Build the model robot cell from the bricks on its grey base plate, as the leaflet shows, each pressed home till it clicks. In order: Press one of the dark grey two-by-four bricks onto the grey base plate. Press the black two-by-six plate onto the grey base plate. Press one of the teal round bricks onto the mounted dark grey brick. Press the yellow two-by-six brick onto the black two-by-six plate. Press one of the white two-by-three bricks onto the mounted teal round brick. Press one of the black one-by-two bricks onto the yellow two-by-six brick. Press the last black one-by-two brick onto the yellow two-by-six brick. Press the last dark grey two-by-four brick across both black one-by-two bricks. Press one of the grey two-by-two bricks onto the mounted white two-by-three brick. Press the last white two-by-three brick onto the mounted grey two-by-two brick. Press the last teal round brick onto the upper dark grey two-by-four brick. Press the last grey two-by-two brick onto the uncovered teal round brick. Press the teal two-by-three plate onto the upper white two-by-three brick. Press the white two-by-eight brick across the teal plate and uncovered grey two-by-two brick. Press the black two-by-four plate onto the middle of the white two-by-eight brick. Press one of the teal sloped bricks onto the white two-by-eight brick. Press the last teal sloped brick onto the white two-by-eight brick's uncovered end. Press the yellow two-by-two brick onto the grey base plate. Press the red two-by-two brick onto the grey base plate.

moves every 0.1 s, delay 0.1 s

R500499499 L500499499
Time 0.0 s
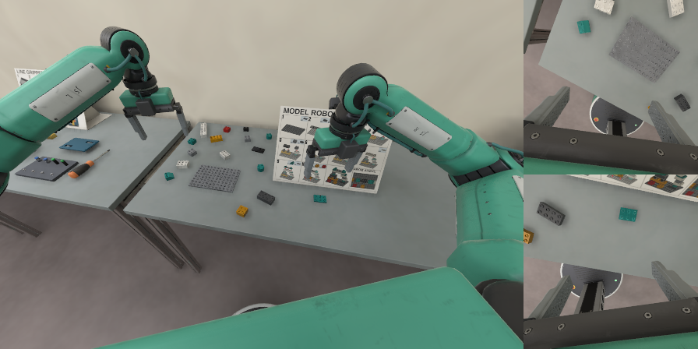C546 R545584336500600500598500519110e627568321 L426573365500600500598500519110e370551298 E489546

R505500497e506497495
R514502495e517490485
R523503494e527485475
R529504493e529489470
R534506492e529495465
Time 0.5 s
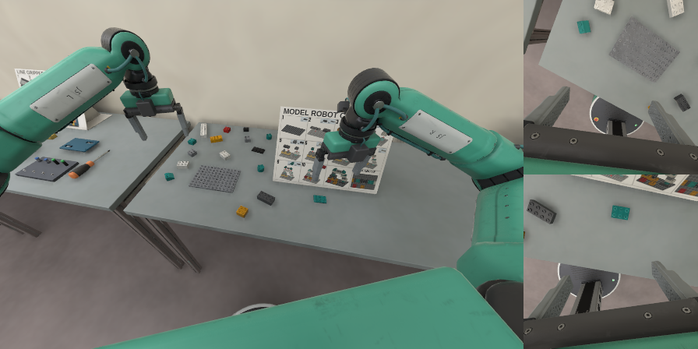C546 R555586334500600500598500519110e637563311 L426573365500600500598500519110e370550298 E489546

R537507490e530496459
R539507490
R541508489
R542508489 L499500498
R541507489
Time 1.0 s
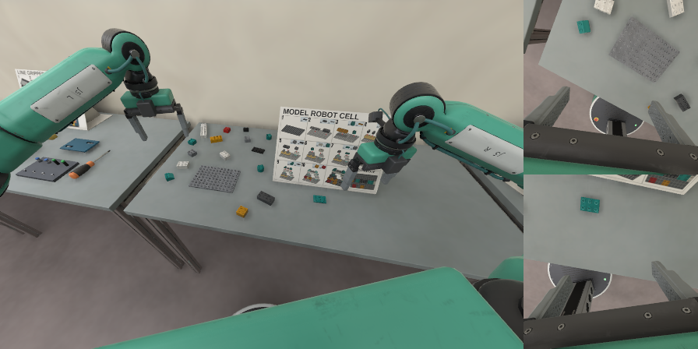C546 R577591329500600500598500519110e653559285 L426574365500600500598500519110e370551298 E489546

R540507489
R538507489
R535507491e509487456
R532507492e506489462
R528505493e504490468
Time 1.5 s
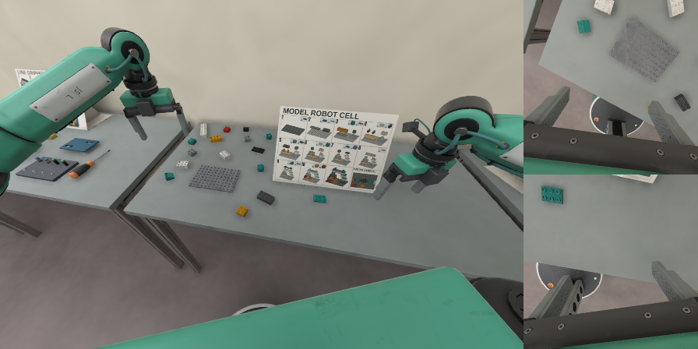C546 R594594325500600500598500519110e659550259 L426573365500600500598500519110e370551298 E489546

R524503494e502490474
R516502495e501494483
hold
R500499499
R499499499
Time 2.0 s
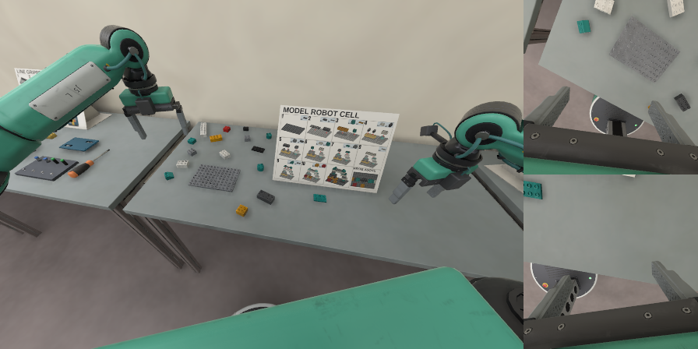C546 R602595323500600500598500519110e660546251 L426573365500600500598500519110e370550298 E489546

hold
hold
hold
R498498497
hold
hold
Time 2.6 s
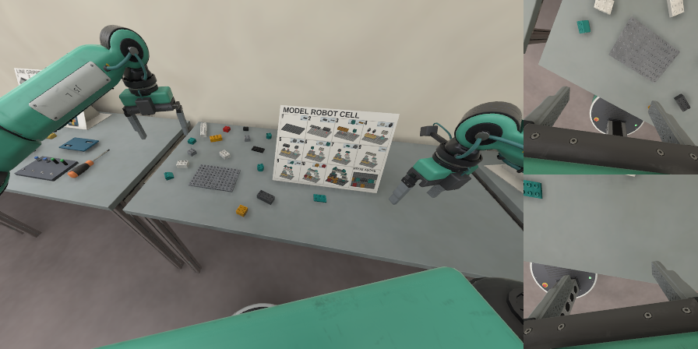C546 R602595323500600500598500519110e660546250 L426573365500600500598500519110e370550298 E489546

hold
B501502499
B506507494
B513515487
B520523481
B526531475
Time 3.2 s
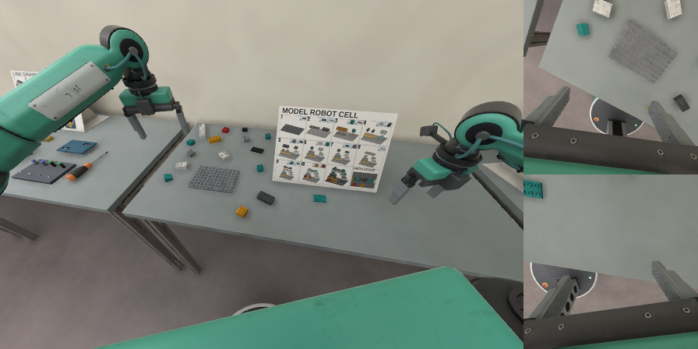C545 R601595323500600500598500519110e657547252 L426572366499600500598501519110e368551301 E489546

B532538469
B537544464
B541547460
B543549458
B544551457
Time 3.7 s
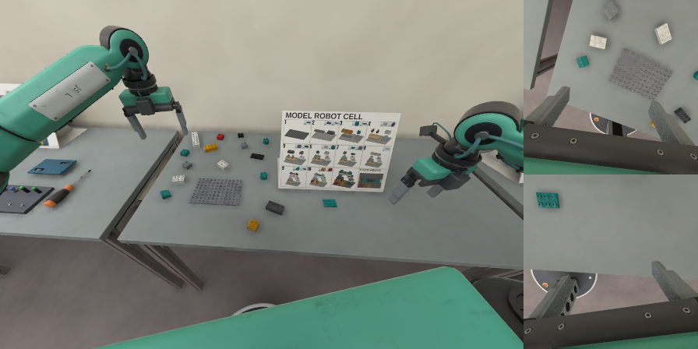C546 R601595323500600500598500519110e660546251 L426573365500600500598500519110e370550298 E489546

B545552457
B544550458
B541546461
B536542465
B531537469
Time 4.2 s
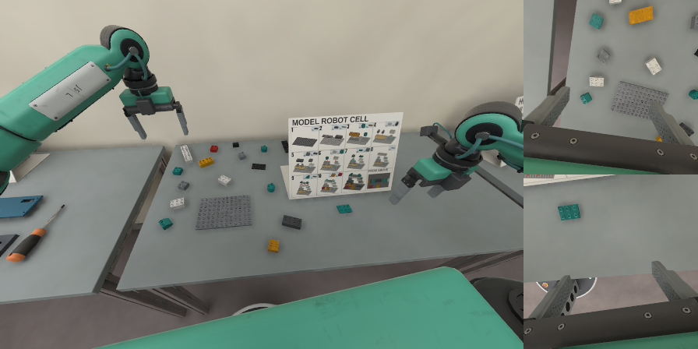C546 R602595323500600500598500519110e660546250 L426573365500600500598500519110e371550298 E489546

B525531474
B519523481
B512514488
hold
hold
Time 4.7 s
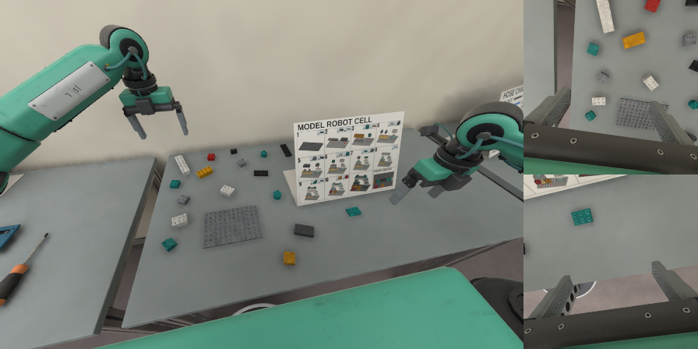C546 R602595322500600500598500519110e661546249 L426573365500600500598500519110e371550297 E489546

hold
hold
hold
hold
hold
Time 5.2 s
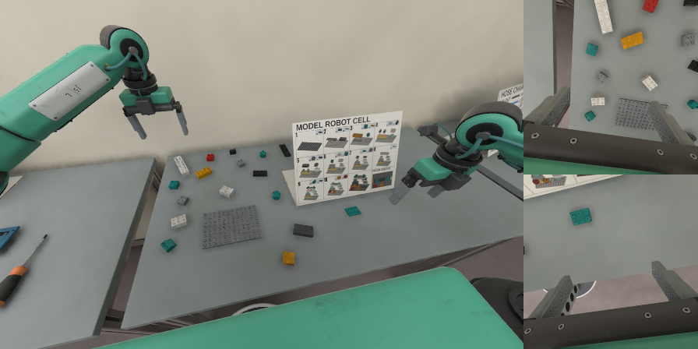C546 R602595323500600500598500519110e660546251 L426573365500600500598500519110e370550298 E489546

hold
L507499501500502498500e503495502
L514500505500505495500e504490502
L519500508501506493500e506489504
L522501508501507492500e507492505
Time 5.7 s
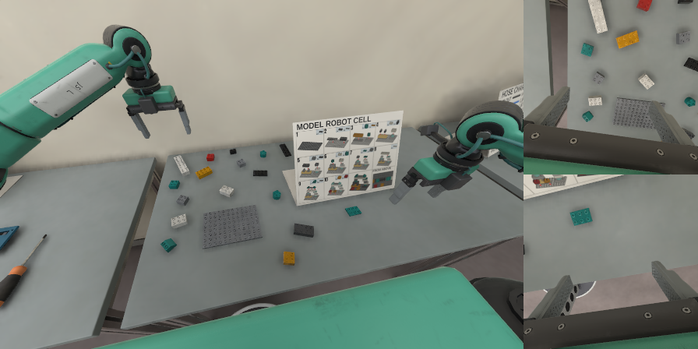C546 R602594323500600500598500519110e660546251 L431573368506600500599495513110e372547299 E489546

L525501509501508491500e510498508
L528502510501509490500
L529501511501509489500
L531502511501509489500
L531501511501510489500
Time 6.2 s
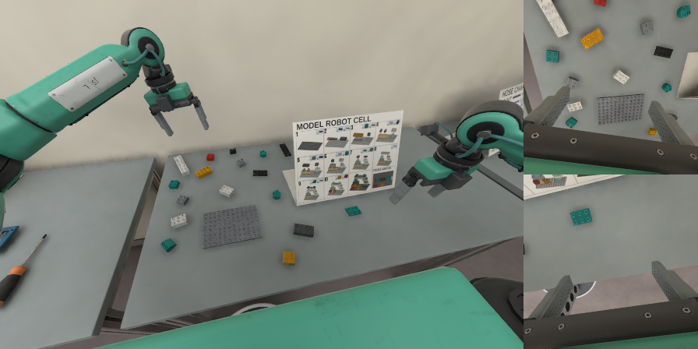C546 R602594323500600500598500519110e660546250 L447574374524597499597476497110e378549304 E489546

L533501511501510488500
L533501511501510488500
L533501511501510488500
L532500511502510489500
L531500511501510489500
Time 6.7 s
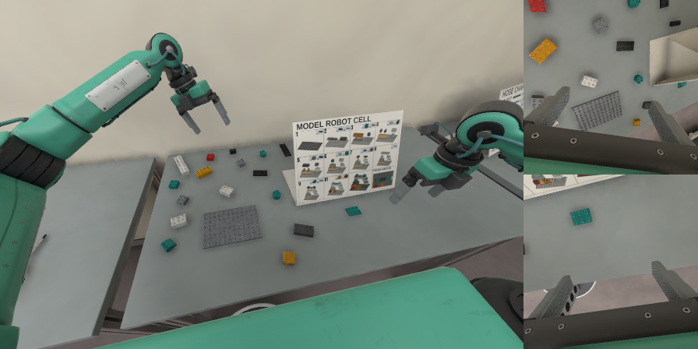C546 R602594323500600500598500519110e660546250 L465575380543590494588457478110e389554312 E489546

L529501510501509489500
L527500509501509490500
L525500508501508491500
L523499508501507491500
L520499507501506492500
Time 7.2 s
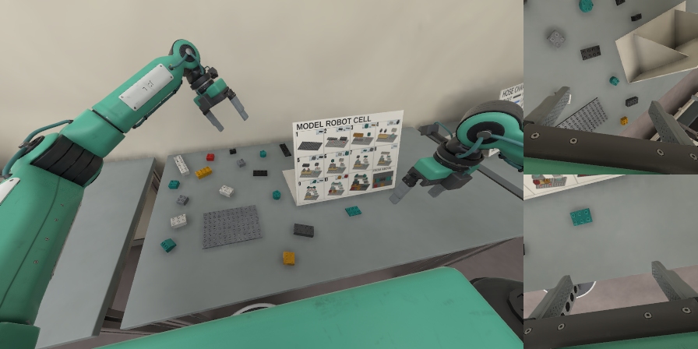C546 R601594323500600500598500519110e659546250 L479575386557581487574442465110e401558317 E489546

L516499505501505494500
L509499501501503497500
hold
hold
L498499499
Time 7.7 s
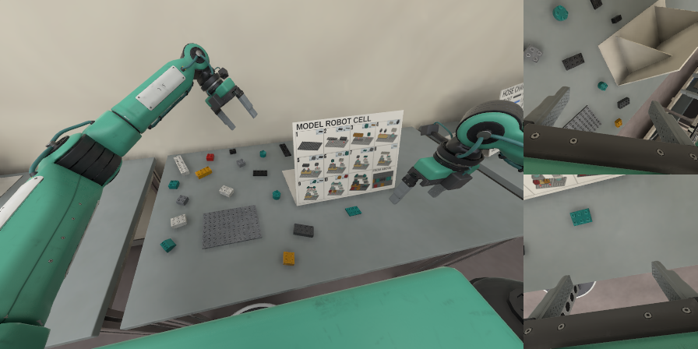C546 R601594323500600500598500519110e659546250 L484575388560578485569439461110e406559319 E489546

hold
L500500498500499500500
L501502495499498501496
L503506487498493502500
L506509480497489503496
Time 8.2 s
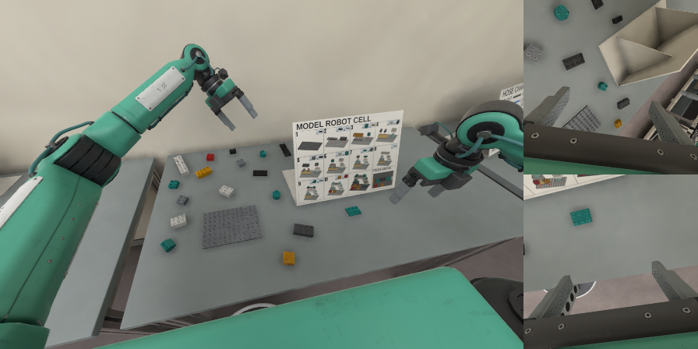C546 R601594323500600500598500519110e659546250 L485577386560579486572440465106e403561318 E489546

L507512475496486505500
L508513473496484505496e484511493
L509514473496484505500
L509514474496484505496
L509513474495484505500
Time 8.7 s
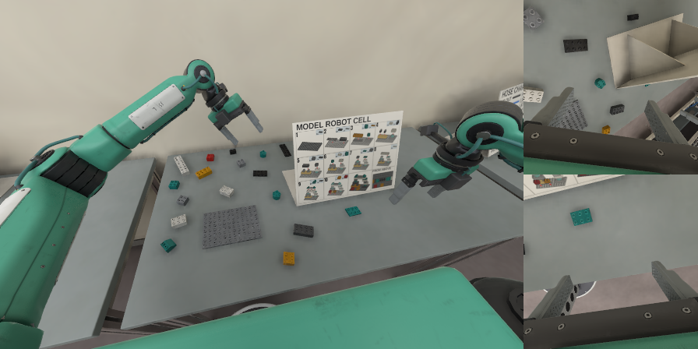C546 R601595323500600500598500519110e659546250 L490585373555584497583445492095e394566314 E489546

L509512473495484505497
L508512473495485505500
L508513472496485506496
L508513473496484506500
L508513472495484505496
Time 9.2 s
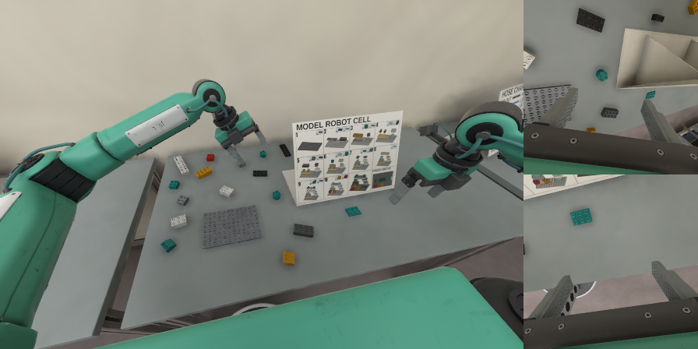C546 R601595323500600500598500519110e659546251 L495592359545589505587455521088e391565312 E489546

L507513473495484505500
L507513473496484505497
L509514473496484505500
L511514474495484505496
L514515477495484506500
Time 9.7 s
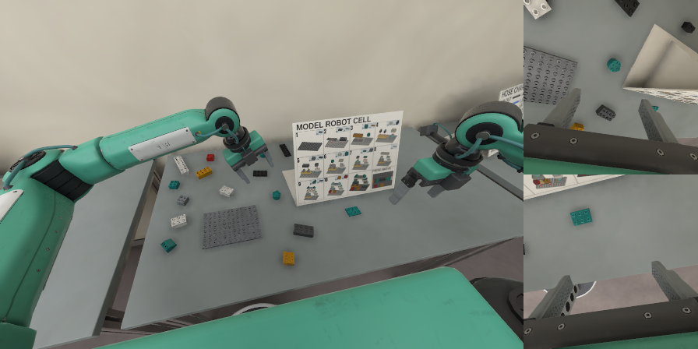C546 R601595323500600500598500519110e659546251 L499599346536593509581464547077e393564313 E489546

L518514480495484506497
L521514481496484505500
L522514482496484505497
L522514482496484505500
L523514482495484505496
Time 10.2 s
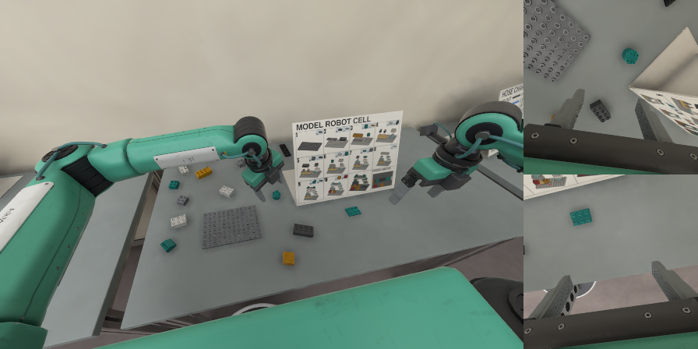C546 R601595323500600500598500519110e659546251 L511608335522597510564478574071e407564319 E489546

L524514483495484505500
L524514483496485506497
L524514482496485506500
L523513482496484505497
L522512483496484505500
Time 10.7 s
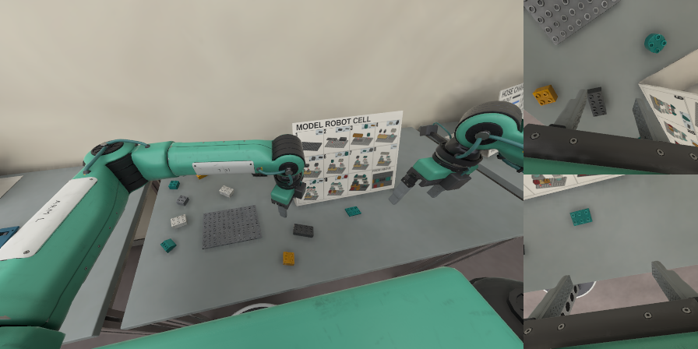C546 R601595323500600500598500519110e659546251 L523615328510599506543490590061e426566323 E489546

L522512483496484505497
L522512483496485505500
L520511485497487504500
L513507490498492502500
L505503495499496501500
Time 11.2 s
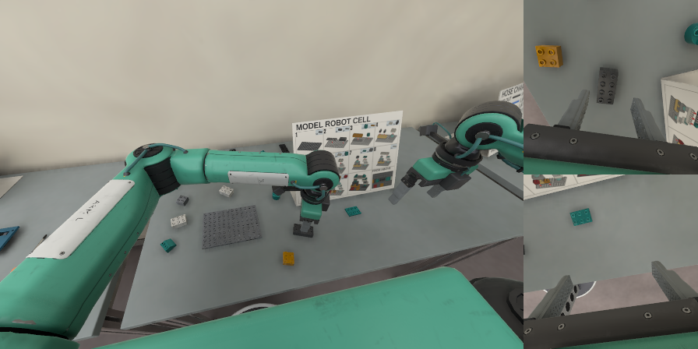C546 R601595323500600500598500519110e659547251 L534622320500600501519499598058e441569323 E489546

L500500498
hold
hold
hold
hold
hold
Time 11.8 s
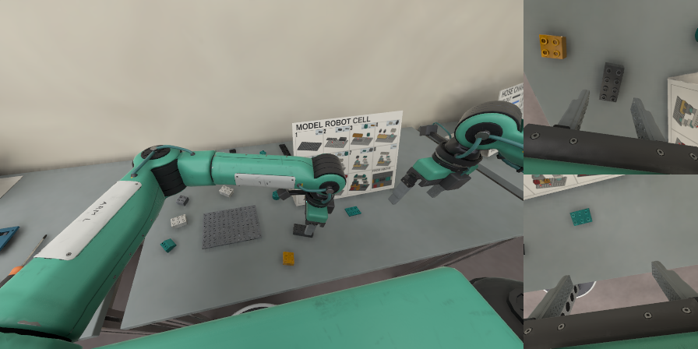C546 R601595323500600500598500519110e659547251 L535622319500600500516500599058e442569323 E489546

L499498498
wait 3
L499500499
L498503499500500500495
L497509499
L496515499500500500494
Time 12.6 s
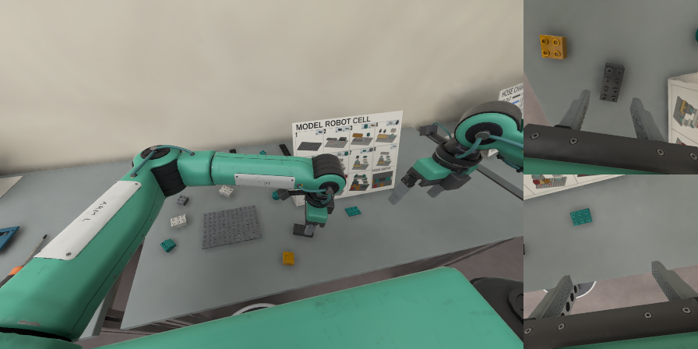C546 R601595323500600500598500519110e659546251 L534624319500600500517500599053e441570323 E489546

L496520499500501500500
L495523500500501500497
L496521500
L497518500
L498511499
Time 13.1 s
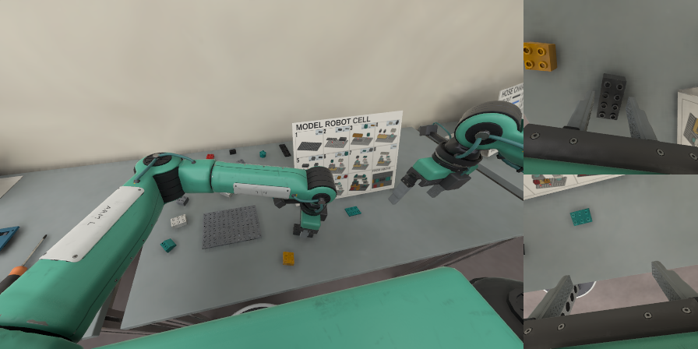C546 R601595323500600500598500519110e659547251 L533634319500600500517500598044e440575322 E489546

L499504500
hold
hold
L499499499500500500460
L499499499500500500460
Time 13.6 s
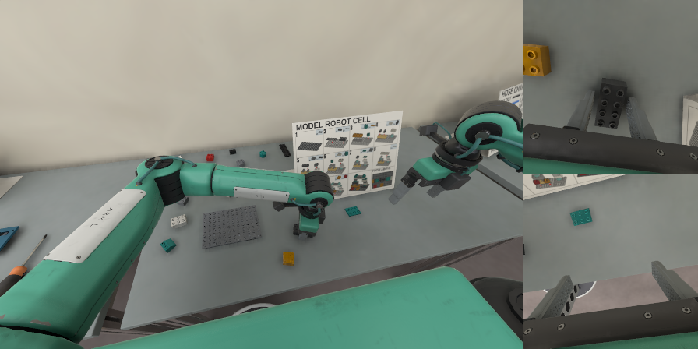C546 R601595323500600500598500519110e659546251 L533636320500600500517500598043e440576322 E489546

L500499499500500500460
L500499499500500500490
L499499499500500500490
L499499499500500500490
hold
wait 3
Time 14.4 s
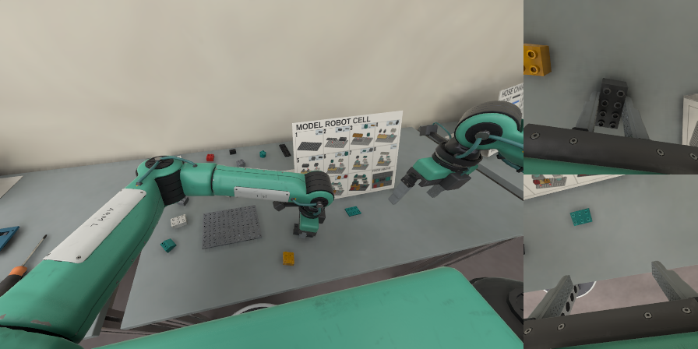C546 R601595323500600500598500519110e659546251 L533636320499600499517501598031e440576322 E489546

L499497499
L499493499
L497483499
L493474499500498500500
L481477502500495500500
L468487505500492500500
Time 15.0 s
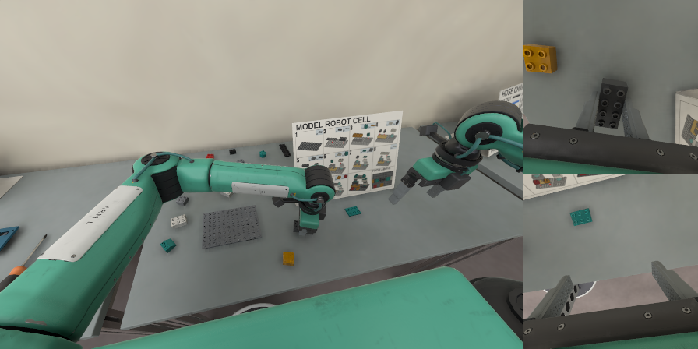C546 R601595323500600500598500519110e659546251 L531629320500600500515501599031e436571323 E489546

L458495507500490500500
L453499507500489500500
L452500507500489500500
L453500506500489500500
L454500507500489500500
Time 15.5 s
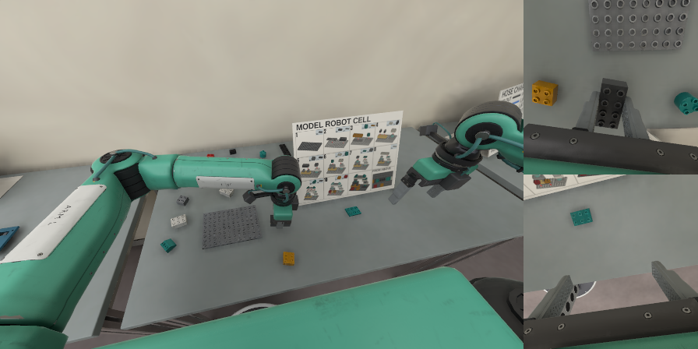C546 R601595323500600500598500519110e659546251 L506627324500600500494500600031e413571320 E489546

L455501507499489500500
L461503506499491501500
L471505505500493501500
L484505503
L494504501
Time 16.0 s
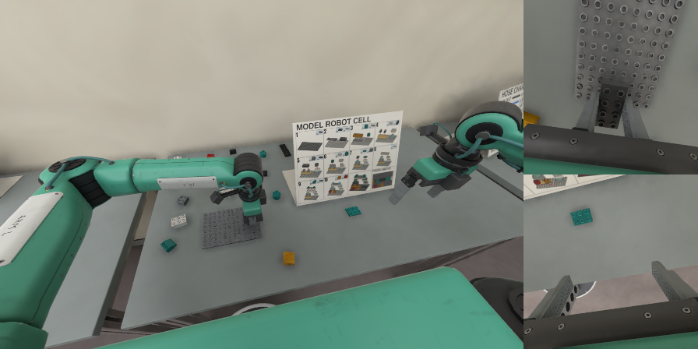C546 R601595323500600500598500519110e660546251 L489629328500600499480501598031e397571314 E489546

hold
L499500499
hold
hold
L500501499
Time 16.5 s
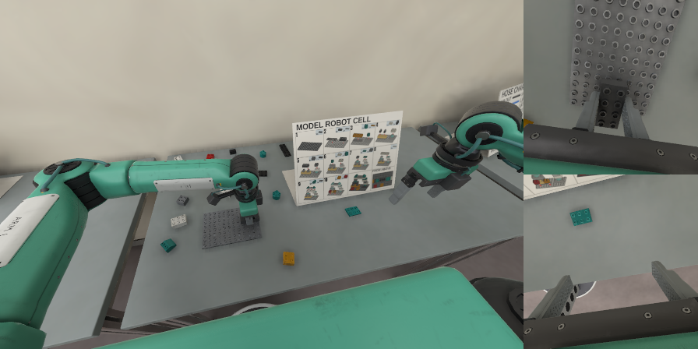C546 R601595323500600500598500519110e659546251 L488630328500600499480501598031e396572314 E489546

L500503500
L499504500
L499505500500500499500
L499505499
L500504499
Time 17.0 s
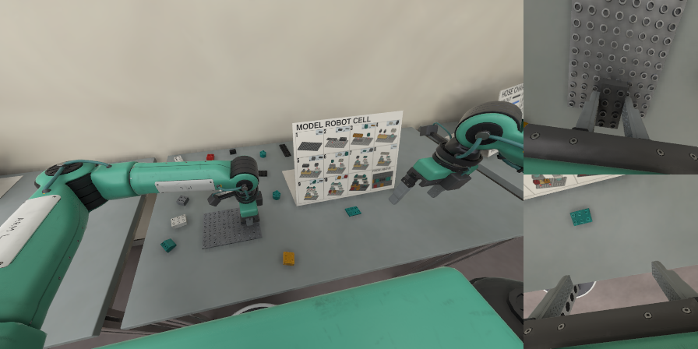C546 R601595323500600500598500519110e659546251 L488633328500600499480501598031e396573314 E489546

hold
hold
L499499498
hold
hold
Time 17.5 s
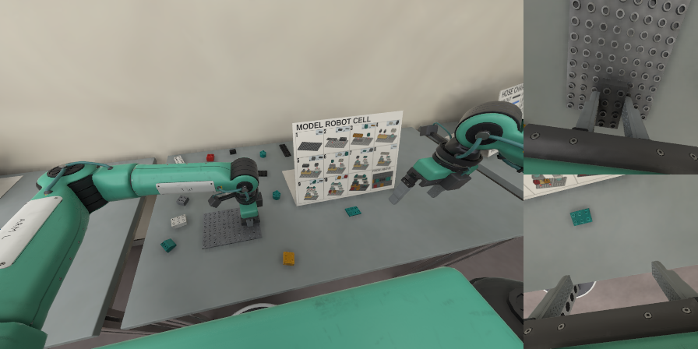C546 R601595323500600500598500519110e659546251 L488633328500600499480501598031e396574314 E489546

hold
L498500498
L497501498
hold
hold
hold
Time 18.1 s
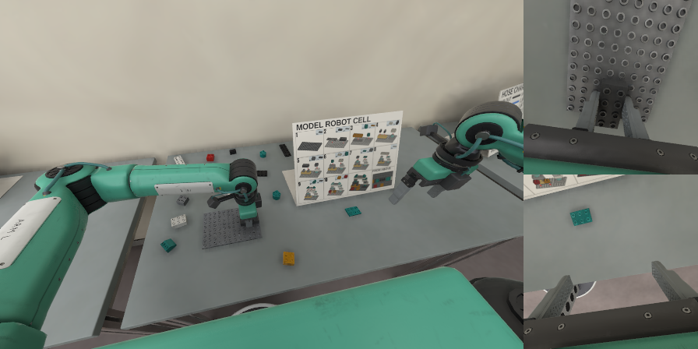C546 R601595323500600500598500519110e659546251 L488634328500600499480501598031e396574313 E489546

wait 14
L499501499
L499504499
L499506499
L499508499
L499509499
hold
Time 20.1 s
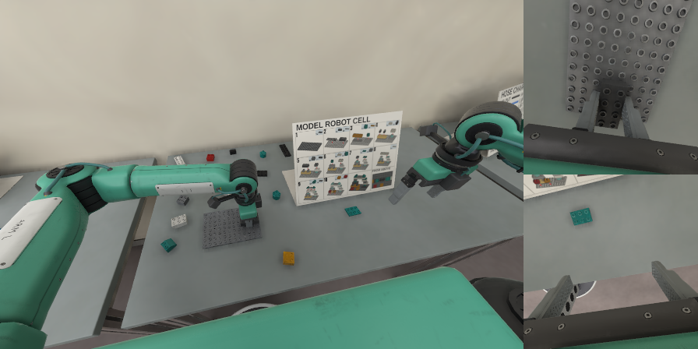C545 R601595323500600500598500519110e659547251 L488634328500600500480500598031e396574314 E489546

L499510499
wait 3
L499509499
L499507499
L500505499
L499504499
L499503498
L499502498
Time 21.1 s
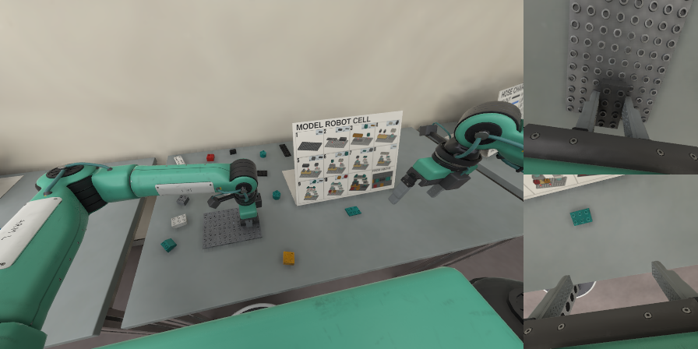C546 R601595323500600500598500519110e659547251 L488634328500600499480501598031e396574314 E489546

L498502499
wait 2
L499503500
hold
L500502500
hold
L501503499
hold
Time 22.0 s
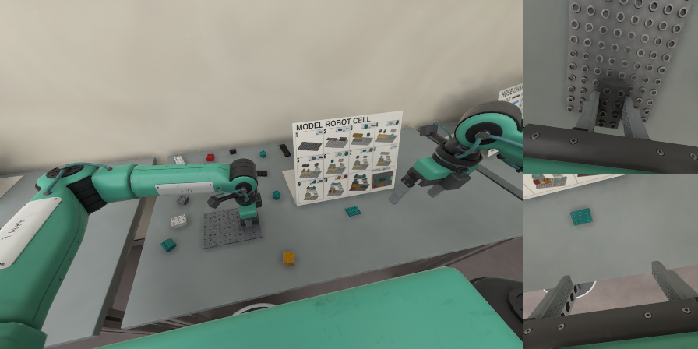C546 R601595323500600500598500519110e659546251 L488634328500600499480501598031e396574314 E489546

L501502498
L501502496
L500502496
L498503496
hold
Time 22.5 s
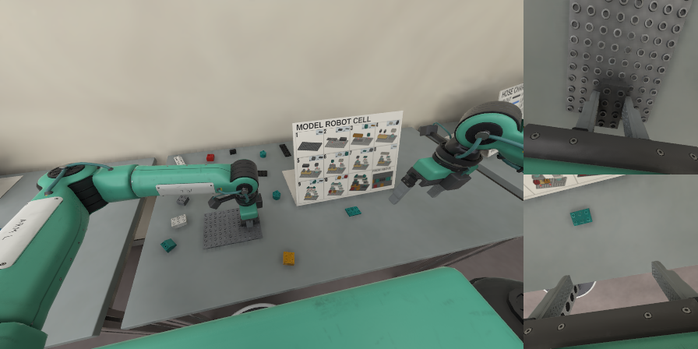C546 R601595323500600500598500519110e659546251 L488634327500600500480500598031e396574313 E489546

L496502497
L496503498
L496503499
L497503500
L497503501
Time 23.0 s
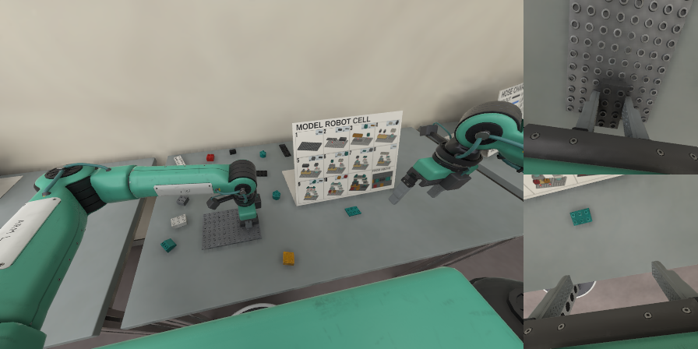C546 R601595323500600500598500519110e659546251 L487634327500600499480501598031e395574313 E489546

L497502502
L498503503
L500503502
L500502501
L501502501
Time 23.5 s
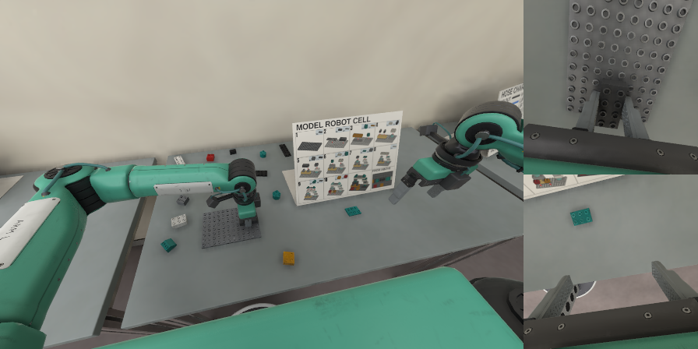C545 R601595323500600500598500519110e659547251 L487634328500600499480501598031e395574313 E489546

L502502500
L502502499
L502503498
L502502497
L502502496
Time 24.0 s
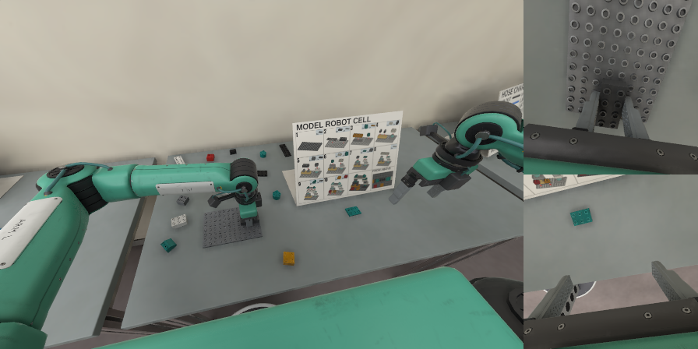C546 R601595323500600500598500519110e659546251 L488634329500600500480500598031e396574314 E489546

L501502496
L499503495
hold
L499502496
L498502496
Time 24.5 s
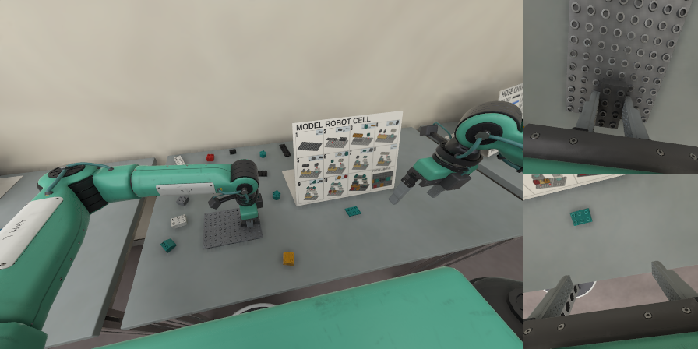C546 R601595323500600500598500519110e659546251 L488634328500600500480500598031e396574314 E489546

L497503497
L496503497
L496503498
L497502499
L497503500
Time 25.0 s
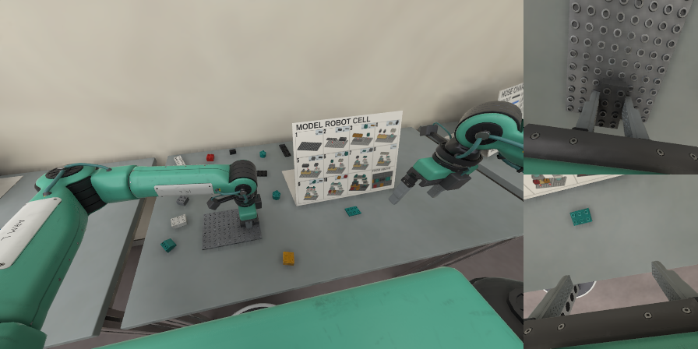C546 R601595323500600500598500519110e659546251 L487634327500600499480501598031e395574313 E489546

L496503501
hold
L498502502
L499502502
L500503502
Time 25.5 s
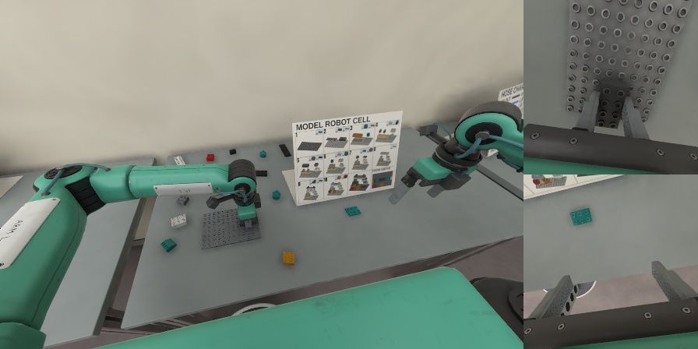C546 R601595323500600500598500519110e659547251 L487634328500600499480501598031e395574313 E489546

L501503501
L501502500
L501502498
L501502498
L501502497500502500500
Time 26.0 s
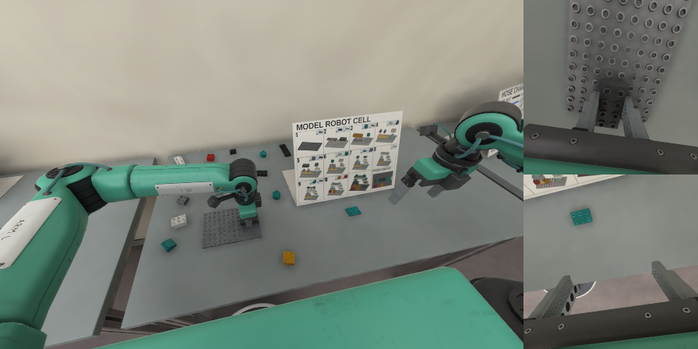C546 R601595323500600500598500519110e659546251 L488634328500600499480501598031e396574313 E489546

L500502498
L499502499
L498503499
hold
L498504499500499500500
L499503499
L499503499500499500500
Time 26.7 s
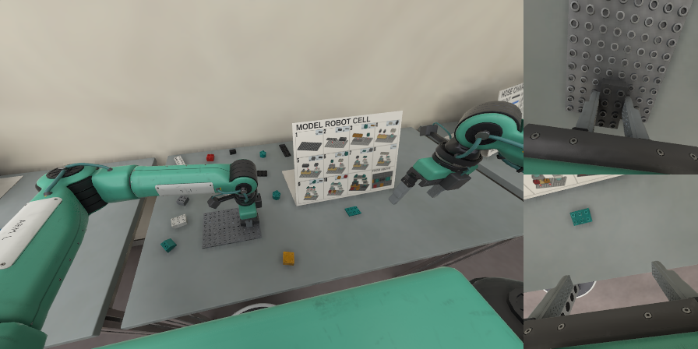C545 R601595323500600500598500519110e659546251 L488634328501600500481501598031e396574314 E489546

hold
L499505499500500500500
L499505498500501500500
L498504498
L498503498499499500500
L498503498499497500500
L498503497500496500500
hold
L498502499500499500500
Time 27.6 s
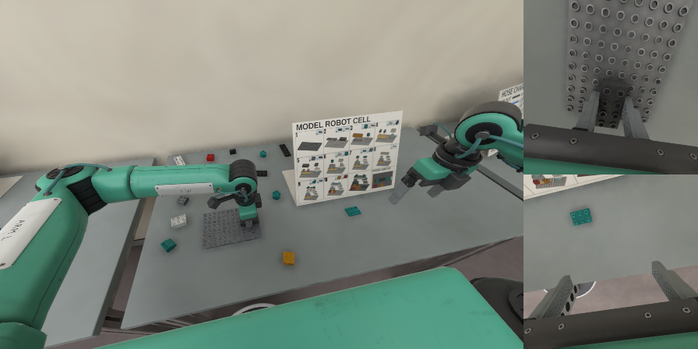C546 R601595323500600500598500519110e659546251 L488634328501600500478501598031e395575313 E489546

hold
L499502499
L499503499500502500500
L498503500500503500500
L499502500
hold
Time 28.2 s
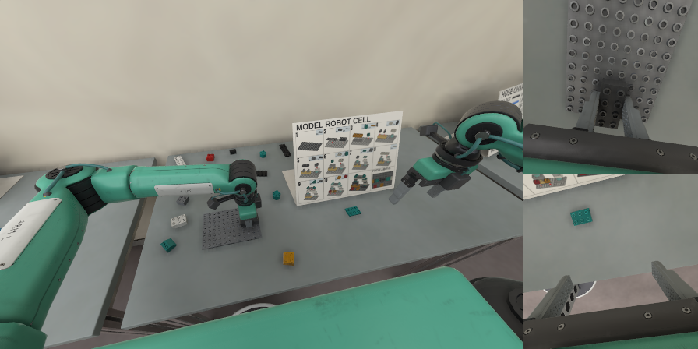C546 R601595323500600500598500519110e659546251 L487634328501600500481501598031e395575313 E489546

L500503500500499500500
L500502500500497500500
L501502499
L501502499500499500500
L500503499500501500500
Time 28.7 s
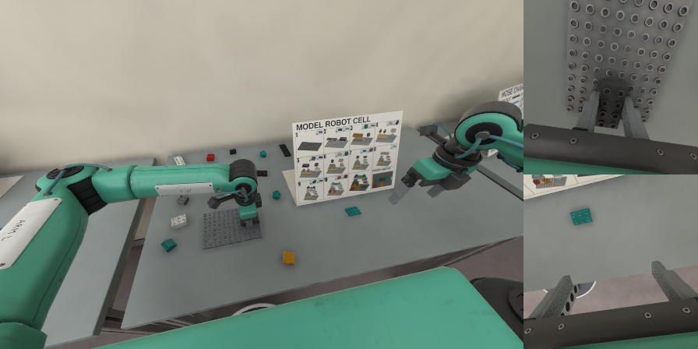C546 R601595323500600500598500519110e659546251 L488634328501600499479501598031e396575313 E489546

L499502498500502500500
L500502497500503500500
L499502497
hold
L498503497
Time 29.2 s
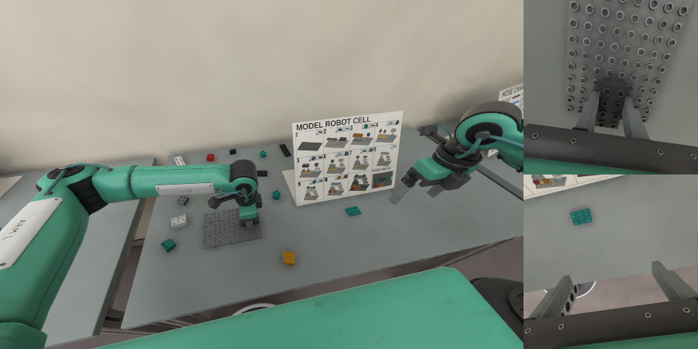C546 R601595323500600500598500519110e659546251 L488634328501600500481501598031e396575313 E489546

L497503497500499500500
L497502498500497500500
L497502499
L497503499499500500500
L497503500
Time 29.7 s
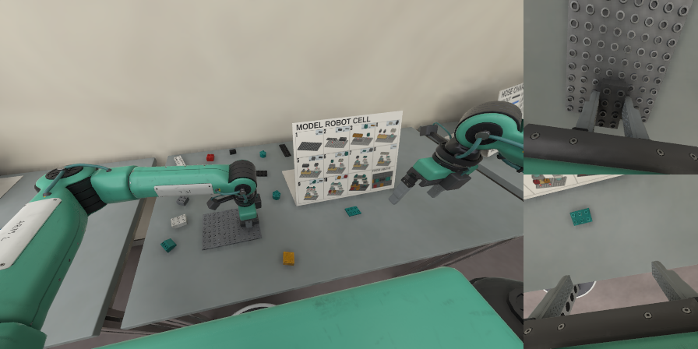C546 R601595323500600500598500519110e659546251 L487634328501600499479501598031e395575313 E489546

L498502501500502501500
L499502502
L499503501500500500500
L499503500500497500500
L500502500500496500500
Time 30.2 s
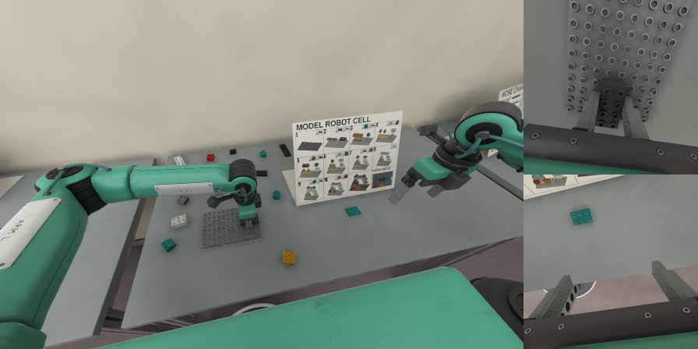C546 R601595323500600500598500519110e659546251 L487634328501600499481501598031e395575313 E489546

L501502500500498500500
L501502499
L501502498
L501502497500502500500
L501502496500504500500
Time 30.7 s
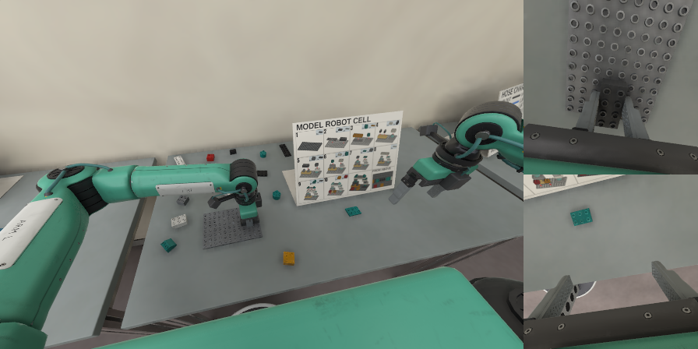C546 R601595323500600500598500519110e659546251 L488634328501600499479501598031e396575313 E489546

L501502496500502500500
L499502496500499500500
L498503497500497500500
L497502497
L497502498500500500500
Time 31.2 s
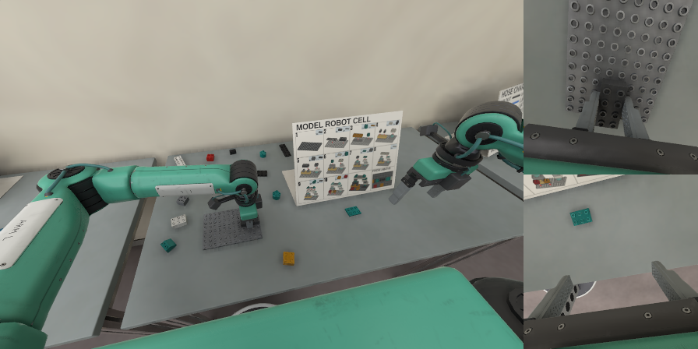C546 R601595323500600500598500519110e659546251 L488634327501600499479501598031e396575313 E489546

L497503499500501500500
L497503499500503500500
L496502500
L496502500500500500500
L497503500500497501500
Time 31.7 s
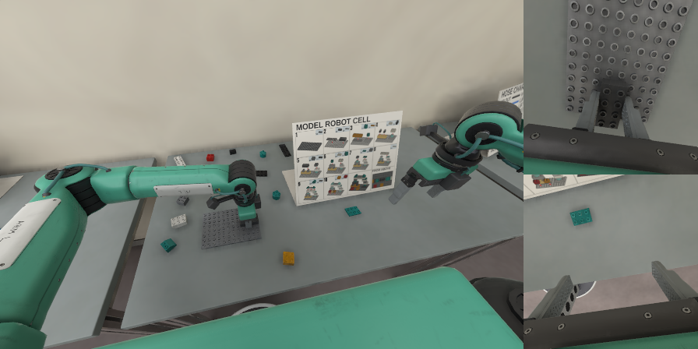C546 R601595323500600500598500519110e659546251 L487634328501600499481501598031e395575313 E489546

L498503500500496501500
L499502501500498500500
L499502501500500500500
L499503501
L500502501500502500500
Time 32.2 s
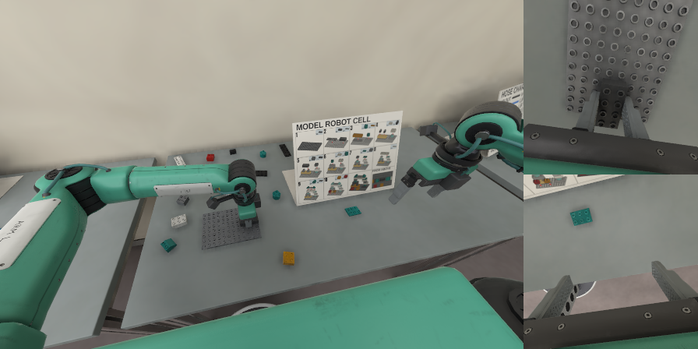C546 R601595323500600500598500519110e659546251 L487634328501600499479501598031e395575313 E489546

L500502501500503500500
L500502501500501500500
L501503500500498500500
L501502499500496500500
L500502498500498500500
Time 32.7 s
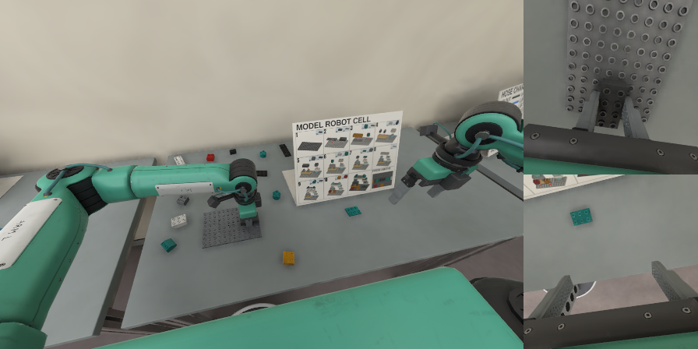C546 R601595323500600500598500519110e659546251 L488634329501600499478501598031e396575313 E489546

L500502498500501500500
L501502497
L500502496500503500500
hold
L499502496500500500500
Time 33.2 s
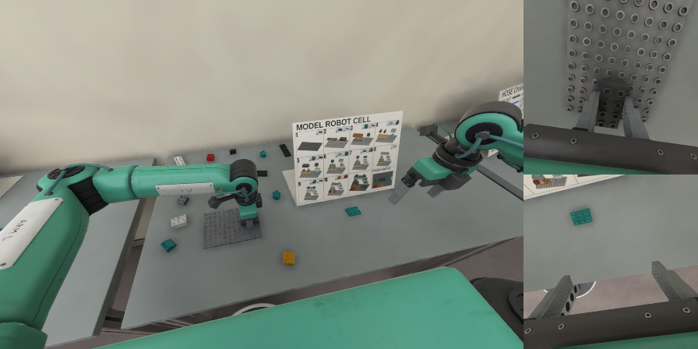C546 R601595323500600500598500519110e659546251 L488634328501600499481501598031e396575313 E489546

L499502497500497500500
L498503498
L497503499500500500500
L497502499
L498502500500501500500
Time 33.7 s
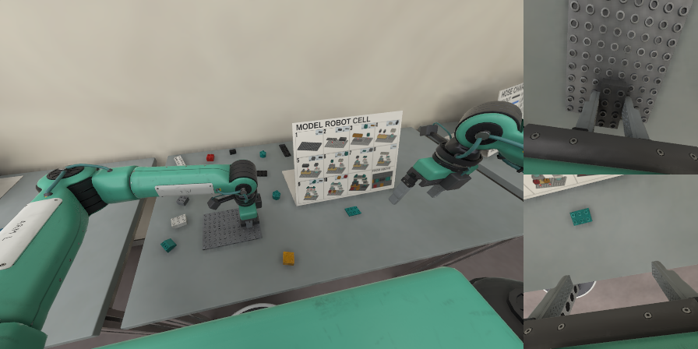C546 R601595323500600500598500519110e659546251 L488634328501600499479501598031e395575313 E489546

L497502500500503500500
L497503500500502500500
L499503500500498500500
L499502499500496500500
L499502499
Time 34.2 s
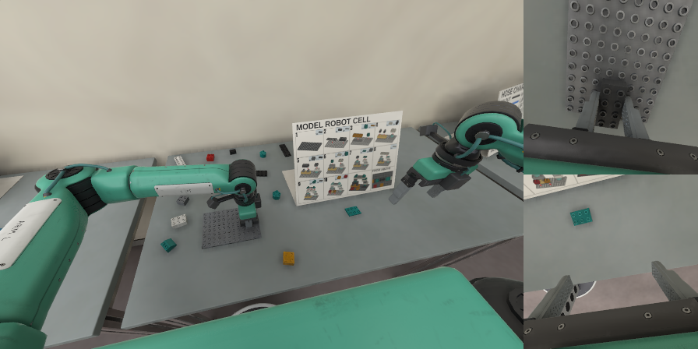C546 R601595323500600500598500519110e659546251 L487634328501600499479501598031e395575313 E489546

L499502500
L500502500
hold
L500503499500500500500
L500502499500502500500
L500502499500504500500
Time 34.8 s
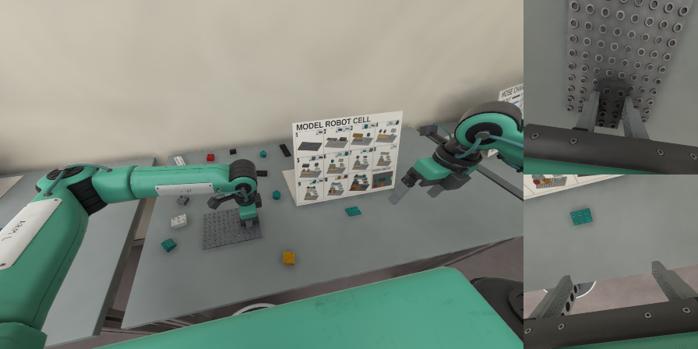C546 R601595323500600500598500519110e659546251 L488634328501600499480501598031e396575313 E489546

L501502498500502500500
L500502498500499500500
L499503497500497500500
L499502497
L499502497
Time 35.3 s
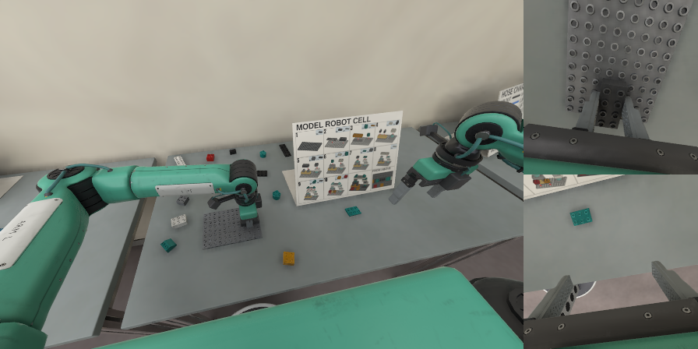C546 R601595323500600500598500519110e659546251 L488634328501600499479501598031e396575313 E489546

L498502497
L497503498
L498502499500502500500
L498502499500503500500
L497503499
L497503500500499501500
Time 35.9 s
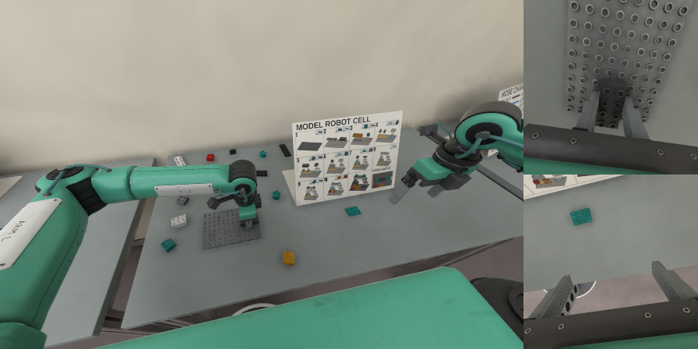C546 R601595323500600500598500519110e659546251 L487634328501600500481501598031e395575313 E489546

L498502500500497501500
L499502501
L499502501
hold
L500503500500501500500
L501502500500503500500
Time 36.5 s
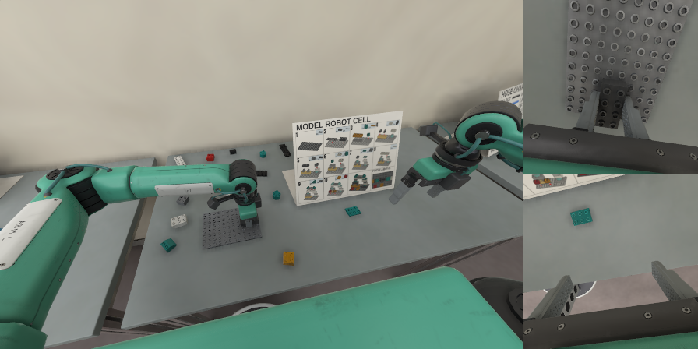C546 R601595323500600500598500519110e659546251 L488634328501600500479501598031e395575313 E489546

hold
L500502498500500500500
L500502497
L500502497500499500500
hold
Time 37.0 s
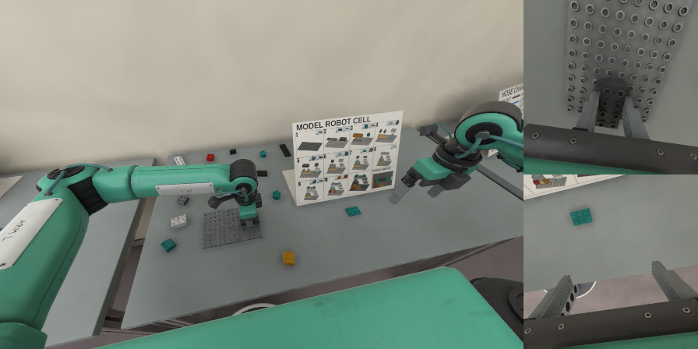C546 R601595323500600500598500519110e659546251 L488634328501600500480501598031e396575313 E489546

hold
L500503498
L500505498
L500508498
L500510498
L500511498
hold
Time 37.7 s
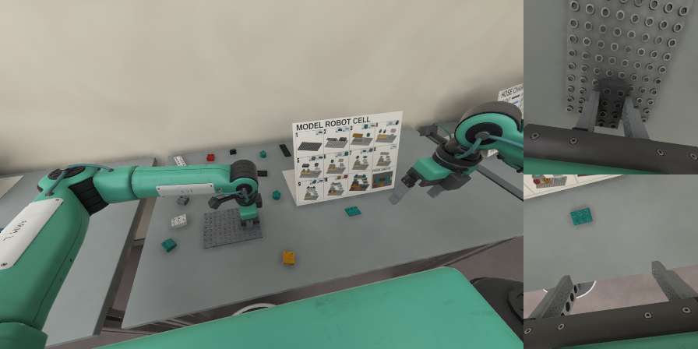C545 R601595323500600500598500519110e659546251 L488635328501600500480500598031e396575314 E489546

L500510498
hold
L500511498
hold
hold
L500512498
L500513498
L500515498
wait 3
L500516498
hold
hold
L500515498
hold
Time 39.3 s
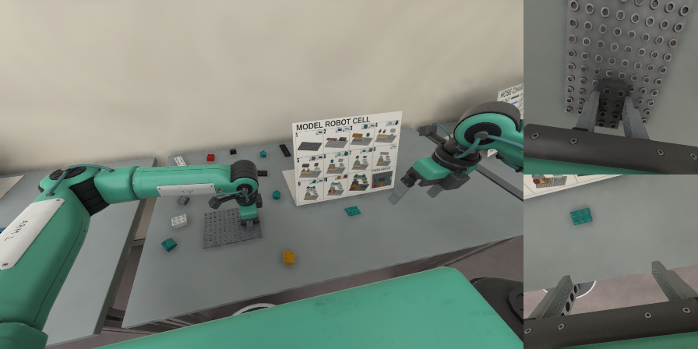C545 R601595323500600500598500519110e660547252 L488635329501600500480500598031e396575314 E489546

hold
L500516498
L500518498
L500519498
hold
L500520498
hold
hold
hold
hold
hold
hold
L500519498
hold
L500520498
hold
hold
hold
hold
L500519498
L500518498
L500517498
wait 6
L500514497
L500511497
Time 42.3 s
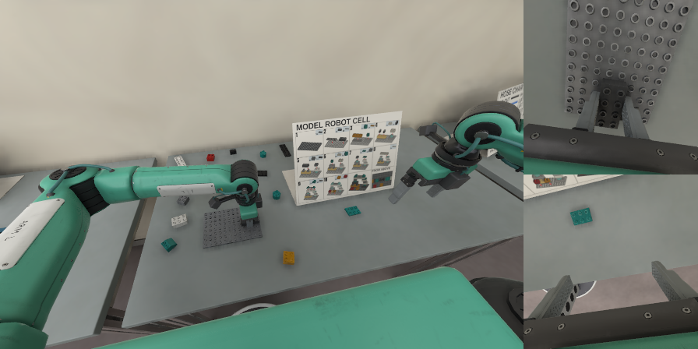C545 R601595324500600500598500519110e660547252 L488635329500600500480500598031e396576314 E489546

L500509497
L500506498
L500503497
L500500497
hold
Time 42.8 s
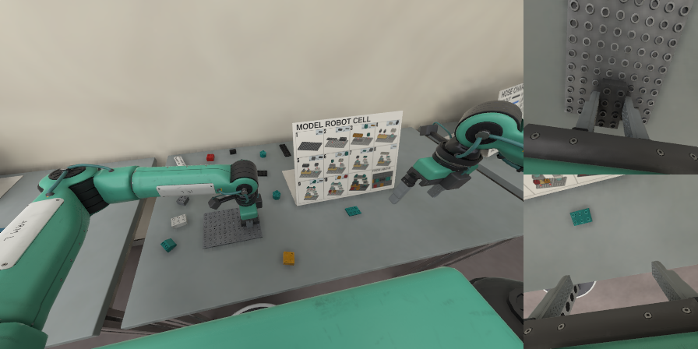C546 R601594323500600500598500519110e659546251 L488635328500600500480500598031e396575313 E489546

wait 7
L499501499
hold
hold
L499500499
L499499499
L500498500
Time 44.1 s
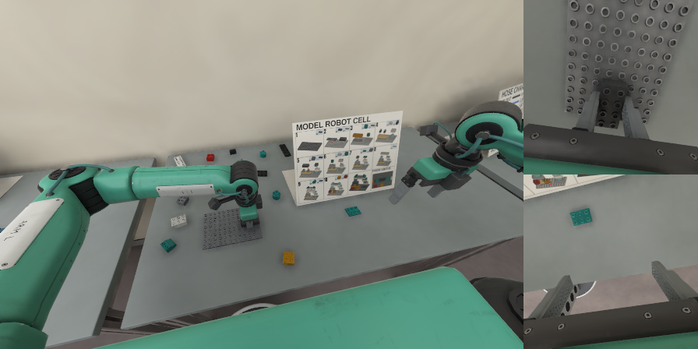C546 R601595323500600500598500519110e659546251 L488635328500600500480500598031e396575313 E489546

L500497500
hold
hold
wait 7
L499500498
L499502498500500500519
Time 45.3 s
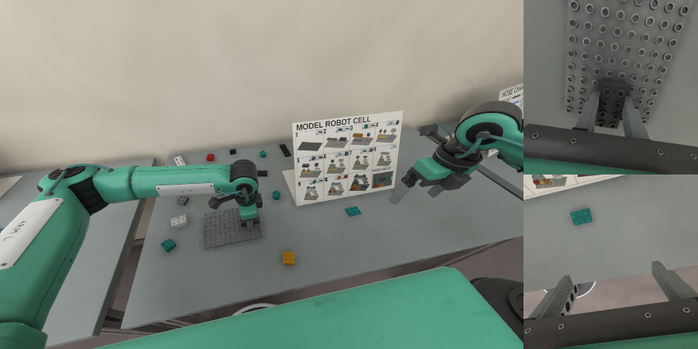C546 R601595323500600500598500519110e659546251 L488635328501600499480501598031e396575313 E489546

hold
hold
hold
hold
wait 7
L499497499500500500492
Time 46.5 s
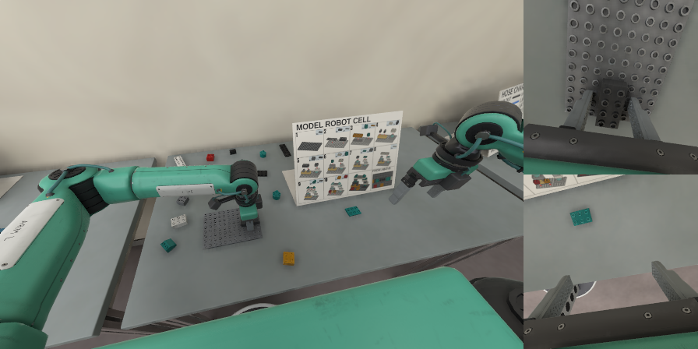C546 R601595323500600500598500519110e659546251 L488635328501600499480501598050e396575313 E489546

L499495499500500500460
L499496499500500500460
L499498499500500500490
L499499499500500500490
L499499499500500500490
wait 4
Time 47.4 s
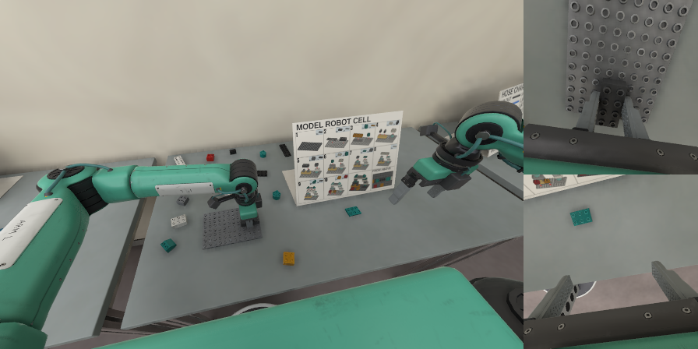C546 R601595323500600500598500519110e659546251 L488634328501600499480501598030e396575313 E489546

L499500499
L499503499
L499506499
L500507499
L500510499
L500512499
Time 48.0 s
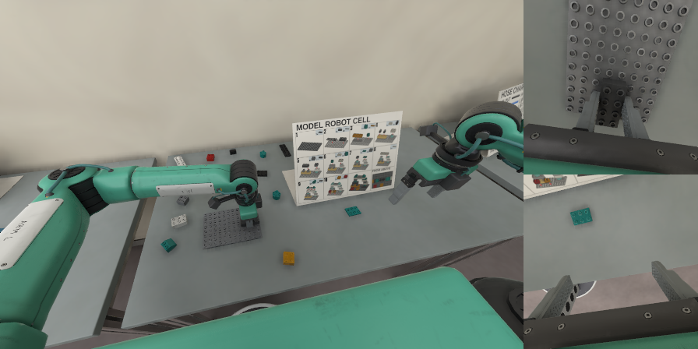C545 R601595323500600500598500519110e660547252 L488635328500600499480501598031e396575314 E489546

L499513499
L499513499
hold
L499513499
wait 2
L499510499
L499507499
L499504499
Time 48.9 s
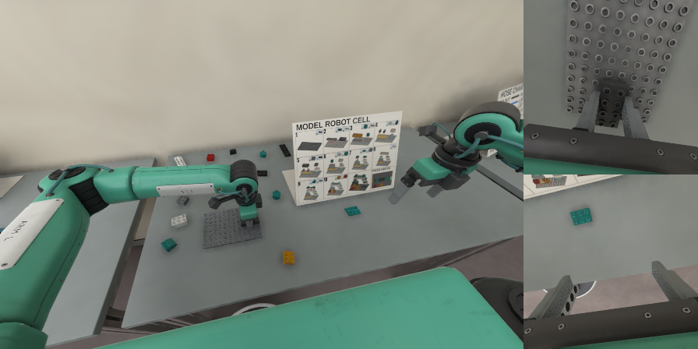C545 R601595323500600500598500519110e659547252 L488635328501600500480501598030e396575314 E489546

L499501499500500500520
hold
hold
hold
hold
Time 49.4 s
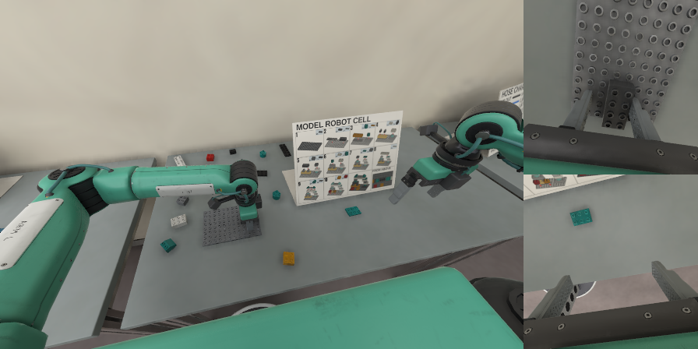C546 R601595323500600500598500519110e659547251 L488635328500600500480500598051e396575313 E489546

hold
R499498499 L499498499
R499494499e500494502 L499494499e501494500
R499487499e500487502 L500487499e501488500
R499481498e500481502 L500481498e501482500
R499477498e500478502 L499477498e501478501
R499472499e500480503 L499472499e501476501
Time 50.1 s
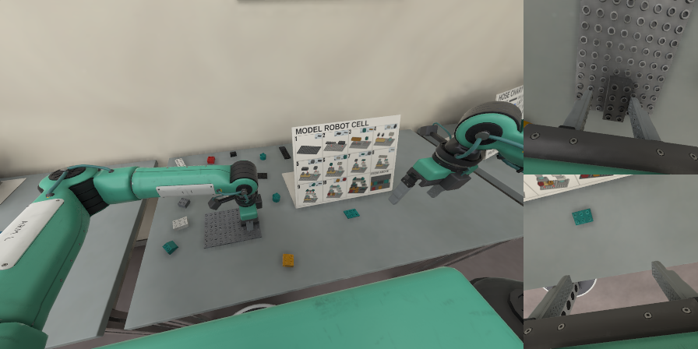C546 R601595323500600500598500519110e659545251 L488635328501600499480501598050e396574313 E489546

R499473499e500481503 L499473499e501477501
R499477499e500481502 L499478499e501480500
R500480499e500480502 L499481499e501481500
R499479499e500479502 L499479499e501480500
R499478498e500479502 L499478499e501479501
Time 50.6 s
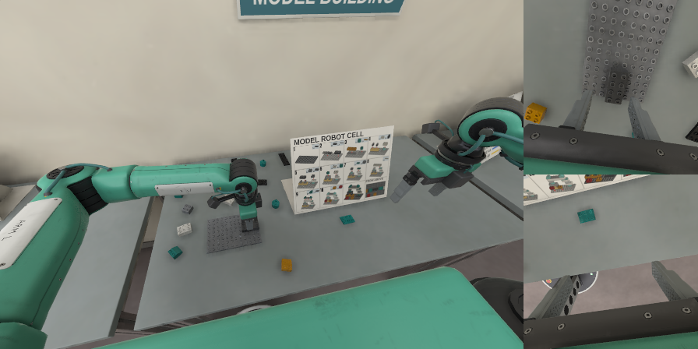C546 R601593323500600500598500519110e659545251 L488633328500600499480501598050e396574313 E489546

R499479498e500481502 L499480499e501481501
R499481498e500483502 L500482499e501483501
R499484499e500485502 L500484499e502484500
R500481499e500482502 L499481499e501482500
R499480499e500480502 L499480499e501481500
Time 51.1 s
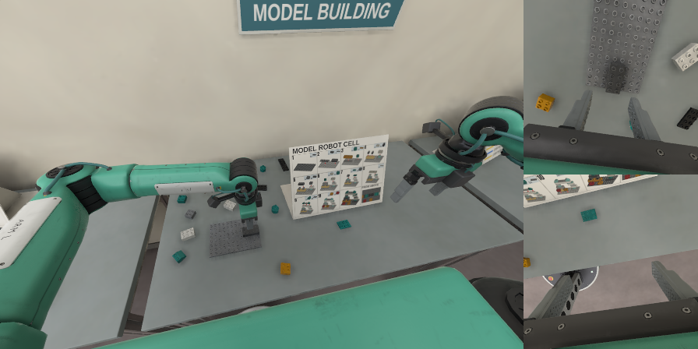C546 R601593323500600500598500519110e659547251 L488633328500600499480501598050e396575313 E489546

R499479498e500480502 L499479499e501480500
R499477498e500480502 L499478498e501479500
R499478499e500478502 L499479498e501479500
R499483499e500478502 L499483499e501481500
R499490499e500485501 L499490499e502488500
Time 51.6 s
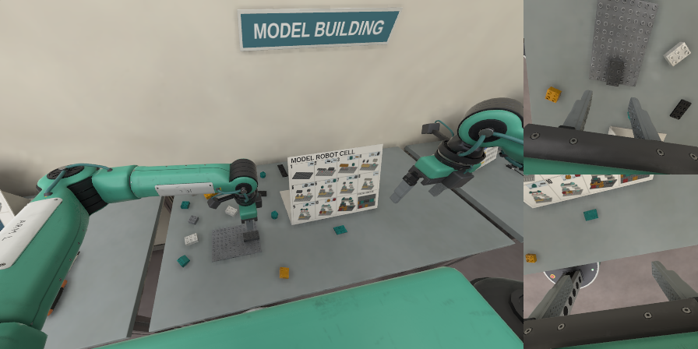C546 R601594323500600500598500519110e659545251 L488634328500600500480501598050e396574313 E489546

hold
hold
hold
hold
R499498498
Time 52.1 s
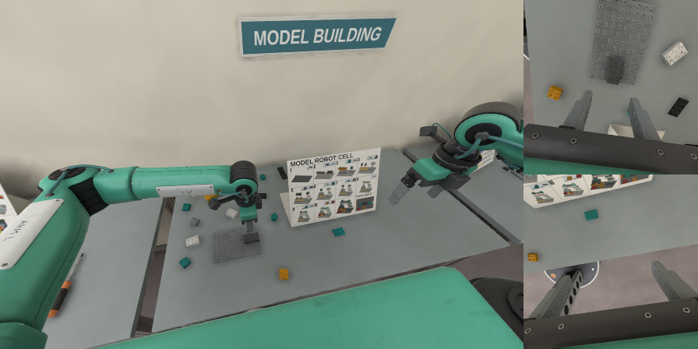C546 R601595323500600500598500519110e659546251 L488635328500600499480501598050e396575313 E489546

L498498498
L495498498500499500500 B501499498
L492499497 B501497495
L490499496500498500500 B502495493
L488499494500498500500 B502494491
L485499493500498500500 B502493488
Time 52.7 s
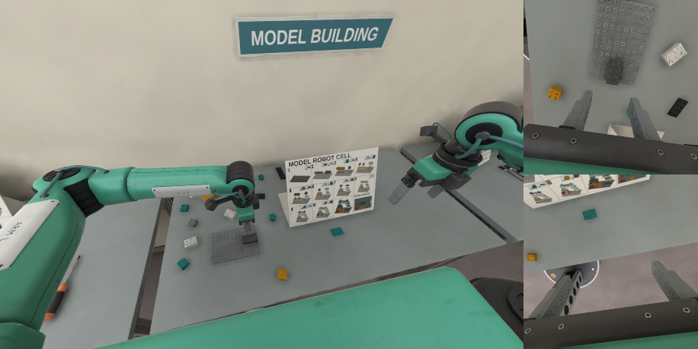C546 R601595323500600500598500519110e660546250 L485635327500600499478501598050e393575312 E489546

L482500493500497500500 B503492486
L480499491500497500500 B504491485
L477499491500497500500 B504490484
L475499490500496500500 B504489482
L474499488500496500500 B504488480
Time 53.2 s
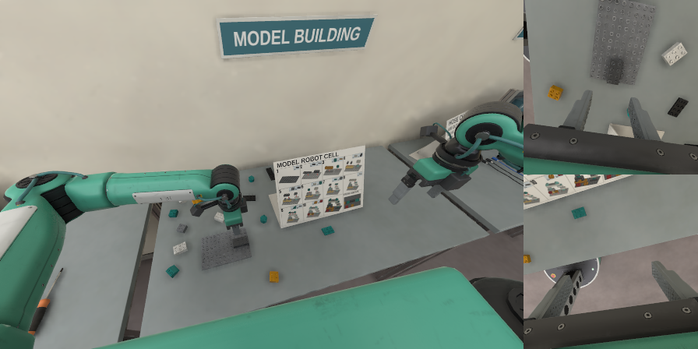C546 R601595323500600500598500519110e660546250 L473635322501600499472501596050e382575305 E489546

L473499486500496500500 B504487479
L472500485500496500500 B505487478
L471500485500495500500 B505486477
L470500485499495500500 B505486476
L470499484499495500500 B505485476
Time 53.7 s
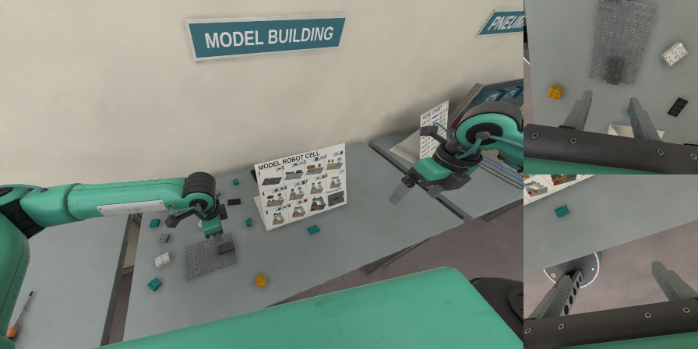C546 R602595323500600500598500519110e661546250 L460635316501600500465501594050e369574295 E489546

L470499482500495501500 B505485476
L470499482500495501500 B505485476
L471499482500496500500e476493471 B505486476
L471499482500496500500e477492470 B505486476
L472500482500495500500 B505486477
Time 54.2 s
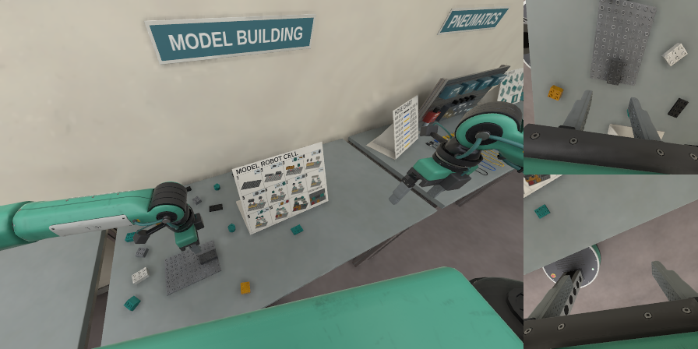C546 R602595323500600500598500519110e660546251 L443635306501600500456501590050e354572278 E489546

L474500482500495500500 B505487478
L476500482500496500500 B505487479
L478499483500497500500 B504488480
L479499484500497500500 B504489482
L481499485500496500500 B504490483
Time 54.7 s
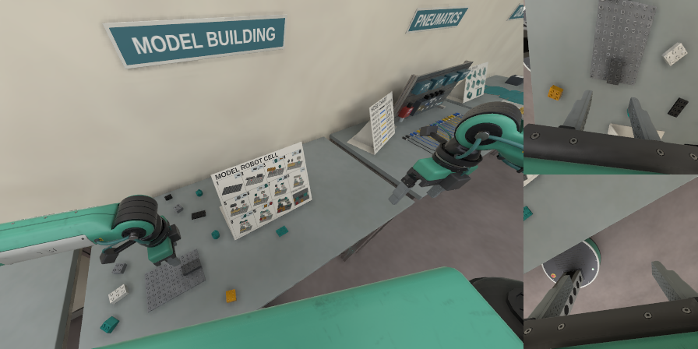C546 R602595323500600500598500519110e660546250 L432635298501600500450501587050e346570262 E489546

L483500486 B504491485
L485500488500497500500 B503492487
L487500490 B502493489
L490499491500498500500 B502494491
L493499492 B502496493
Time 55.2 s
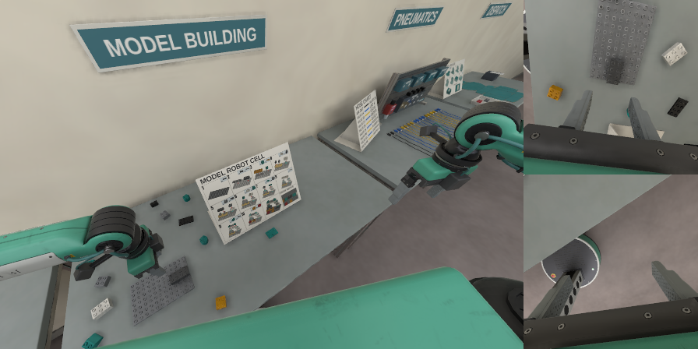C546 R602595323500600500598500519110e660546251 L424635292501600500446501584050e341568250 E489546

L494500495 B501498495
hold
hold
L499499498
hold
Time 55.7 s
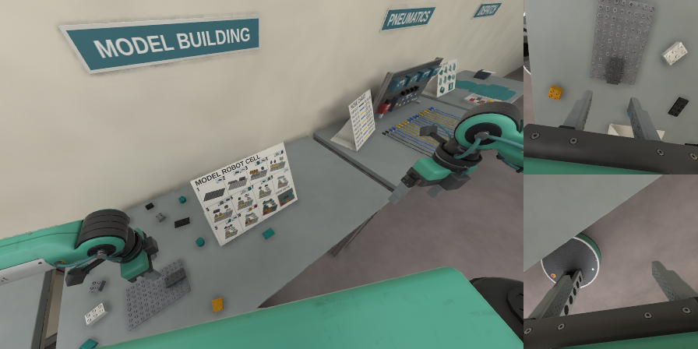C545 R602595323500600500598500519110e660546251 L422635291501600500445501584050e341568248 E489546

hold
hold
B502496494
B505487479
B508476464
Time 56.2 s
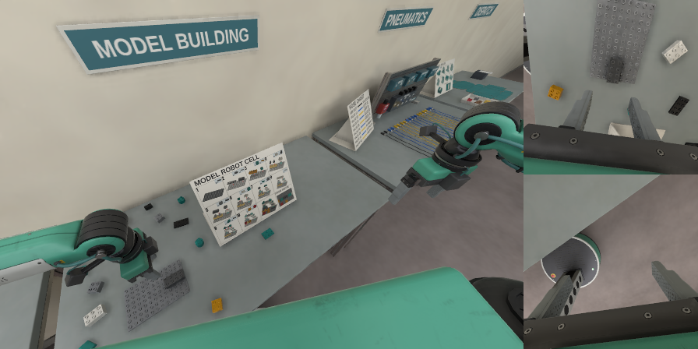C545 R602594323501600500598499519110e660546254 L423635291502600500445501584050e341568245 E489546

B510472457
B509476464
B505487480
hold
hold
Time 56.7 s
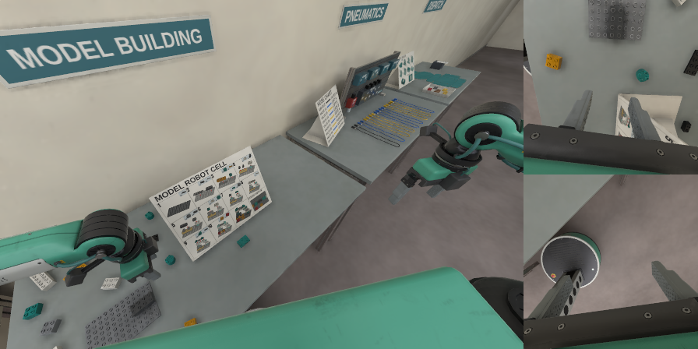C546 R600595322500600500598500519110e658546250 L421635290501600500445501584050e339567246 E489546

hold
hold
hold
hold
hold
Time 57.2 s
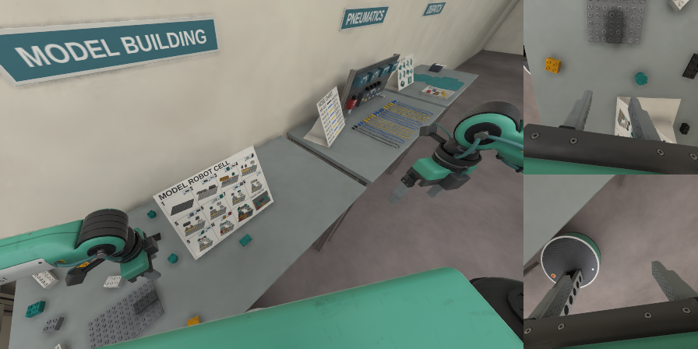C546 R601595323500600499598500519110e659546251 L422635291501600500445501584050e340567247 E489546

hold
hold
E501500
E514501
E541504
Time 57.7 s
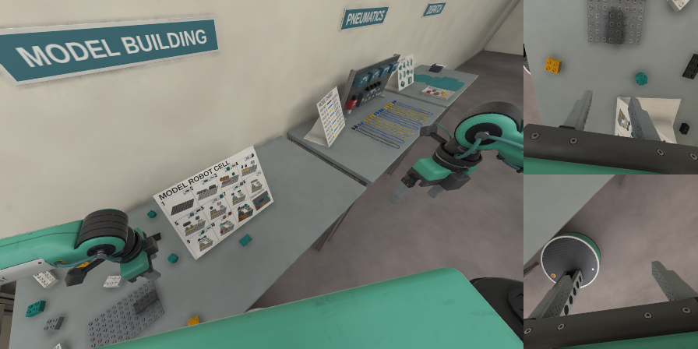C546 R603595322500600500598500517110e660546249 L423635292501600500446501584050e341567249 E490546

E576508
E604511
E618512
E614512
E591509
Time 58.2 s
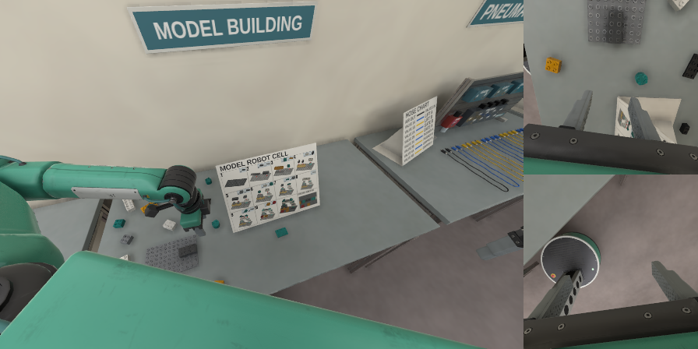C548 R633594262500600500595500468110e649545171 L461634322501600499493501600050e369567324 E519549

E556506
hold
hold
hold
hold
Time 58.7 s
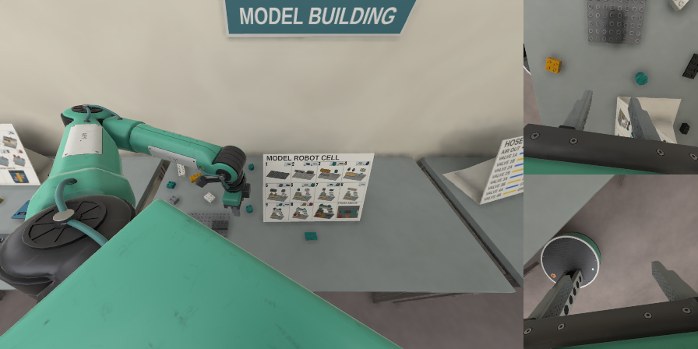C550 R637594236500600500587500450110e634545143 L479634328501600499513501599050e389566348 E530550

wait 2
L499500501500501500500
L497501506500503500500
L491504517500507500500
L486507528500512500500
L481509536500516500500
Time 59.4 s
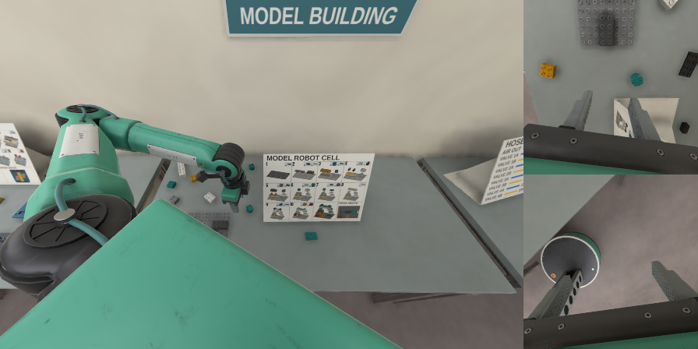C550 R636594236500600500587500450110e634545143 L476635335500600499523501597050e385565345 E530550

L479510540501517500500
L480510541501517500500
L481510541501517500504
L483510541500518500500
L483510541500518500497
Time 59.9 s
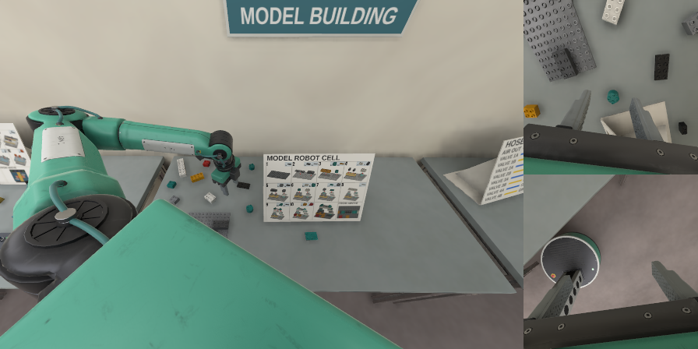C550 R637594236500600500587500450110e634545143 L466641357500600499553501585054e378563339 E530550

L484509540501517500500
L485509539501517500500
L494510536501518500500e510500509
L504511533501518500500
L511511532501518500500
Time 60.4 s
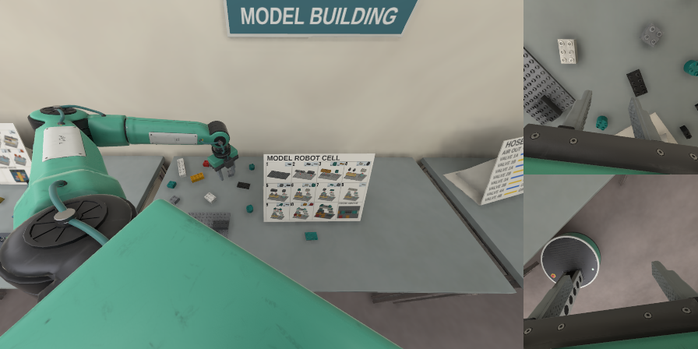C550 R637594236500600500587500450110e634545143 L462647378500600500577500564051e381563342 E530550

L514512531501517500505
L515512530501517500500
L515512529500517500497
L515512530500518500500
L516512531501517500500
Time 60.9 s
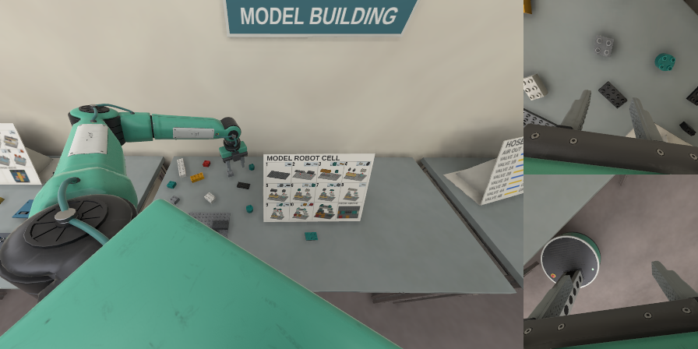C550 R636594236500600500587500450110e634545143 L471655396500600500595501532054e394568351 E530550

L517511530501516500500
L519510528501515500500e531506515
L526509523501512500500e535506516
L535508518501508500504
L542508513500504500500
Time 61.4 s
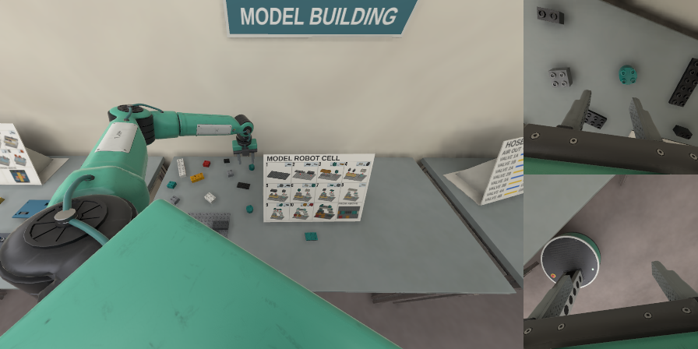C550 R636593236500600499587500450110e634545143 L483660408499600500599501512056e411572359 E530550

L546507512500503499500
L546507512501503500500
L545507512501503500500
L543506510501503500500
L538505508
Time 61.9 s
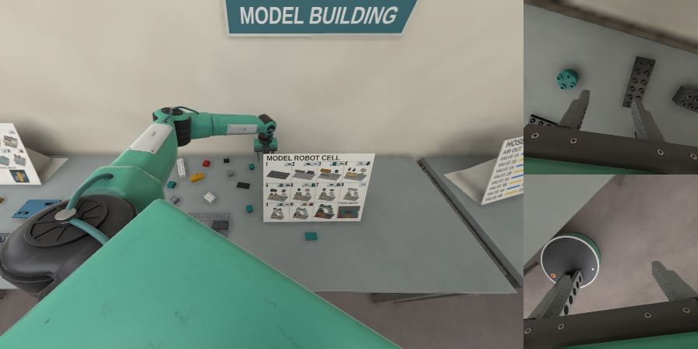C550 R636593236500600500587500450110e633545143 L509665416499600500600501506058e436578364 E530550

L525503505500501499503
L512501502500501499500
L502499500501501500495
hold
L498499500
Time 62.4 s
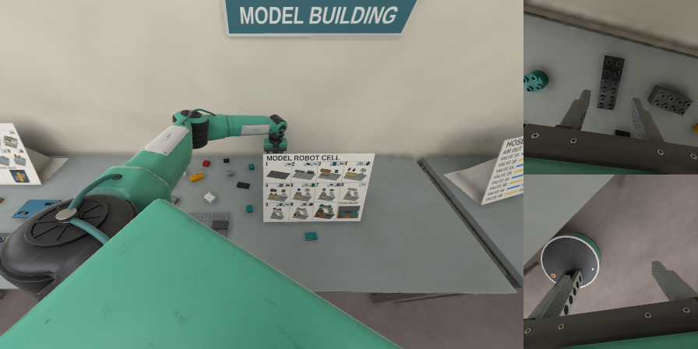C550 R636593236500600500587500450110e633545143 L515665417499600500600501505056e444579364 E530550

hold
hold
hold
hold
L499500499
L499501500500500499496
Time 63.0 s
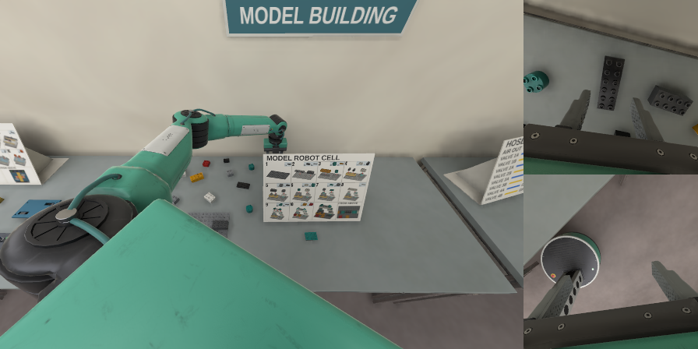C550 R636593236500600500587500450110e633545143 L515666417500600501600500505056e444579364 E530550

L499507501
L498512502500499500492
L498516501
L499518500500500500496
L499517499
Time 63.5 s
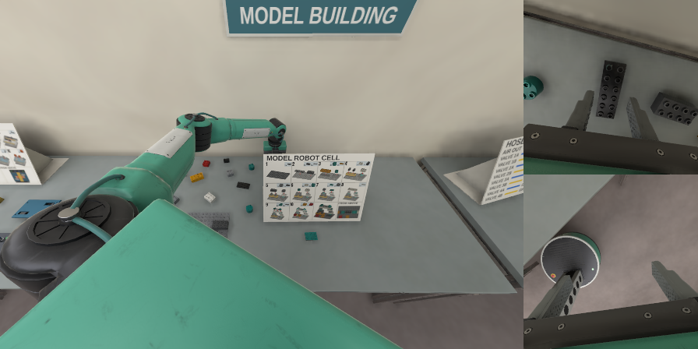C550 R636593236500600500587500450110e633545143 L515672417500600500600500505042e446583363 E530550

L498513499
L498508499
hold
L499500500
hold
hold
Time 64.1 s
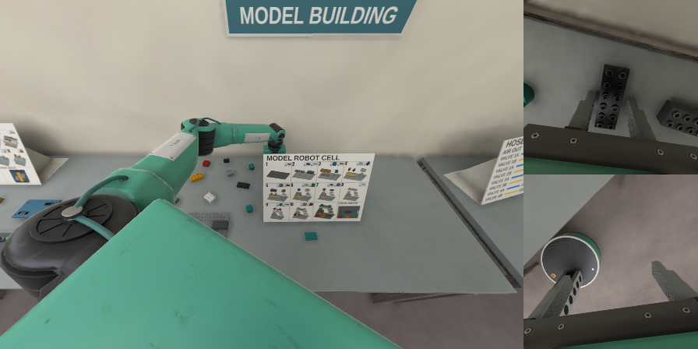C550 R636593236500600500587500450110e633545143 L514677418500600500600500505042e448585363 E530550

hold
hold
hold
L500499499
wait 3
L498499499500500500496
L497499499500500500460
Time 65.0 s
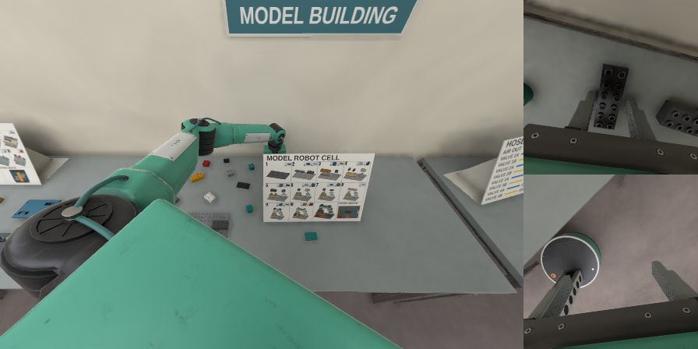C550 R636593236500600500587500450110e633545143 L514677417500600500600500505031e448585363 E530550

L497499499500500499462
hold
L498499499500500500500
hold
hold
L499497500
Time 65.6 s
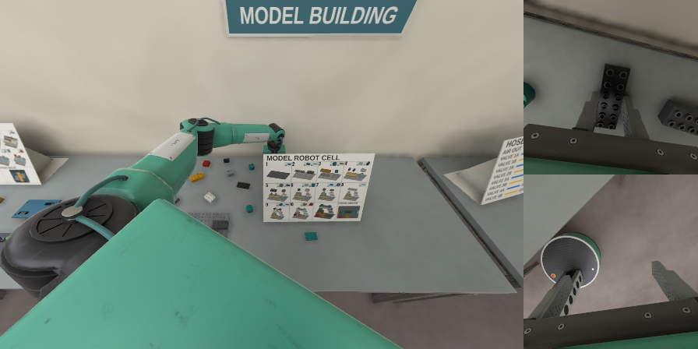C550 R636593236500600500587500450110e633545143 L514677417500600500600500505031e447585363 E530550

L499493499
L497481499
L492471498
L479472495500499500500
L467480491500498500500
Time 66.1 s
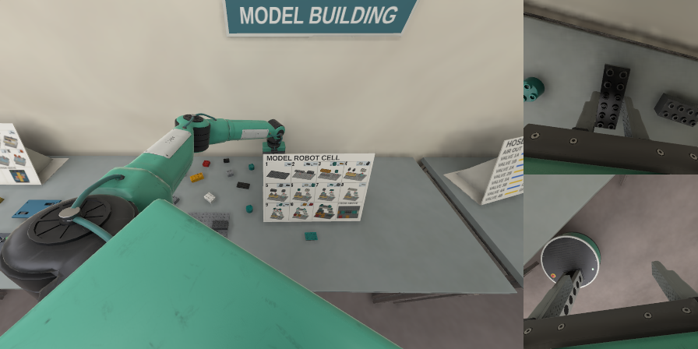C550 R636594236500600500587500450110e633545143 L510667416500600501600500506031e439580364 E530550

L458487490499497500500
L455490490499497500500
L454491489499497500500
L454491487500497500500
L455491486500497500500e459487489
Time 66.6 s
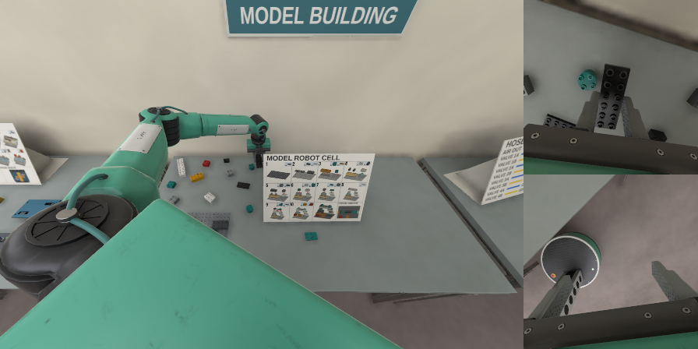C550 R636593236500600500587500450110e634545143 L490662411500600500599500511031e415574360 E530550

L457491484500495500500
L463493479499491500500
L468494473499488500500
L473496468499485500500
L475496466500483500500
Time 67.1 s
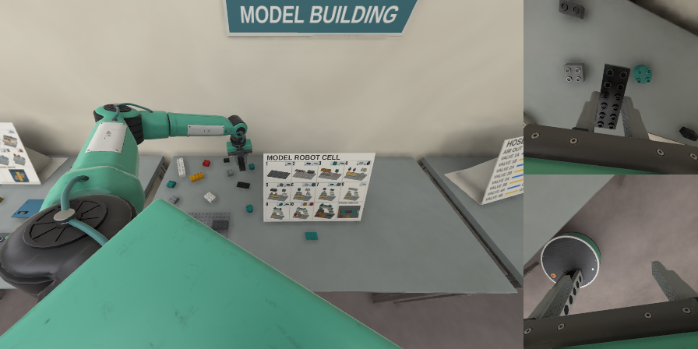C550 R636593236500600500587500450110e634545143 L469657399500600500596500529031e395568352 E530550

L477495466500483500500
L478494466499483500500
L478494466499483500500
L477495466500483500500
L477497465500483500500
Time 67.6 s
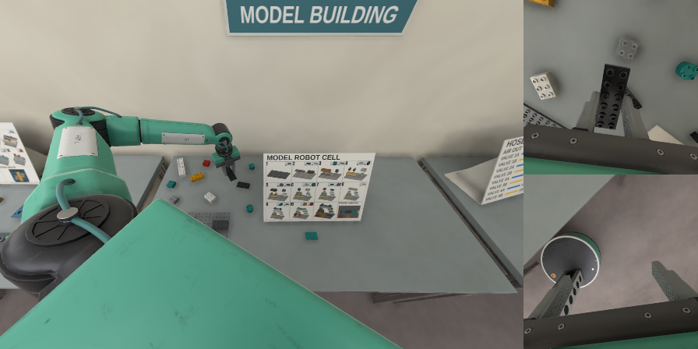C550 R636593236500600500587500450110e634545143 L457655381500600501582499558031e380565341 E530550

L478499464499483500500
L479501465499483500500
L479504467500483500500
L480506468500483500500
L481507468499483500500
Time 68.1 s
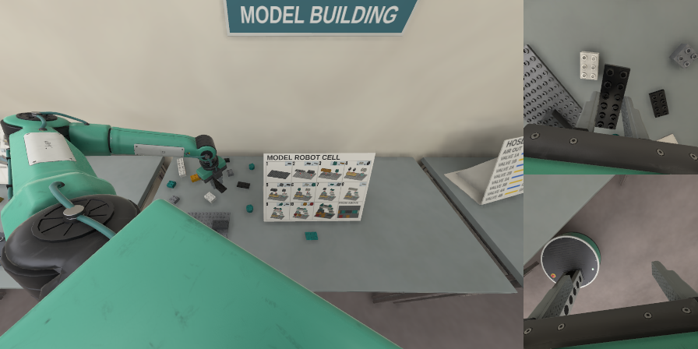C550 R637593236500600500587500450110e634545143 L447656364500600501562500579031e369561329 E530550

L482507468499483500500
L482506468500483500500
L481506468500483500500
L481506467500482500500
L481507468500483500500
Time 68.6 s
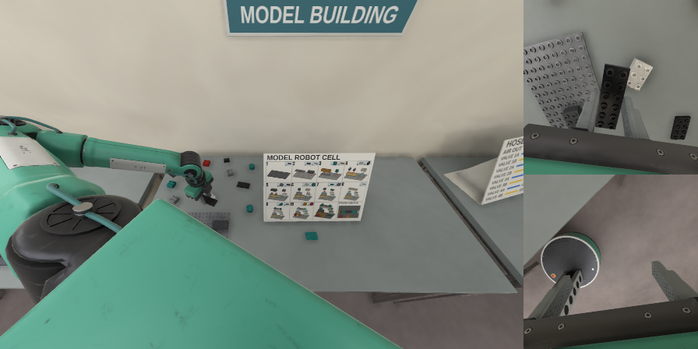C550 R637593236500600500587500450110e634545144 L437660346500600500530500595031e362557319 E530550

L482507469500483500500
L483508469500483500500
L484510470500484500500
L487516478500489500500
L491521487500494500500
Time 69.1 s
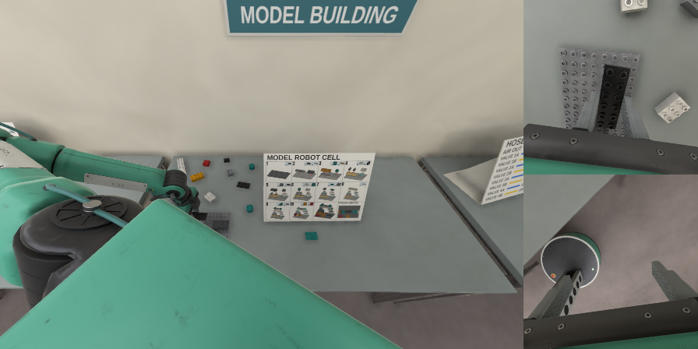C550 R637593236500600500587500450110e634545144 L428666331500600500503500600031e358553313 E530550

L496518494500497500500
L498510498
L499503500
hold
hold
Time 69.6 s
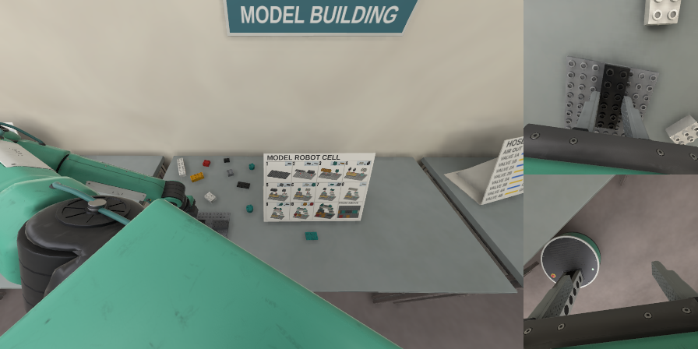C550 R637593236500600499587500450110e634545144 L427671330500600500500500600031e359554315 E530550

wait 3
L500500499
L500500499
hold
hold
L500500499
L501500498
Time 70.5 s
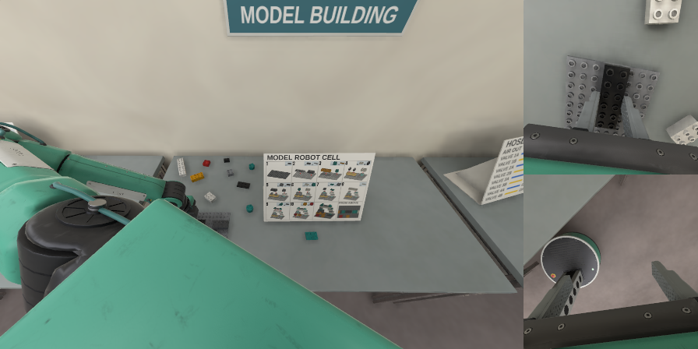C550 R637593236500600500587500450110e634545144 L427672330500600500500500600031e360555315 E530550

L501501497
hold
L500501499
hold
L500501499
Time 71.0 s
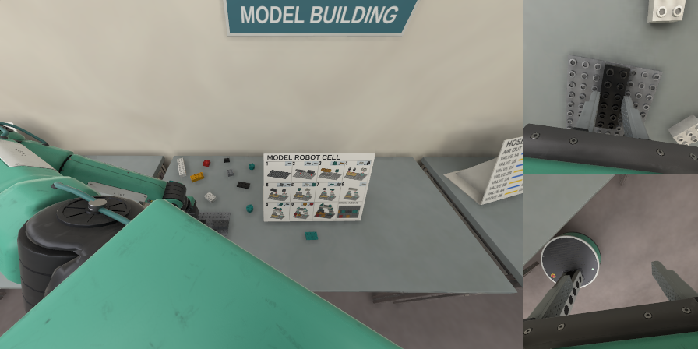C550 R637593236500600500587500450110e634545144 L428672329500600500500500600031e360555316 E530550

L499501499
hold
hold
hold
L500501499
L500503499
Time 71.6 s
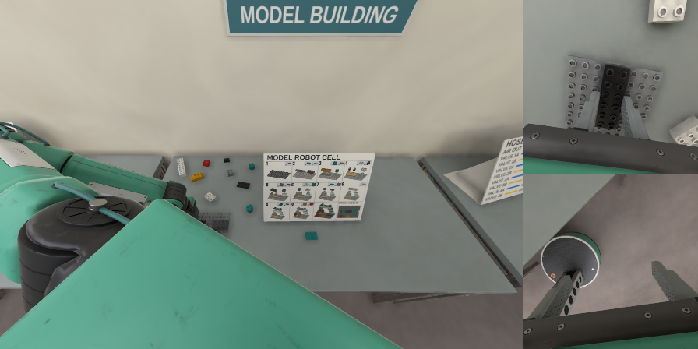C550 R637593236500600500587500450110e634545144 L428673329500600500500500600031e360555316 E530550

L500503499
L500503499
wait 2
L500503499
L500505499
L500506499
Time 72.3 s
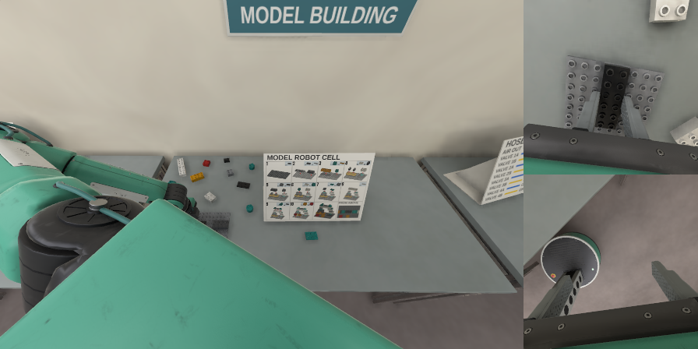C550 R637593236500600500587500450110e634545144 L428674329500600500500500600031e361556317 E530550

hold
hold
L500506499
L500507499
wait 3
L500505499
L500503498
L500501499
L500499499499500499514
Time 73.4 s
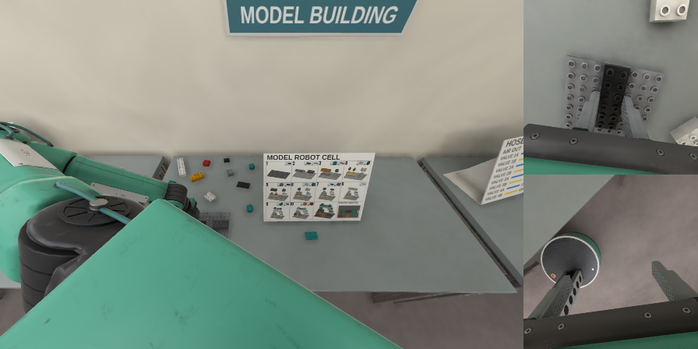C550 R637593236500600500587500450110e634545144 L428674329499600501500499600031e361556317 E530550

L500498499500500499507
hold
hold
L499499499
L499494499
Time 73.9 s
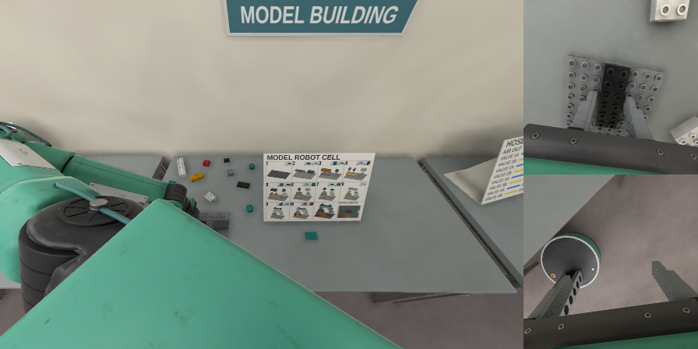C550 R637593236500600500587500450110e634545144 L428673329500600500500500600038e360556317 E530550

L500489500
L500492500
hold
hold
L499499499499500500473
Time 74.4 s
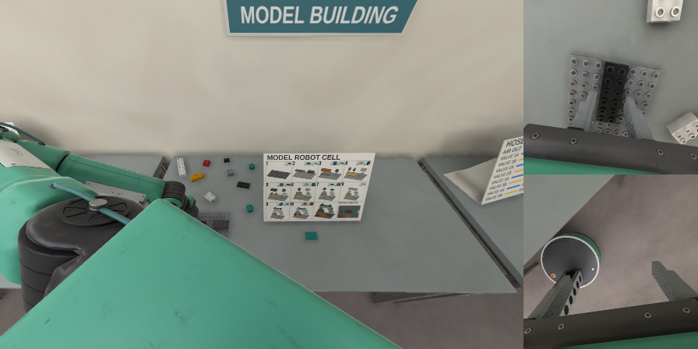C550 R637593236500600500587500450110e634545144 L428671329500600500500500600038e359554315 E530550

hold
hold
hold
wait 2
L499503500
L499507499
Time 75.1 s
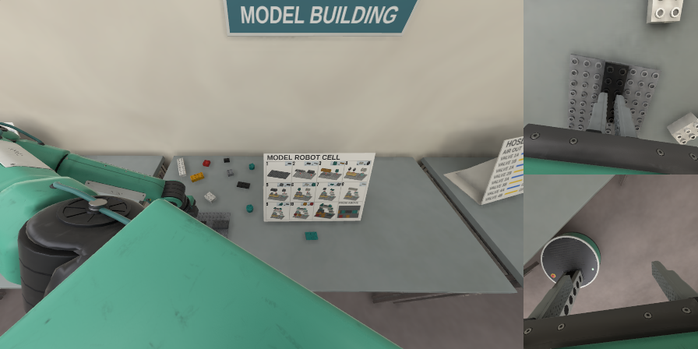C550 R637593236500600500587500450110e634545144 L428671329500600500500500600011e360554315 E530550

L499509499
L499508499
L499511499
L499512500
L499513500
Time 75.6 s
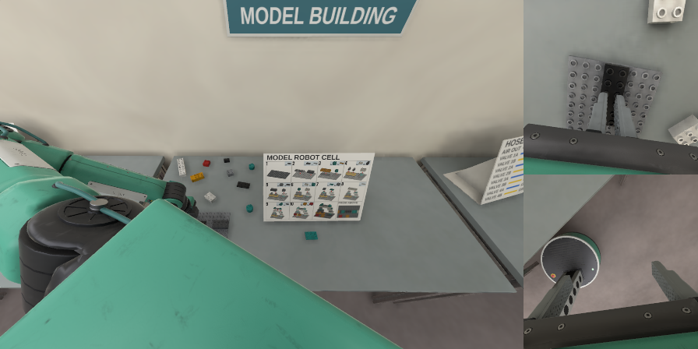C550 R637593236500600500587500450110e634545145 L427673330500600500500500600011e360555317 E530550

L499512499
L499513499
L499514499
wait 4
L499512499500500500504
L499507499500500500506
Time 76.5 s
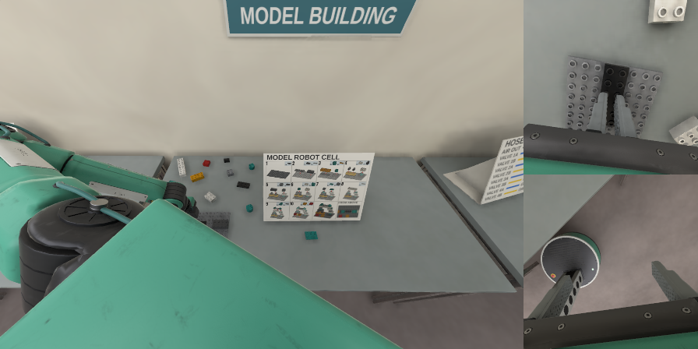C550 R637593236500600500587500450110e634545145 L427673330499600501500499600015e360555317 E530550

L499493499
L499477499500500499505
L502468499500503499500
L505471500500507500500
L508482502500512500500
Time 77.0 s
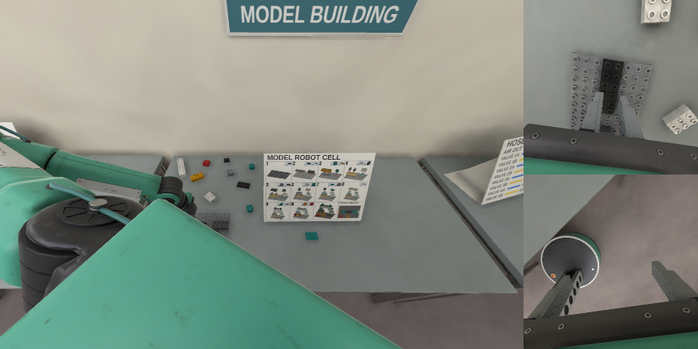C550 R637593236500600500587500450110e634545144 L429661330500600500507500600021e358550311 E530550

L510493505500516500505
L512498505500517500500
L512499504500518500500
L512498504500518500500
L512498503500518500504
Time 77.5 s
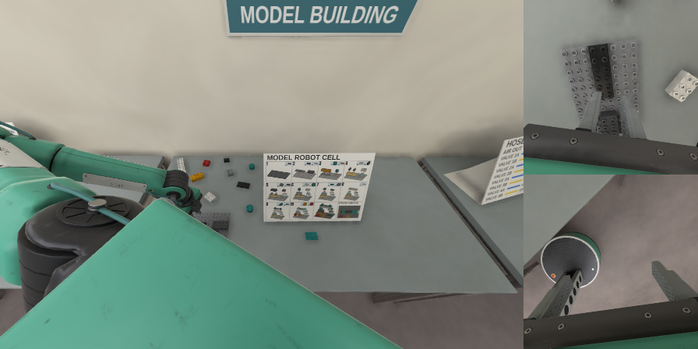C550 R637593236500600499587500450110e634545144 L435660332500600500539500592030e359553315 E530550

L512498503500517500500
L512498503500517500503
L511498504500518500500
L511498504501518499500
L512498504501518499500
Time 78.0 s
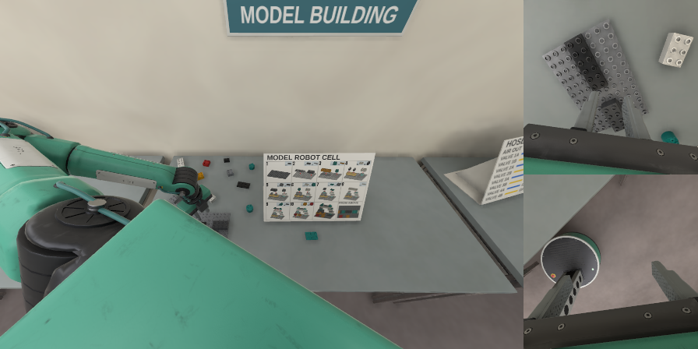C550 R637593236500600500587500450110e634545144 L441659334500600500564500577033e362557320 E530550

L512498503500517500504
L512497504500517500500
L511497504500518500503
L511498504500518500500
L512499504500517500500
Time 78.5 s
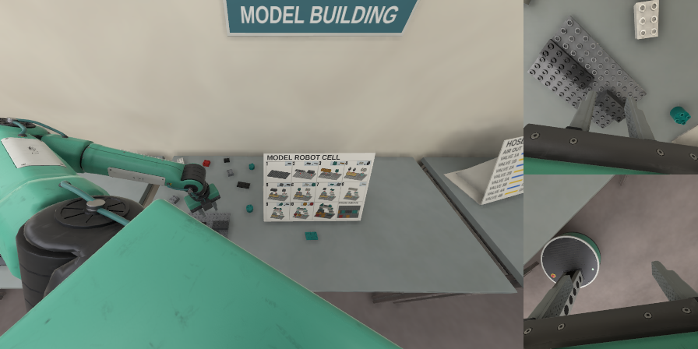C550 R637593236500600500587500450110e634545144 L448658337500600500587500549040e365561324 E530550

L512498503500517500500e509505512
L511498503500518500504
L512498504500518500500
L512499504500517500500
L511500504501517500500
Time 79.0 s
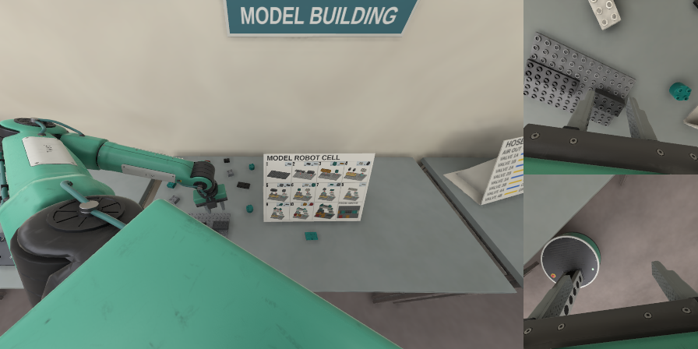C550 R637593236500600500587500450110e634545144 L455658339500600500598500518044e370565330 E530550

L509501504501518500503
L509501503500518500500
L509501503500517500500
L509502503500517500500
L509502503500518500500
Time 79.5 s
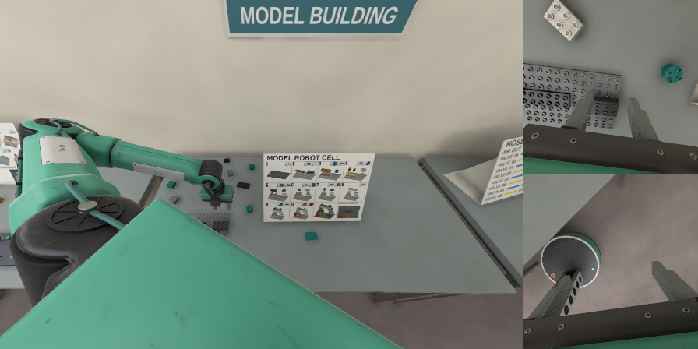C550 R637593236500600500587500450110e634545144 L460659341500600500599500485047e374568335 E530550

L509502504500518500500
L509501504500518500506
L509500503500517499500
L509500503500517499500
L509501504501518500500e510501510
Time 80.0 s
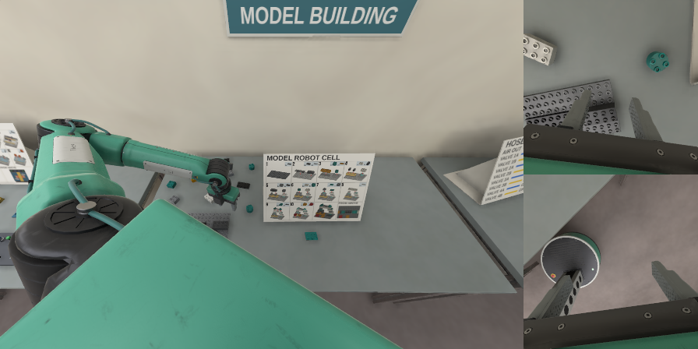C550 R637593236500600500587500450110e634545143 L465660344501600500589499454053e378570338 E530550

L510501504501518500500
L510501503500517500500
L509501503500517500500
L508501503500518500500
L508501503500518500500
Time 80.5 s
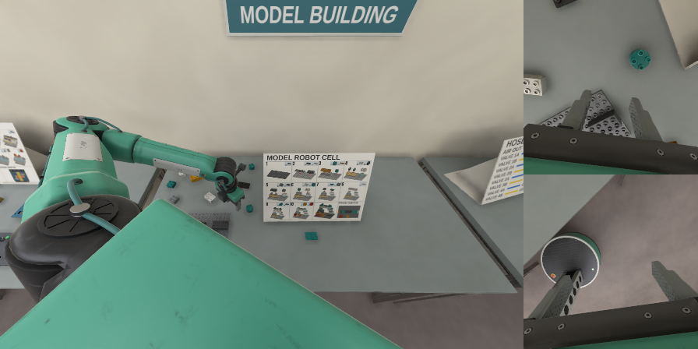C550 R637593236500600500587500450110e634545143 L471660346500600500569500427053e383571343 E530550

L509502503500518500500
L509502503500518500504
L509501503500517500500
L511501503501516500500
L517504502501513500500
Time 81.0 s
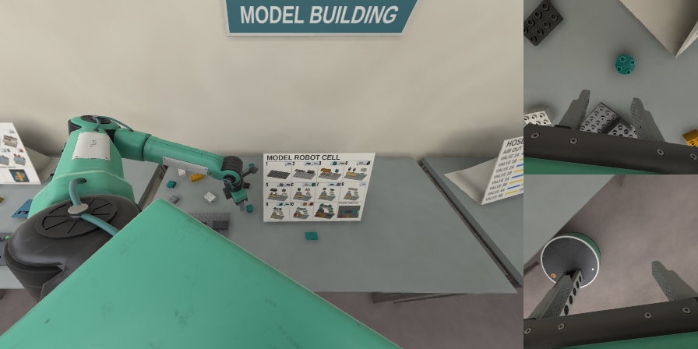C550 R637593236500600500587500450110e634545143 L477661348500600501543500410057e389573347 E530550

L521505501500508500500
L517504501500504500500
L509502500500501499503
L503501499500500499500
L500500499500500500494
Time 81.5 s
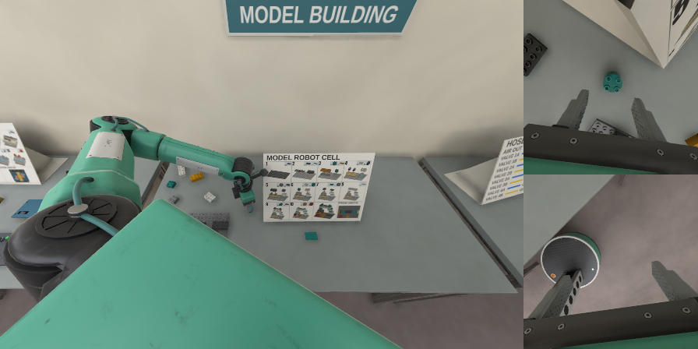C550 R636593236500600500587500450110e634545143 L483663348501600500538500407060e395576350 E530550

hold
hold
hold
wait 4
L498500499
hold
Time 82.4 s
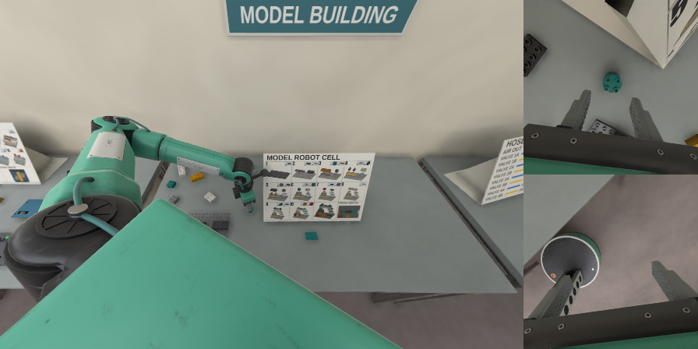C550 R636593236500600500587500450110e634545143 L483663348500600500538500407054e395576350 E530550

hold
L499499499
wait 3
L500502500500500500503
L501507500
L503512500500500500490
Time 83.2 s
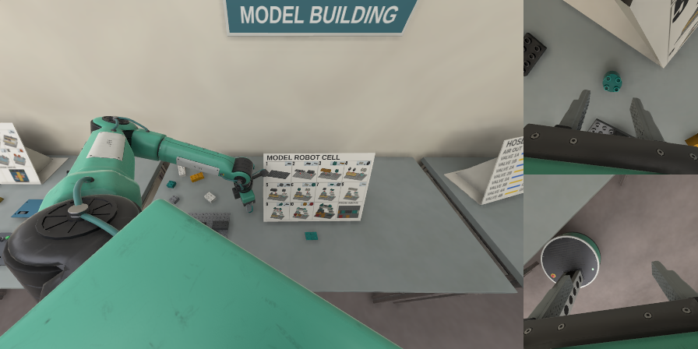C550 R636593236500600500587500450110e634545143 L483664348500600500538500407057e396576351 E530550

L503516500
L503519500501500500495
L501518500
L500515500
L499509500
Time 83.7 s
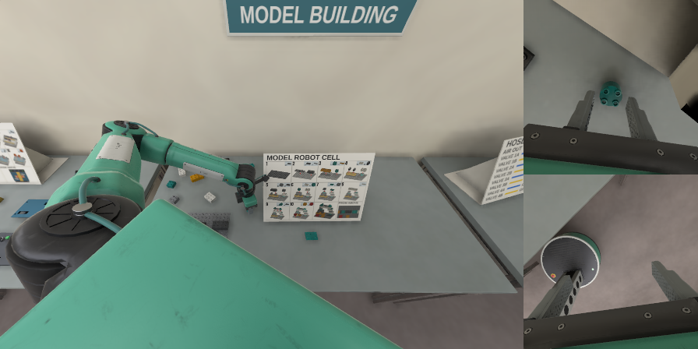C550 R636593236500600500587500450110e634545143 L484674349500600501538501407044e399581351 E530550

L499503499
L499500499
hold
L499500500500500500460
L499500500500500500460
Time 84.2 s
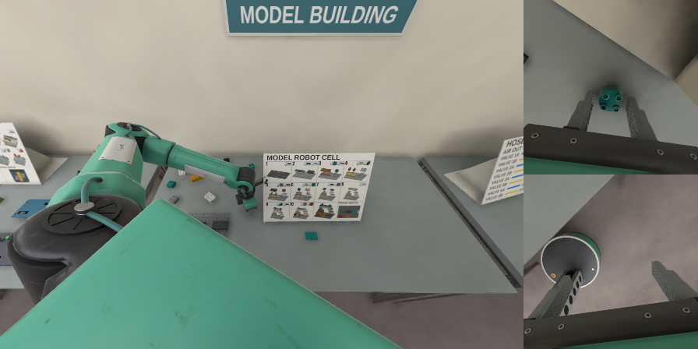C550 R636593236500600500587500450110e634545143 L484675349500600501538501407031e400581351 E530550

L499499499500500500466
hold
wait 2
L499497500
L499492500
L496482498500497499500
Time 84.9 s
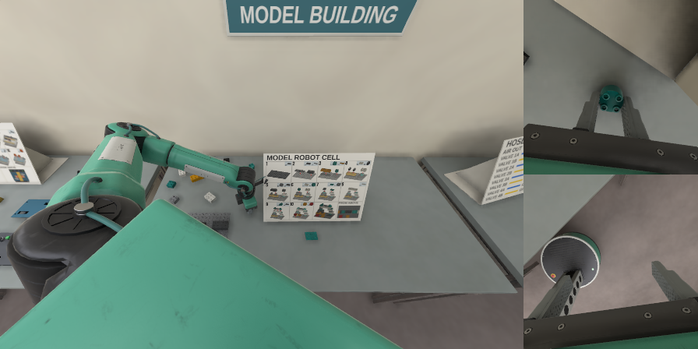C550 R636593236500600500587500450110e634545143 L484673349500600501538501408030e399581351 E530550

L491474496500494499500
L483475493499490500500
L477481490499486500500
L476488489500483500500
L479493490500482500500e483490489
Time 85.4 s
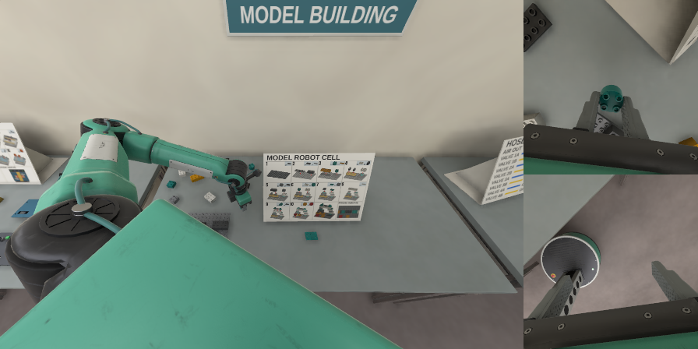C550 R636593236500600500587500450110e634545143 L476663345501600501556500417030e388575346 E530550

L483496489499482500500
L486498488499482500500
L487499488500482501500
L487499488500482500500
L487499488500482500500
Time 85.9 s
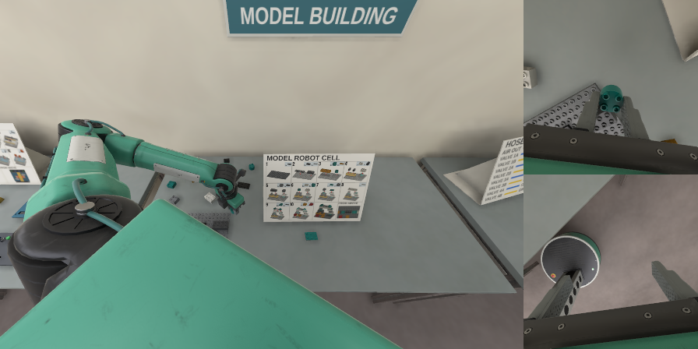C550 R636594236500600500587500450110e634545143 L468663339500600500581500441030e382573341 E530550

L487499488500482500500
L487499488500482500500
L487499488500482500500
L487498488500482500500
L486498488500482500500
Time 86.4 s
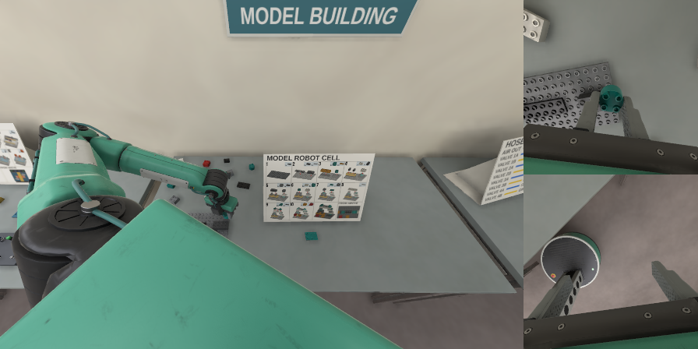C550 R637594236500600500587500450110e634545143 L461662333500600500596500471030e376571336 E530550

L487499489500482500500
L488501489500483500500
L490507491500486500500
L492513492500490500500
L495513495500495500500
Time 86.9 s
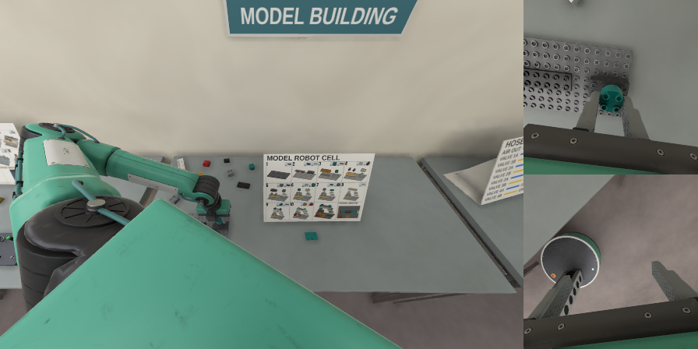C550 R637594236500600500587500450110e634545144 L456666328500600500600500499030e372569332 E530550

L498508497500498500500
L499503499
hold
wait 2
L500500499
L501501499
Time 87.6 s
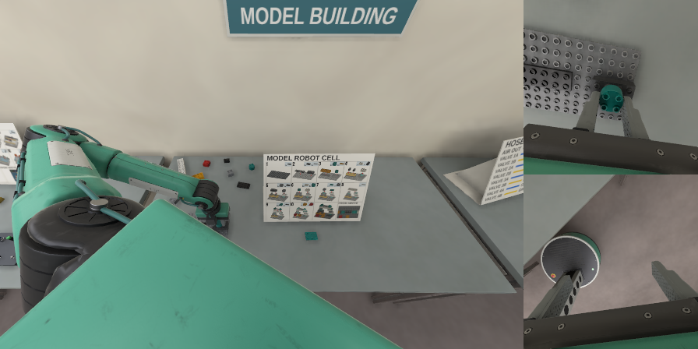C550 R637594236500600500587500450110e634545144 L455667328500600500600500500030e373570332 E530550

L501502499
hold
L499501499
hold
hold
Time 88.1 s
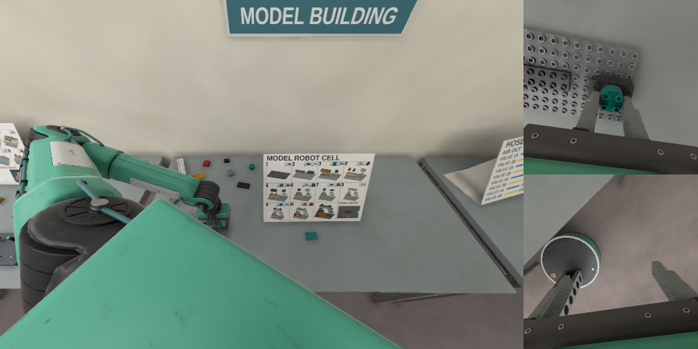C550 R637594236500600500587500450110e634545144 L456668327500600500600500500030e373571333 E530550

hold
L499502500
L499504499
L499506499
L499507499
hold
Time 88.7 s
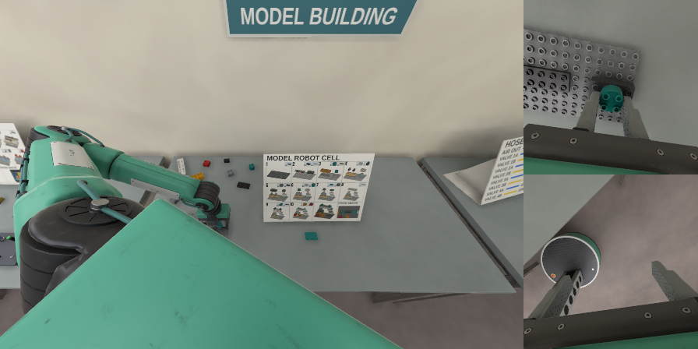C550 R637594236500600500587500450110e634545144 L456669328500600501600500500030e373572333 E530550

L499505499
hold
L499506499
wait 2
L499505499
L499503499
L499501499
L499500499499500500516
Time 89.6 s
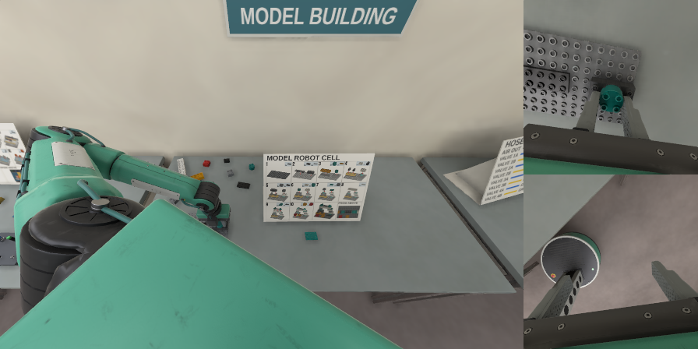C550 R637594236500600500587500450110e634545144 L456669328500600501600500500030e373572333 E530550

L499499499
hold
hold
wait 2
L500498499
L500494500500500500504
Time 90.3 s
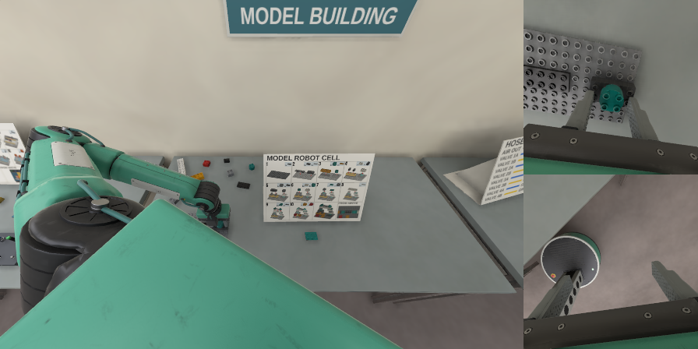C550 R637593236500600500587500450110e634545144 L456669327500600500600500500046e373571333 E530550

L499484501
L499475505500501500503
L500477516
L500484530501502500500
L499490541501503500500
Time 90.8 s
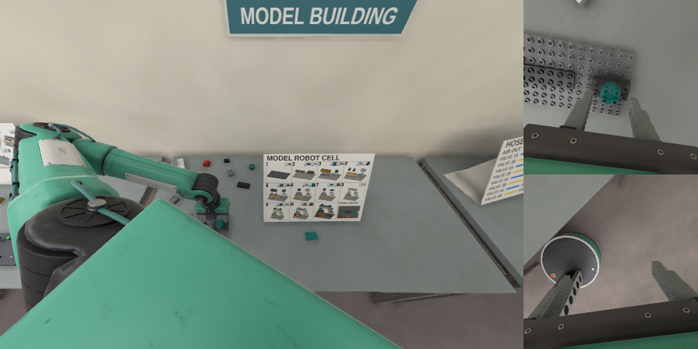C550 R637594236500600500587500450110e634545144 L456660333500600500600500499049e371567331 E530550

L499494546500503500500
L499496547500503500500
L499496547500503500504
L498496547501503500500
L499497546501504500504
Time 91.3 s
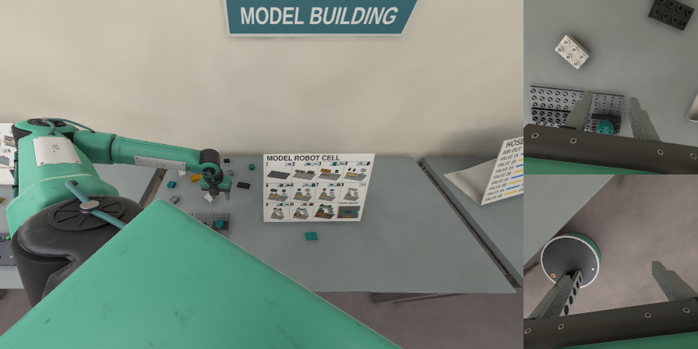C550 R637594236500600500587500450110e634545143 L455657357500600500600500493053e373567334 E530550

L500498546501504500500
L500499546500503500500e514503514
L500501547500504500500e516503515
L500502549501504500500
L500503547501504500500
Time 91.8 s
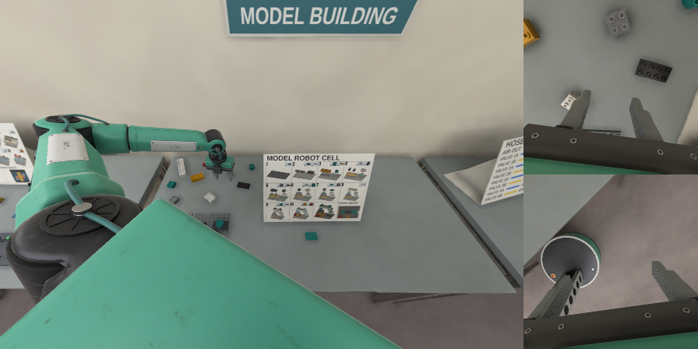C550 R637594236500600500587500450110e634545143 L455658385500600500599500485054e381569341 E530550

L501503546501504500504
L501503543501504500500
L501502538501503500500
L500501525500502500500
L500501511
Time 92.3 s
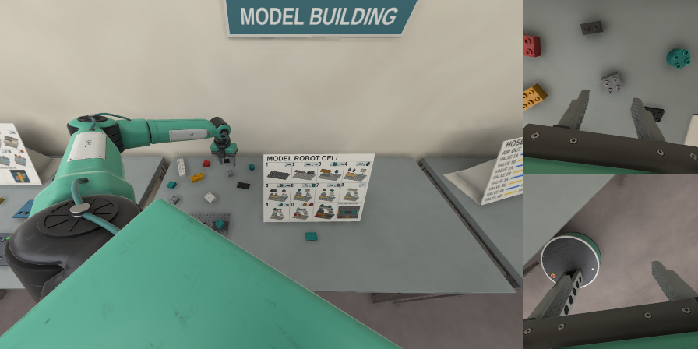C550 R636594236500600500587500450110e634545143 L456659406500600500598500479058e390573347 E530550

L499500502
L499499499501500500503
hold
L500500499501500500494
hold
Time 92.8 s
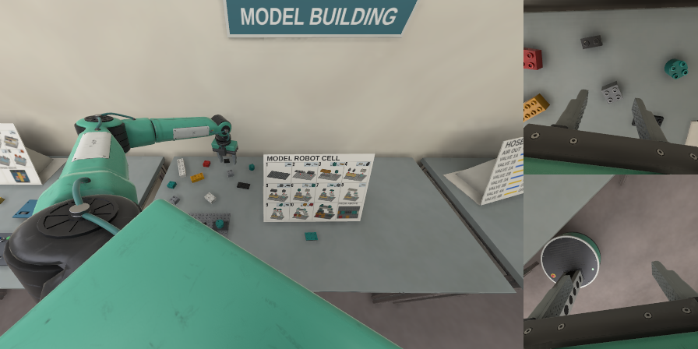C550 R636594236500600500587500450110e634545143 L456660407500600501598500479061e391573348 E530550

L499499499500500500500
L499499499500500500504
hold
hold
hold
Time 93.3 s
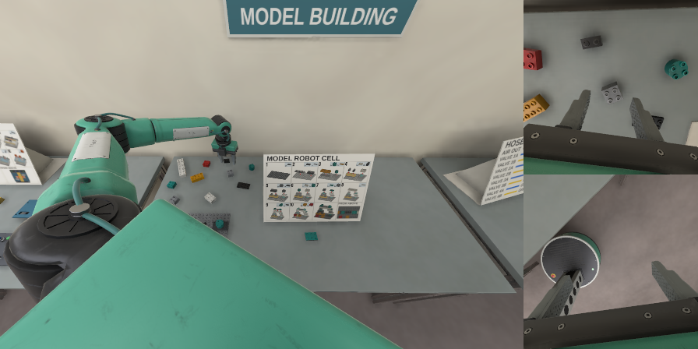C550 R636594236500600500587500450110e634545143 L456660407500600501598500479055e391573348 E530550

hold
hold
L500499499
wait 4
B501499498
B502498496
B503496494
B504495493
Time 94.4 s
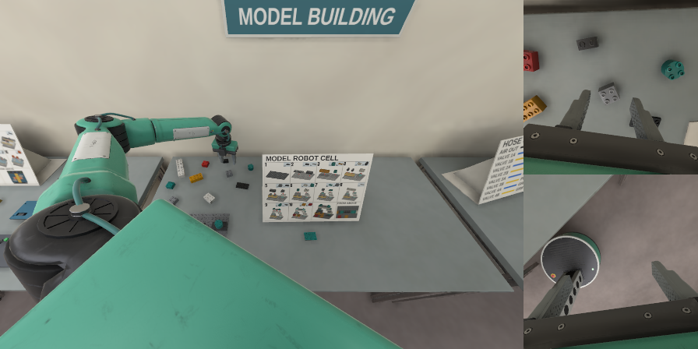C550 R637594236500600500587500450110e634545143 L456660407500600501598500479055e390573347 E530550

B505495491
B505494489
B506493487
B507492486
B508491485
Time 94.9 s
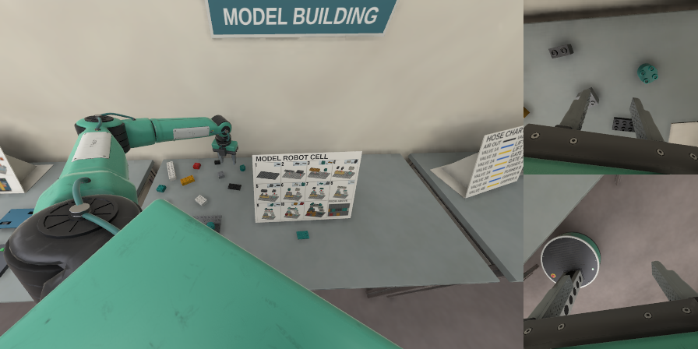C550 R637594236500600500587500450110e634545143 L456660407500600501598500479055e391573348 E530550

L500499500 B509490483
B510490482
B510489481
B510489480
B510488479
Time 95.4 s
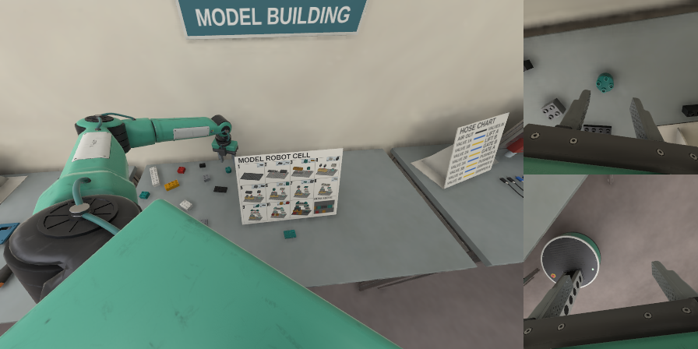C550 R636594236500600499587500450110e634545143 L456660407500600501598500479055e391573348 E530550

B511488478
B511487478
B511487478
B511487478
B511488477
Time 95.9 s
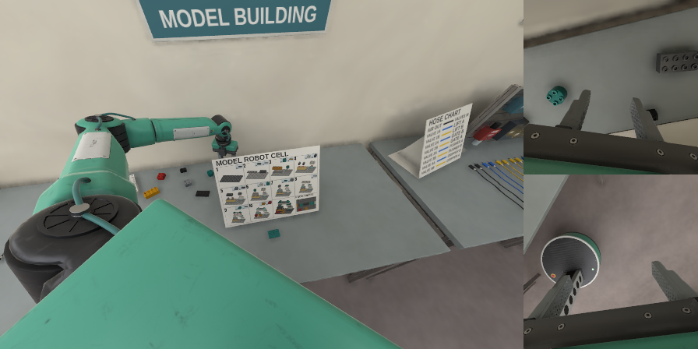C550 R636594236500600500587500450110e633545144 L456660407500600501598500479055e389573347 E530550

B511488477
B511487478
B511487479
B511488479
B510489480
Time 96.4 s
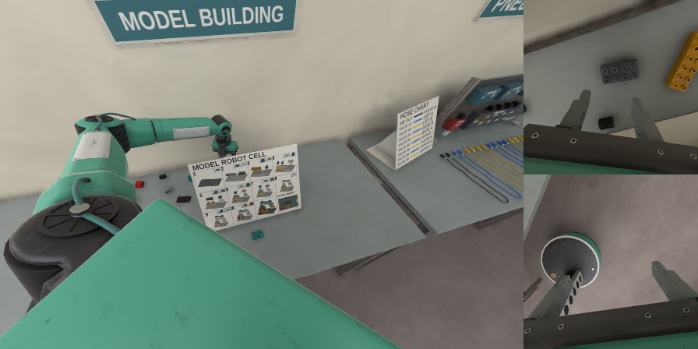C550 R636594236500600500587500450110e634545143 L456660407500600501598500479055e391573348 E530550

B510490481
B509490483
B508491484
B507491485
B507492486
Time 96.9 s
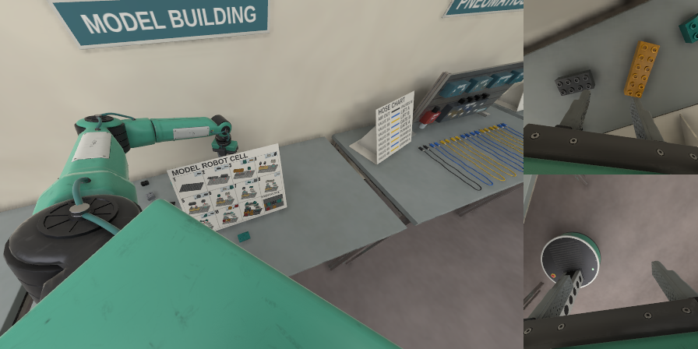C550 R636594236500600500587500450110e634545143 L456660407500600501598500479055e391573348 E530550

B506493488
B506494490
B505495491
B503497493
B502498495
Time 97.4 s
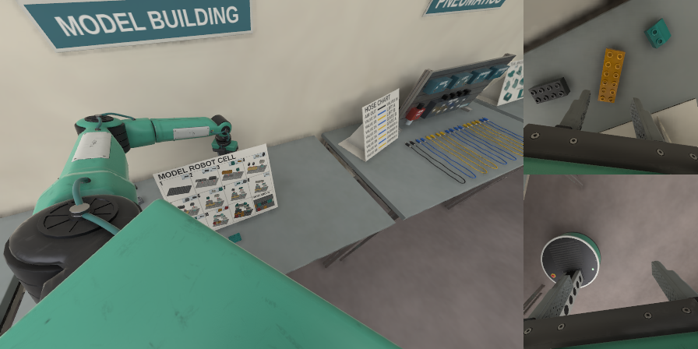C550 R636594236500600500587500450110e633545143 L456660407500600501598500479055e390573348 E530550

hold
B501499499
hold
hold
hold
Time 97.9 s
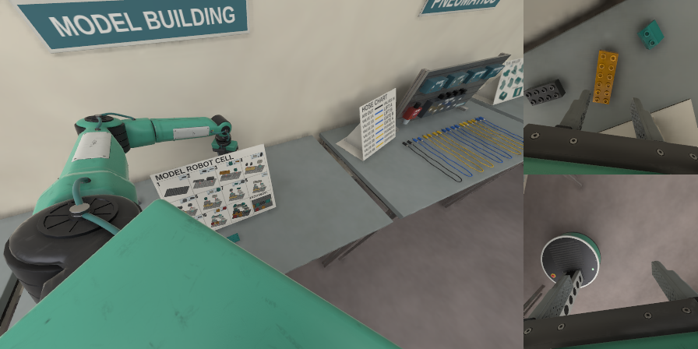C550 R636594236500600500587500450110e634545143 L456660407500600501598500479055e391573348 E530550

hold
L499500499
L498503500500500500496
L495510503
L493517505500500500493
L494522505
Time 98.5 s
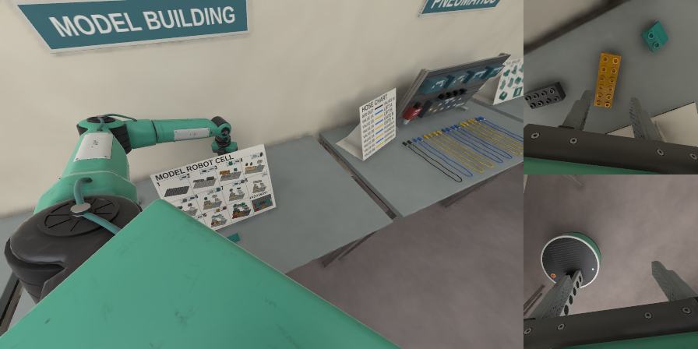C550 R636594236500600500587500450110e634545143 L454665409500600501598500479047e392575348 E530550

L496524503500499500497
L497524501
L499521501
L500513499
L499505499
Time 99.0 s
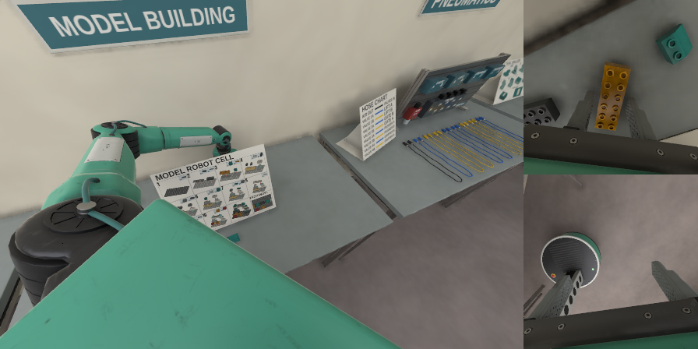C550 R636594236500600500587500450110e634545143 L453676410500600500598500480044e395580349 E530550

L499501499
hold
hold
L500499499500500500460
L500499499500500500460
L500499499500500500460
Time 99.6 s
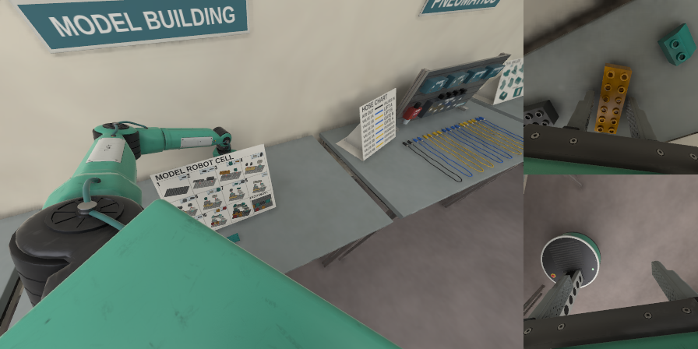C550 R636594236500600500587500450110e634545143 L453676410500600500598500480031e395580349 E530550

L499499499500500500490
L499499499500500500490
L499499499500500500490
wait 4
L500497499
L500493499
L500482498
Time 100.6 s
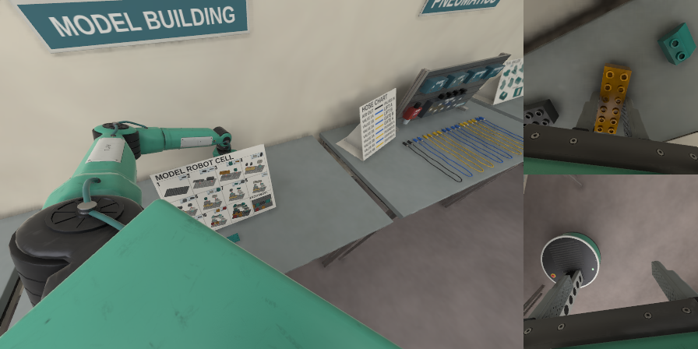C550 R636594236500600500587500450110e634545143 L453674409499600500598501480030e395580349 E530550

L500472497
L501467495
L503470493
L502479494
L501490496
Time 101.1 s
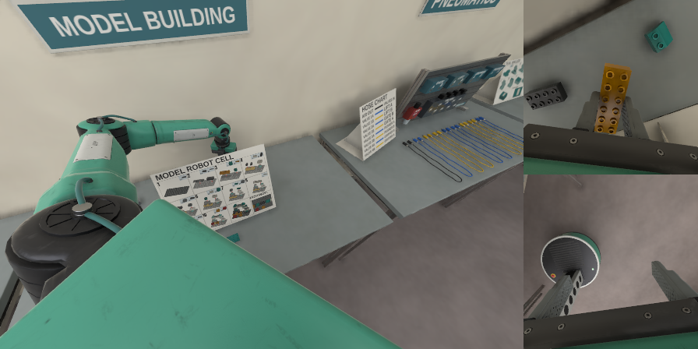C550 R636594236500600500587500450110e634545143 L454661407500600500598501480030e391574348 E530550

L500496498
hold
L499499500
hold
hold
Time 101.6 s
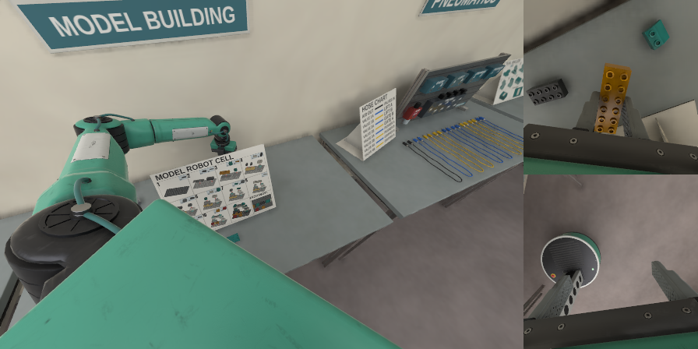C550 R636594236500600500587500450110e634545143 L454660407500600500598500480030e390574347 E530550

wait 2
B499501502
B498502504
B497504507
B496505509
B494506511
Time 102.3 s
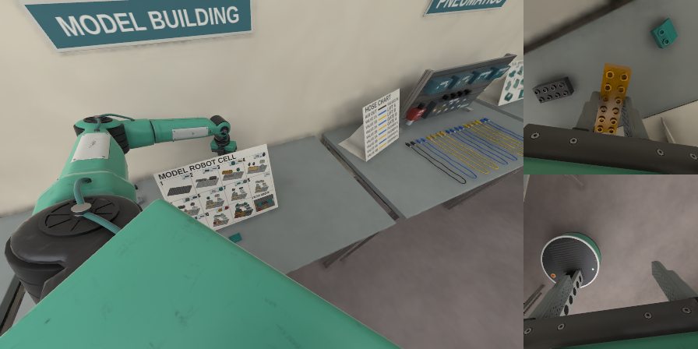C550 R636594236500600500587500450110e634545142 L454660407499600500598501480030e391574348 E530550

B493506513
B493507515
B492508517
B491510518
B490510520
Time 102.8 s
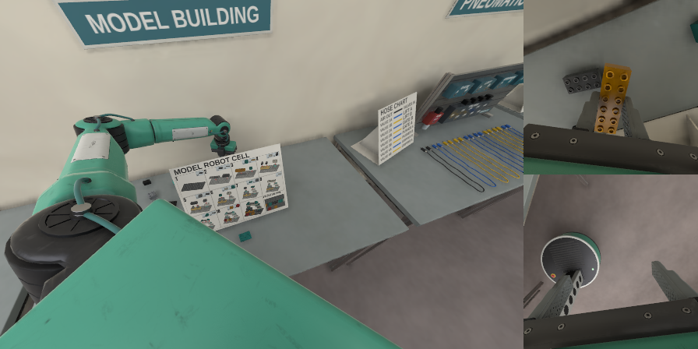C550 R636594236500600500587500450110e633545143 L454660407499600500598501480030e390574347 E530550

B490511521
B489511522
B489512522
B488512524
B488512524
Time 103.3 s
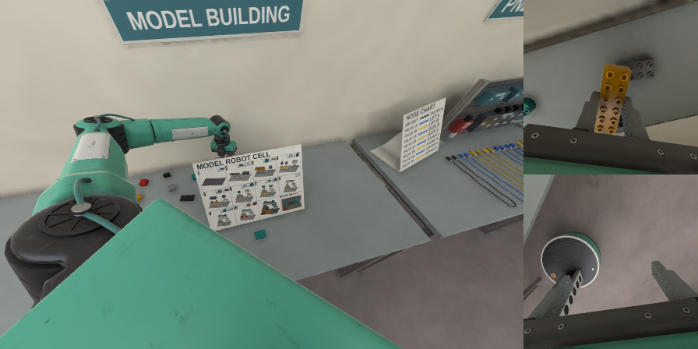C550 R636594236500600500587500450110e634545142 L454660407499600500598501480030e392574348 E530550

B488512524
B488512523
B488512524
B489511523
B490511522
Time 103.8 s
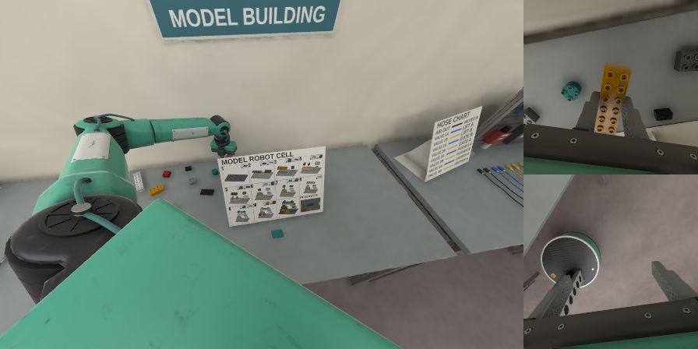C550 R637594236500600500587500450110e634545143 L455660407500600500598500480030e390574347 E530550

B490511521
B490510520
B491509518
B492508517
B492508515
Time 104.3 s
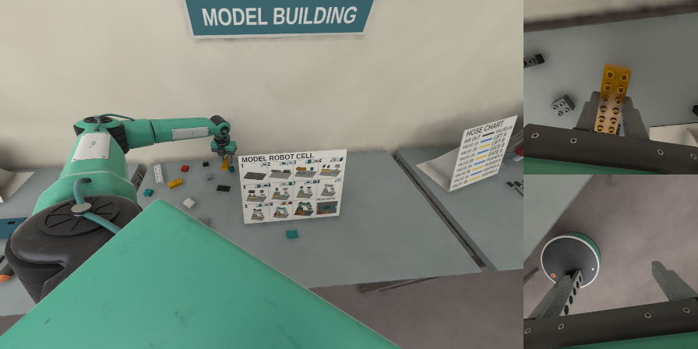C550 R637594236500600500587500450110e634545143 L455660407500600500598500480030e391574347 E530550

B493507514
B495506511
B496504509
B496503507
B498502505
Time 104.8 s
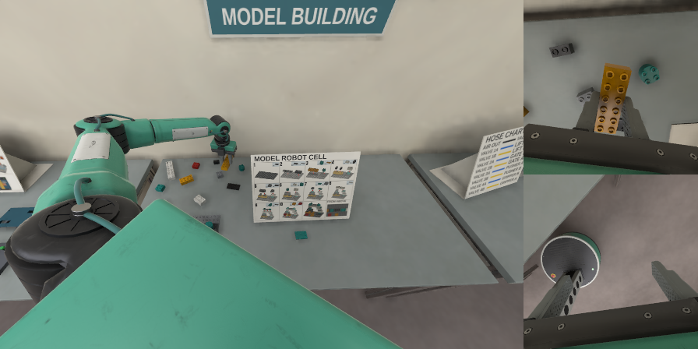C550 R637594236500600499587500450110e634545143 L455660407500600500598500480030e391574347 E530550

B499502502
hold
hold
hold
hold
L498499497500499500500
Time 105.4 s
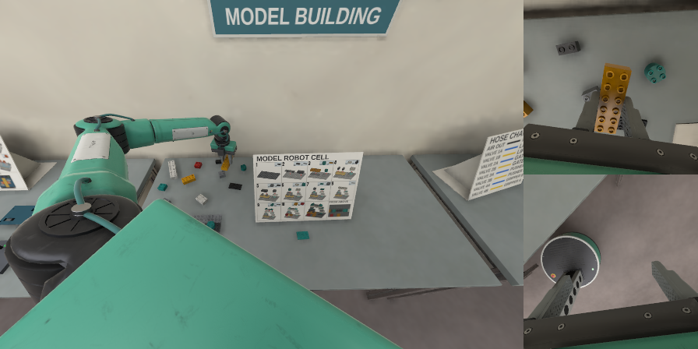C550 R636594236500600500587500450110e634545143 L454660407500600500598500480030e390574347 E530550

L496498494500497500500
L491498487500492500500
L485498479500487500500
L481498473500484500500
L480498470500482499500
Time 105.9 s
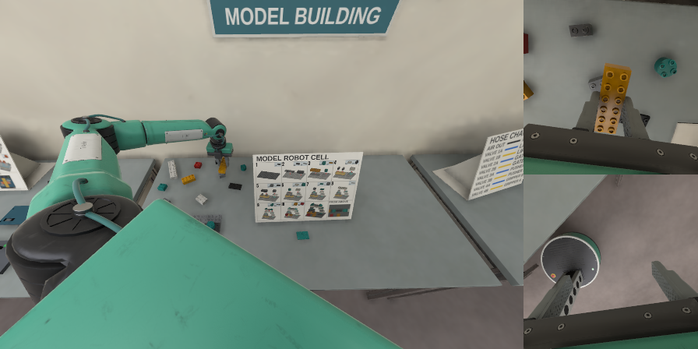C550 R636594236500600500587500450110e634545143 L449660399499600500600501497030e383571342 E530550

L480498470500482499500
L480499470500482500500
L480499470499482500500
L480499470499482500500
L480498470500482500500
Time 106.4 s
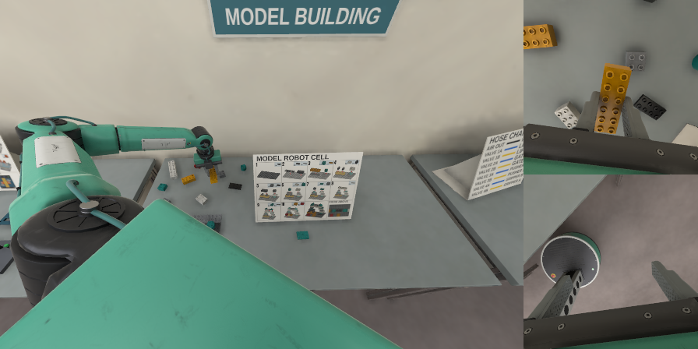C550 R637594236500600500587500450110e634545143 L438659384500600500595500531030e372565332 E530550

L480498470500482500500
L480498470500482500500
L481498470500482500500
L484499471500482500500
L488501472500482499500
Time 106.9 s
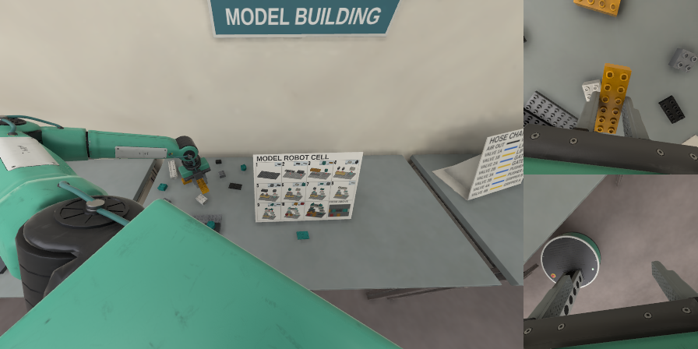C550 R637594236500600500587500450110e634545143 L429659368499600501579500561030e363557321 E530550

L491502472499482499500
L493503471499482500500
L494502471500482500500
L494501471500482500500
L494501472500482500500
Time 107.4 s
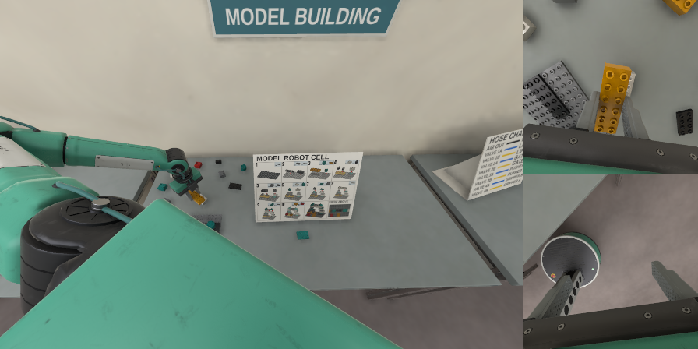C550 R637594236500600500587500450110e634545144 L425660352500600500552500585030e359552315 E530550

L493502472500482500500
L493502472499482500500
L493502472499482500500e495494489
L494502472500482500500
L494502473500482500500
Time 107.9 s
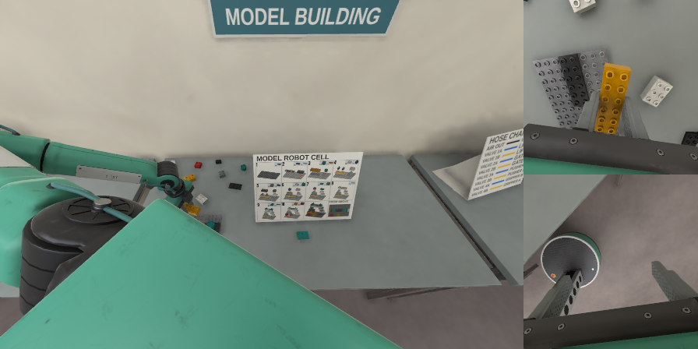C550 R637594236500600500587500450110e634545144 L422662339500600500524500597030e357547309 E530550

L494503472500482500500
L494505473500483500500
L495512479500488500500
L496519487500492500500
L497517494
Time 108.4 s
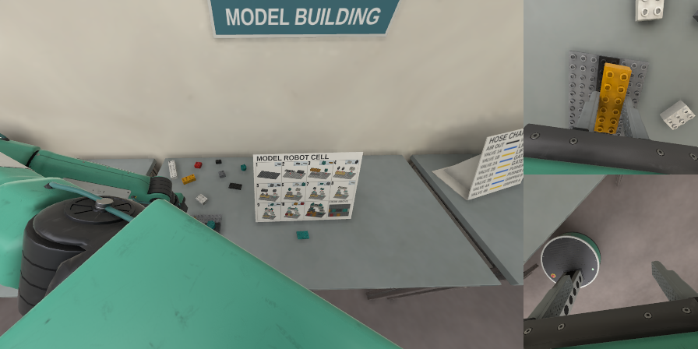C550 R637594236500600500587500450110e634545144 L419668327500600500497500600030e357547308 E530550

L498509498
L500503498
hold
L500499499
hold
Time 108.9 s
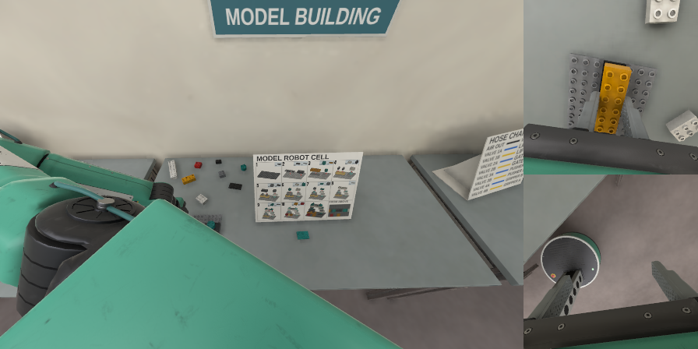C550 R637594236500600500587500450110e634545144 L419670327500600500497500600030e357548310 E530550

hold
hold
L499500500
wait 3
L500502497500499500500
L500505496
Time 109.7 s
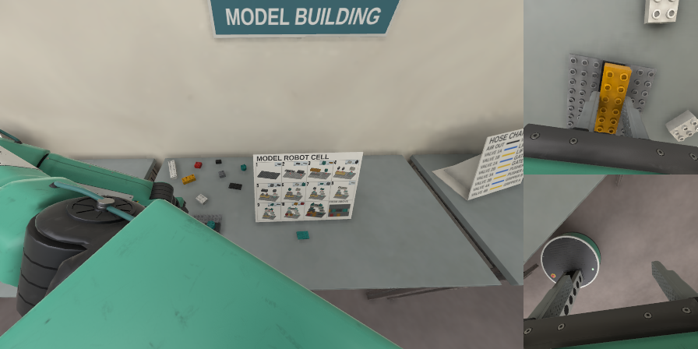C550 R637594236500600500587500450110e634545144 L419670326500600500497500600030e357548310 E530550

L500505496
L500503498
L500502499
L499502499
hold
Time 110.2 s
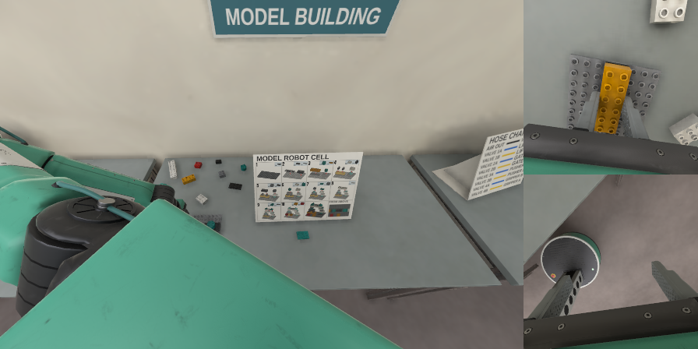C550 R637594236500600500587500450110e634545144 L419672326500600500497500600030e358549311 E530550

hold
L499503499
L499506499
L499508499
L499509499
L499510499
hold
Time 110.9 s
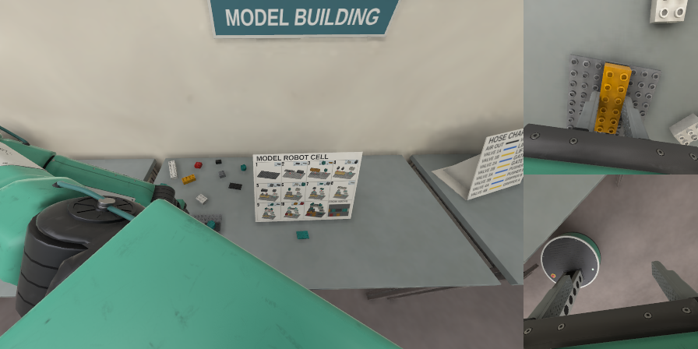C550 R637594236500600500587500450110e634545144 L419672326499600500497500600030e357550312 E530550

L499510499
hold
L499511499
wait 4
L499506499
L499503499
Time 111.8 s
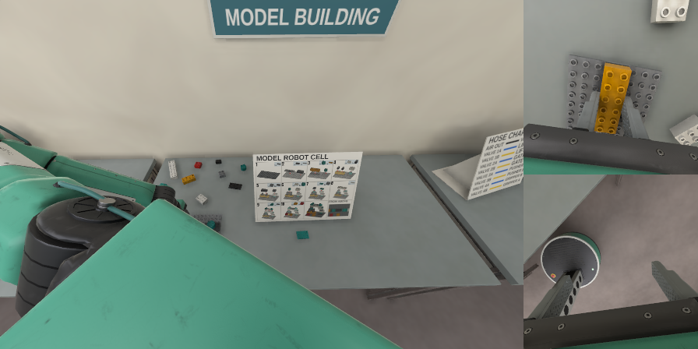C550 R637594236500600500587500450110e634545144 L419673326500600500497500600030e358550312 E530550

L499501499
L499499499500500499515
L499498499
hold
hold
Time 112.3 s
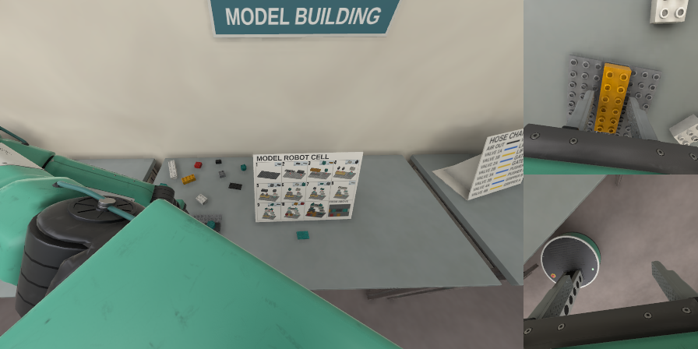C550 R637594236500600500587500450110e634545144 L419672326500600500497500600045e358549311 E530550

hold
hold
L500497499
L500493500500500500504
L501483502500502500500
L501476506500504500500
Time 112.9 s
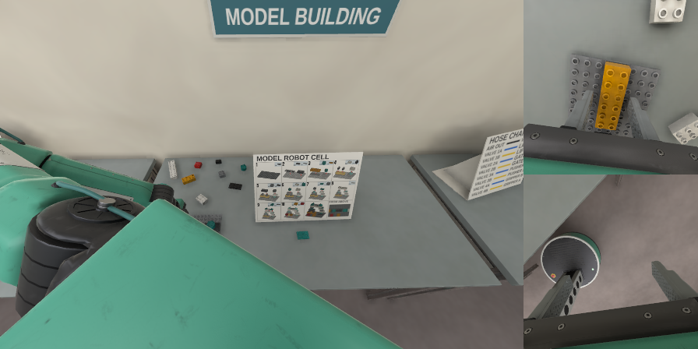C550 R637594236500600500587500450110e634545144 L419668327500600500499500600049e357547309 E530550

L503479516500509500500
L506487526500513501504
L508494532500516501500
L508497534500517500500
L507499534500517500500
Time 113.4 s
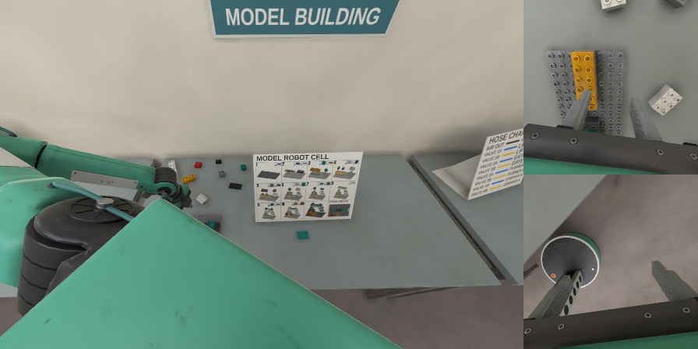C550 R637594236500600499587500450110e634545144 L423662342500600500524500597053e358548311 E530550

L507500533500517500500
L506503532500518500500
L506506531500518500505
L505507529500516500500
L503506525501514500497
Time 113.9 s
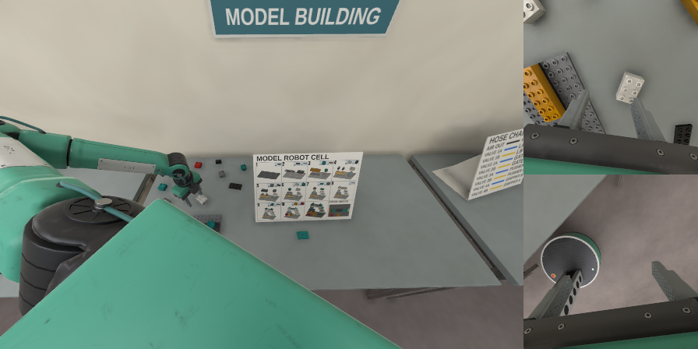C550 R637594236500600500587500450110e634545143 L426665359499600499553501585058e362556319 E530550

L501504516501509500500
L500502508501505500500
hold
hold
hold
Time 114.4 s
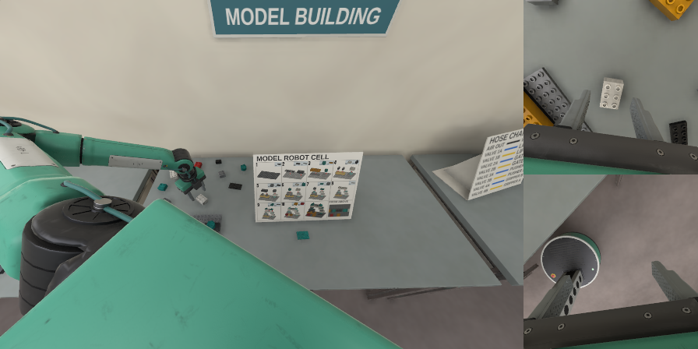C550 R637594236500600500587500450110e634545143 L426666362499600500559500581055e363558321 E530550

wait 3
L500500499
L500503499500500500494
L500509500
L499516501500499500495
L499519501
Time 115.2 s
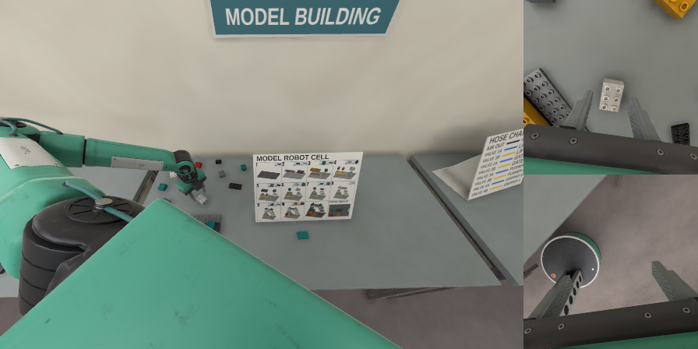C550 R637594236500600500587500450110e634545144 L426671363499600500558501581044e364559322 E530550

L500518500
L500512499
L500505498
L500501498
L500500499500500500503
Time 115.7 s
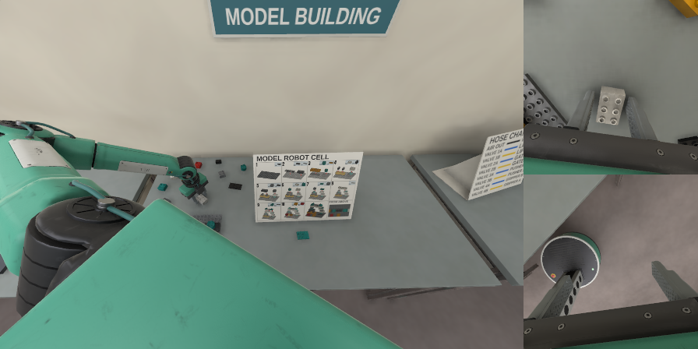C550 R637594236500600500587500450110e634545143 L426676362499600500558500581044e365562324 E530550

hold
L500499500500500500460
L499499499500500500460
L499499499500500500463
hold
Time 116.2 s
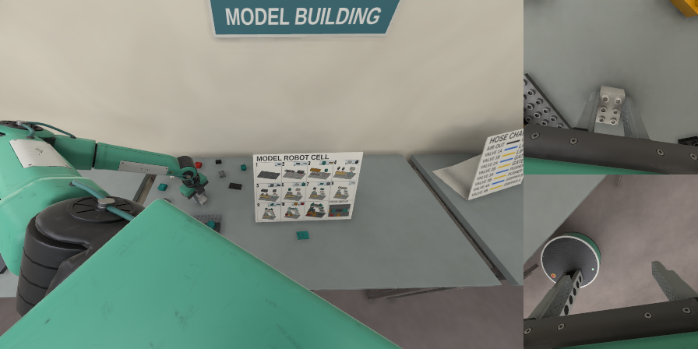C550 R637594236500600500587500450110e634545143 L426676362499600500558501581030e365562324 E530550

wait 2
L500498499
L500494499
L501484498500499499500
L503475495500497499500
L507475488500493500500
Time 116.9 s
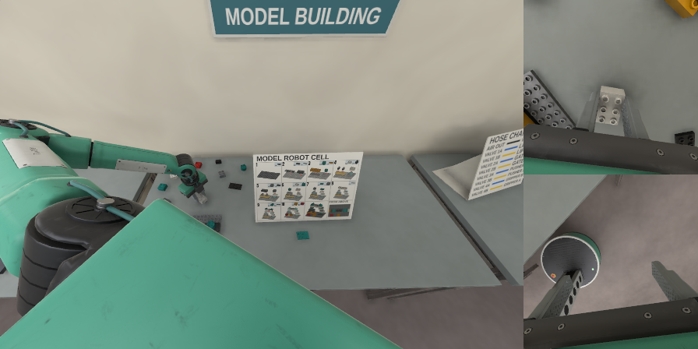C550 R637594236500600500587500450110e634545143 L427668361500600500556500583030e364559322 E530550

L511480481500489500500
L513484477500486500500
L515486476500484500500
L516489474500484500500
L516491471500484500500
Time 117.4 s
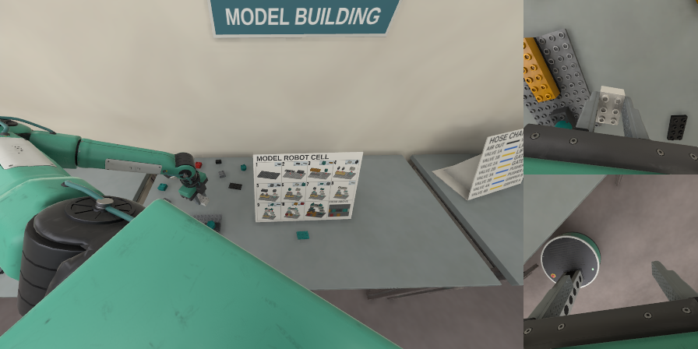C550 R637594236500600500587500450110e634545144 L434662350500600500534500594030e362557320 E530550

L517493467500484499500
L519495464500484499500
L520497463500484500500
L519499463499485500500
L515503470499488500500
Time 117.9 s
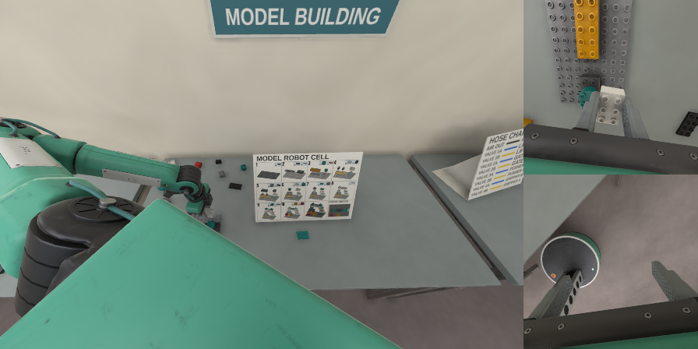C550 R637594236500600500587500450110e634545144 L445659332500600500505500600030e364560322 E530550

L510507479499491500500
L505507489499495500500
L502505496
hold
hold
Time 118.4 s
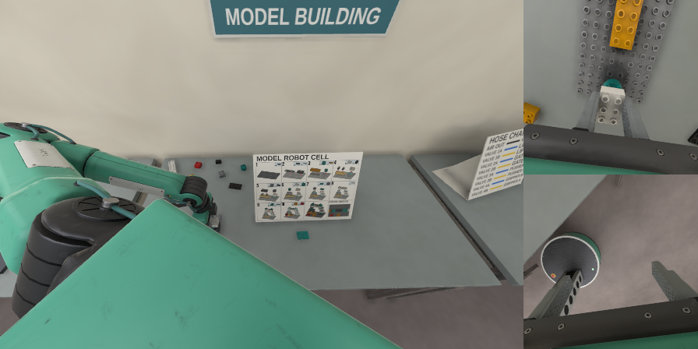C550 R637594236500600500587500450110e634545144 L448662326500600499497501600030e366564324 E530550

hold
L498501499
L497502500501499500500
L497502500
L498502499500500500500
L499502499
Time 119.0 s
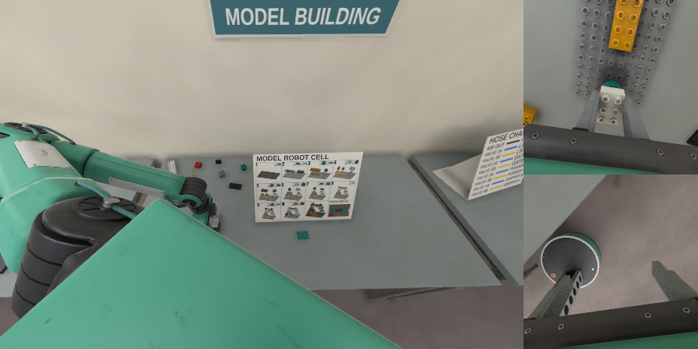C550 R637594236500600500587500450110e634545144 L447663327500600500496500600030e365564324 E530550

hold
hold
L500501500
hold
hold
L500501500
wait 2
L500501501
L500500501
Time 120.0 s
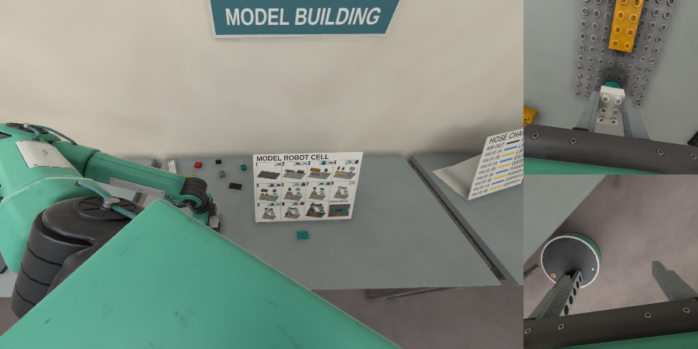C550 R637594236500600500587500450110e634545144 L447664327500600499496501600030e366564325 E530550

L500500501
hold
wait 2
L500501499
L500504499
L500506499
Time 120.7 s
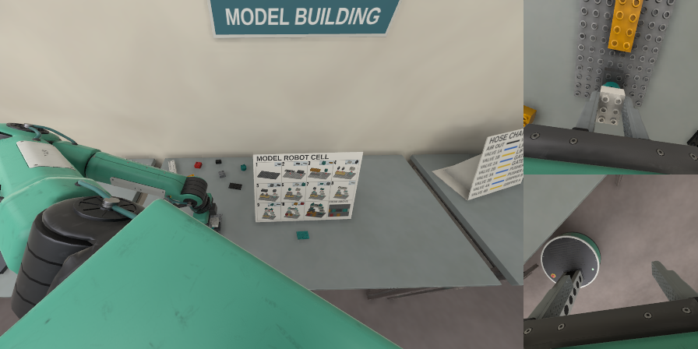C550 R637594236500600500587500450110e634545144 L447664327500600499496501600030e366564325 E530550

L499506499
L499505499
L499505499
L499506499
hold
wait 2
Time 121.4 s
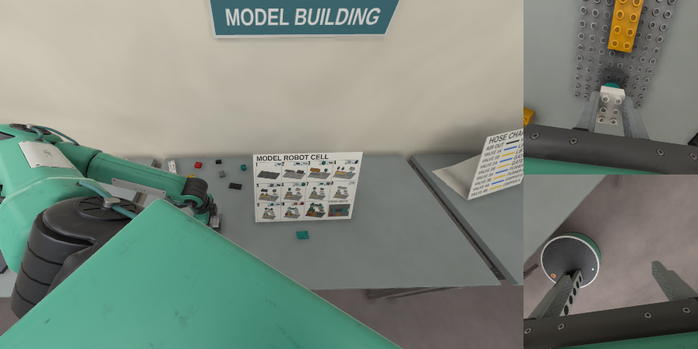C550 R637594236500600500587500450110e634545144 L447665328500600500496500600030e366565325 E530550

L499505499
L499503499
L499501499
L499500499500500500515
hold
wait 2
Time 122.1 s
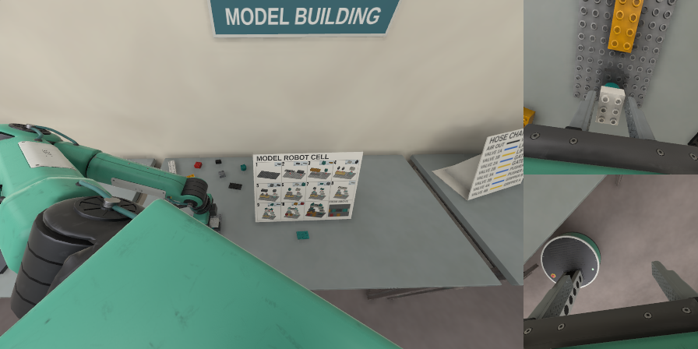C550 R637594236500600500587500450110e634545144 L447665327500600499496501600045e366565325 E530550

hold
hold
L500497500
L500492501
L500483503500502500500
L499476508500504500505
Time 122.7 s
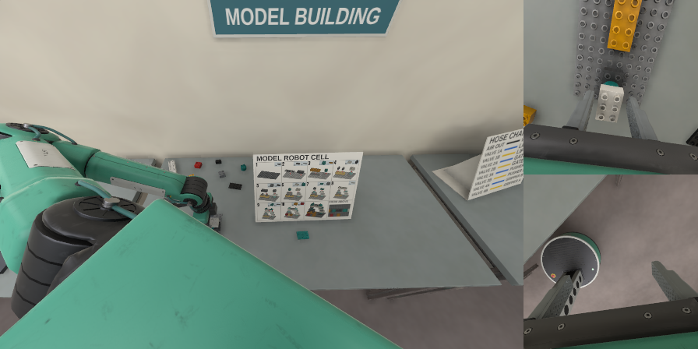C550 R637594236500600500587500450110e634545144 L447660328500600499498501600045e365563324 E530550

L497480517501509501500
L495489527501514502500
L494496532501516503500
L494498535501517503500
L493499534501518503500
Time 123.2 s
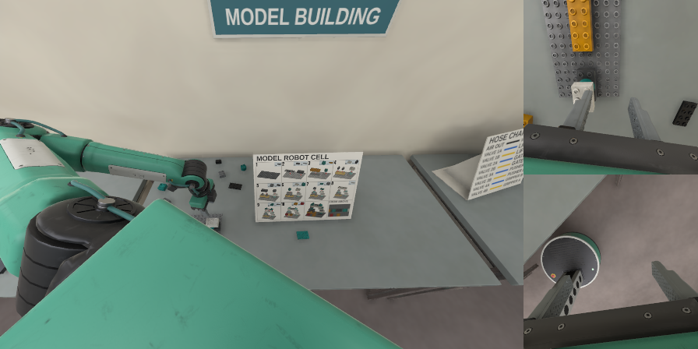C550 R637594236500600500587500450110e634545144 L445656342496600501522500598050e365561324 E530550

L493498535502518503505
L493498535502517503500
L494498535502517503500
L494498535502517503500
L493498535502517503500
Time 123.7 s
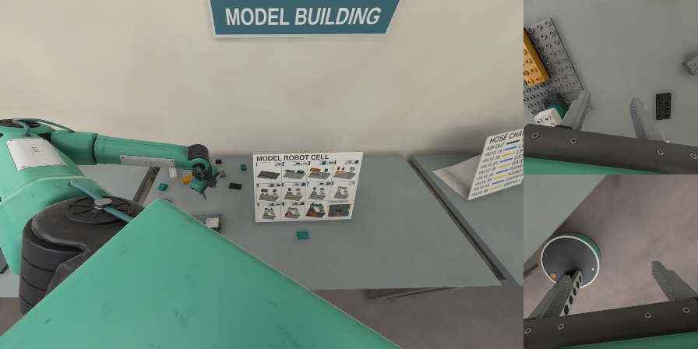C550 R637594236500600500587500450110e634545143 L442655361492599506552499586055e367563327 E530550

L493499535502517503500
L494500536502517503500
L496503539502517502500
L498506542503518502500
L499508544503518502500
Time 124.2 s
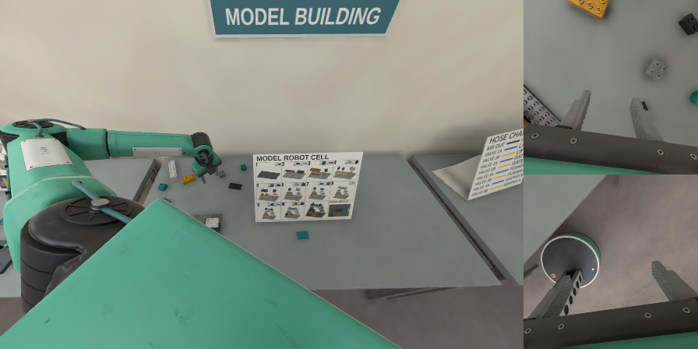C550 R637594236500600500587500450110e634545143 L439657385490599513579500562055e371567331 E530550

L500509545504517501500e514509514
L499510544504517501500
L498510544504517502500
L498510544503517502500
L498509544503517501500
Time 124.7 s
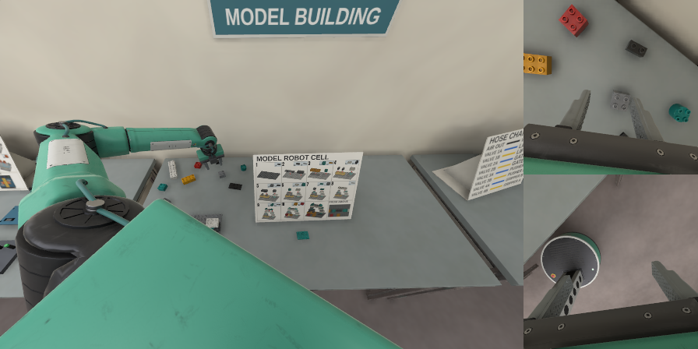C550 R637594236500600500587500450110e634545143 L439662407492598520593500537055e379573338 E530550

L498509542504516501500
L499508537504514501500
L499505524503510501500
L499502512
L499499503501502500500
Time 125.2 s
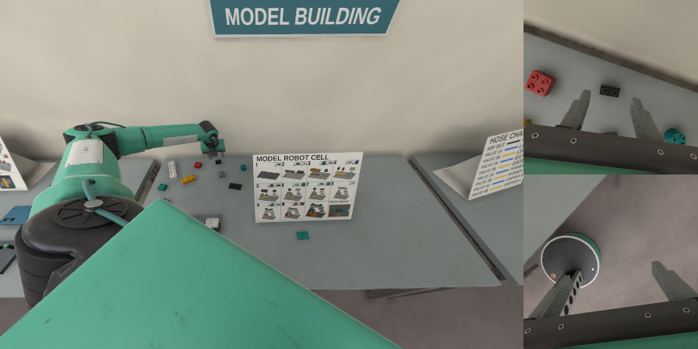C550 R636594236500600500587500450110e634545143 L438666423496597526599500517055e385577342 E530550

L500499500
L500499499
hold
hold
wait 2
L500498498
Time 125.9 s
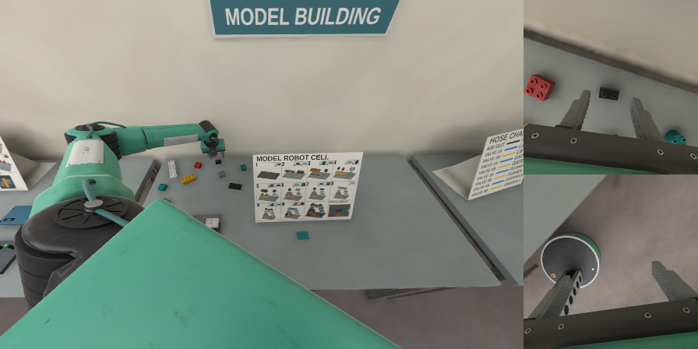C550 R636594236500600500587500450110e634545143 L438666423496597526599500516055e385577342 E530550

hold
hold
hold
L499501500
L499503501500499500494
L498510502
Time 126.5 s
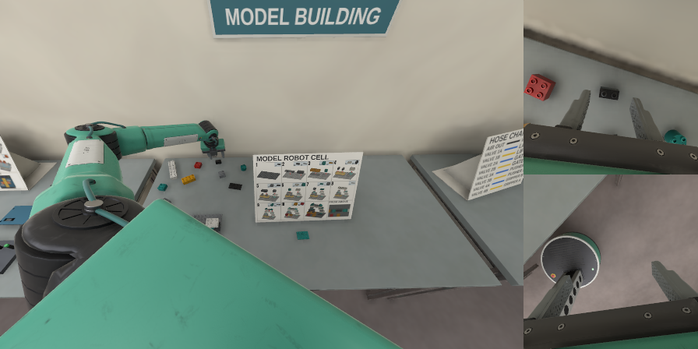C550 R637594236500600500587500450110e634545143 L438667423496597526599500516050e386577343 E530550

L498517503500500500495
L498521502
L498520500
L499513500
L499506500
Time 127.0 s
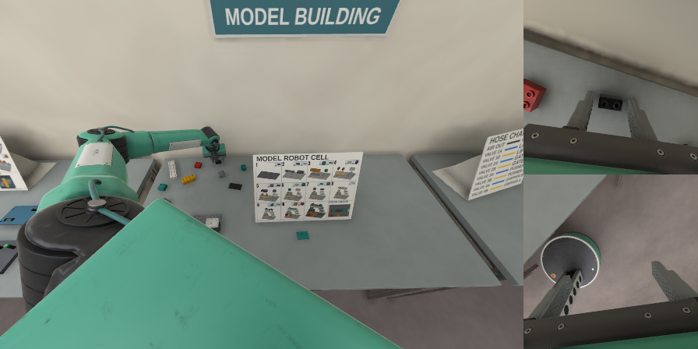C550 R636594236500600500587500450110e634545143 L437676424496597526599500517045e389581344 E530550

hold
L500500498500500500503
L499499499500500500460
L499499499500500500460
L500499499500500500460
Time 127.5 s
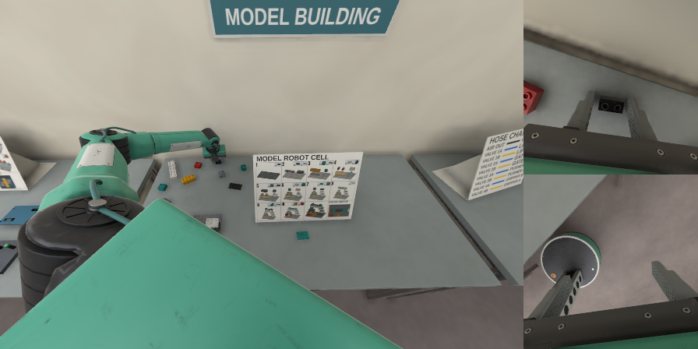C550 R636594236500600500587500450110e634545143 L437677424496597526599500516031e389582344 E530550

L500499499500500500490
L500499499501500500490
L500499499501500500490
L499499499
hold
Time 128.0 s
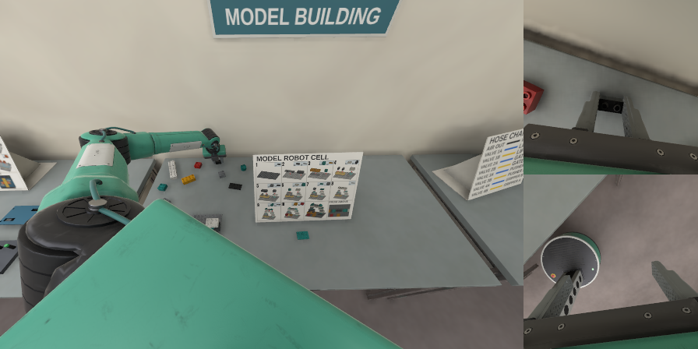C550 R636594236500600500587500450110e634545143 L437677424496596526599500516031e389582344 E530550

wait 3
L500496499
L500492499
L499480498500499500500
L497469495500498500500
L494469485500495500500
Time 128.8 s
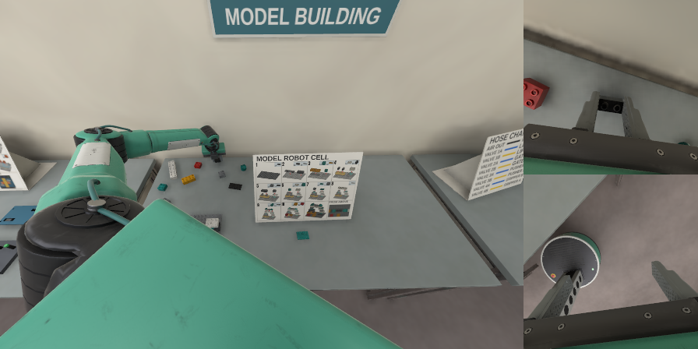C550 R636594236500600499587500450110e634545143 L437669423495596526598500518031e386578342 E530550

L491476473499490500500
L489485462499486500500
L487490455500484500500
L485492451500483500500
L484491450499482500500
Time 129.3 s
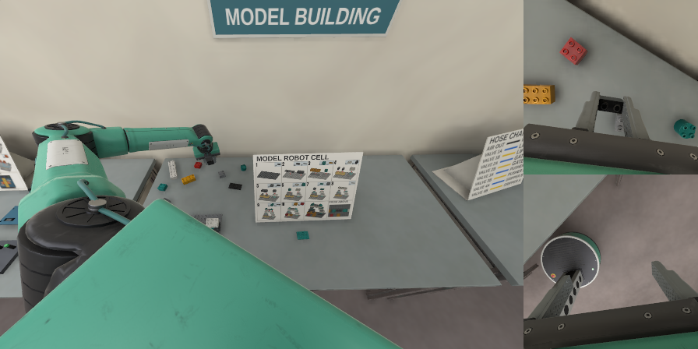C550 R637594236500600500587500450110e634545143 L430660401488596524590500544031e374570334 E530550

L484492451499482500500
L484493453499483500500
L485493454499483500500
L486494454499482500500
L488496456500482500500
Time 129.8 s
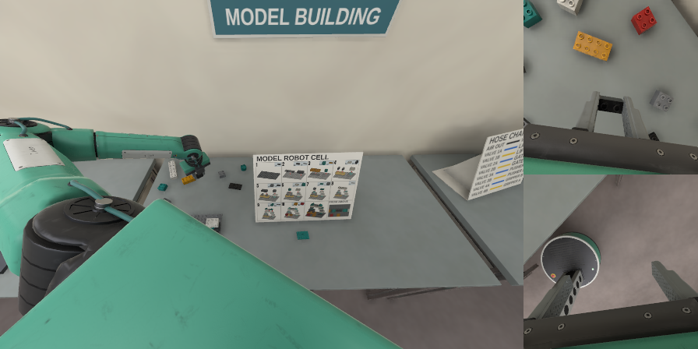C550 R637594236500600500587500450110e634545143 L422657377481596518570501571031e365560323 E530550

L489498458500482500500
L491499460500483500500
L492500461499483500500
L493501462499483500500
L493503463500482500500
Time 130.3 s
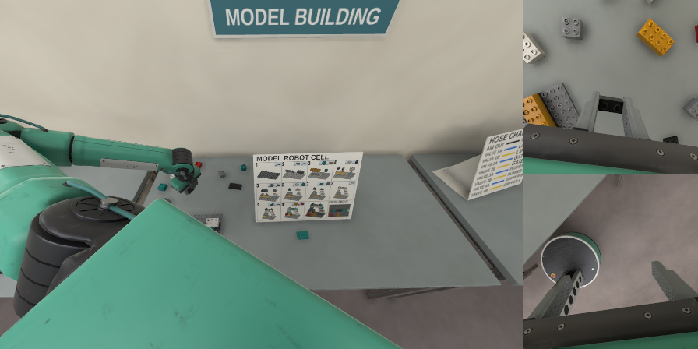C550 R637594236500600500587500450110e634545144 L418657356476596511544501590031e361554318 E530550

L493502463500482500500
L493502462500483500500
L493501462500483500500e495495491
L492502462500483500500
L493502463500483500500
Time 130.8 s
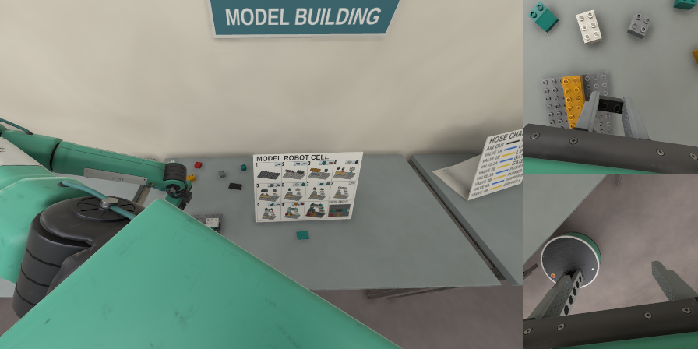C550 R637594236500600500587500450110e634545144 L415658338474596505517500599031e359550313 E530550

L493504464499484500500
L495511473500487500500
L497517483500492500500
L499515491500496500500
L499509496
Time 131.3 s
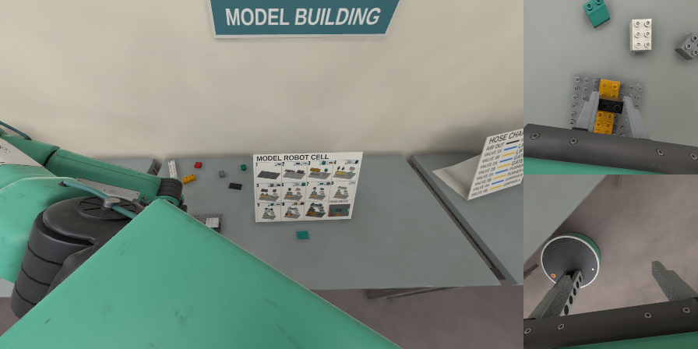C550 R637594236500600500587500450110e634545144 L413664326473596499497500600031e359550314 E530550

L499504499
hold
hold
hold
L499502500
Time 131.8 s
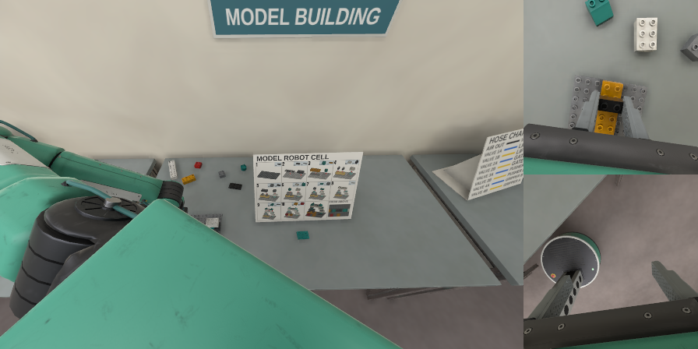C550 R637594236500600500587500450110e634545144 L413665326473596499496500600031e359551314 E530550

L498505500
L498505500
hold
L499501499
L500502499
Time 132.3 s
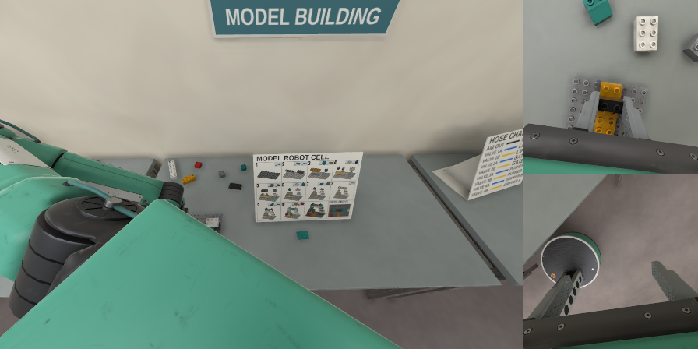C550 R637594236500600500587500450110e634545144 L413668326473596499496500600031e359552315 E530550

hold
hold
hold
L499499500500501500500
L498499500
hold
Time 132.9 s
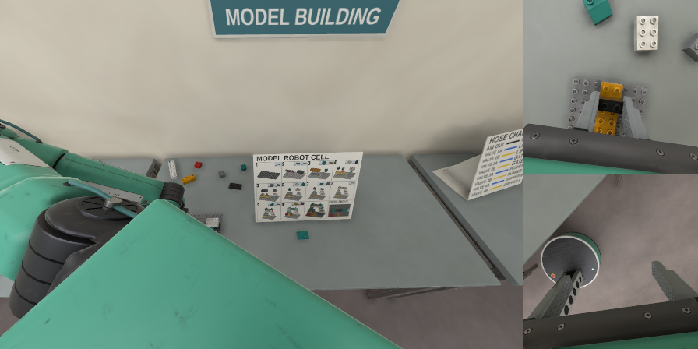C550 R637594236500600500587500450110e634545144 L412668326473596499497500600031e360552315 E530550

L498499499
L499500499
L499501499
hold
hold
L499500499
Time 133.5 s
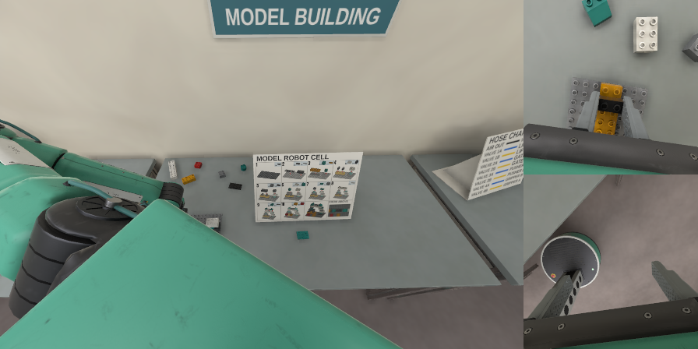C550 R637594236500600500587500450110e634545144 L412668326473596499497500600031e359552315 E530550

L500499498
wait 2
L499500500
L500501500
L500501500
hold
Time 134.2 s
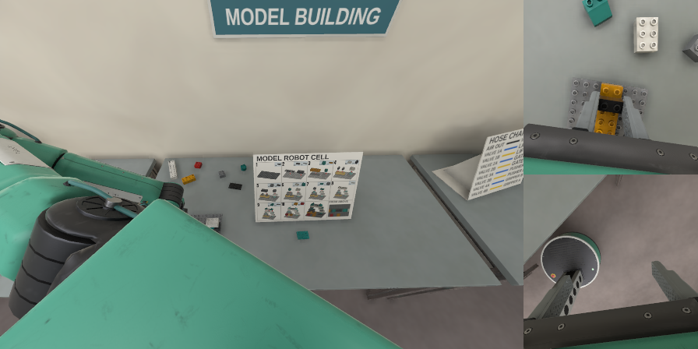C550 R637594236500600500587500450110e634545144 L412668326473596499497500600031e360552315 E530550

hold
L499501499
L499502499
L499503499
L499504499
hold
L499502499
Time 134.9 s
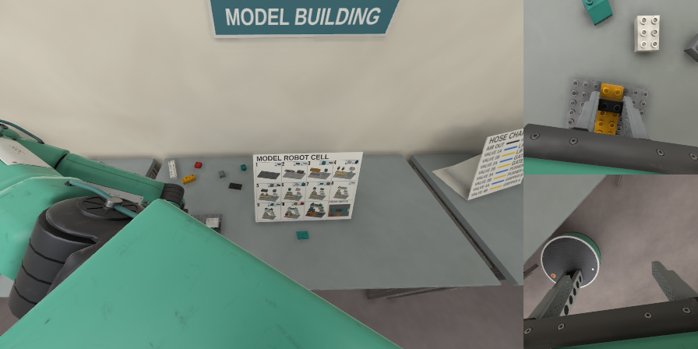C550 R637594236500600500587500450110e634545144 L412669326473596499497500600031e360553316 E530550

L499503499
L499504499
hold
hold
L499501499
L499499500499500500515
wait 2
L500499498
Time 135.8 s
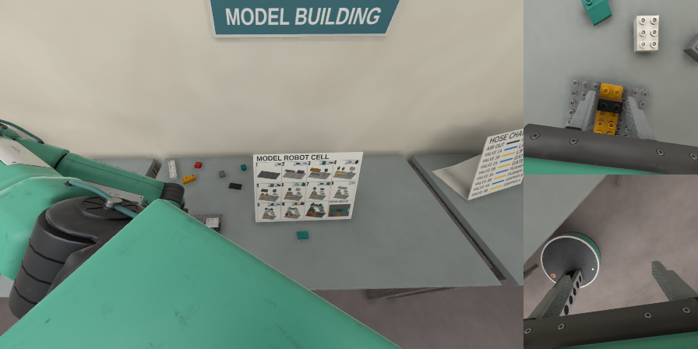C550 R637594236500600499587500450110e634545144 L412669326473596499497501600046e360553316 E530550

hold
hold
hold
L499497500
L500493500
L501483501501498500500
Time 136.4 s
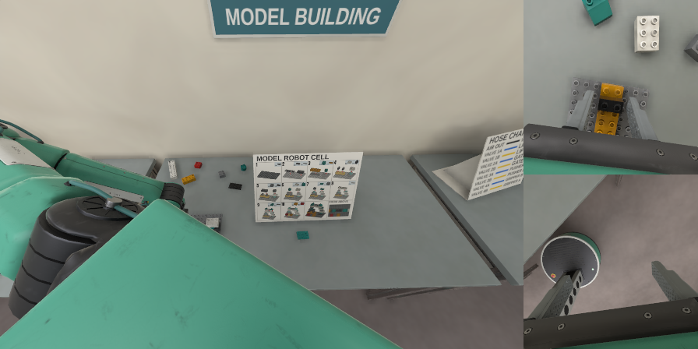C550 R637594236500600500587500450110e634545144 L412667326473596498497501600046e360552315 E530550

L504476503501496500504
L510478511500492499500
L514486520500488499500
L518492527500485500500
L519495529500483500500
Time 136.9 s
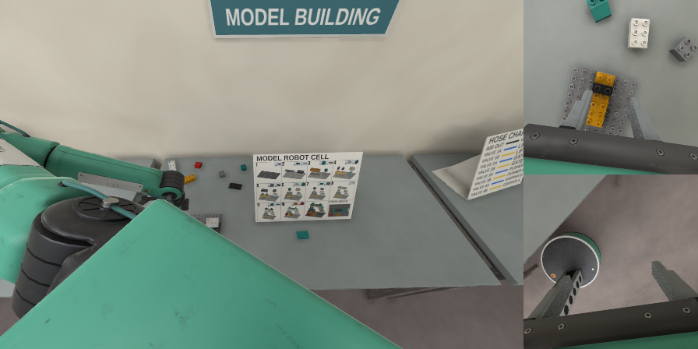C550 R637594236500600500587500450110e634545144 L417659333474596495483500599050e360552316 E530550

L520496529500483500500
L520496528500483500500
L520496528500483500500
L519496529501483500505
L519496529501483500500
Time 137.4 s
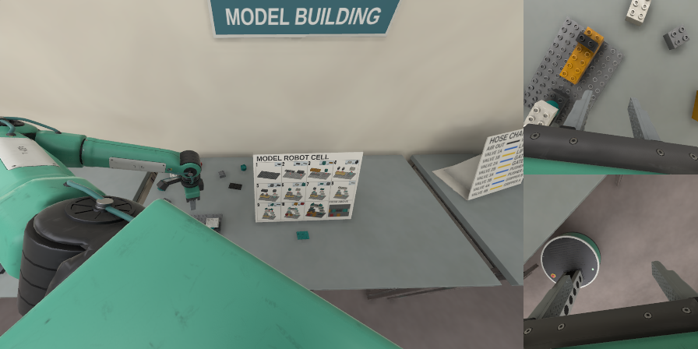C550 R637594236500600500587500450110e634545144 L429656350477596486450500587055e365561325 E530550

L519495529501483499500
L519495529501483499500
L518496528500483500500
L521497527500484500500
L523498526500484500503e519511519
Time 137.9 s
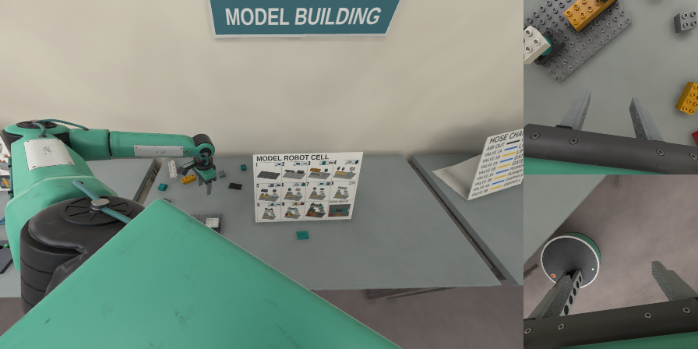C550 R637594236500600500587500450110e634545143 L438654364482597481427500569055e373569333 E530550

L526500523501483500500
L528502520501483500500
L530505519500483500497
L531505520500483500500
L531505520501483500500
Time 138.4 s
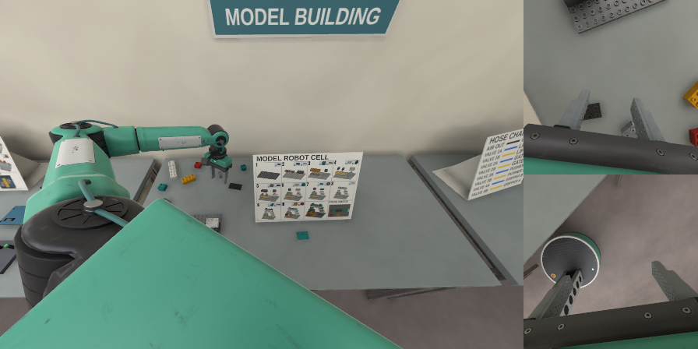C550 R637594236500600500587500450110e634545143 L453656376489596476409500543055e385576343 E530550

L530506521501484500500
L529507520501484499500
L529508519500483499500
L528507517500484500500
L525505516501487500500
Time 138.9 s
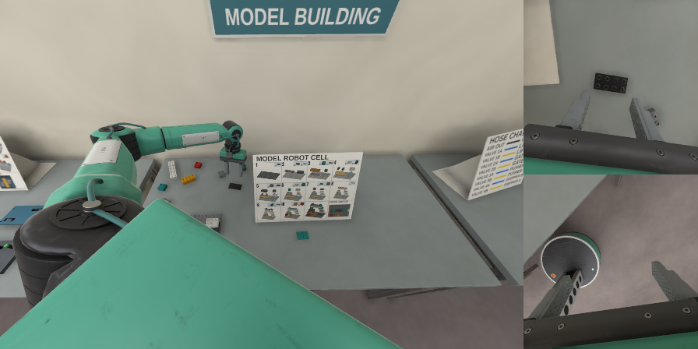C550 R636594236500600500587500450110e634545143 L469660387497596474401501513055e399584350 E530550

L516503510501491500500
L507501504
L501500501
hold
hold
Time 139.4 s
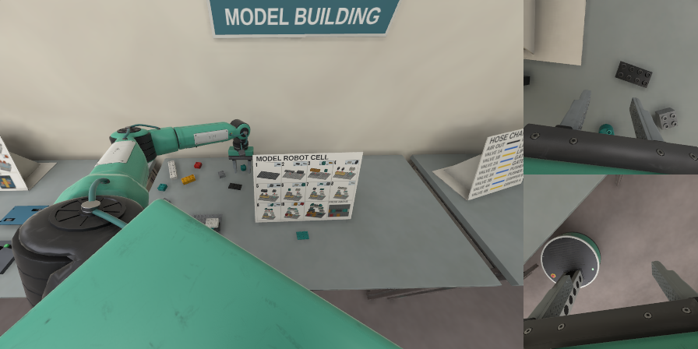C550 R636594236500600500587500450110e634545143 L476661392500597474400500502055e403585352 E530550

hold
Le501497502
Le502488505
L500499499e503481508
Le504478509
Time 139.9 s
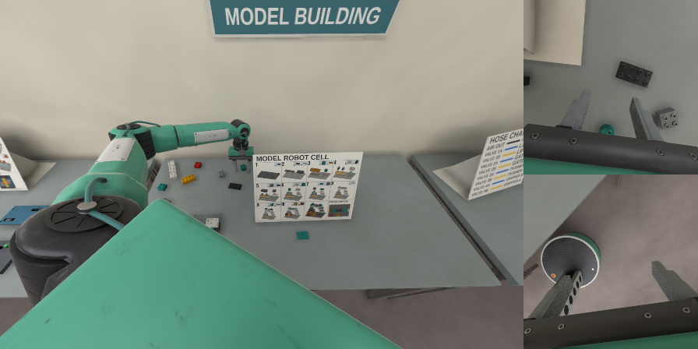C550 R636594236500600500587500450110e634545143 L476661391500597474400500502055e403580353 E530550

L499499499500499500500e505478508
Le506477508
Le507477508
Le508478508
Le510477508
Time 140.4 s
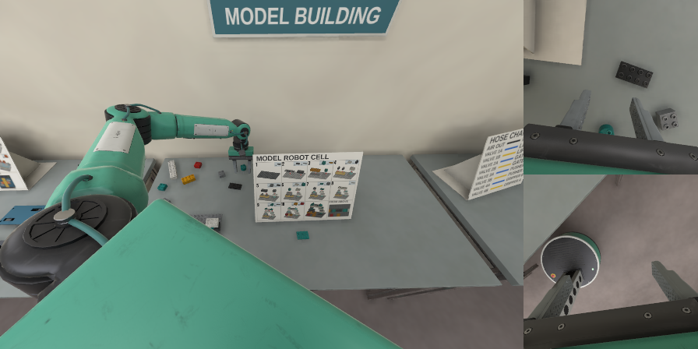C550 R636593236500600500587500450110e634545143 L476661391500597474400500501055e406568358 E530550

Le511478507
Le512478507
Le514476507
Le515478507
Re502500503 Le517477507
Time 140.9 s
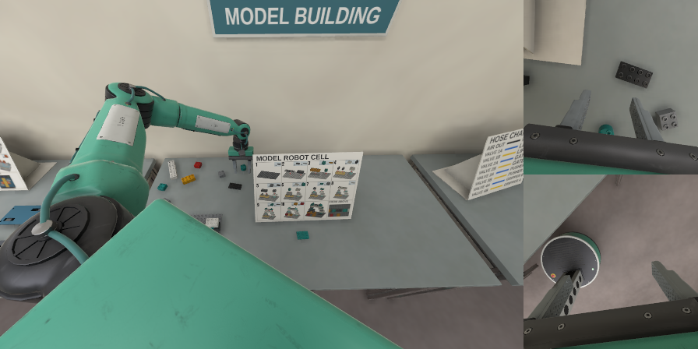C550 R636594236500600500587500450110e634545143 L476662391500597474400500501055e412556361 E530550

Re502503503 Le517480506
hold
Le507495502
hold
hold
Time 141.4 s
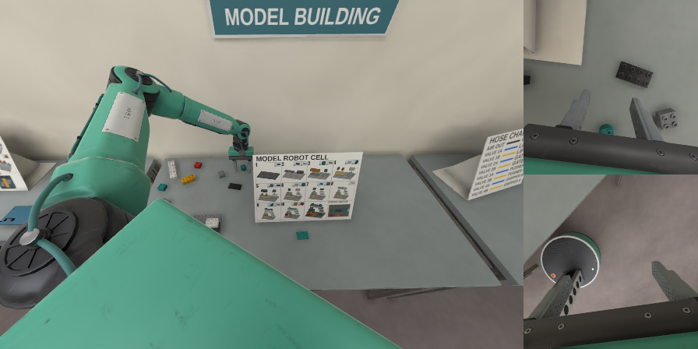C550 R636594236500600500587500450110e634545143 L476661391500597474400500501055e417550363 E530550

hold
L502500499
L507500500e503507501
L519502500e509517504
Re502499503 L532505500e517523505
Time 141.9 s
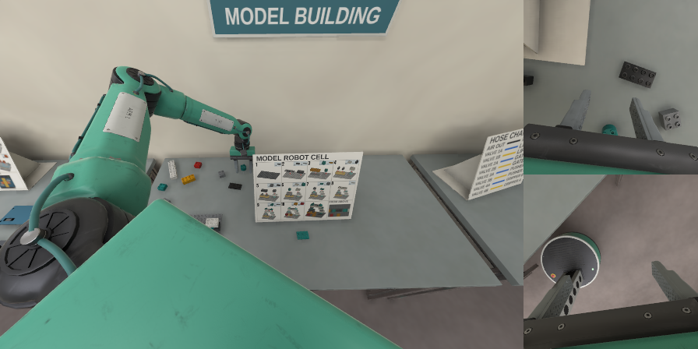C550 R636594236500600500587500450110e634545143 L480662392500597474400500501055e418553363 E530550

L542506500e525526506
L546505501e533522507
L547505501e539515507
Re501500502 L546506500e542512506
L543507499500501499500e540512503
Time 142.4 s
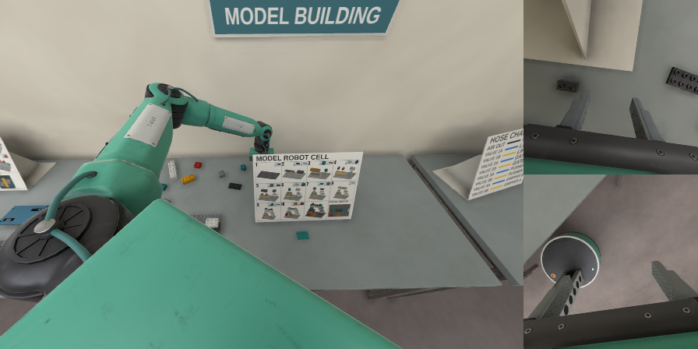C550 R636593236500600500587500450110e633545143 L503665392500597474400500501055e435562366 E530550

L538505499
L525503499
L512501499
L503499500
hold
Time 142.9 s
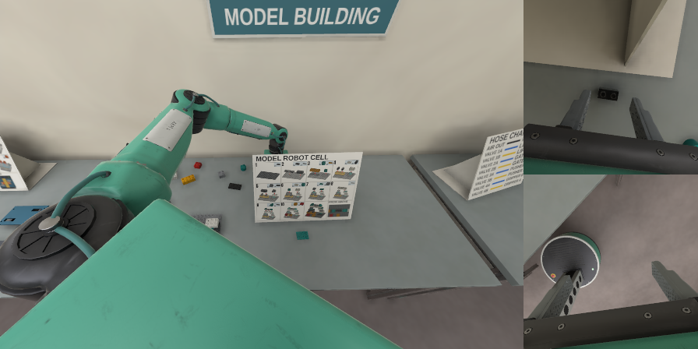C550 R636594236500600500587500450110e633544143 L516667392500596474400501502055e446566367 E530550

hold
hold
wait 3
L498499500
hold
hold
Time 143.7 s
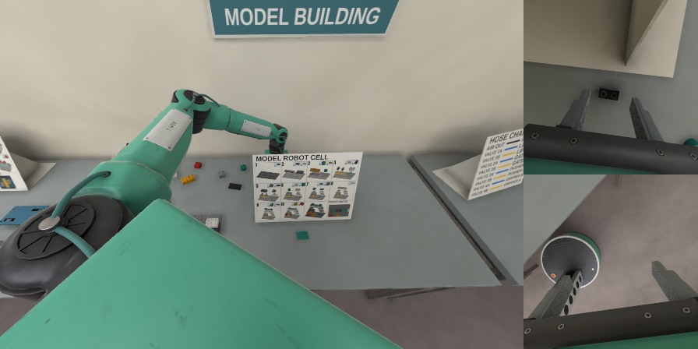C550 R636594236500600500587500450110e633544143 L515667392500597474400501502055e446566367 E530550

hold
L499500500
L499502499500500500495
L500508497
L501514497500500501491
L501518497
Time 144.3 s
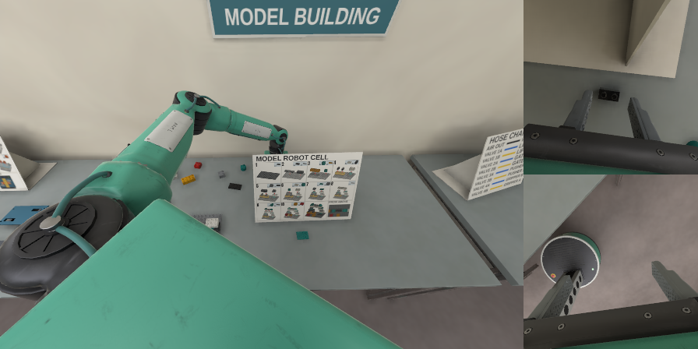C550 R636594236500600500587500450110e633544143 L516671392500596474400500502045e448568367 E530550

L500517498
L499511499
L499505499
hold
L499499499500500500503
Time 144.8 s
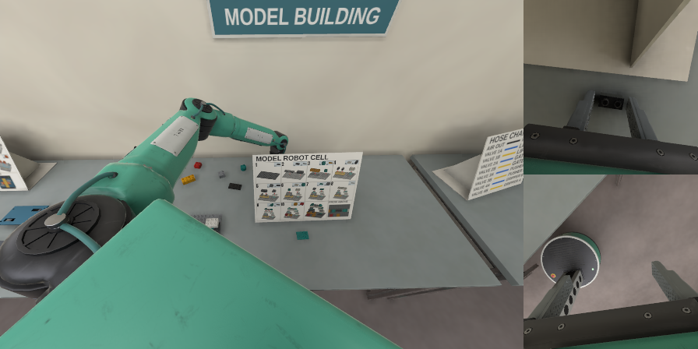C550 R636594236500600500587500450110e633544143 L516676391499596474400500502045e450572366 E530550

L499499500500500500460
L499499500500500500460
L499499499500500500465
L499499499
hold
hold
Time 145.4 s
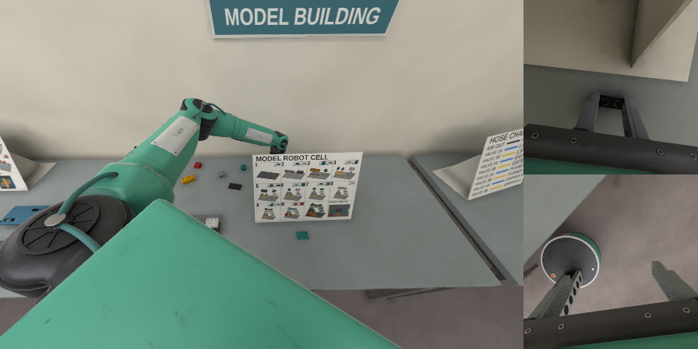C550 R636594236500600500587500450110e633544143 L516676391499596474400499502030e450572366 E530550

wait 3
L499496499
L499491500
L495480501
L489471501
L477471500
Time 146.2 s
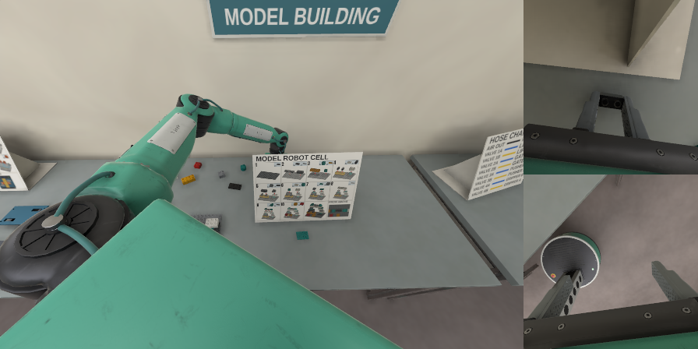C550 R636594236500600500587500450110e633544143 L514669392499597474400499502030e445567367 E530550

L466477500
L456486500
L450492500e462489496
L448495499
L448495499
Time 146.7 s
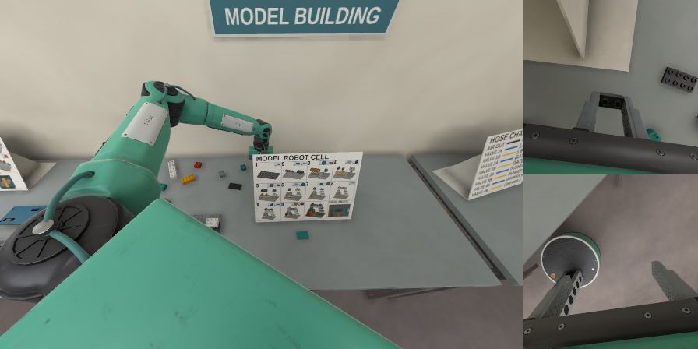C550 R636593236500600500587500450110e633544143 L492661392499597474400500502030e425558365 E530550

L450495497500502500500
L452495493500504500500
L458495487500509500500
L463495482500514500500
L465494479500517500500
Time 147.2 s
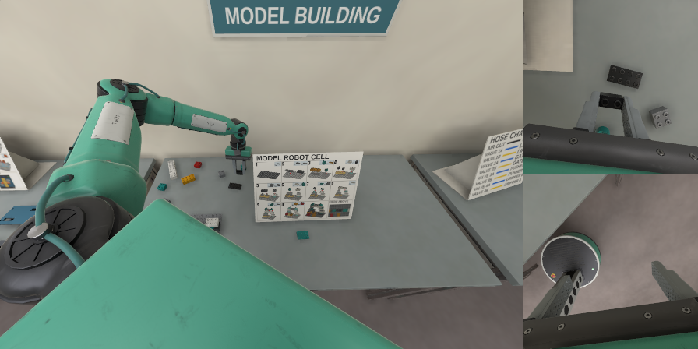C550 R636593236500600500587500450110e634544143 L467658386496597475402500518030e405555358 E530550

L465494477499518500500e469501483
L465495477499517500500
L464495477500517500500
L464495478500518500500
L465496477500518500500
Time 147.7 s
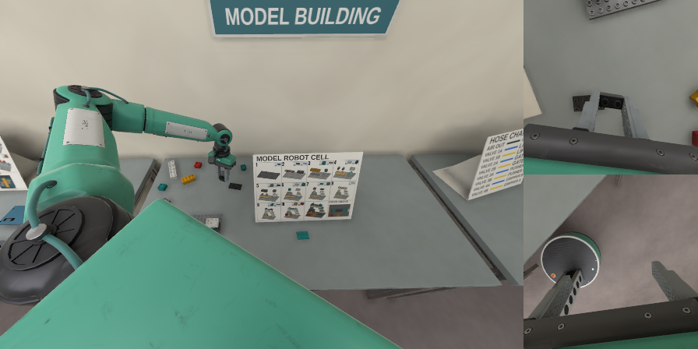C550 R636594236500600500587500450110e634544143 L450656375489597477411500546030e387555347 E530550

L468496477500518500500e472504476
L472496476500517500500e475505477
Re502504502 L479498474500517501500
L486500471500518501500
L490501468500518500500
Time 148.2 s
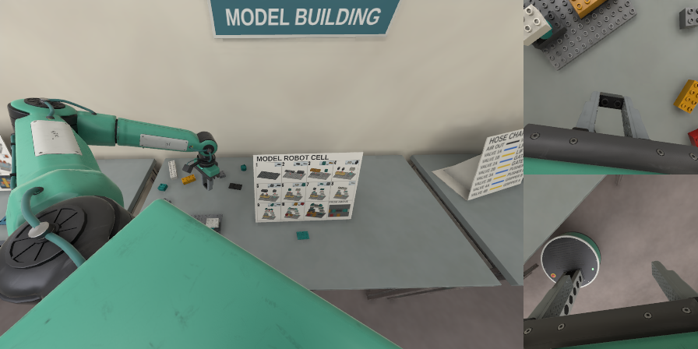C550 R637594236500600500587500450110e634545143 L437656360480597483434500575030e375557336 E530550

L490501468500517500500
L489502467499517500500
L489502468499517500500
L489502469500517500500
L490502469500517500500
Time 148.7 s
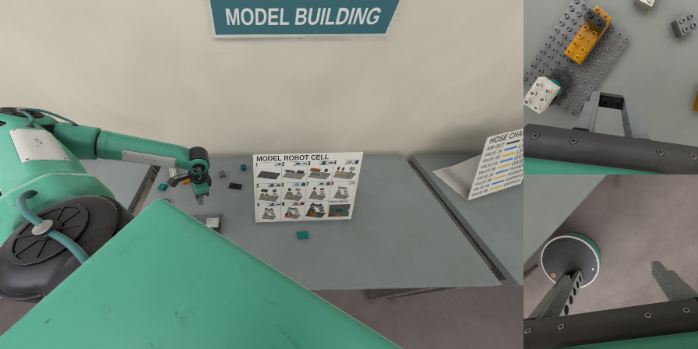C550 R637594236500600500587500450110e634545143 L432657345476597489458500591030e367558327 E530550

L491503469500517500500
L491503469500517500500
L491503469500517500500
L491504470500517500500
L493511477500513500500
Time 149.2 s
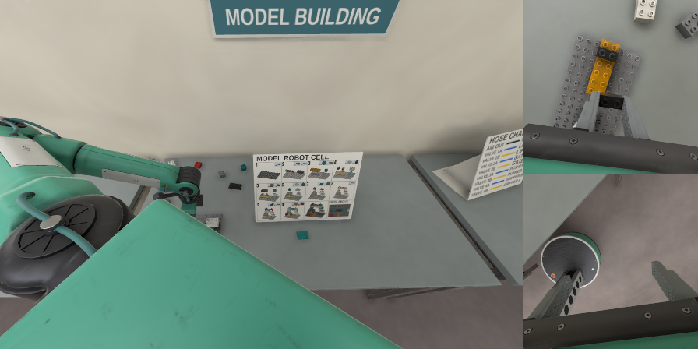C550 R637594236500600500587500450110e634545144 L427659329474597497489500599030e362558320 E530550

L495517484500508500500
L497515492500504500500
L498509497
hold
hold
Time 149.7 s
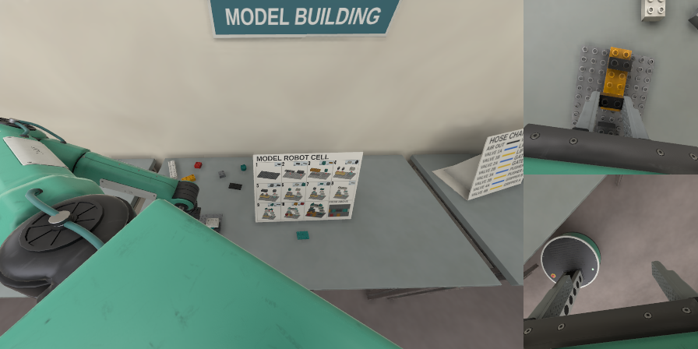C550 R637594236500600499587500450110e634545143 L426665325474597499497500600030e364559322 E530550

L500500499
L500500500
hold
L498502502500501500500
L498505504
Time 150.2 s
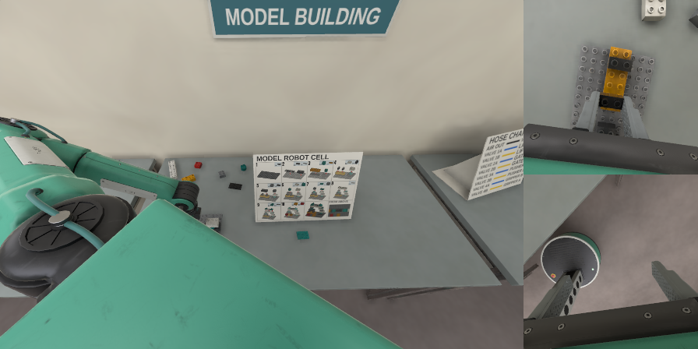C550 R637594236500600500587500450110e634545144 L426665326474597499497500600030e364559322 E530550

L498505503500501500500
L499503501
L500502500
L501502499
hold
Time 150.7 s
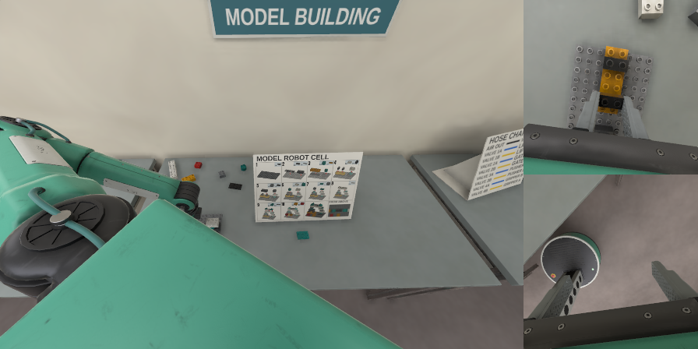C550 R637594236500600500587500450110e634545144 L426667327473596500498500600030e365560324 E530550

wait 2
L499500499
L499499498
hold
L499499499500499500500
hold
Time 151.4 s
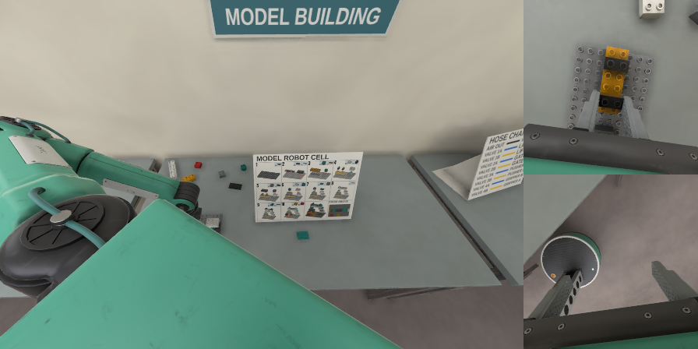C550 R637594236500600500587500450110e634545144 L426667326474597499497500600030e365559324 E530550

L500500500
hold
L499500499
L499500499
hold
hold
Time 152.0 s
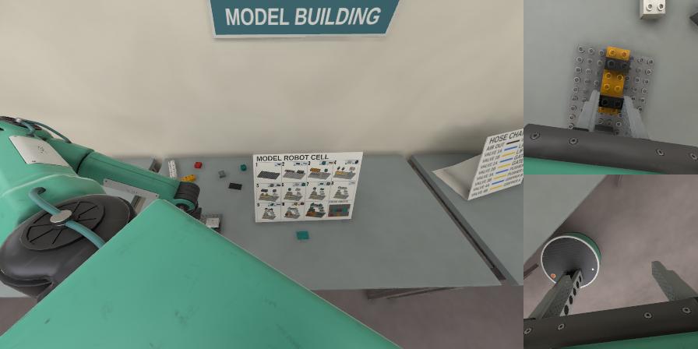C550 R637594236500600500587500450110e634545144 L426667327474596499497500600030e365560324 E530550

hold
L500500499
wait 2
L500500499
L500502499
L500503499
L499503499
L499503499
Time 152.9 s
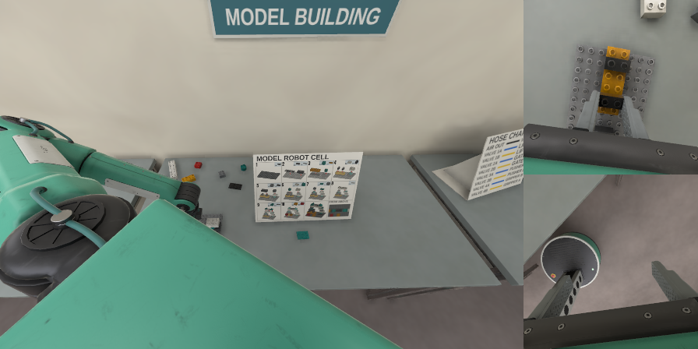C550 R637594236500600500587500450110e634545144 L426668327474596499497500600030e365560325 E530550

hold
L500503499
hold
L499504499
hold
hold
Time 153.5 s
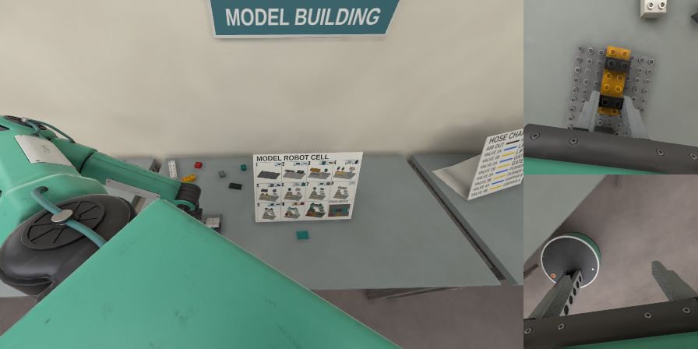C550 R637594236500600500587500450110e634545144 L426668327473596500497499600030e366560325 E530550

L499501499
L499499499500500499515
hold
hold
hold
hold
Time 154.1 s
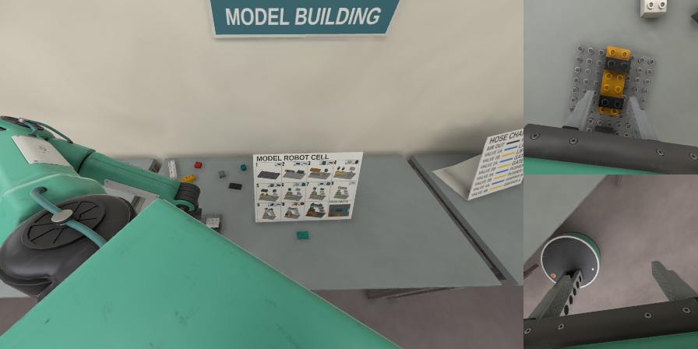C550 R637594236500600500587500450110e634545144 L426668326474597500497499600045e365560324 E530550

hold
L499497500
L499492500
L500481502
L501473506500501499503
L504477518500501496500
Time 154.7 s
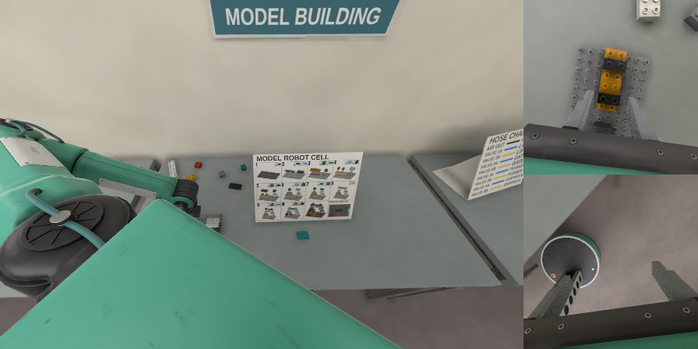C550 R637594236500600500587500450110e634545144 L426660329475597500498500600048e362558319 E530550

L507485531500502494500
L510491542499502493500
L511494548499502492504
L511495549500502492500
L511495548500502492503
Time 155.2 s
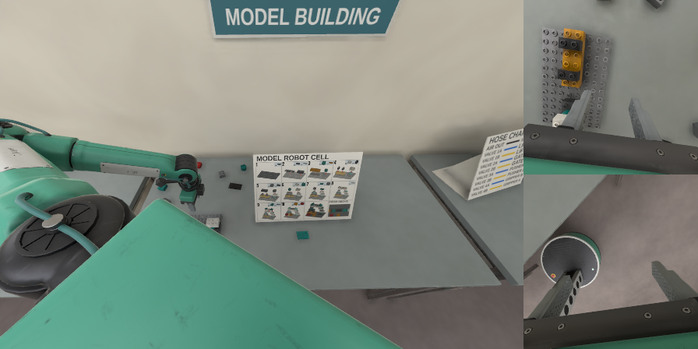C550 R637594236500600499587500450110e634545144 L431656350487599499501501600052e362557319 E530550

L511495547500502492500
L512496548500502491500
L517499546500502491500
L522502543500502492500
L527504541501502492500
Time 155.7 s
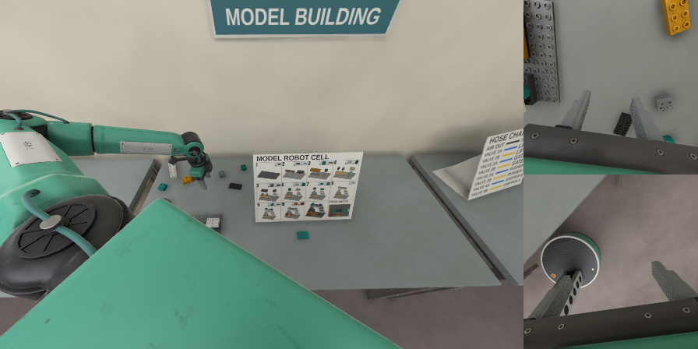C550 R637594236500600500587500450110e634545143 L440655375503600498505502600055e369558330 E530550

L530504539500502492500
L531504538500502492500
L531505538500502491500
L529505538500502491500
L528504537500501492500
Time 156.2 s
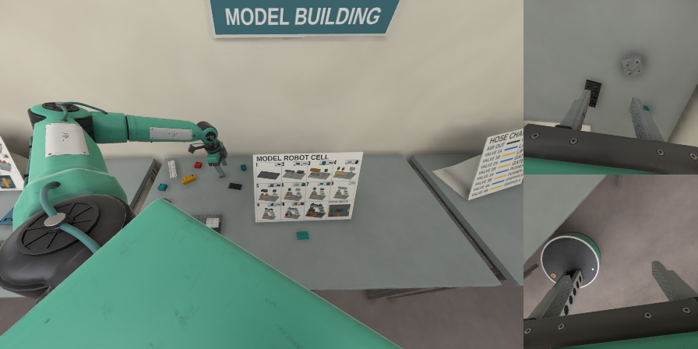C550 R637594236500600500587500450110e634545143 L456658396518598497509502600055e383562343 E530550

L532504533501501493500
L537504526501501495500e534507523
L543504517500501497500
L547503509
L548505506
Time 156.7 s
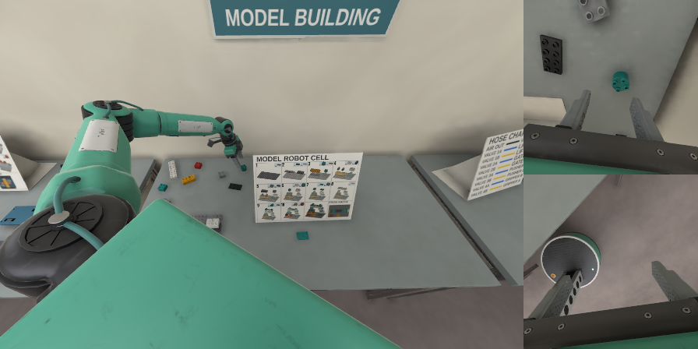C550 R636595236500600499587500450110e634545143 L479662409525597496511501599055e400567355 E530550

L548505507
L548505507
L549504507
L549504507
L548504507e547507511
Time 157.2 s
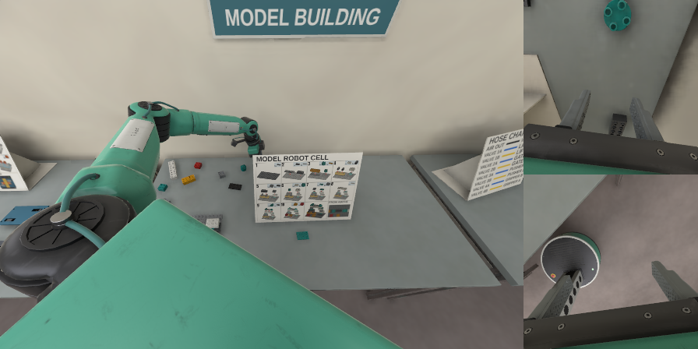C550 R636594236500600500587500450110e634545143 L505665413525597496511501599055e422572363 E530550

L547504506
L547502506
L545502505
L541502506
L527500504
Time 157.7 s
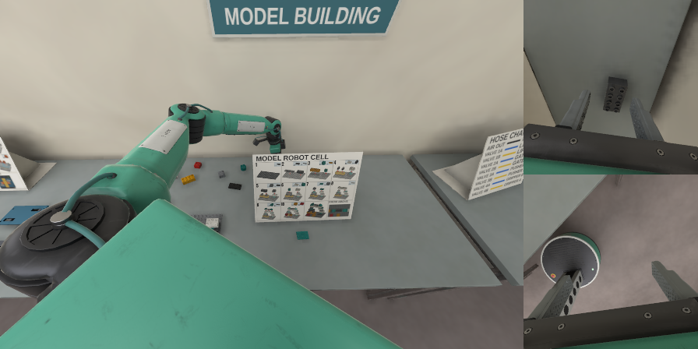C550 R636594236500600500587500450110e633545143 L527666417525597496511501599055e446576365 E530550

L512499502
L502499501
hold
hold
hold
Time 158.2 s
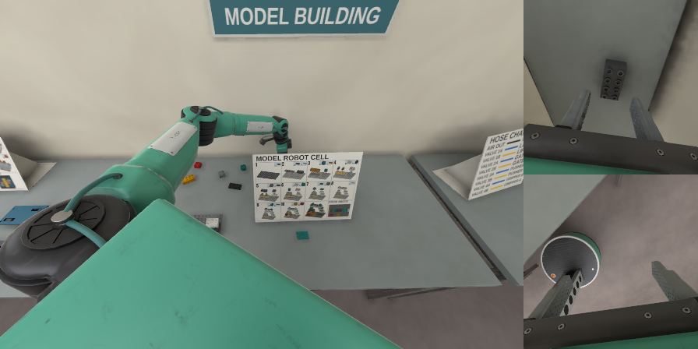C550 R636594236500600500587500450110e633545143 L531666417525597496510501599055e450576365 E530550

hold
hold
hold
L498499500
hold
hold
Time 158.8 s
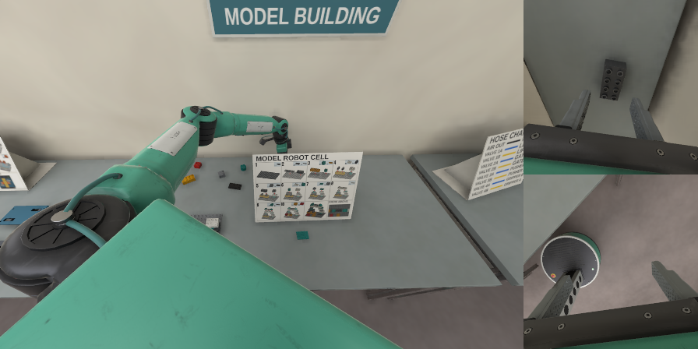C550 R636594236500600500587500450110e633545143 L531666418525597496510501599055e450577365 E530550

hold
L498500499
L498502499501500500494
L497510499
L497517499501499500490
L497520500
L498518500
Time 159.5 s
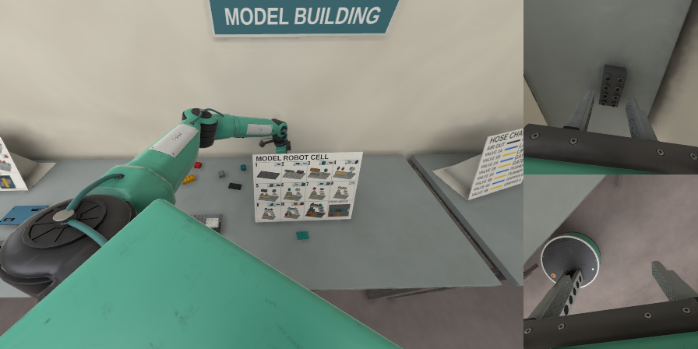C550 R636594236500600500587500450110e633545143 L530671418525597498510500600044e451580364 E530550

L499512499
L499504499
hold
L498499500500500500460
L499499499500500500460
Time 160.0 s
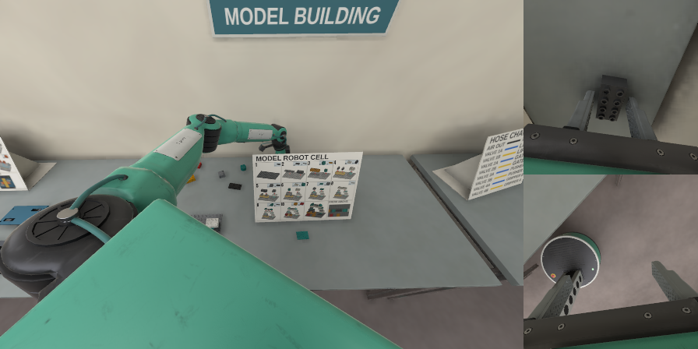C550 R636594236500600500587500450110e633545143 L530676418525597498510500600044e452582363 E530550

L499499499500500499460
L499499499500500499490
L498500500500500500490
L499500499500500500490
hold
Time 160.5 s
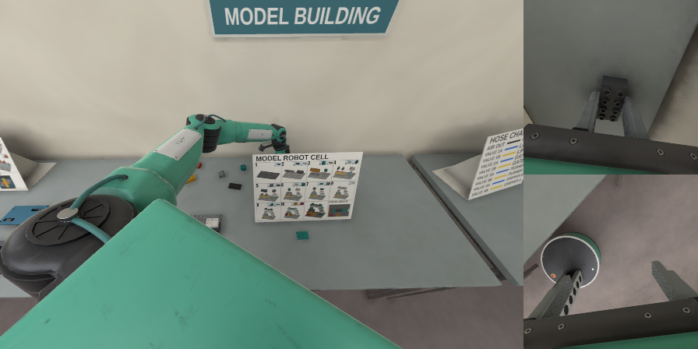C550 R636594236500600500587500450110e633545143 L530676418526597498510500600030e452582363 E530550

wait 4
L499497499
L499492499
L497480500
L494470500
L481472498
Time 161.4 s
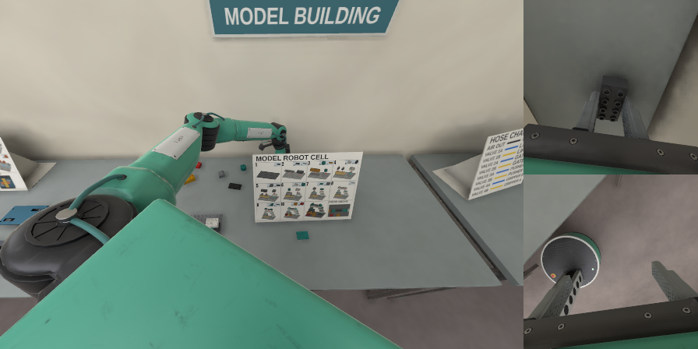C550 R636594236500600500587500450110e633545143 L529669418526597498509499600030e448578365 E530550

L468480495
L456489492
L451493491e457488497
L449494491
L450493491
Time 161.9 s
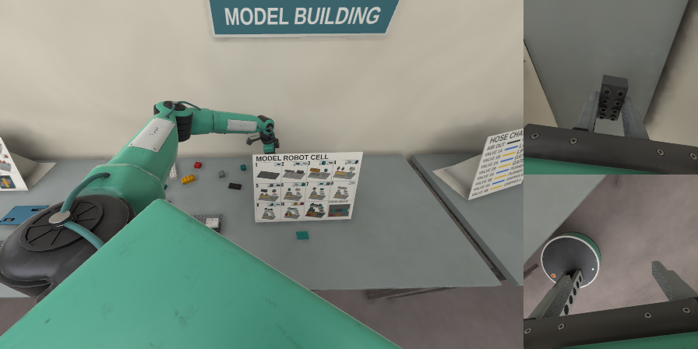C550 R636594236500600500587500450110e633545143 L508663414526597498509499600030e425571364 E530550

L450494491
L451494492
L450494493
L450495493
L450495492
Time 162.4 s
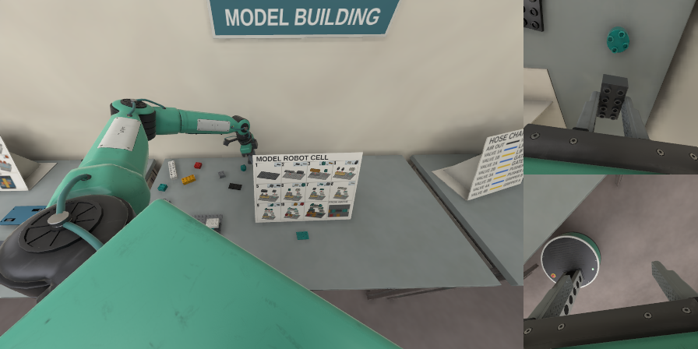C550 R636594236500600500587500450110e634545143 L481660410526597498509499600030e403567356 E530550

L451495490
L454495485
L458496478500499500500
L462496470500497500500
L465495464499496500500
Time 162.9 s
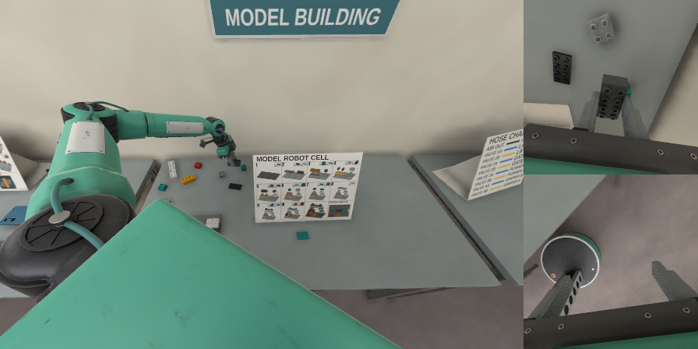C550 R636594236500600500587500450110e634545143 L458658400526597499507499600030e383563343 E530550

L466495462500497500500
L467495463500497500500
L468495463499497500500
L469494463499497500500
L469495462500496500500
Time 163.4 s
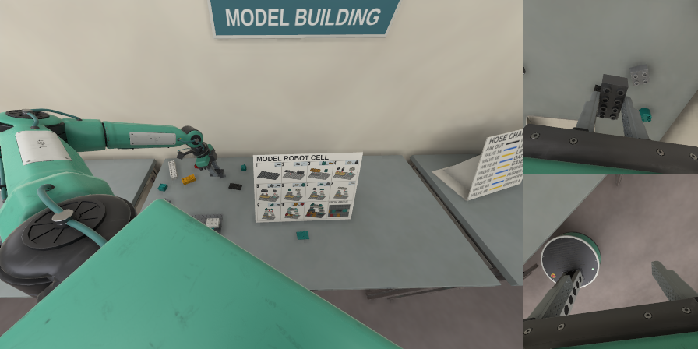C550 R637594236500600500587500450110e634545143 L441656381526597500501500600030e366558325 E530550

L470497461500497500500e476492462
L473498459499498500500e478493462
L477498457499498500500e480492462
L483500453e483491464
L487502451e486491465
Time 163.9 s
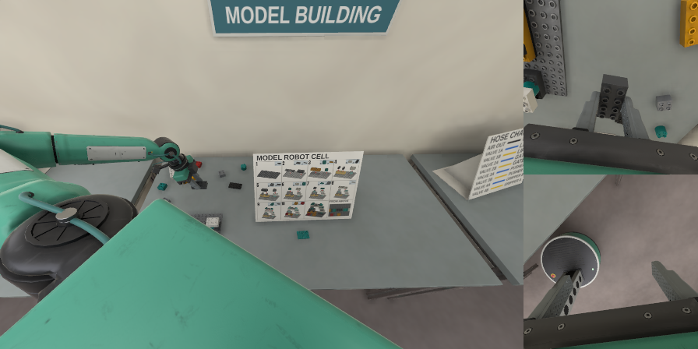C550 R637593236500600500587500450110e634545144 L428653362526597501497500600030e355552304 E530550

L488502450
L487502449
L488501451
L488502454e493488466
L490507464e496493477
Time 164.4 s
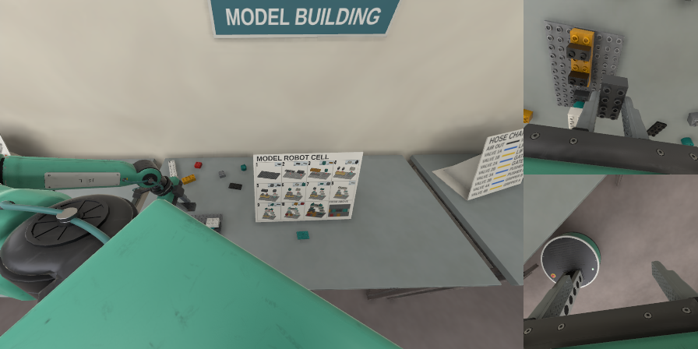C550 R637594236500600500587500450110e634545144 L421656333526597501497500600030e350546286 E530550

L494512474e499497491
L497511486
L499507495
L499503500
L499501500
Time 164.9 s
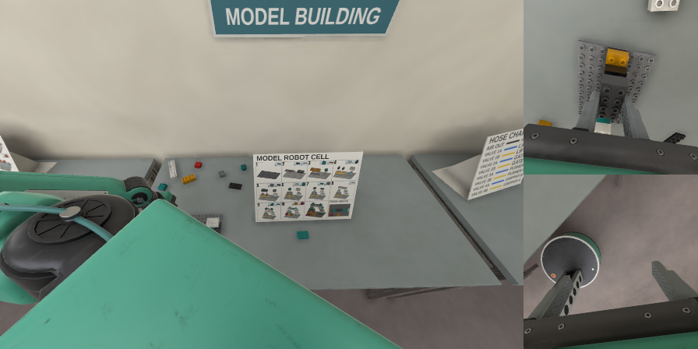C550 R637594236500600500587500450110e635545144 L420660326526597501497500600030e349545284 E530550

hold
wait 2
L500500499
hold
L501500499
hold
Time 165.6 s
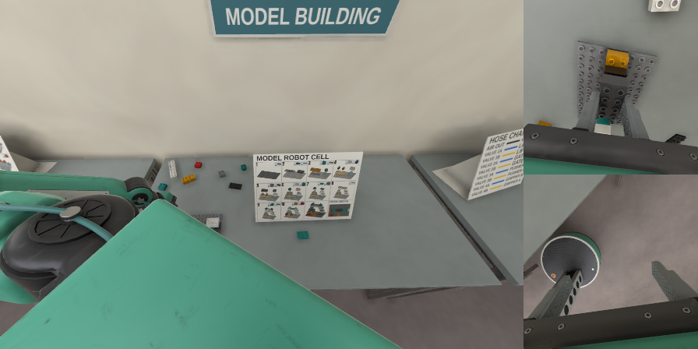C550 R637594236500600500587500450110e635545144 L420660326526597501497500600030e350546285 E530550

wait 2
L499500500
L499501500
L500501500
L500501500
L500501500
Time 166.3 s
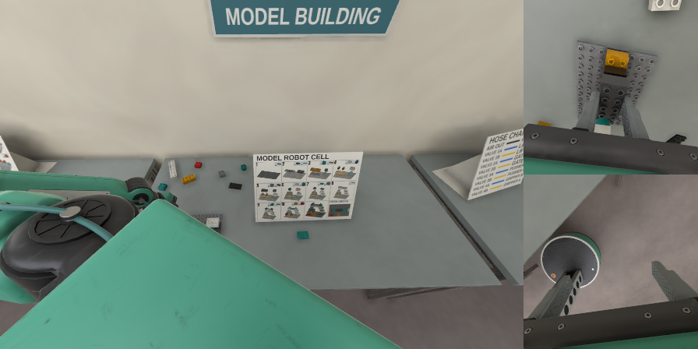C550 R637594236500600500587500450110e635545144 L420661327526597501497500600030e350546286 E530550

L499502499
L499501499
hold
hold
hold
L500503500
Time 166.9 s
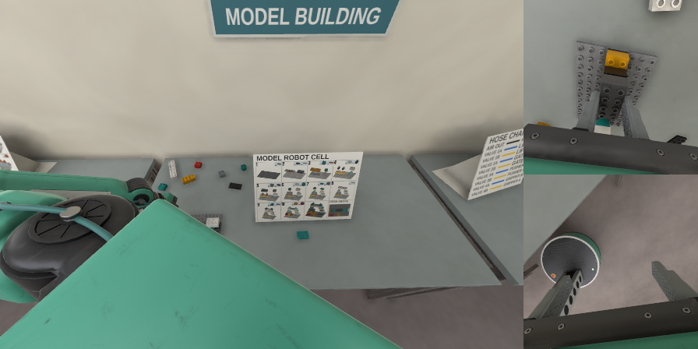C550 R637594236500600500587500450110e634545144 L420661327526597501497500600030e350546286 E530550

L500505500
L500505500
L500505500
hold
L500506500
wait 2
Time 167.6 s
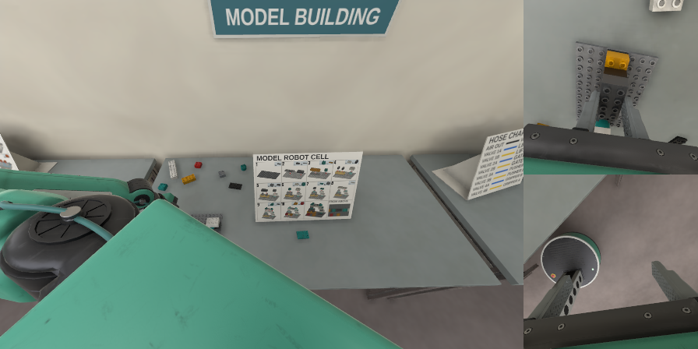C550 R637594236500600500587500450110e634545144 L420662327526597501497500600030e350546288 E530550

hold
L500505500
L500503499
L500501499
L500499499500500500515
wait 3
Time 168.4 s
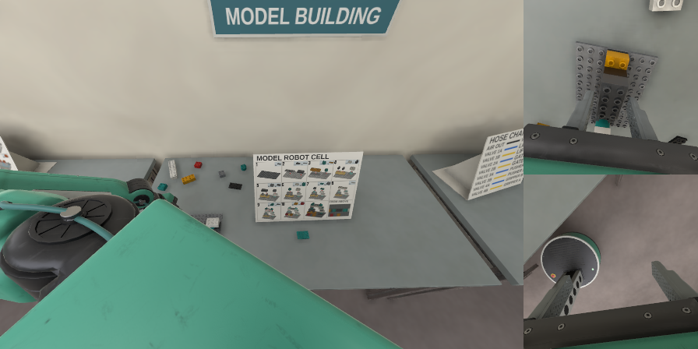C550 R637594236500600500587500450110e635545144 L420662326526597501497500600045e350546287 E530550

L499498499500500500505
L499491500
L500484500500500500504
L500480499
L500480498
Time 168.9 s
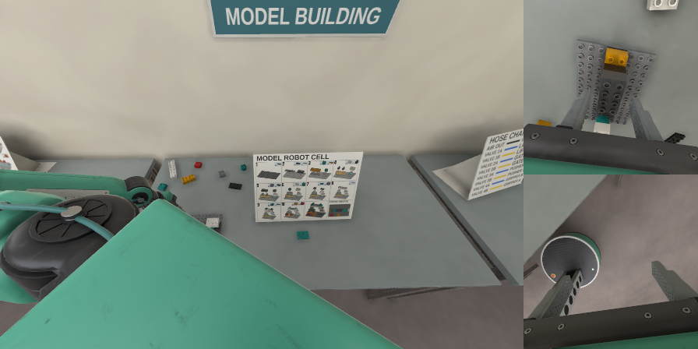C550 R637594236500600500587500450110e635545144 L420657327526597501497500600054e349544283 E530550

L499487499
hold
hold
hold
hold
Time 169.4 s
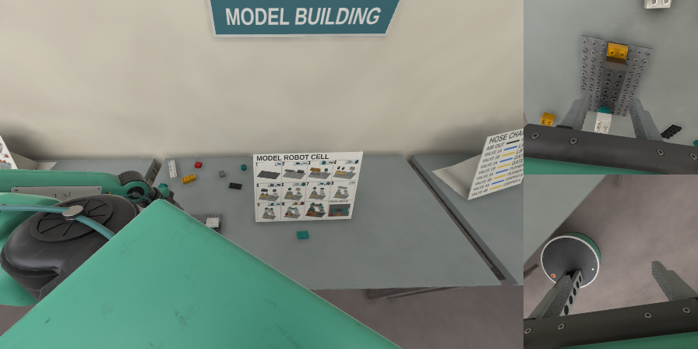C550 R637594236500600500587500450110e635545144 L420653327526597501497500600054e349543280 E530550

L500499499
L502499500 B500501502
L506500502500501500500 B499502505
L509500504500502500500 B498503508
L512500505500503500500 B497504510
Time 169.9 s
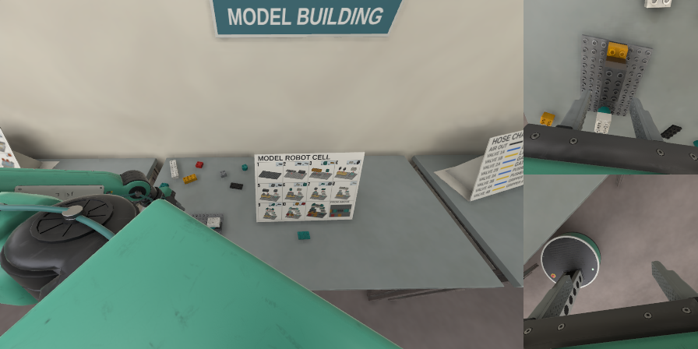C550 R637594236500600500587500450110e634545144 L422653328525597500498500600054e349544283 E530550

L515500506501503500500 B497505513
L518500507501503500500 B497506516
L521499508500503500500 B496507518
L524499508500504499500 B495507520
L525500508500504499500 B495508522
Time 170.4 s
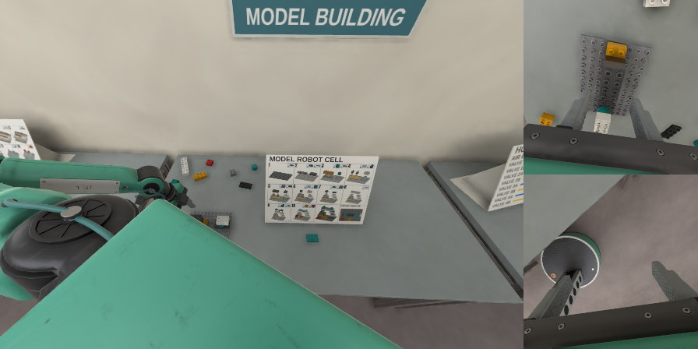C550 R637594236500600499587500450110e634545143 L434653332526597499505500600054e353548296 E530550

L526500507500504500500 B495508523
L527499508500505500500 B495509522
L528499508500505500500 B495509523
L527499506500504500500 B495508523
L526500506500504500500 B495508522
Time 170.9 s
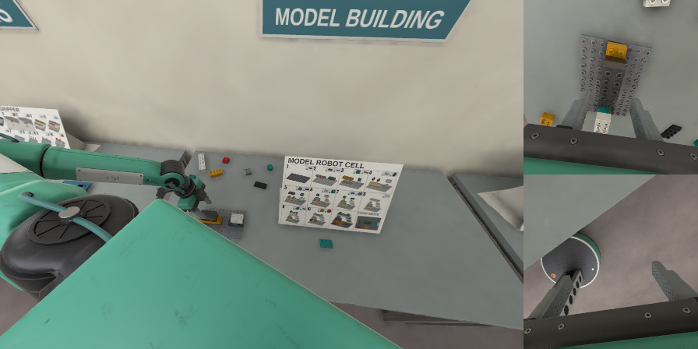C550 R637594236500600499587500450110e635545144 L448653336525597497513500599054e358554311 E530550

L525499504500504500500 B495508520
L522499504501504500500 B496507518
L519499503501503499500 B496506516
L517499502500503499500 B497505514
L514499501500502500500 B497504511
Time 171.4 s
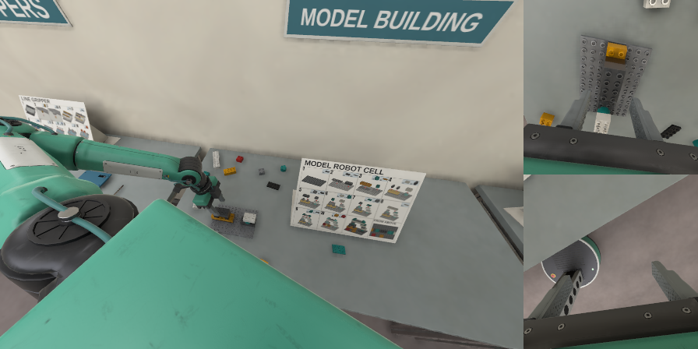C550 R637594236500600499587500450110e634545144 L459653338526597495519500598054e364558323 E530550

L509499501500502500500 B498503508
L506499500500501500500 B499502505
hold
hold
hold
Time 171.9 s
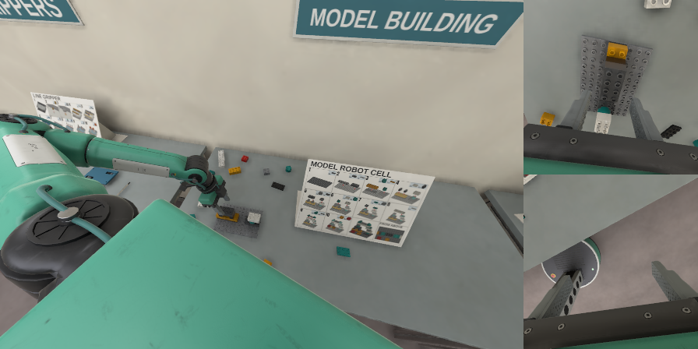C550 R637594236500600500587500450110e634545143 L462653339525597495521500598054e366559326 E530550

L499500499
hold
hold
hold
L498499501500501500500
L495500505501502501500
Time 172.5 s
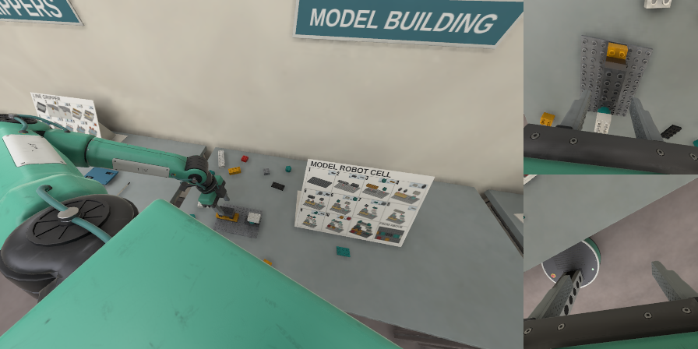C550 R637594236500600500587500450110e634545144 L461653340525597495522500598054e366559325 E530550

L488501515502506504500
L480502524503510507500
L476503531503512509500
L474504534504513510504
L473505536504514510500
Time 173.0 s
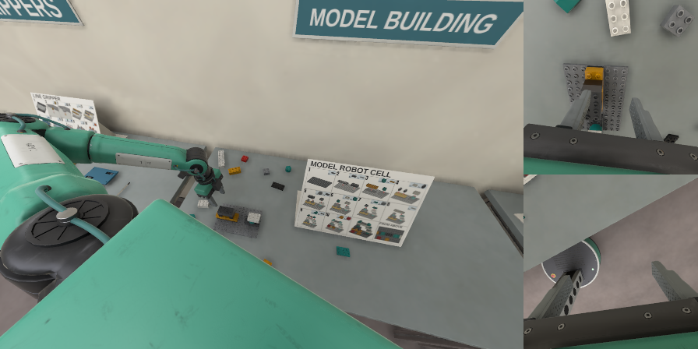C550 R637594236500600500587500450110e634545144 L452655353512599496538499592058e367559326 E530550

L473506537504514509497
L475510536503513507500
L476515533503512506500
L479520531502510503500
L483521527501508501500
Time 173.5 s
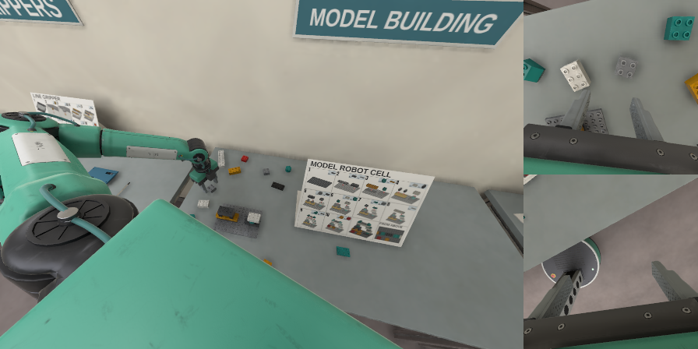C550 R637594236500600500587500450110e634545143 L438663373500600500560500580055e369561330 E530550

L488514517500505500500
L495505507501503500500
L498501501
hold
hold
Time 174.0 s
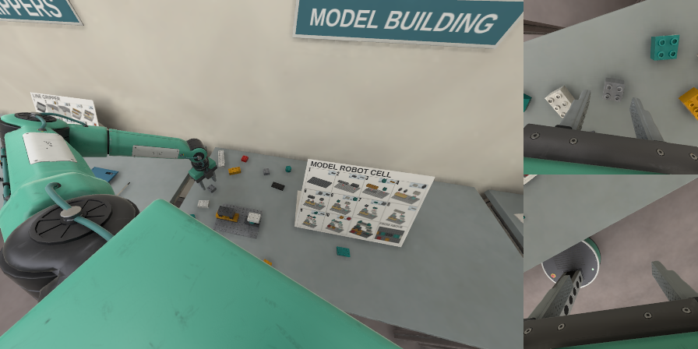C550 R637594236500600500587500450110e634545143 L436666376500600501563500578055e371562331 E530550

hold
L500500500
L500502500500500500494
L501509500
L503516501499500500495e510504511
L503519502e511505512
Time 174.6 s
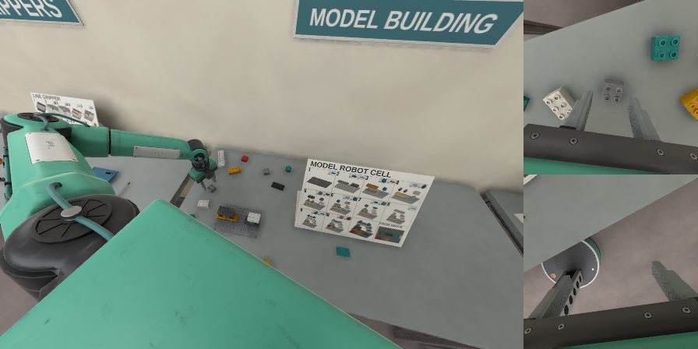C550 R637594236500600500587500450110e634545144 L437670377500600500563501578045e373563334 E530550

L502517502e510505510
L500512500
L499505499
L499501498
L500499498500500500503
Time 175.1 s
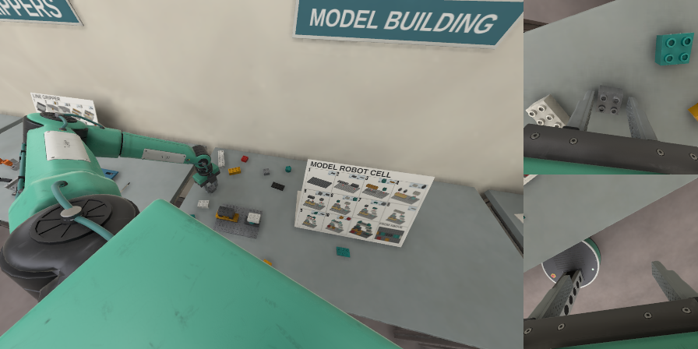C550 R637594236500600500587500450110e634545143 L437676377500600499563501578045e375565336 E530550

L500499499500500500460
L500499500500500500460
L500499500500500500463
hold
hold
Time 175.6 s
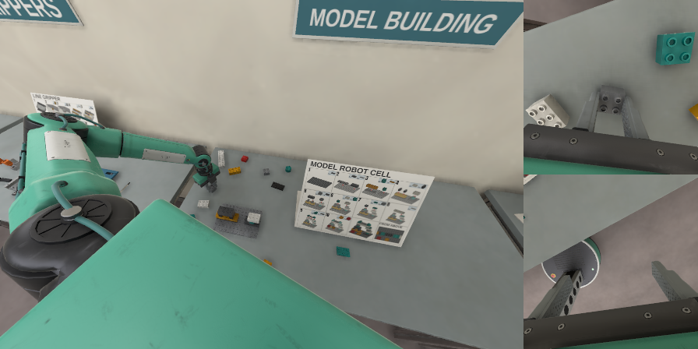C550 R637594236500600500587500450110e634545143 L437676377500600499563501578030e375565336 E530550

hold
hold
L499500499
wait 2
L500497499
L500492498
L501479497
L504469495501499500500
L514470488501496500500
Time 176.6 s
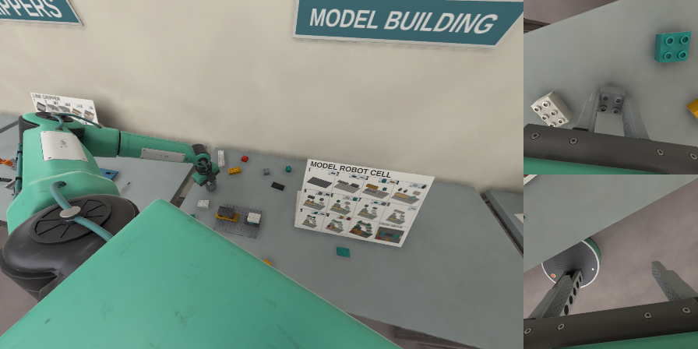C550 R637594236500600499587500450110e634545143 L437670377500600500563501578030e373562333 E530550

L526476480500493500500
L536481476500491500500
L542484475500491500500
L542485474500491500500
L540486471500490500500e518503518
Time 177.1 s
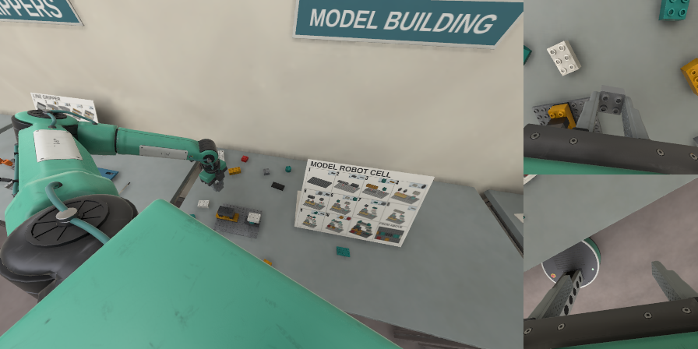C550 R637594236500600499587500450110e634545143 L456658364499600500550500587030e377563338 E530550

L537489468500490499500e520503518
L534493466500490500500
L534496464499490500500
L534498463499490500500
L534498464500491499500
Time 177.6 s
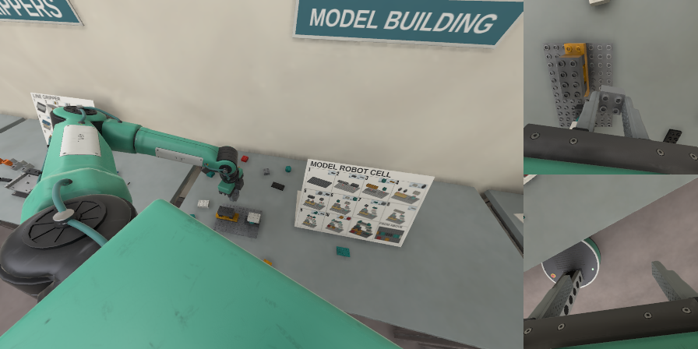C550 R637594236500600500587500450110e634545143 L474655349499600500534500594030e389567348 E530550

L533500464500491499500e534513520
L528504470499492500500
L522507477499494500500
L512507487
L503505494500499499500
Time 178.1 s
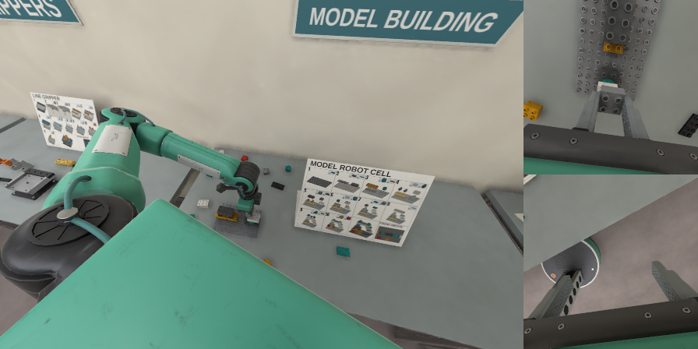C550 R636593236500600500587500450110e633545143 L489656333499600499521501598030e403574355 E530550

hold
hold
hold
L499500500
hold
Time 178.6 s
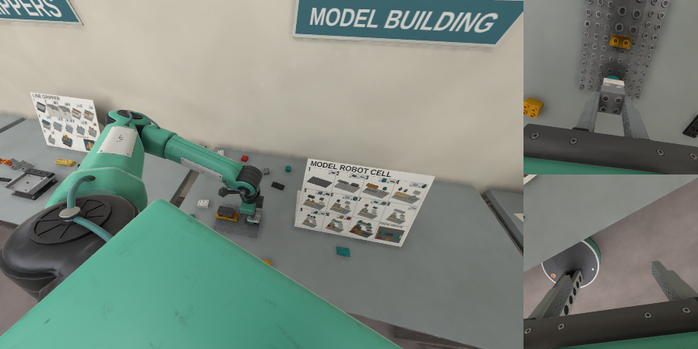C550 R636593236500600500587500450110e634545143 L489657333500600499521501598030e403574355 E530550

hold
L499500500
L498501500
L498502500500499500500
L499502499
hold
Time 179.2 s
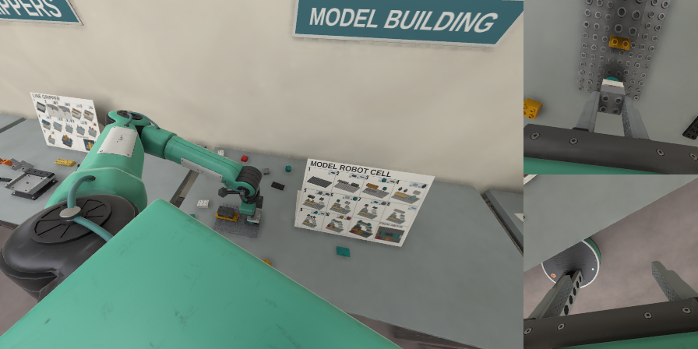C550 R636593236500600500587500450110e634545143 L489658333500600499520501598030e403575355 E530550

L499501499
hold
hold
L499500500500501500500
hold
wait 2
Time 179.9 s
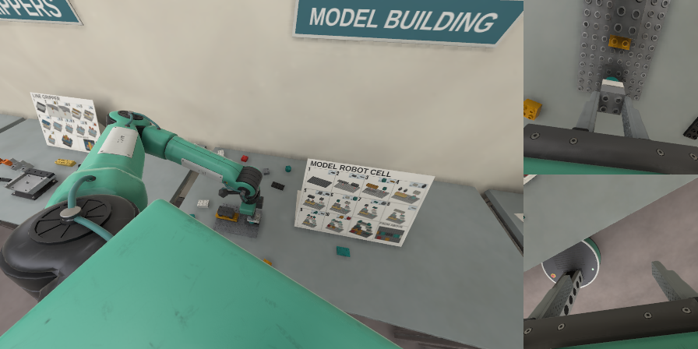C550 R636593236500600500587500450110e634545143 L489658333500600499521501598030e403575355 E530550

hold
L498500499
hold
hold
L499500500
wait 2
L499503500
L499505500
L499506500
hold
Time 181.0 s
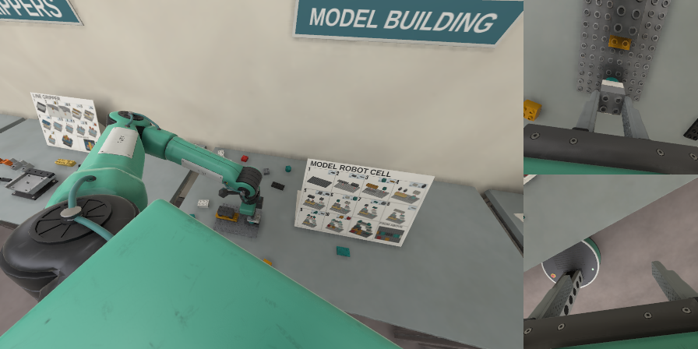C550 R637593236500600500587500450110e634545144 L489659333500600499521501598030e403575355 E530550

L499505500
hold
L499506500
hold
L499507500
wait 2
L499505500
L499503500
L499501500
L499499499500500500515
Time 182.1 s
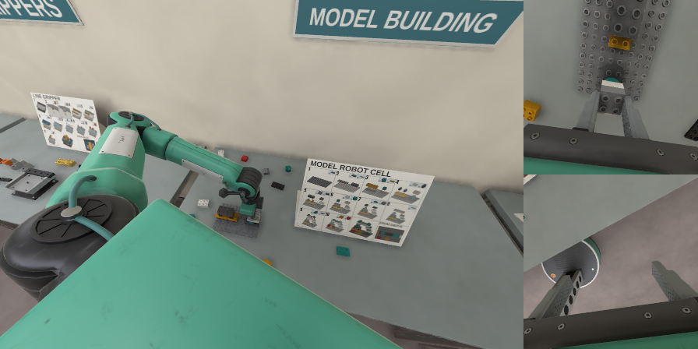C550 R637593236500600500587500450110e634545144 L489659333500600499521501598030e403575355 E530550

hold
L499499499
hold
hold
hold
L499497500
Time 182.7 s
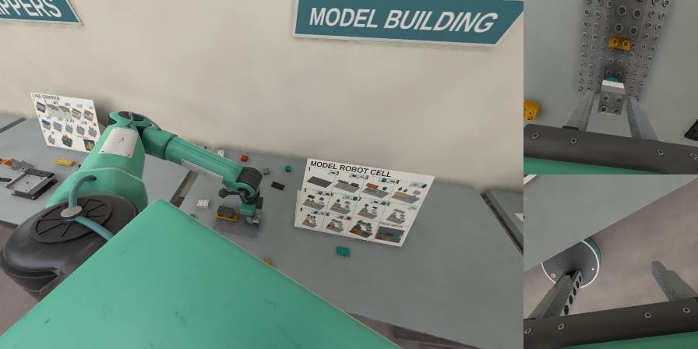C550 R636593236500600500587500450110e634545143 L489659333500600499521501598045e403575355 E530550

L498494500500500500504
L495485501
L488478503500499500500
L475482509501497500500
L463491514500496500500
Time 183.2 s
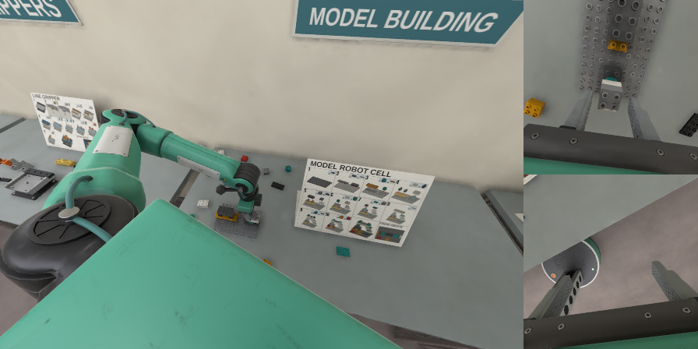C550 R636593236500600500587500450110e633545143 L485652334500600499520501598049e396571352 E530550

L455497516500496500500e457482473
L453500517500496500504
L454500517500496500500
L454501517500496500506
L454502517501495500500
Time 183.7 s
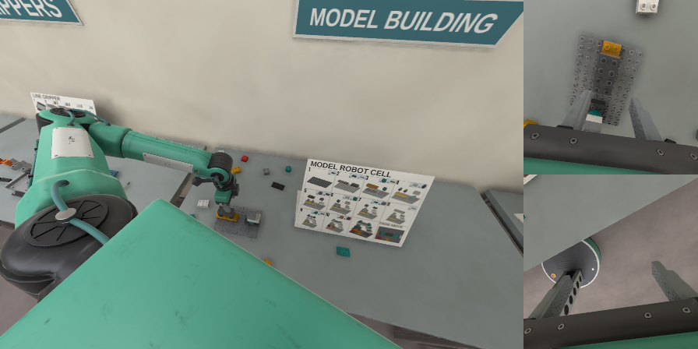C550 R637594236500600500587500450110e634545143 L463652343500600499512501599055e374562335 E530550

L455505516501495501500
L459514517500495501500
L463523517500496500500
L467526516500496500500
L471524513500496500500
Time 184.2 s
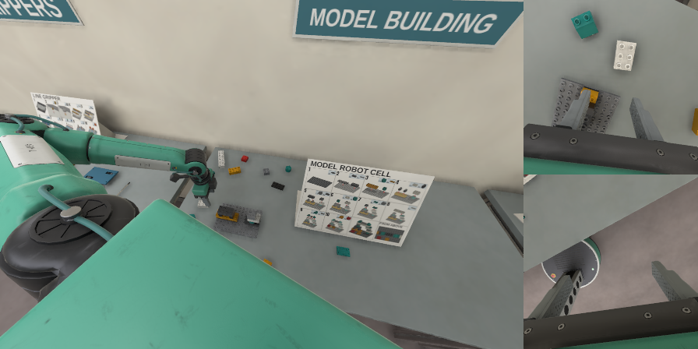C550 R637594236500600500587500450110e634545144 L441659353500600500504500600055e365559324 E530550

L481516508501497500500
L490508503
L496502500
hold
hold
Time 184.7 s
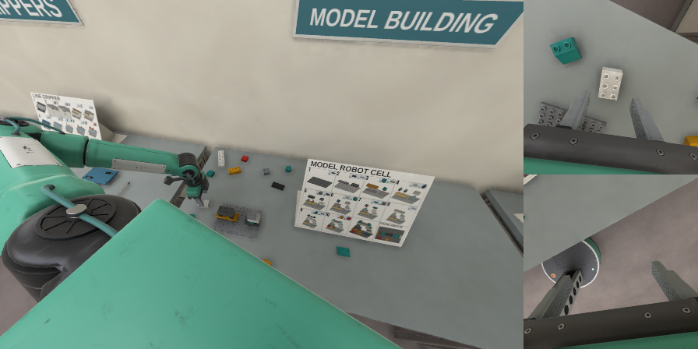C550 R637594236500600500587500450110e634545144 L434665356500600500501500600055e364559322 E530550

hold
L500500499
L499503499499499500494
L499510498
L500517498500500500494
L500520498
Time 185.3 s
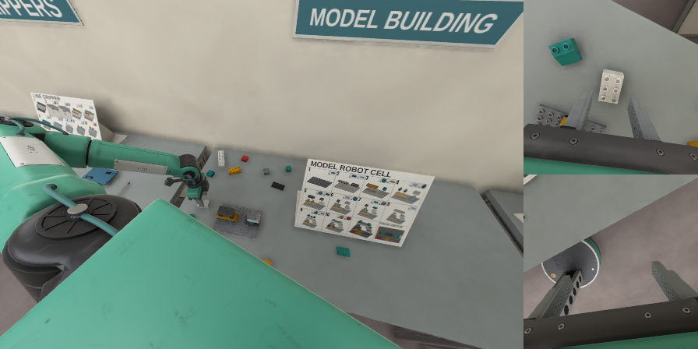C550 R637594236500600500587500450110e634545144 L434670355500600499500501600044e365560324 E530550

L499518498500500500500
L500513499
L500506499
L500502499
hold
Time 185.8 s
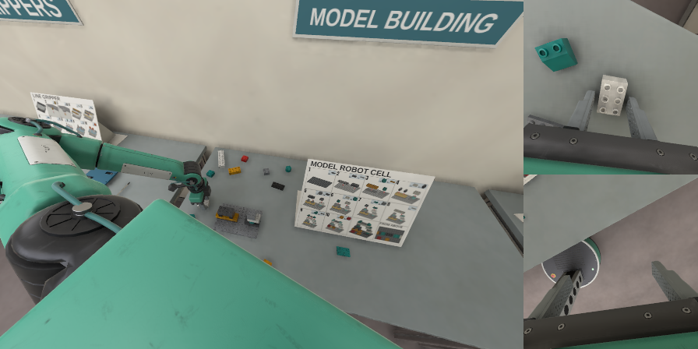C550 R637594236500600500587500450110e634545143 L434676355499600499500501600044e367562327 E530550

hold
L500499499500500500460
L500499499500500500460
L500499500500500500460
hold
L499499499500500500460
L499500499500500500490
L499500499500500500490
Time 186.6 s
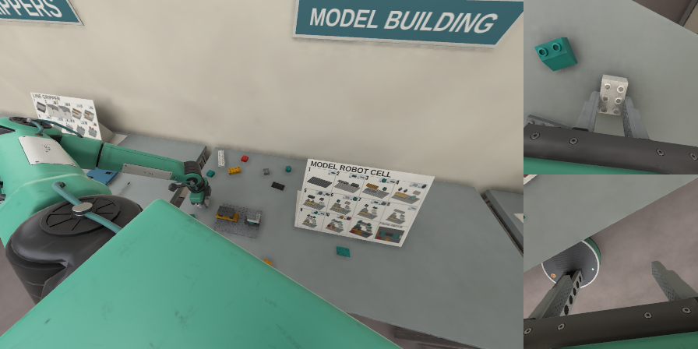C550 R637594236500600500587500450110e634545144 L434676355499600499500501600031e367562327 E530550

L500499499500500500490
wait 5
L499497499
L499493499
L500480498
L501467497
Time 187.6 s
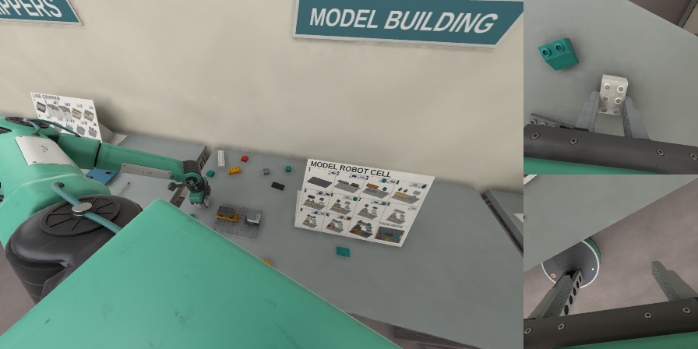C550 R637594236500600499587500450110e634545143 L434672355499600499500501600031e366561325 E530550

L505460493500502500500
L511459489501503500500
L519464484501505500500
L527471480500506500500
L535482480500506500500
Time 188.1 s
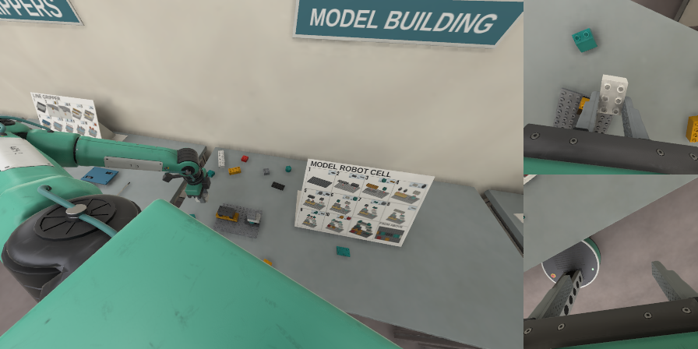C550 R637594236500600500587500450110e634545144 L444651348499600500507500600031e363557321 E530550

L542491483500505500500e521510531
L546496484499504500500e529512538
L547497485499504500500e533513539
L546498485499505500500e537514538
L545498485500505499500e540514535
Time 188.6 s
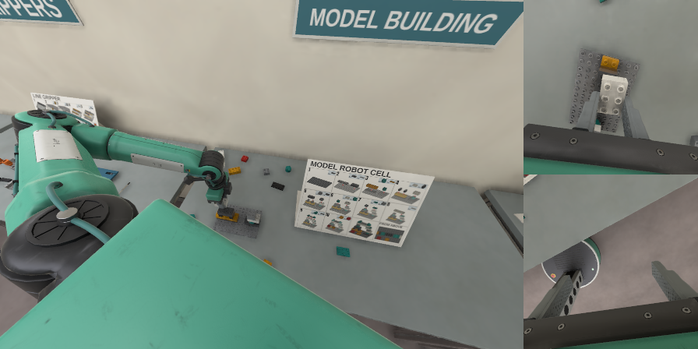C550 R637594236500600500587500450110e634545143 L468650340499600499516501599031e378564339 E530550

L545498485500504499500e544514534
L544499485500504500500
L539502487500503500500
L531505489500503500500
L517506494
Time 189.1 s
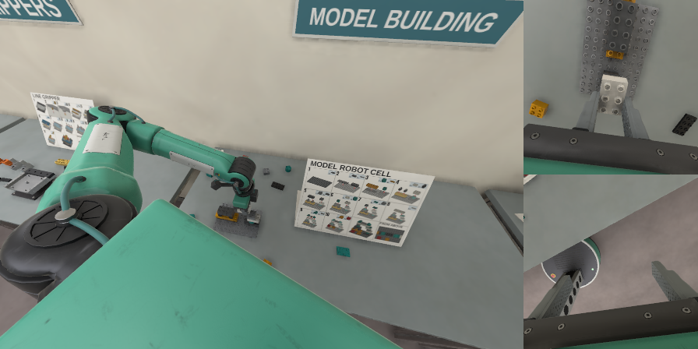C550 R636593236500600500587500450110e634545143 L488651333499600500522501597031e400571354 E530550

L505504498
hold
L498500499
hold
hold
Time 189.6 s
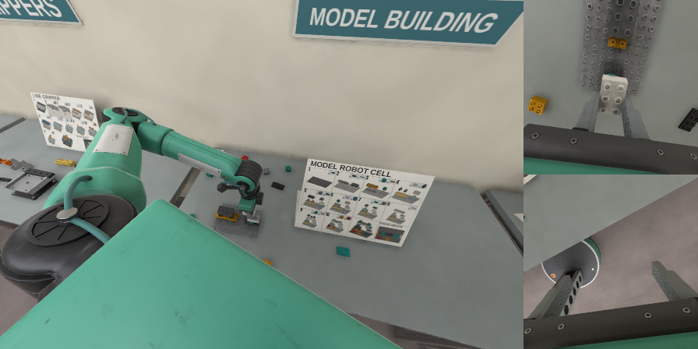C550 R636593236500600500587500450110e634545143 L489652333499600500522501597031e402572355 E530550

L500502499
L500505499
L499505499
L499503499
L499501499
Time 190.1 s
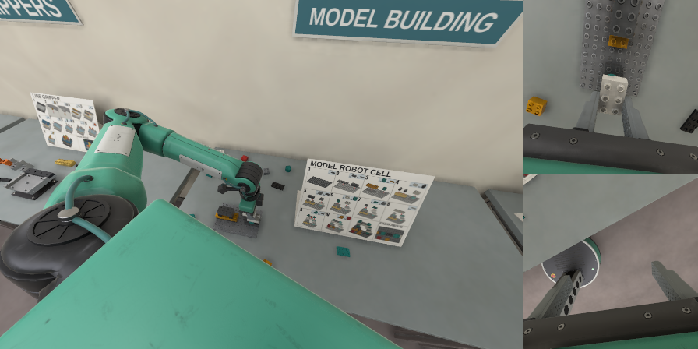C550 R636593236500600500587500450110e634545143 L489654333499600500522501597031e403573355 E530550

L499501499
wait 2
L499501499
L499503499
L499505499
L499506499
hold
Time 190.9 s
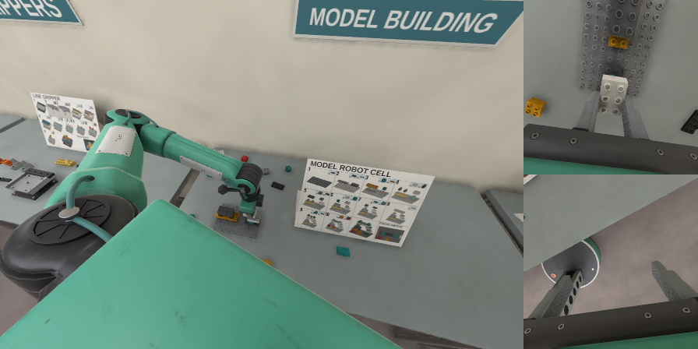C550 R636593236500600500587500450110e634545144 L489655333499600500522500597031e403574355 E530550

L499505499
hold
L499506499
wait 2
L499505499
L499503499
L499502499
L499500499500500500515
hold
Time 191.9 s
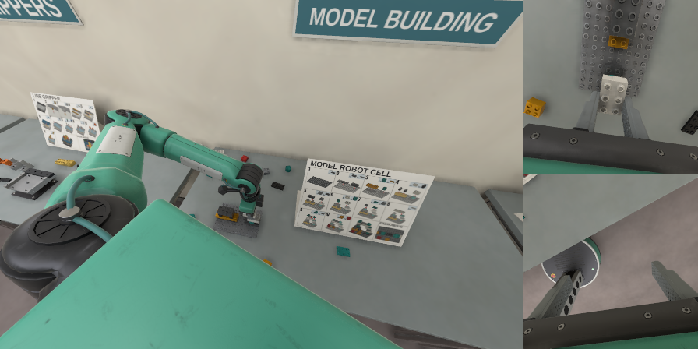C550 R637593236500600500587500450110e634545143 L489655333499600500522500597036e403574355 E530550

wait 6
L499499500
hold
hold
hold
L499497500
L499493500500500499504
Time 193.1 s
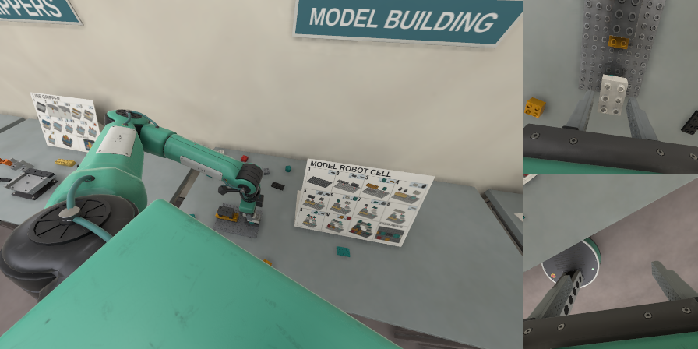C550 R636593236500600500587500450110e634545143 L489654333499600500522500597046e403574355 E530550

L500484504500499499500
L502479510500498500500
L505485525500496500500
L508495539500493500500
L508503546499492500500e506495504
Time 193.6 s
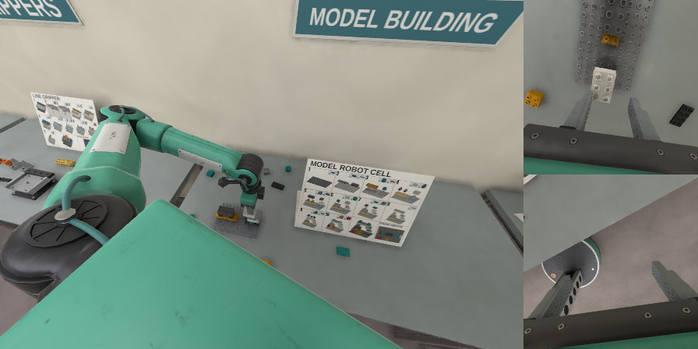C550 R636593236500600500587500450110e634545144 L491648341500600500518500598050e402570356 E530550

L508505549500492500504e508496505
L508505549501492499500e510499504
L508504547501492499500e511500505
L507505546500491500500
L509506547500492500500
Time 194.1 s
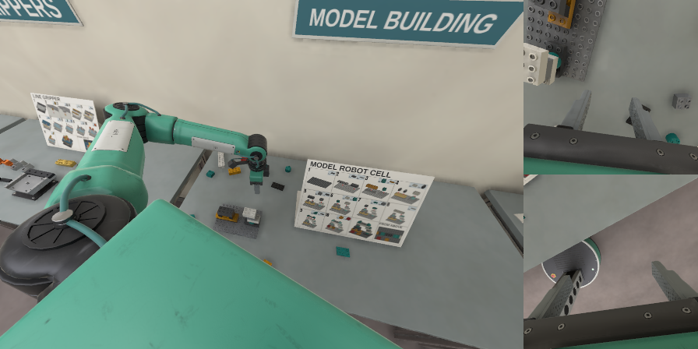C550 R636593236500600500587500450110e634545143 L496651369500600499501501600054e407569358 E530550

L517506543501493499500
L524508537501494499505
L531510532501495500500
L535512530501495500500
L536512530501495500500
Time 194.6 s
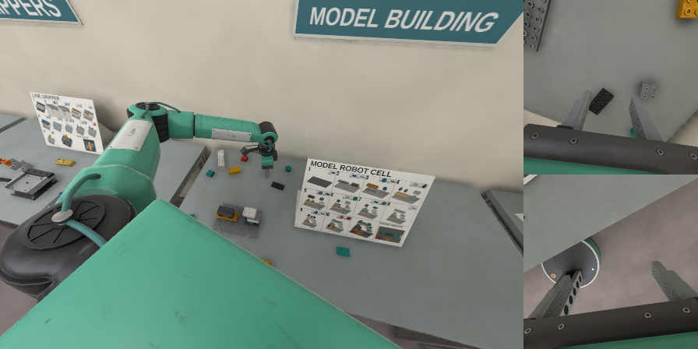C550 R636593236500600500587500450110e634545143 L508655388500600499490501600054e424573363 E530550

L536512530501495500505
L536512530501495500500
L537513529501495500500
L535513527501496500500
L530512523501496499500
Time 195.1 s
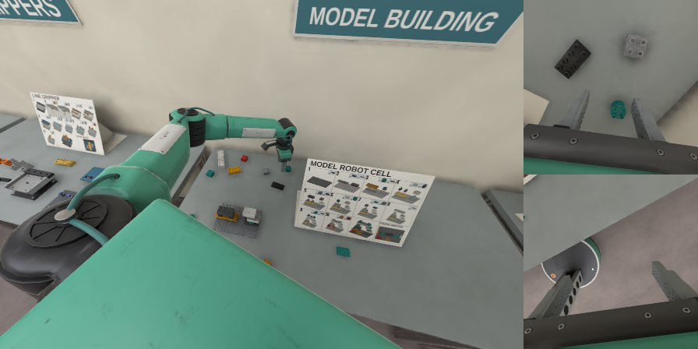C550 R636593236500600500587500450110e633545143 L529663406500600499480501598059e450580364 E530550

L519508514501497499503
L509503507
L502500503501500500494
hold
hold
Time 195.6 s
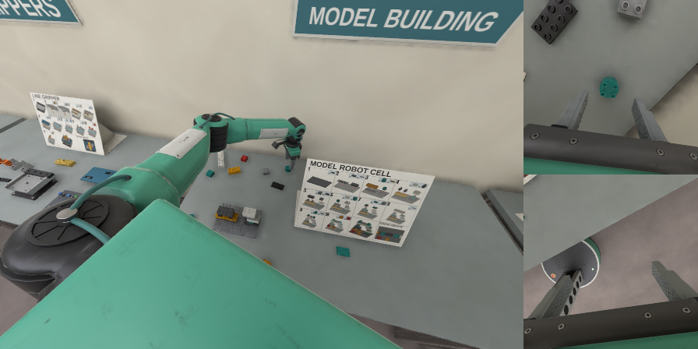C550 R636593236500600500587500450110e633545143 L535665410500600499478501597056e459582363 E530550

hold
hold
hold
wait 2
L498501499
L498503499500500500494
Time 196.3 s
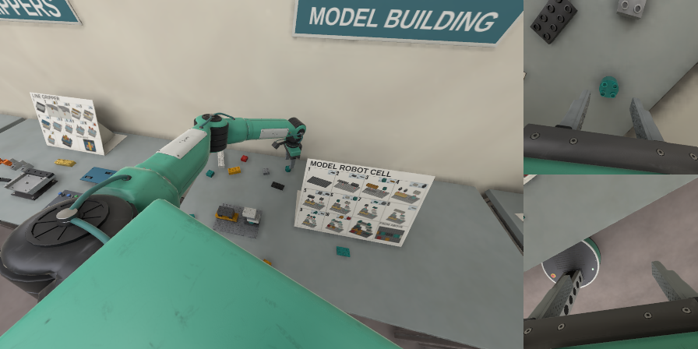C550 R636593236500600500587500450110e633545143 L535665410500600500478500598056e459582363 E530550

L497510498
L498517497500501500492
L498521497
L498519498
L498512499
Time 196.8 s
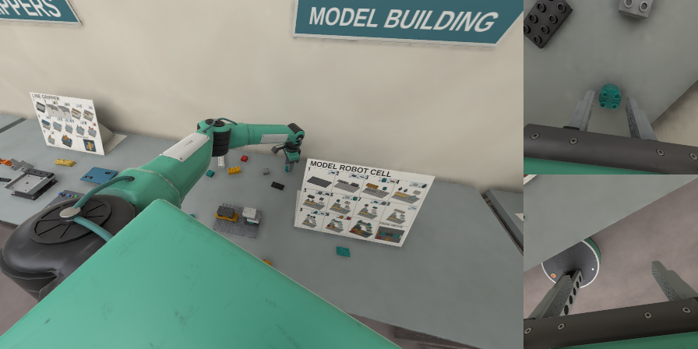C550 R636593236500600500587500450110e633545143 L534674409500600499479500598044e461586361 E530550

L498506499
hold
hold
L499499500500500499460
L499499500500500499460
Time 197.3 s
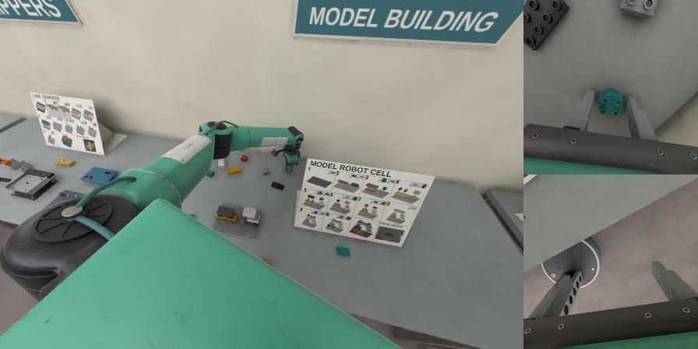C550 R636593236500600500587500450110e633545143 L534676409500600499479501598032e461587361 E530550

L498499500500500500460
L498499499500500500490
L499499499500500500490
L499499499500500500490
hold
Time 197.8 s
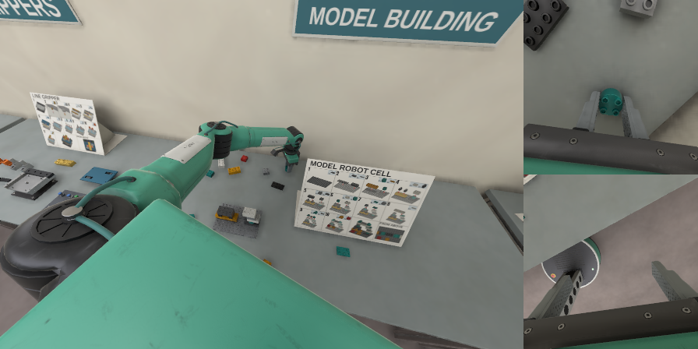C550 R636593236500600500587500450110e633545143 L534676409500600499479501598030e461587361 E530550

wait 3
L498496500
L498492500
L497482499e496488504
L494473497
L485471491500502500500
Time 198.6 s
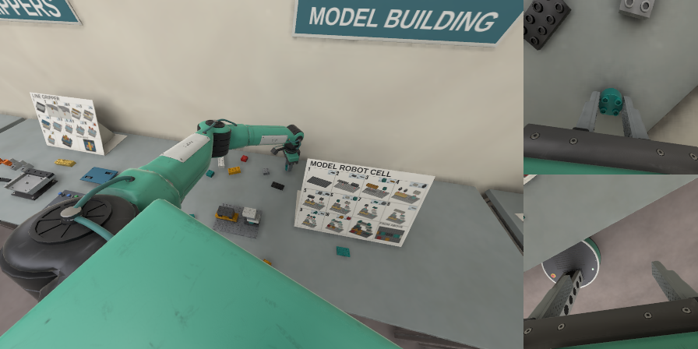C550 R636594236500600500587500450110e633545143 L533669409500600500479500598030e458583363 E530550

L475476483500503500500
L466483478500504500500
L461488474499505500500
L459490473499506500500
L459490473499506500500
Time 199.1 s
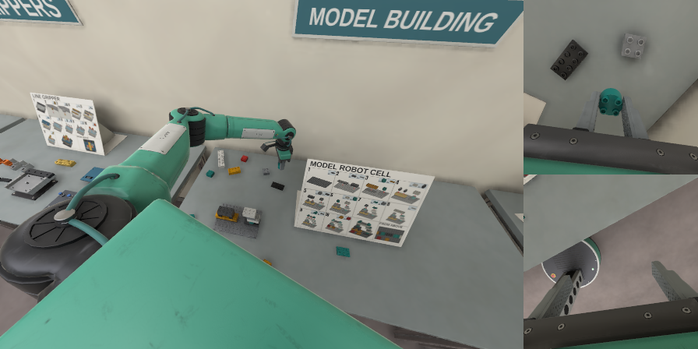C550 R636593236500600500587500450110e633545143 L519661399500600500486500599030e434576364 E530550

L460490473500505500500
L460490473500505500500
L461491473499506500500
L462491473499506501500
L463493471499506501500
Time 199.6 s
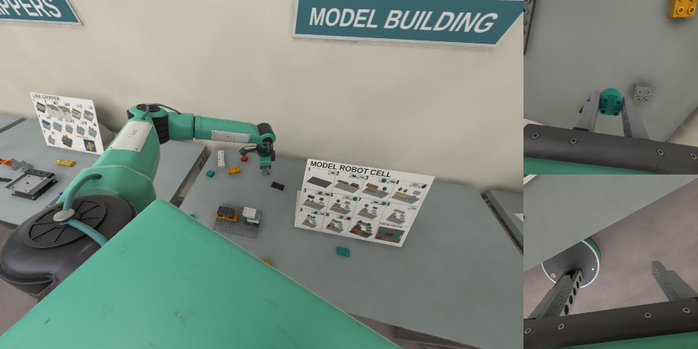C550 R636594236500600500587500450110e634545143 L498656385501600500496500600030e411571359 E530550

L465495468500506500500
L468496465500506500500e468491485
L471496463499506500500
L472496462499506500500
L471498460499506500500
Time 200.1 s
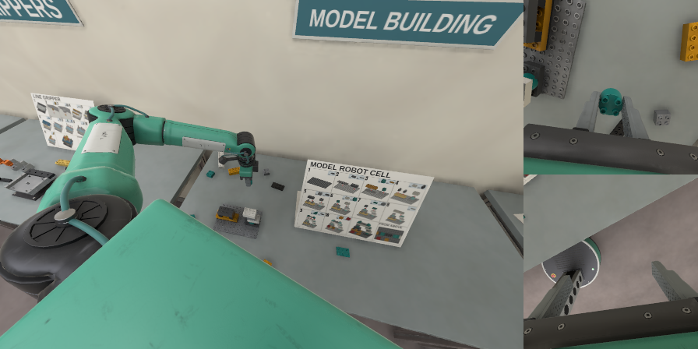C550 R636594236500600500587500450110e634545143 L481654367500600500507500600030e393569350 E530550

L471497460500505500500
L472497461500505500500
L473497461499506501500
L474498463499506501500
L478504470500505500500
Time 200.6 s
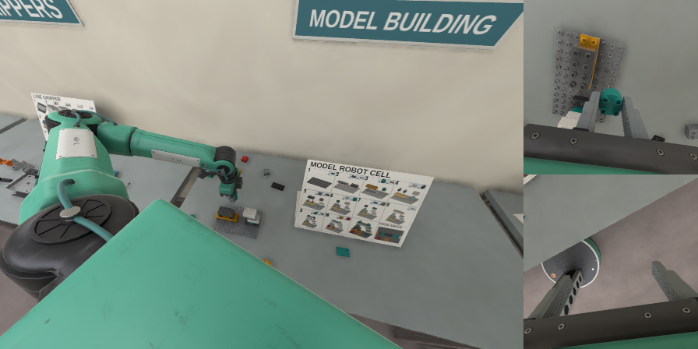C550 R637594236500600500587500450110e634545143 L467653347500600500518500598030e379566339 E530550

L484511478
L491511488500501500500
L497506496
hold
L500501500
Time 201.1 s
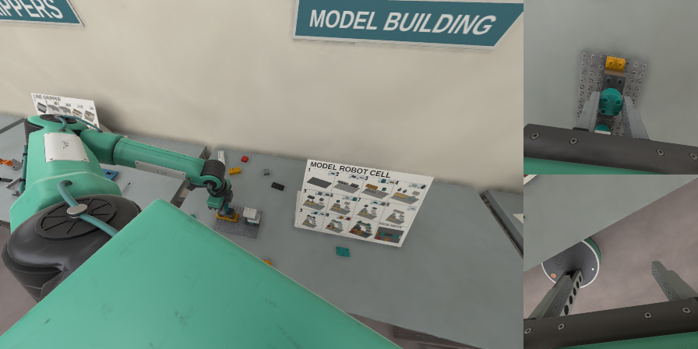C550 R637594236500600500587500450110e634545143 L461657339500600500521500598030e376566336 E530550

hold
hold
L498501499500501500500
L498502500
L499502500
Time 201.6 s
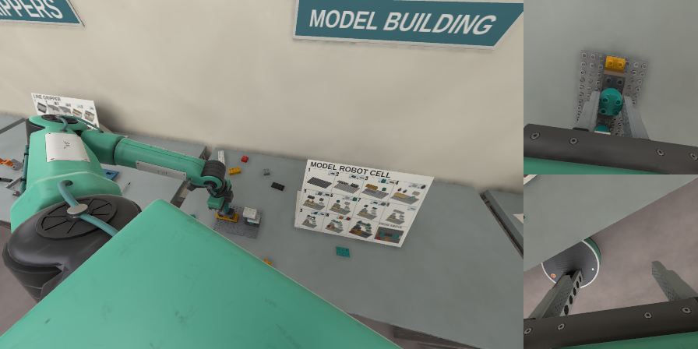C550 R637594236500600500587500450110e634545143 L461657339500600500522500597030e376566336 E530550

L500501499
L500501499
L499502498
hold
L499500499
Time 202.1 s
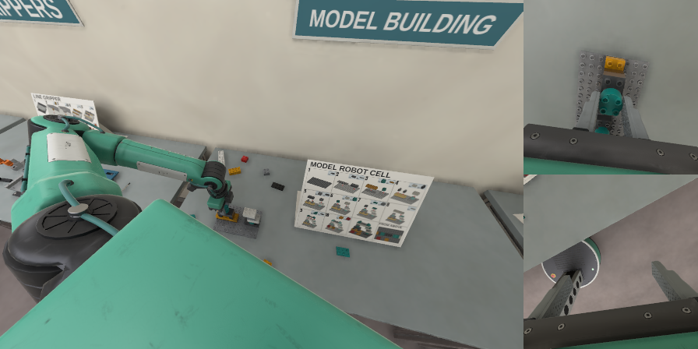C550 R637594236500600500587500450110e634545143 L461658339500600500522500598030e376567337 E530550

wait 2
L499502499
L499504499
L499505499
L499505499
L499505499
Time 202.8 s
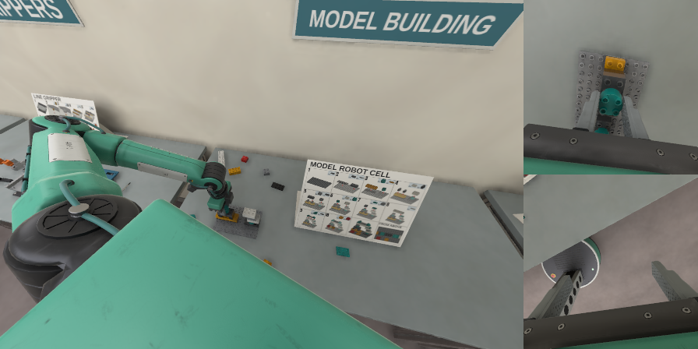C550 R637595236500600500587500450110e634545144 L461659339500600500522500598030e376567337 E530550

L499505499
L499506499
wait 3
L499505499
L499503499
L499501499
L499500499500500500516
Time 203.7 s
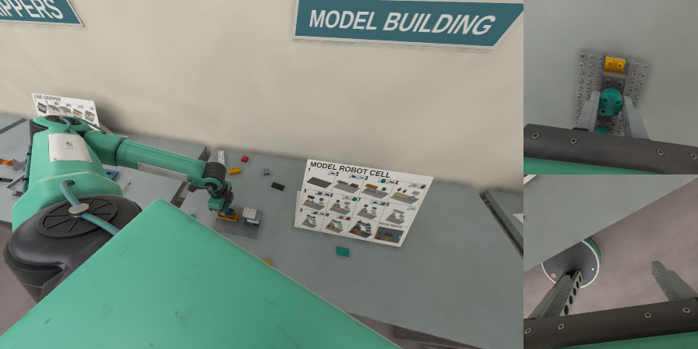C550 R637595236500600500587500450110e634545144 L461659339500600500522500598030e376567337 E530550

hold
hold
hold
hold
hold
L500497499
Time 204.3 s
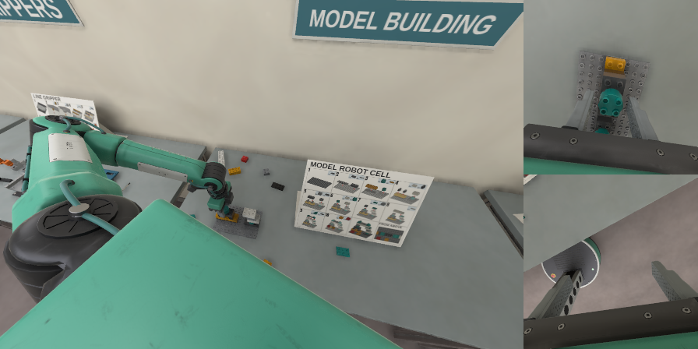C550 R637594236500600500587500450110e634545143 L461659339500600500522500598046e376567337 E530550

L500493499
L501482501
L503474506500499500505
L510479518500496500500
L516489531500494500500
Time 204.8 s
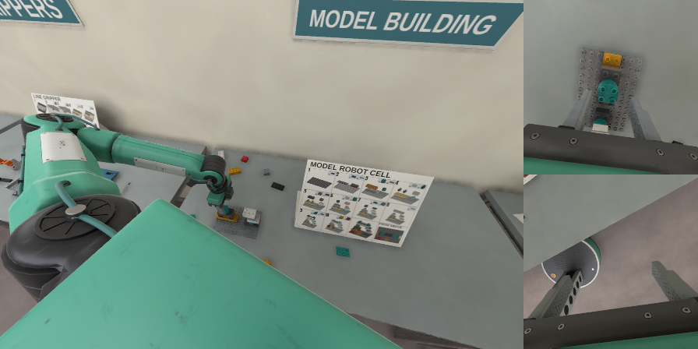C550 R637594236500600500587500450110e634545144 L463651342500600500520500598051e376565337 E530550

L522496540500493500500
L523500543500493500503
L523502543500492500500
L522503542500492500500
L523505541501493500500e528505520
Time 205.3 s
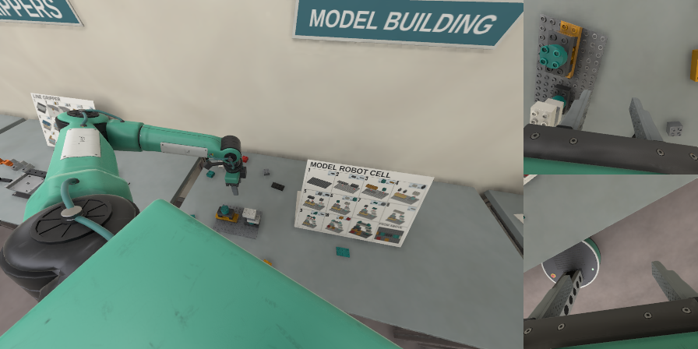C550 R636594236500600500587500450110e634545143 L475651365500600499506501600054e388569347 E530550

L524507539501493500500e531505520
L526510537501493500500e532508519
L526513536501494500505e533511517
L526514535501495499500e535511515
L527514535501495499497
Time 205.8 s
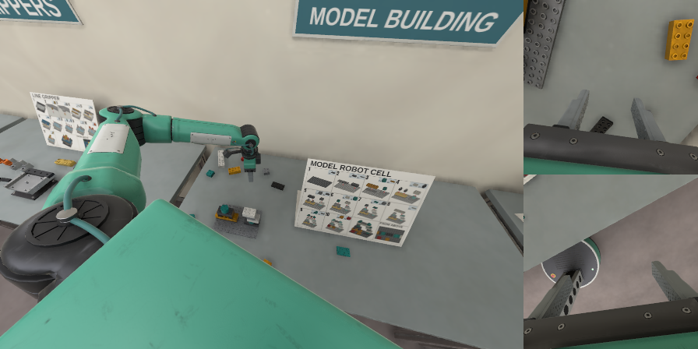C550 R636594236500600500587500450110e634546143 L491658387500600499493501600059e405573356 E530550

L527515534501495500500
L526516534500495500500
L525515532500495499500
L522513528501495499500
L514508518
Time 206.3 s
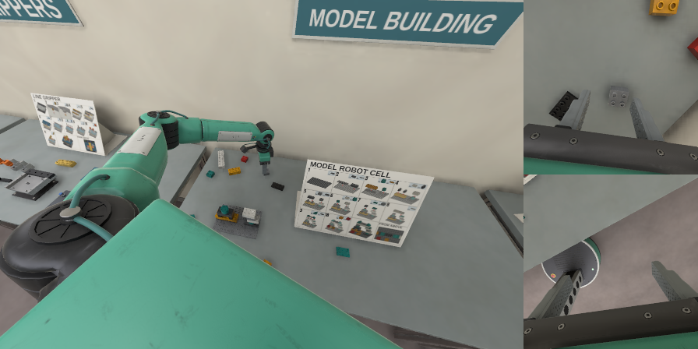C550 R636594236500600500587500450110e633545143 L504666404500600499484501599056e425579362 E530550

L506503508501499500500
L501500502
hold
hold
hold
L499501499500500500503
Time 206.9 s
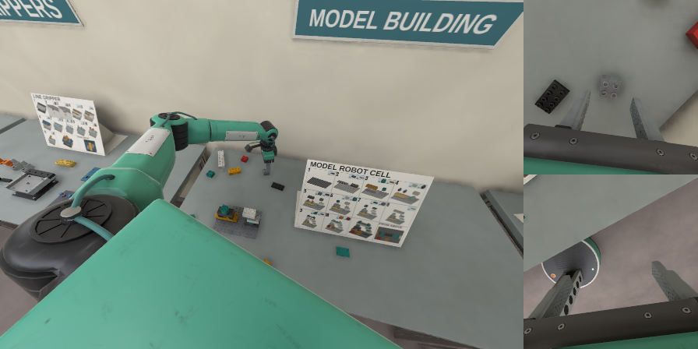C550 R636594236500600500587500450110e633545143 L505666405500600500484500599056e428580362 E530550

L498503498500500500493
L497510498
L497517498501500500495
L498520498
L499519498
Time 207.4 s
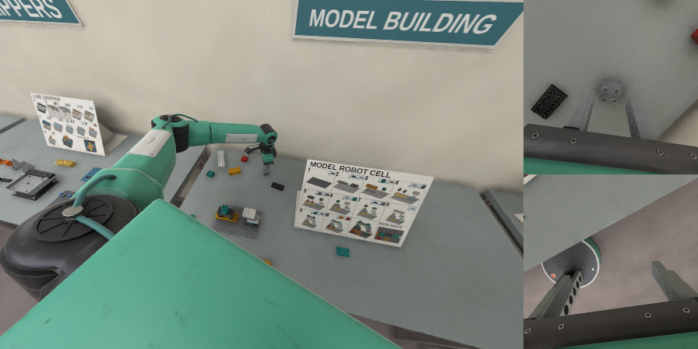C550 R636594236500600500587500450110e633545143 L504673405500600500484500599044e429583362 E530550

L499513499
L500506499
hold
hold
L498499500500499500460
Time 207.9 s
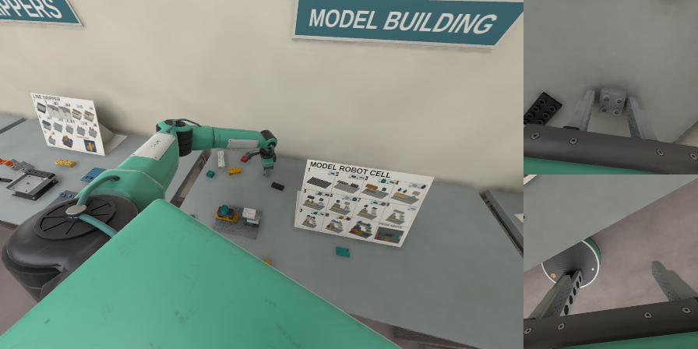C550 R636594236500600500587500450110e633545143 L505677404500600500484500599044e430585361 E530550

L499499500500499500460
L499499499500500500464
L499499499
hold
hold
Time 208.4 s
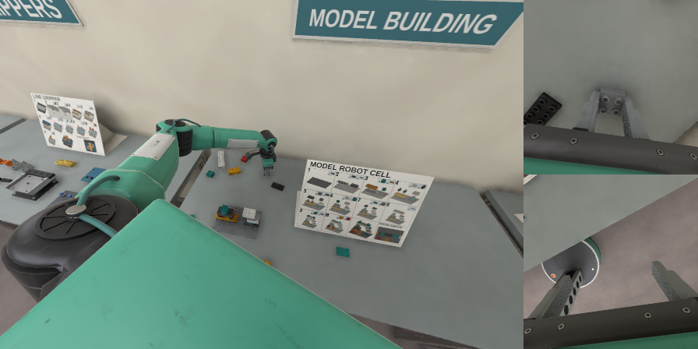C550 R636594236500600500587500450110e633545143 L504676404499600500483500599030e430585361 E530550

L499497499
L499493499
L499482499
L496471497
L489469490500502500500
L481474481500504500500
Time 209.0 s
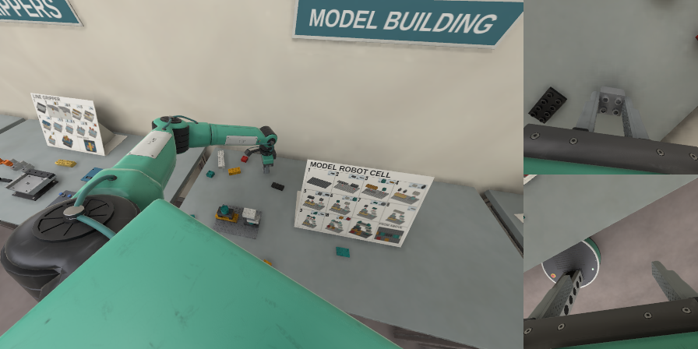C550 R636594236500600500587500450110e633545143 L503668403500600500484499599030e424580361 E530550

L474480473499505500500
L470483468499505500500e464486492
L470485466499506500500e464486490
L470485467499506500500e465488488
L470485466499506500500e465489486
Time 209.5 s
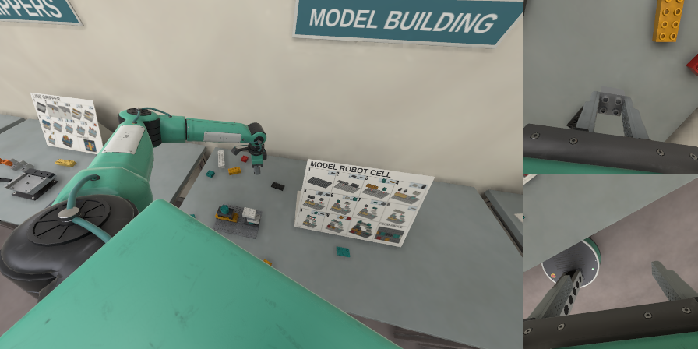C550 R636594236500600500587500450110e634545143 L490657388500600501493499600030e405572356 E530550

L469485466499506500500e466489484
L469485465499506500500
L470486464499506500500
L472490461500506500500
L476492459500506500500
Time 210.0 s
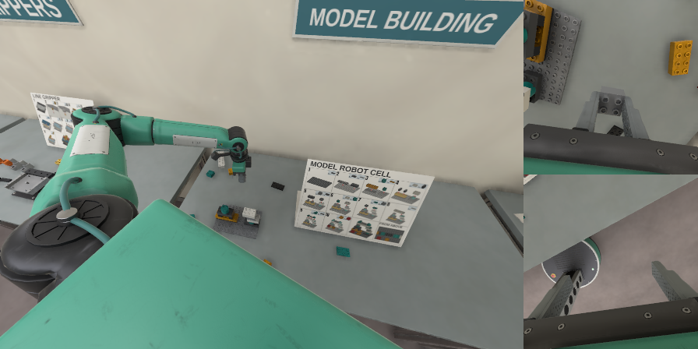C550 R636594236500600500587500450110e634545143 L474650370500600500504500600030e387567346 E530550

L480494457499506501500
L482495457499507501500
L483497457500507500500
L483499458500506500500
L486504465500505500500
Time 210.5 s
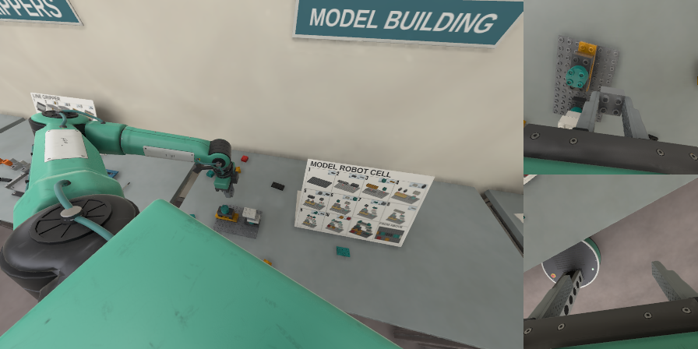C550 R637594236500600500587500450110e634545143 L463647345500600501517499598030e375564336 E530550

L490508475500504500500
L495509487
L499506495499501500500
hold
hold
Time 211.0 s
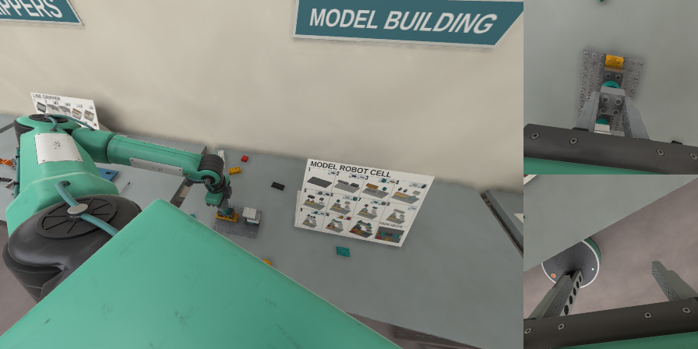C550 R637594236500600500587500450110e634545144 L461651339500600500521500598030e374565335 E530550

hold
hold
hold
L500502500
L500504500
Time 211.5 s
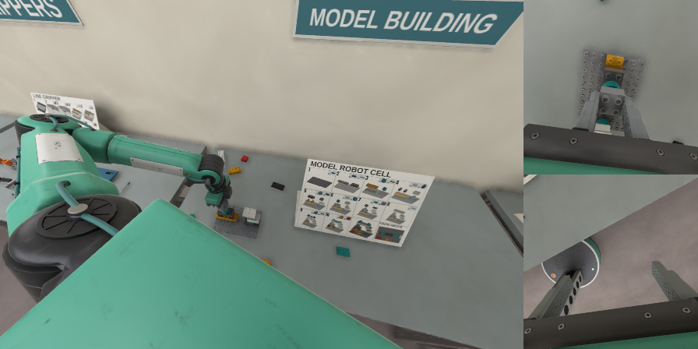C550 R637594236500600500587500450110e634545144 L461651339500600500521500598030e374565335 E530550

L500504499
L500502499
L500501499
L499501499
L499501499
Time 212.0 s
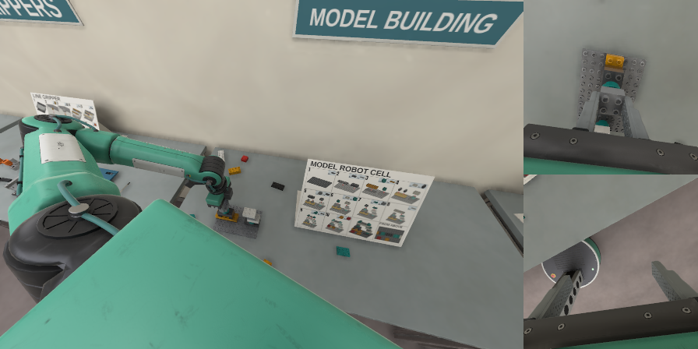C550 R637594236500600500587500450110e634545144 L462653339500600500521500598030e374566335 E530550

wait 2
L500502500
L500504500
L499505500
L499505500
L499505500
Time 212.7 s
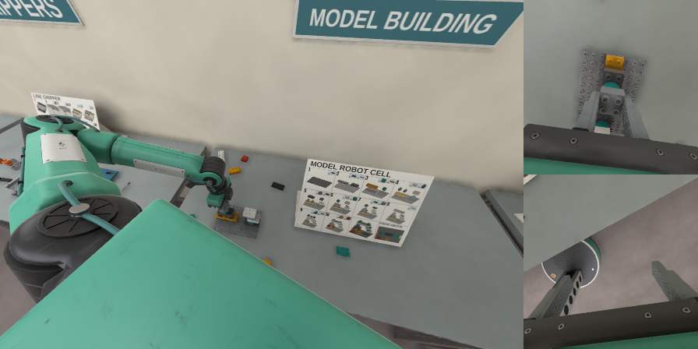C550 R637594236500600500587500450110e634545144 L461654339500600500521500598030e375566336 E530550

hold
L499506500
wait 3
L499505499
L499503499
L499501499
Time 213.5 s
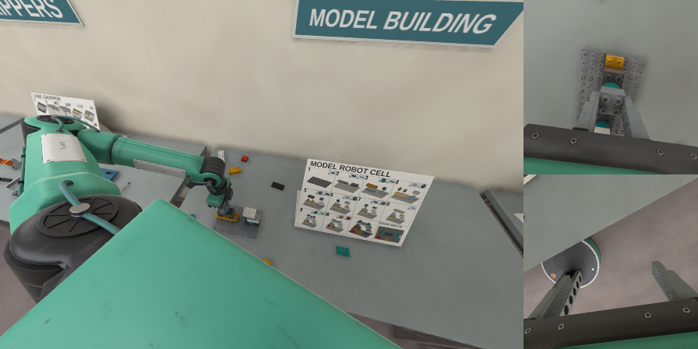C550 R637594236500600500587500450110e634545144 L461654339500600500521500598030e375566336 E530550

L499499499500500500515
hold
hold
hold
hold
hold
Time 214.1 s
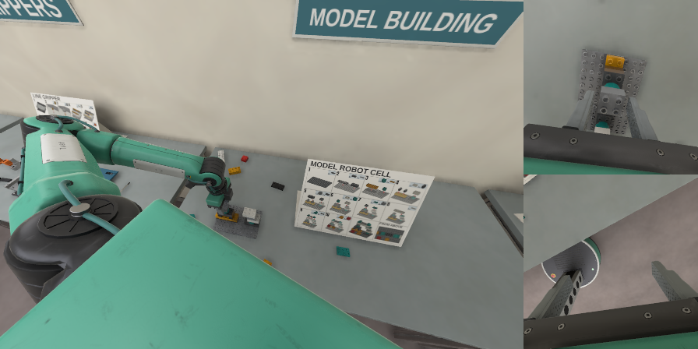C550 R637594236500600500587500450110e634545143 L461653339499600500521500598045e375566335 E530550

L499497500
L500494500
L503484499
L508476496500499500503
L519480492
L531489488500499500505
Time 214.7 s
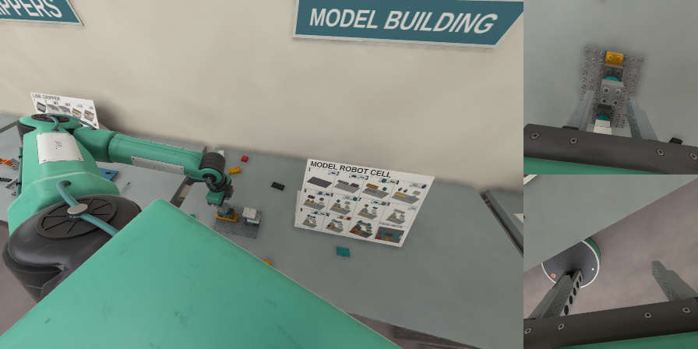C550 R637594236500600500587500450110e634545144 L464646338500600500520500598045e377565337 E530550

L540496485500499500500
L545499483500499500507e547518534
L546501482500499500500e552518533
L547501482500499499500e555519529
L546501483500498499500
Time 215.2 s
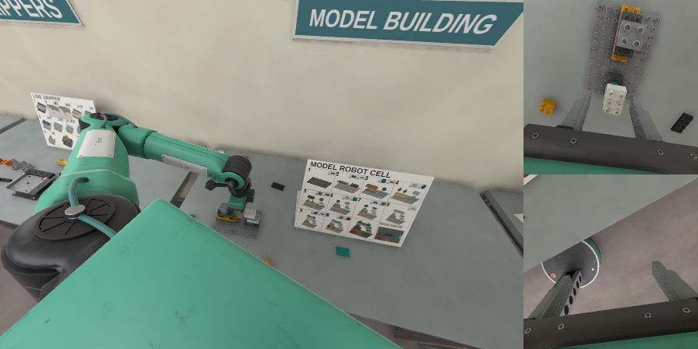C550 R636594236500600499587500450110e634545143 L489645329500600500518500598054e401575354 E530550

L545502483
L544506485
L543509487500500500505
L543511487
L543512486e552515504
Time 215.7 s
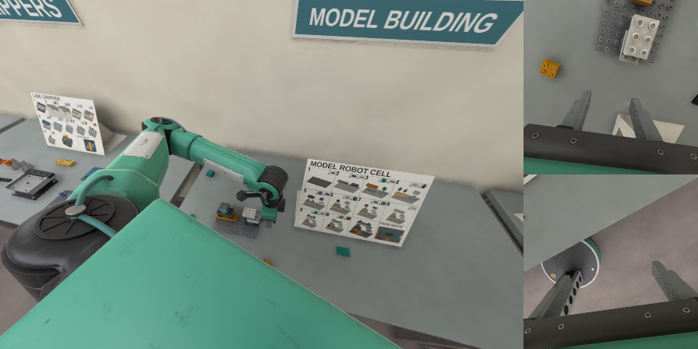C550 R636594236500600500587500450110e634545143 L511648322499600500517500599059e430585361 E530550

L544513488500500499497e551513501
L544512489
L545512489
L545511489
L544511489
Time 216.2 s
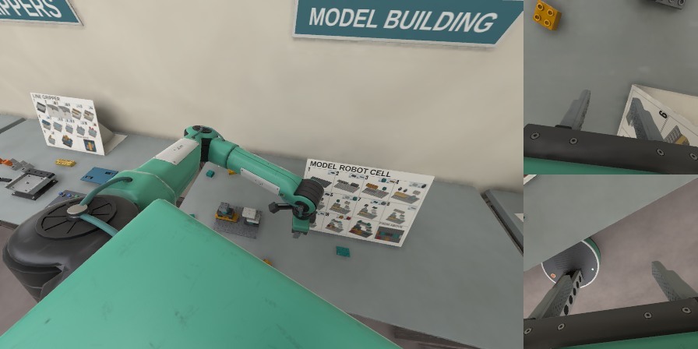C550 R636594236500600500587500450110e633545143 L535655316500600500517500599056e457593360 E530550

L543511489
L544511488
L544511487
L544511487
L544511487
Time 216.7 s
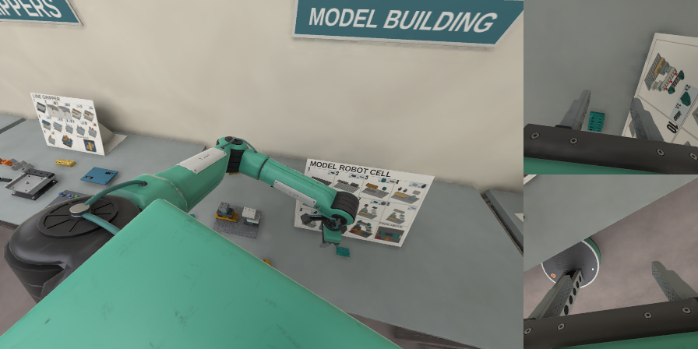C550 R636594236500600500587500450110e633545143 L560662310499600500517500599056e480598352 E530550

L542511488
L536510489
L523507493
L510503497
L502500499
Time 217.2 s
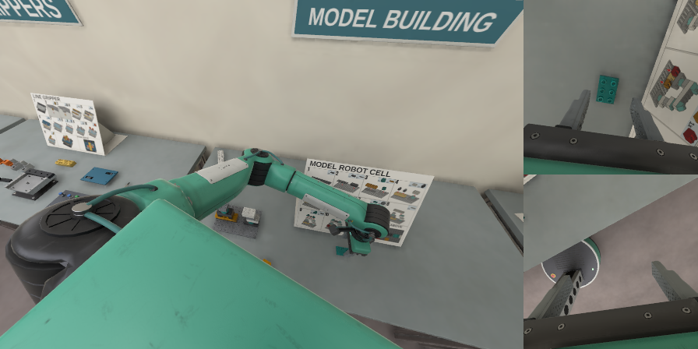C550 R636594236500600500587500450110e633545144 L578667305500600500517500599056e494600344 E530550

hold
L499499500
hold
hold
L498500499
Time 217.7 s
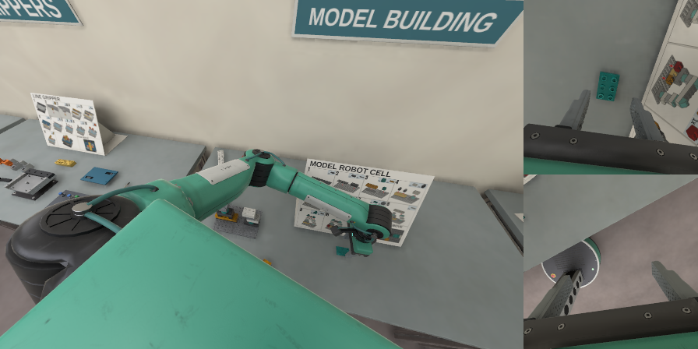C550 R636594236500600500587500450110e633545143 L578667305500600500517500599056e494600344 E530550

L498503498500500500494
L497509497
L497515496500501500495
L497519497
L498519499
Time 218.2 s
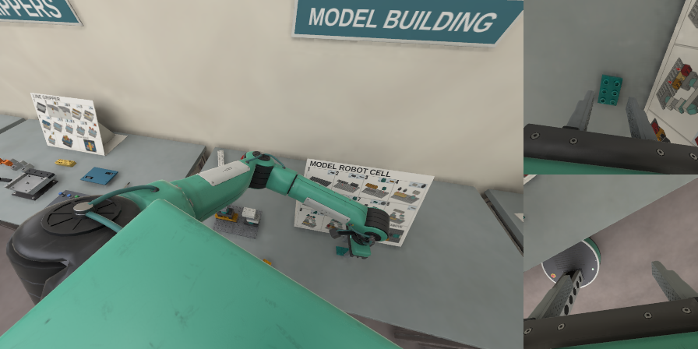C550 R636594236500600500587500450110e633545143 L578672304500600500518500598045e494602342 E530550

L499513499
L499505499
L498500500
L498499500500500500503
L499499500500500500460
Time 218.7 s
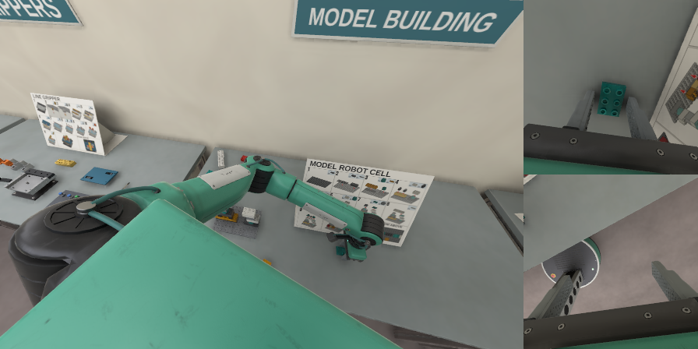C550 R636594236500600500587500450110e633545144 L577677304500600500518500598045e494604341 E530550

L499499499500500500460
L499499499500500500460
L499499500500500500469
hold
hold
hold
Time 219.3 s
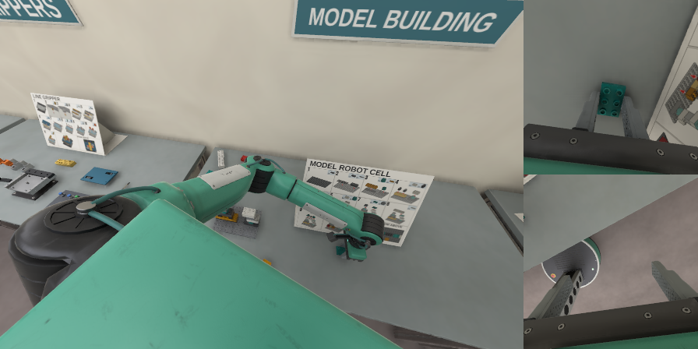C550 R636594236500600500587500450110e633545143 L578677304499600500518500598031e494604341 E530550

hold
L498497499
L497493499
L493483500
L487474502
L475474505
L463479508500501500500
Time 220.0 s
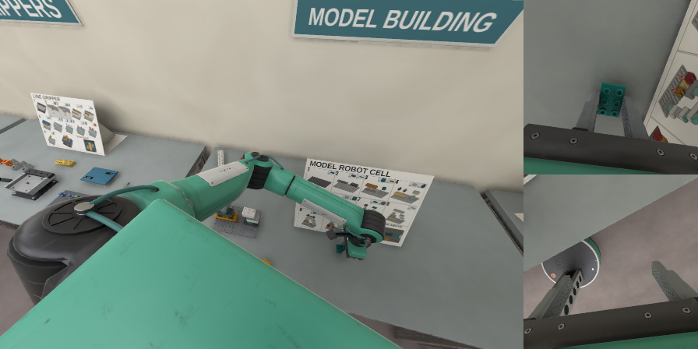C550 R636594236500600500587500450110e633545144 L572668305500600500518500598031e489600346 E530550

L457483511
L455484512500501501500
L455484512
L455484512
L455484512
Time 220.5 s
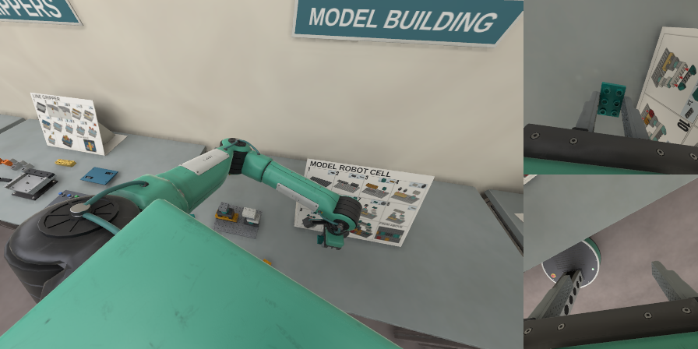C550 R636594236500600500587500450110e633545143 L552660310500600500519500598031e469595356 E530550

L454484512500501500500
L455485512
L456485512500501501500
L456485512
L456485513
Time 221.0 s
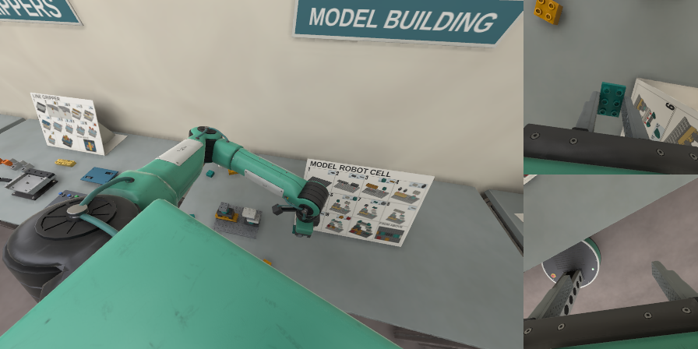C550 R636594236500600500587500450110e633545143 L529652317500600500520500598031e445589362 E530550

L455486513500501500500
L454487514
L454491516
L455495518e447481491
L456499519e448481488
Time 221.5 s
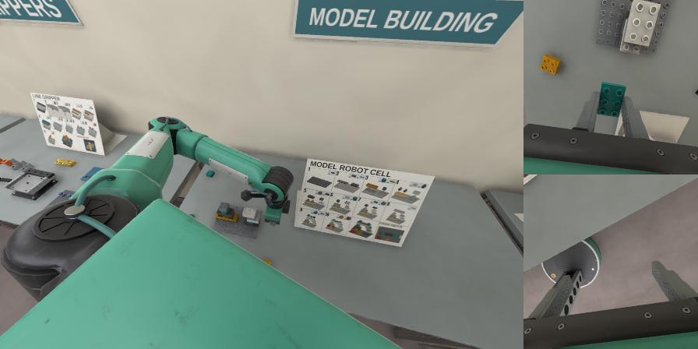C550 R636594236500600500587500450110e634545143 L505646325500600500521500598031e417580360 E530550

L458501519
L465505515
L474507510
L485507505
L494505502
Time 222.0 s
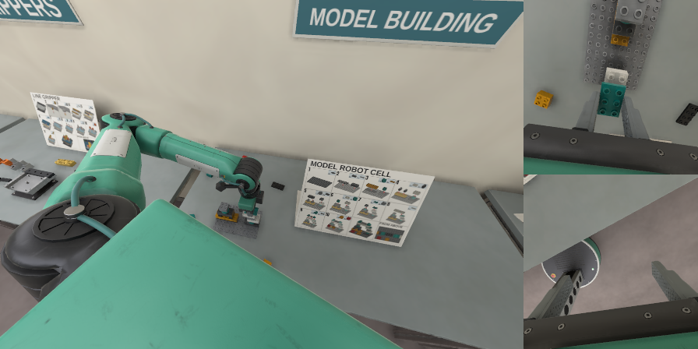C550 R637593236500600500587500450110e634545143 L487648332500600500521500598031e399575352 E530550

hold
hold
hold
hold
L499501500
L499503501
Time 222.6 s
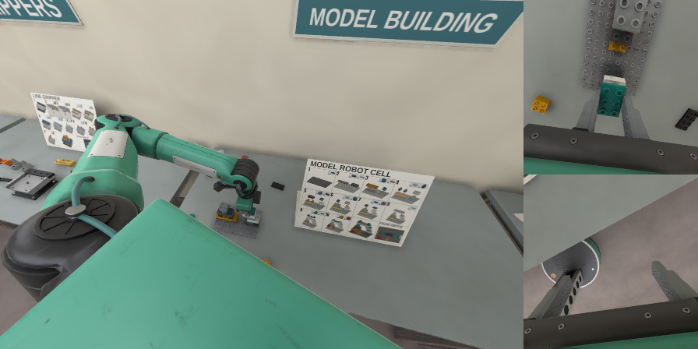C550 R636594236500600500587500450110e634545143 L487649333499600500521500598031e398575352 E530550

L499504501
hold
L499501499
L498501499
hold
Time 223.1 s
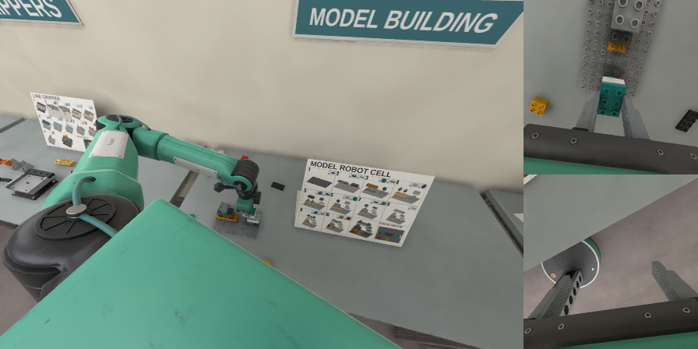C550 R636594236500600500587500450110e634545143 L487651333500600500521500598031e398576352 E530550

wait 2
L499502499
L499505499
L499506500
L499507500
L499506499
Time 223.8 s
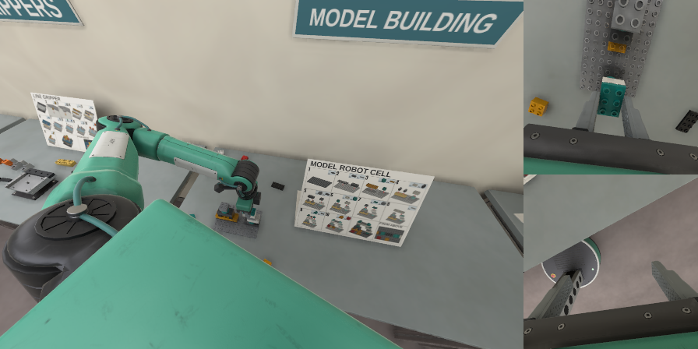C550 R637594236500600500587500450110e634545144 L487652334500600500521500598031e398576352 E530550

L499506499
L499507500
L499508500
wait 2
L499506499
L499504499
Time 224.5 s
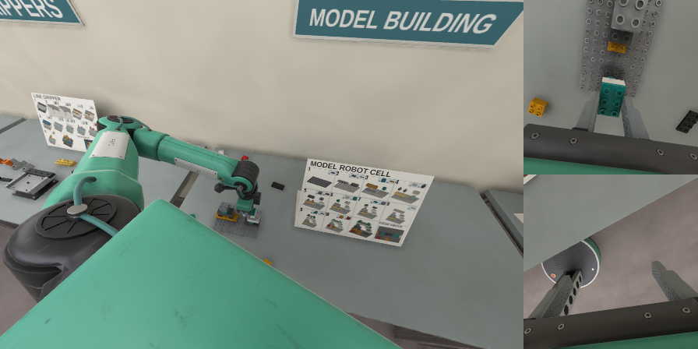C550 R637594236500600500587500450110e634545144 L487652334499600501521499598031e398576353 E530550

L499502499
L499500499499500500515
hold
hold
hold
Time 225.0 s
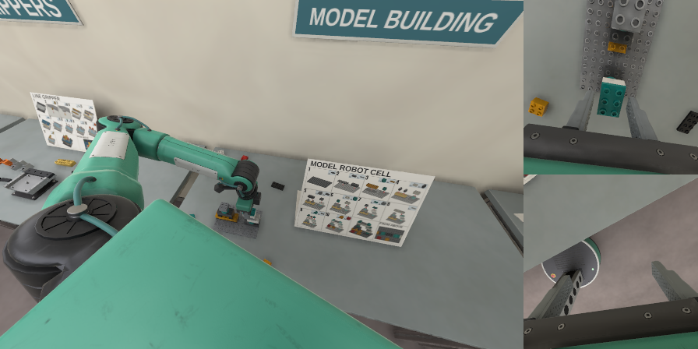C550 R636593236500600500587500450110e634545143 L487652333499600500521500598046e398576352 E530550

hold
L499499500
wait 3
L499497500
L498493501500500500504
L496487506500502500500
L493483514500505500500
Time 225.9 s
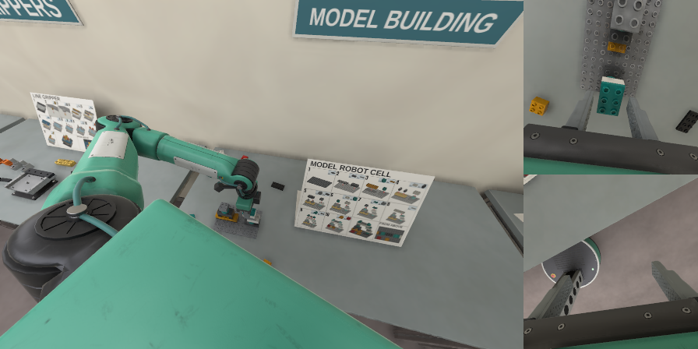C550 R636594236500600500587500450110e634545143 L486649335499600500522500597050e397575352 E530550

L488488526500509500500
L482495537500512500503
L479500542500514499500
L479501544501515499500
L479502543501515500500
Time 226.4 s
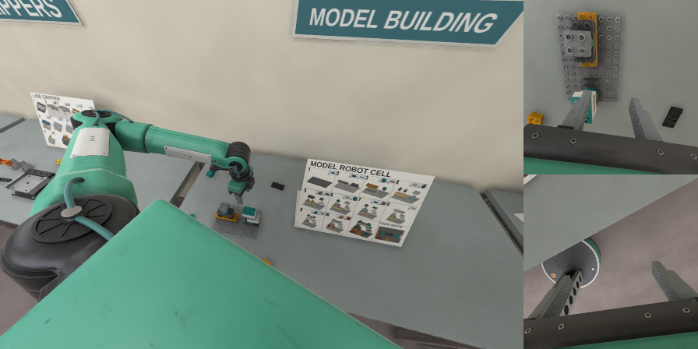C550 R636594236500600500587500450110e634545143 L479646351500600500541500591053e388568347 E530550

L479502543500515500503e491491494
L478504543500515500500e494492496
L478507543501515500500
L478510541501515500500
L479510541500515500500
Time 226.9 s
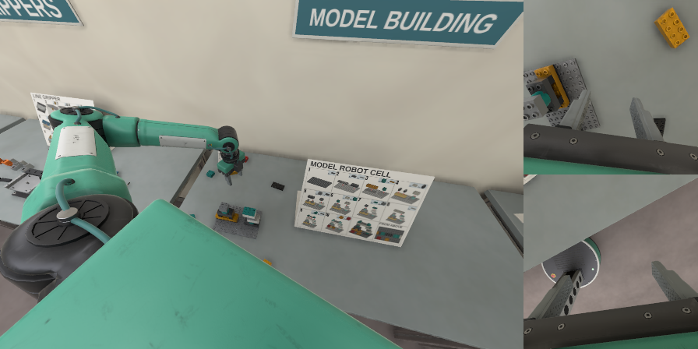C550 R636594236500600500587500450110e634545143 L466649377500600500566500575056e384566344 E530550

L478510540500516500500
L477510540501516500500
L477511542501515500500
L479512543501515500500
L479511543501516500500
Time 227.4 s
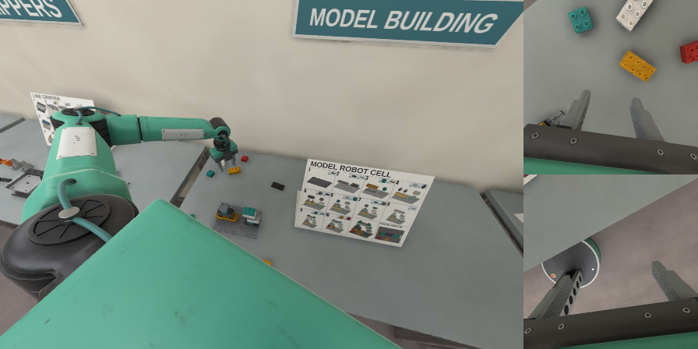C550 R637594236500600500587500450110e634545143 L455656399500600500585500553056e386567346 E530550

L478510543501516500500
L477510542500515500500
L478510541500515501500e519505512
L480509538501515501500
L483508534501513500500
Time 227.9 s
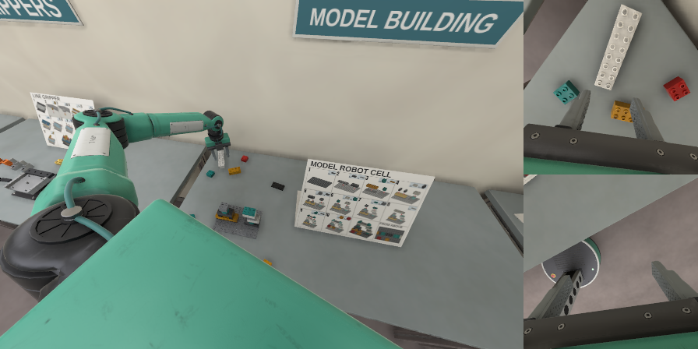C550 R636593236500600500587500450110e634545143 L444661420500600500595500530056e395570351 E530550

L489505522501509500500
L495502510
L498500502
hold
hold
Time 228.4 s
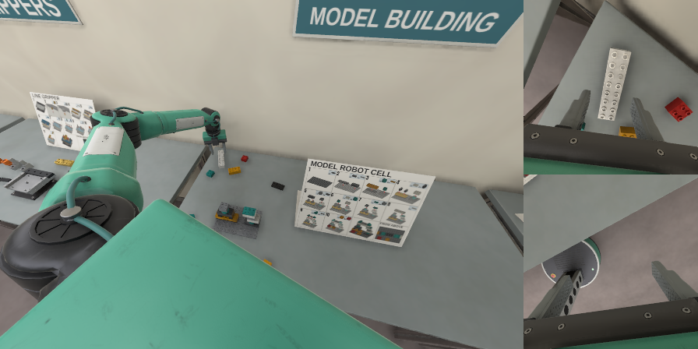C550 R636593236500600500587500450110e634545143 L440663428500600500598500519056e398572353 E530550

hold
hold
hold
L500499498
hold
hold
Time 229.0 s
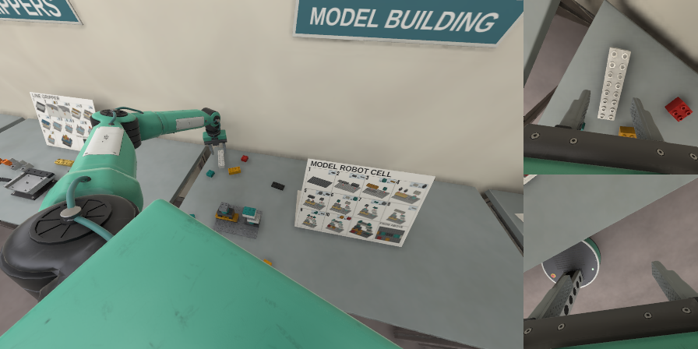C550 R636593236500600500587500450110e634545143 L440663428500600501598500519056e398572353 E530550

L500499499
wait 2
L500499499500501500500
L500501499500501500496
L500507500
L501513500500500500496
L501518500
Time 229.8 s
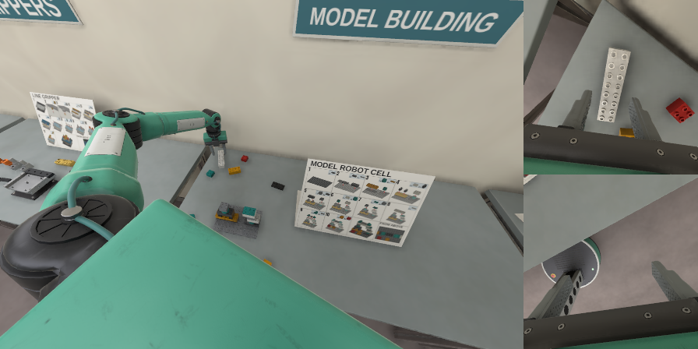C550 R636593236500600500587500450110e634545143 L441666428500600500598500518048e400574353 E530550

L500520500500501500496
L500519499
L500515499
L500508499
L500503499
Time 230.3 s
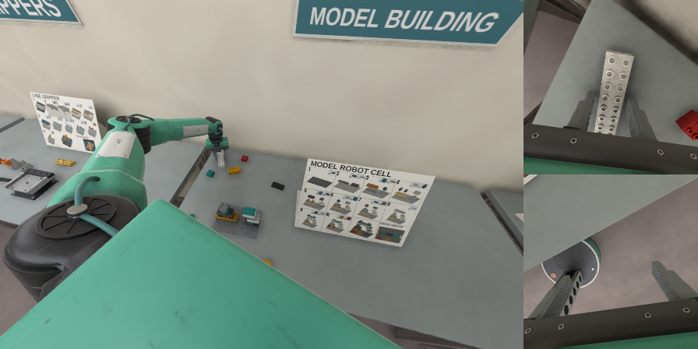C550 R636593236500600500587500450110e634545143 L441675428500600500598500518044e403578354 E530550

hold
hold
L499499499500500500460
L499499499500500500460
L499499499500500500460
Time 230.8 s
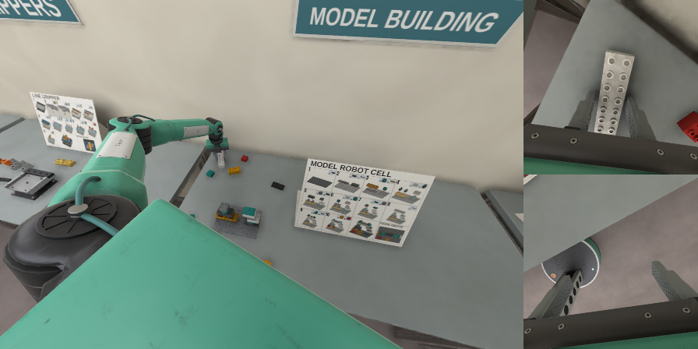C550 R636593236500600500587500450110e634545143 L441675428500600500598500518031e403578354 E530550

L500498499500500500490
L500498499500500500490
L500499499500500500490
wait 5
L499496500
L500492500
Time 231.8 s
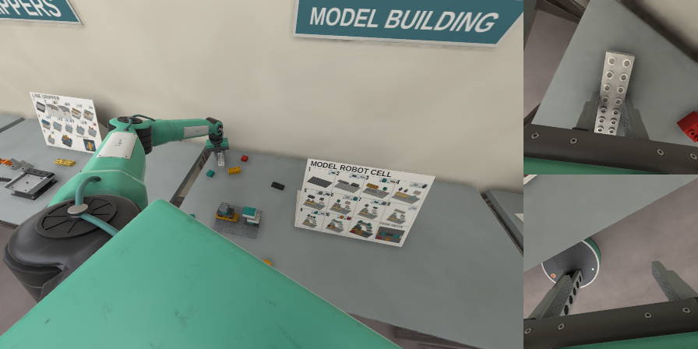C550 R636593236500600500587500450110e634545143 L441675428500600500598500518031e403578354 E530550

L500480499
L500470497500498500500
L503468488500495500500
L508472477500491499500
L511478467500487500500
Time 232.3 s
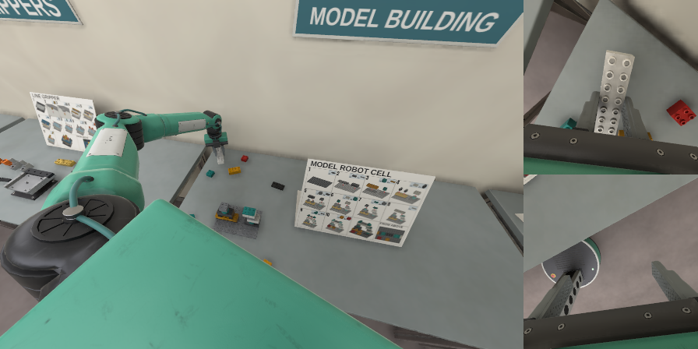C550 R636593236500600500587500450110e634545143 L442663425500600500597500523031e395571351 E530550

L512482462500484500500
L513484459500483500500
L513484458499483499500e483488489
L514485457499483499500
L515486457499482500500
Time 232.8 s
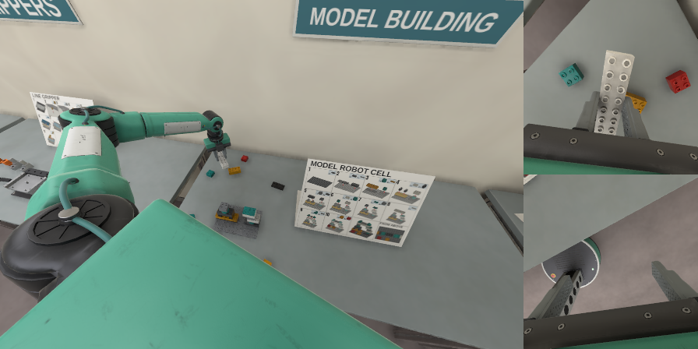C550 R636594236500600500587500450110e634545143 L450654403500600501585500553031e385566344 E530550

L515486457499482500500
L514485458500483500500
L513486458500483499500
L513486458500483499500
L514487457499484500500
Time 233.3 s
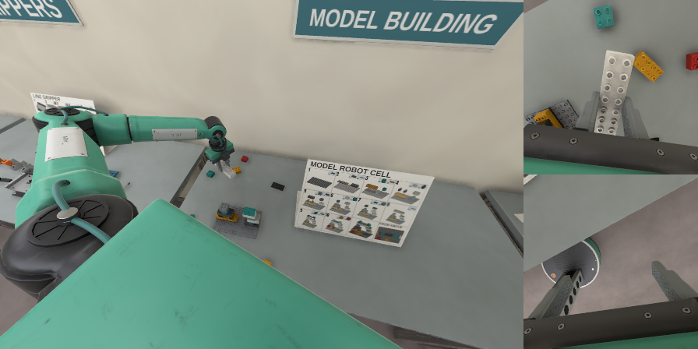C550 R636594236500600500587500450110e634545143 L457648383500600501566499575031e378564339 E530550

L516490457499485500500
L516493457499486500500
L515495456499487500500
L515496454500487500500
L515497453500487500500
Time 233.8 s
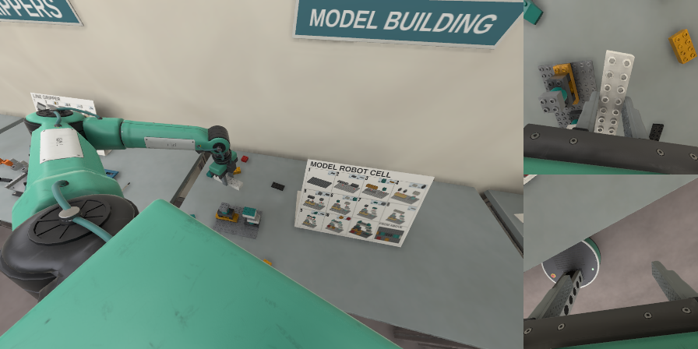C550 R637594236500600500587500450110e634545143 L465644360500600500544500590031e378564339 E530550

L515497453499488500500e508503508
L515498456499488499500
L512503465500490499500
L508509474499492500500
L504509486
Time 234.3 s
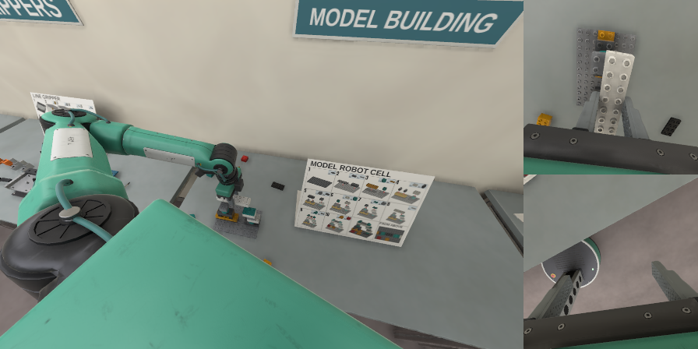C550 R637594236500600500587500450110e634545144 L473644337500600500523500597031e383567343 E530550

L501506494
hold
hold
hold
hold
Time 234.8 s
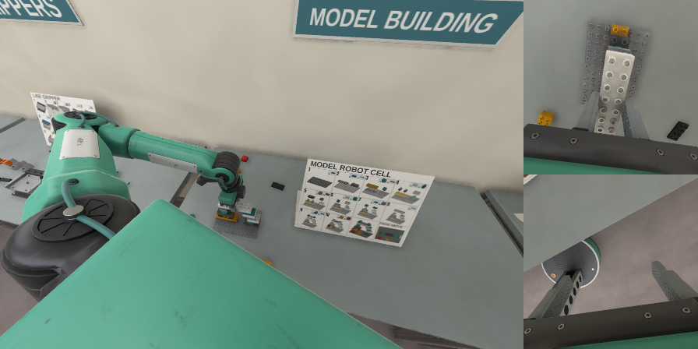C550 R637594236500600500587500450110e634545143 L474646336500600499522501598031e384568344 E530550

hold
L499500500
hold
L499500500
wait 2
L498501499
L497503499
L497504499
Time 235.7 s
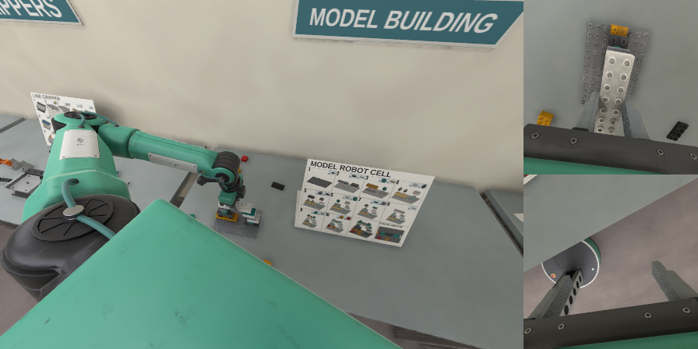C550 R637594236500600500587500450110e634545143 L473647336500600499522501597031e383568343 E530550

hold
L499501500
L499501500
L499501499
hold
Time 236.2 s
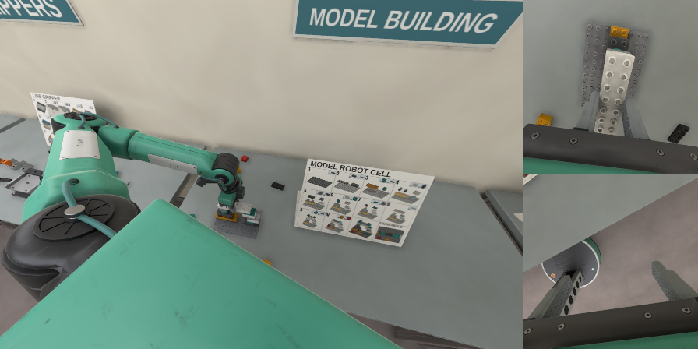C550 R637594236500600500587500450110e634545143 L473648336500600500522500597031e383569343 E530550

hold
L499502499
L499505499
L499507499
L499508499
hold
L499508499
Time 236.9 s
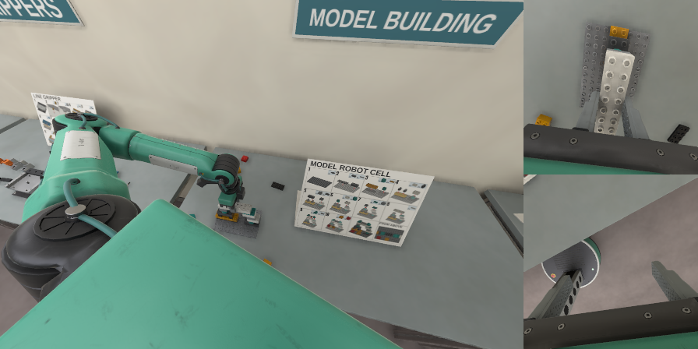C550 R637594236500600500587500450110e634545144 L473649337500600500522500597031e384569344 E530550

L499508499
hold
L498509499
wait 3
L499507499
L499504499
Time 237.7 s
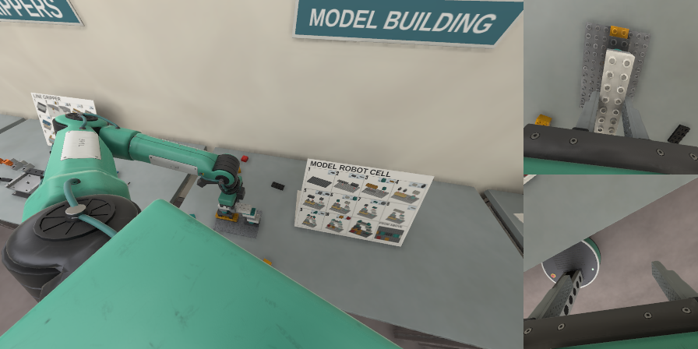C550 R637594236500600500587500450110e634545144 L473649337500600500522500598030e384569344 E530550

L499502499
L499500499500500500515
hold
hold
L499499499
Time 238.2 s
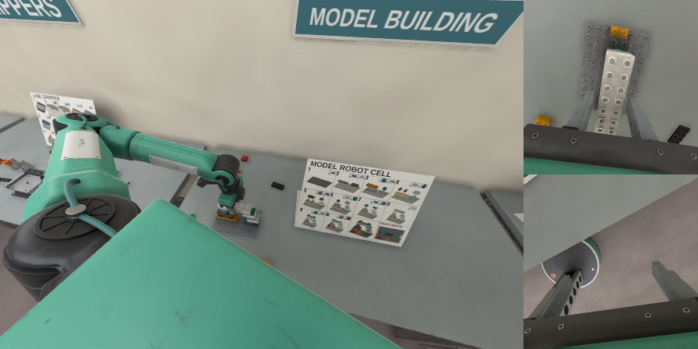C550 R637593236500600500587500450110e634545143 L473649336500600500522500598045e384569343 E530550

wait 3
L499497499
L499494499500500500504
L500485501
L503478506
L508482519500501500500
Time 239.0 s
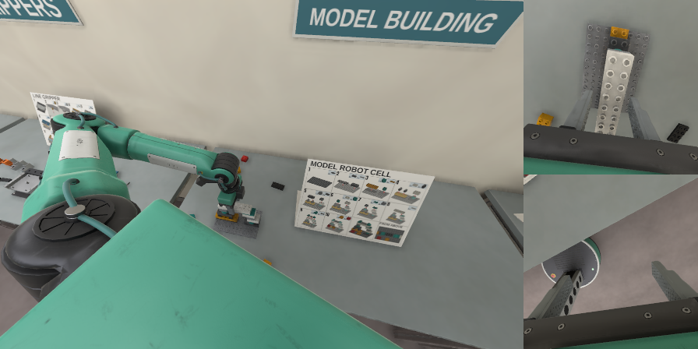C550 R637594236500600500587500450110e634545143 L473644337500600500522500598049e383567343 E530550

L513492532500502500503
L515499540500503500500
L516502543501503500503e518500514
L517504541501503500500
L518506538501503500500
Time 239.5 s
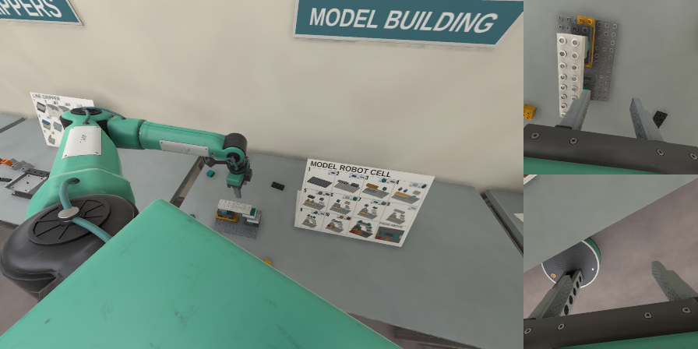C550 R637593236500600499587500450110e634545143 L482641358500600500527500596055e391567349 E530550

L521513534500504499500
L524519531500504499500
L526522529501505500500
L527523528501505500500
L528524526501505500500
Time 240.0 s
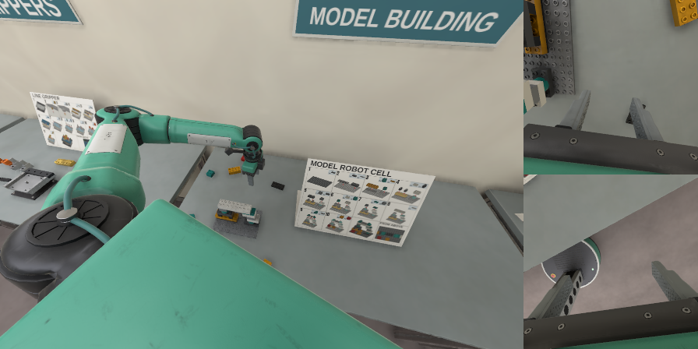C550 R636593236500600500587500450110e634545143 L495651375500600500535501594055e406573357 E530550

L529524524501505499500e537511511
L532524517501505499500
L535523510
L535521502
L532517497500501500500
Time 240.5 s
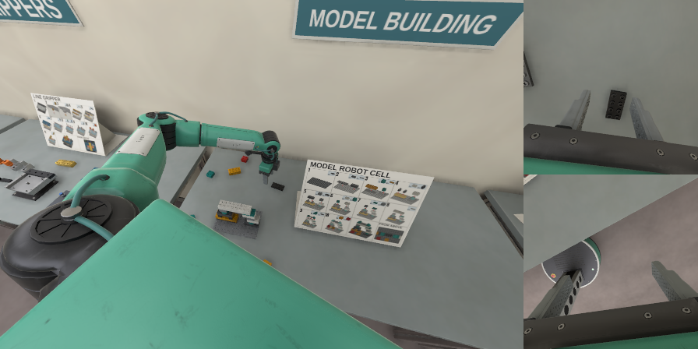C550 R636594236500600500587500450110e633545143 L512665383500600500540500592055e426581362 E530550

L520511496
L509505497
hold
hold
hold
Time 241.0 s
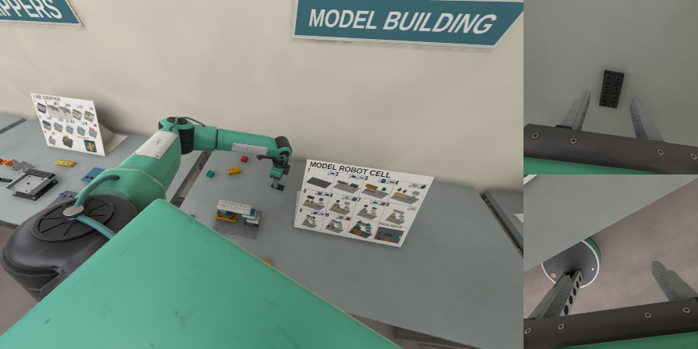C550 R636594236500600500587500450110e633545143 L518668382500600500541500591055e432584362 E530550

hold
L499501500
L499503500501500500494
L499508499
L499514498500499500495
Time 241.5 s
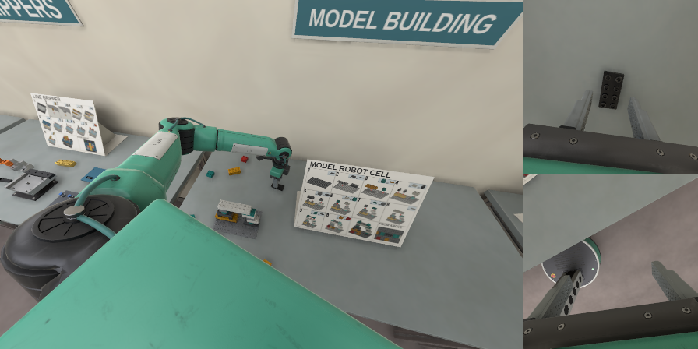C550 R636594236500600500587500450110e633545143 L518670382500600500541500591049e433584362 E530550

L500518499
L500518501
L500512501
L499505500
hold
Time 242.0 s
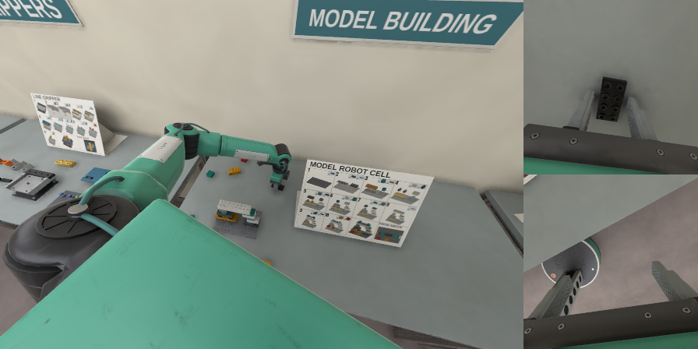C550 R636594236500600500587500450110e633545143 L519678382499600500540500592044e435588361 E530550

L499499499500500500503
L499499500500500500460
L499499500500500499460
L499499500500500499460
L499499499500500500490
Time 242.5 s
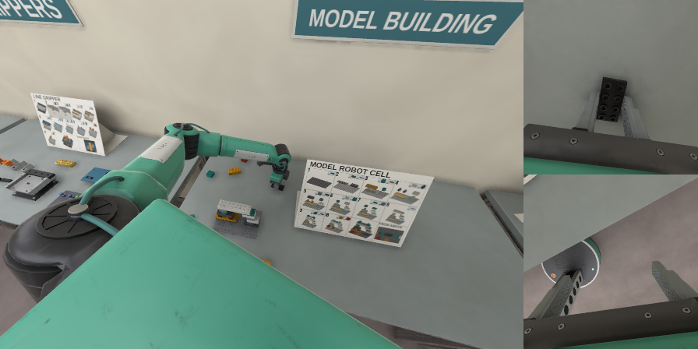C550 R636594236500600500587500450110e633545143 L519678382500600500540500592031e434588361 E530550

L499499499500500500490
L499499500501500500490
hold
hold
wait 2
L499497499
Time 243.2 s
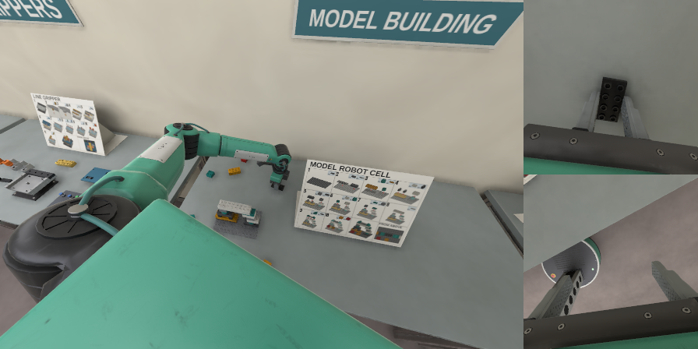C550 R636594236500600500587500450110e633545143 L519678382500600501540499592031e434588361 E530550

L498492499
L495480500
L489469502
L477467503
L466470502499500500500
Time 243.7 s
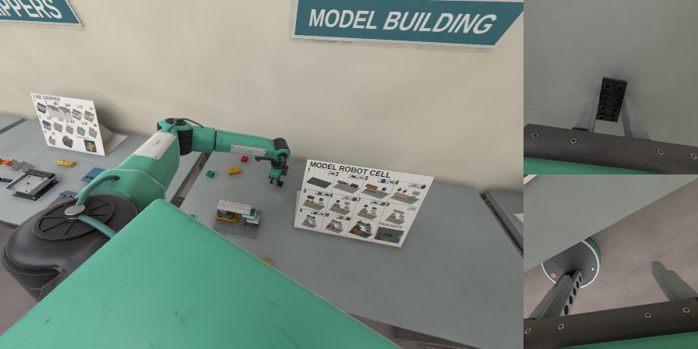C550 R636594236500600500587500450110e633545143 L512665383500600501540499592031e427582362 E530550

L461472496499499500500
L462473488499497500500
L466473480499496500500
L469473474499495500500
L470472471499495501500
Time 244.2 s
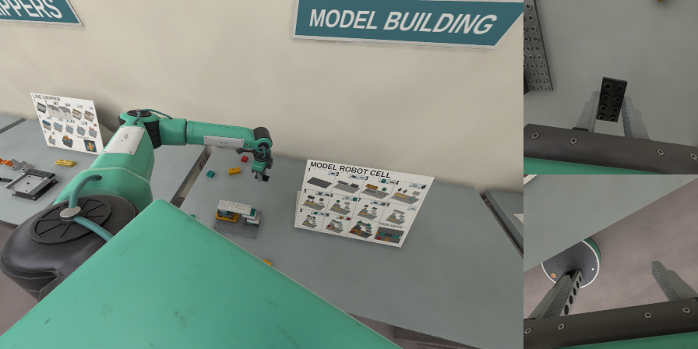C550 R636594236500600500587500450110e634545143 L494651374500600500534500594031e407574357 E530550

L470471471499495501500e469483488
L472474470500495500500e470484487
L474480466500495500500
L477488460499496501500
L479493456499496501500
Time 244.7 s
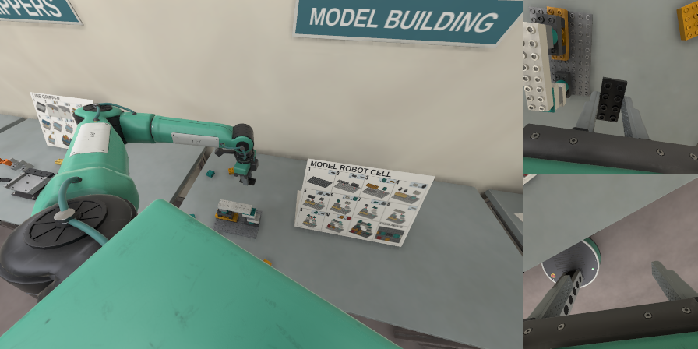C550 R637593236500600500587500450110e634545143 L482639358500600500527500596031e391567349 E530550

L480496454500496500500
L481498455500497500500
L484503462500497500500
L489508471
L494508484
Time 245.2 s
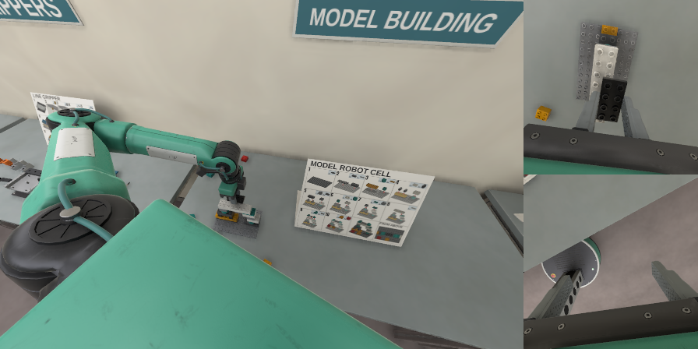C550 R637593236500600500587500450110e634545144 L474640338500600501522499598031e383567343 E530550

L498506495
L499503499
hold
L499500499500499500500
hold
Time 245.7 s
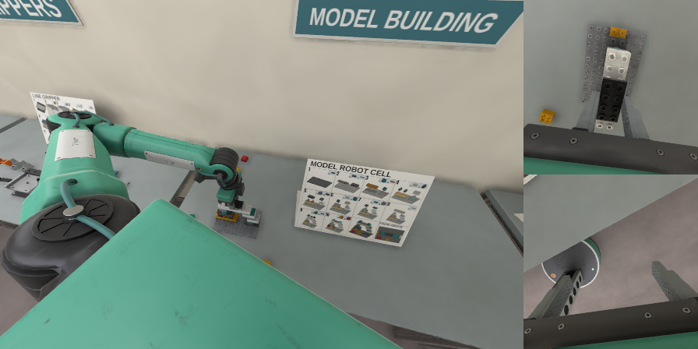C550 R637594236500600500587500450110e634545143 L473642336500600500521500598031e382567343 E530550

L499499500500500500500
hold
hold
L499502499
L499505499
L499505499
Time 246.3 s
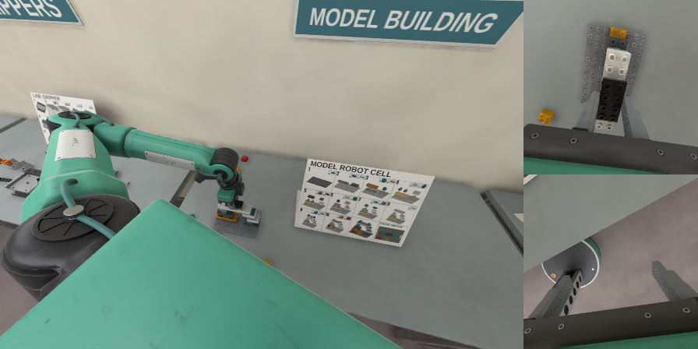C550 R637594236500600500587500450110e634545143 L473643336500600500521500598031e383568343 E530550

L499503499
L500502500e502497502
L500501500
L500501500
L499501499
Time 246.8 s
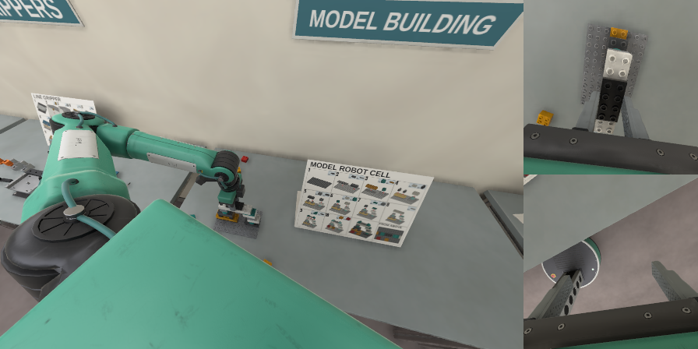C550 R637594236500600500587500450110e634545143 L473645337500600500521500598031e383568343 E530550

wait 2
L499502499
L499505499
L499507499
L499508499
hold
L499509499
hold
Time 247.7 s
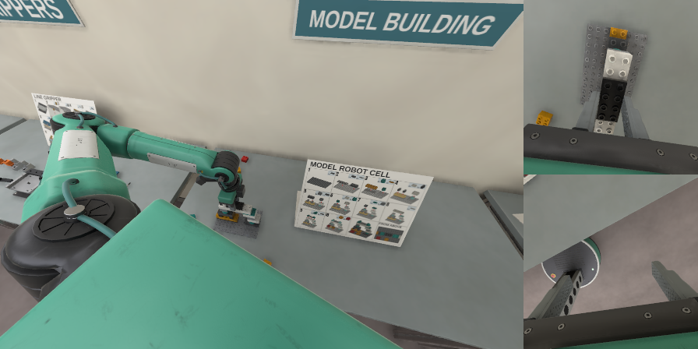C550 R637595236500600500587500450110e634545144 L473645337500600501521499598031e383568344 E530550

hold
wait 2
L499505499
L499503499
L499501499
L499499499500500500515
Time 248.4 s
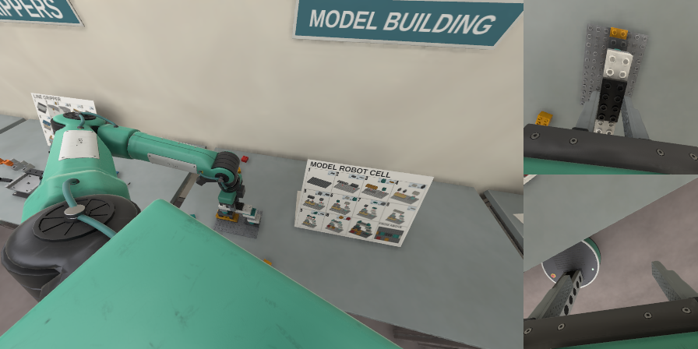C550 R637594236500600500587500450110e634545144 L473646337500600501521500598031e383568343 E530550

hold
hold
hold
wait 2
L499497500
L498494500500499500504
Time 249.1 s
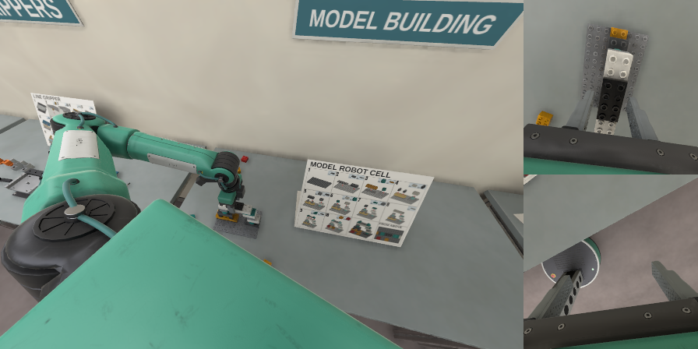C550 R637594236500600500587500450110e634545143 L473646336499600501521500598046e383568343 E530550

L493487500500497500500
L485483500500495500500
L471488502500491499500
L459498504499487499504
L453503504499485500500
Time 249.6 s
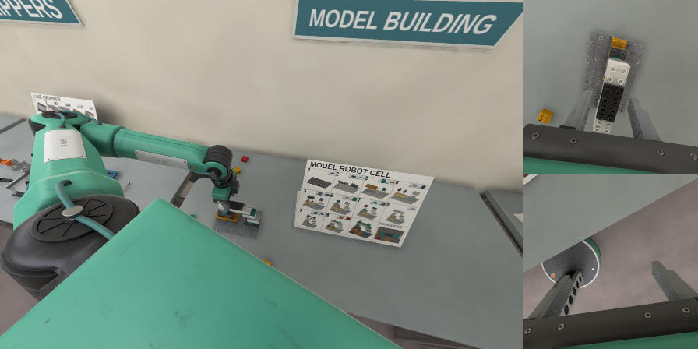C550 R636594236500600500587500450110e634545143 L462640338500600500508500600054e372562333 E530550

L452505503500485500500
L454509503500485500500
L457514501500484500500
L462523499500484500500e485490473
L466532498500485500505
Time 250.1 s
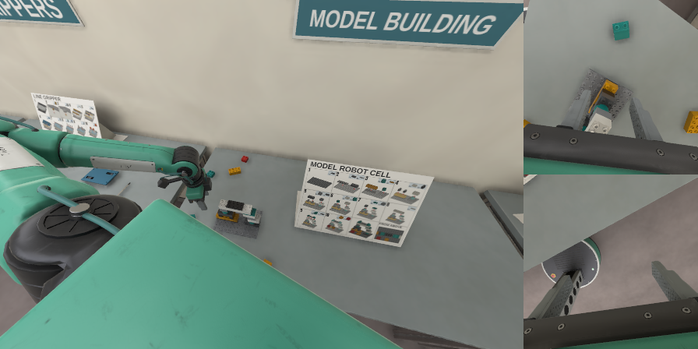C550 R637594236500600500587500450110e634546144 L441645339500600500482501598054e358553313 E530550

L469536498500486500500
L470535497500486501500
L472532496500487501497
L475527497500488500500
L483517497500492500500
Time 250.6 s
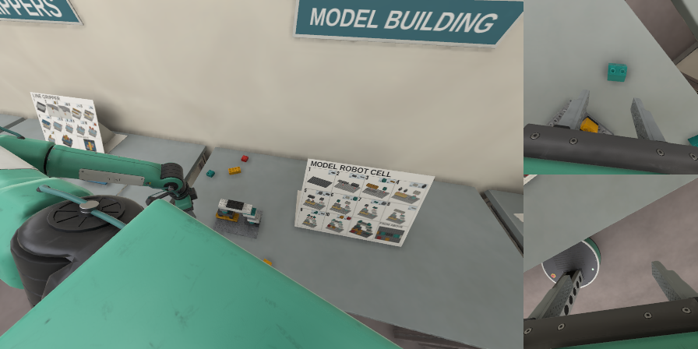C550 R637593236500600500587500450110e634545144 L425663338500600499457501590056e357551310 E530550

L491507498500496500500
L497502498
hold
hold
hold
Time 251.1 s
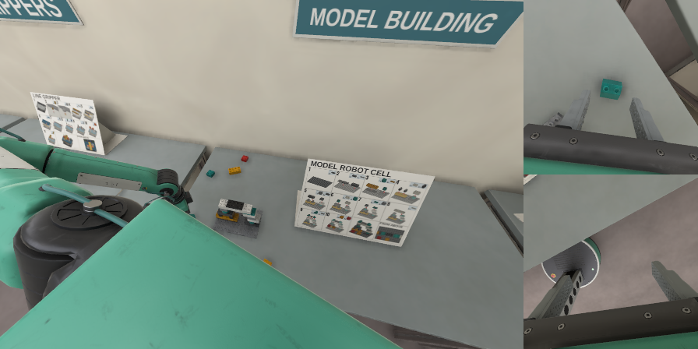C550 R637593236500600500587500450110e634545144 L422666337500600499452501588056e357551310 E530550

L499500499
L499503499501500500494
L499510499501501500500
L500516499501502500495
L500518499
L499517499
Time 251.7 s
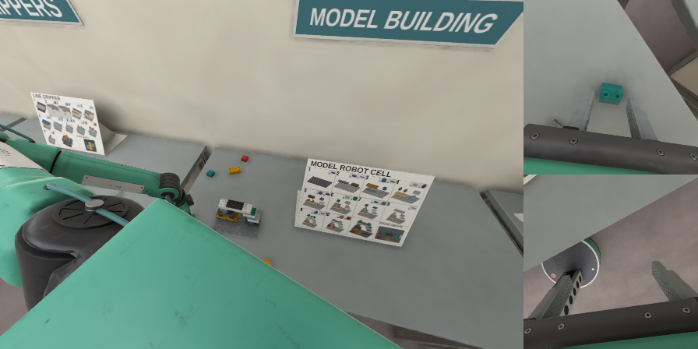C550 R637593236500600500587500450110e634545144 L421674337500600500454500589045e359553314 E530550

L499512499
L499506499
hold
L500499499500500500503
L500499499500500500460
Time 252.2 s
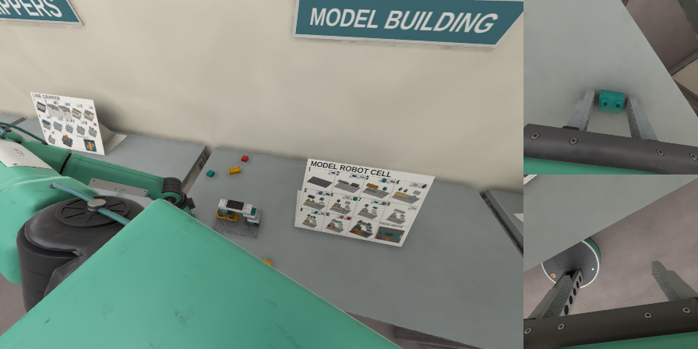C550 R637593236500600500587500450110e634545144 L421676337500600500454500589048e360555316 E530550

L500499500500500500460
L500500500500500500465
hold
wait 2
L499497499
L499492499
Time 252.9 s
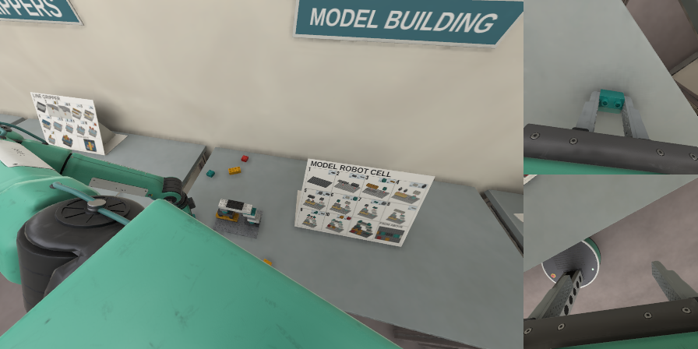C550 R637593236500600500587500450110e634545144 L421676337500600500454500589030e360555315 E530550

L500479499500501500500
L502466498500502500500
L509459499500505500500e491489481
L516458500500510500500e493494485
L521458502500514500500
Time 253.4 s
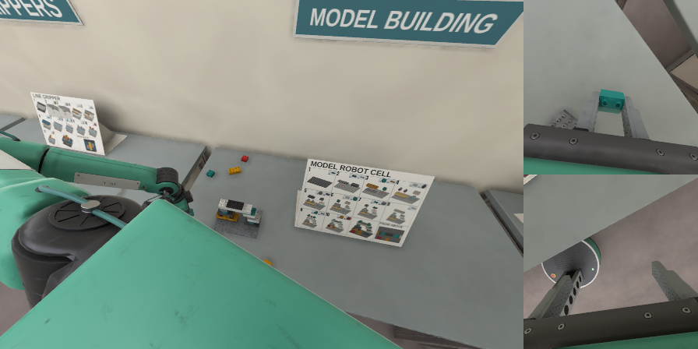C550 R637594236500600500587500450110e634546144 L426657337500600500464500593030e356550308 E530550

L525460503500516500500
L529464502500516500500
L532469500500516500500
L538476499500516500500
L543482497500515500500
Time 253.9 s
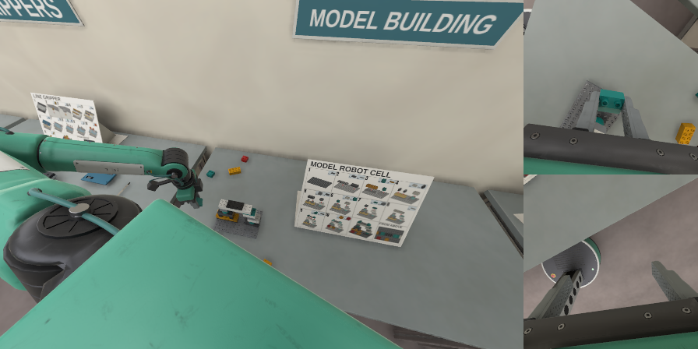C550 R637594236500600500587500450110e634545144 L441642338500600500490500599030e359553313 E530550

L547486496500515500500
L549488496500515500500
L549489495500514500500
L549491495500512500500
L548496493500509500500
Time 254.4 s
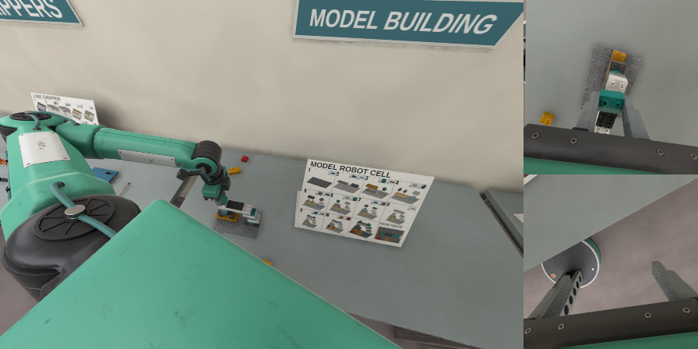C550 R637594236500600500587500450110e634545143 L467636336499600500516500599030e376564337 E530550

L545502492500506500500e548517539
L537509493500503499500e542514530
L528513494500502499500
L515512496
L504507498
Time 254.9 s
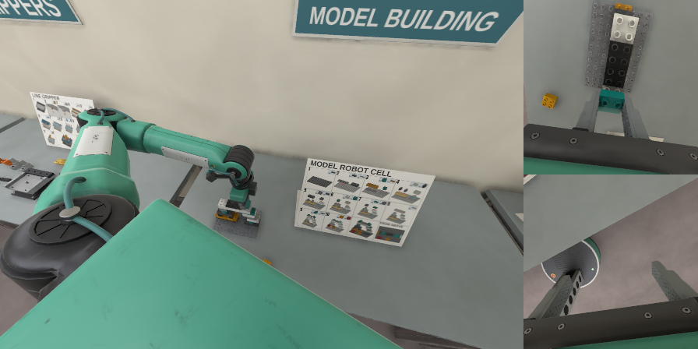C550 R636593236500600499587500450110e634545143 L485639333499600500522500598030e395571351 E530550

hold
hold
hold
hold
L498501501
L496503503
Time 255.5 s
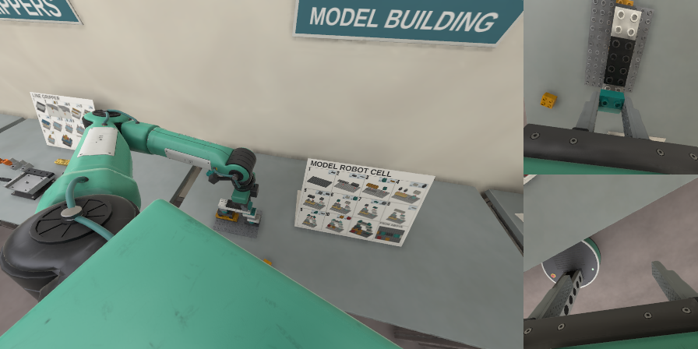C550 R636593236500600500587500450110e634545143 L485640334500600500522500598030e394571351 E530550

L496504502
L497504500
hold
hold
hold
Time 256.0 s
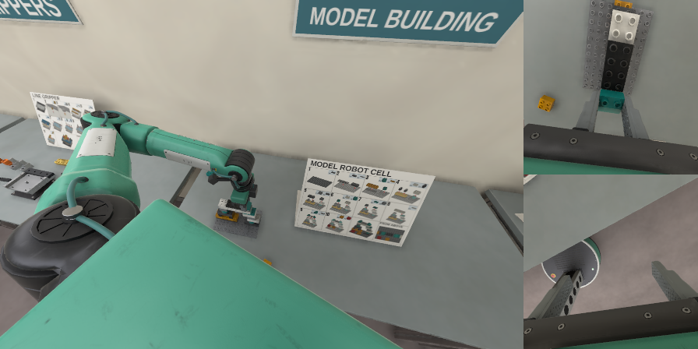C550 R636593236500600500587500450110e634545143 L484642334500600500522500598030e394572350 E530550

L500500499
L500501499500499500500
hold
L499502500
L499502500
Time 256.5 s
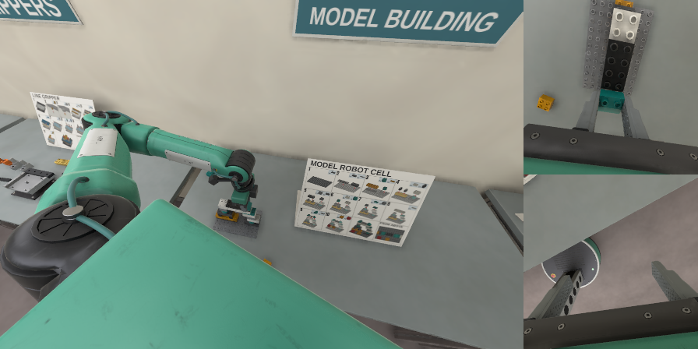C550 R636593236500600500587500450110e634545143 L484642334499600500521500598030e394572351 E530550

L499502500
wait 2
L499501499
L499500499
L499500499501501500500
hold
L498501498500500500500
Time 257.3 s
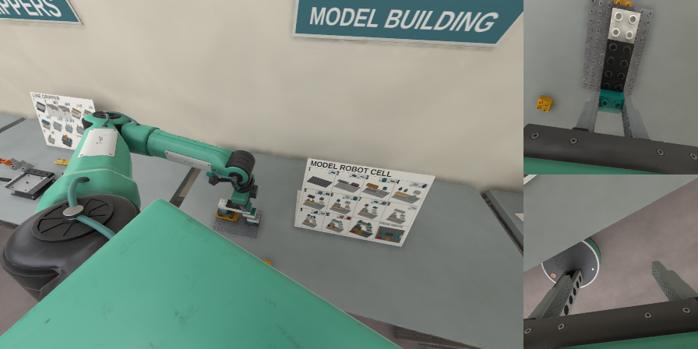C550 R636593236500600500587500450110e634545143 L484643334500600501522499598030e394572351 E530550

L498502498
hold
hold
L498501499
L499499499
hold
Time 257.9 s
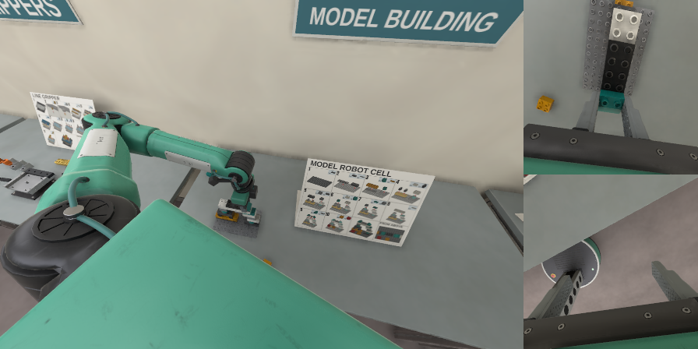C550 R636593236500600500587500450110e634545143 L484643334499600500522500598030e394572350 E530550

hold
L499499499
L499500499
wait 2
L499502500
L499504500
L499505500
L499506500
L499505500
L499505500
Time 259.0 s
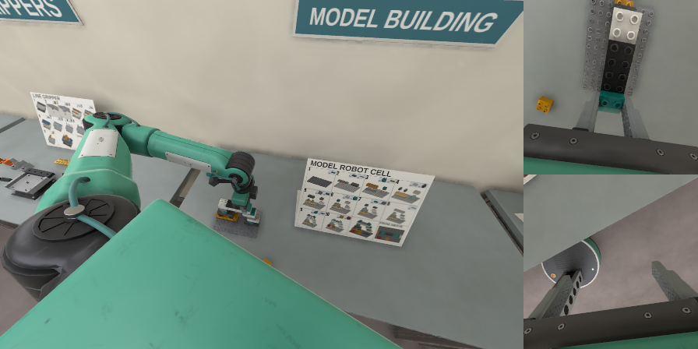C550 R637593236500600500587500450110e634545144 L484644334500600500522500598030e394573351 E530550

L499506499
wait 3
L499505500
L499503500
L499501499
L499500499500500500515
hold
hold
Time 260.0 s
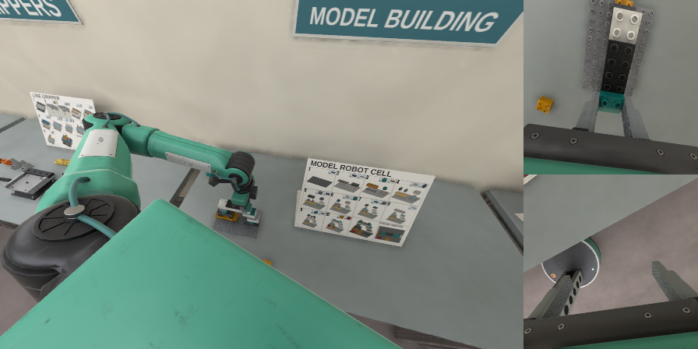C550 R637593236500600500587500450110e634545143 L484644334500600500522500598030e394573350 E530550

hold
hold
hold
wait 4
L499497500
L499493500500500500504
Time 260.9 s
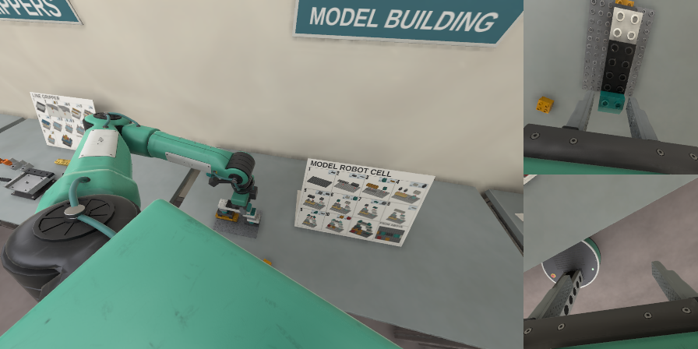C550 R636593236500600500587500450110e634545143 L484644334499600500522500598045e394573350 E530550

L499485503500499500500
L499479509500498500500
L499483522500495500500
L499491535500491500503
L499498542500489500500e498493500
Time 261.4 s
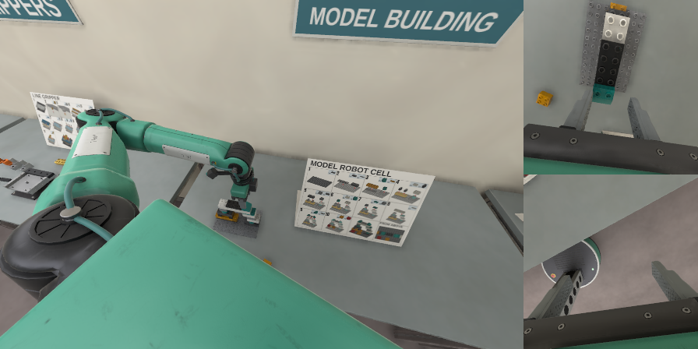C550 R636593236500600500587500450110e634545144 L484636343499600500514500599052e392569350 E530550

L500501545500489499503e501494501
L499502546501489499500
L499504547501489499500
L498508545501487498500
L497513542501486497500
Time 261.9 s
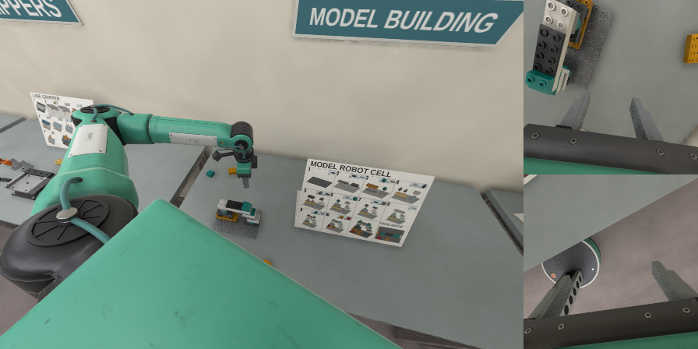C550 R636593236500600500587500450110e634545143 L484638365501600500495500600055e393568350 E530550

L496517541502485496500
L496519542502485496500
L496520542502484495500
L496520542503484495500
L496521542503484495500
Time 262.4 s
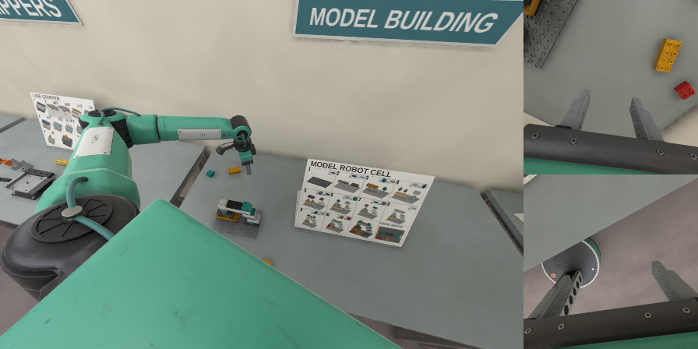C550 R636593236500600500587500450110e634545143 L482648388508600503467500594055e395572351 E530550

L496521542502485495500e512507505
L497520540502486496500
L498518535502487496500
L499512522502491497500
L500504510
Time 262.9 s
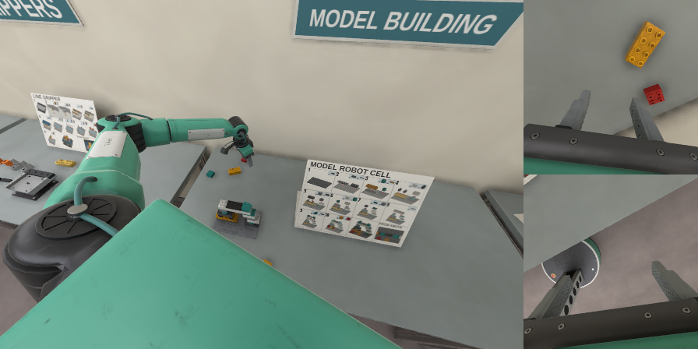C550 R636594236500600500587500450110e634545143 L481659409514599508444501583055e401577353 E530550

L500500502
L499500499
hold
hold
hold
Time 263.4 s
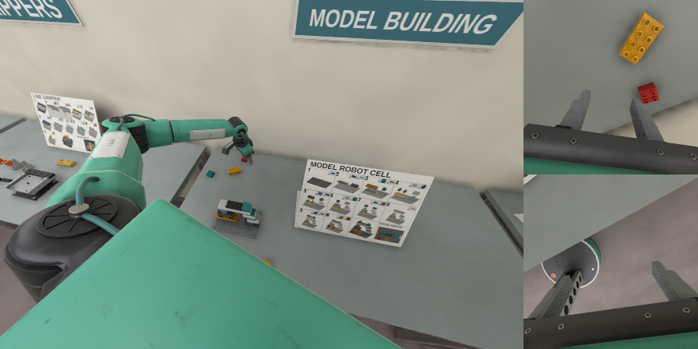C550 R636594236500600500587500450110e634545143 L481660410514599510443500582055e401577353 E530550

hold
B501499498
B502498496
B502497494
B502497493
B503496492
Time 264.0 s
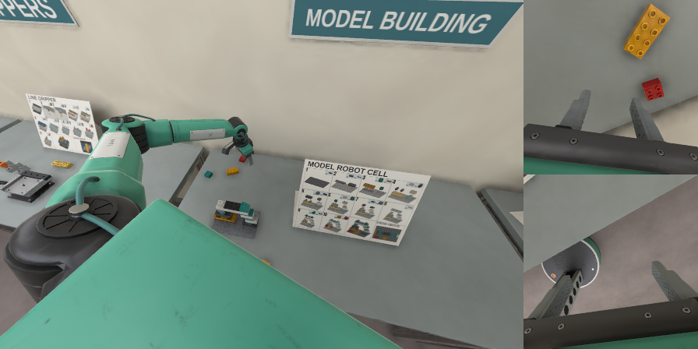C550 R636594236500600500587500450110e634545143 L481660410514599510443500582055e400577353 E530550

B504495491
B504494489
B505494487
B506493486
B506492485
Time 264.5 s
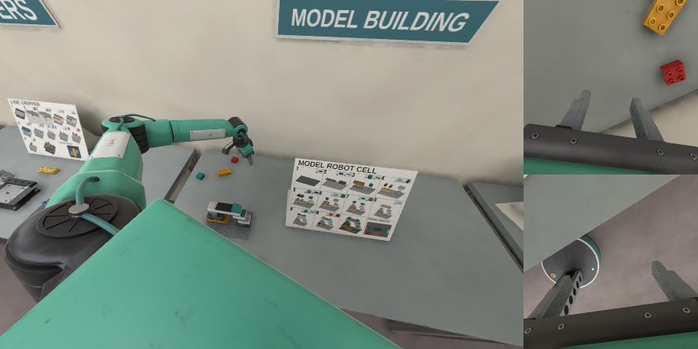C550 R636594236500600500587500450110e634545144 L481660410514599510443500582055e400577352 E530550

B506492483
B506491482
B507491481
B508490480
B508490479
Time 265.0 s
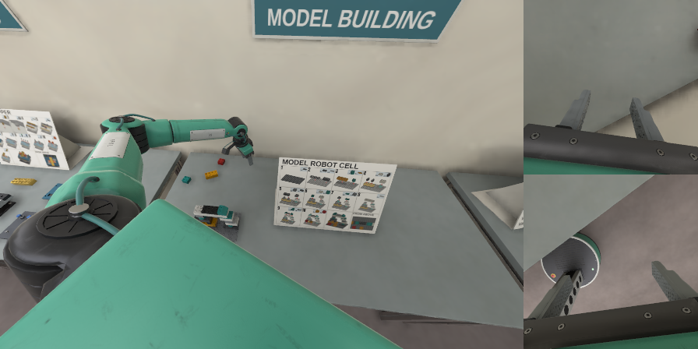C550 R636594236500600500587500450110e634545144 L481660410514599510443500582055e399577352 E530550

B508489479
B508489478
B509488477
B509488476
B509488476
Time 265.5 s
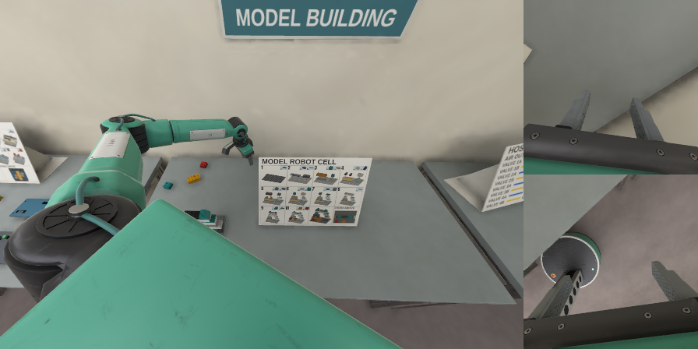C550 R636594236500600500587500450110e634545143 L481660410514599510443500582055e401577353 E530550

B509488476
B509488475
B509487475
B509487475
B510487475
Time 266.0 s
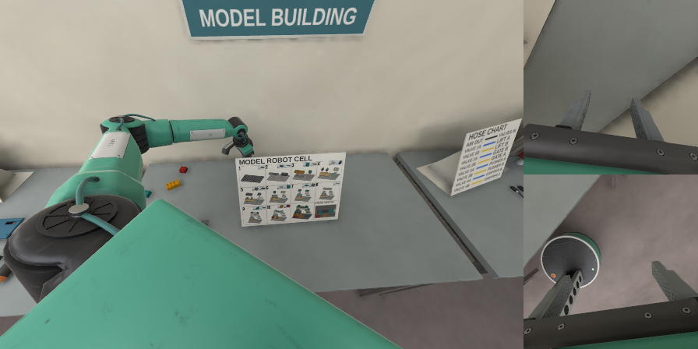C550 R636594236500600500587500450110e634545144 L481660410514599510443500582055e399577352 E530550

B510488475
B509488475
B509488475
B509488476
B509488477
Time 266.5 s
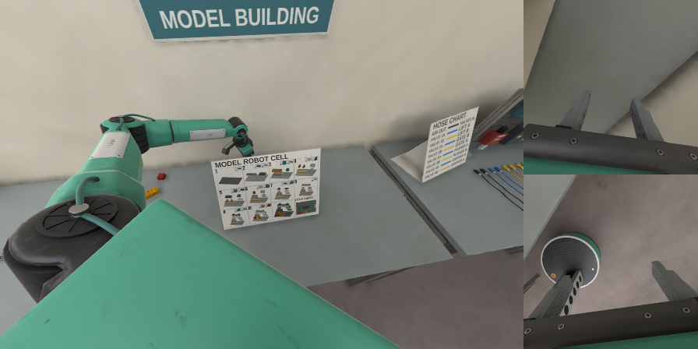C550 R636594236500600500587500450110e633545144 L481660410514599510443500582055e399577352 E530550

B509488477
B508489477
B508489478
B508490479
B508490480
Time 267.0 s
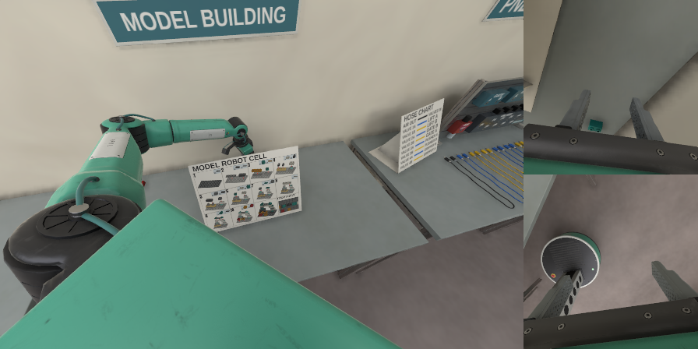C550 R636594236500600500587500450110e633545144 L481660410514599510443500582055e399577352 E530550

B507491481
B507491483
B506492484
B505492485
B505493485
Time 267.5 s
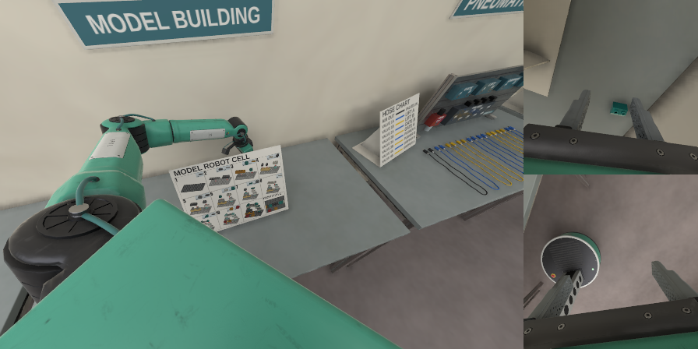C550 R636594236500600500587500450110e633545143 L481660410514599510443500582055e401577353 E530550

B505494487
B505494489
B504495490
B503496491
B502497493
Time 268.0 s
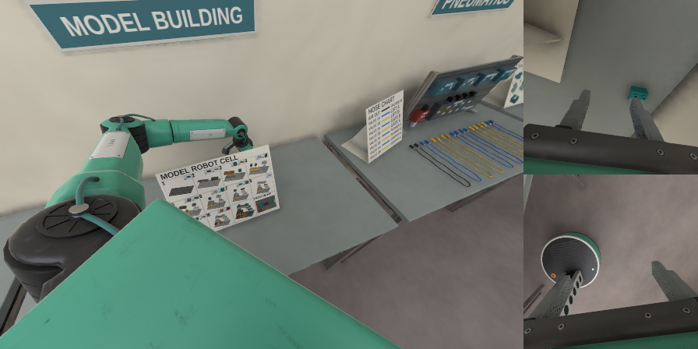C550 R636594236500600500587500450110e633545143 L481660410514599510443500582055e401577353 E530550

B502497495
B502498496
hold
hold
hold
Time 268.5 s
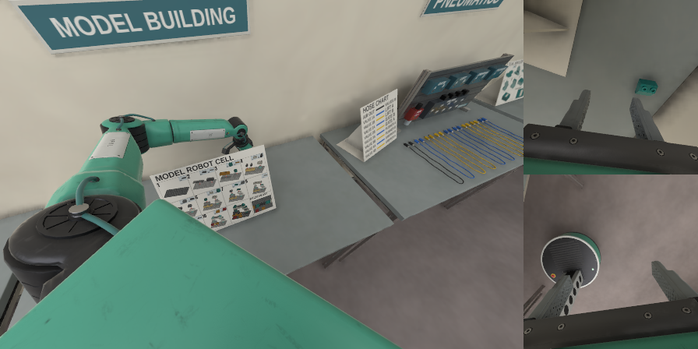C550 R636594236500600500587500450110e633545143 L481660410514599510443500582055e401577353 E530550

hold
hold
hold
hold
L499500501
L497501502500500500503
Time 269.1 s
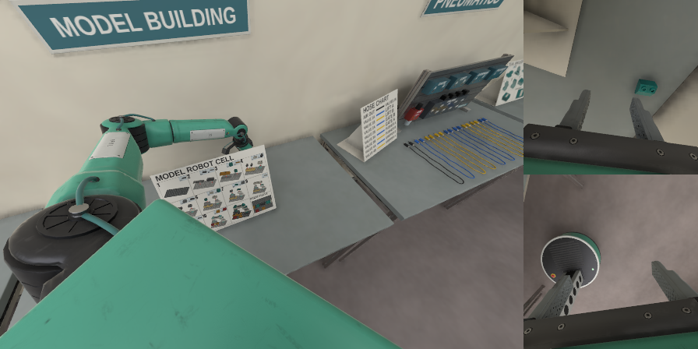C550 R636594236500600500587500450110e634545143 L481660411514599510443500582055e401577353 E530550

L497501503
L497501504500500500495
L497502504
L497502504
L498502504
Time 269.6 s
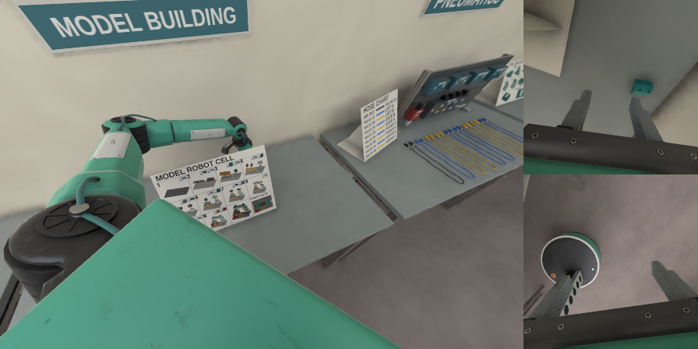C550 R636594236500600500587500450110e634545143 L479662413514599510443500582053e402578353 E530550

L498501504
L497502504
L497502504
L498502504
L498501504
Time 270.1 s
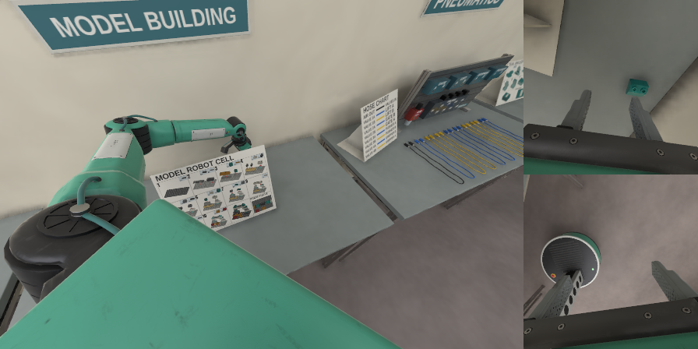C550 R636594236500600500587500450110e634545143 L478663416514599510443500582053e403579354 E530550

L497501504
L497501504
L497502504
L497502504500500500503
L497501504
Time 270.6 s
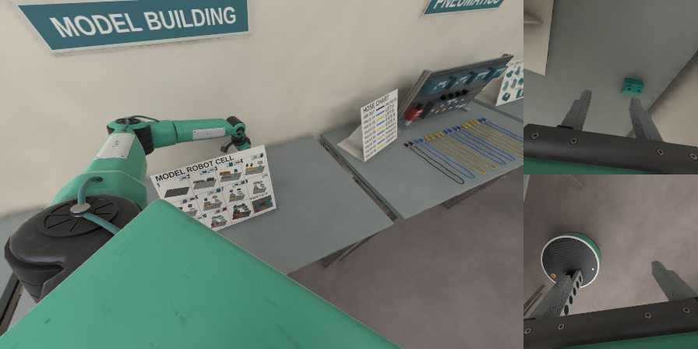C550 R636594236500600500587500450110e634545143 L477664418514599509443500582053e404579354 E530550

L497501504
L497502504500500500496
L497502504
L498501504
L498501504
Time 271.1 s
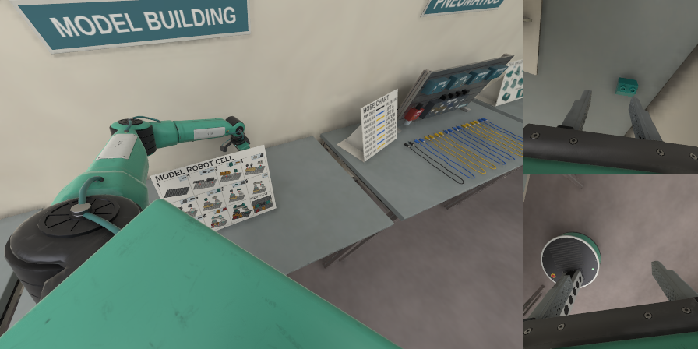C550 R636594236500600500587500450110e634545143 L476665420514599509443500582052e405580354 E530550

L498501503
L497501503
L497501504
L497502504
L497502504
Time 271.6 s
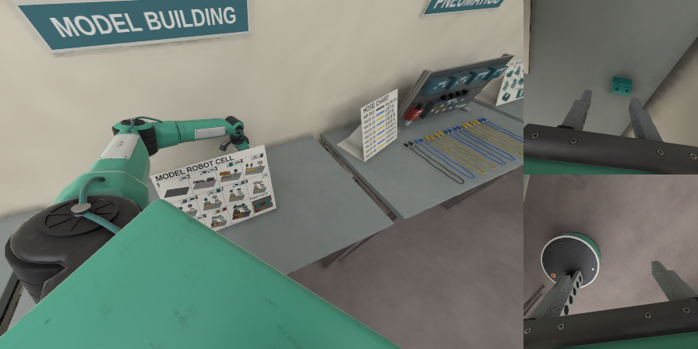C550 R636594236500600500587500450110e634545143 L475667423514599509443500582052e406581355 E530550

L497501504
L497501504
L497501504
L498501504
L499501502
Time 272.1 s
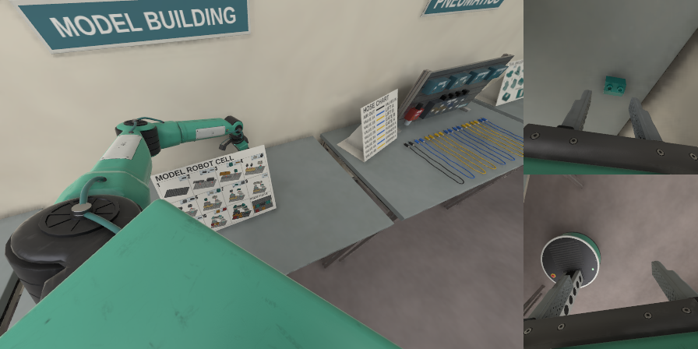C550 R636594236500600500587500450110e634545143 L474668425514599509443500582052e408582355 E530550

hold
L499499499
hold
hold
hold
L500499499
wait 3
L499500499
L499502499500500500496
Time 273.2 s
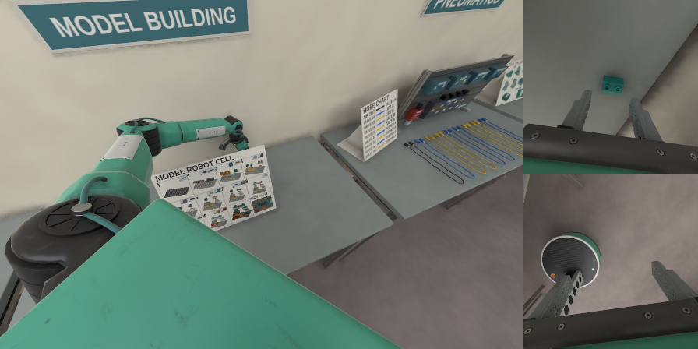C550 R636594236500600500587500450110e634545143 L474668426514599509443500582052e408582355 E530550

L499508499
L499514500501500500495
L499518500
L499516500
L499510500
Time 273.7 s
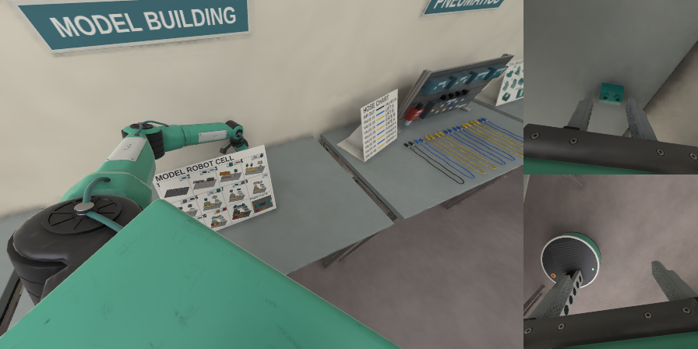C550 R636594236500600500587500450110e634545143 L474676426514599510443500582044e410585355 E530550

L500504499
L500501499
hold
hold
L499499499500499500460
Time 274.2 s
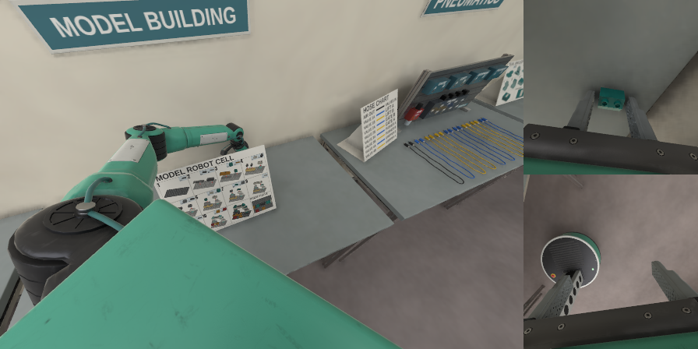C550 R636594236500600500587500450110e634545143 L474677426514599510443500582044e411586355 E530550

L499499499500499500460
L499499499500500500462
hold
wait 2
L499496499
L499492498
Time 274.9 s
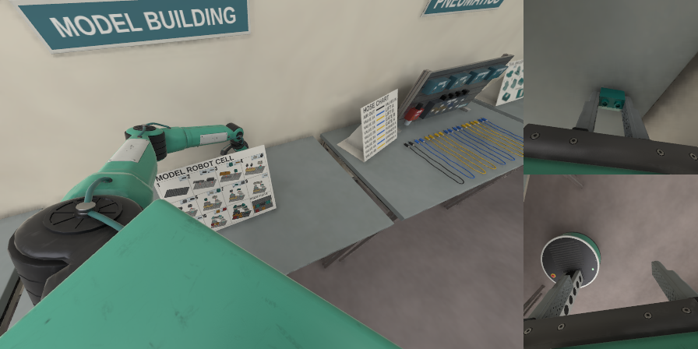C550 R636594236500600500587500450110e634545143 L474677426514599510443500582031e410586355 E530550

L501481494
L503470489
L505463481
L508463474
L509466472
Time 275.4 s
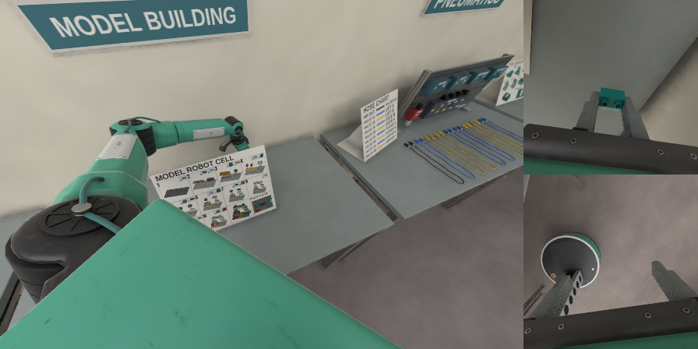C550 R636594236500600500587500450110e634545143 L476660417514598511443499582031e402579353 E530550

L509470476
L506481484
L504491492
L501497497
hold
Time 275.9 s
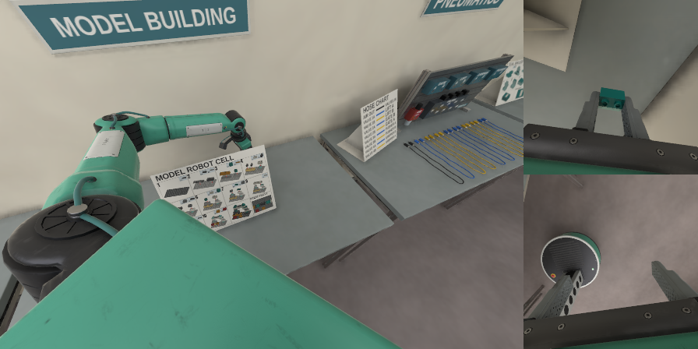C550 R636594236500600500587500450110e634545143 L479653411514599510443500582031e399575352 E530550

hold
hold
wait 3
B499501502
B498501504
B498502505
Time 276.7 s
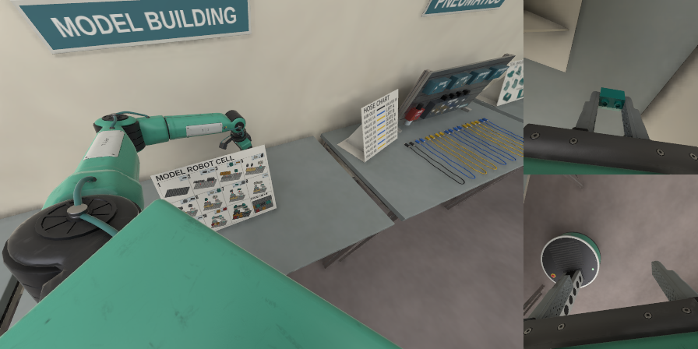C550 R636594236500600500587500450110e633545143 L479653411514599510443500582031e398575352 E530550

B498502506
B497503507
B496503508
B495504510
B494504511
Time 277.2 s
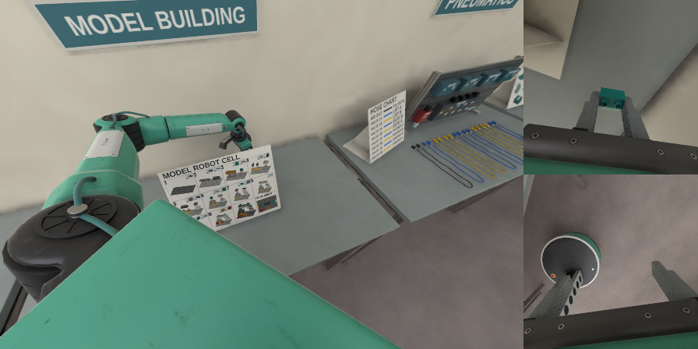C550 R636594236500600500587500450110e633545142 L479653411514599510443500582031e399575353 E530550

B494504512
B494505514
B493505515
B493506516
B492506517
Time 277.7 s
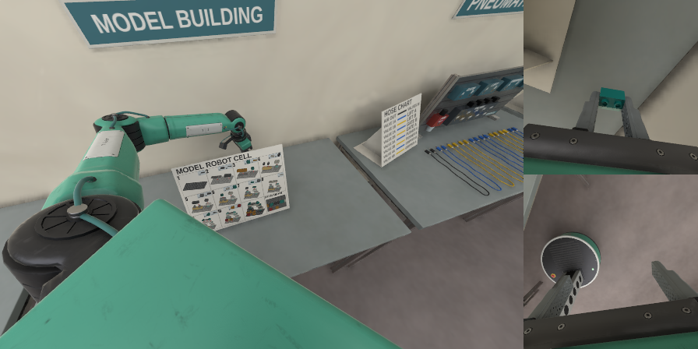C550 R636594236500600500587500450110e634545143 L479653411514599510443500582031e399575352 E530550

B492507518
B491507519
B491507520
B490507520
B490507521
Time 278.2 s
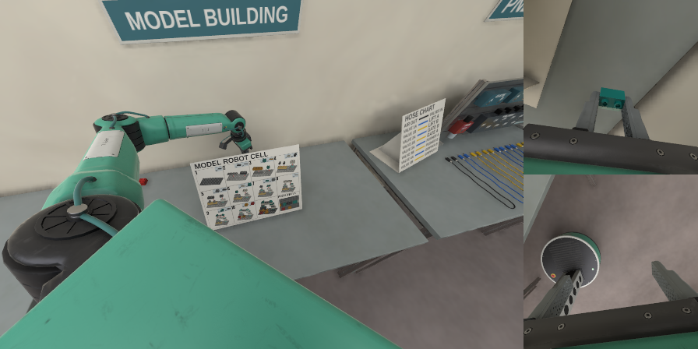C550 R636594236500600500587500450110e634545143 L479653411514599510443500582031e399575352 E530550

B490508522
B490508523
B489508523
B489508524
B489509524
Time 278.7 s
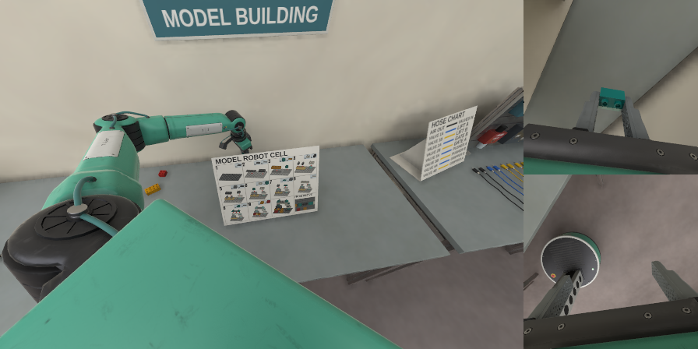C550 R636594236500600500587500450110e634545143 L479653411514599510443500582031e399575352 E530550

B488509525
B488509525
B488509525
B489509525
B488509526
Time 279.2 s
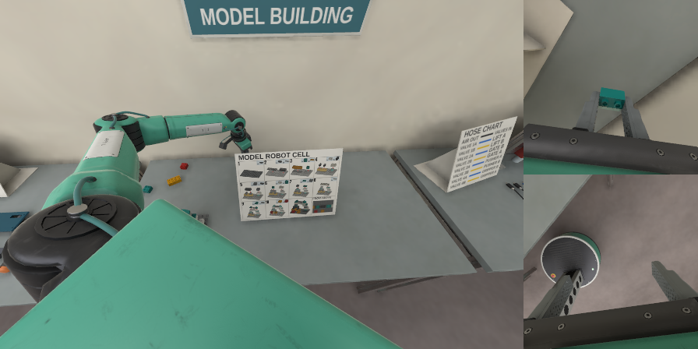C550 R636594236500600500587500450110e634545143 L479653411514599510443500582031e399575352 E530550

B488509525
B488509525
B489509525
B489509525
B489509524
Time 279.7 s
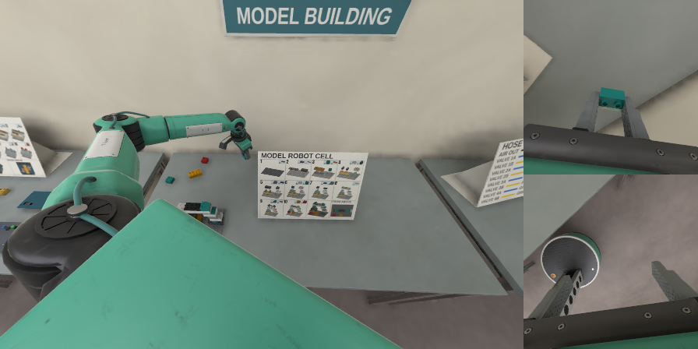C550 R636594236500600500587500450110e634545142 L479653411514599510443500582031e401575353 E530550

B488508524
B489508524
B489508523
B490508523
B490508522
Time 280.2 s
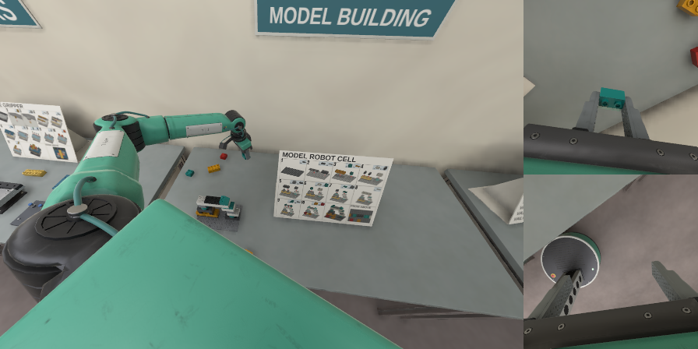C550 R636594236500600500587500450110e634545142 L479653411514599510443500582031e401575354 E530550

B490508521
B490507520
B491507520
B491507519
B492507518
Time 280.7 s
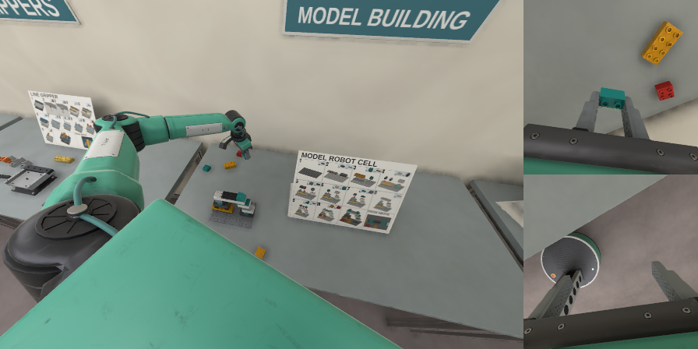C550 R636594236500600500587500450110e634545143 L479653411514599510443500582031e399575352 E530550

B493506516
B493505515
L500499499 B493505515
B494505514
B494504512
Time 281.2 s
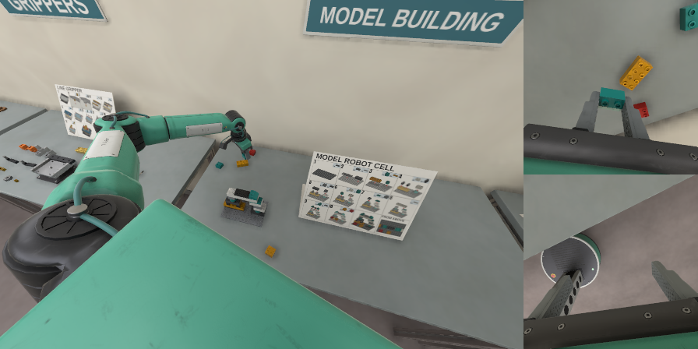C550 R636594236500600500587500450110e634545143 L479653411514599510443500582031e400575353 E530550

B495504511
B496504510
B496503508
B496502507
B497502506
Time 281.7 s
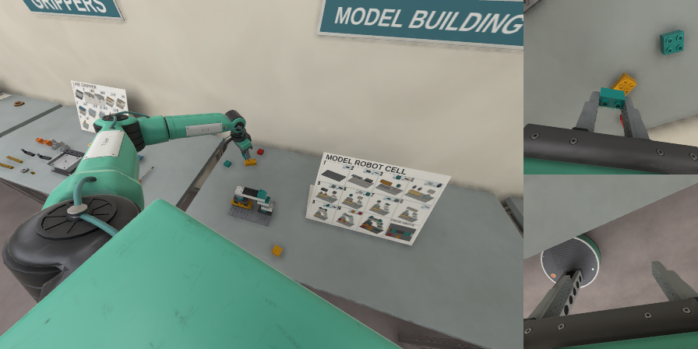C550 R636594236500600499587500450110e634545143 L479653411514599510443500582031e399575352 E530550

B498502504
B499501502
B500500501
hold
hold
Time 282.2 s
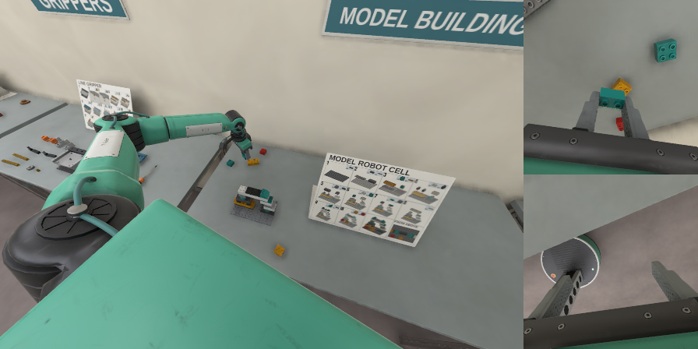C550 R636594236500600500587500450110e634545143 L479653411514599510443500582031e399575352 E530550

hold
hold
hold
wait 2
L499499498500499500500
L499498497500497500500
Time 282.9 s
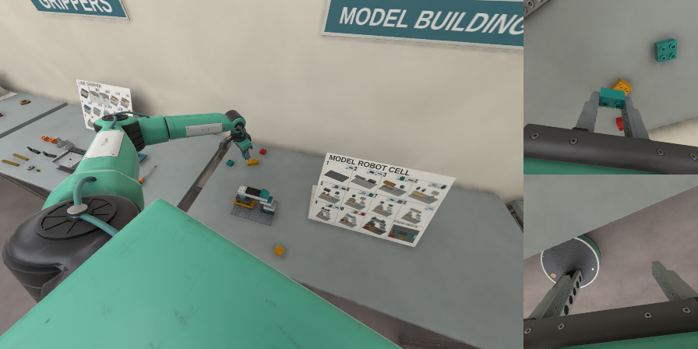C550 R636594236500600500587500450110e634545143 L479653411514599510442500581031e398575352 E530550

L498495493500492500500
L497493489500487500500
L496492486500484500500
L496492485500483500500
L495491485500482500500
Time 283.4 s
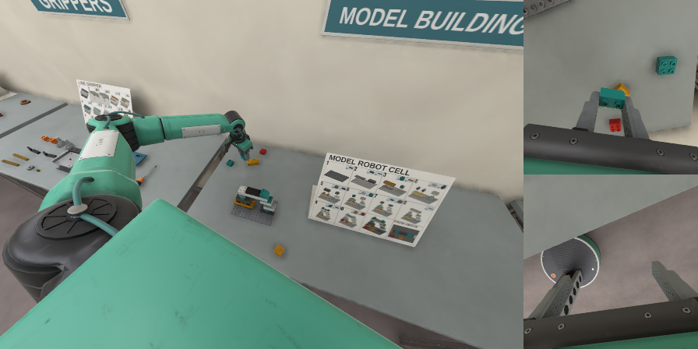C550 R636594236500600500587500450110e634545143 L478650406511599513425500566031e395574350 E530550

L496491485500482500500
L496491484500482500500
L496491484500482500500
L496491485500482500500
L496491485500482500500
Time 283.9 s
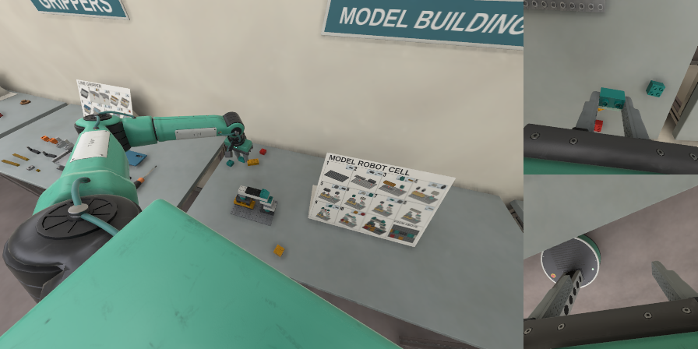C550 R636594236500600500587500450110e634545143 L476645397506598516406500534031e391572348 E530550

L496491485500482500500
L496492485499483500500
L496492484499483500500
L496492484500482500500
L497491484500482500500
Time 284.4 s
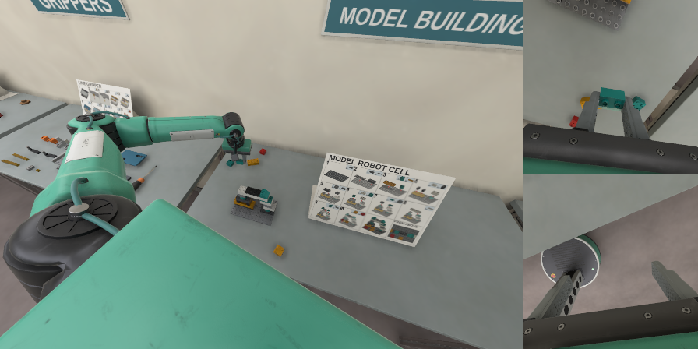C550 R636594236500600500587500450110e634545143 L474641390501599517400500505031e388572347 E530550

L497491484500482500500e498496500
L496492484500482500500
L497491484500482500500
L498493483499482500500
L500495483500482500500
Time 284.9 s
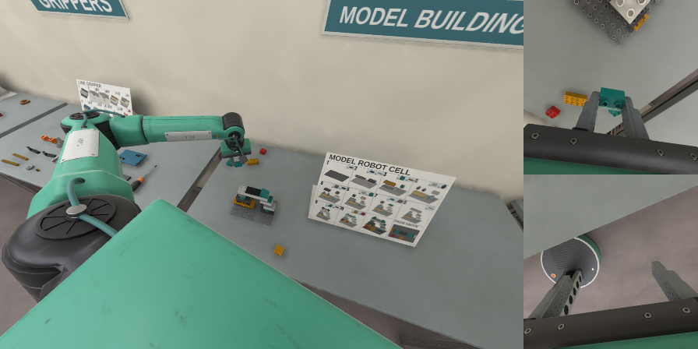C550 R636594236500600500587500450110e634545143 L473637381495599516405500468031e387570346 E530550

L502497483500483500500
L503499482500483500500
L503500482500482500500
L502499483500482500500
L502499483499482500500
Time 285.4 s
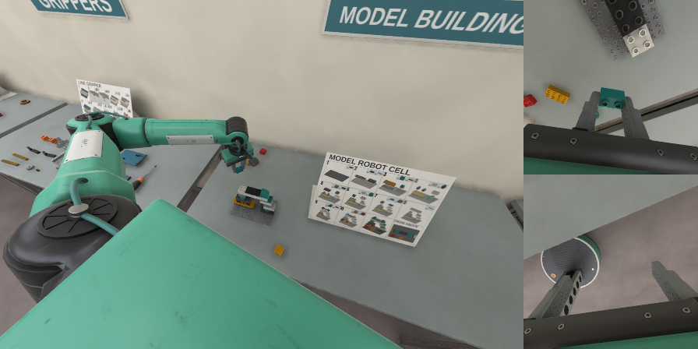C550 R636594236500600500587500450110e634545143 L475636372490599514421500439031e389572347 E530550

L502500483499482500500
L503500483500482500500
L503500482500483500500
L503499482500483500500e506501504
L502500483500482500500
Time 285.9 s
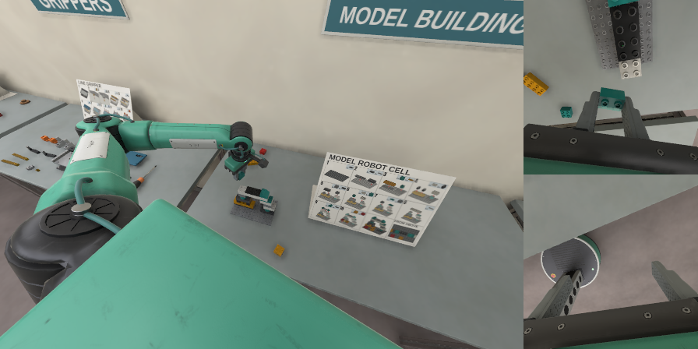C550 R636594236500600500587500450110e634545143 L477636364486599510442500418031e392574349 E530550

L502499483500482500500
L502501482499483500500
L502505485499485500500
L501509489500489500500
L500509493500494500500
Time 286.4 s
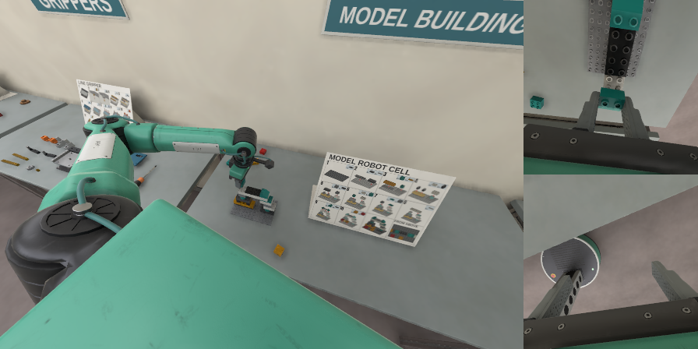C550 R636594236500600500587500450110e634545143 L478639356484599505468500405031e394577349 E530550

L500507497
hold
hold
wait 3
L498500499
hold
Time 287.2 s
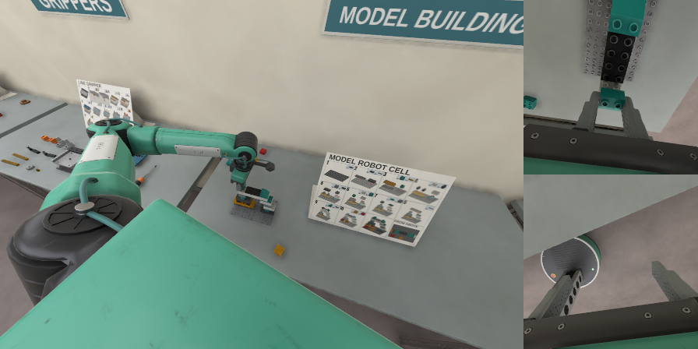C550 R636594236500600500587500450110e634545143 L478641356484599505469500405031e394577349 E530550

hold
hold
L502501500
L504502501
L503503501
L501503500
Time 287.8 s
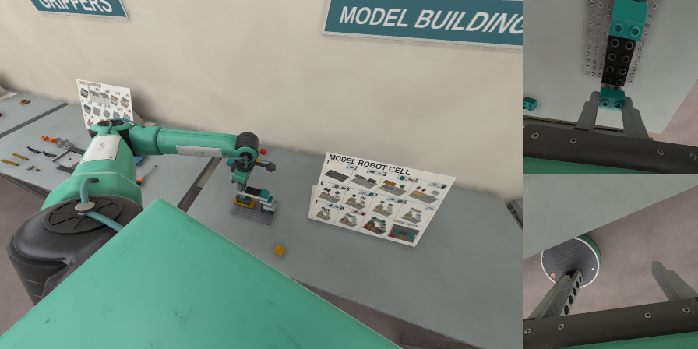C550 R636594236500600500587500450110e634545143 L479642356484599505469499405031e396578350 E530550

L499502499
hold
hold
hold
L499501499
L499502499
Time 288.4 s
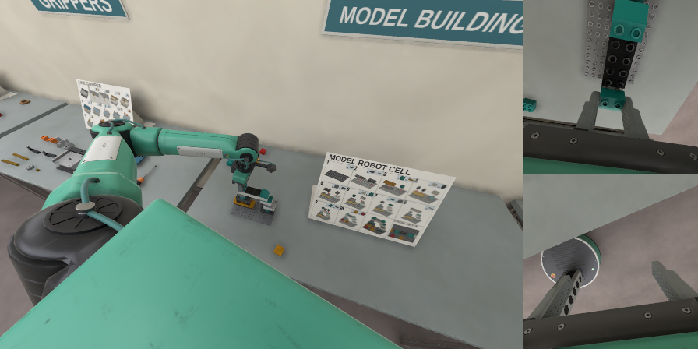C550 R636594236500600500587500450110e634545143 L479642356484599505469500405031e396579350 E530550

L499502499
L499501500
L499501500
L499501499
hold
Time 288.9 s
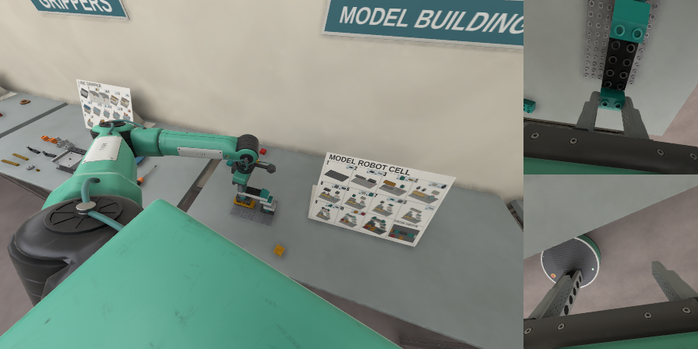C550 R636594236500600500587500450110e634545143 L479644356484599505469500405031e396579350 E530550

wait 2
L499502499
L499504499
L499506499
hold
L499507499
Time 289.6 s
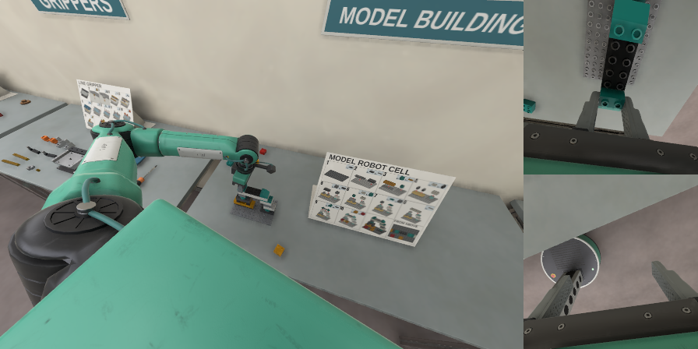C550 R637594236500600500587500450110e634545144 L479644356484599505469500405031e396579350 E530550

hold
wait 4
L499503499
L500500499
L500499499
hold
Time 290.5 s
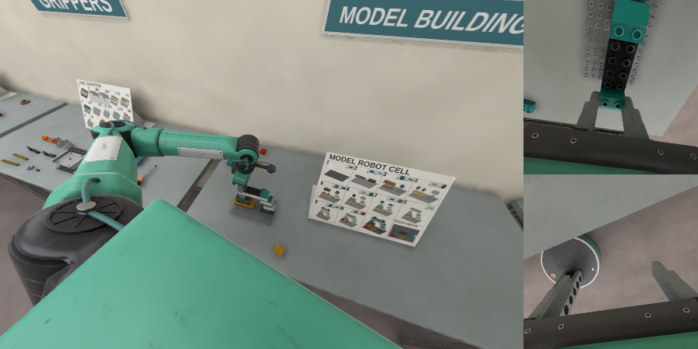C550 R637594236500600499587500450110e634545143 L479644356484599505469499405031e396579350 E530550

L499499499
L499500499
hold
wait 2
L500500499
L500502499
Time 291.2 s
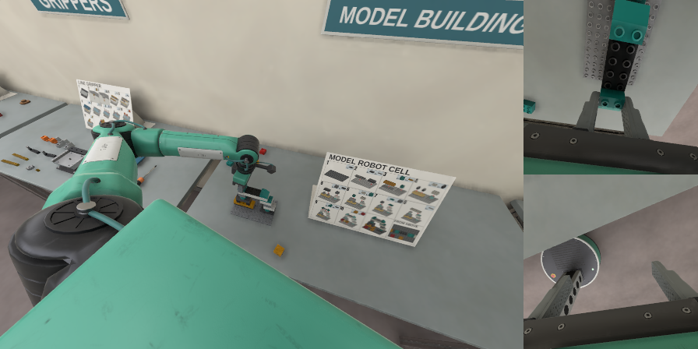C550 R636594236500600500587500450110e634545143 L479644356484599505469500405031e396579350 E530550

L499504499
L499505499
L499506499
L499507499
L499506499
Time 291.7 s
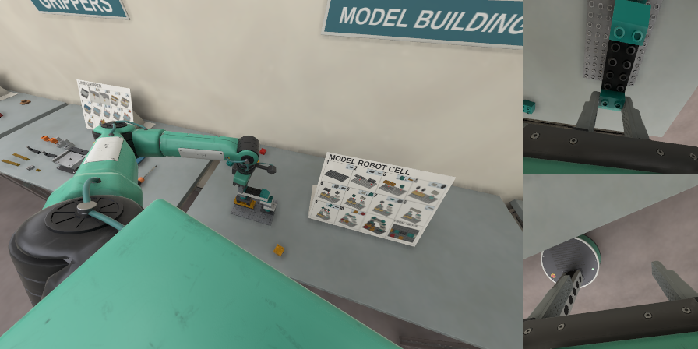C550 R637594236500600500587500450110e634545144 L480645356484599505469500405031e396580350 E530550

L499506499
L499507499
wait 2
L499505499
L499503499
L499501499
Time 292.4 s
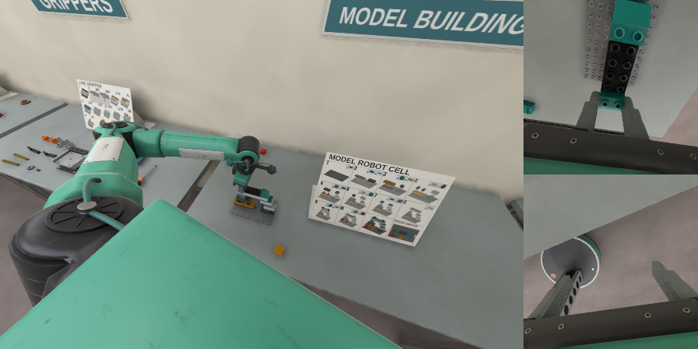C550 R637594236500600500587500450110e634545144 L480645356484599505469500405031e396580350 E530550

L499500499500500500515
L499499499
hold
hold
hold
hold
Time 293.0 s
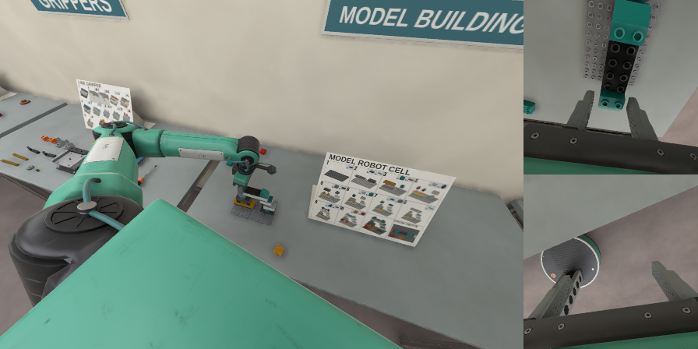C550 R636594236500600500587500450110e634545143 L480644356483598505469500405046e396580350 E530550

L500497500
L500493500
L500483499500501499500
L500474497500502499505
L503478492499507499500
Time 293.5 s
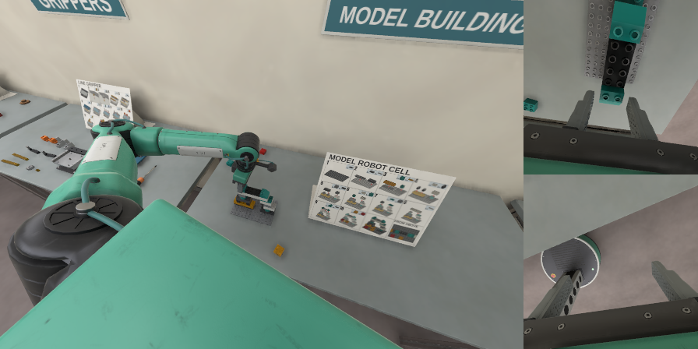C550 R636594236500600500587500450110e634545143 L480637355485599505467500406051e396578350 E530550

L506489486498512498500
L508496484498515497500
L509499483498516497500
L509500482497517497500e506500503
L510500481497517497504e506500503
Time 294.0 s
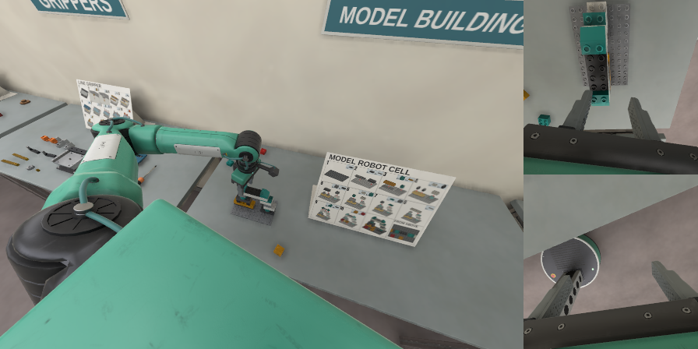C550 R636594236500600500587500450110e634545143 L485635347491599504441498419051e397577351 E530550

L510500482498517497500
L509501483498517497500
L509501483498517497500
L509500482497517497500
L509500482497516497500
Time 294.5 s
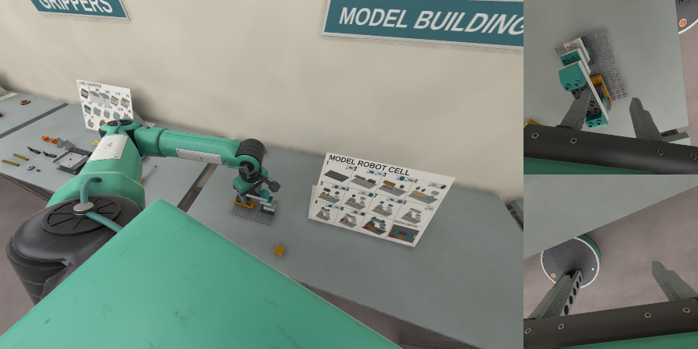C550 R636594236500600500587500450110e634545143 L491636337497600502419499442055e400580352 E530550

L509501482498516497504
L510503482497517498500
L510506482496517498497
L510511483496516499500
L510514483495516500500
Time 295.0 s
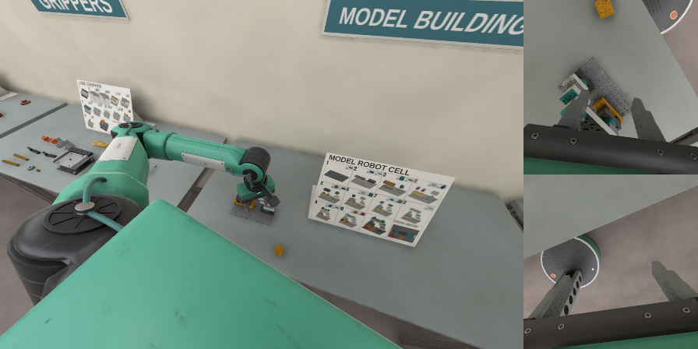C550 R636594236500600500587500450110e634545143 L496639329500600497406499466056e406584354 E530550

L511515485495516500500e517508505
L511516485495516500500
L510516485495516500500
L510516484495516500500
L510516484495516500500
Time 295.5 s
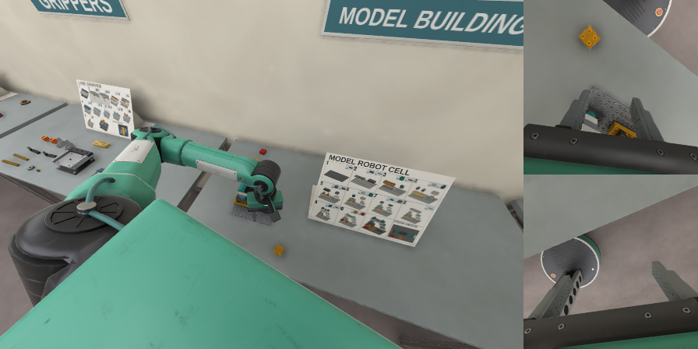C550 R636594236500600500587500450110e634545143 L503649320497599487400496499056e415589356 E530550

L509516485494517500500
L510516485494516500500
L510516484495516500500
L511516484495516500500
L511517484495516500500
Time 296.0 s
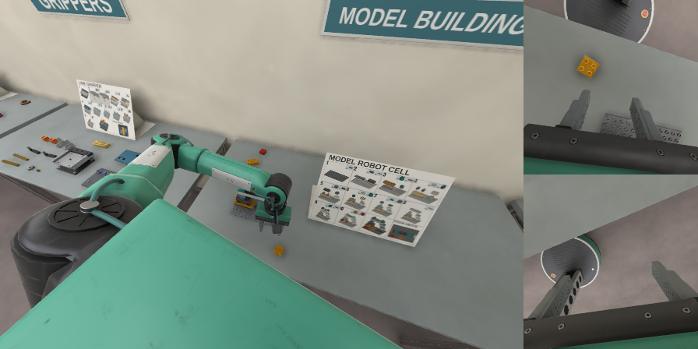C550 R636594236500600500587500450110e634545143 L508657313491597479404497527056e426596356 E530550

L510517484495516500500
L509516485495516500500
L509514486495515500500
L508512488496513500500
L505508492498509500500
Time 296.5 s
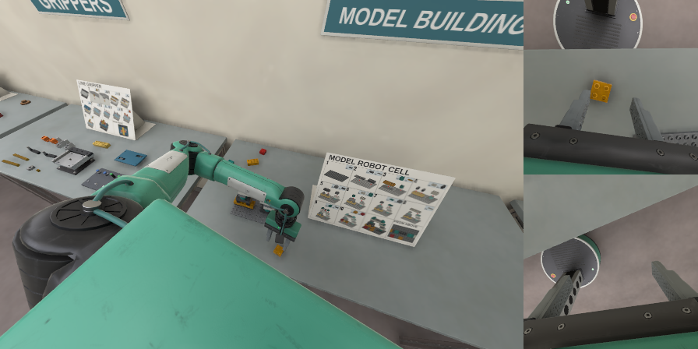C550 R636594236500600500587500450110e633545143 L514665305484595474415500553056e437602355 E530550

L502504496499504500500e508500501
hold
hold
hold
hold
L499501499500501500500
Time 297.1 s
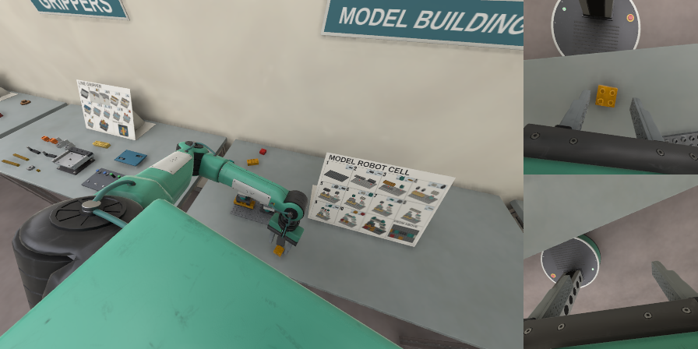C550 R636594236500600500587500450110e633545143 L514666304483595474417500556056e439602356 E530550

L500503499500501500494
L500509498
L501514497500501500492
L501518496
L500517497
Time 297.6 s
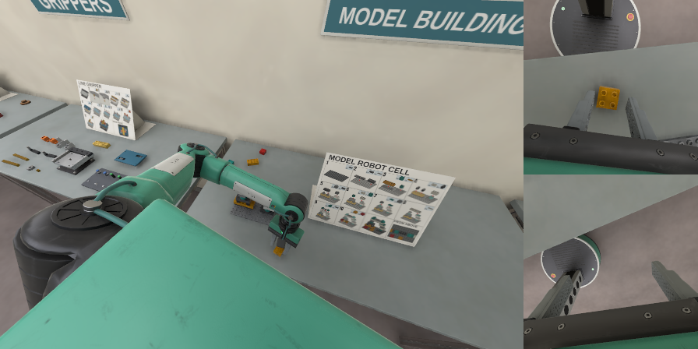C550 R636594236500600500587500450110e633545143 L515672303482595474418500557044e441605354 E530550

L500512499
L499505499
L499502499
hold
hold
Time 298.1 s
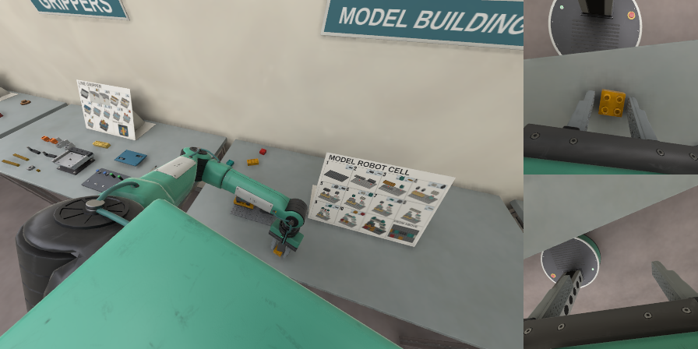C550 R636594236500600500587500450110e633545143 L516676303482595474418500557044e441606353 E530550

L498499500500500499460
L498499500500500499460
L499499500500500500464
hold
hold
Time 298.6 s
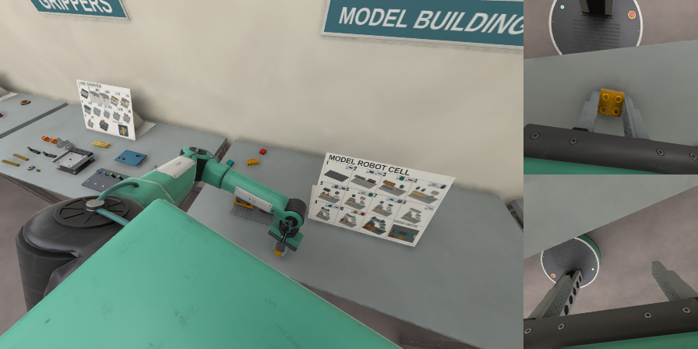C550 R636594236500600500587500450110e633545143 L516676303483595474418501557031e441606353 E530550

hold
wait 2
L498497499
L498494500
L497485500500502500500
L495478500500505500500
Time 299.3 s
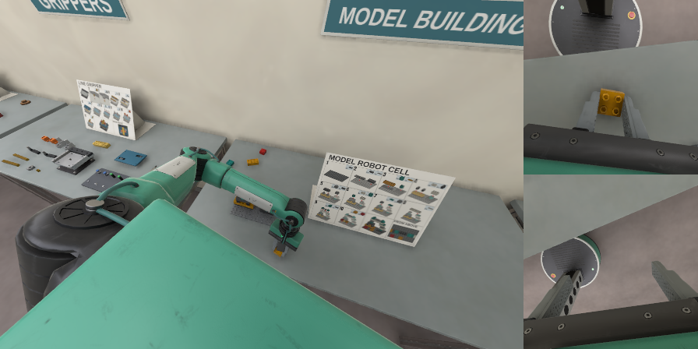C550 R636594236500600500587500450110e633545143 L515674303482595474418501557030e441605354 E530550

L493482502500510500500
L491490504500514500500
L491494505500517500500
L490496506500518500500
L490497505500517500500
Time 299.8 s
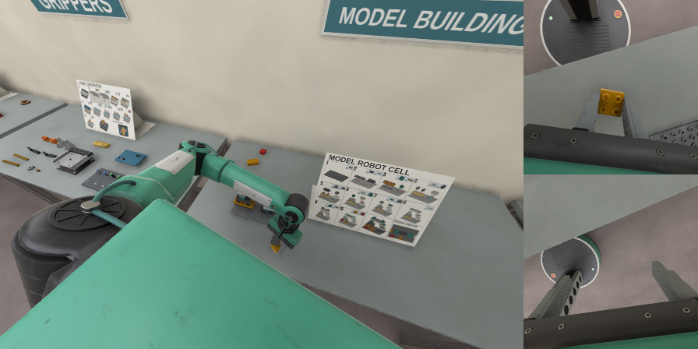C550 R636594236500600500587500450110e633545143 L511667305476595479436501577031e442600357 E530550

L490496505501517500500
L489496505501518500500
L489497504500518500500
L490496505500517500500
L491496505500517500500e503489505
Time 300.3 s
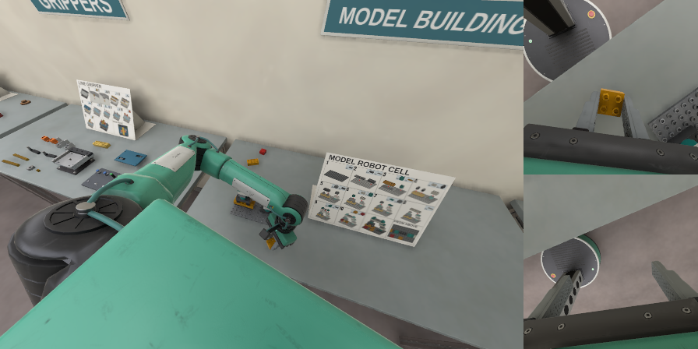C550 R636594236500600500587500450110e633545143 L507666308472595488461500592031e442596359 E530550

L491496505500517500500
L492496505500517500500
L491496504500517500500
L491496505500518500500
L490496505500518500500
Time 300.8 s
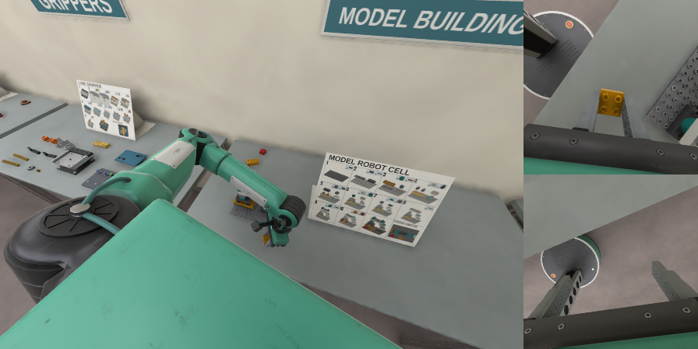C550 R636594236500600500587500450110e633545143 L502664311469595497492500600031e443591361 E530550

L490496505500517500500
L490496506501517500500
L490496506500517500500
L491497506500517500500
L492497506500517500500
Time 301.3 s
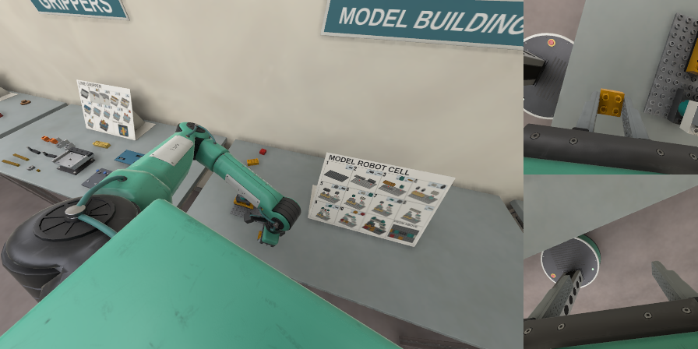C550 R636594236500600500587500450110e633545143 L498662314470595509528500596030e441587362 E530550

L492499507500517500500
L493500510500517500500
L493500510500518500500
L493500510500518500500
L493500510500517500500
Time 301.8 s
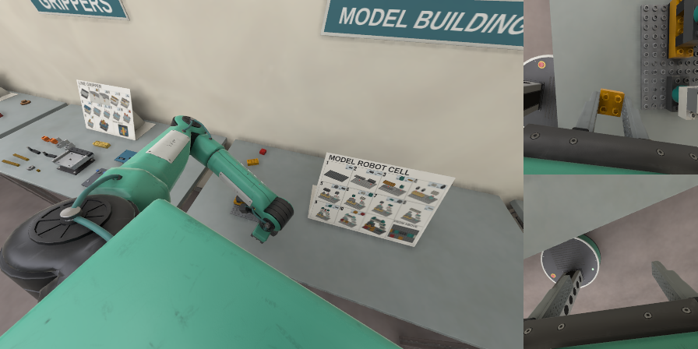C550 R636594236500600500587500450110e633545143 L494662318474595517555500584030e438582363 E530550

L494500509500517500500e496488503
L494500509501517500500e496488503
L494500509500517500500
L494500509500517500500
L494500509500517500500
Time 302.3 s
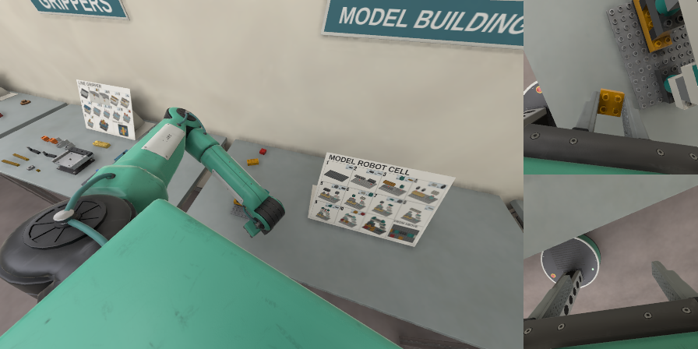C550 R636594236500600500587500450110e633545143 L492662324480595524578500562030e434576365 E530550

L493500509500517500500
L494500510500518500500
L494500510500518500500
L494500509500517500500
L494500508500517499500
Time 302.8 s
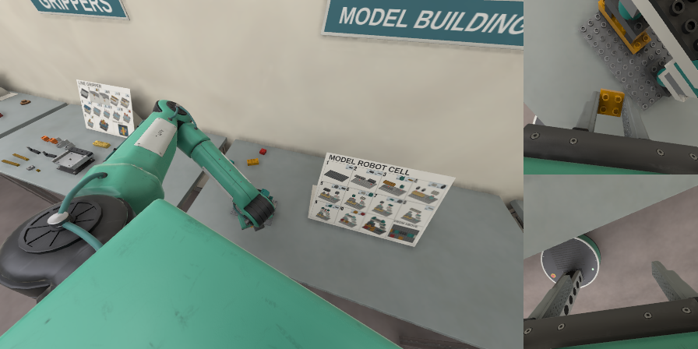C550 R636594236500600500587500450110e634545143 L489662329489595530594500534030e428571365 E530550

L493500507500517500500e482493497
L493500507500517500500e478498495
L494501508500517500500e478498495
L495502509500517500500e478499494
L497502510500517500500e477501492
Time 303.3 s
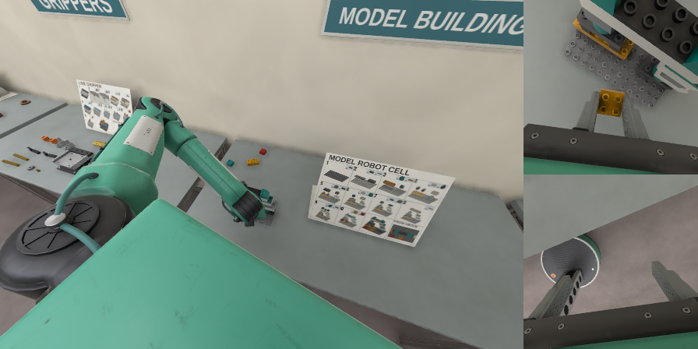C550 R636594236500600500587500450110e634545143 L487663334499595531600500502030e417569362 E530550

L498507511501517500500e477505492
L499511513501517499500e481506492
L500515512500514500500e489506495
L501516509500510500500e497505498
L501512505500506500500
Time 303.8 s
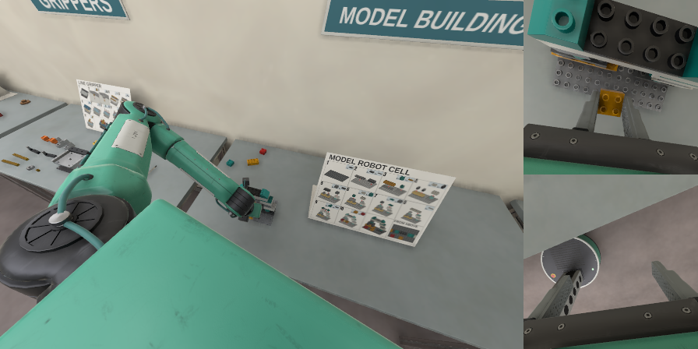C550 R637594236500600500587500450110e634545143 L487668340507595531596501474030e410571359 E530550

L500507502
hold
L498500499
hold
hold
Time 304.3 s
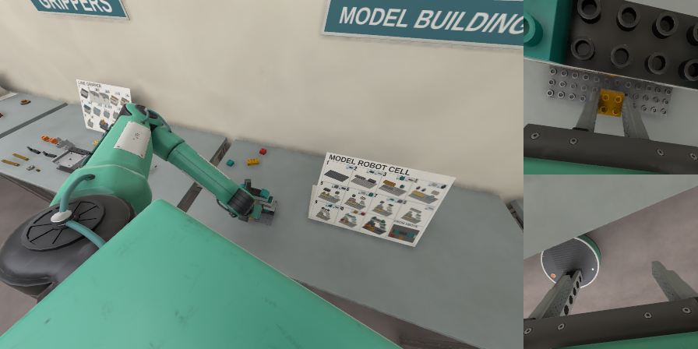C550 R636594236500600500587500450110e634545143 L487671341509595530595501470030e410572359 E530550

L499502501
L500503502
L500503501
L499502500
hold
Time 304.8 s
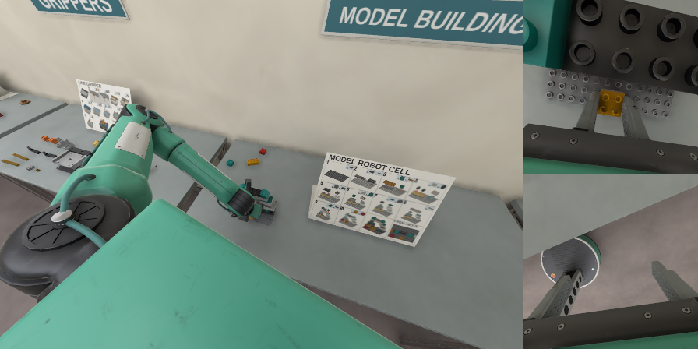C550 R636594236500600500587500450110e634545143 L487673342509595530595501470030e410572359 E530550

L499501499
L499501499
hold
hold
L499500500
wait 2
L500500500
hold
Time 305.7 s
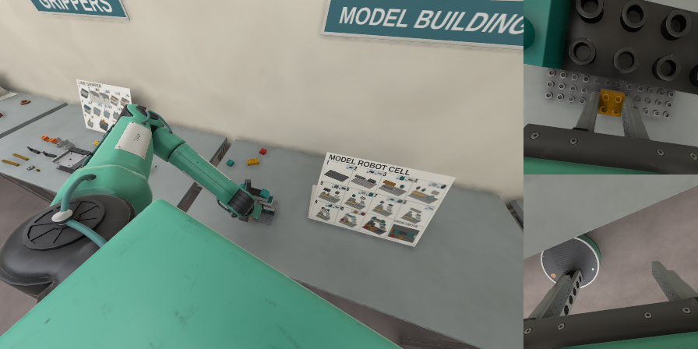C550 R636594236500600500587500450110e634545143 L487673342509595530595501470030e410573359 E530550

L500501500
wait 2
L499501499
L499503499
L499505499
L499506499
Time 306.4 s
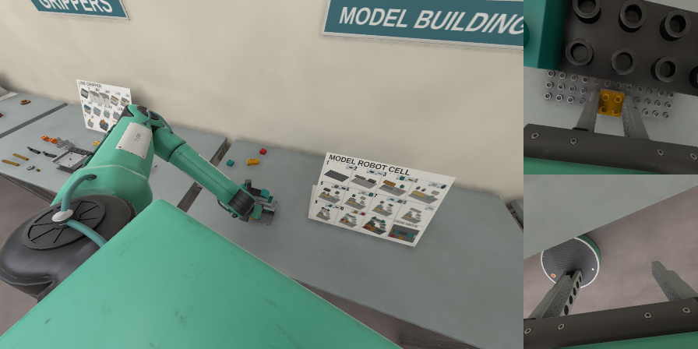C550 R636594236500600500587500450110e634545143 L487673342509595531595501470030e411573359 E530550

hold
L499505499
hold
L499506500
L499507500
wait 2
L499504499
L499502499
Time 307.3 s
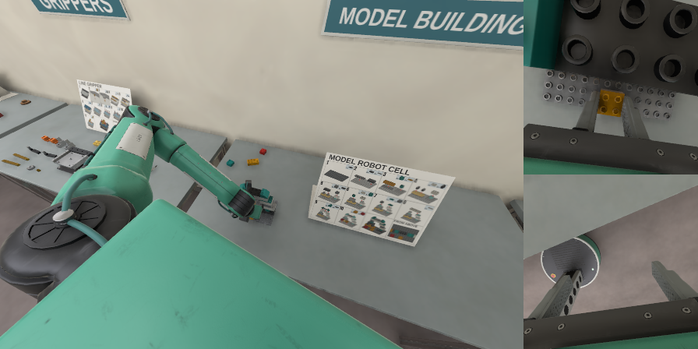C550 R637594236500600500587500450110e634545144 L487674342509595531595501470030e411573359 E530550

L499500499
L500499499500500500515
L500498499
hold
hold
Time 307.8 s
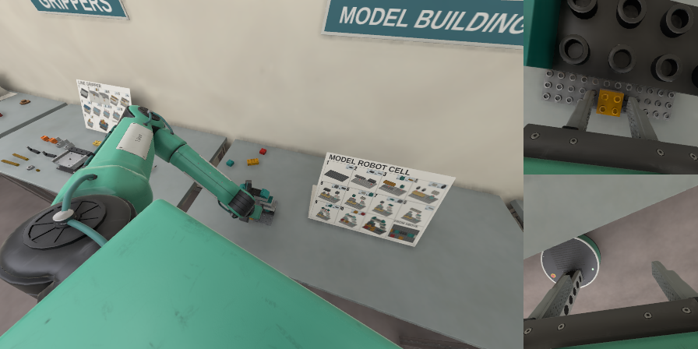C550 R636594236500600500587500450110e634545143 L487673342509595531595501470045e411573359 E530550

hold
hold
L499497500
L498493500500500500506
L498480499499500500500
L497467498498500500500
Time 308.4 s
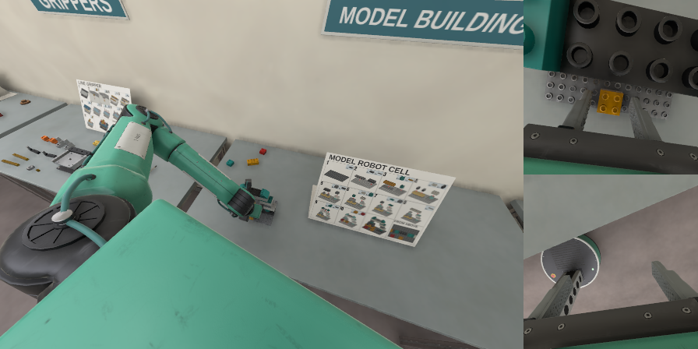C550 R636594236500600500587500450110e634545143 L487670341509595530595501470051e409571359 E530550

L496459499496500500500
L495456500495500501504e483470496
L494455501494500502500e483469495
Re501499501 L493455503492500503500e482471492
Re501497501 L494455506491500503500e482474490
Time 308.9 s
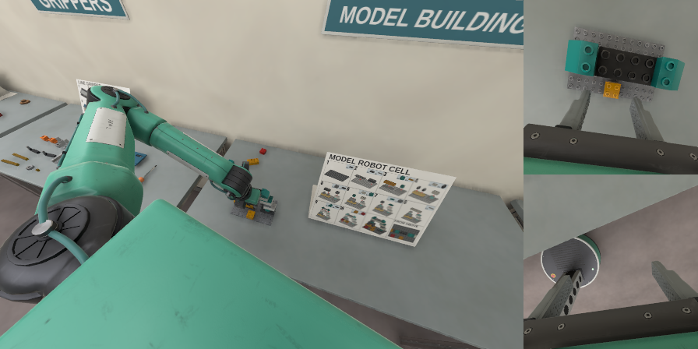C550 R636594236500600500587500450110e634546143 L484644343506598519595500470055e399556355 E530550

L496458509492500502500e486476491
L498469518494501502500
L501479528
L503490538499502500500
L504498544501502500500
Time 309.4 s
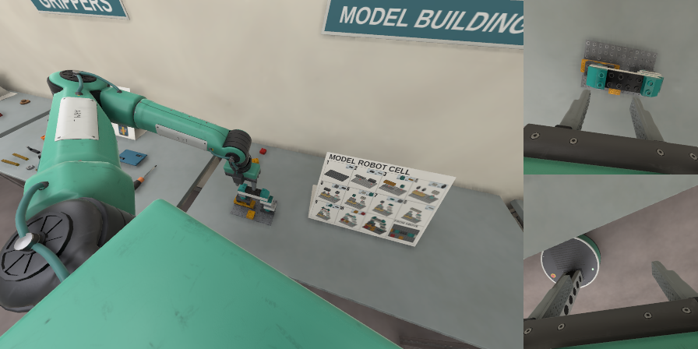C550 R637594236500600500587500450110e634545143 L485632357505599511595499468055e394548352 E530550

L505501547502502500500
L507502547503502499500e510497506
L507505547503502499500e511498507
L507508546503503499500e513501508
L508513544504503498500e516504509
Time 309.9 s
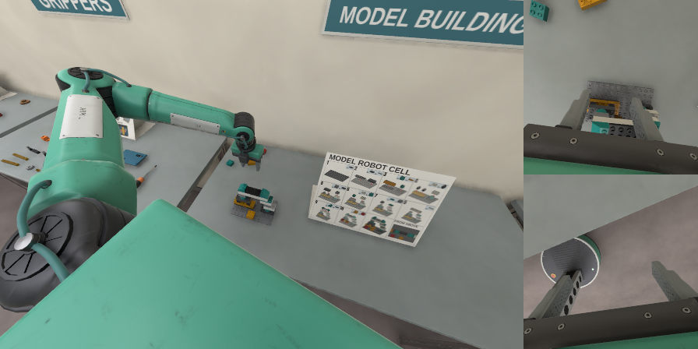C550 R636594236500600500587500450110e634545143 L489635382506599515593500463055e399549355 E530550

L508516543504503498500
L507518543504503498500
L507518544505503498500
L506518543505503498500
L506518543504503498500
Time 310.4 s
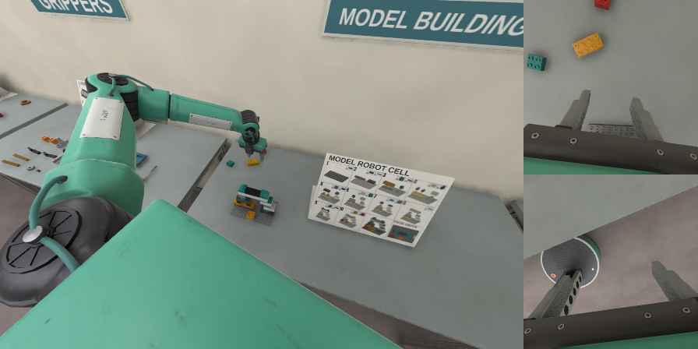C550 R636595236500600500587500450110e634545143 L493645403510597521591500459055e408553359 E530550

L507519542504503498500
L508520542504503498500e526511509
L508520542504503498500
L508521542504503499500
L507523540503502499500
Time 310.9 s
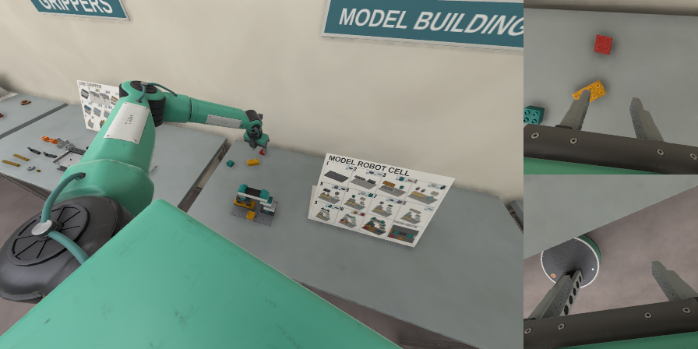C550 R636595236500600500587500450110e633545143 L497656426514596526589500454055e421560364 E530550

L505524538
L504523535
L504521530
L503514519
L501507508
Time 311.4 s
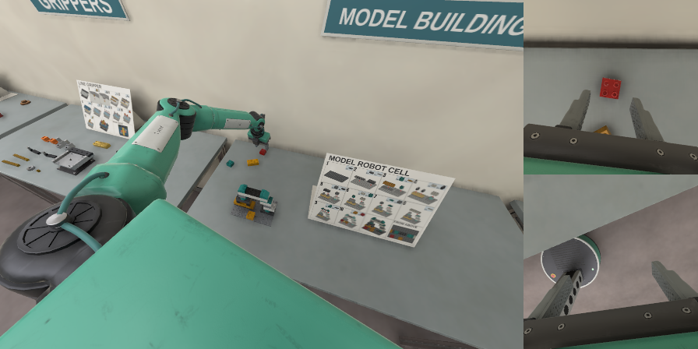C550 R636595236500600500587500450110e633545142 L499667443515595526588499453055e437572365 E530550

hold
hold
L499500499
hold
hold
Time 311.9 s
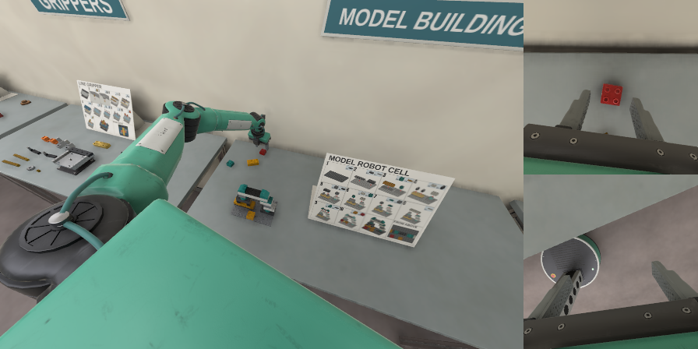C550 R636595236500600500587500450110e633545143 L500667444515595527588500453055e438573365 E530550

L499500499
L500502499500500500494
L501508500
L502515501501500500489
L502518500
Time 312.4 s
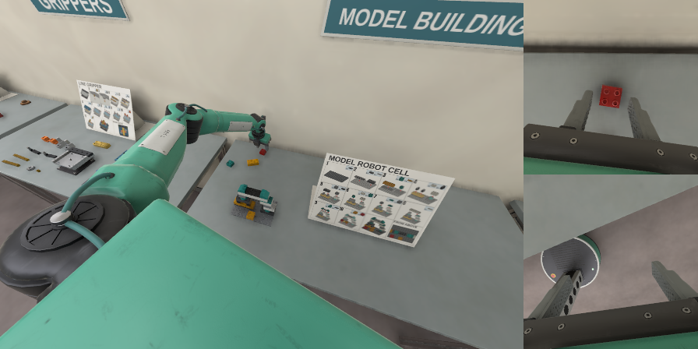C550 R636595236500600500587500450110e633545143 L500672445515595528588500453044e440576365 E530550

L502517500
L500511500
L500505499
hold
L498499499500500500503
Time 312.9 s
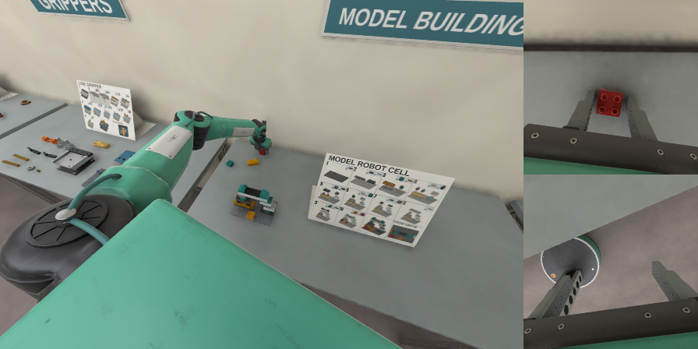C550 R636595236500600500587500450110e633545143 L501677445515595528588500453044e443580364 E530550

L498498499500500500460
L499499499500500500460
L499499499500500500461
hold
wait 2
L499497499
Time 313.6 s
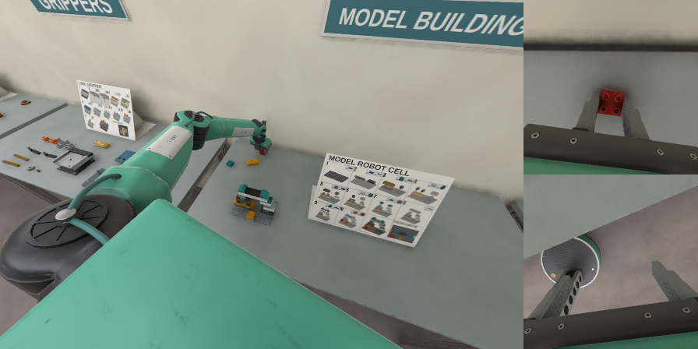C550 R636595236500600500587500450110e633545143 L501677445515595528588500453030e443580364 E530550

L499492499
L498480495
L496469489
L491463480
L487464471
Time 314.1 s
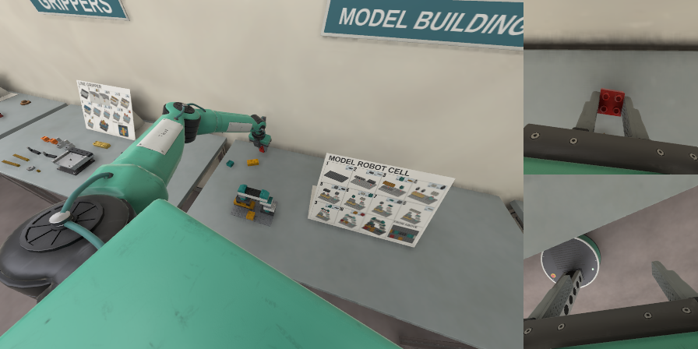C550 R636595235500600500587500450110e633545142 L499665440514595528588501453030e433570365 E530550

L485466465e462468497
L484469463499499501500
L482473462497498501500
L480477460496497501500
L479481458496497502500
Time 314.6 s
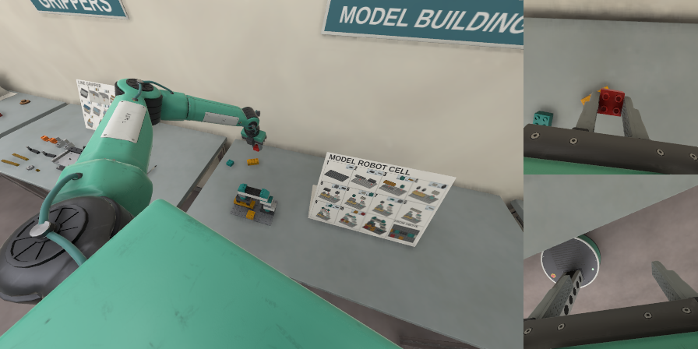C550 R636594236500600500587500450110e633545143 L491649421513596526590500455030e413555361 E530550

L479482457496497502500
L478482457495497502500
L477481458495497502500e473489486
L478482457495497502500
L479483455496496502500
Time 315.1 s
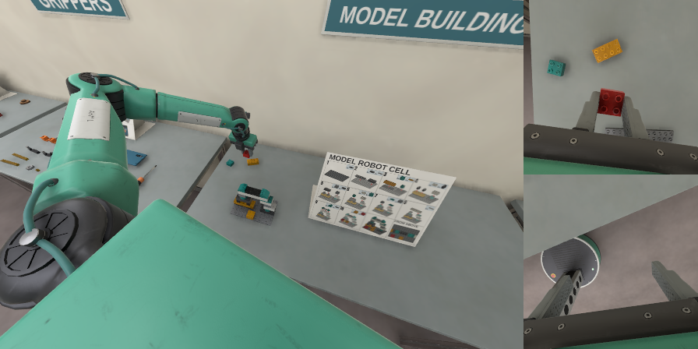C550 R636594236500600500587500450110e634545143 L480639399508598520592500460030e396550353 E530550

L480483455496496502500
L480484455496497502500
L482489455496497501500
L483494453497497501500e479501483
L483497452498498501500e481501483
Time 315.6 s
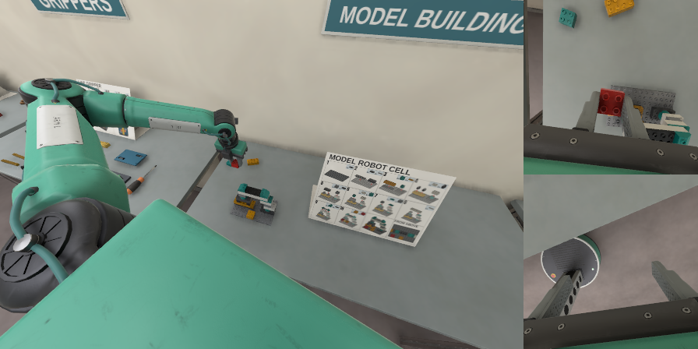C550 R637594236500600500587500450110e634545143 L470633372505599515594500467030e382550343 E530550

L485498452499498501500
L486500452499498500500
L488503454500498500500
L495514462502498499500
L503527473504499498500
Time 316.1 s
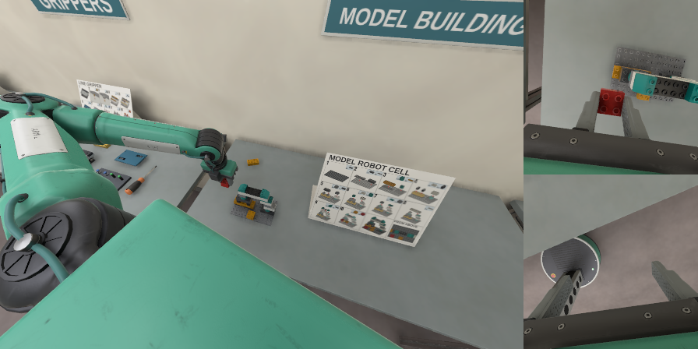C550 R637594236500600500587500450110e634545144 L465637350505598517595500470030e374554335 E530550

L509537483506500498500
L511543489508500498500
L511546495507500497500
L509546498506501497500e521525516
L507544499504501498500e518529511
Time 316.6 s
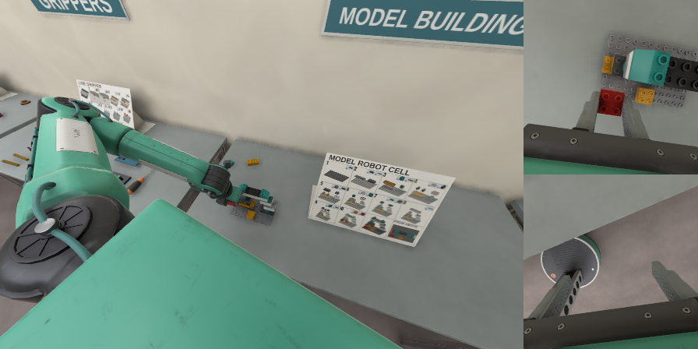C550 R637594236500600500587500450110e634545143 L470658346508596528595501470030e384562345 E530550

L506540500
L503526500501500499500
L501512499
L500503499
hold
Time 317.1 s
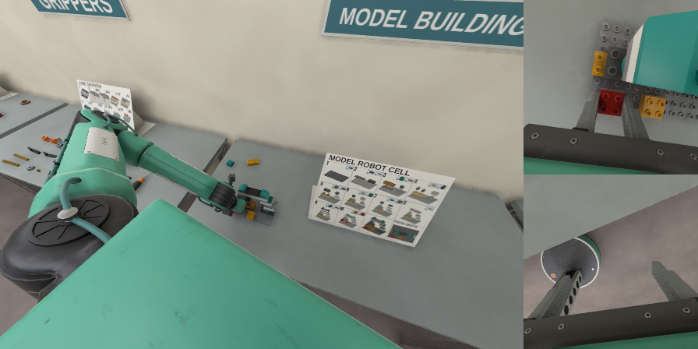C550 R636595236500600500587500450110e634545143 L472671346510595530595500469030e389570348 E530550

hold
hold
L499503499
L499506499
L499505499
L499503499
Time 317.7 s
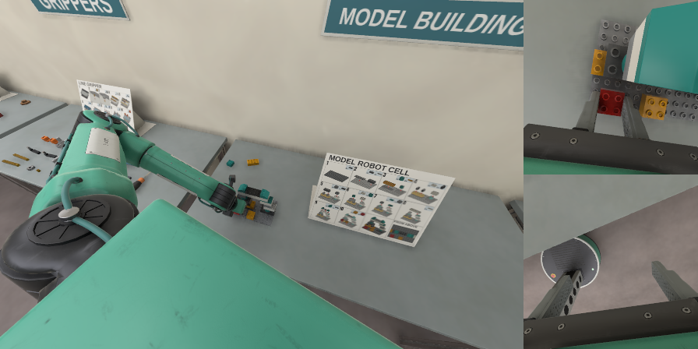C550 R637594236500600500587500450110e634545143 L472673346509595530595500469030e390571348 E530550

L499502499
L500502499
hold
hold
hold
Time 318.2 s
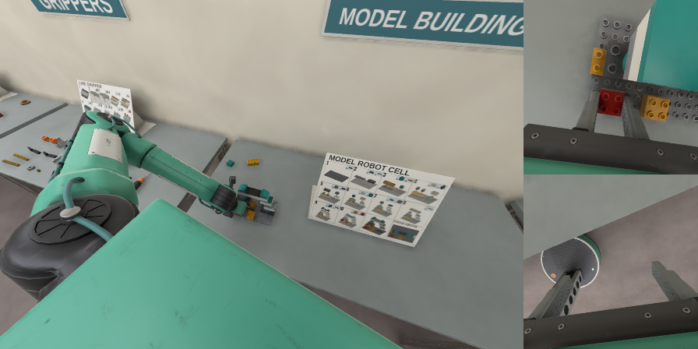C550 R637595236500600500587500450110e634545143 L472674346509595530595500470030e391572348 E530550

L499500500
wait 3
L499500500
L499501500
hold
hold
L499502500
L499504500
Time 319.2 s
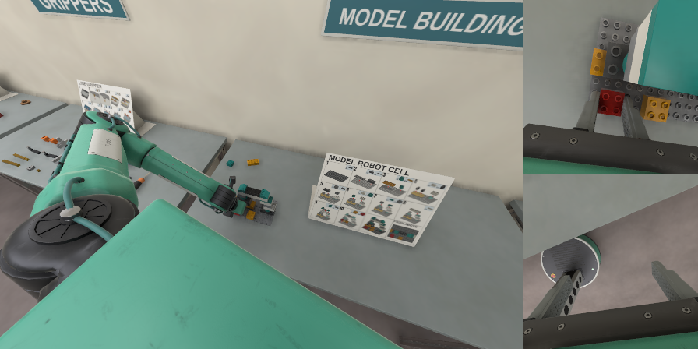C550 R637595236500600500587500450110e634545144 L472674346509595530595500469030e391572348 E530550

L499505500
L499506500
L499505500
L499505500
L499506500
L499507500
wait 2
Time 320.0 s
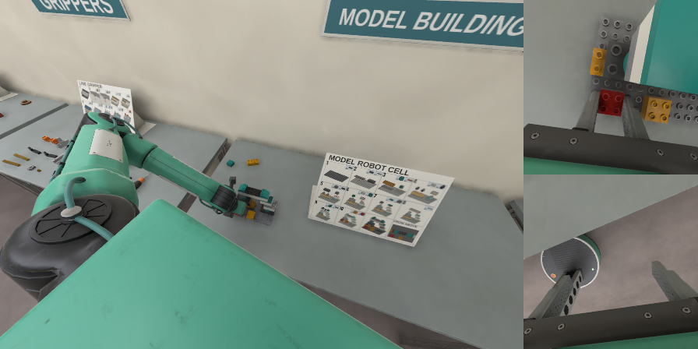C550 R637595236500600500587500450110e634545144 L472675347509595530595500469030e391572349 E530550

L499505500
L499503499
L499501500
L499499500500500500515
hold
L500499499
hold
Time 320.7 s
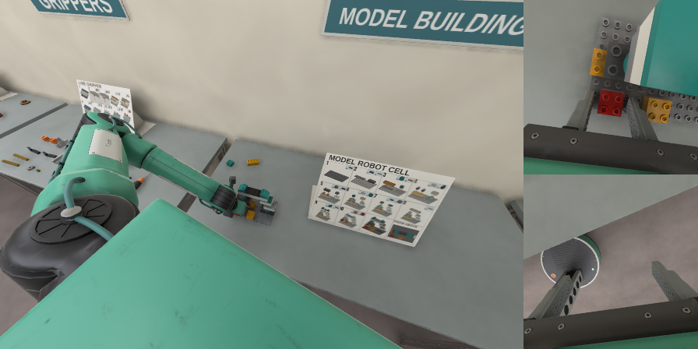C550 R637594236500600500587500450110e634545143 L472675346509595530595500469045e391572348 E530550

hold
hold
L499497499
L498492498500500500503
L495480497
L490468497499501501514
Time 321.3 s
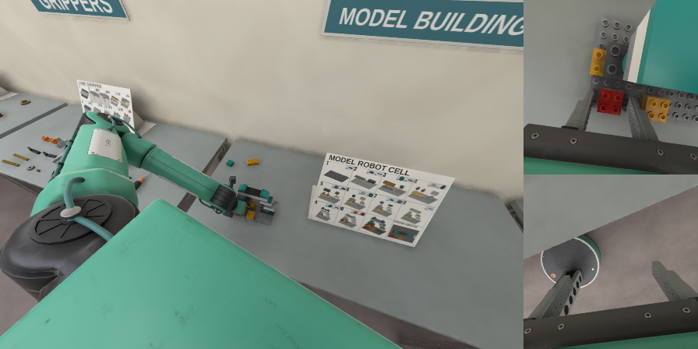C550 R637594236500600500587500450110e634545143 L472672346509595530595500469048e388570347 E530550

L481464499497502501500
L472466503496503501510
L466469508495505502500
L464472512494506503506
L463474516494507503500
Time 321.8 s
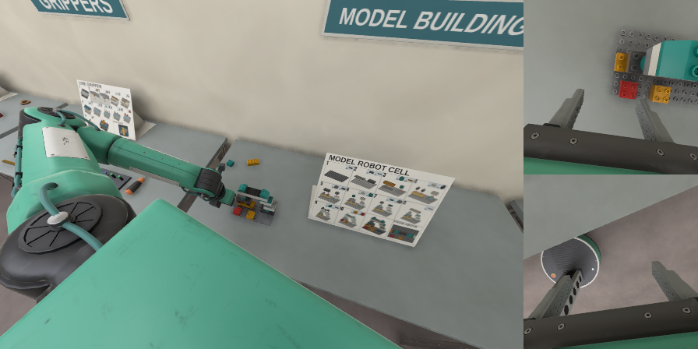C550 R637594236500600500587500450110e634545143 L457653349508597522593501463079e369559330 E530550

L463474519495508503506
L462474519495508503500
L462475518495508503505
L464477517495507503500e485502471
L468479515495507502500
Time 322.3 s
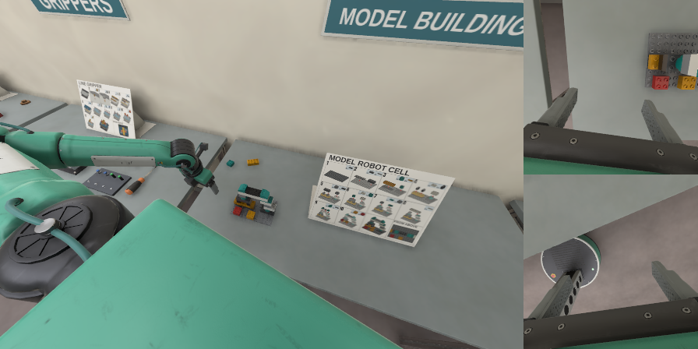C550 R637594236500600500587500450110e634545144 L439641358506599512587501451090e357557310 E530550

L479485510497505502500
L490492505
hold
L499499500
L499500499500500500500
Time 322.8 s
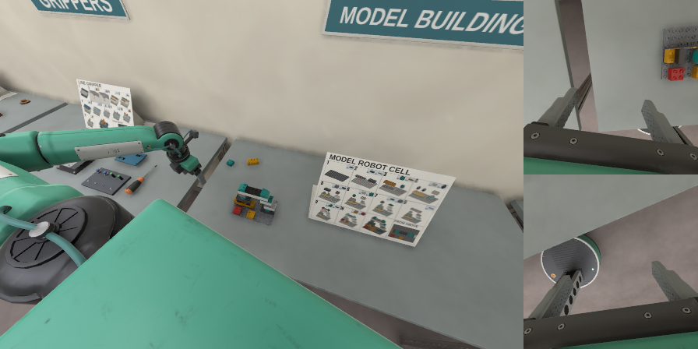C550 R637594236500600500587500450110e634545144 L432635362504600508584500446090e355556306 E530550

hold
hold
hold
L500499499
hold
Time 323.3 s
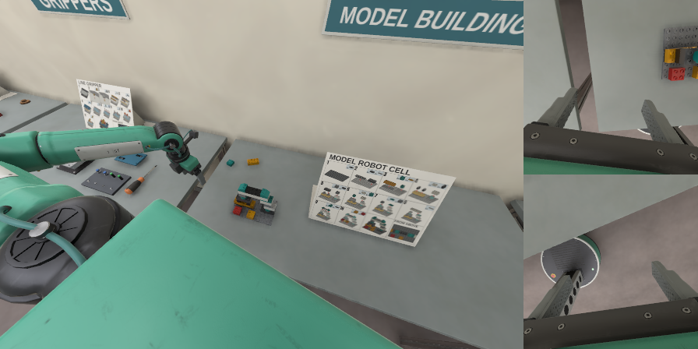C550 R637594236500600500587500450110e634545144 L432635362505600508584500446090e355556306 E530550

hold
hold
hold
hold
hold
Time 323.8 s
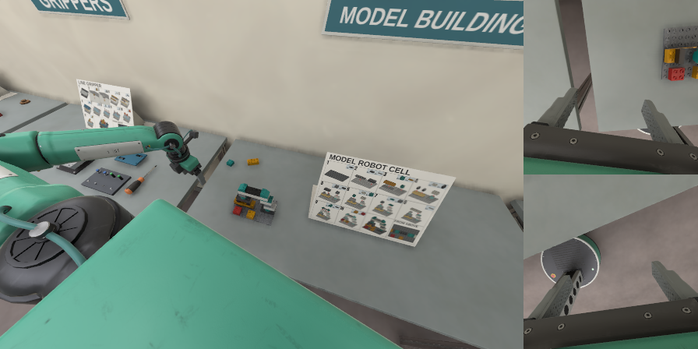C550 R637594236500600500587500450110e634545144 L432635362505600508584500446090e355556306 E530550

done
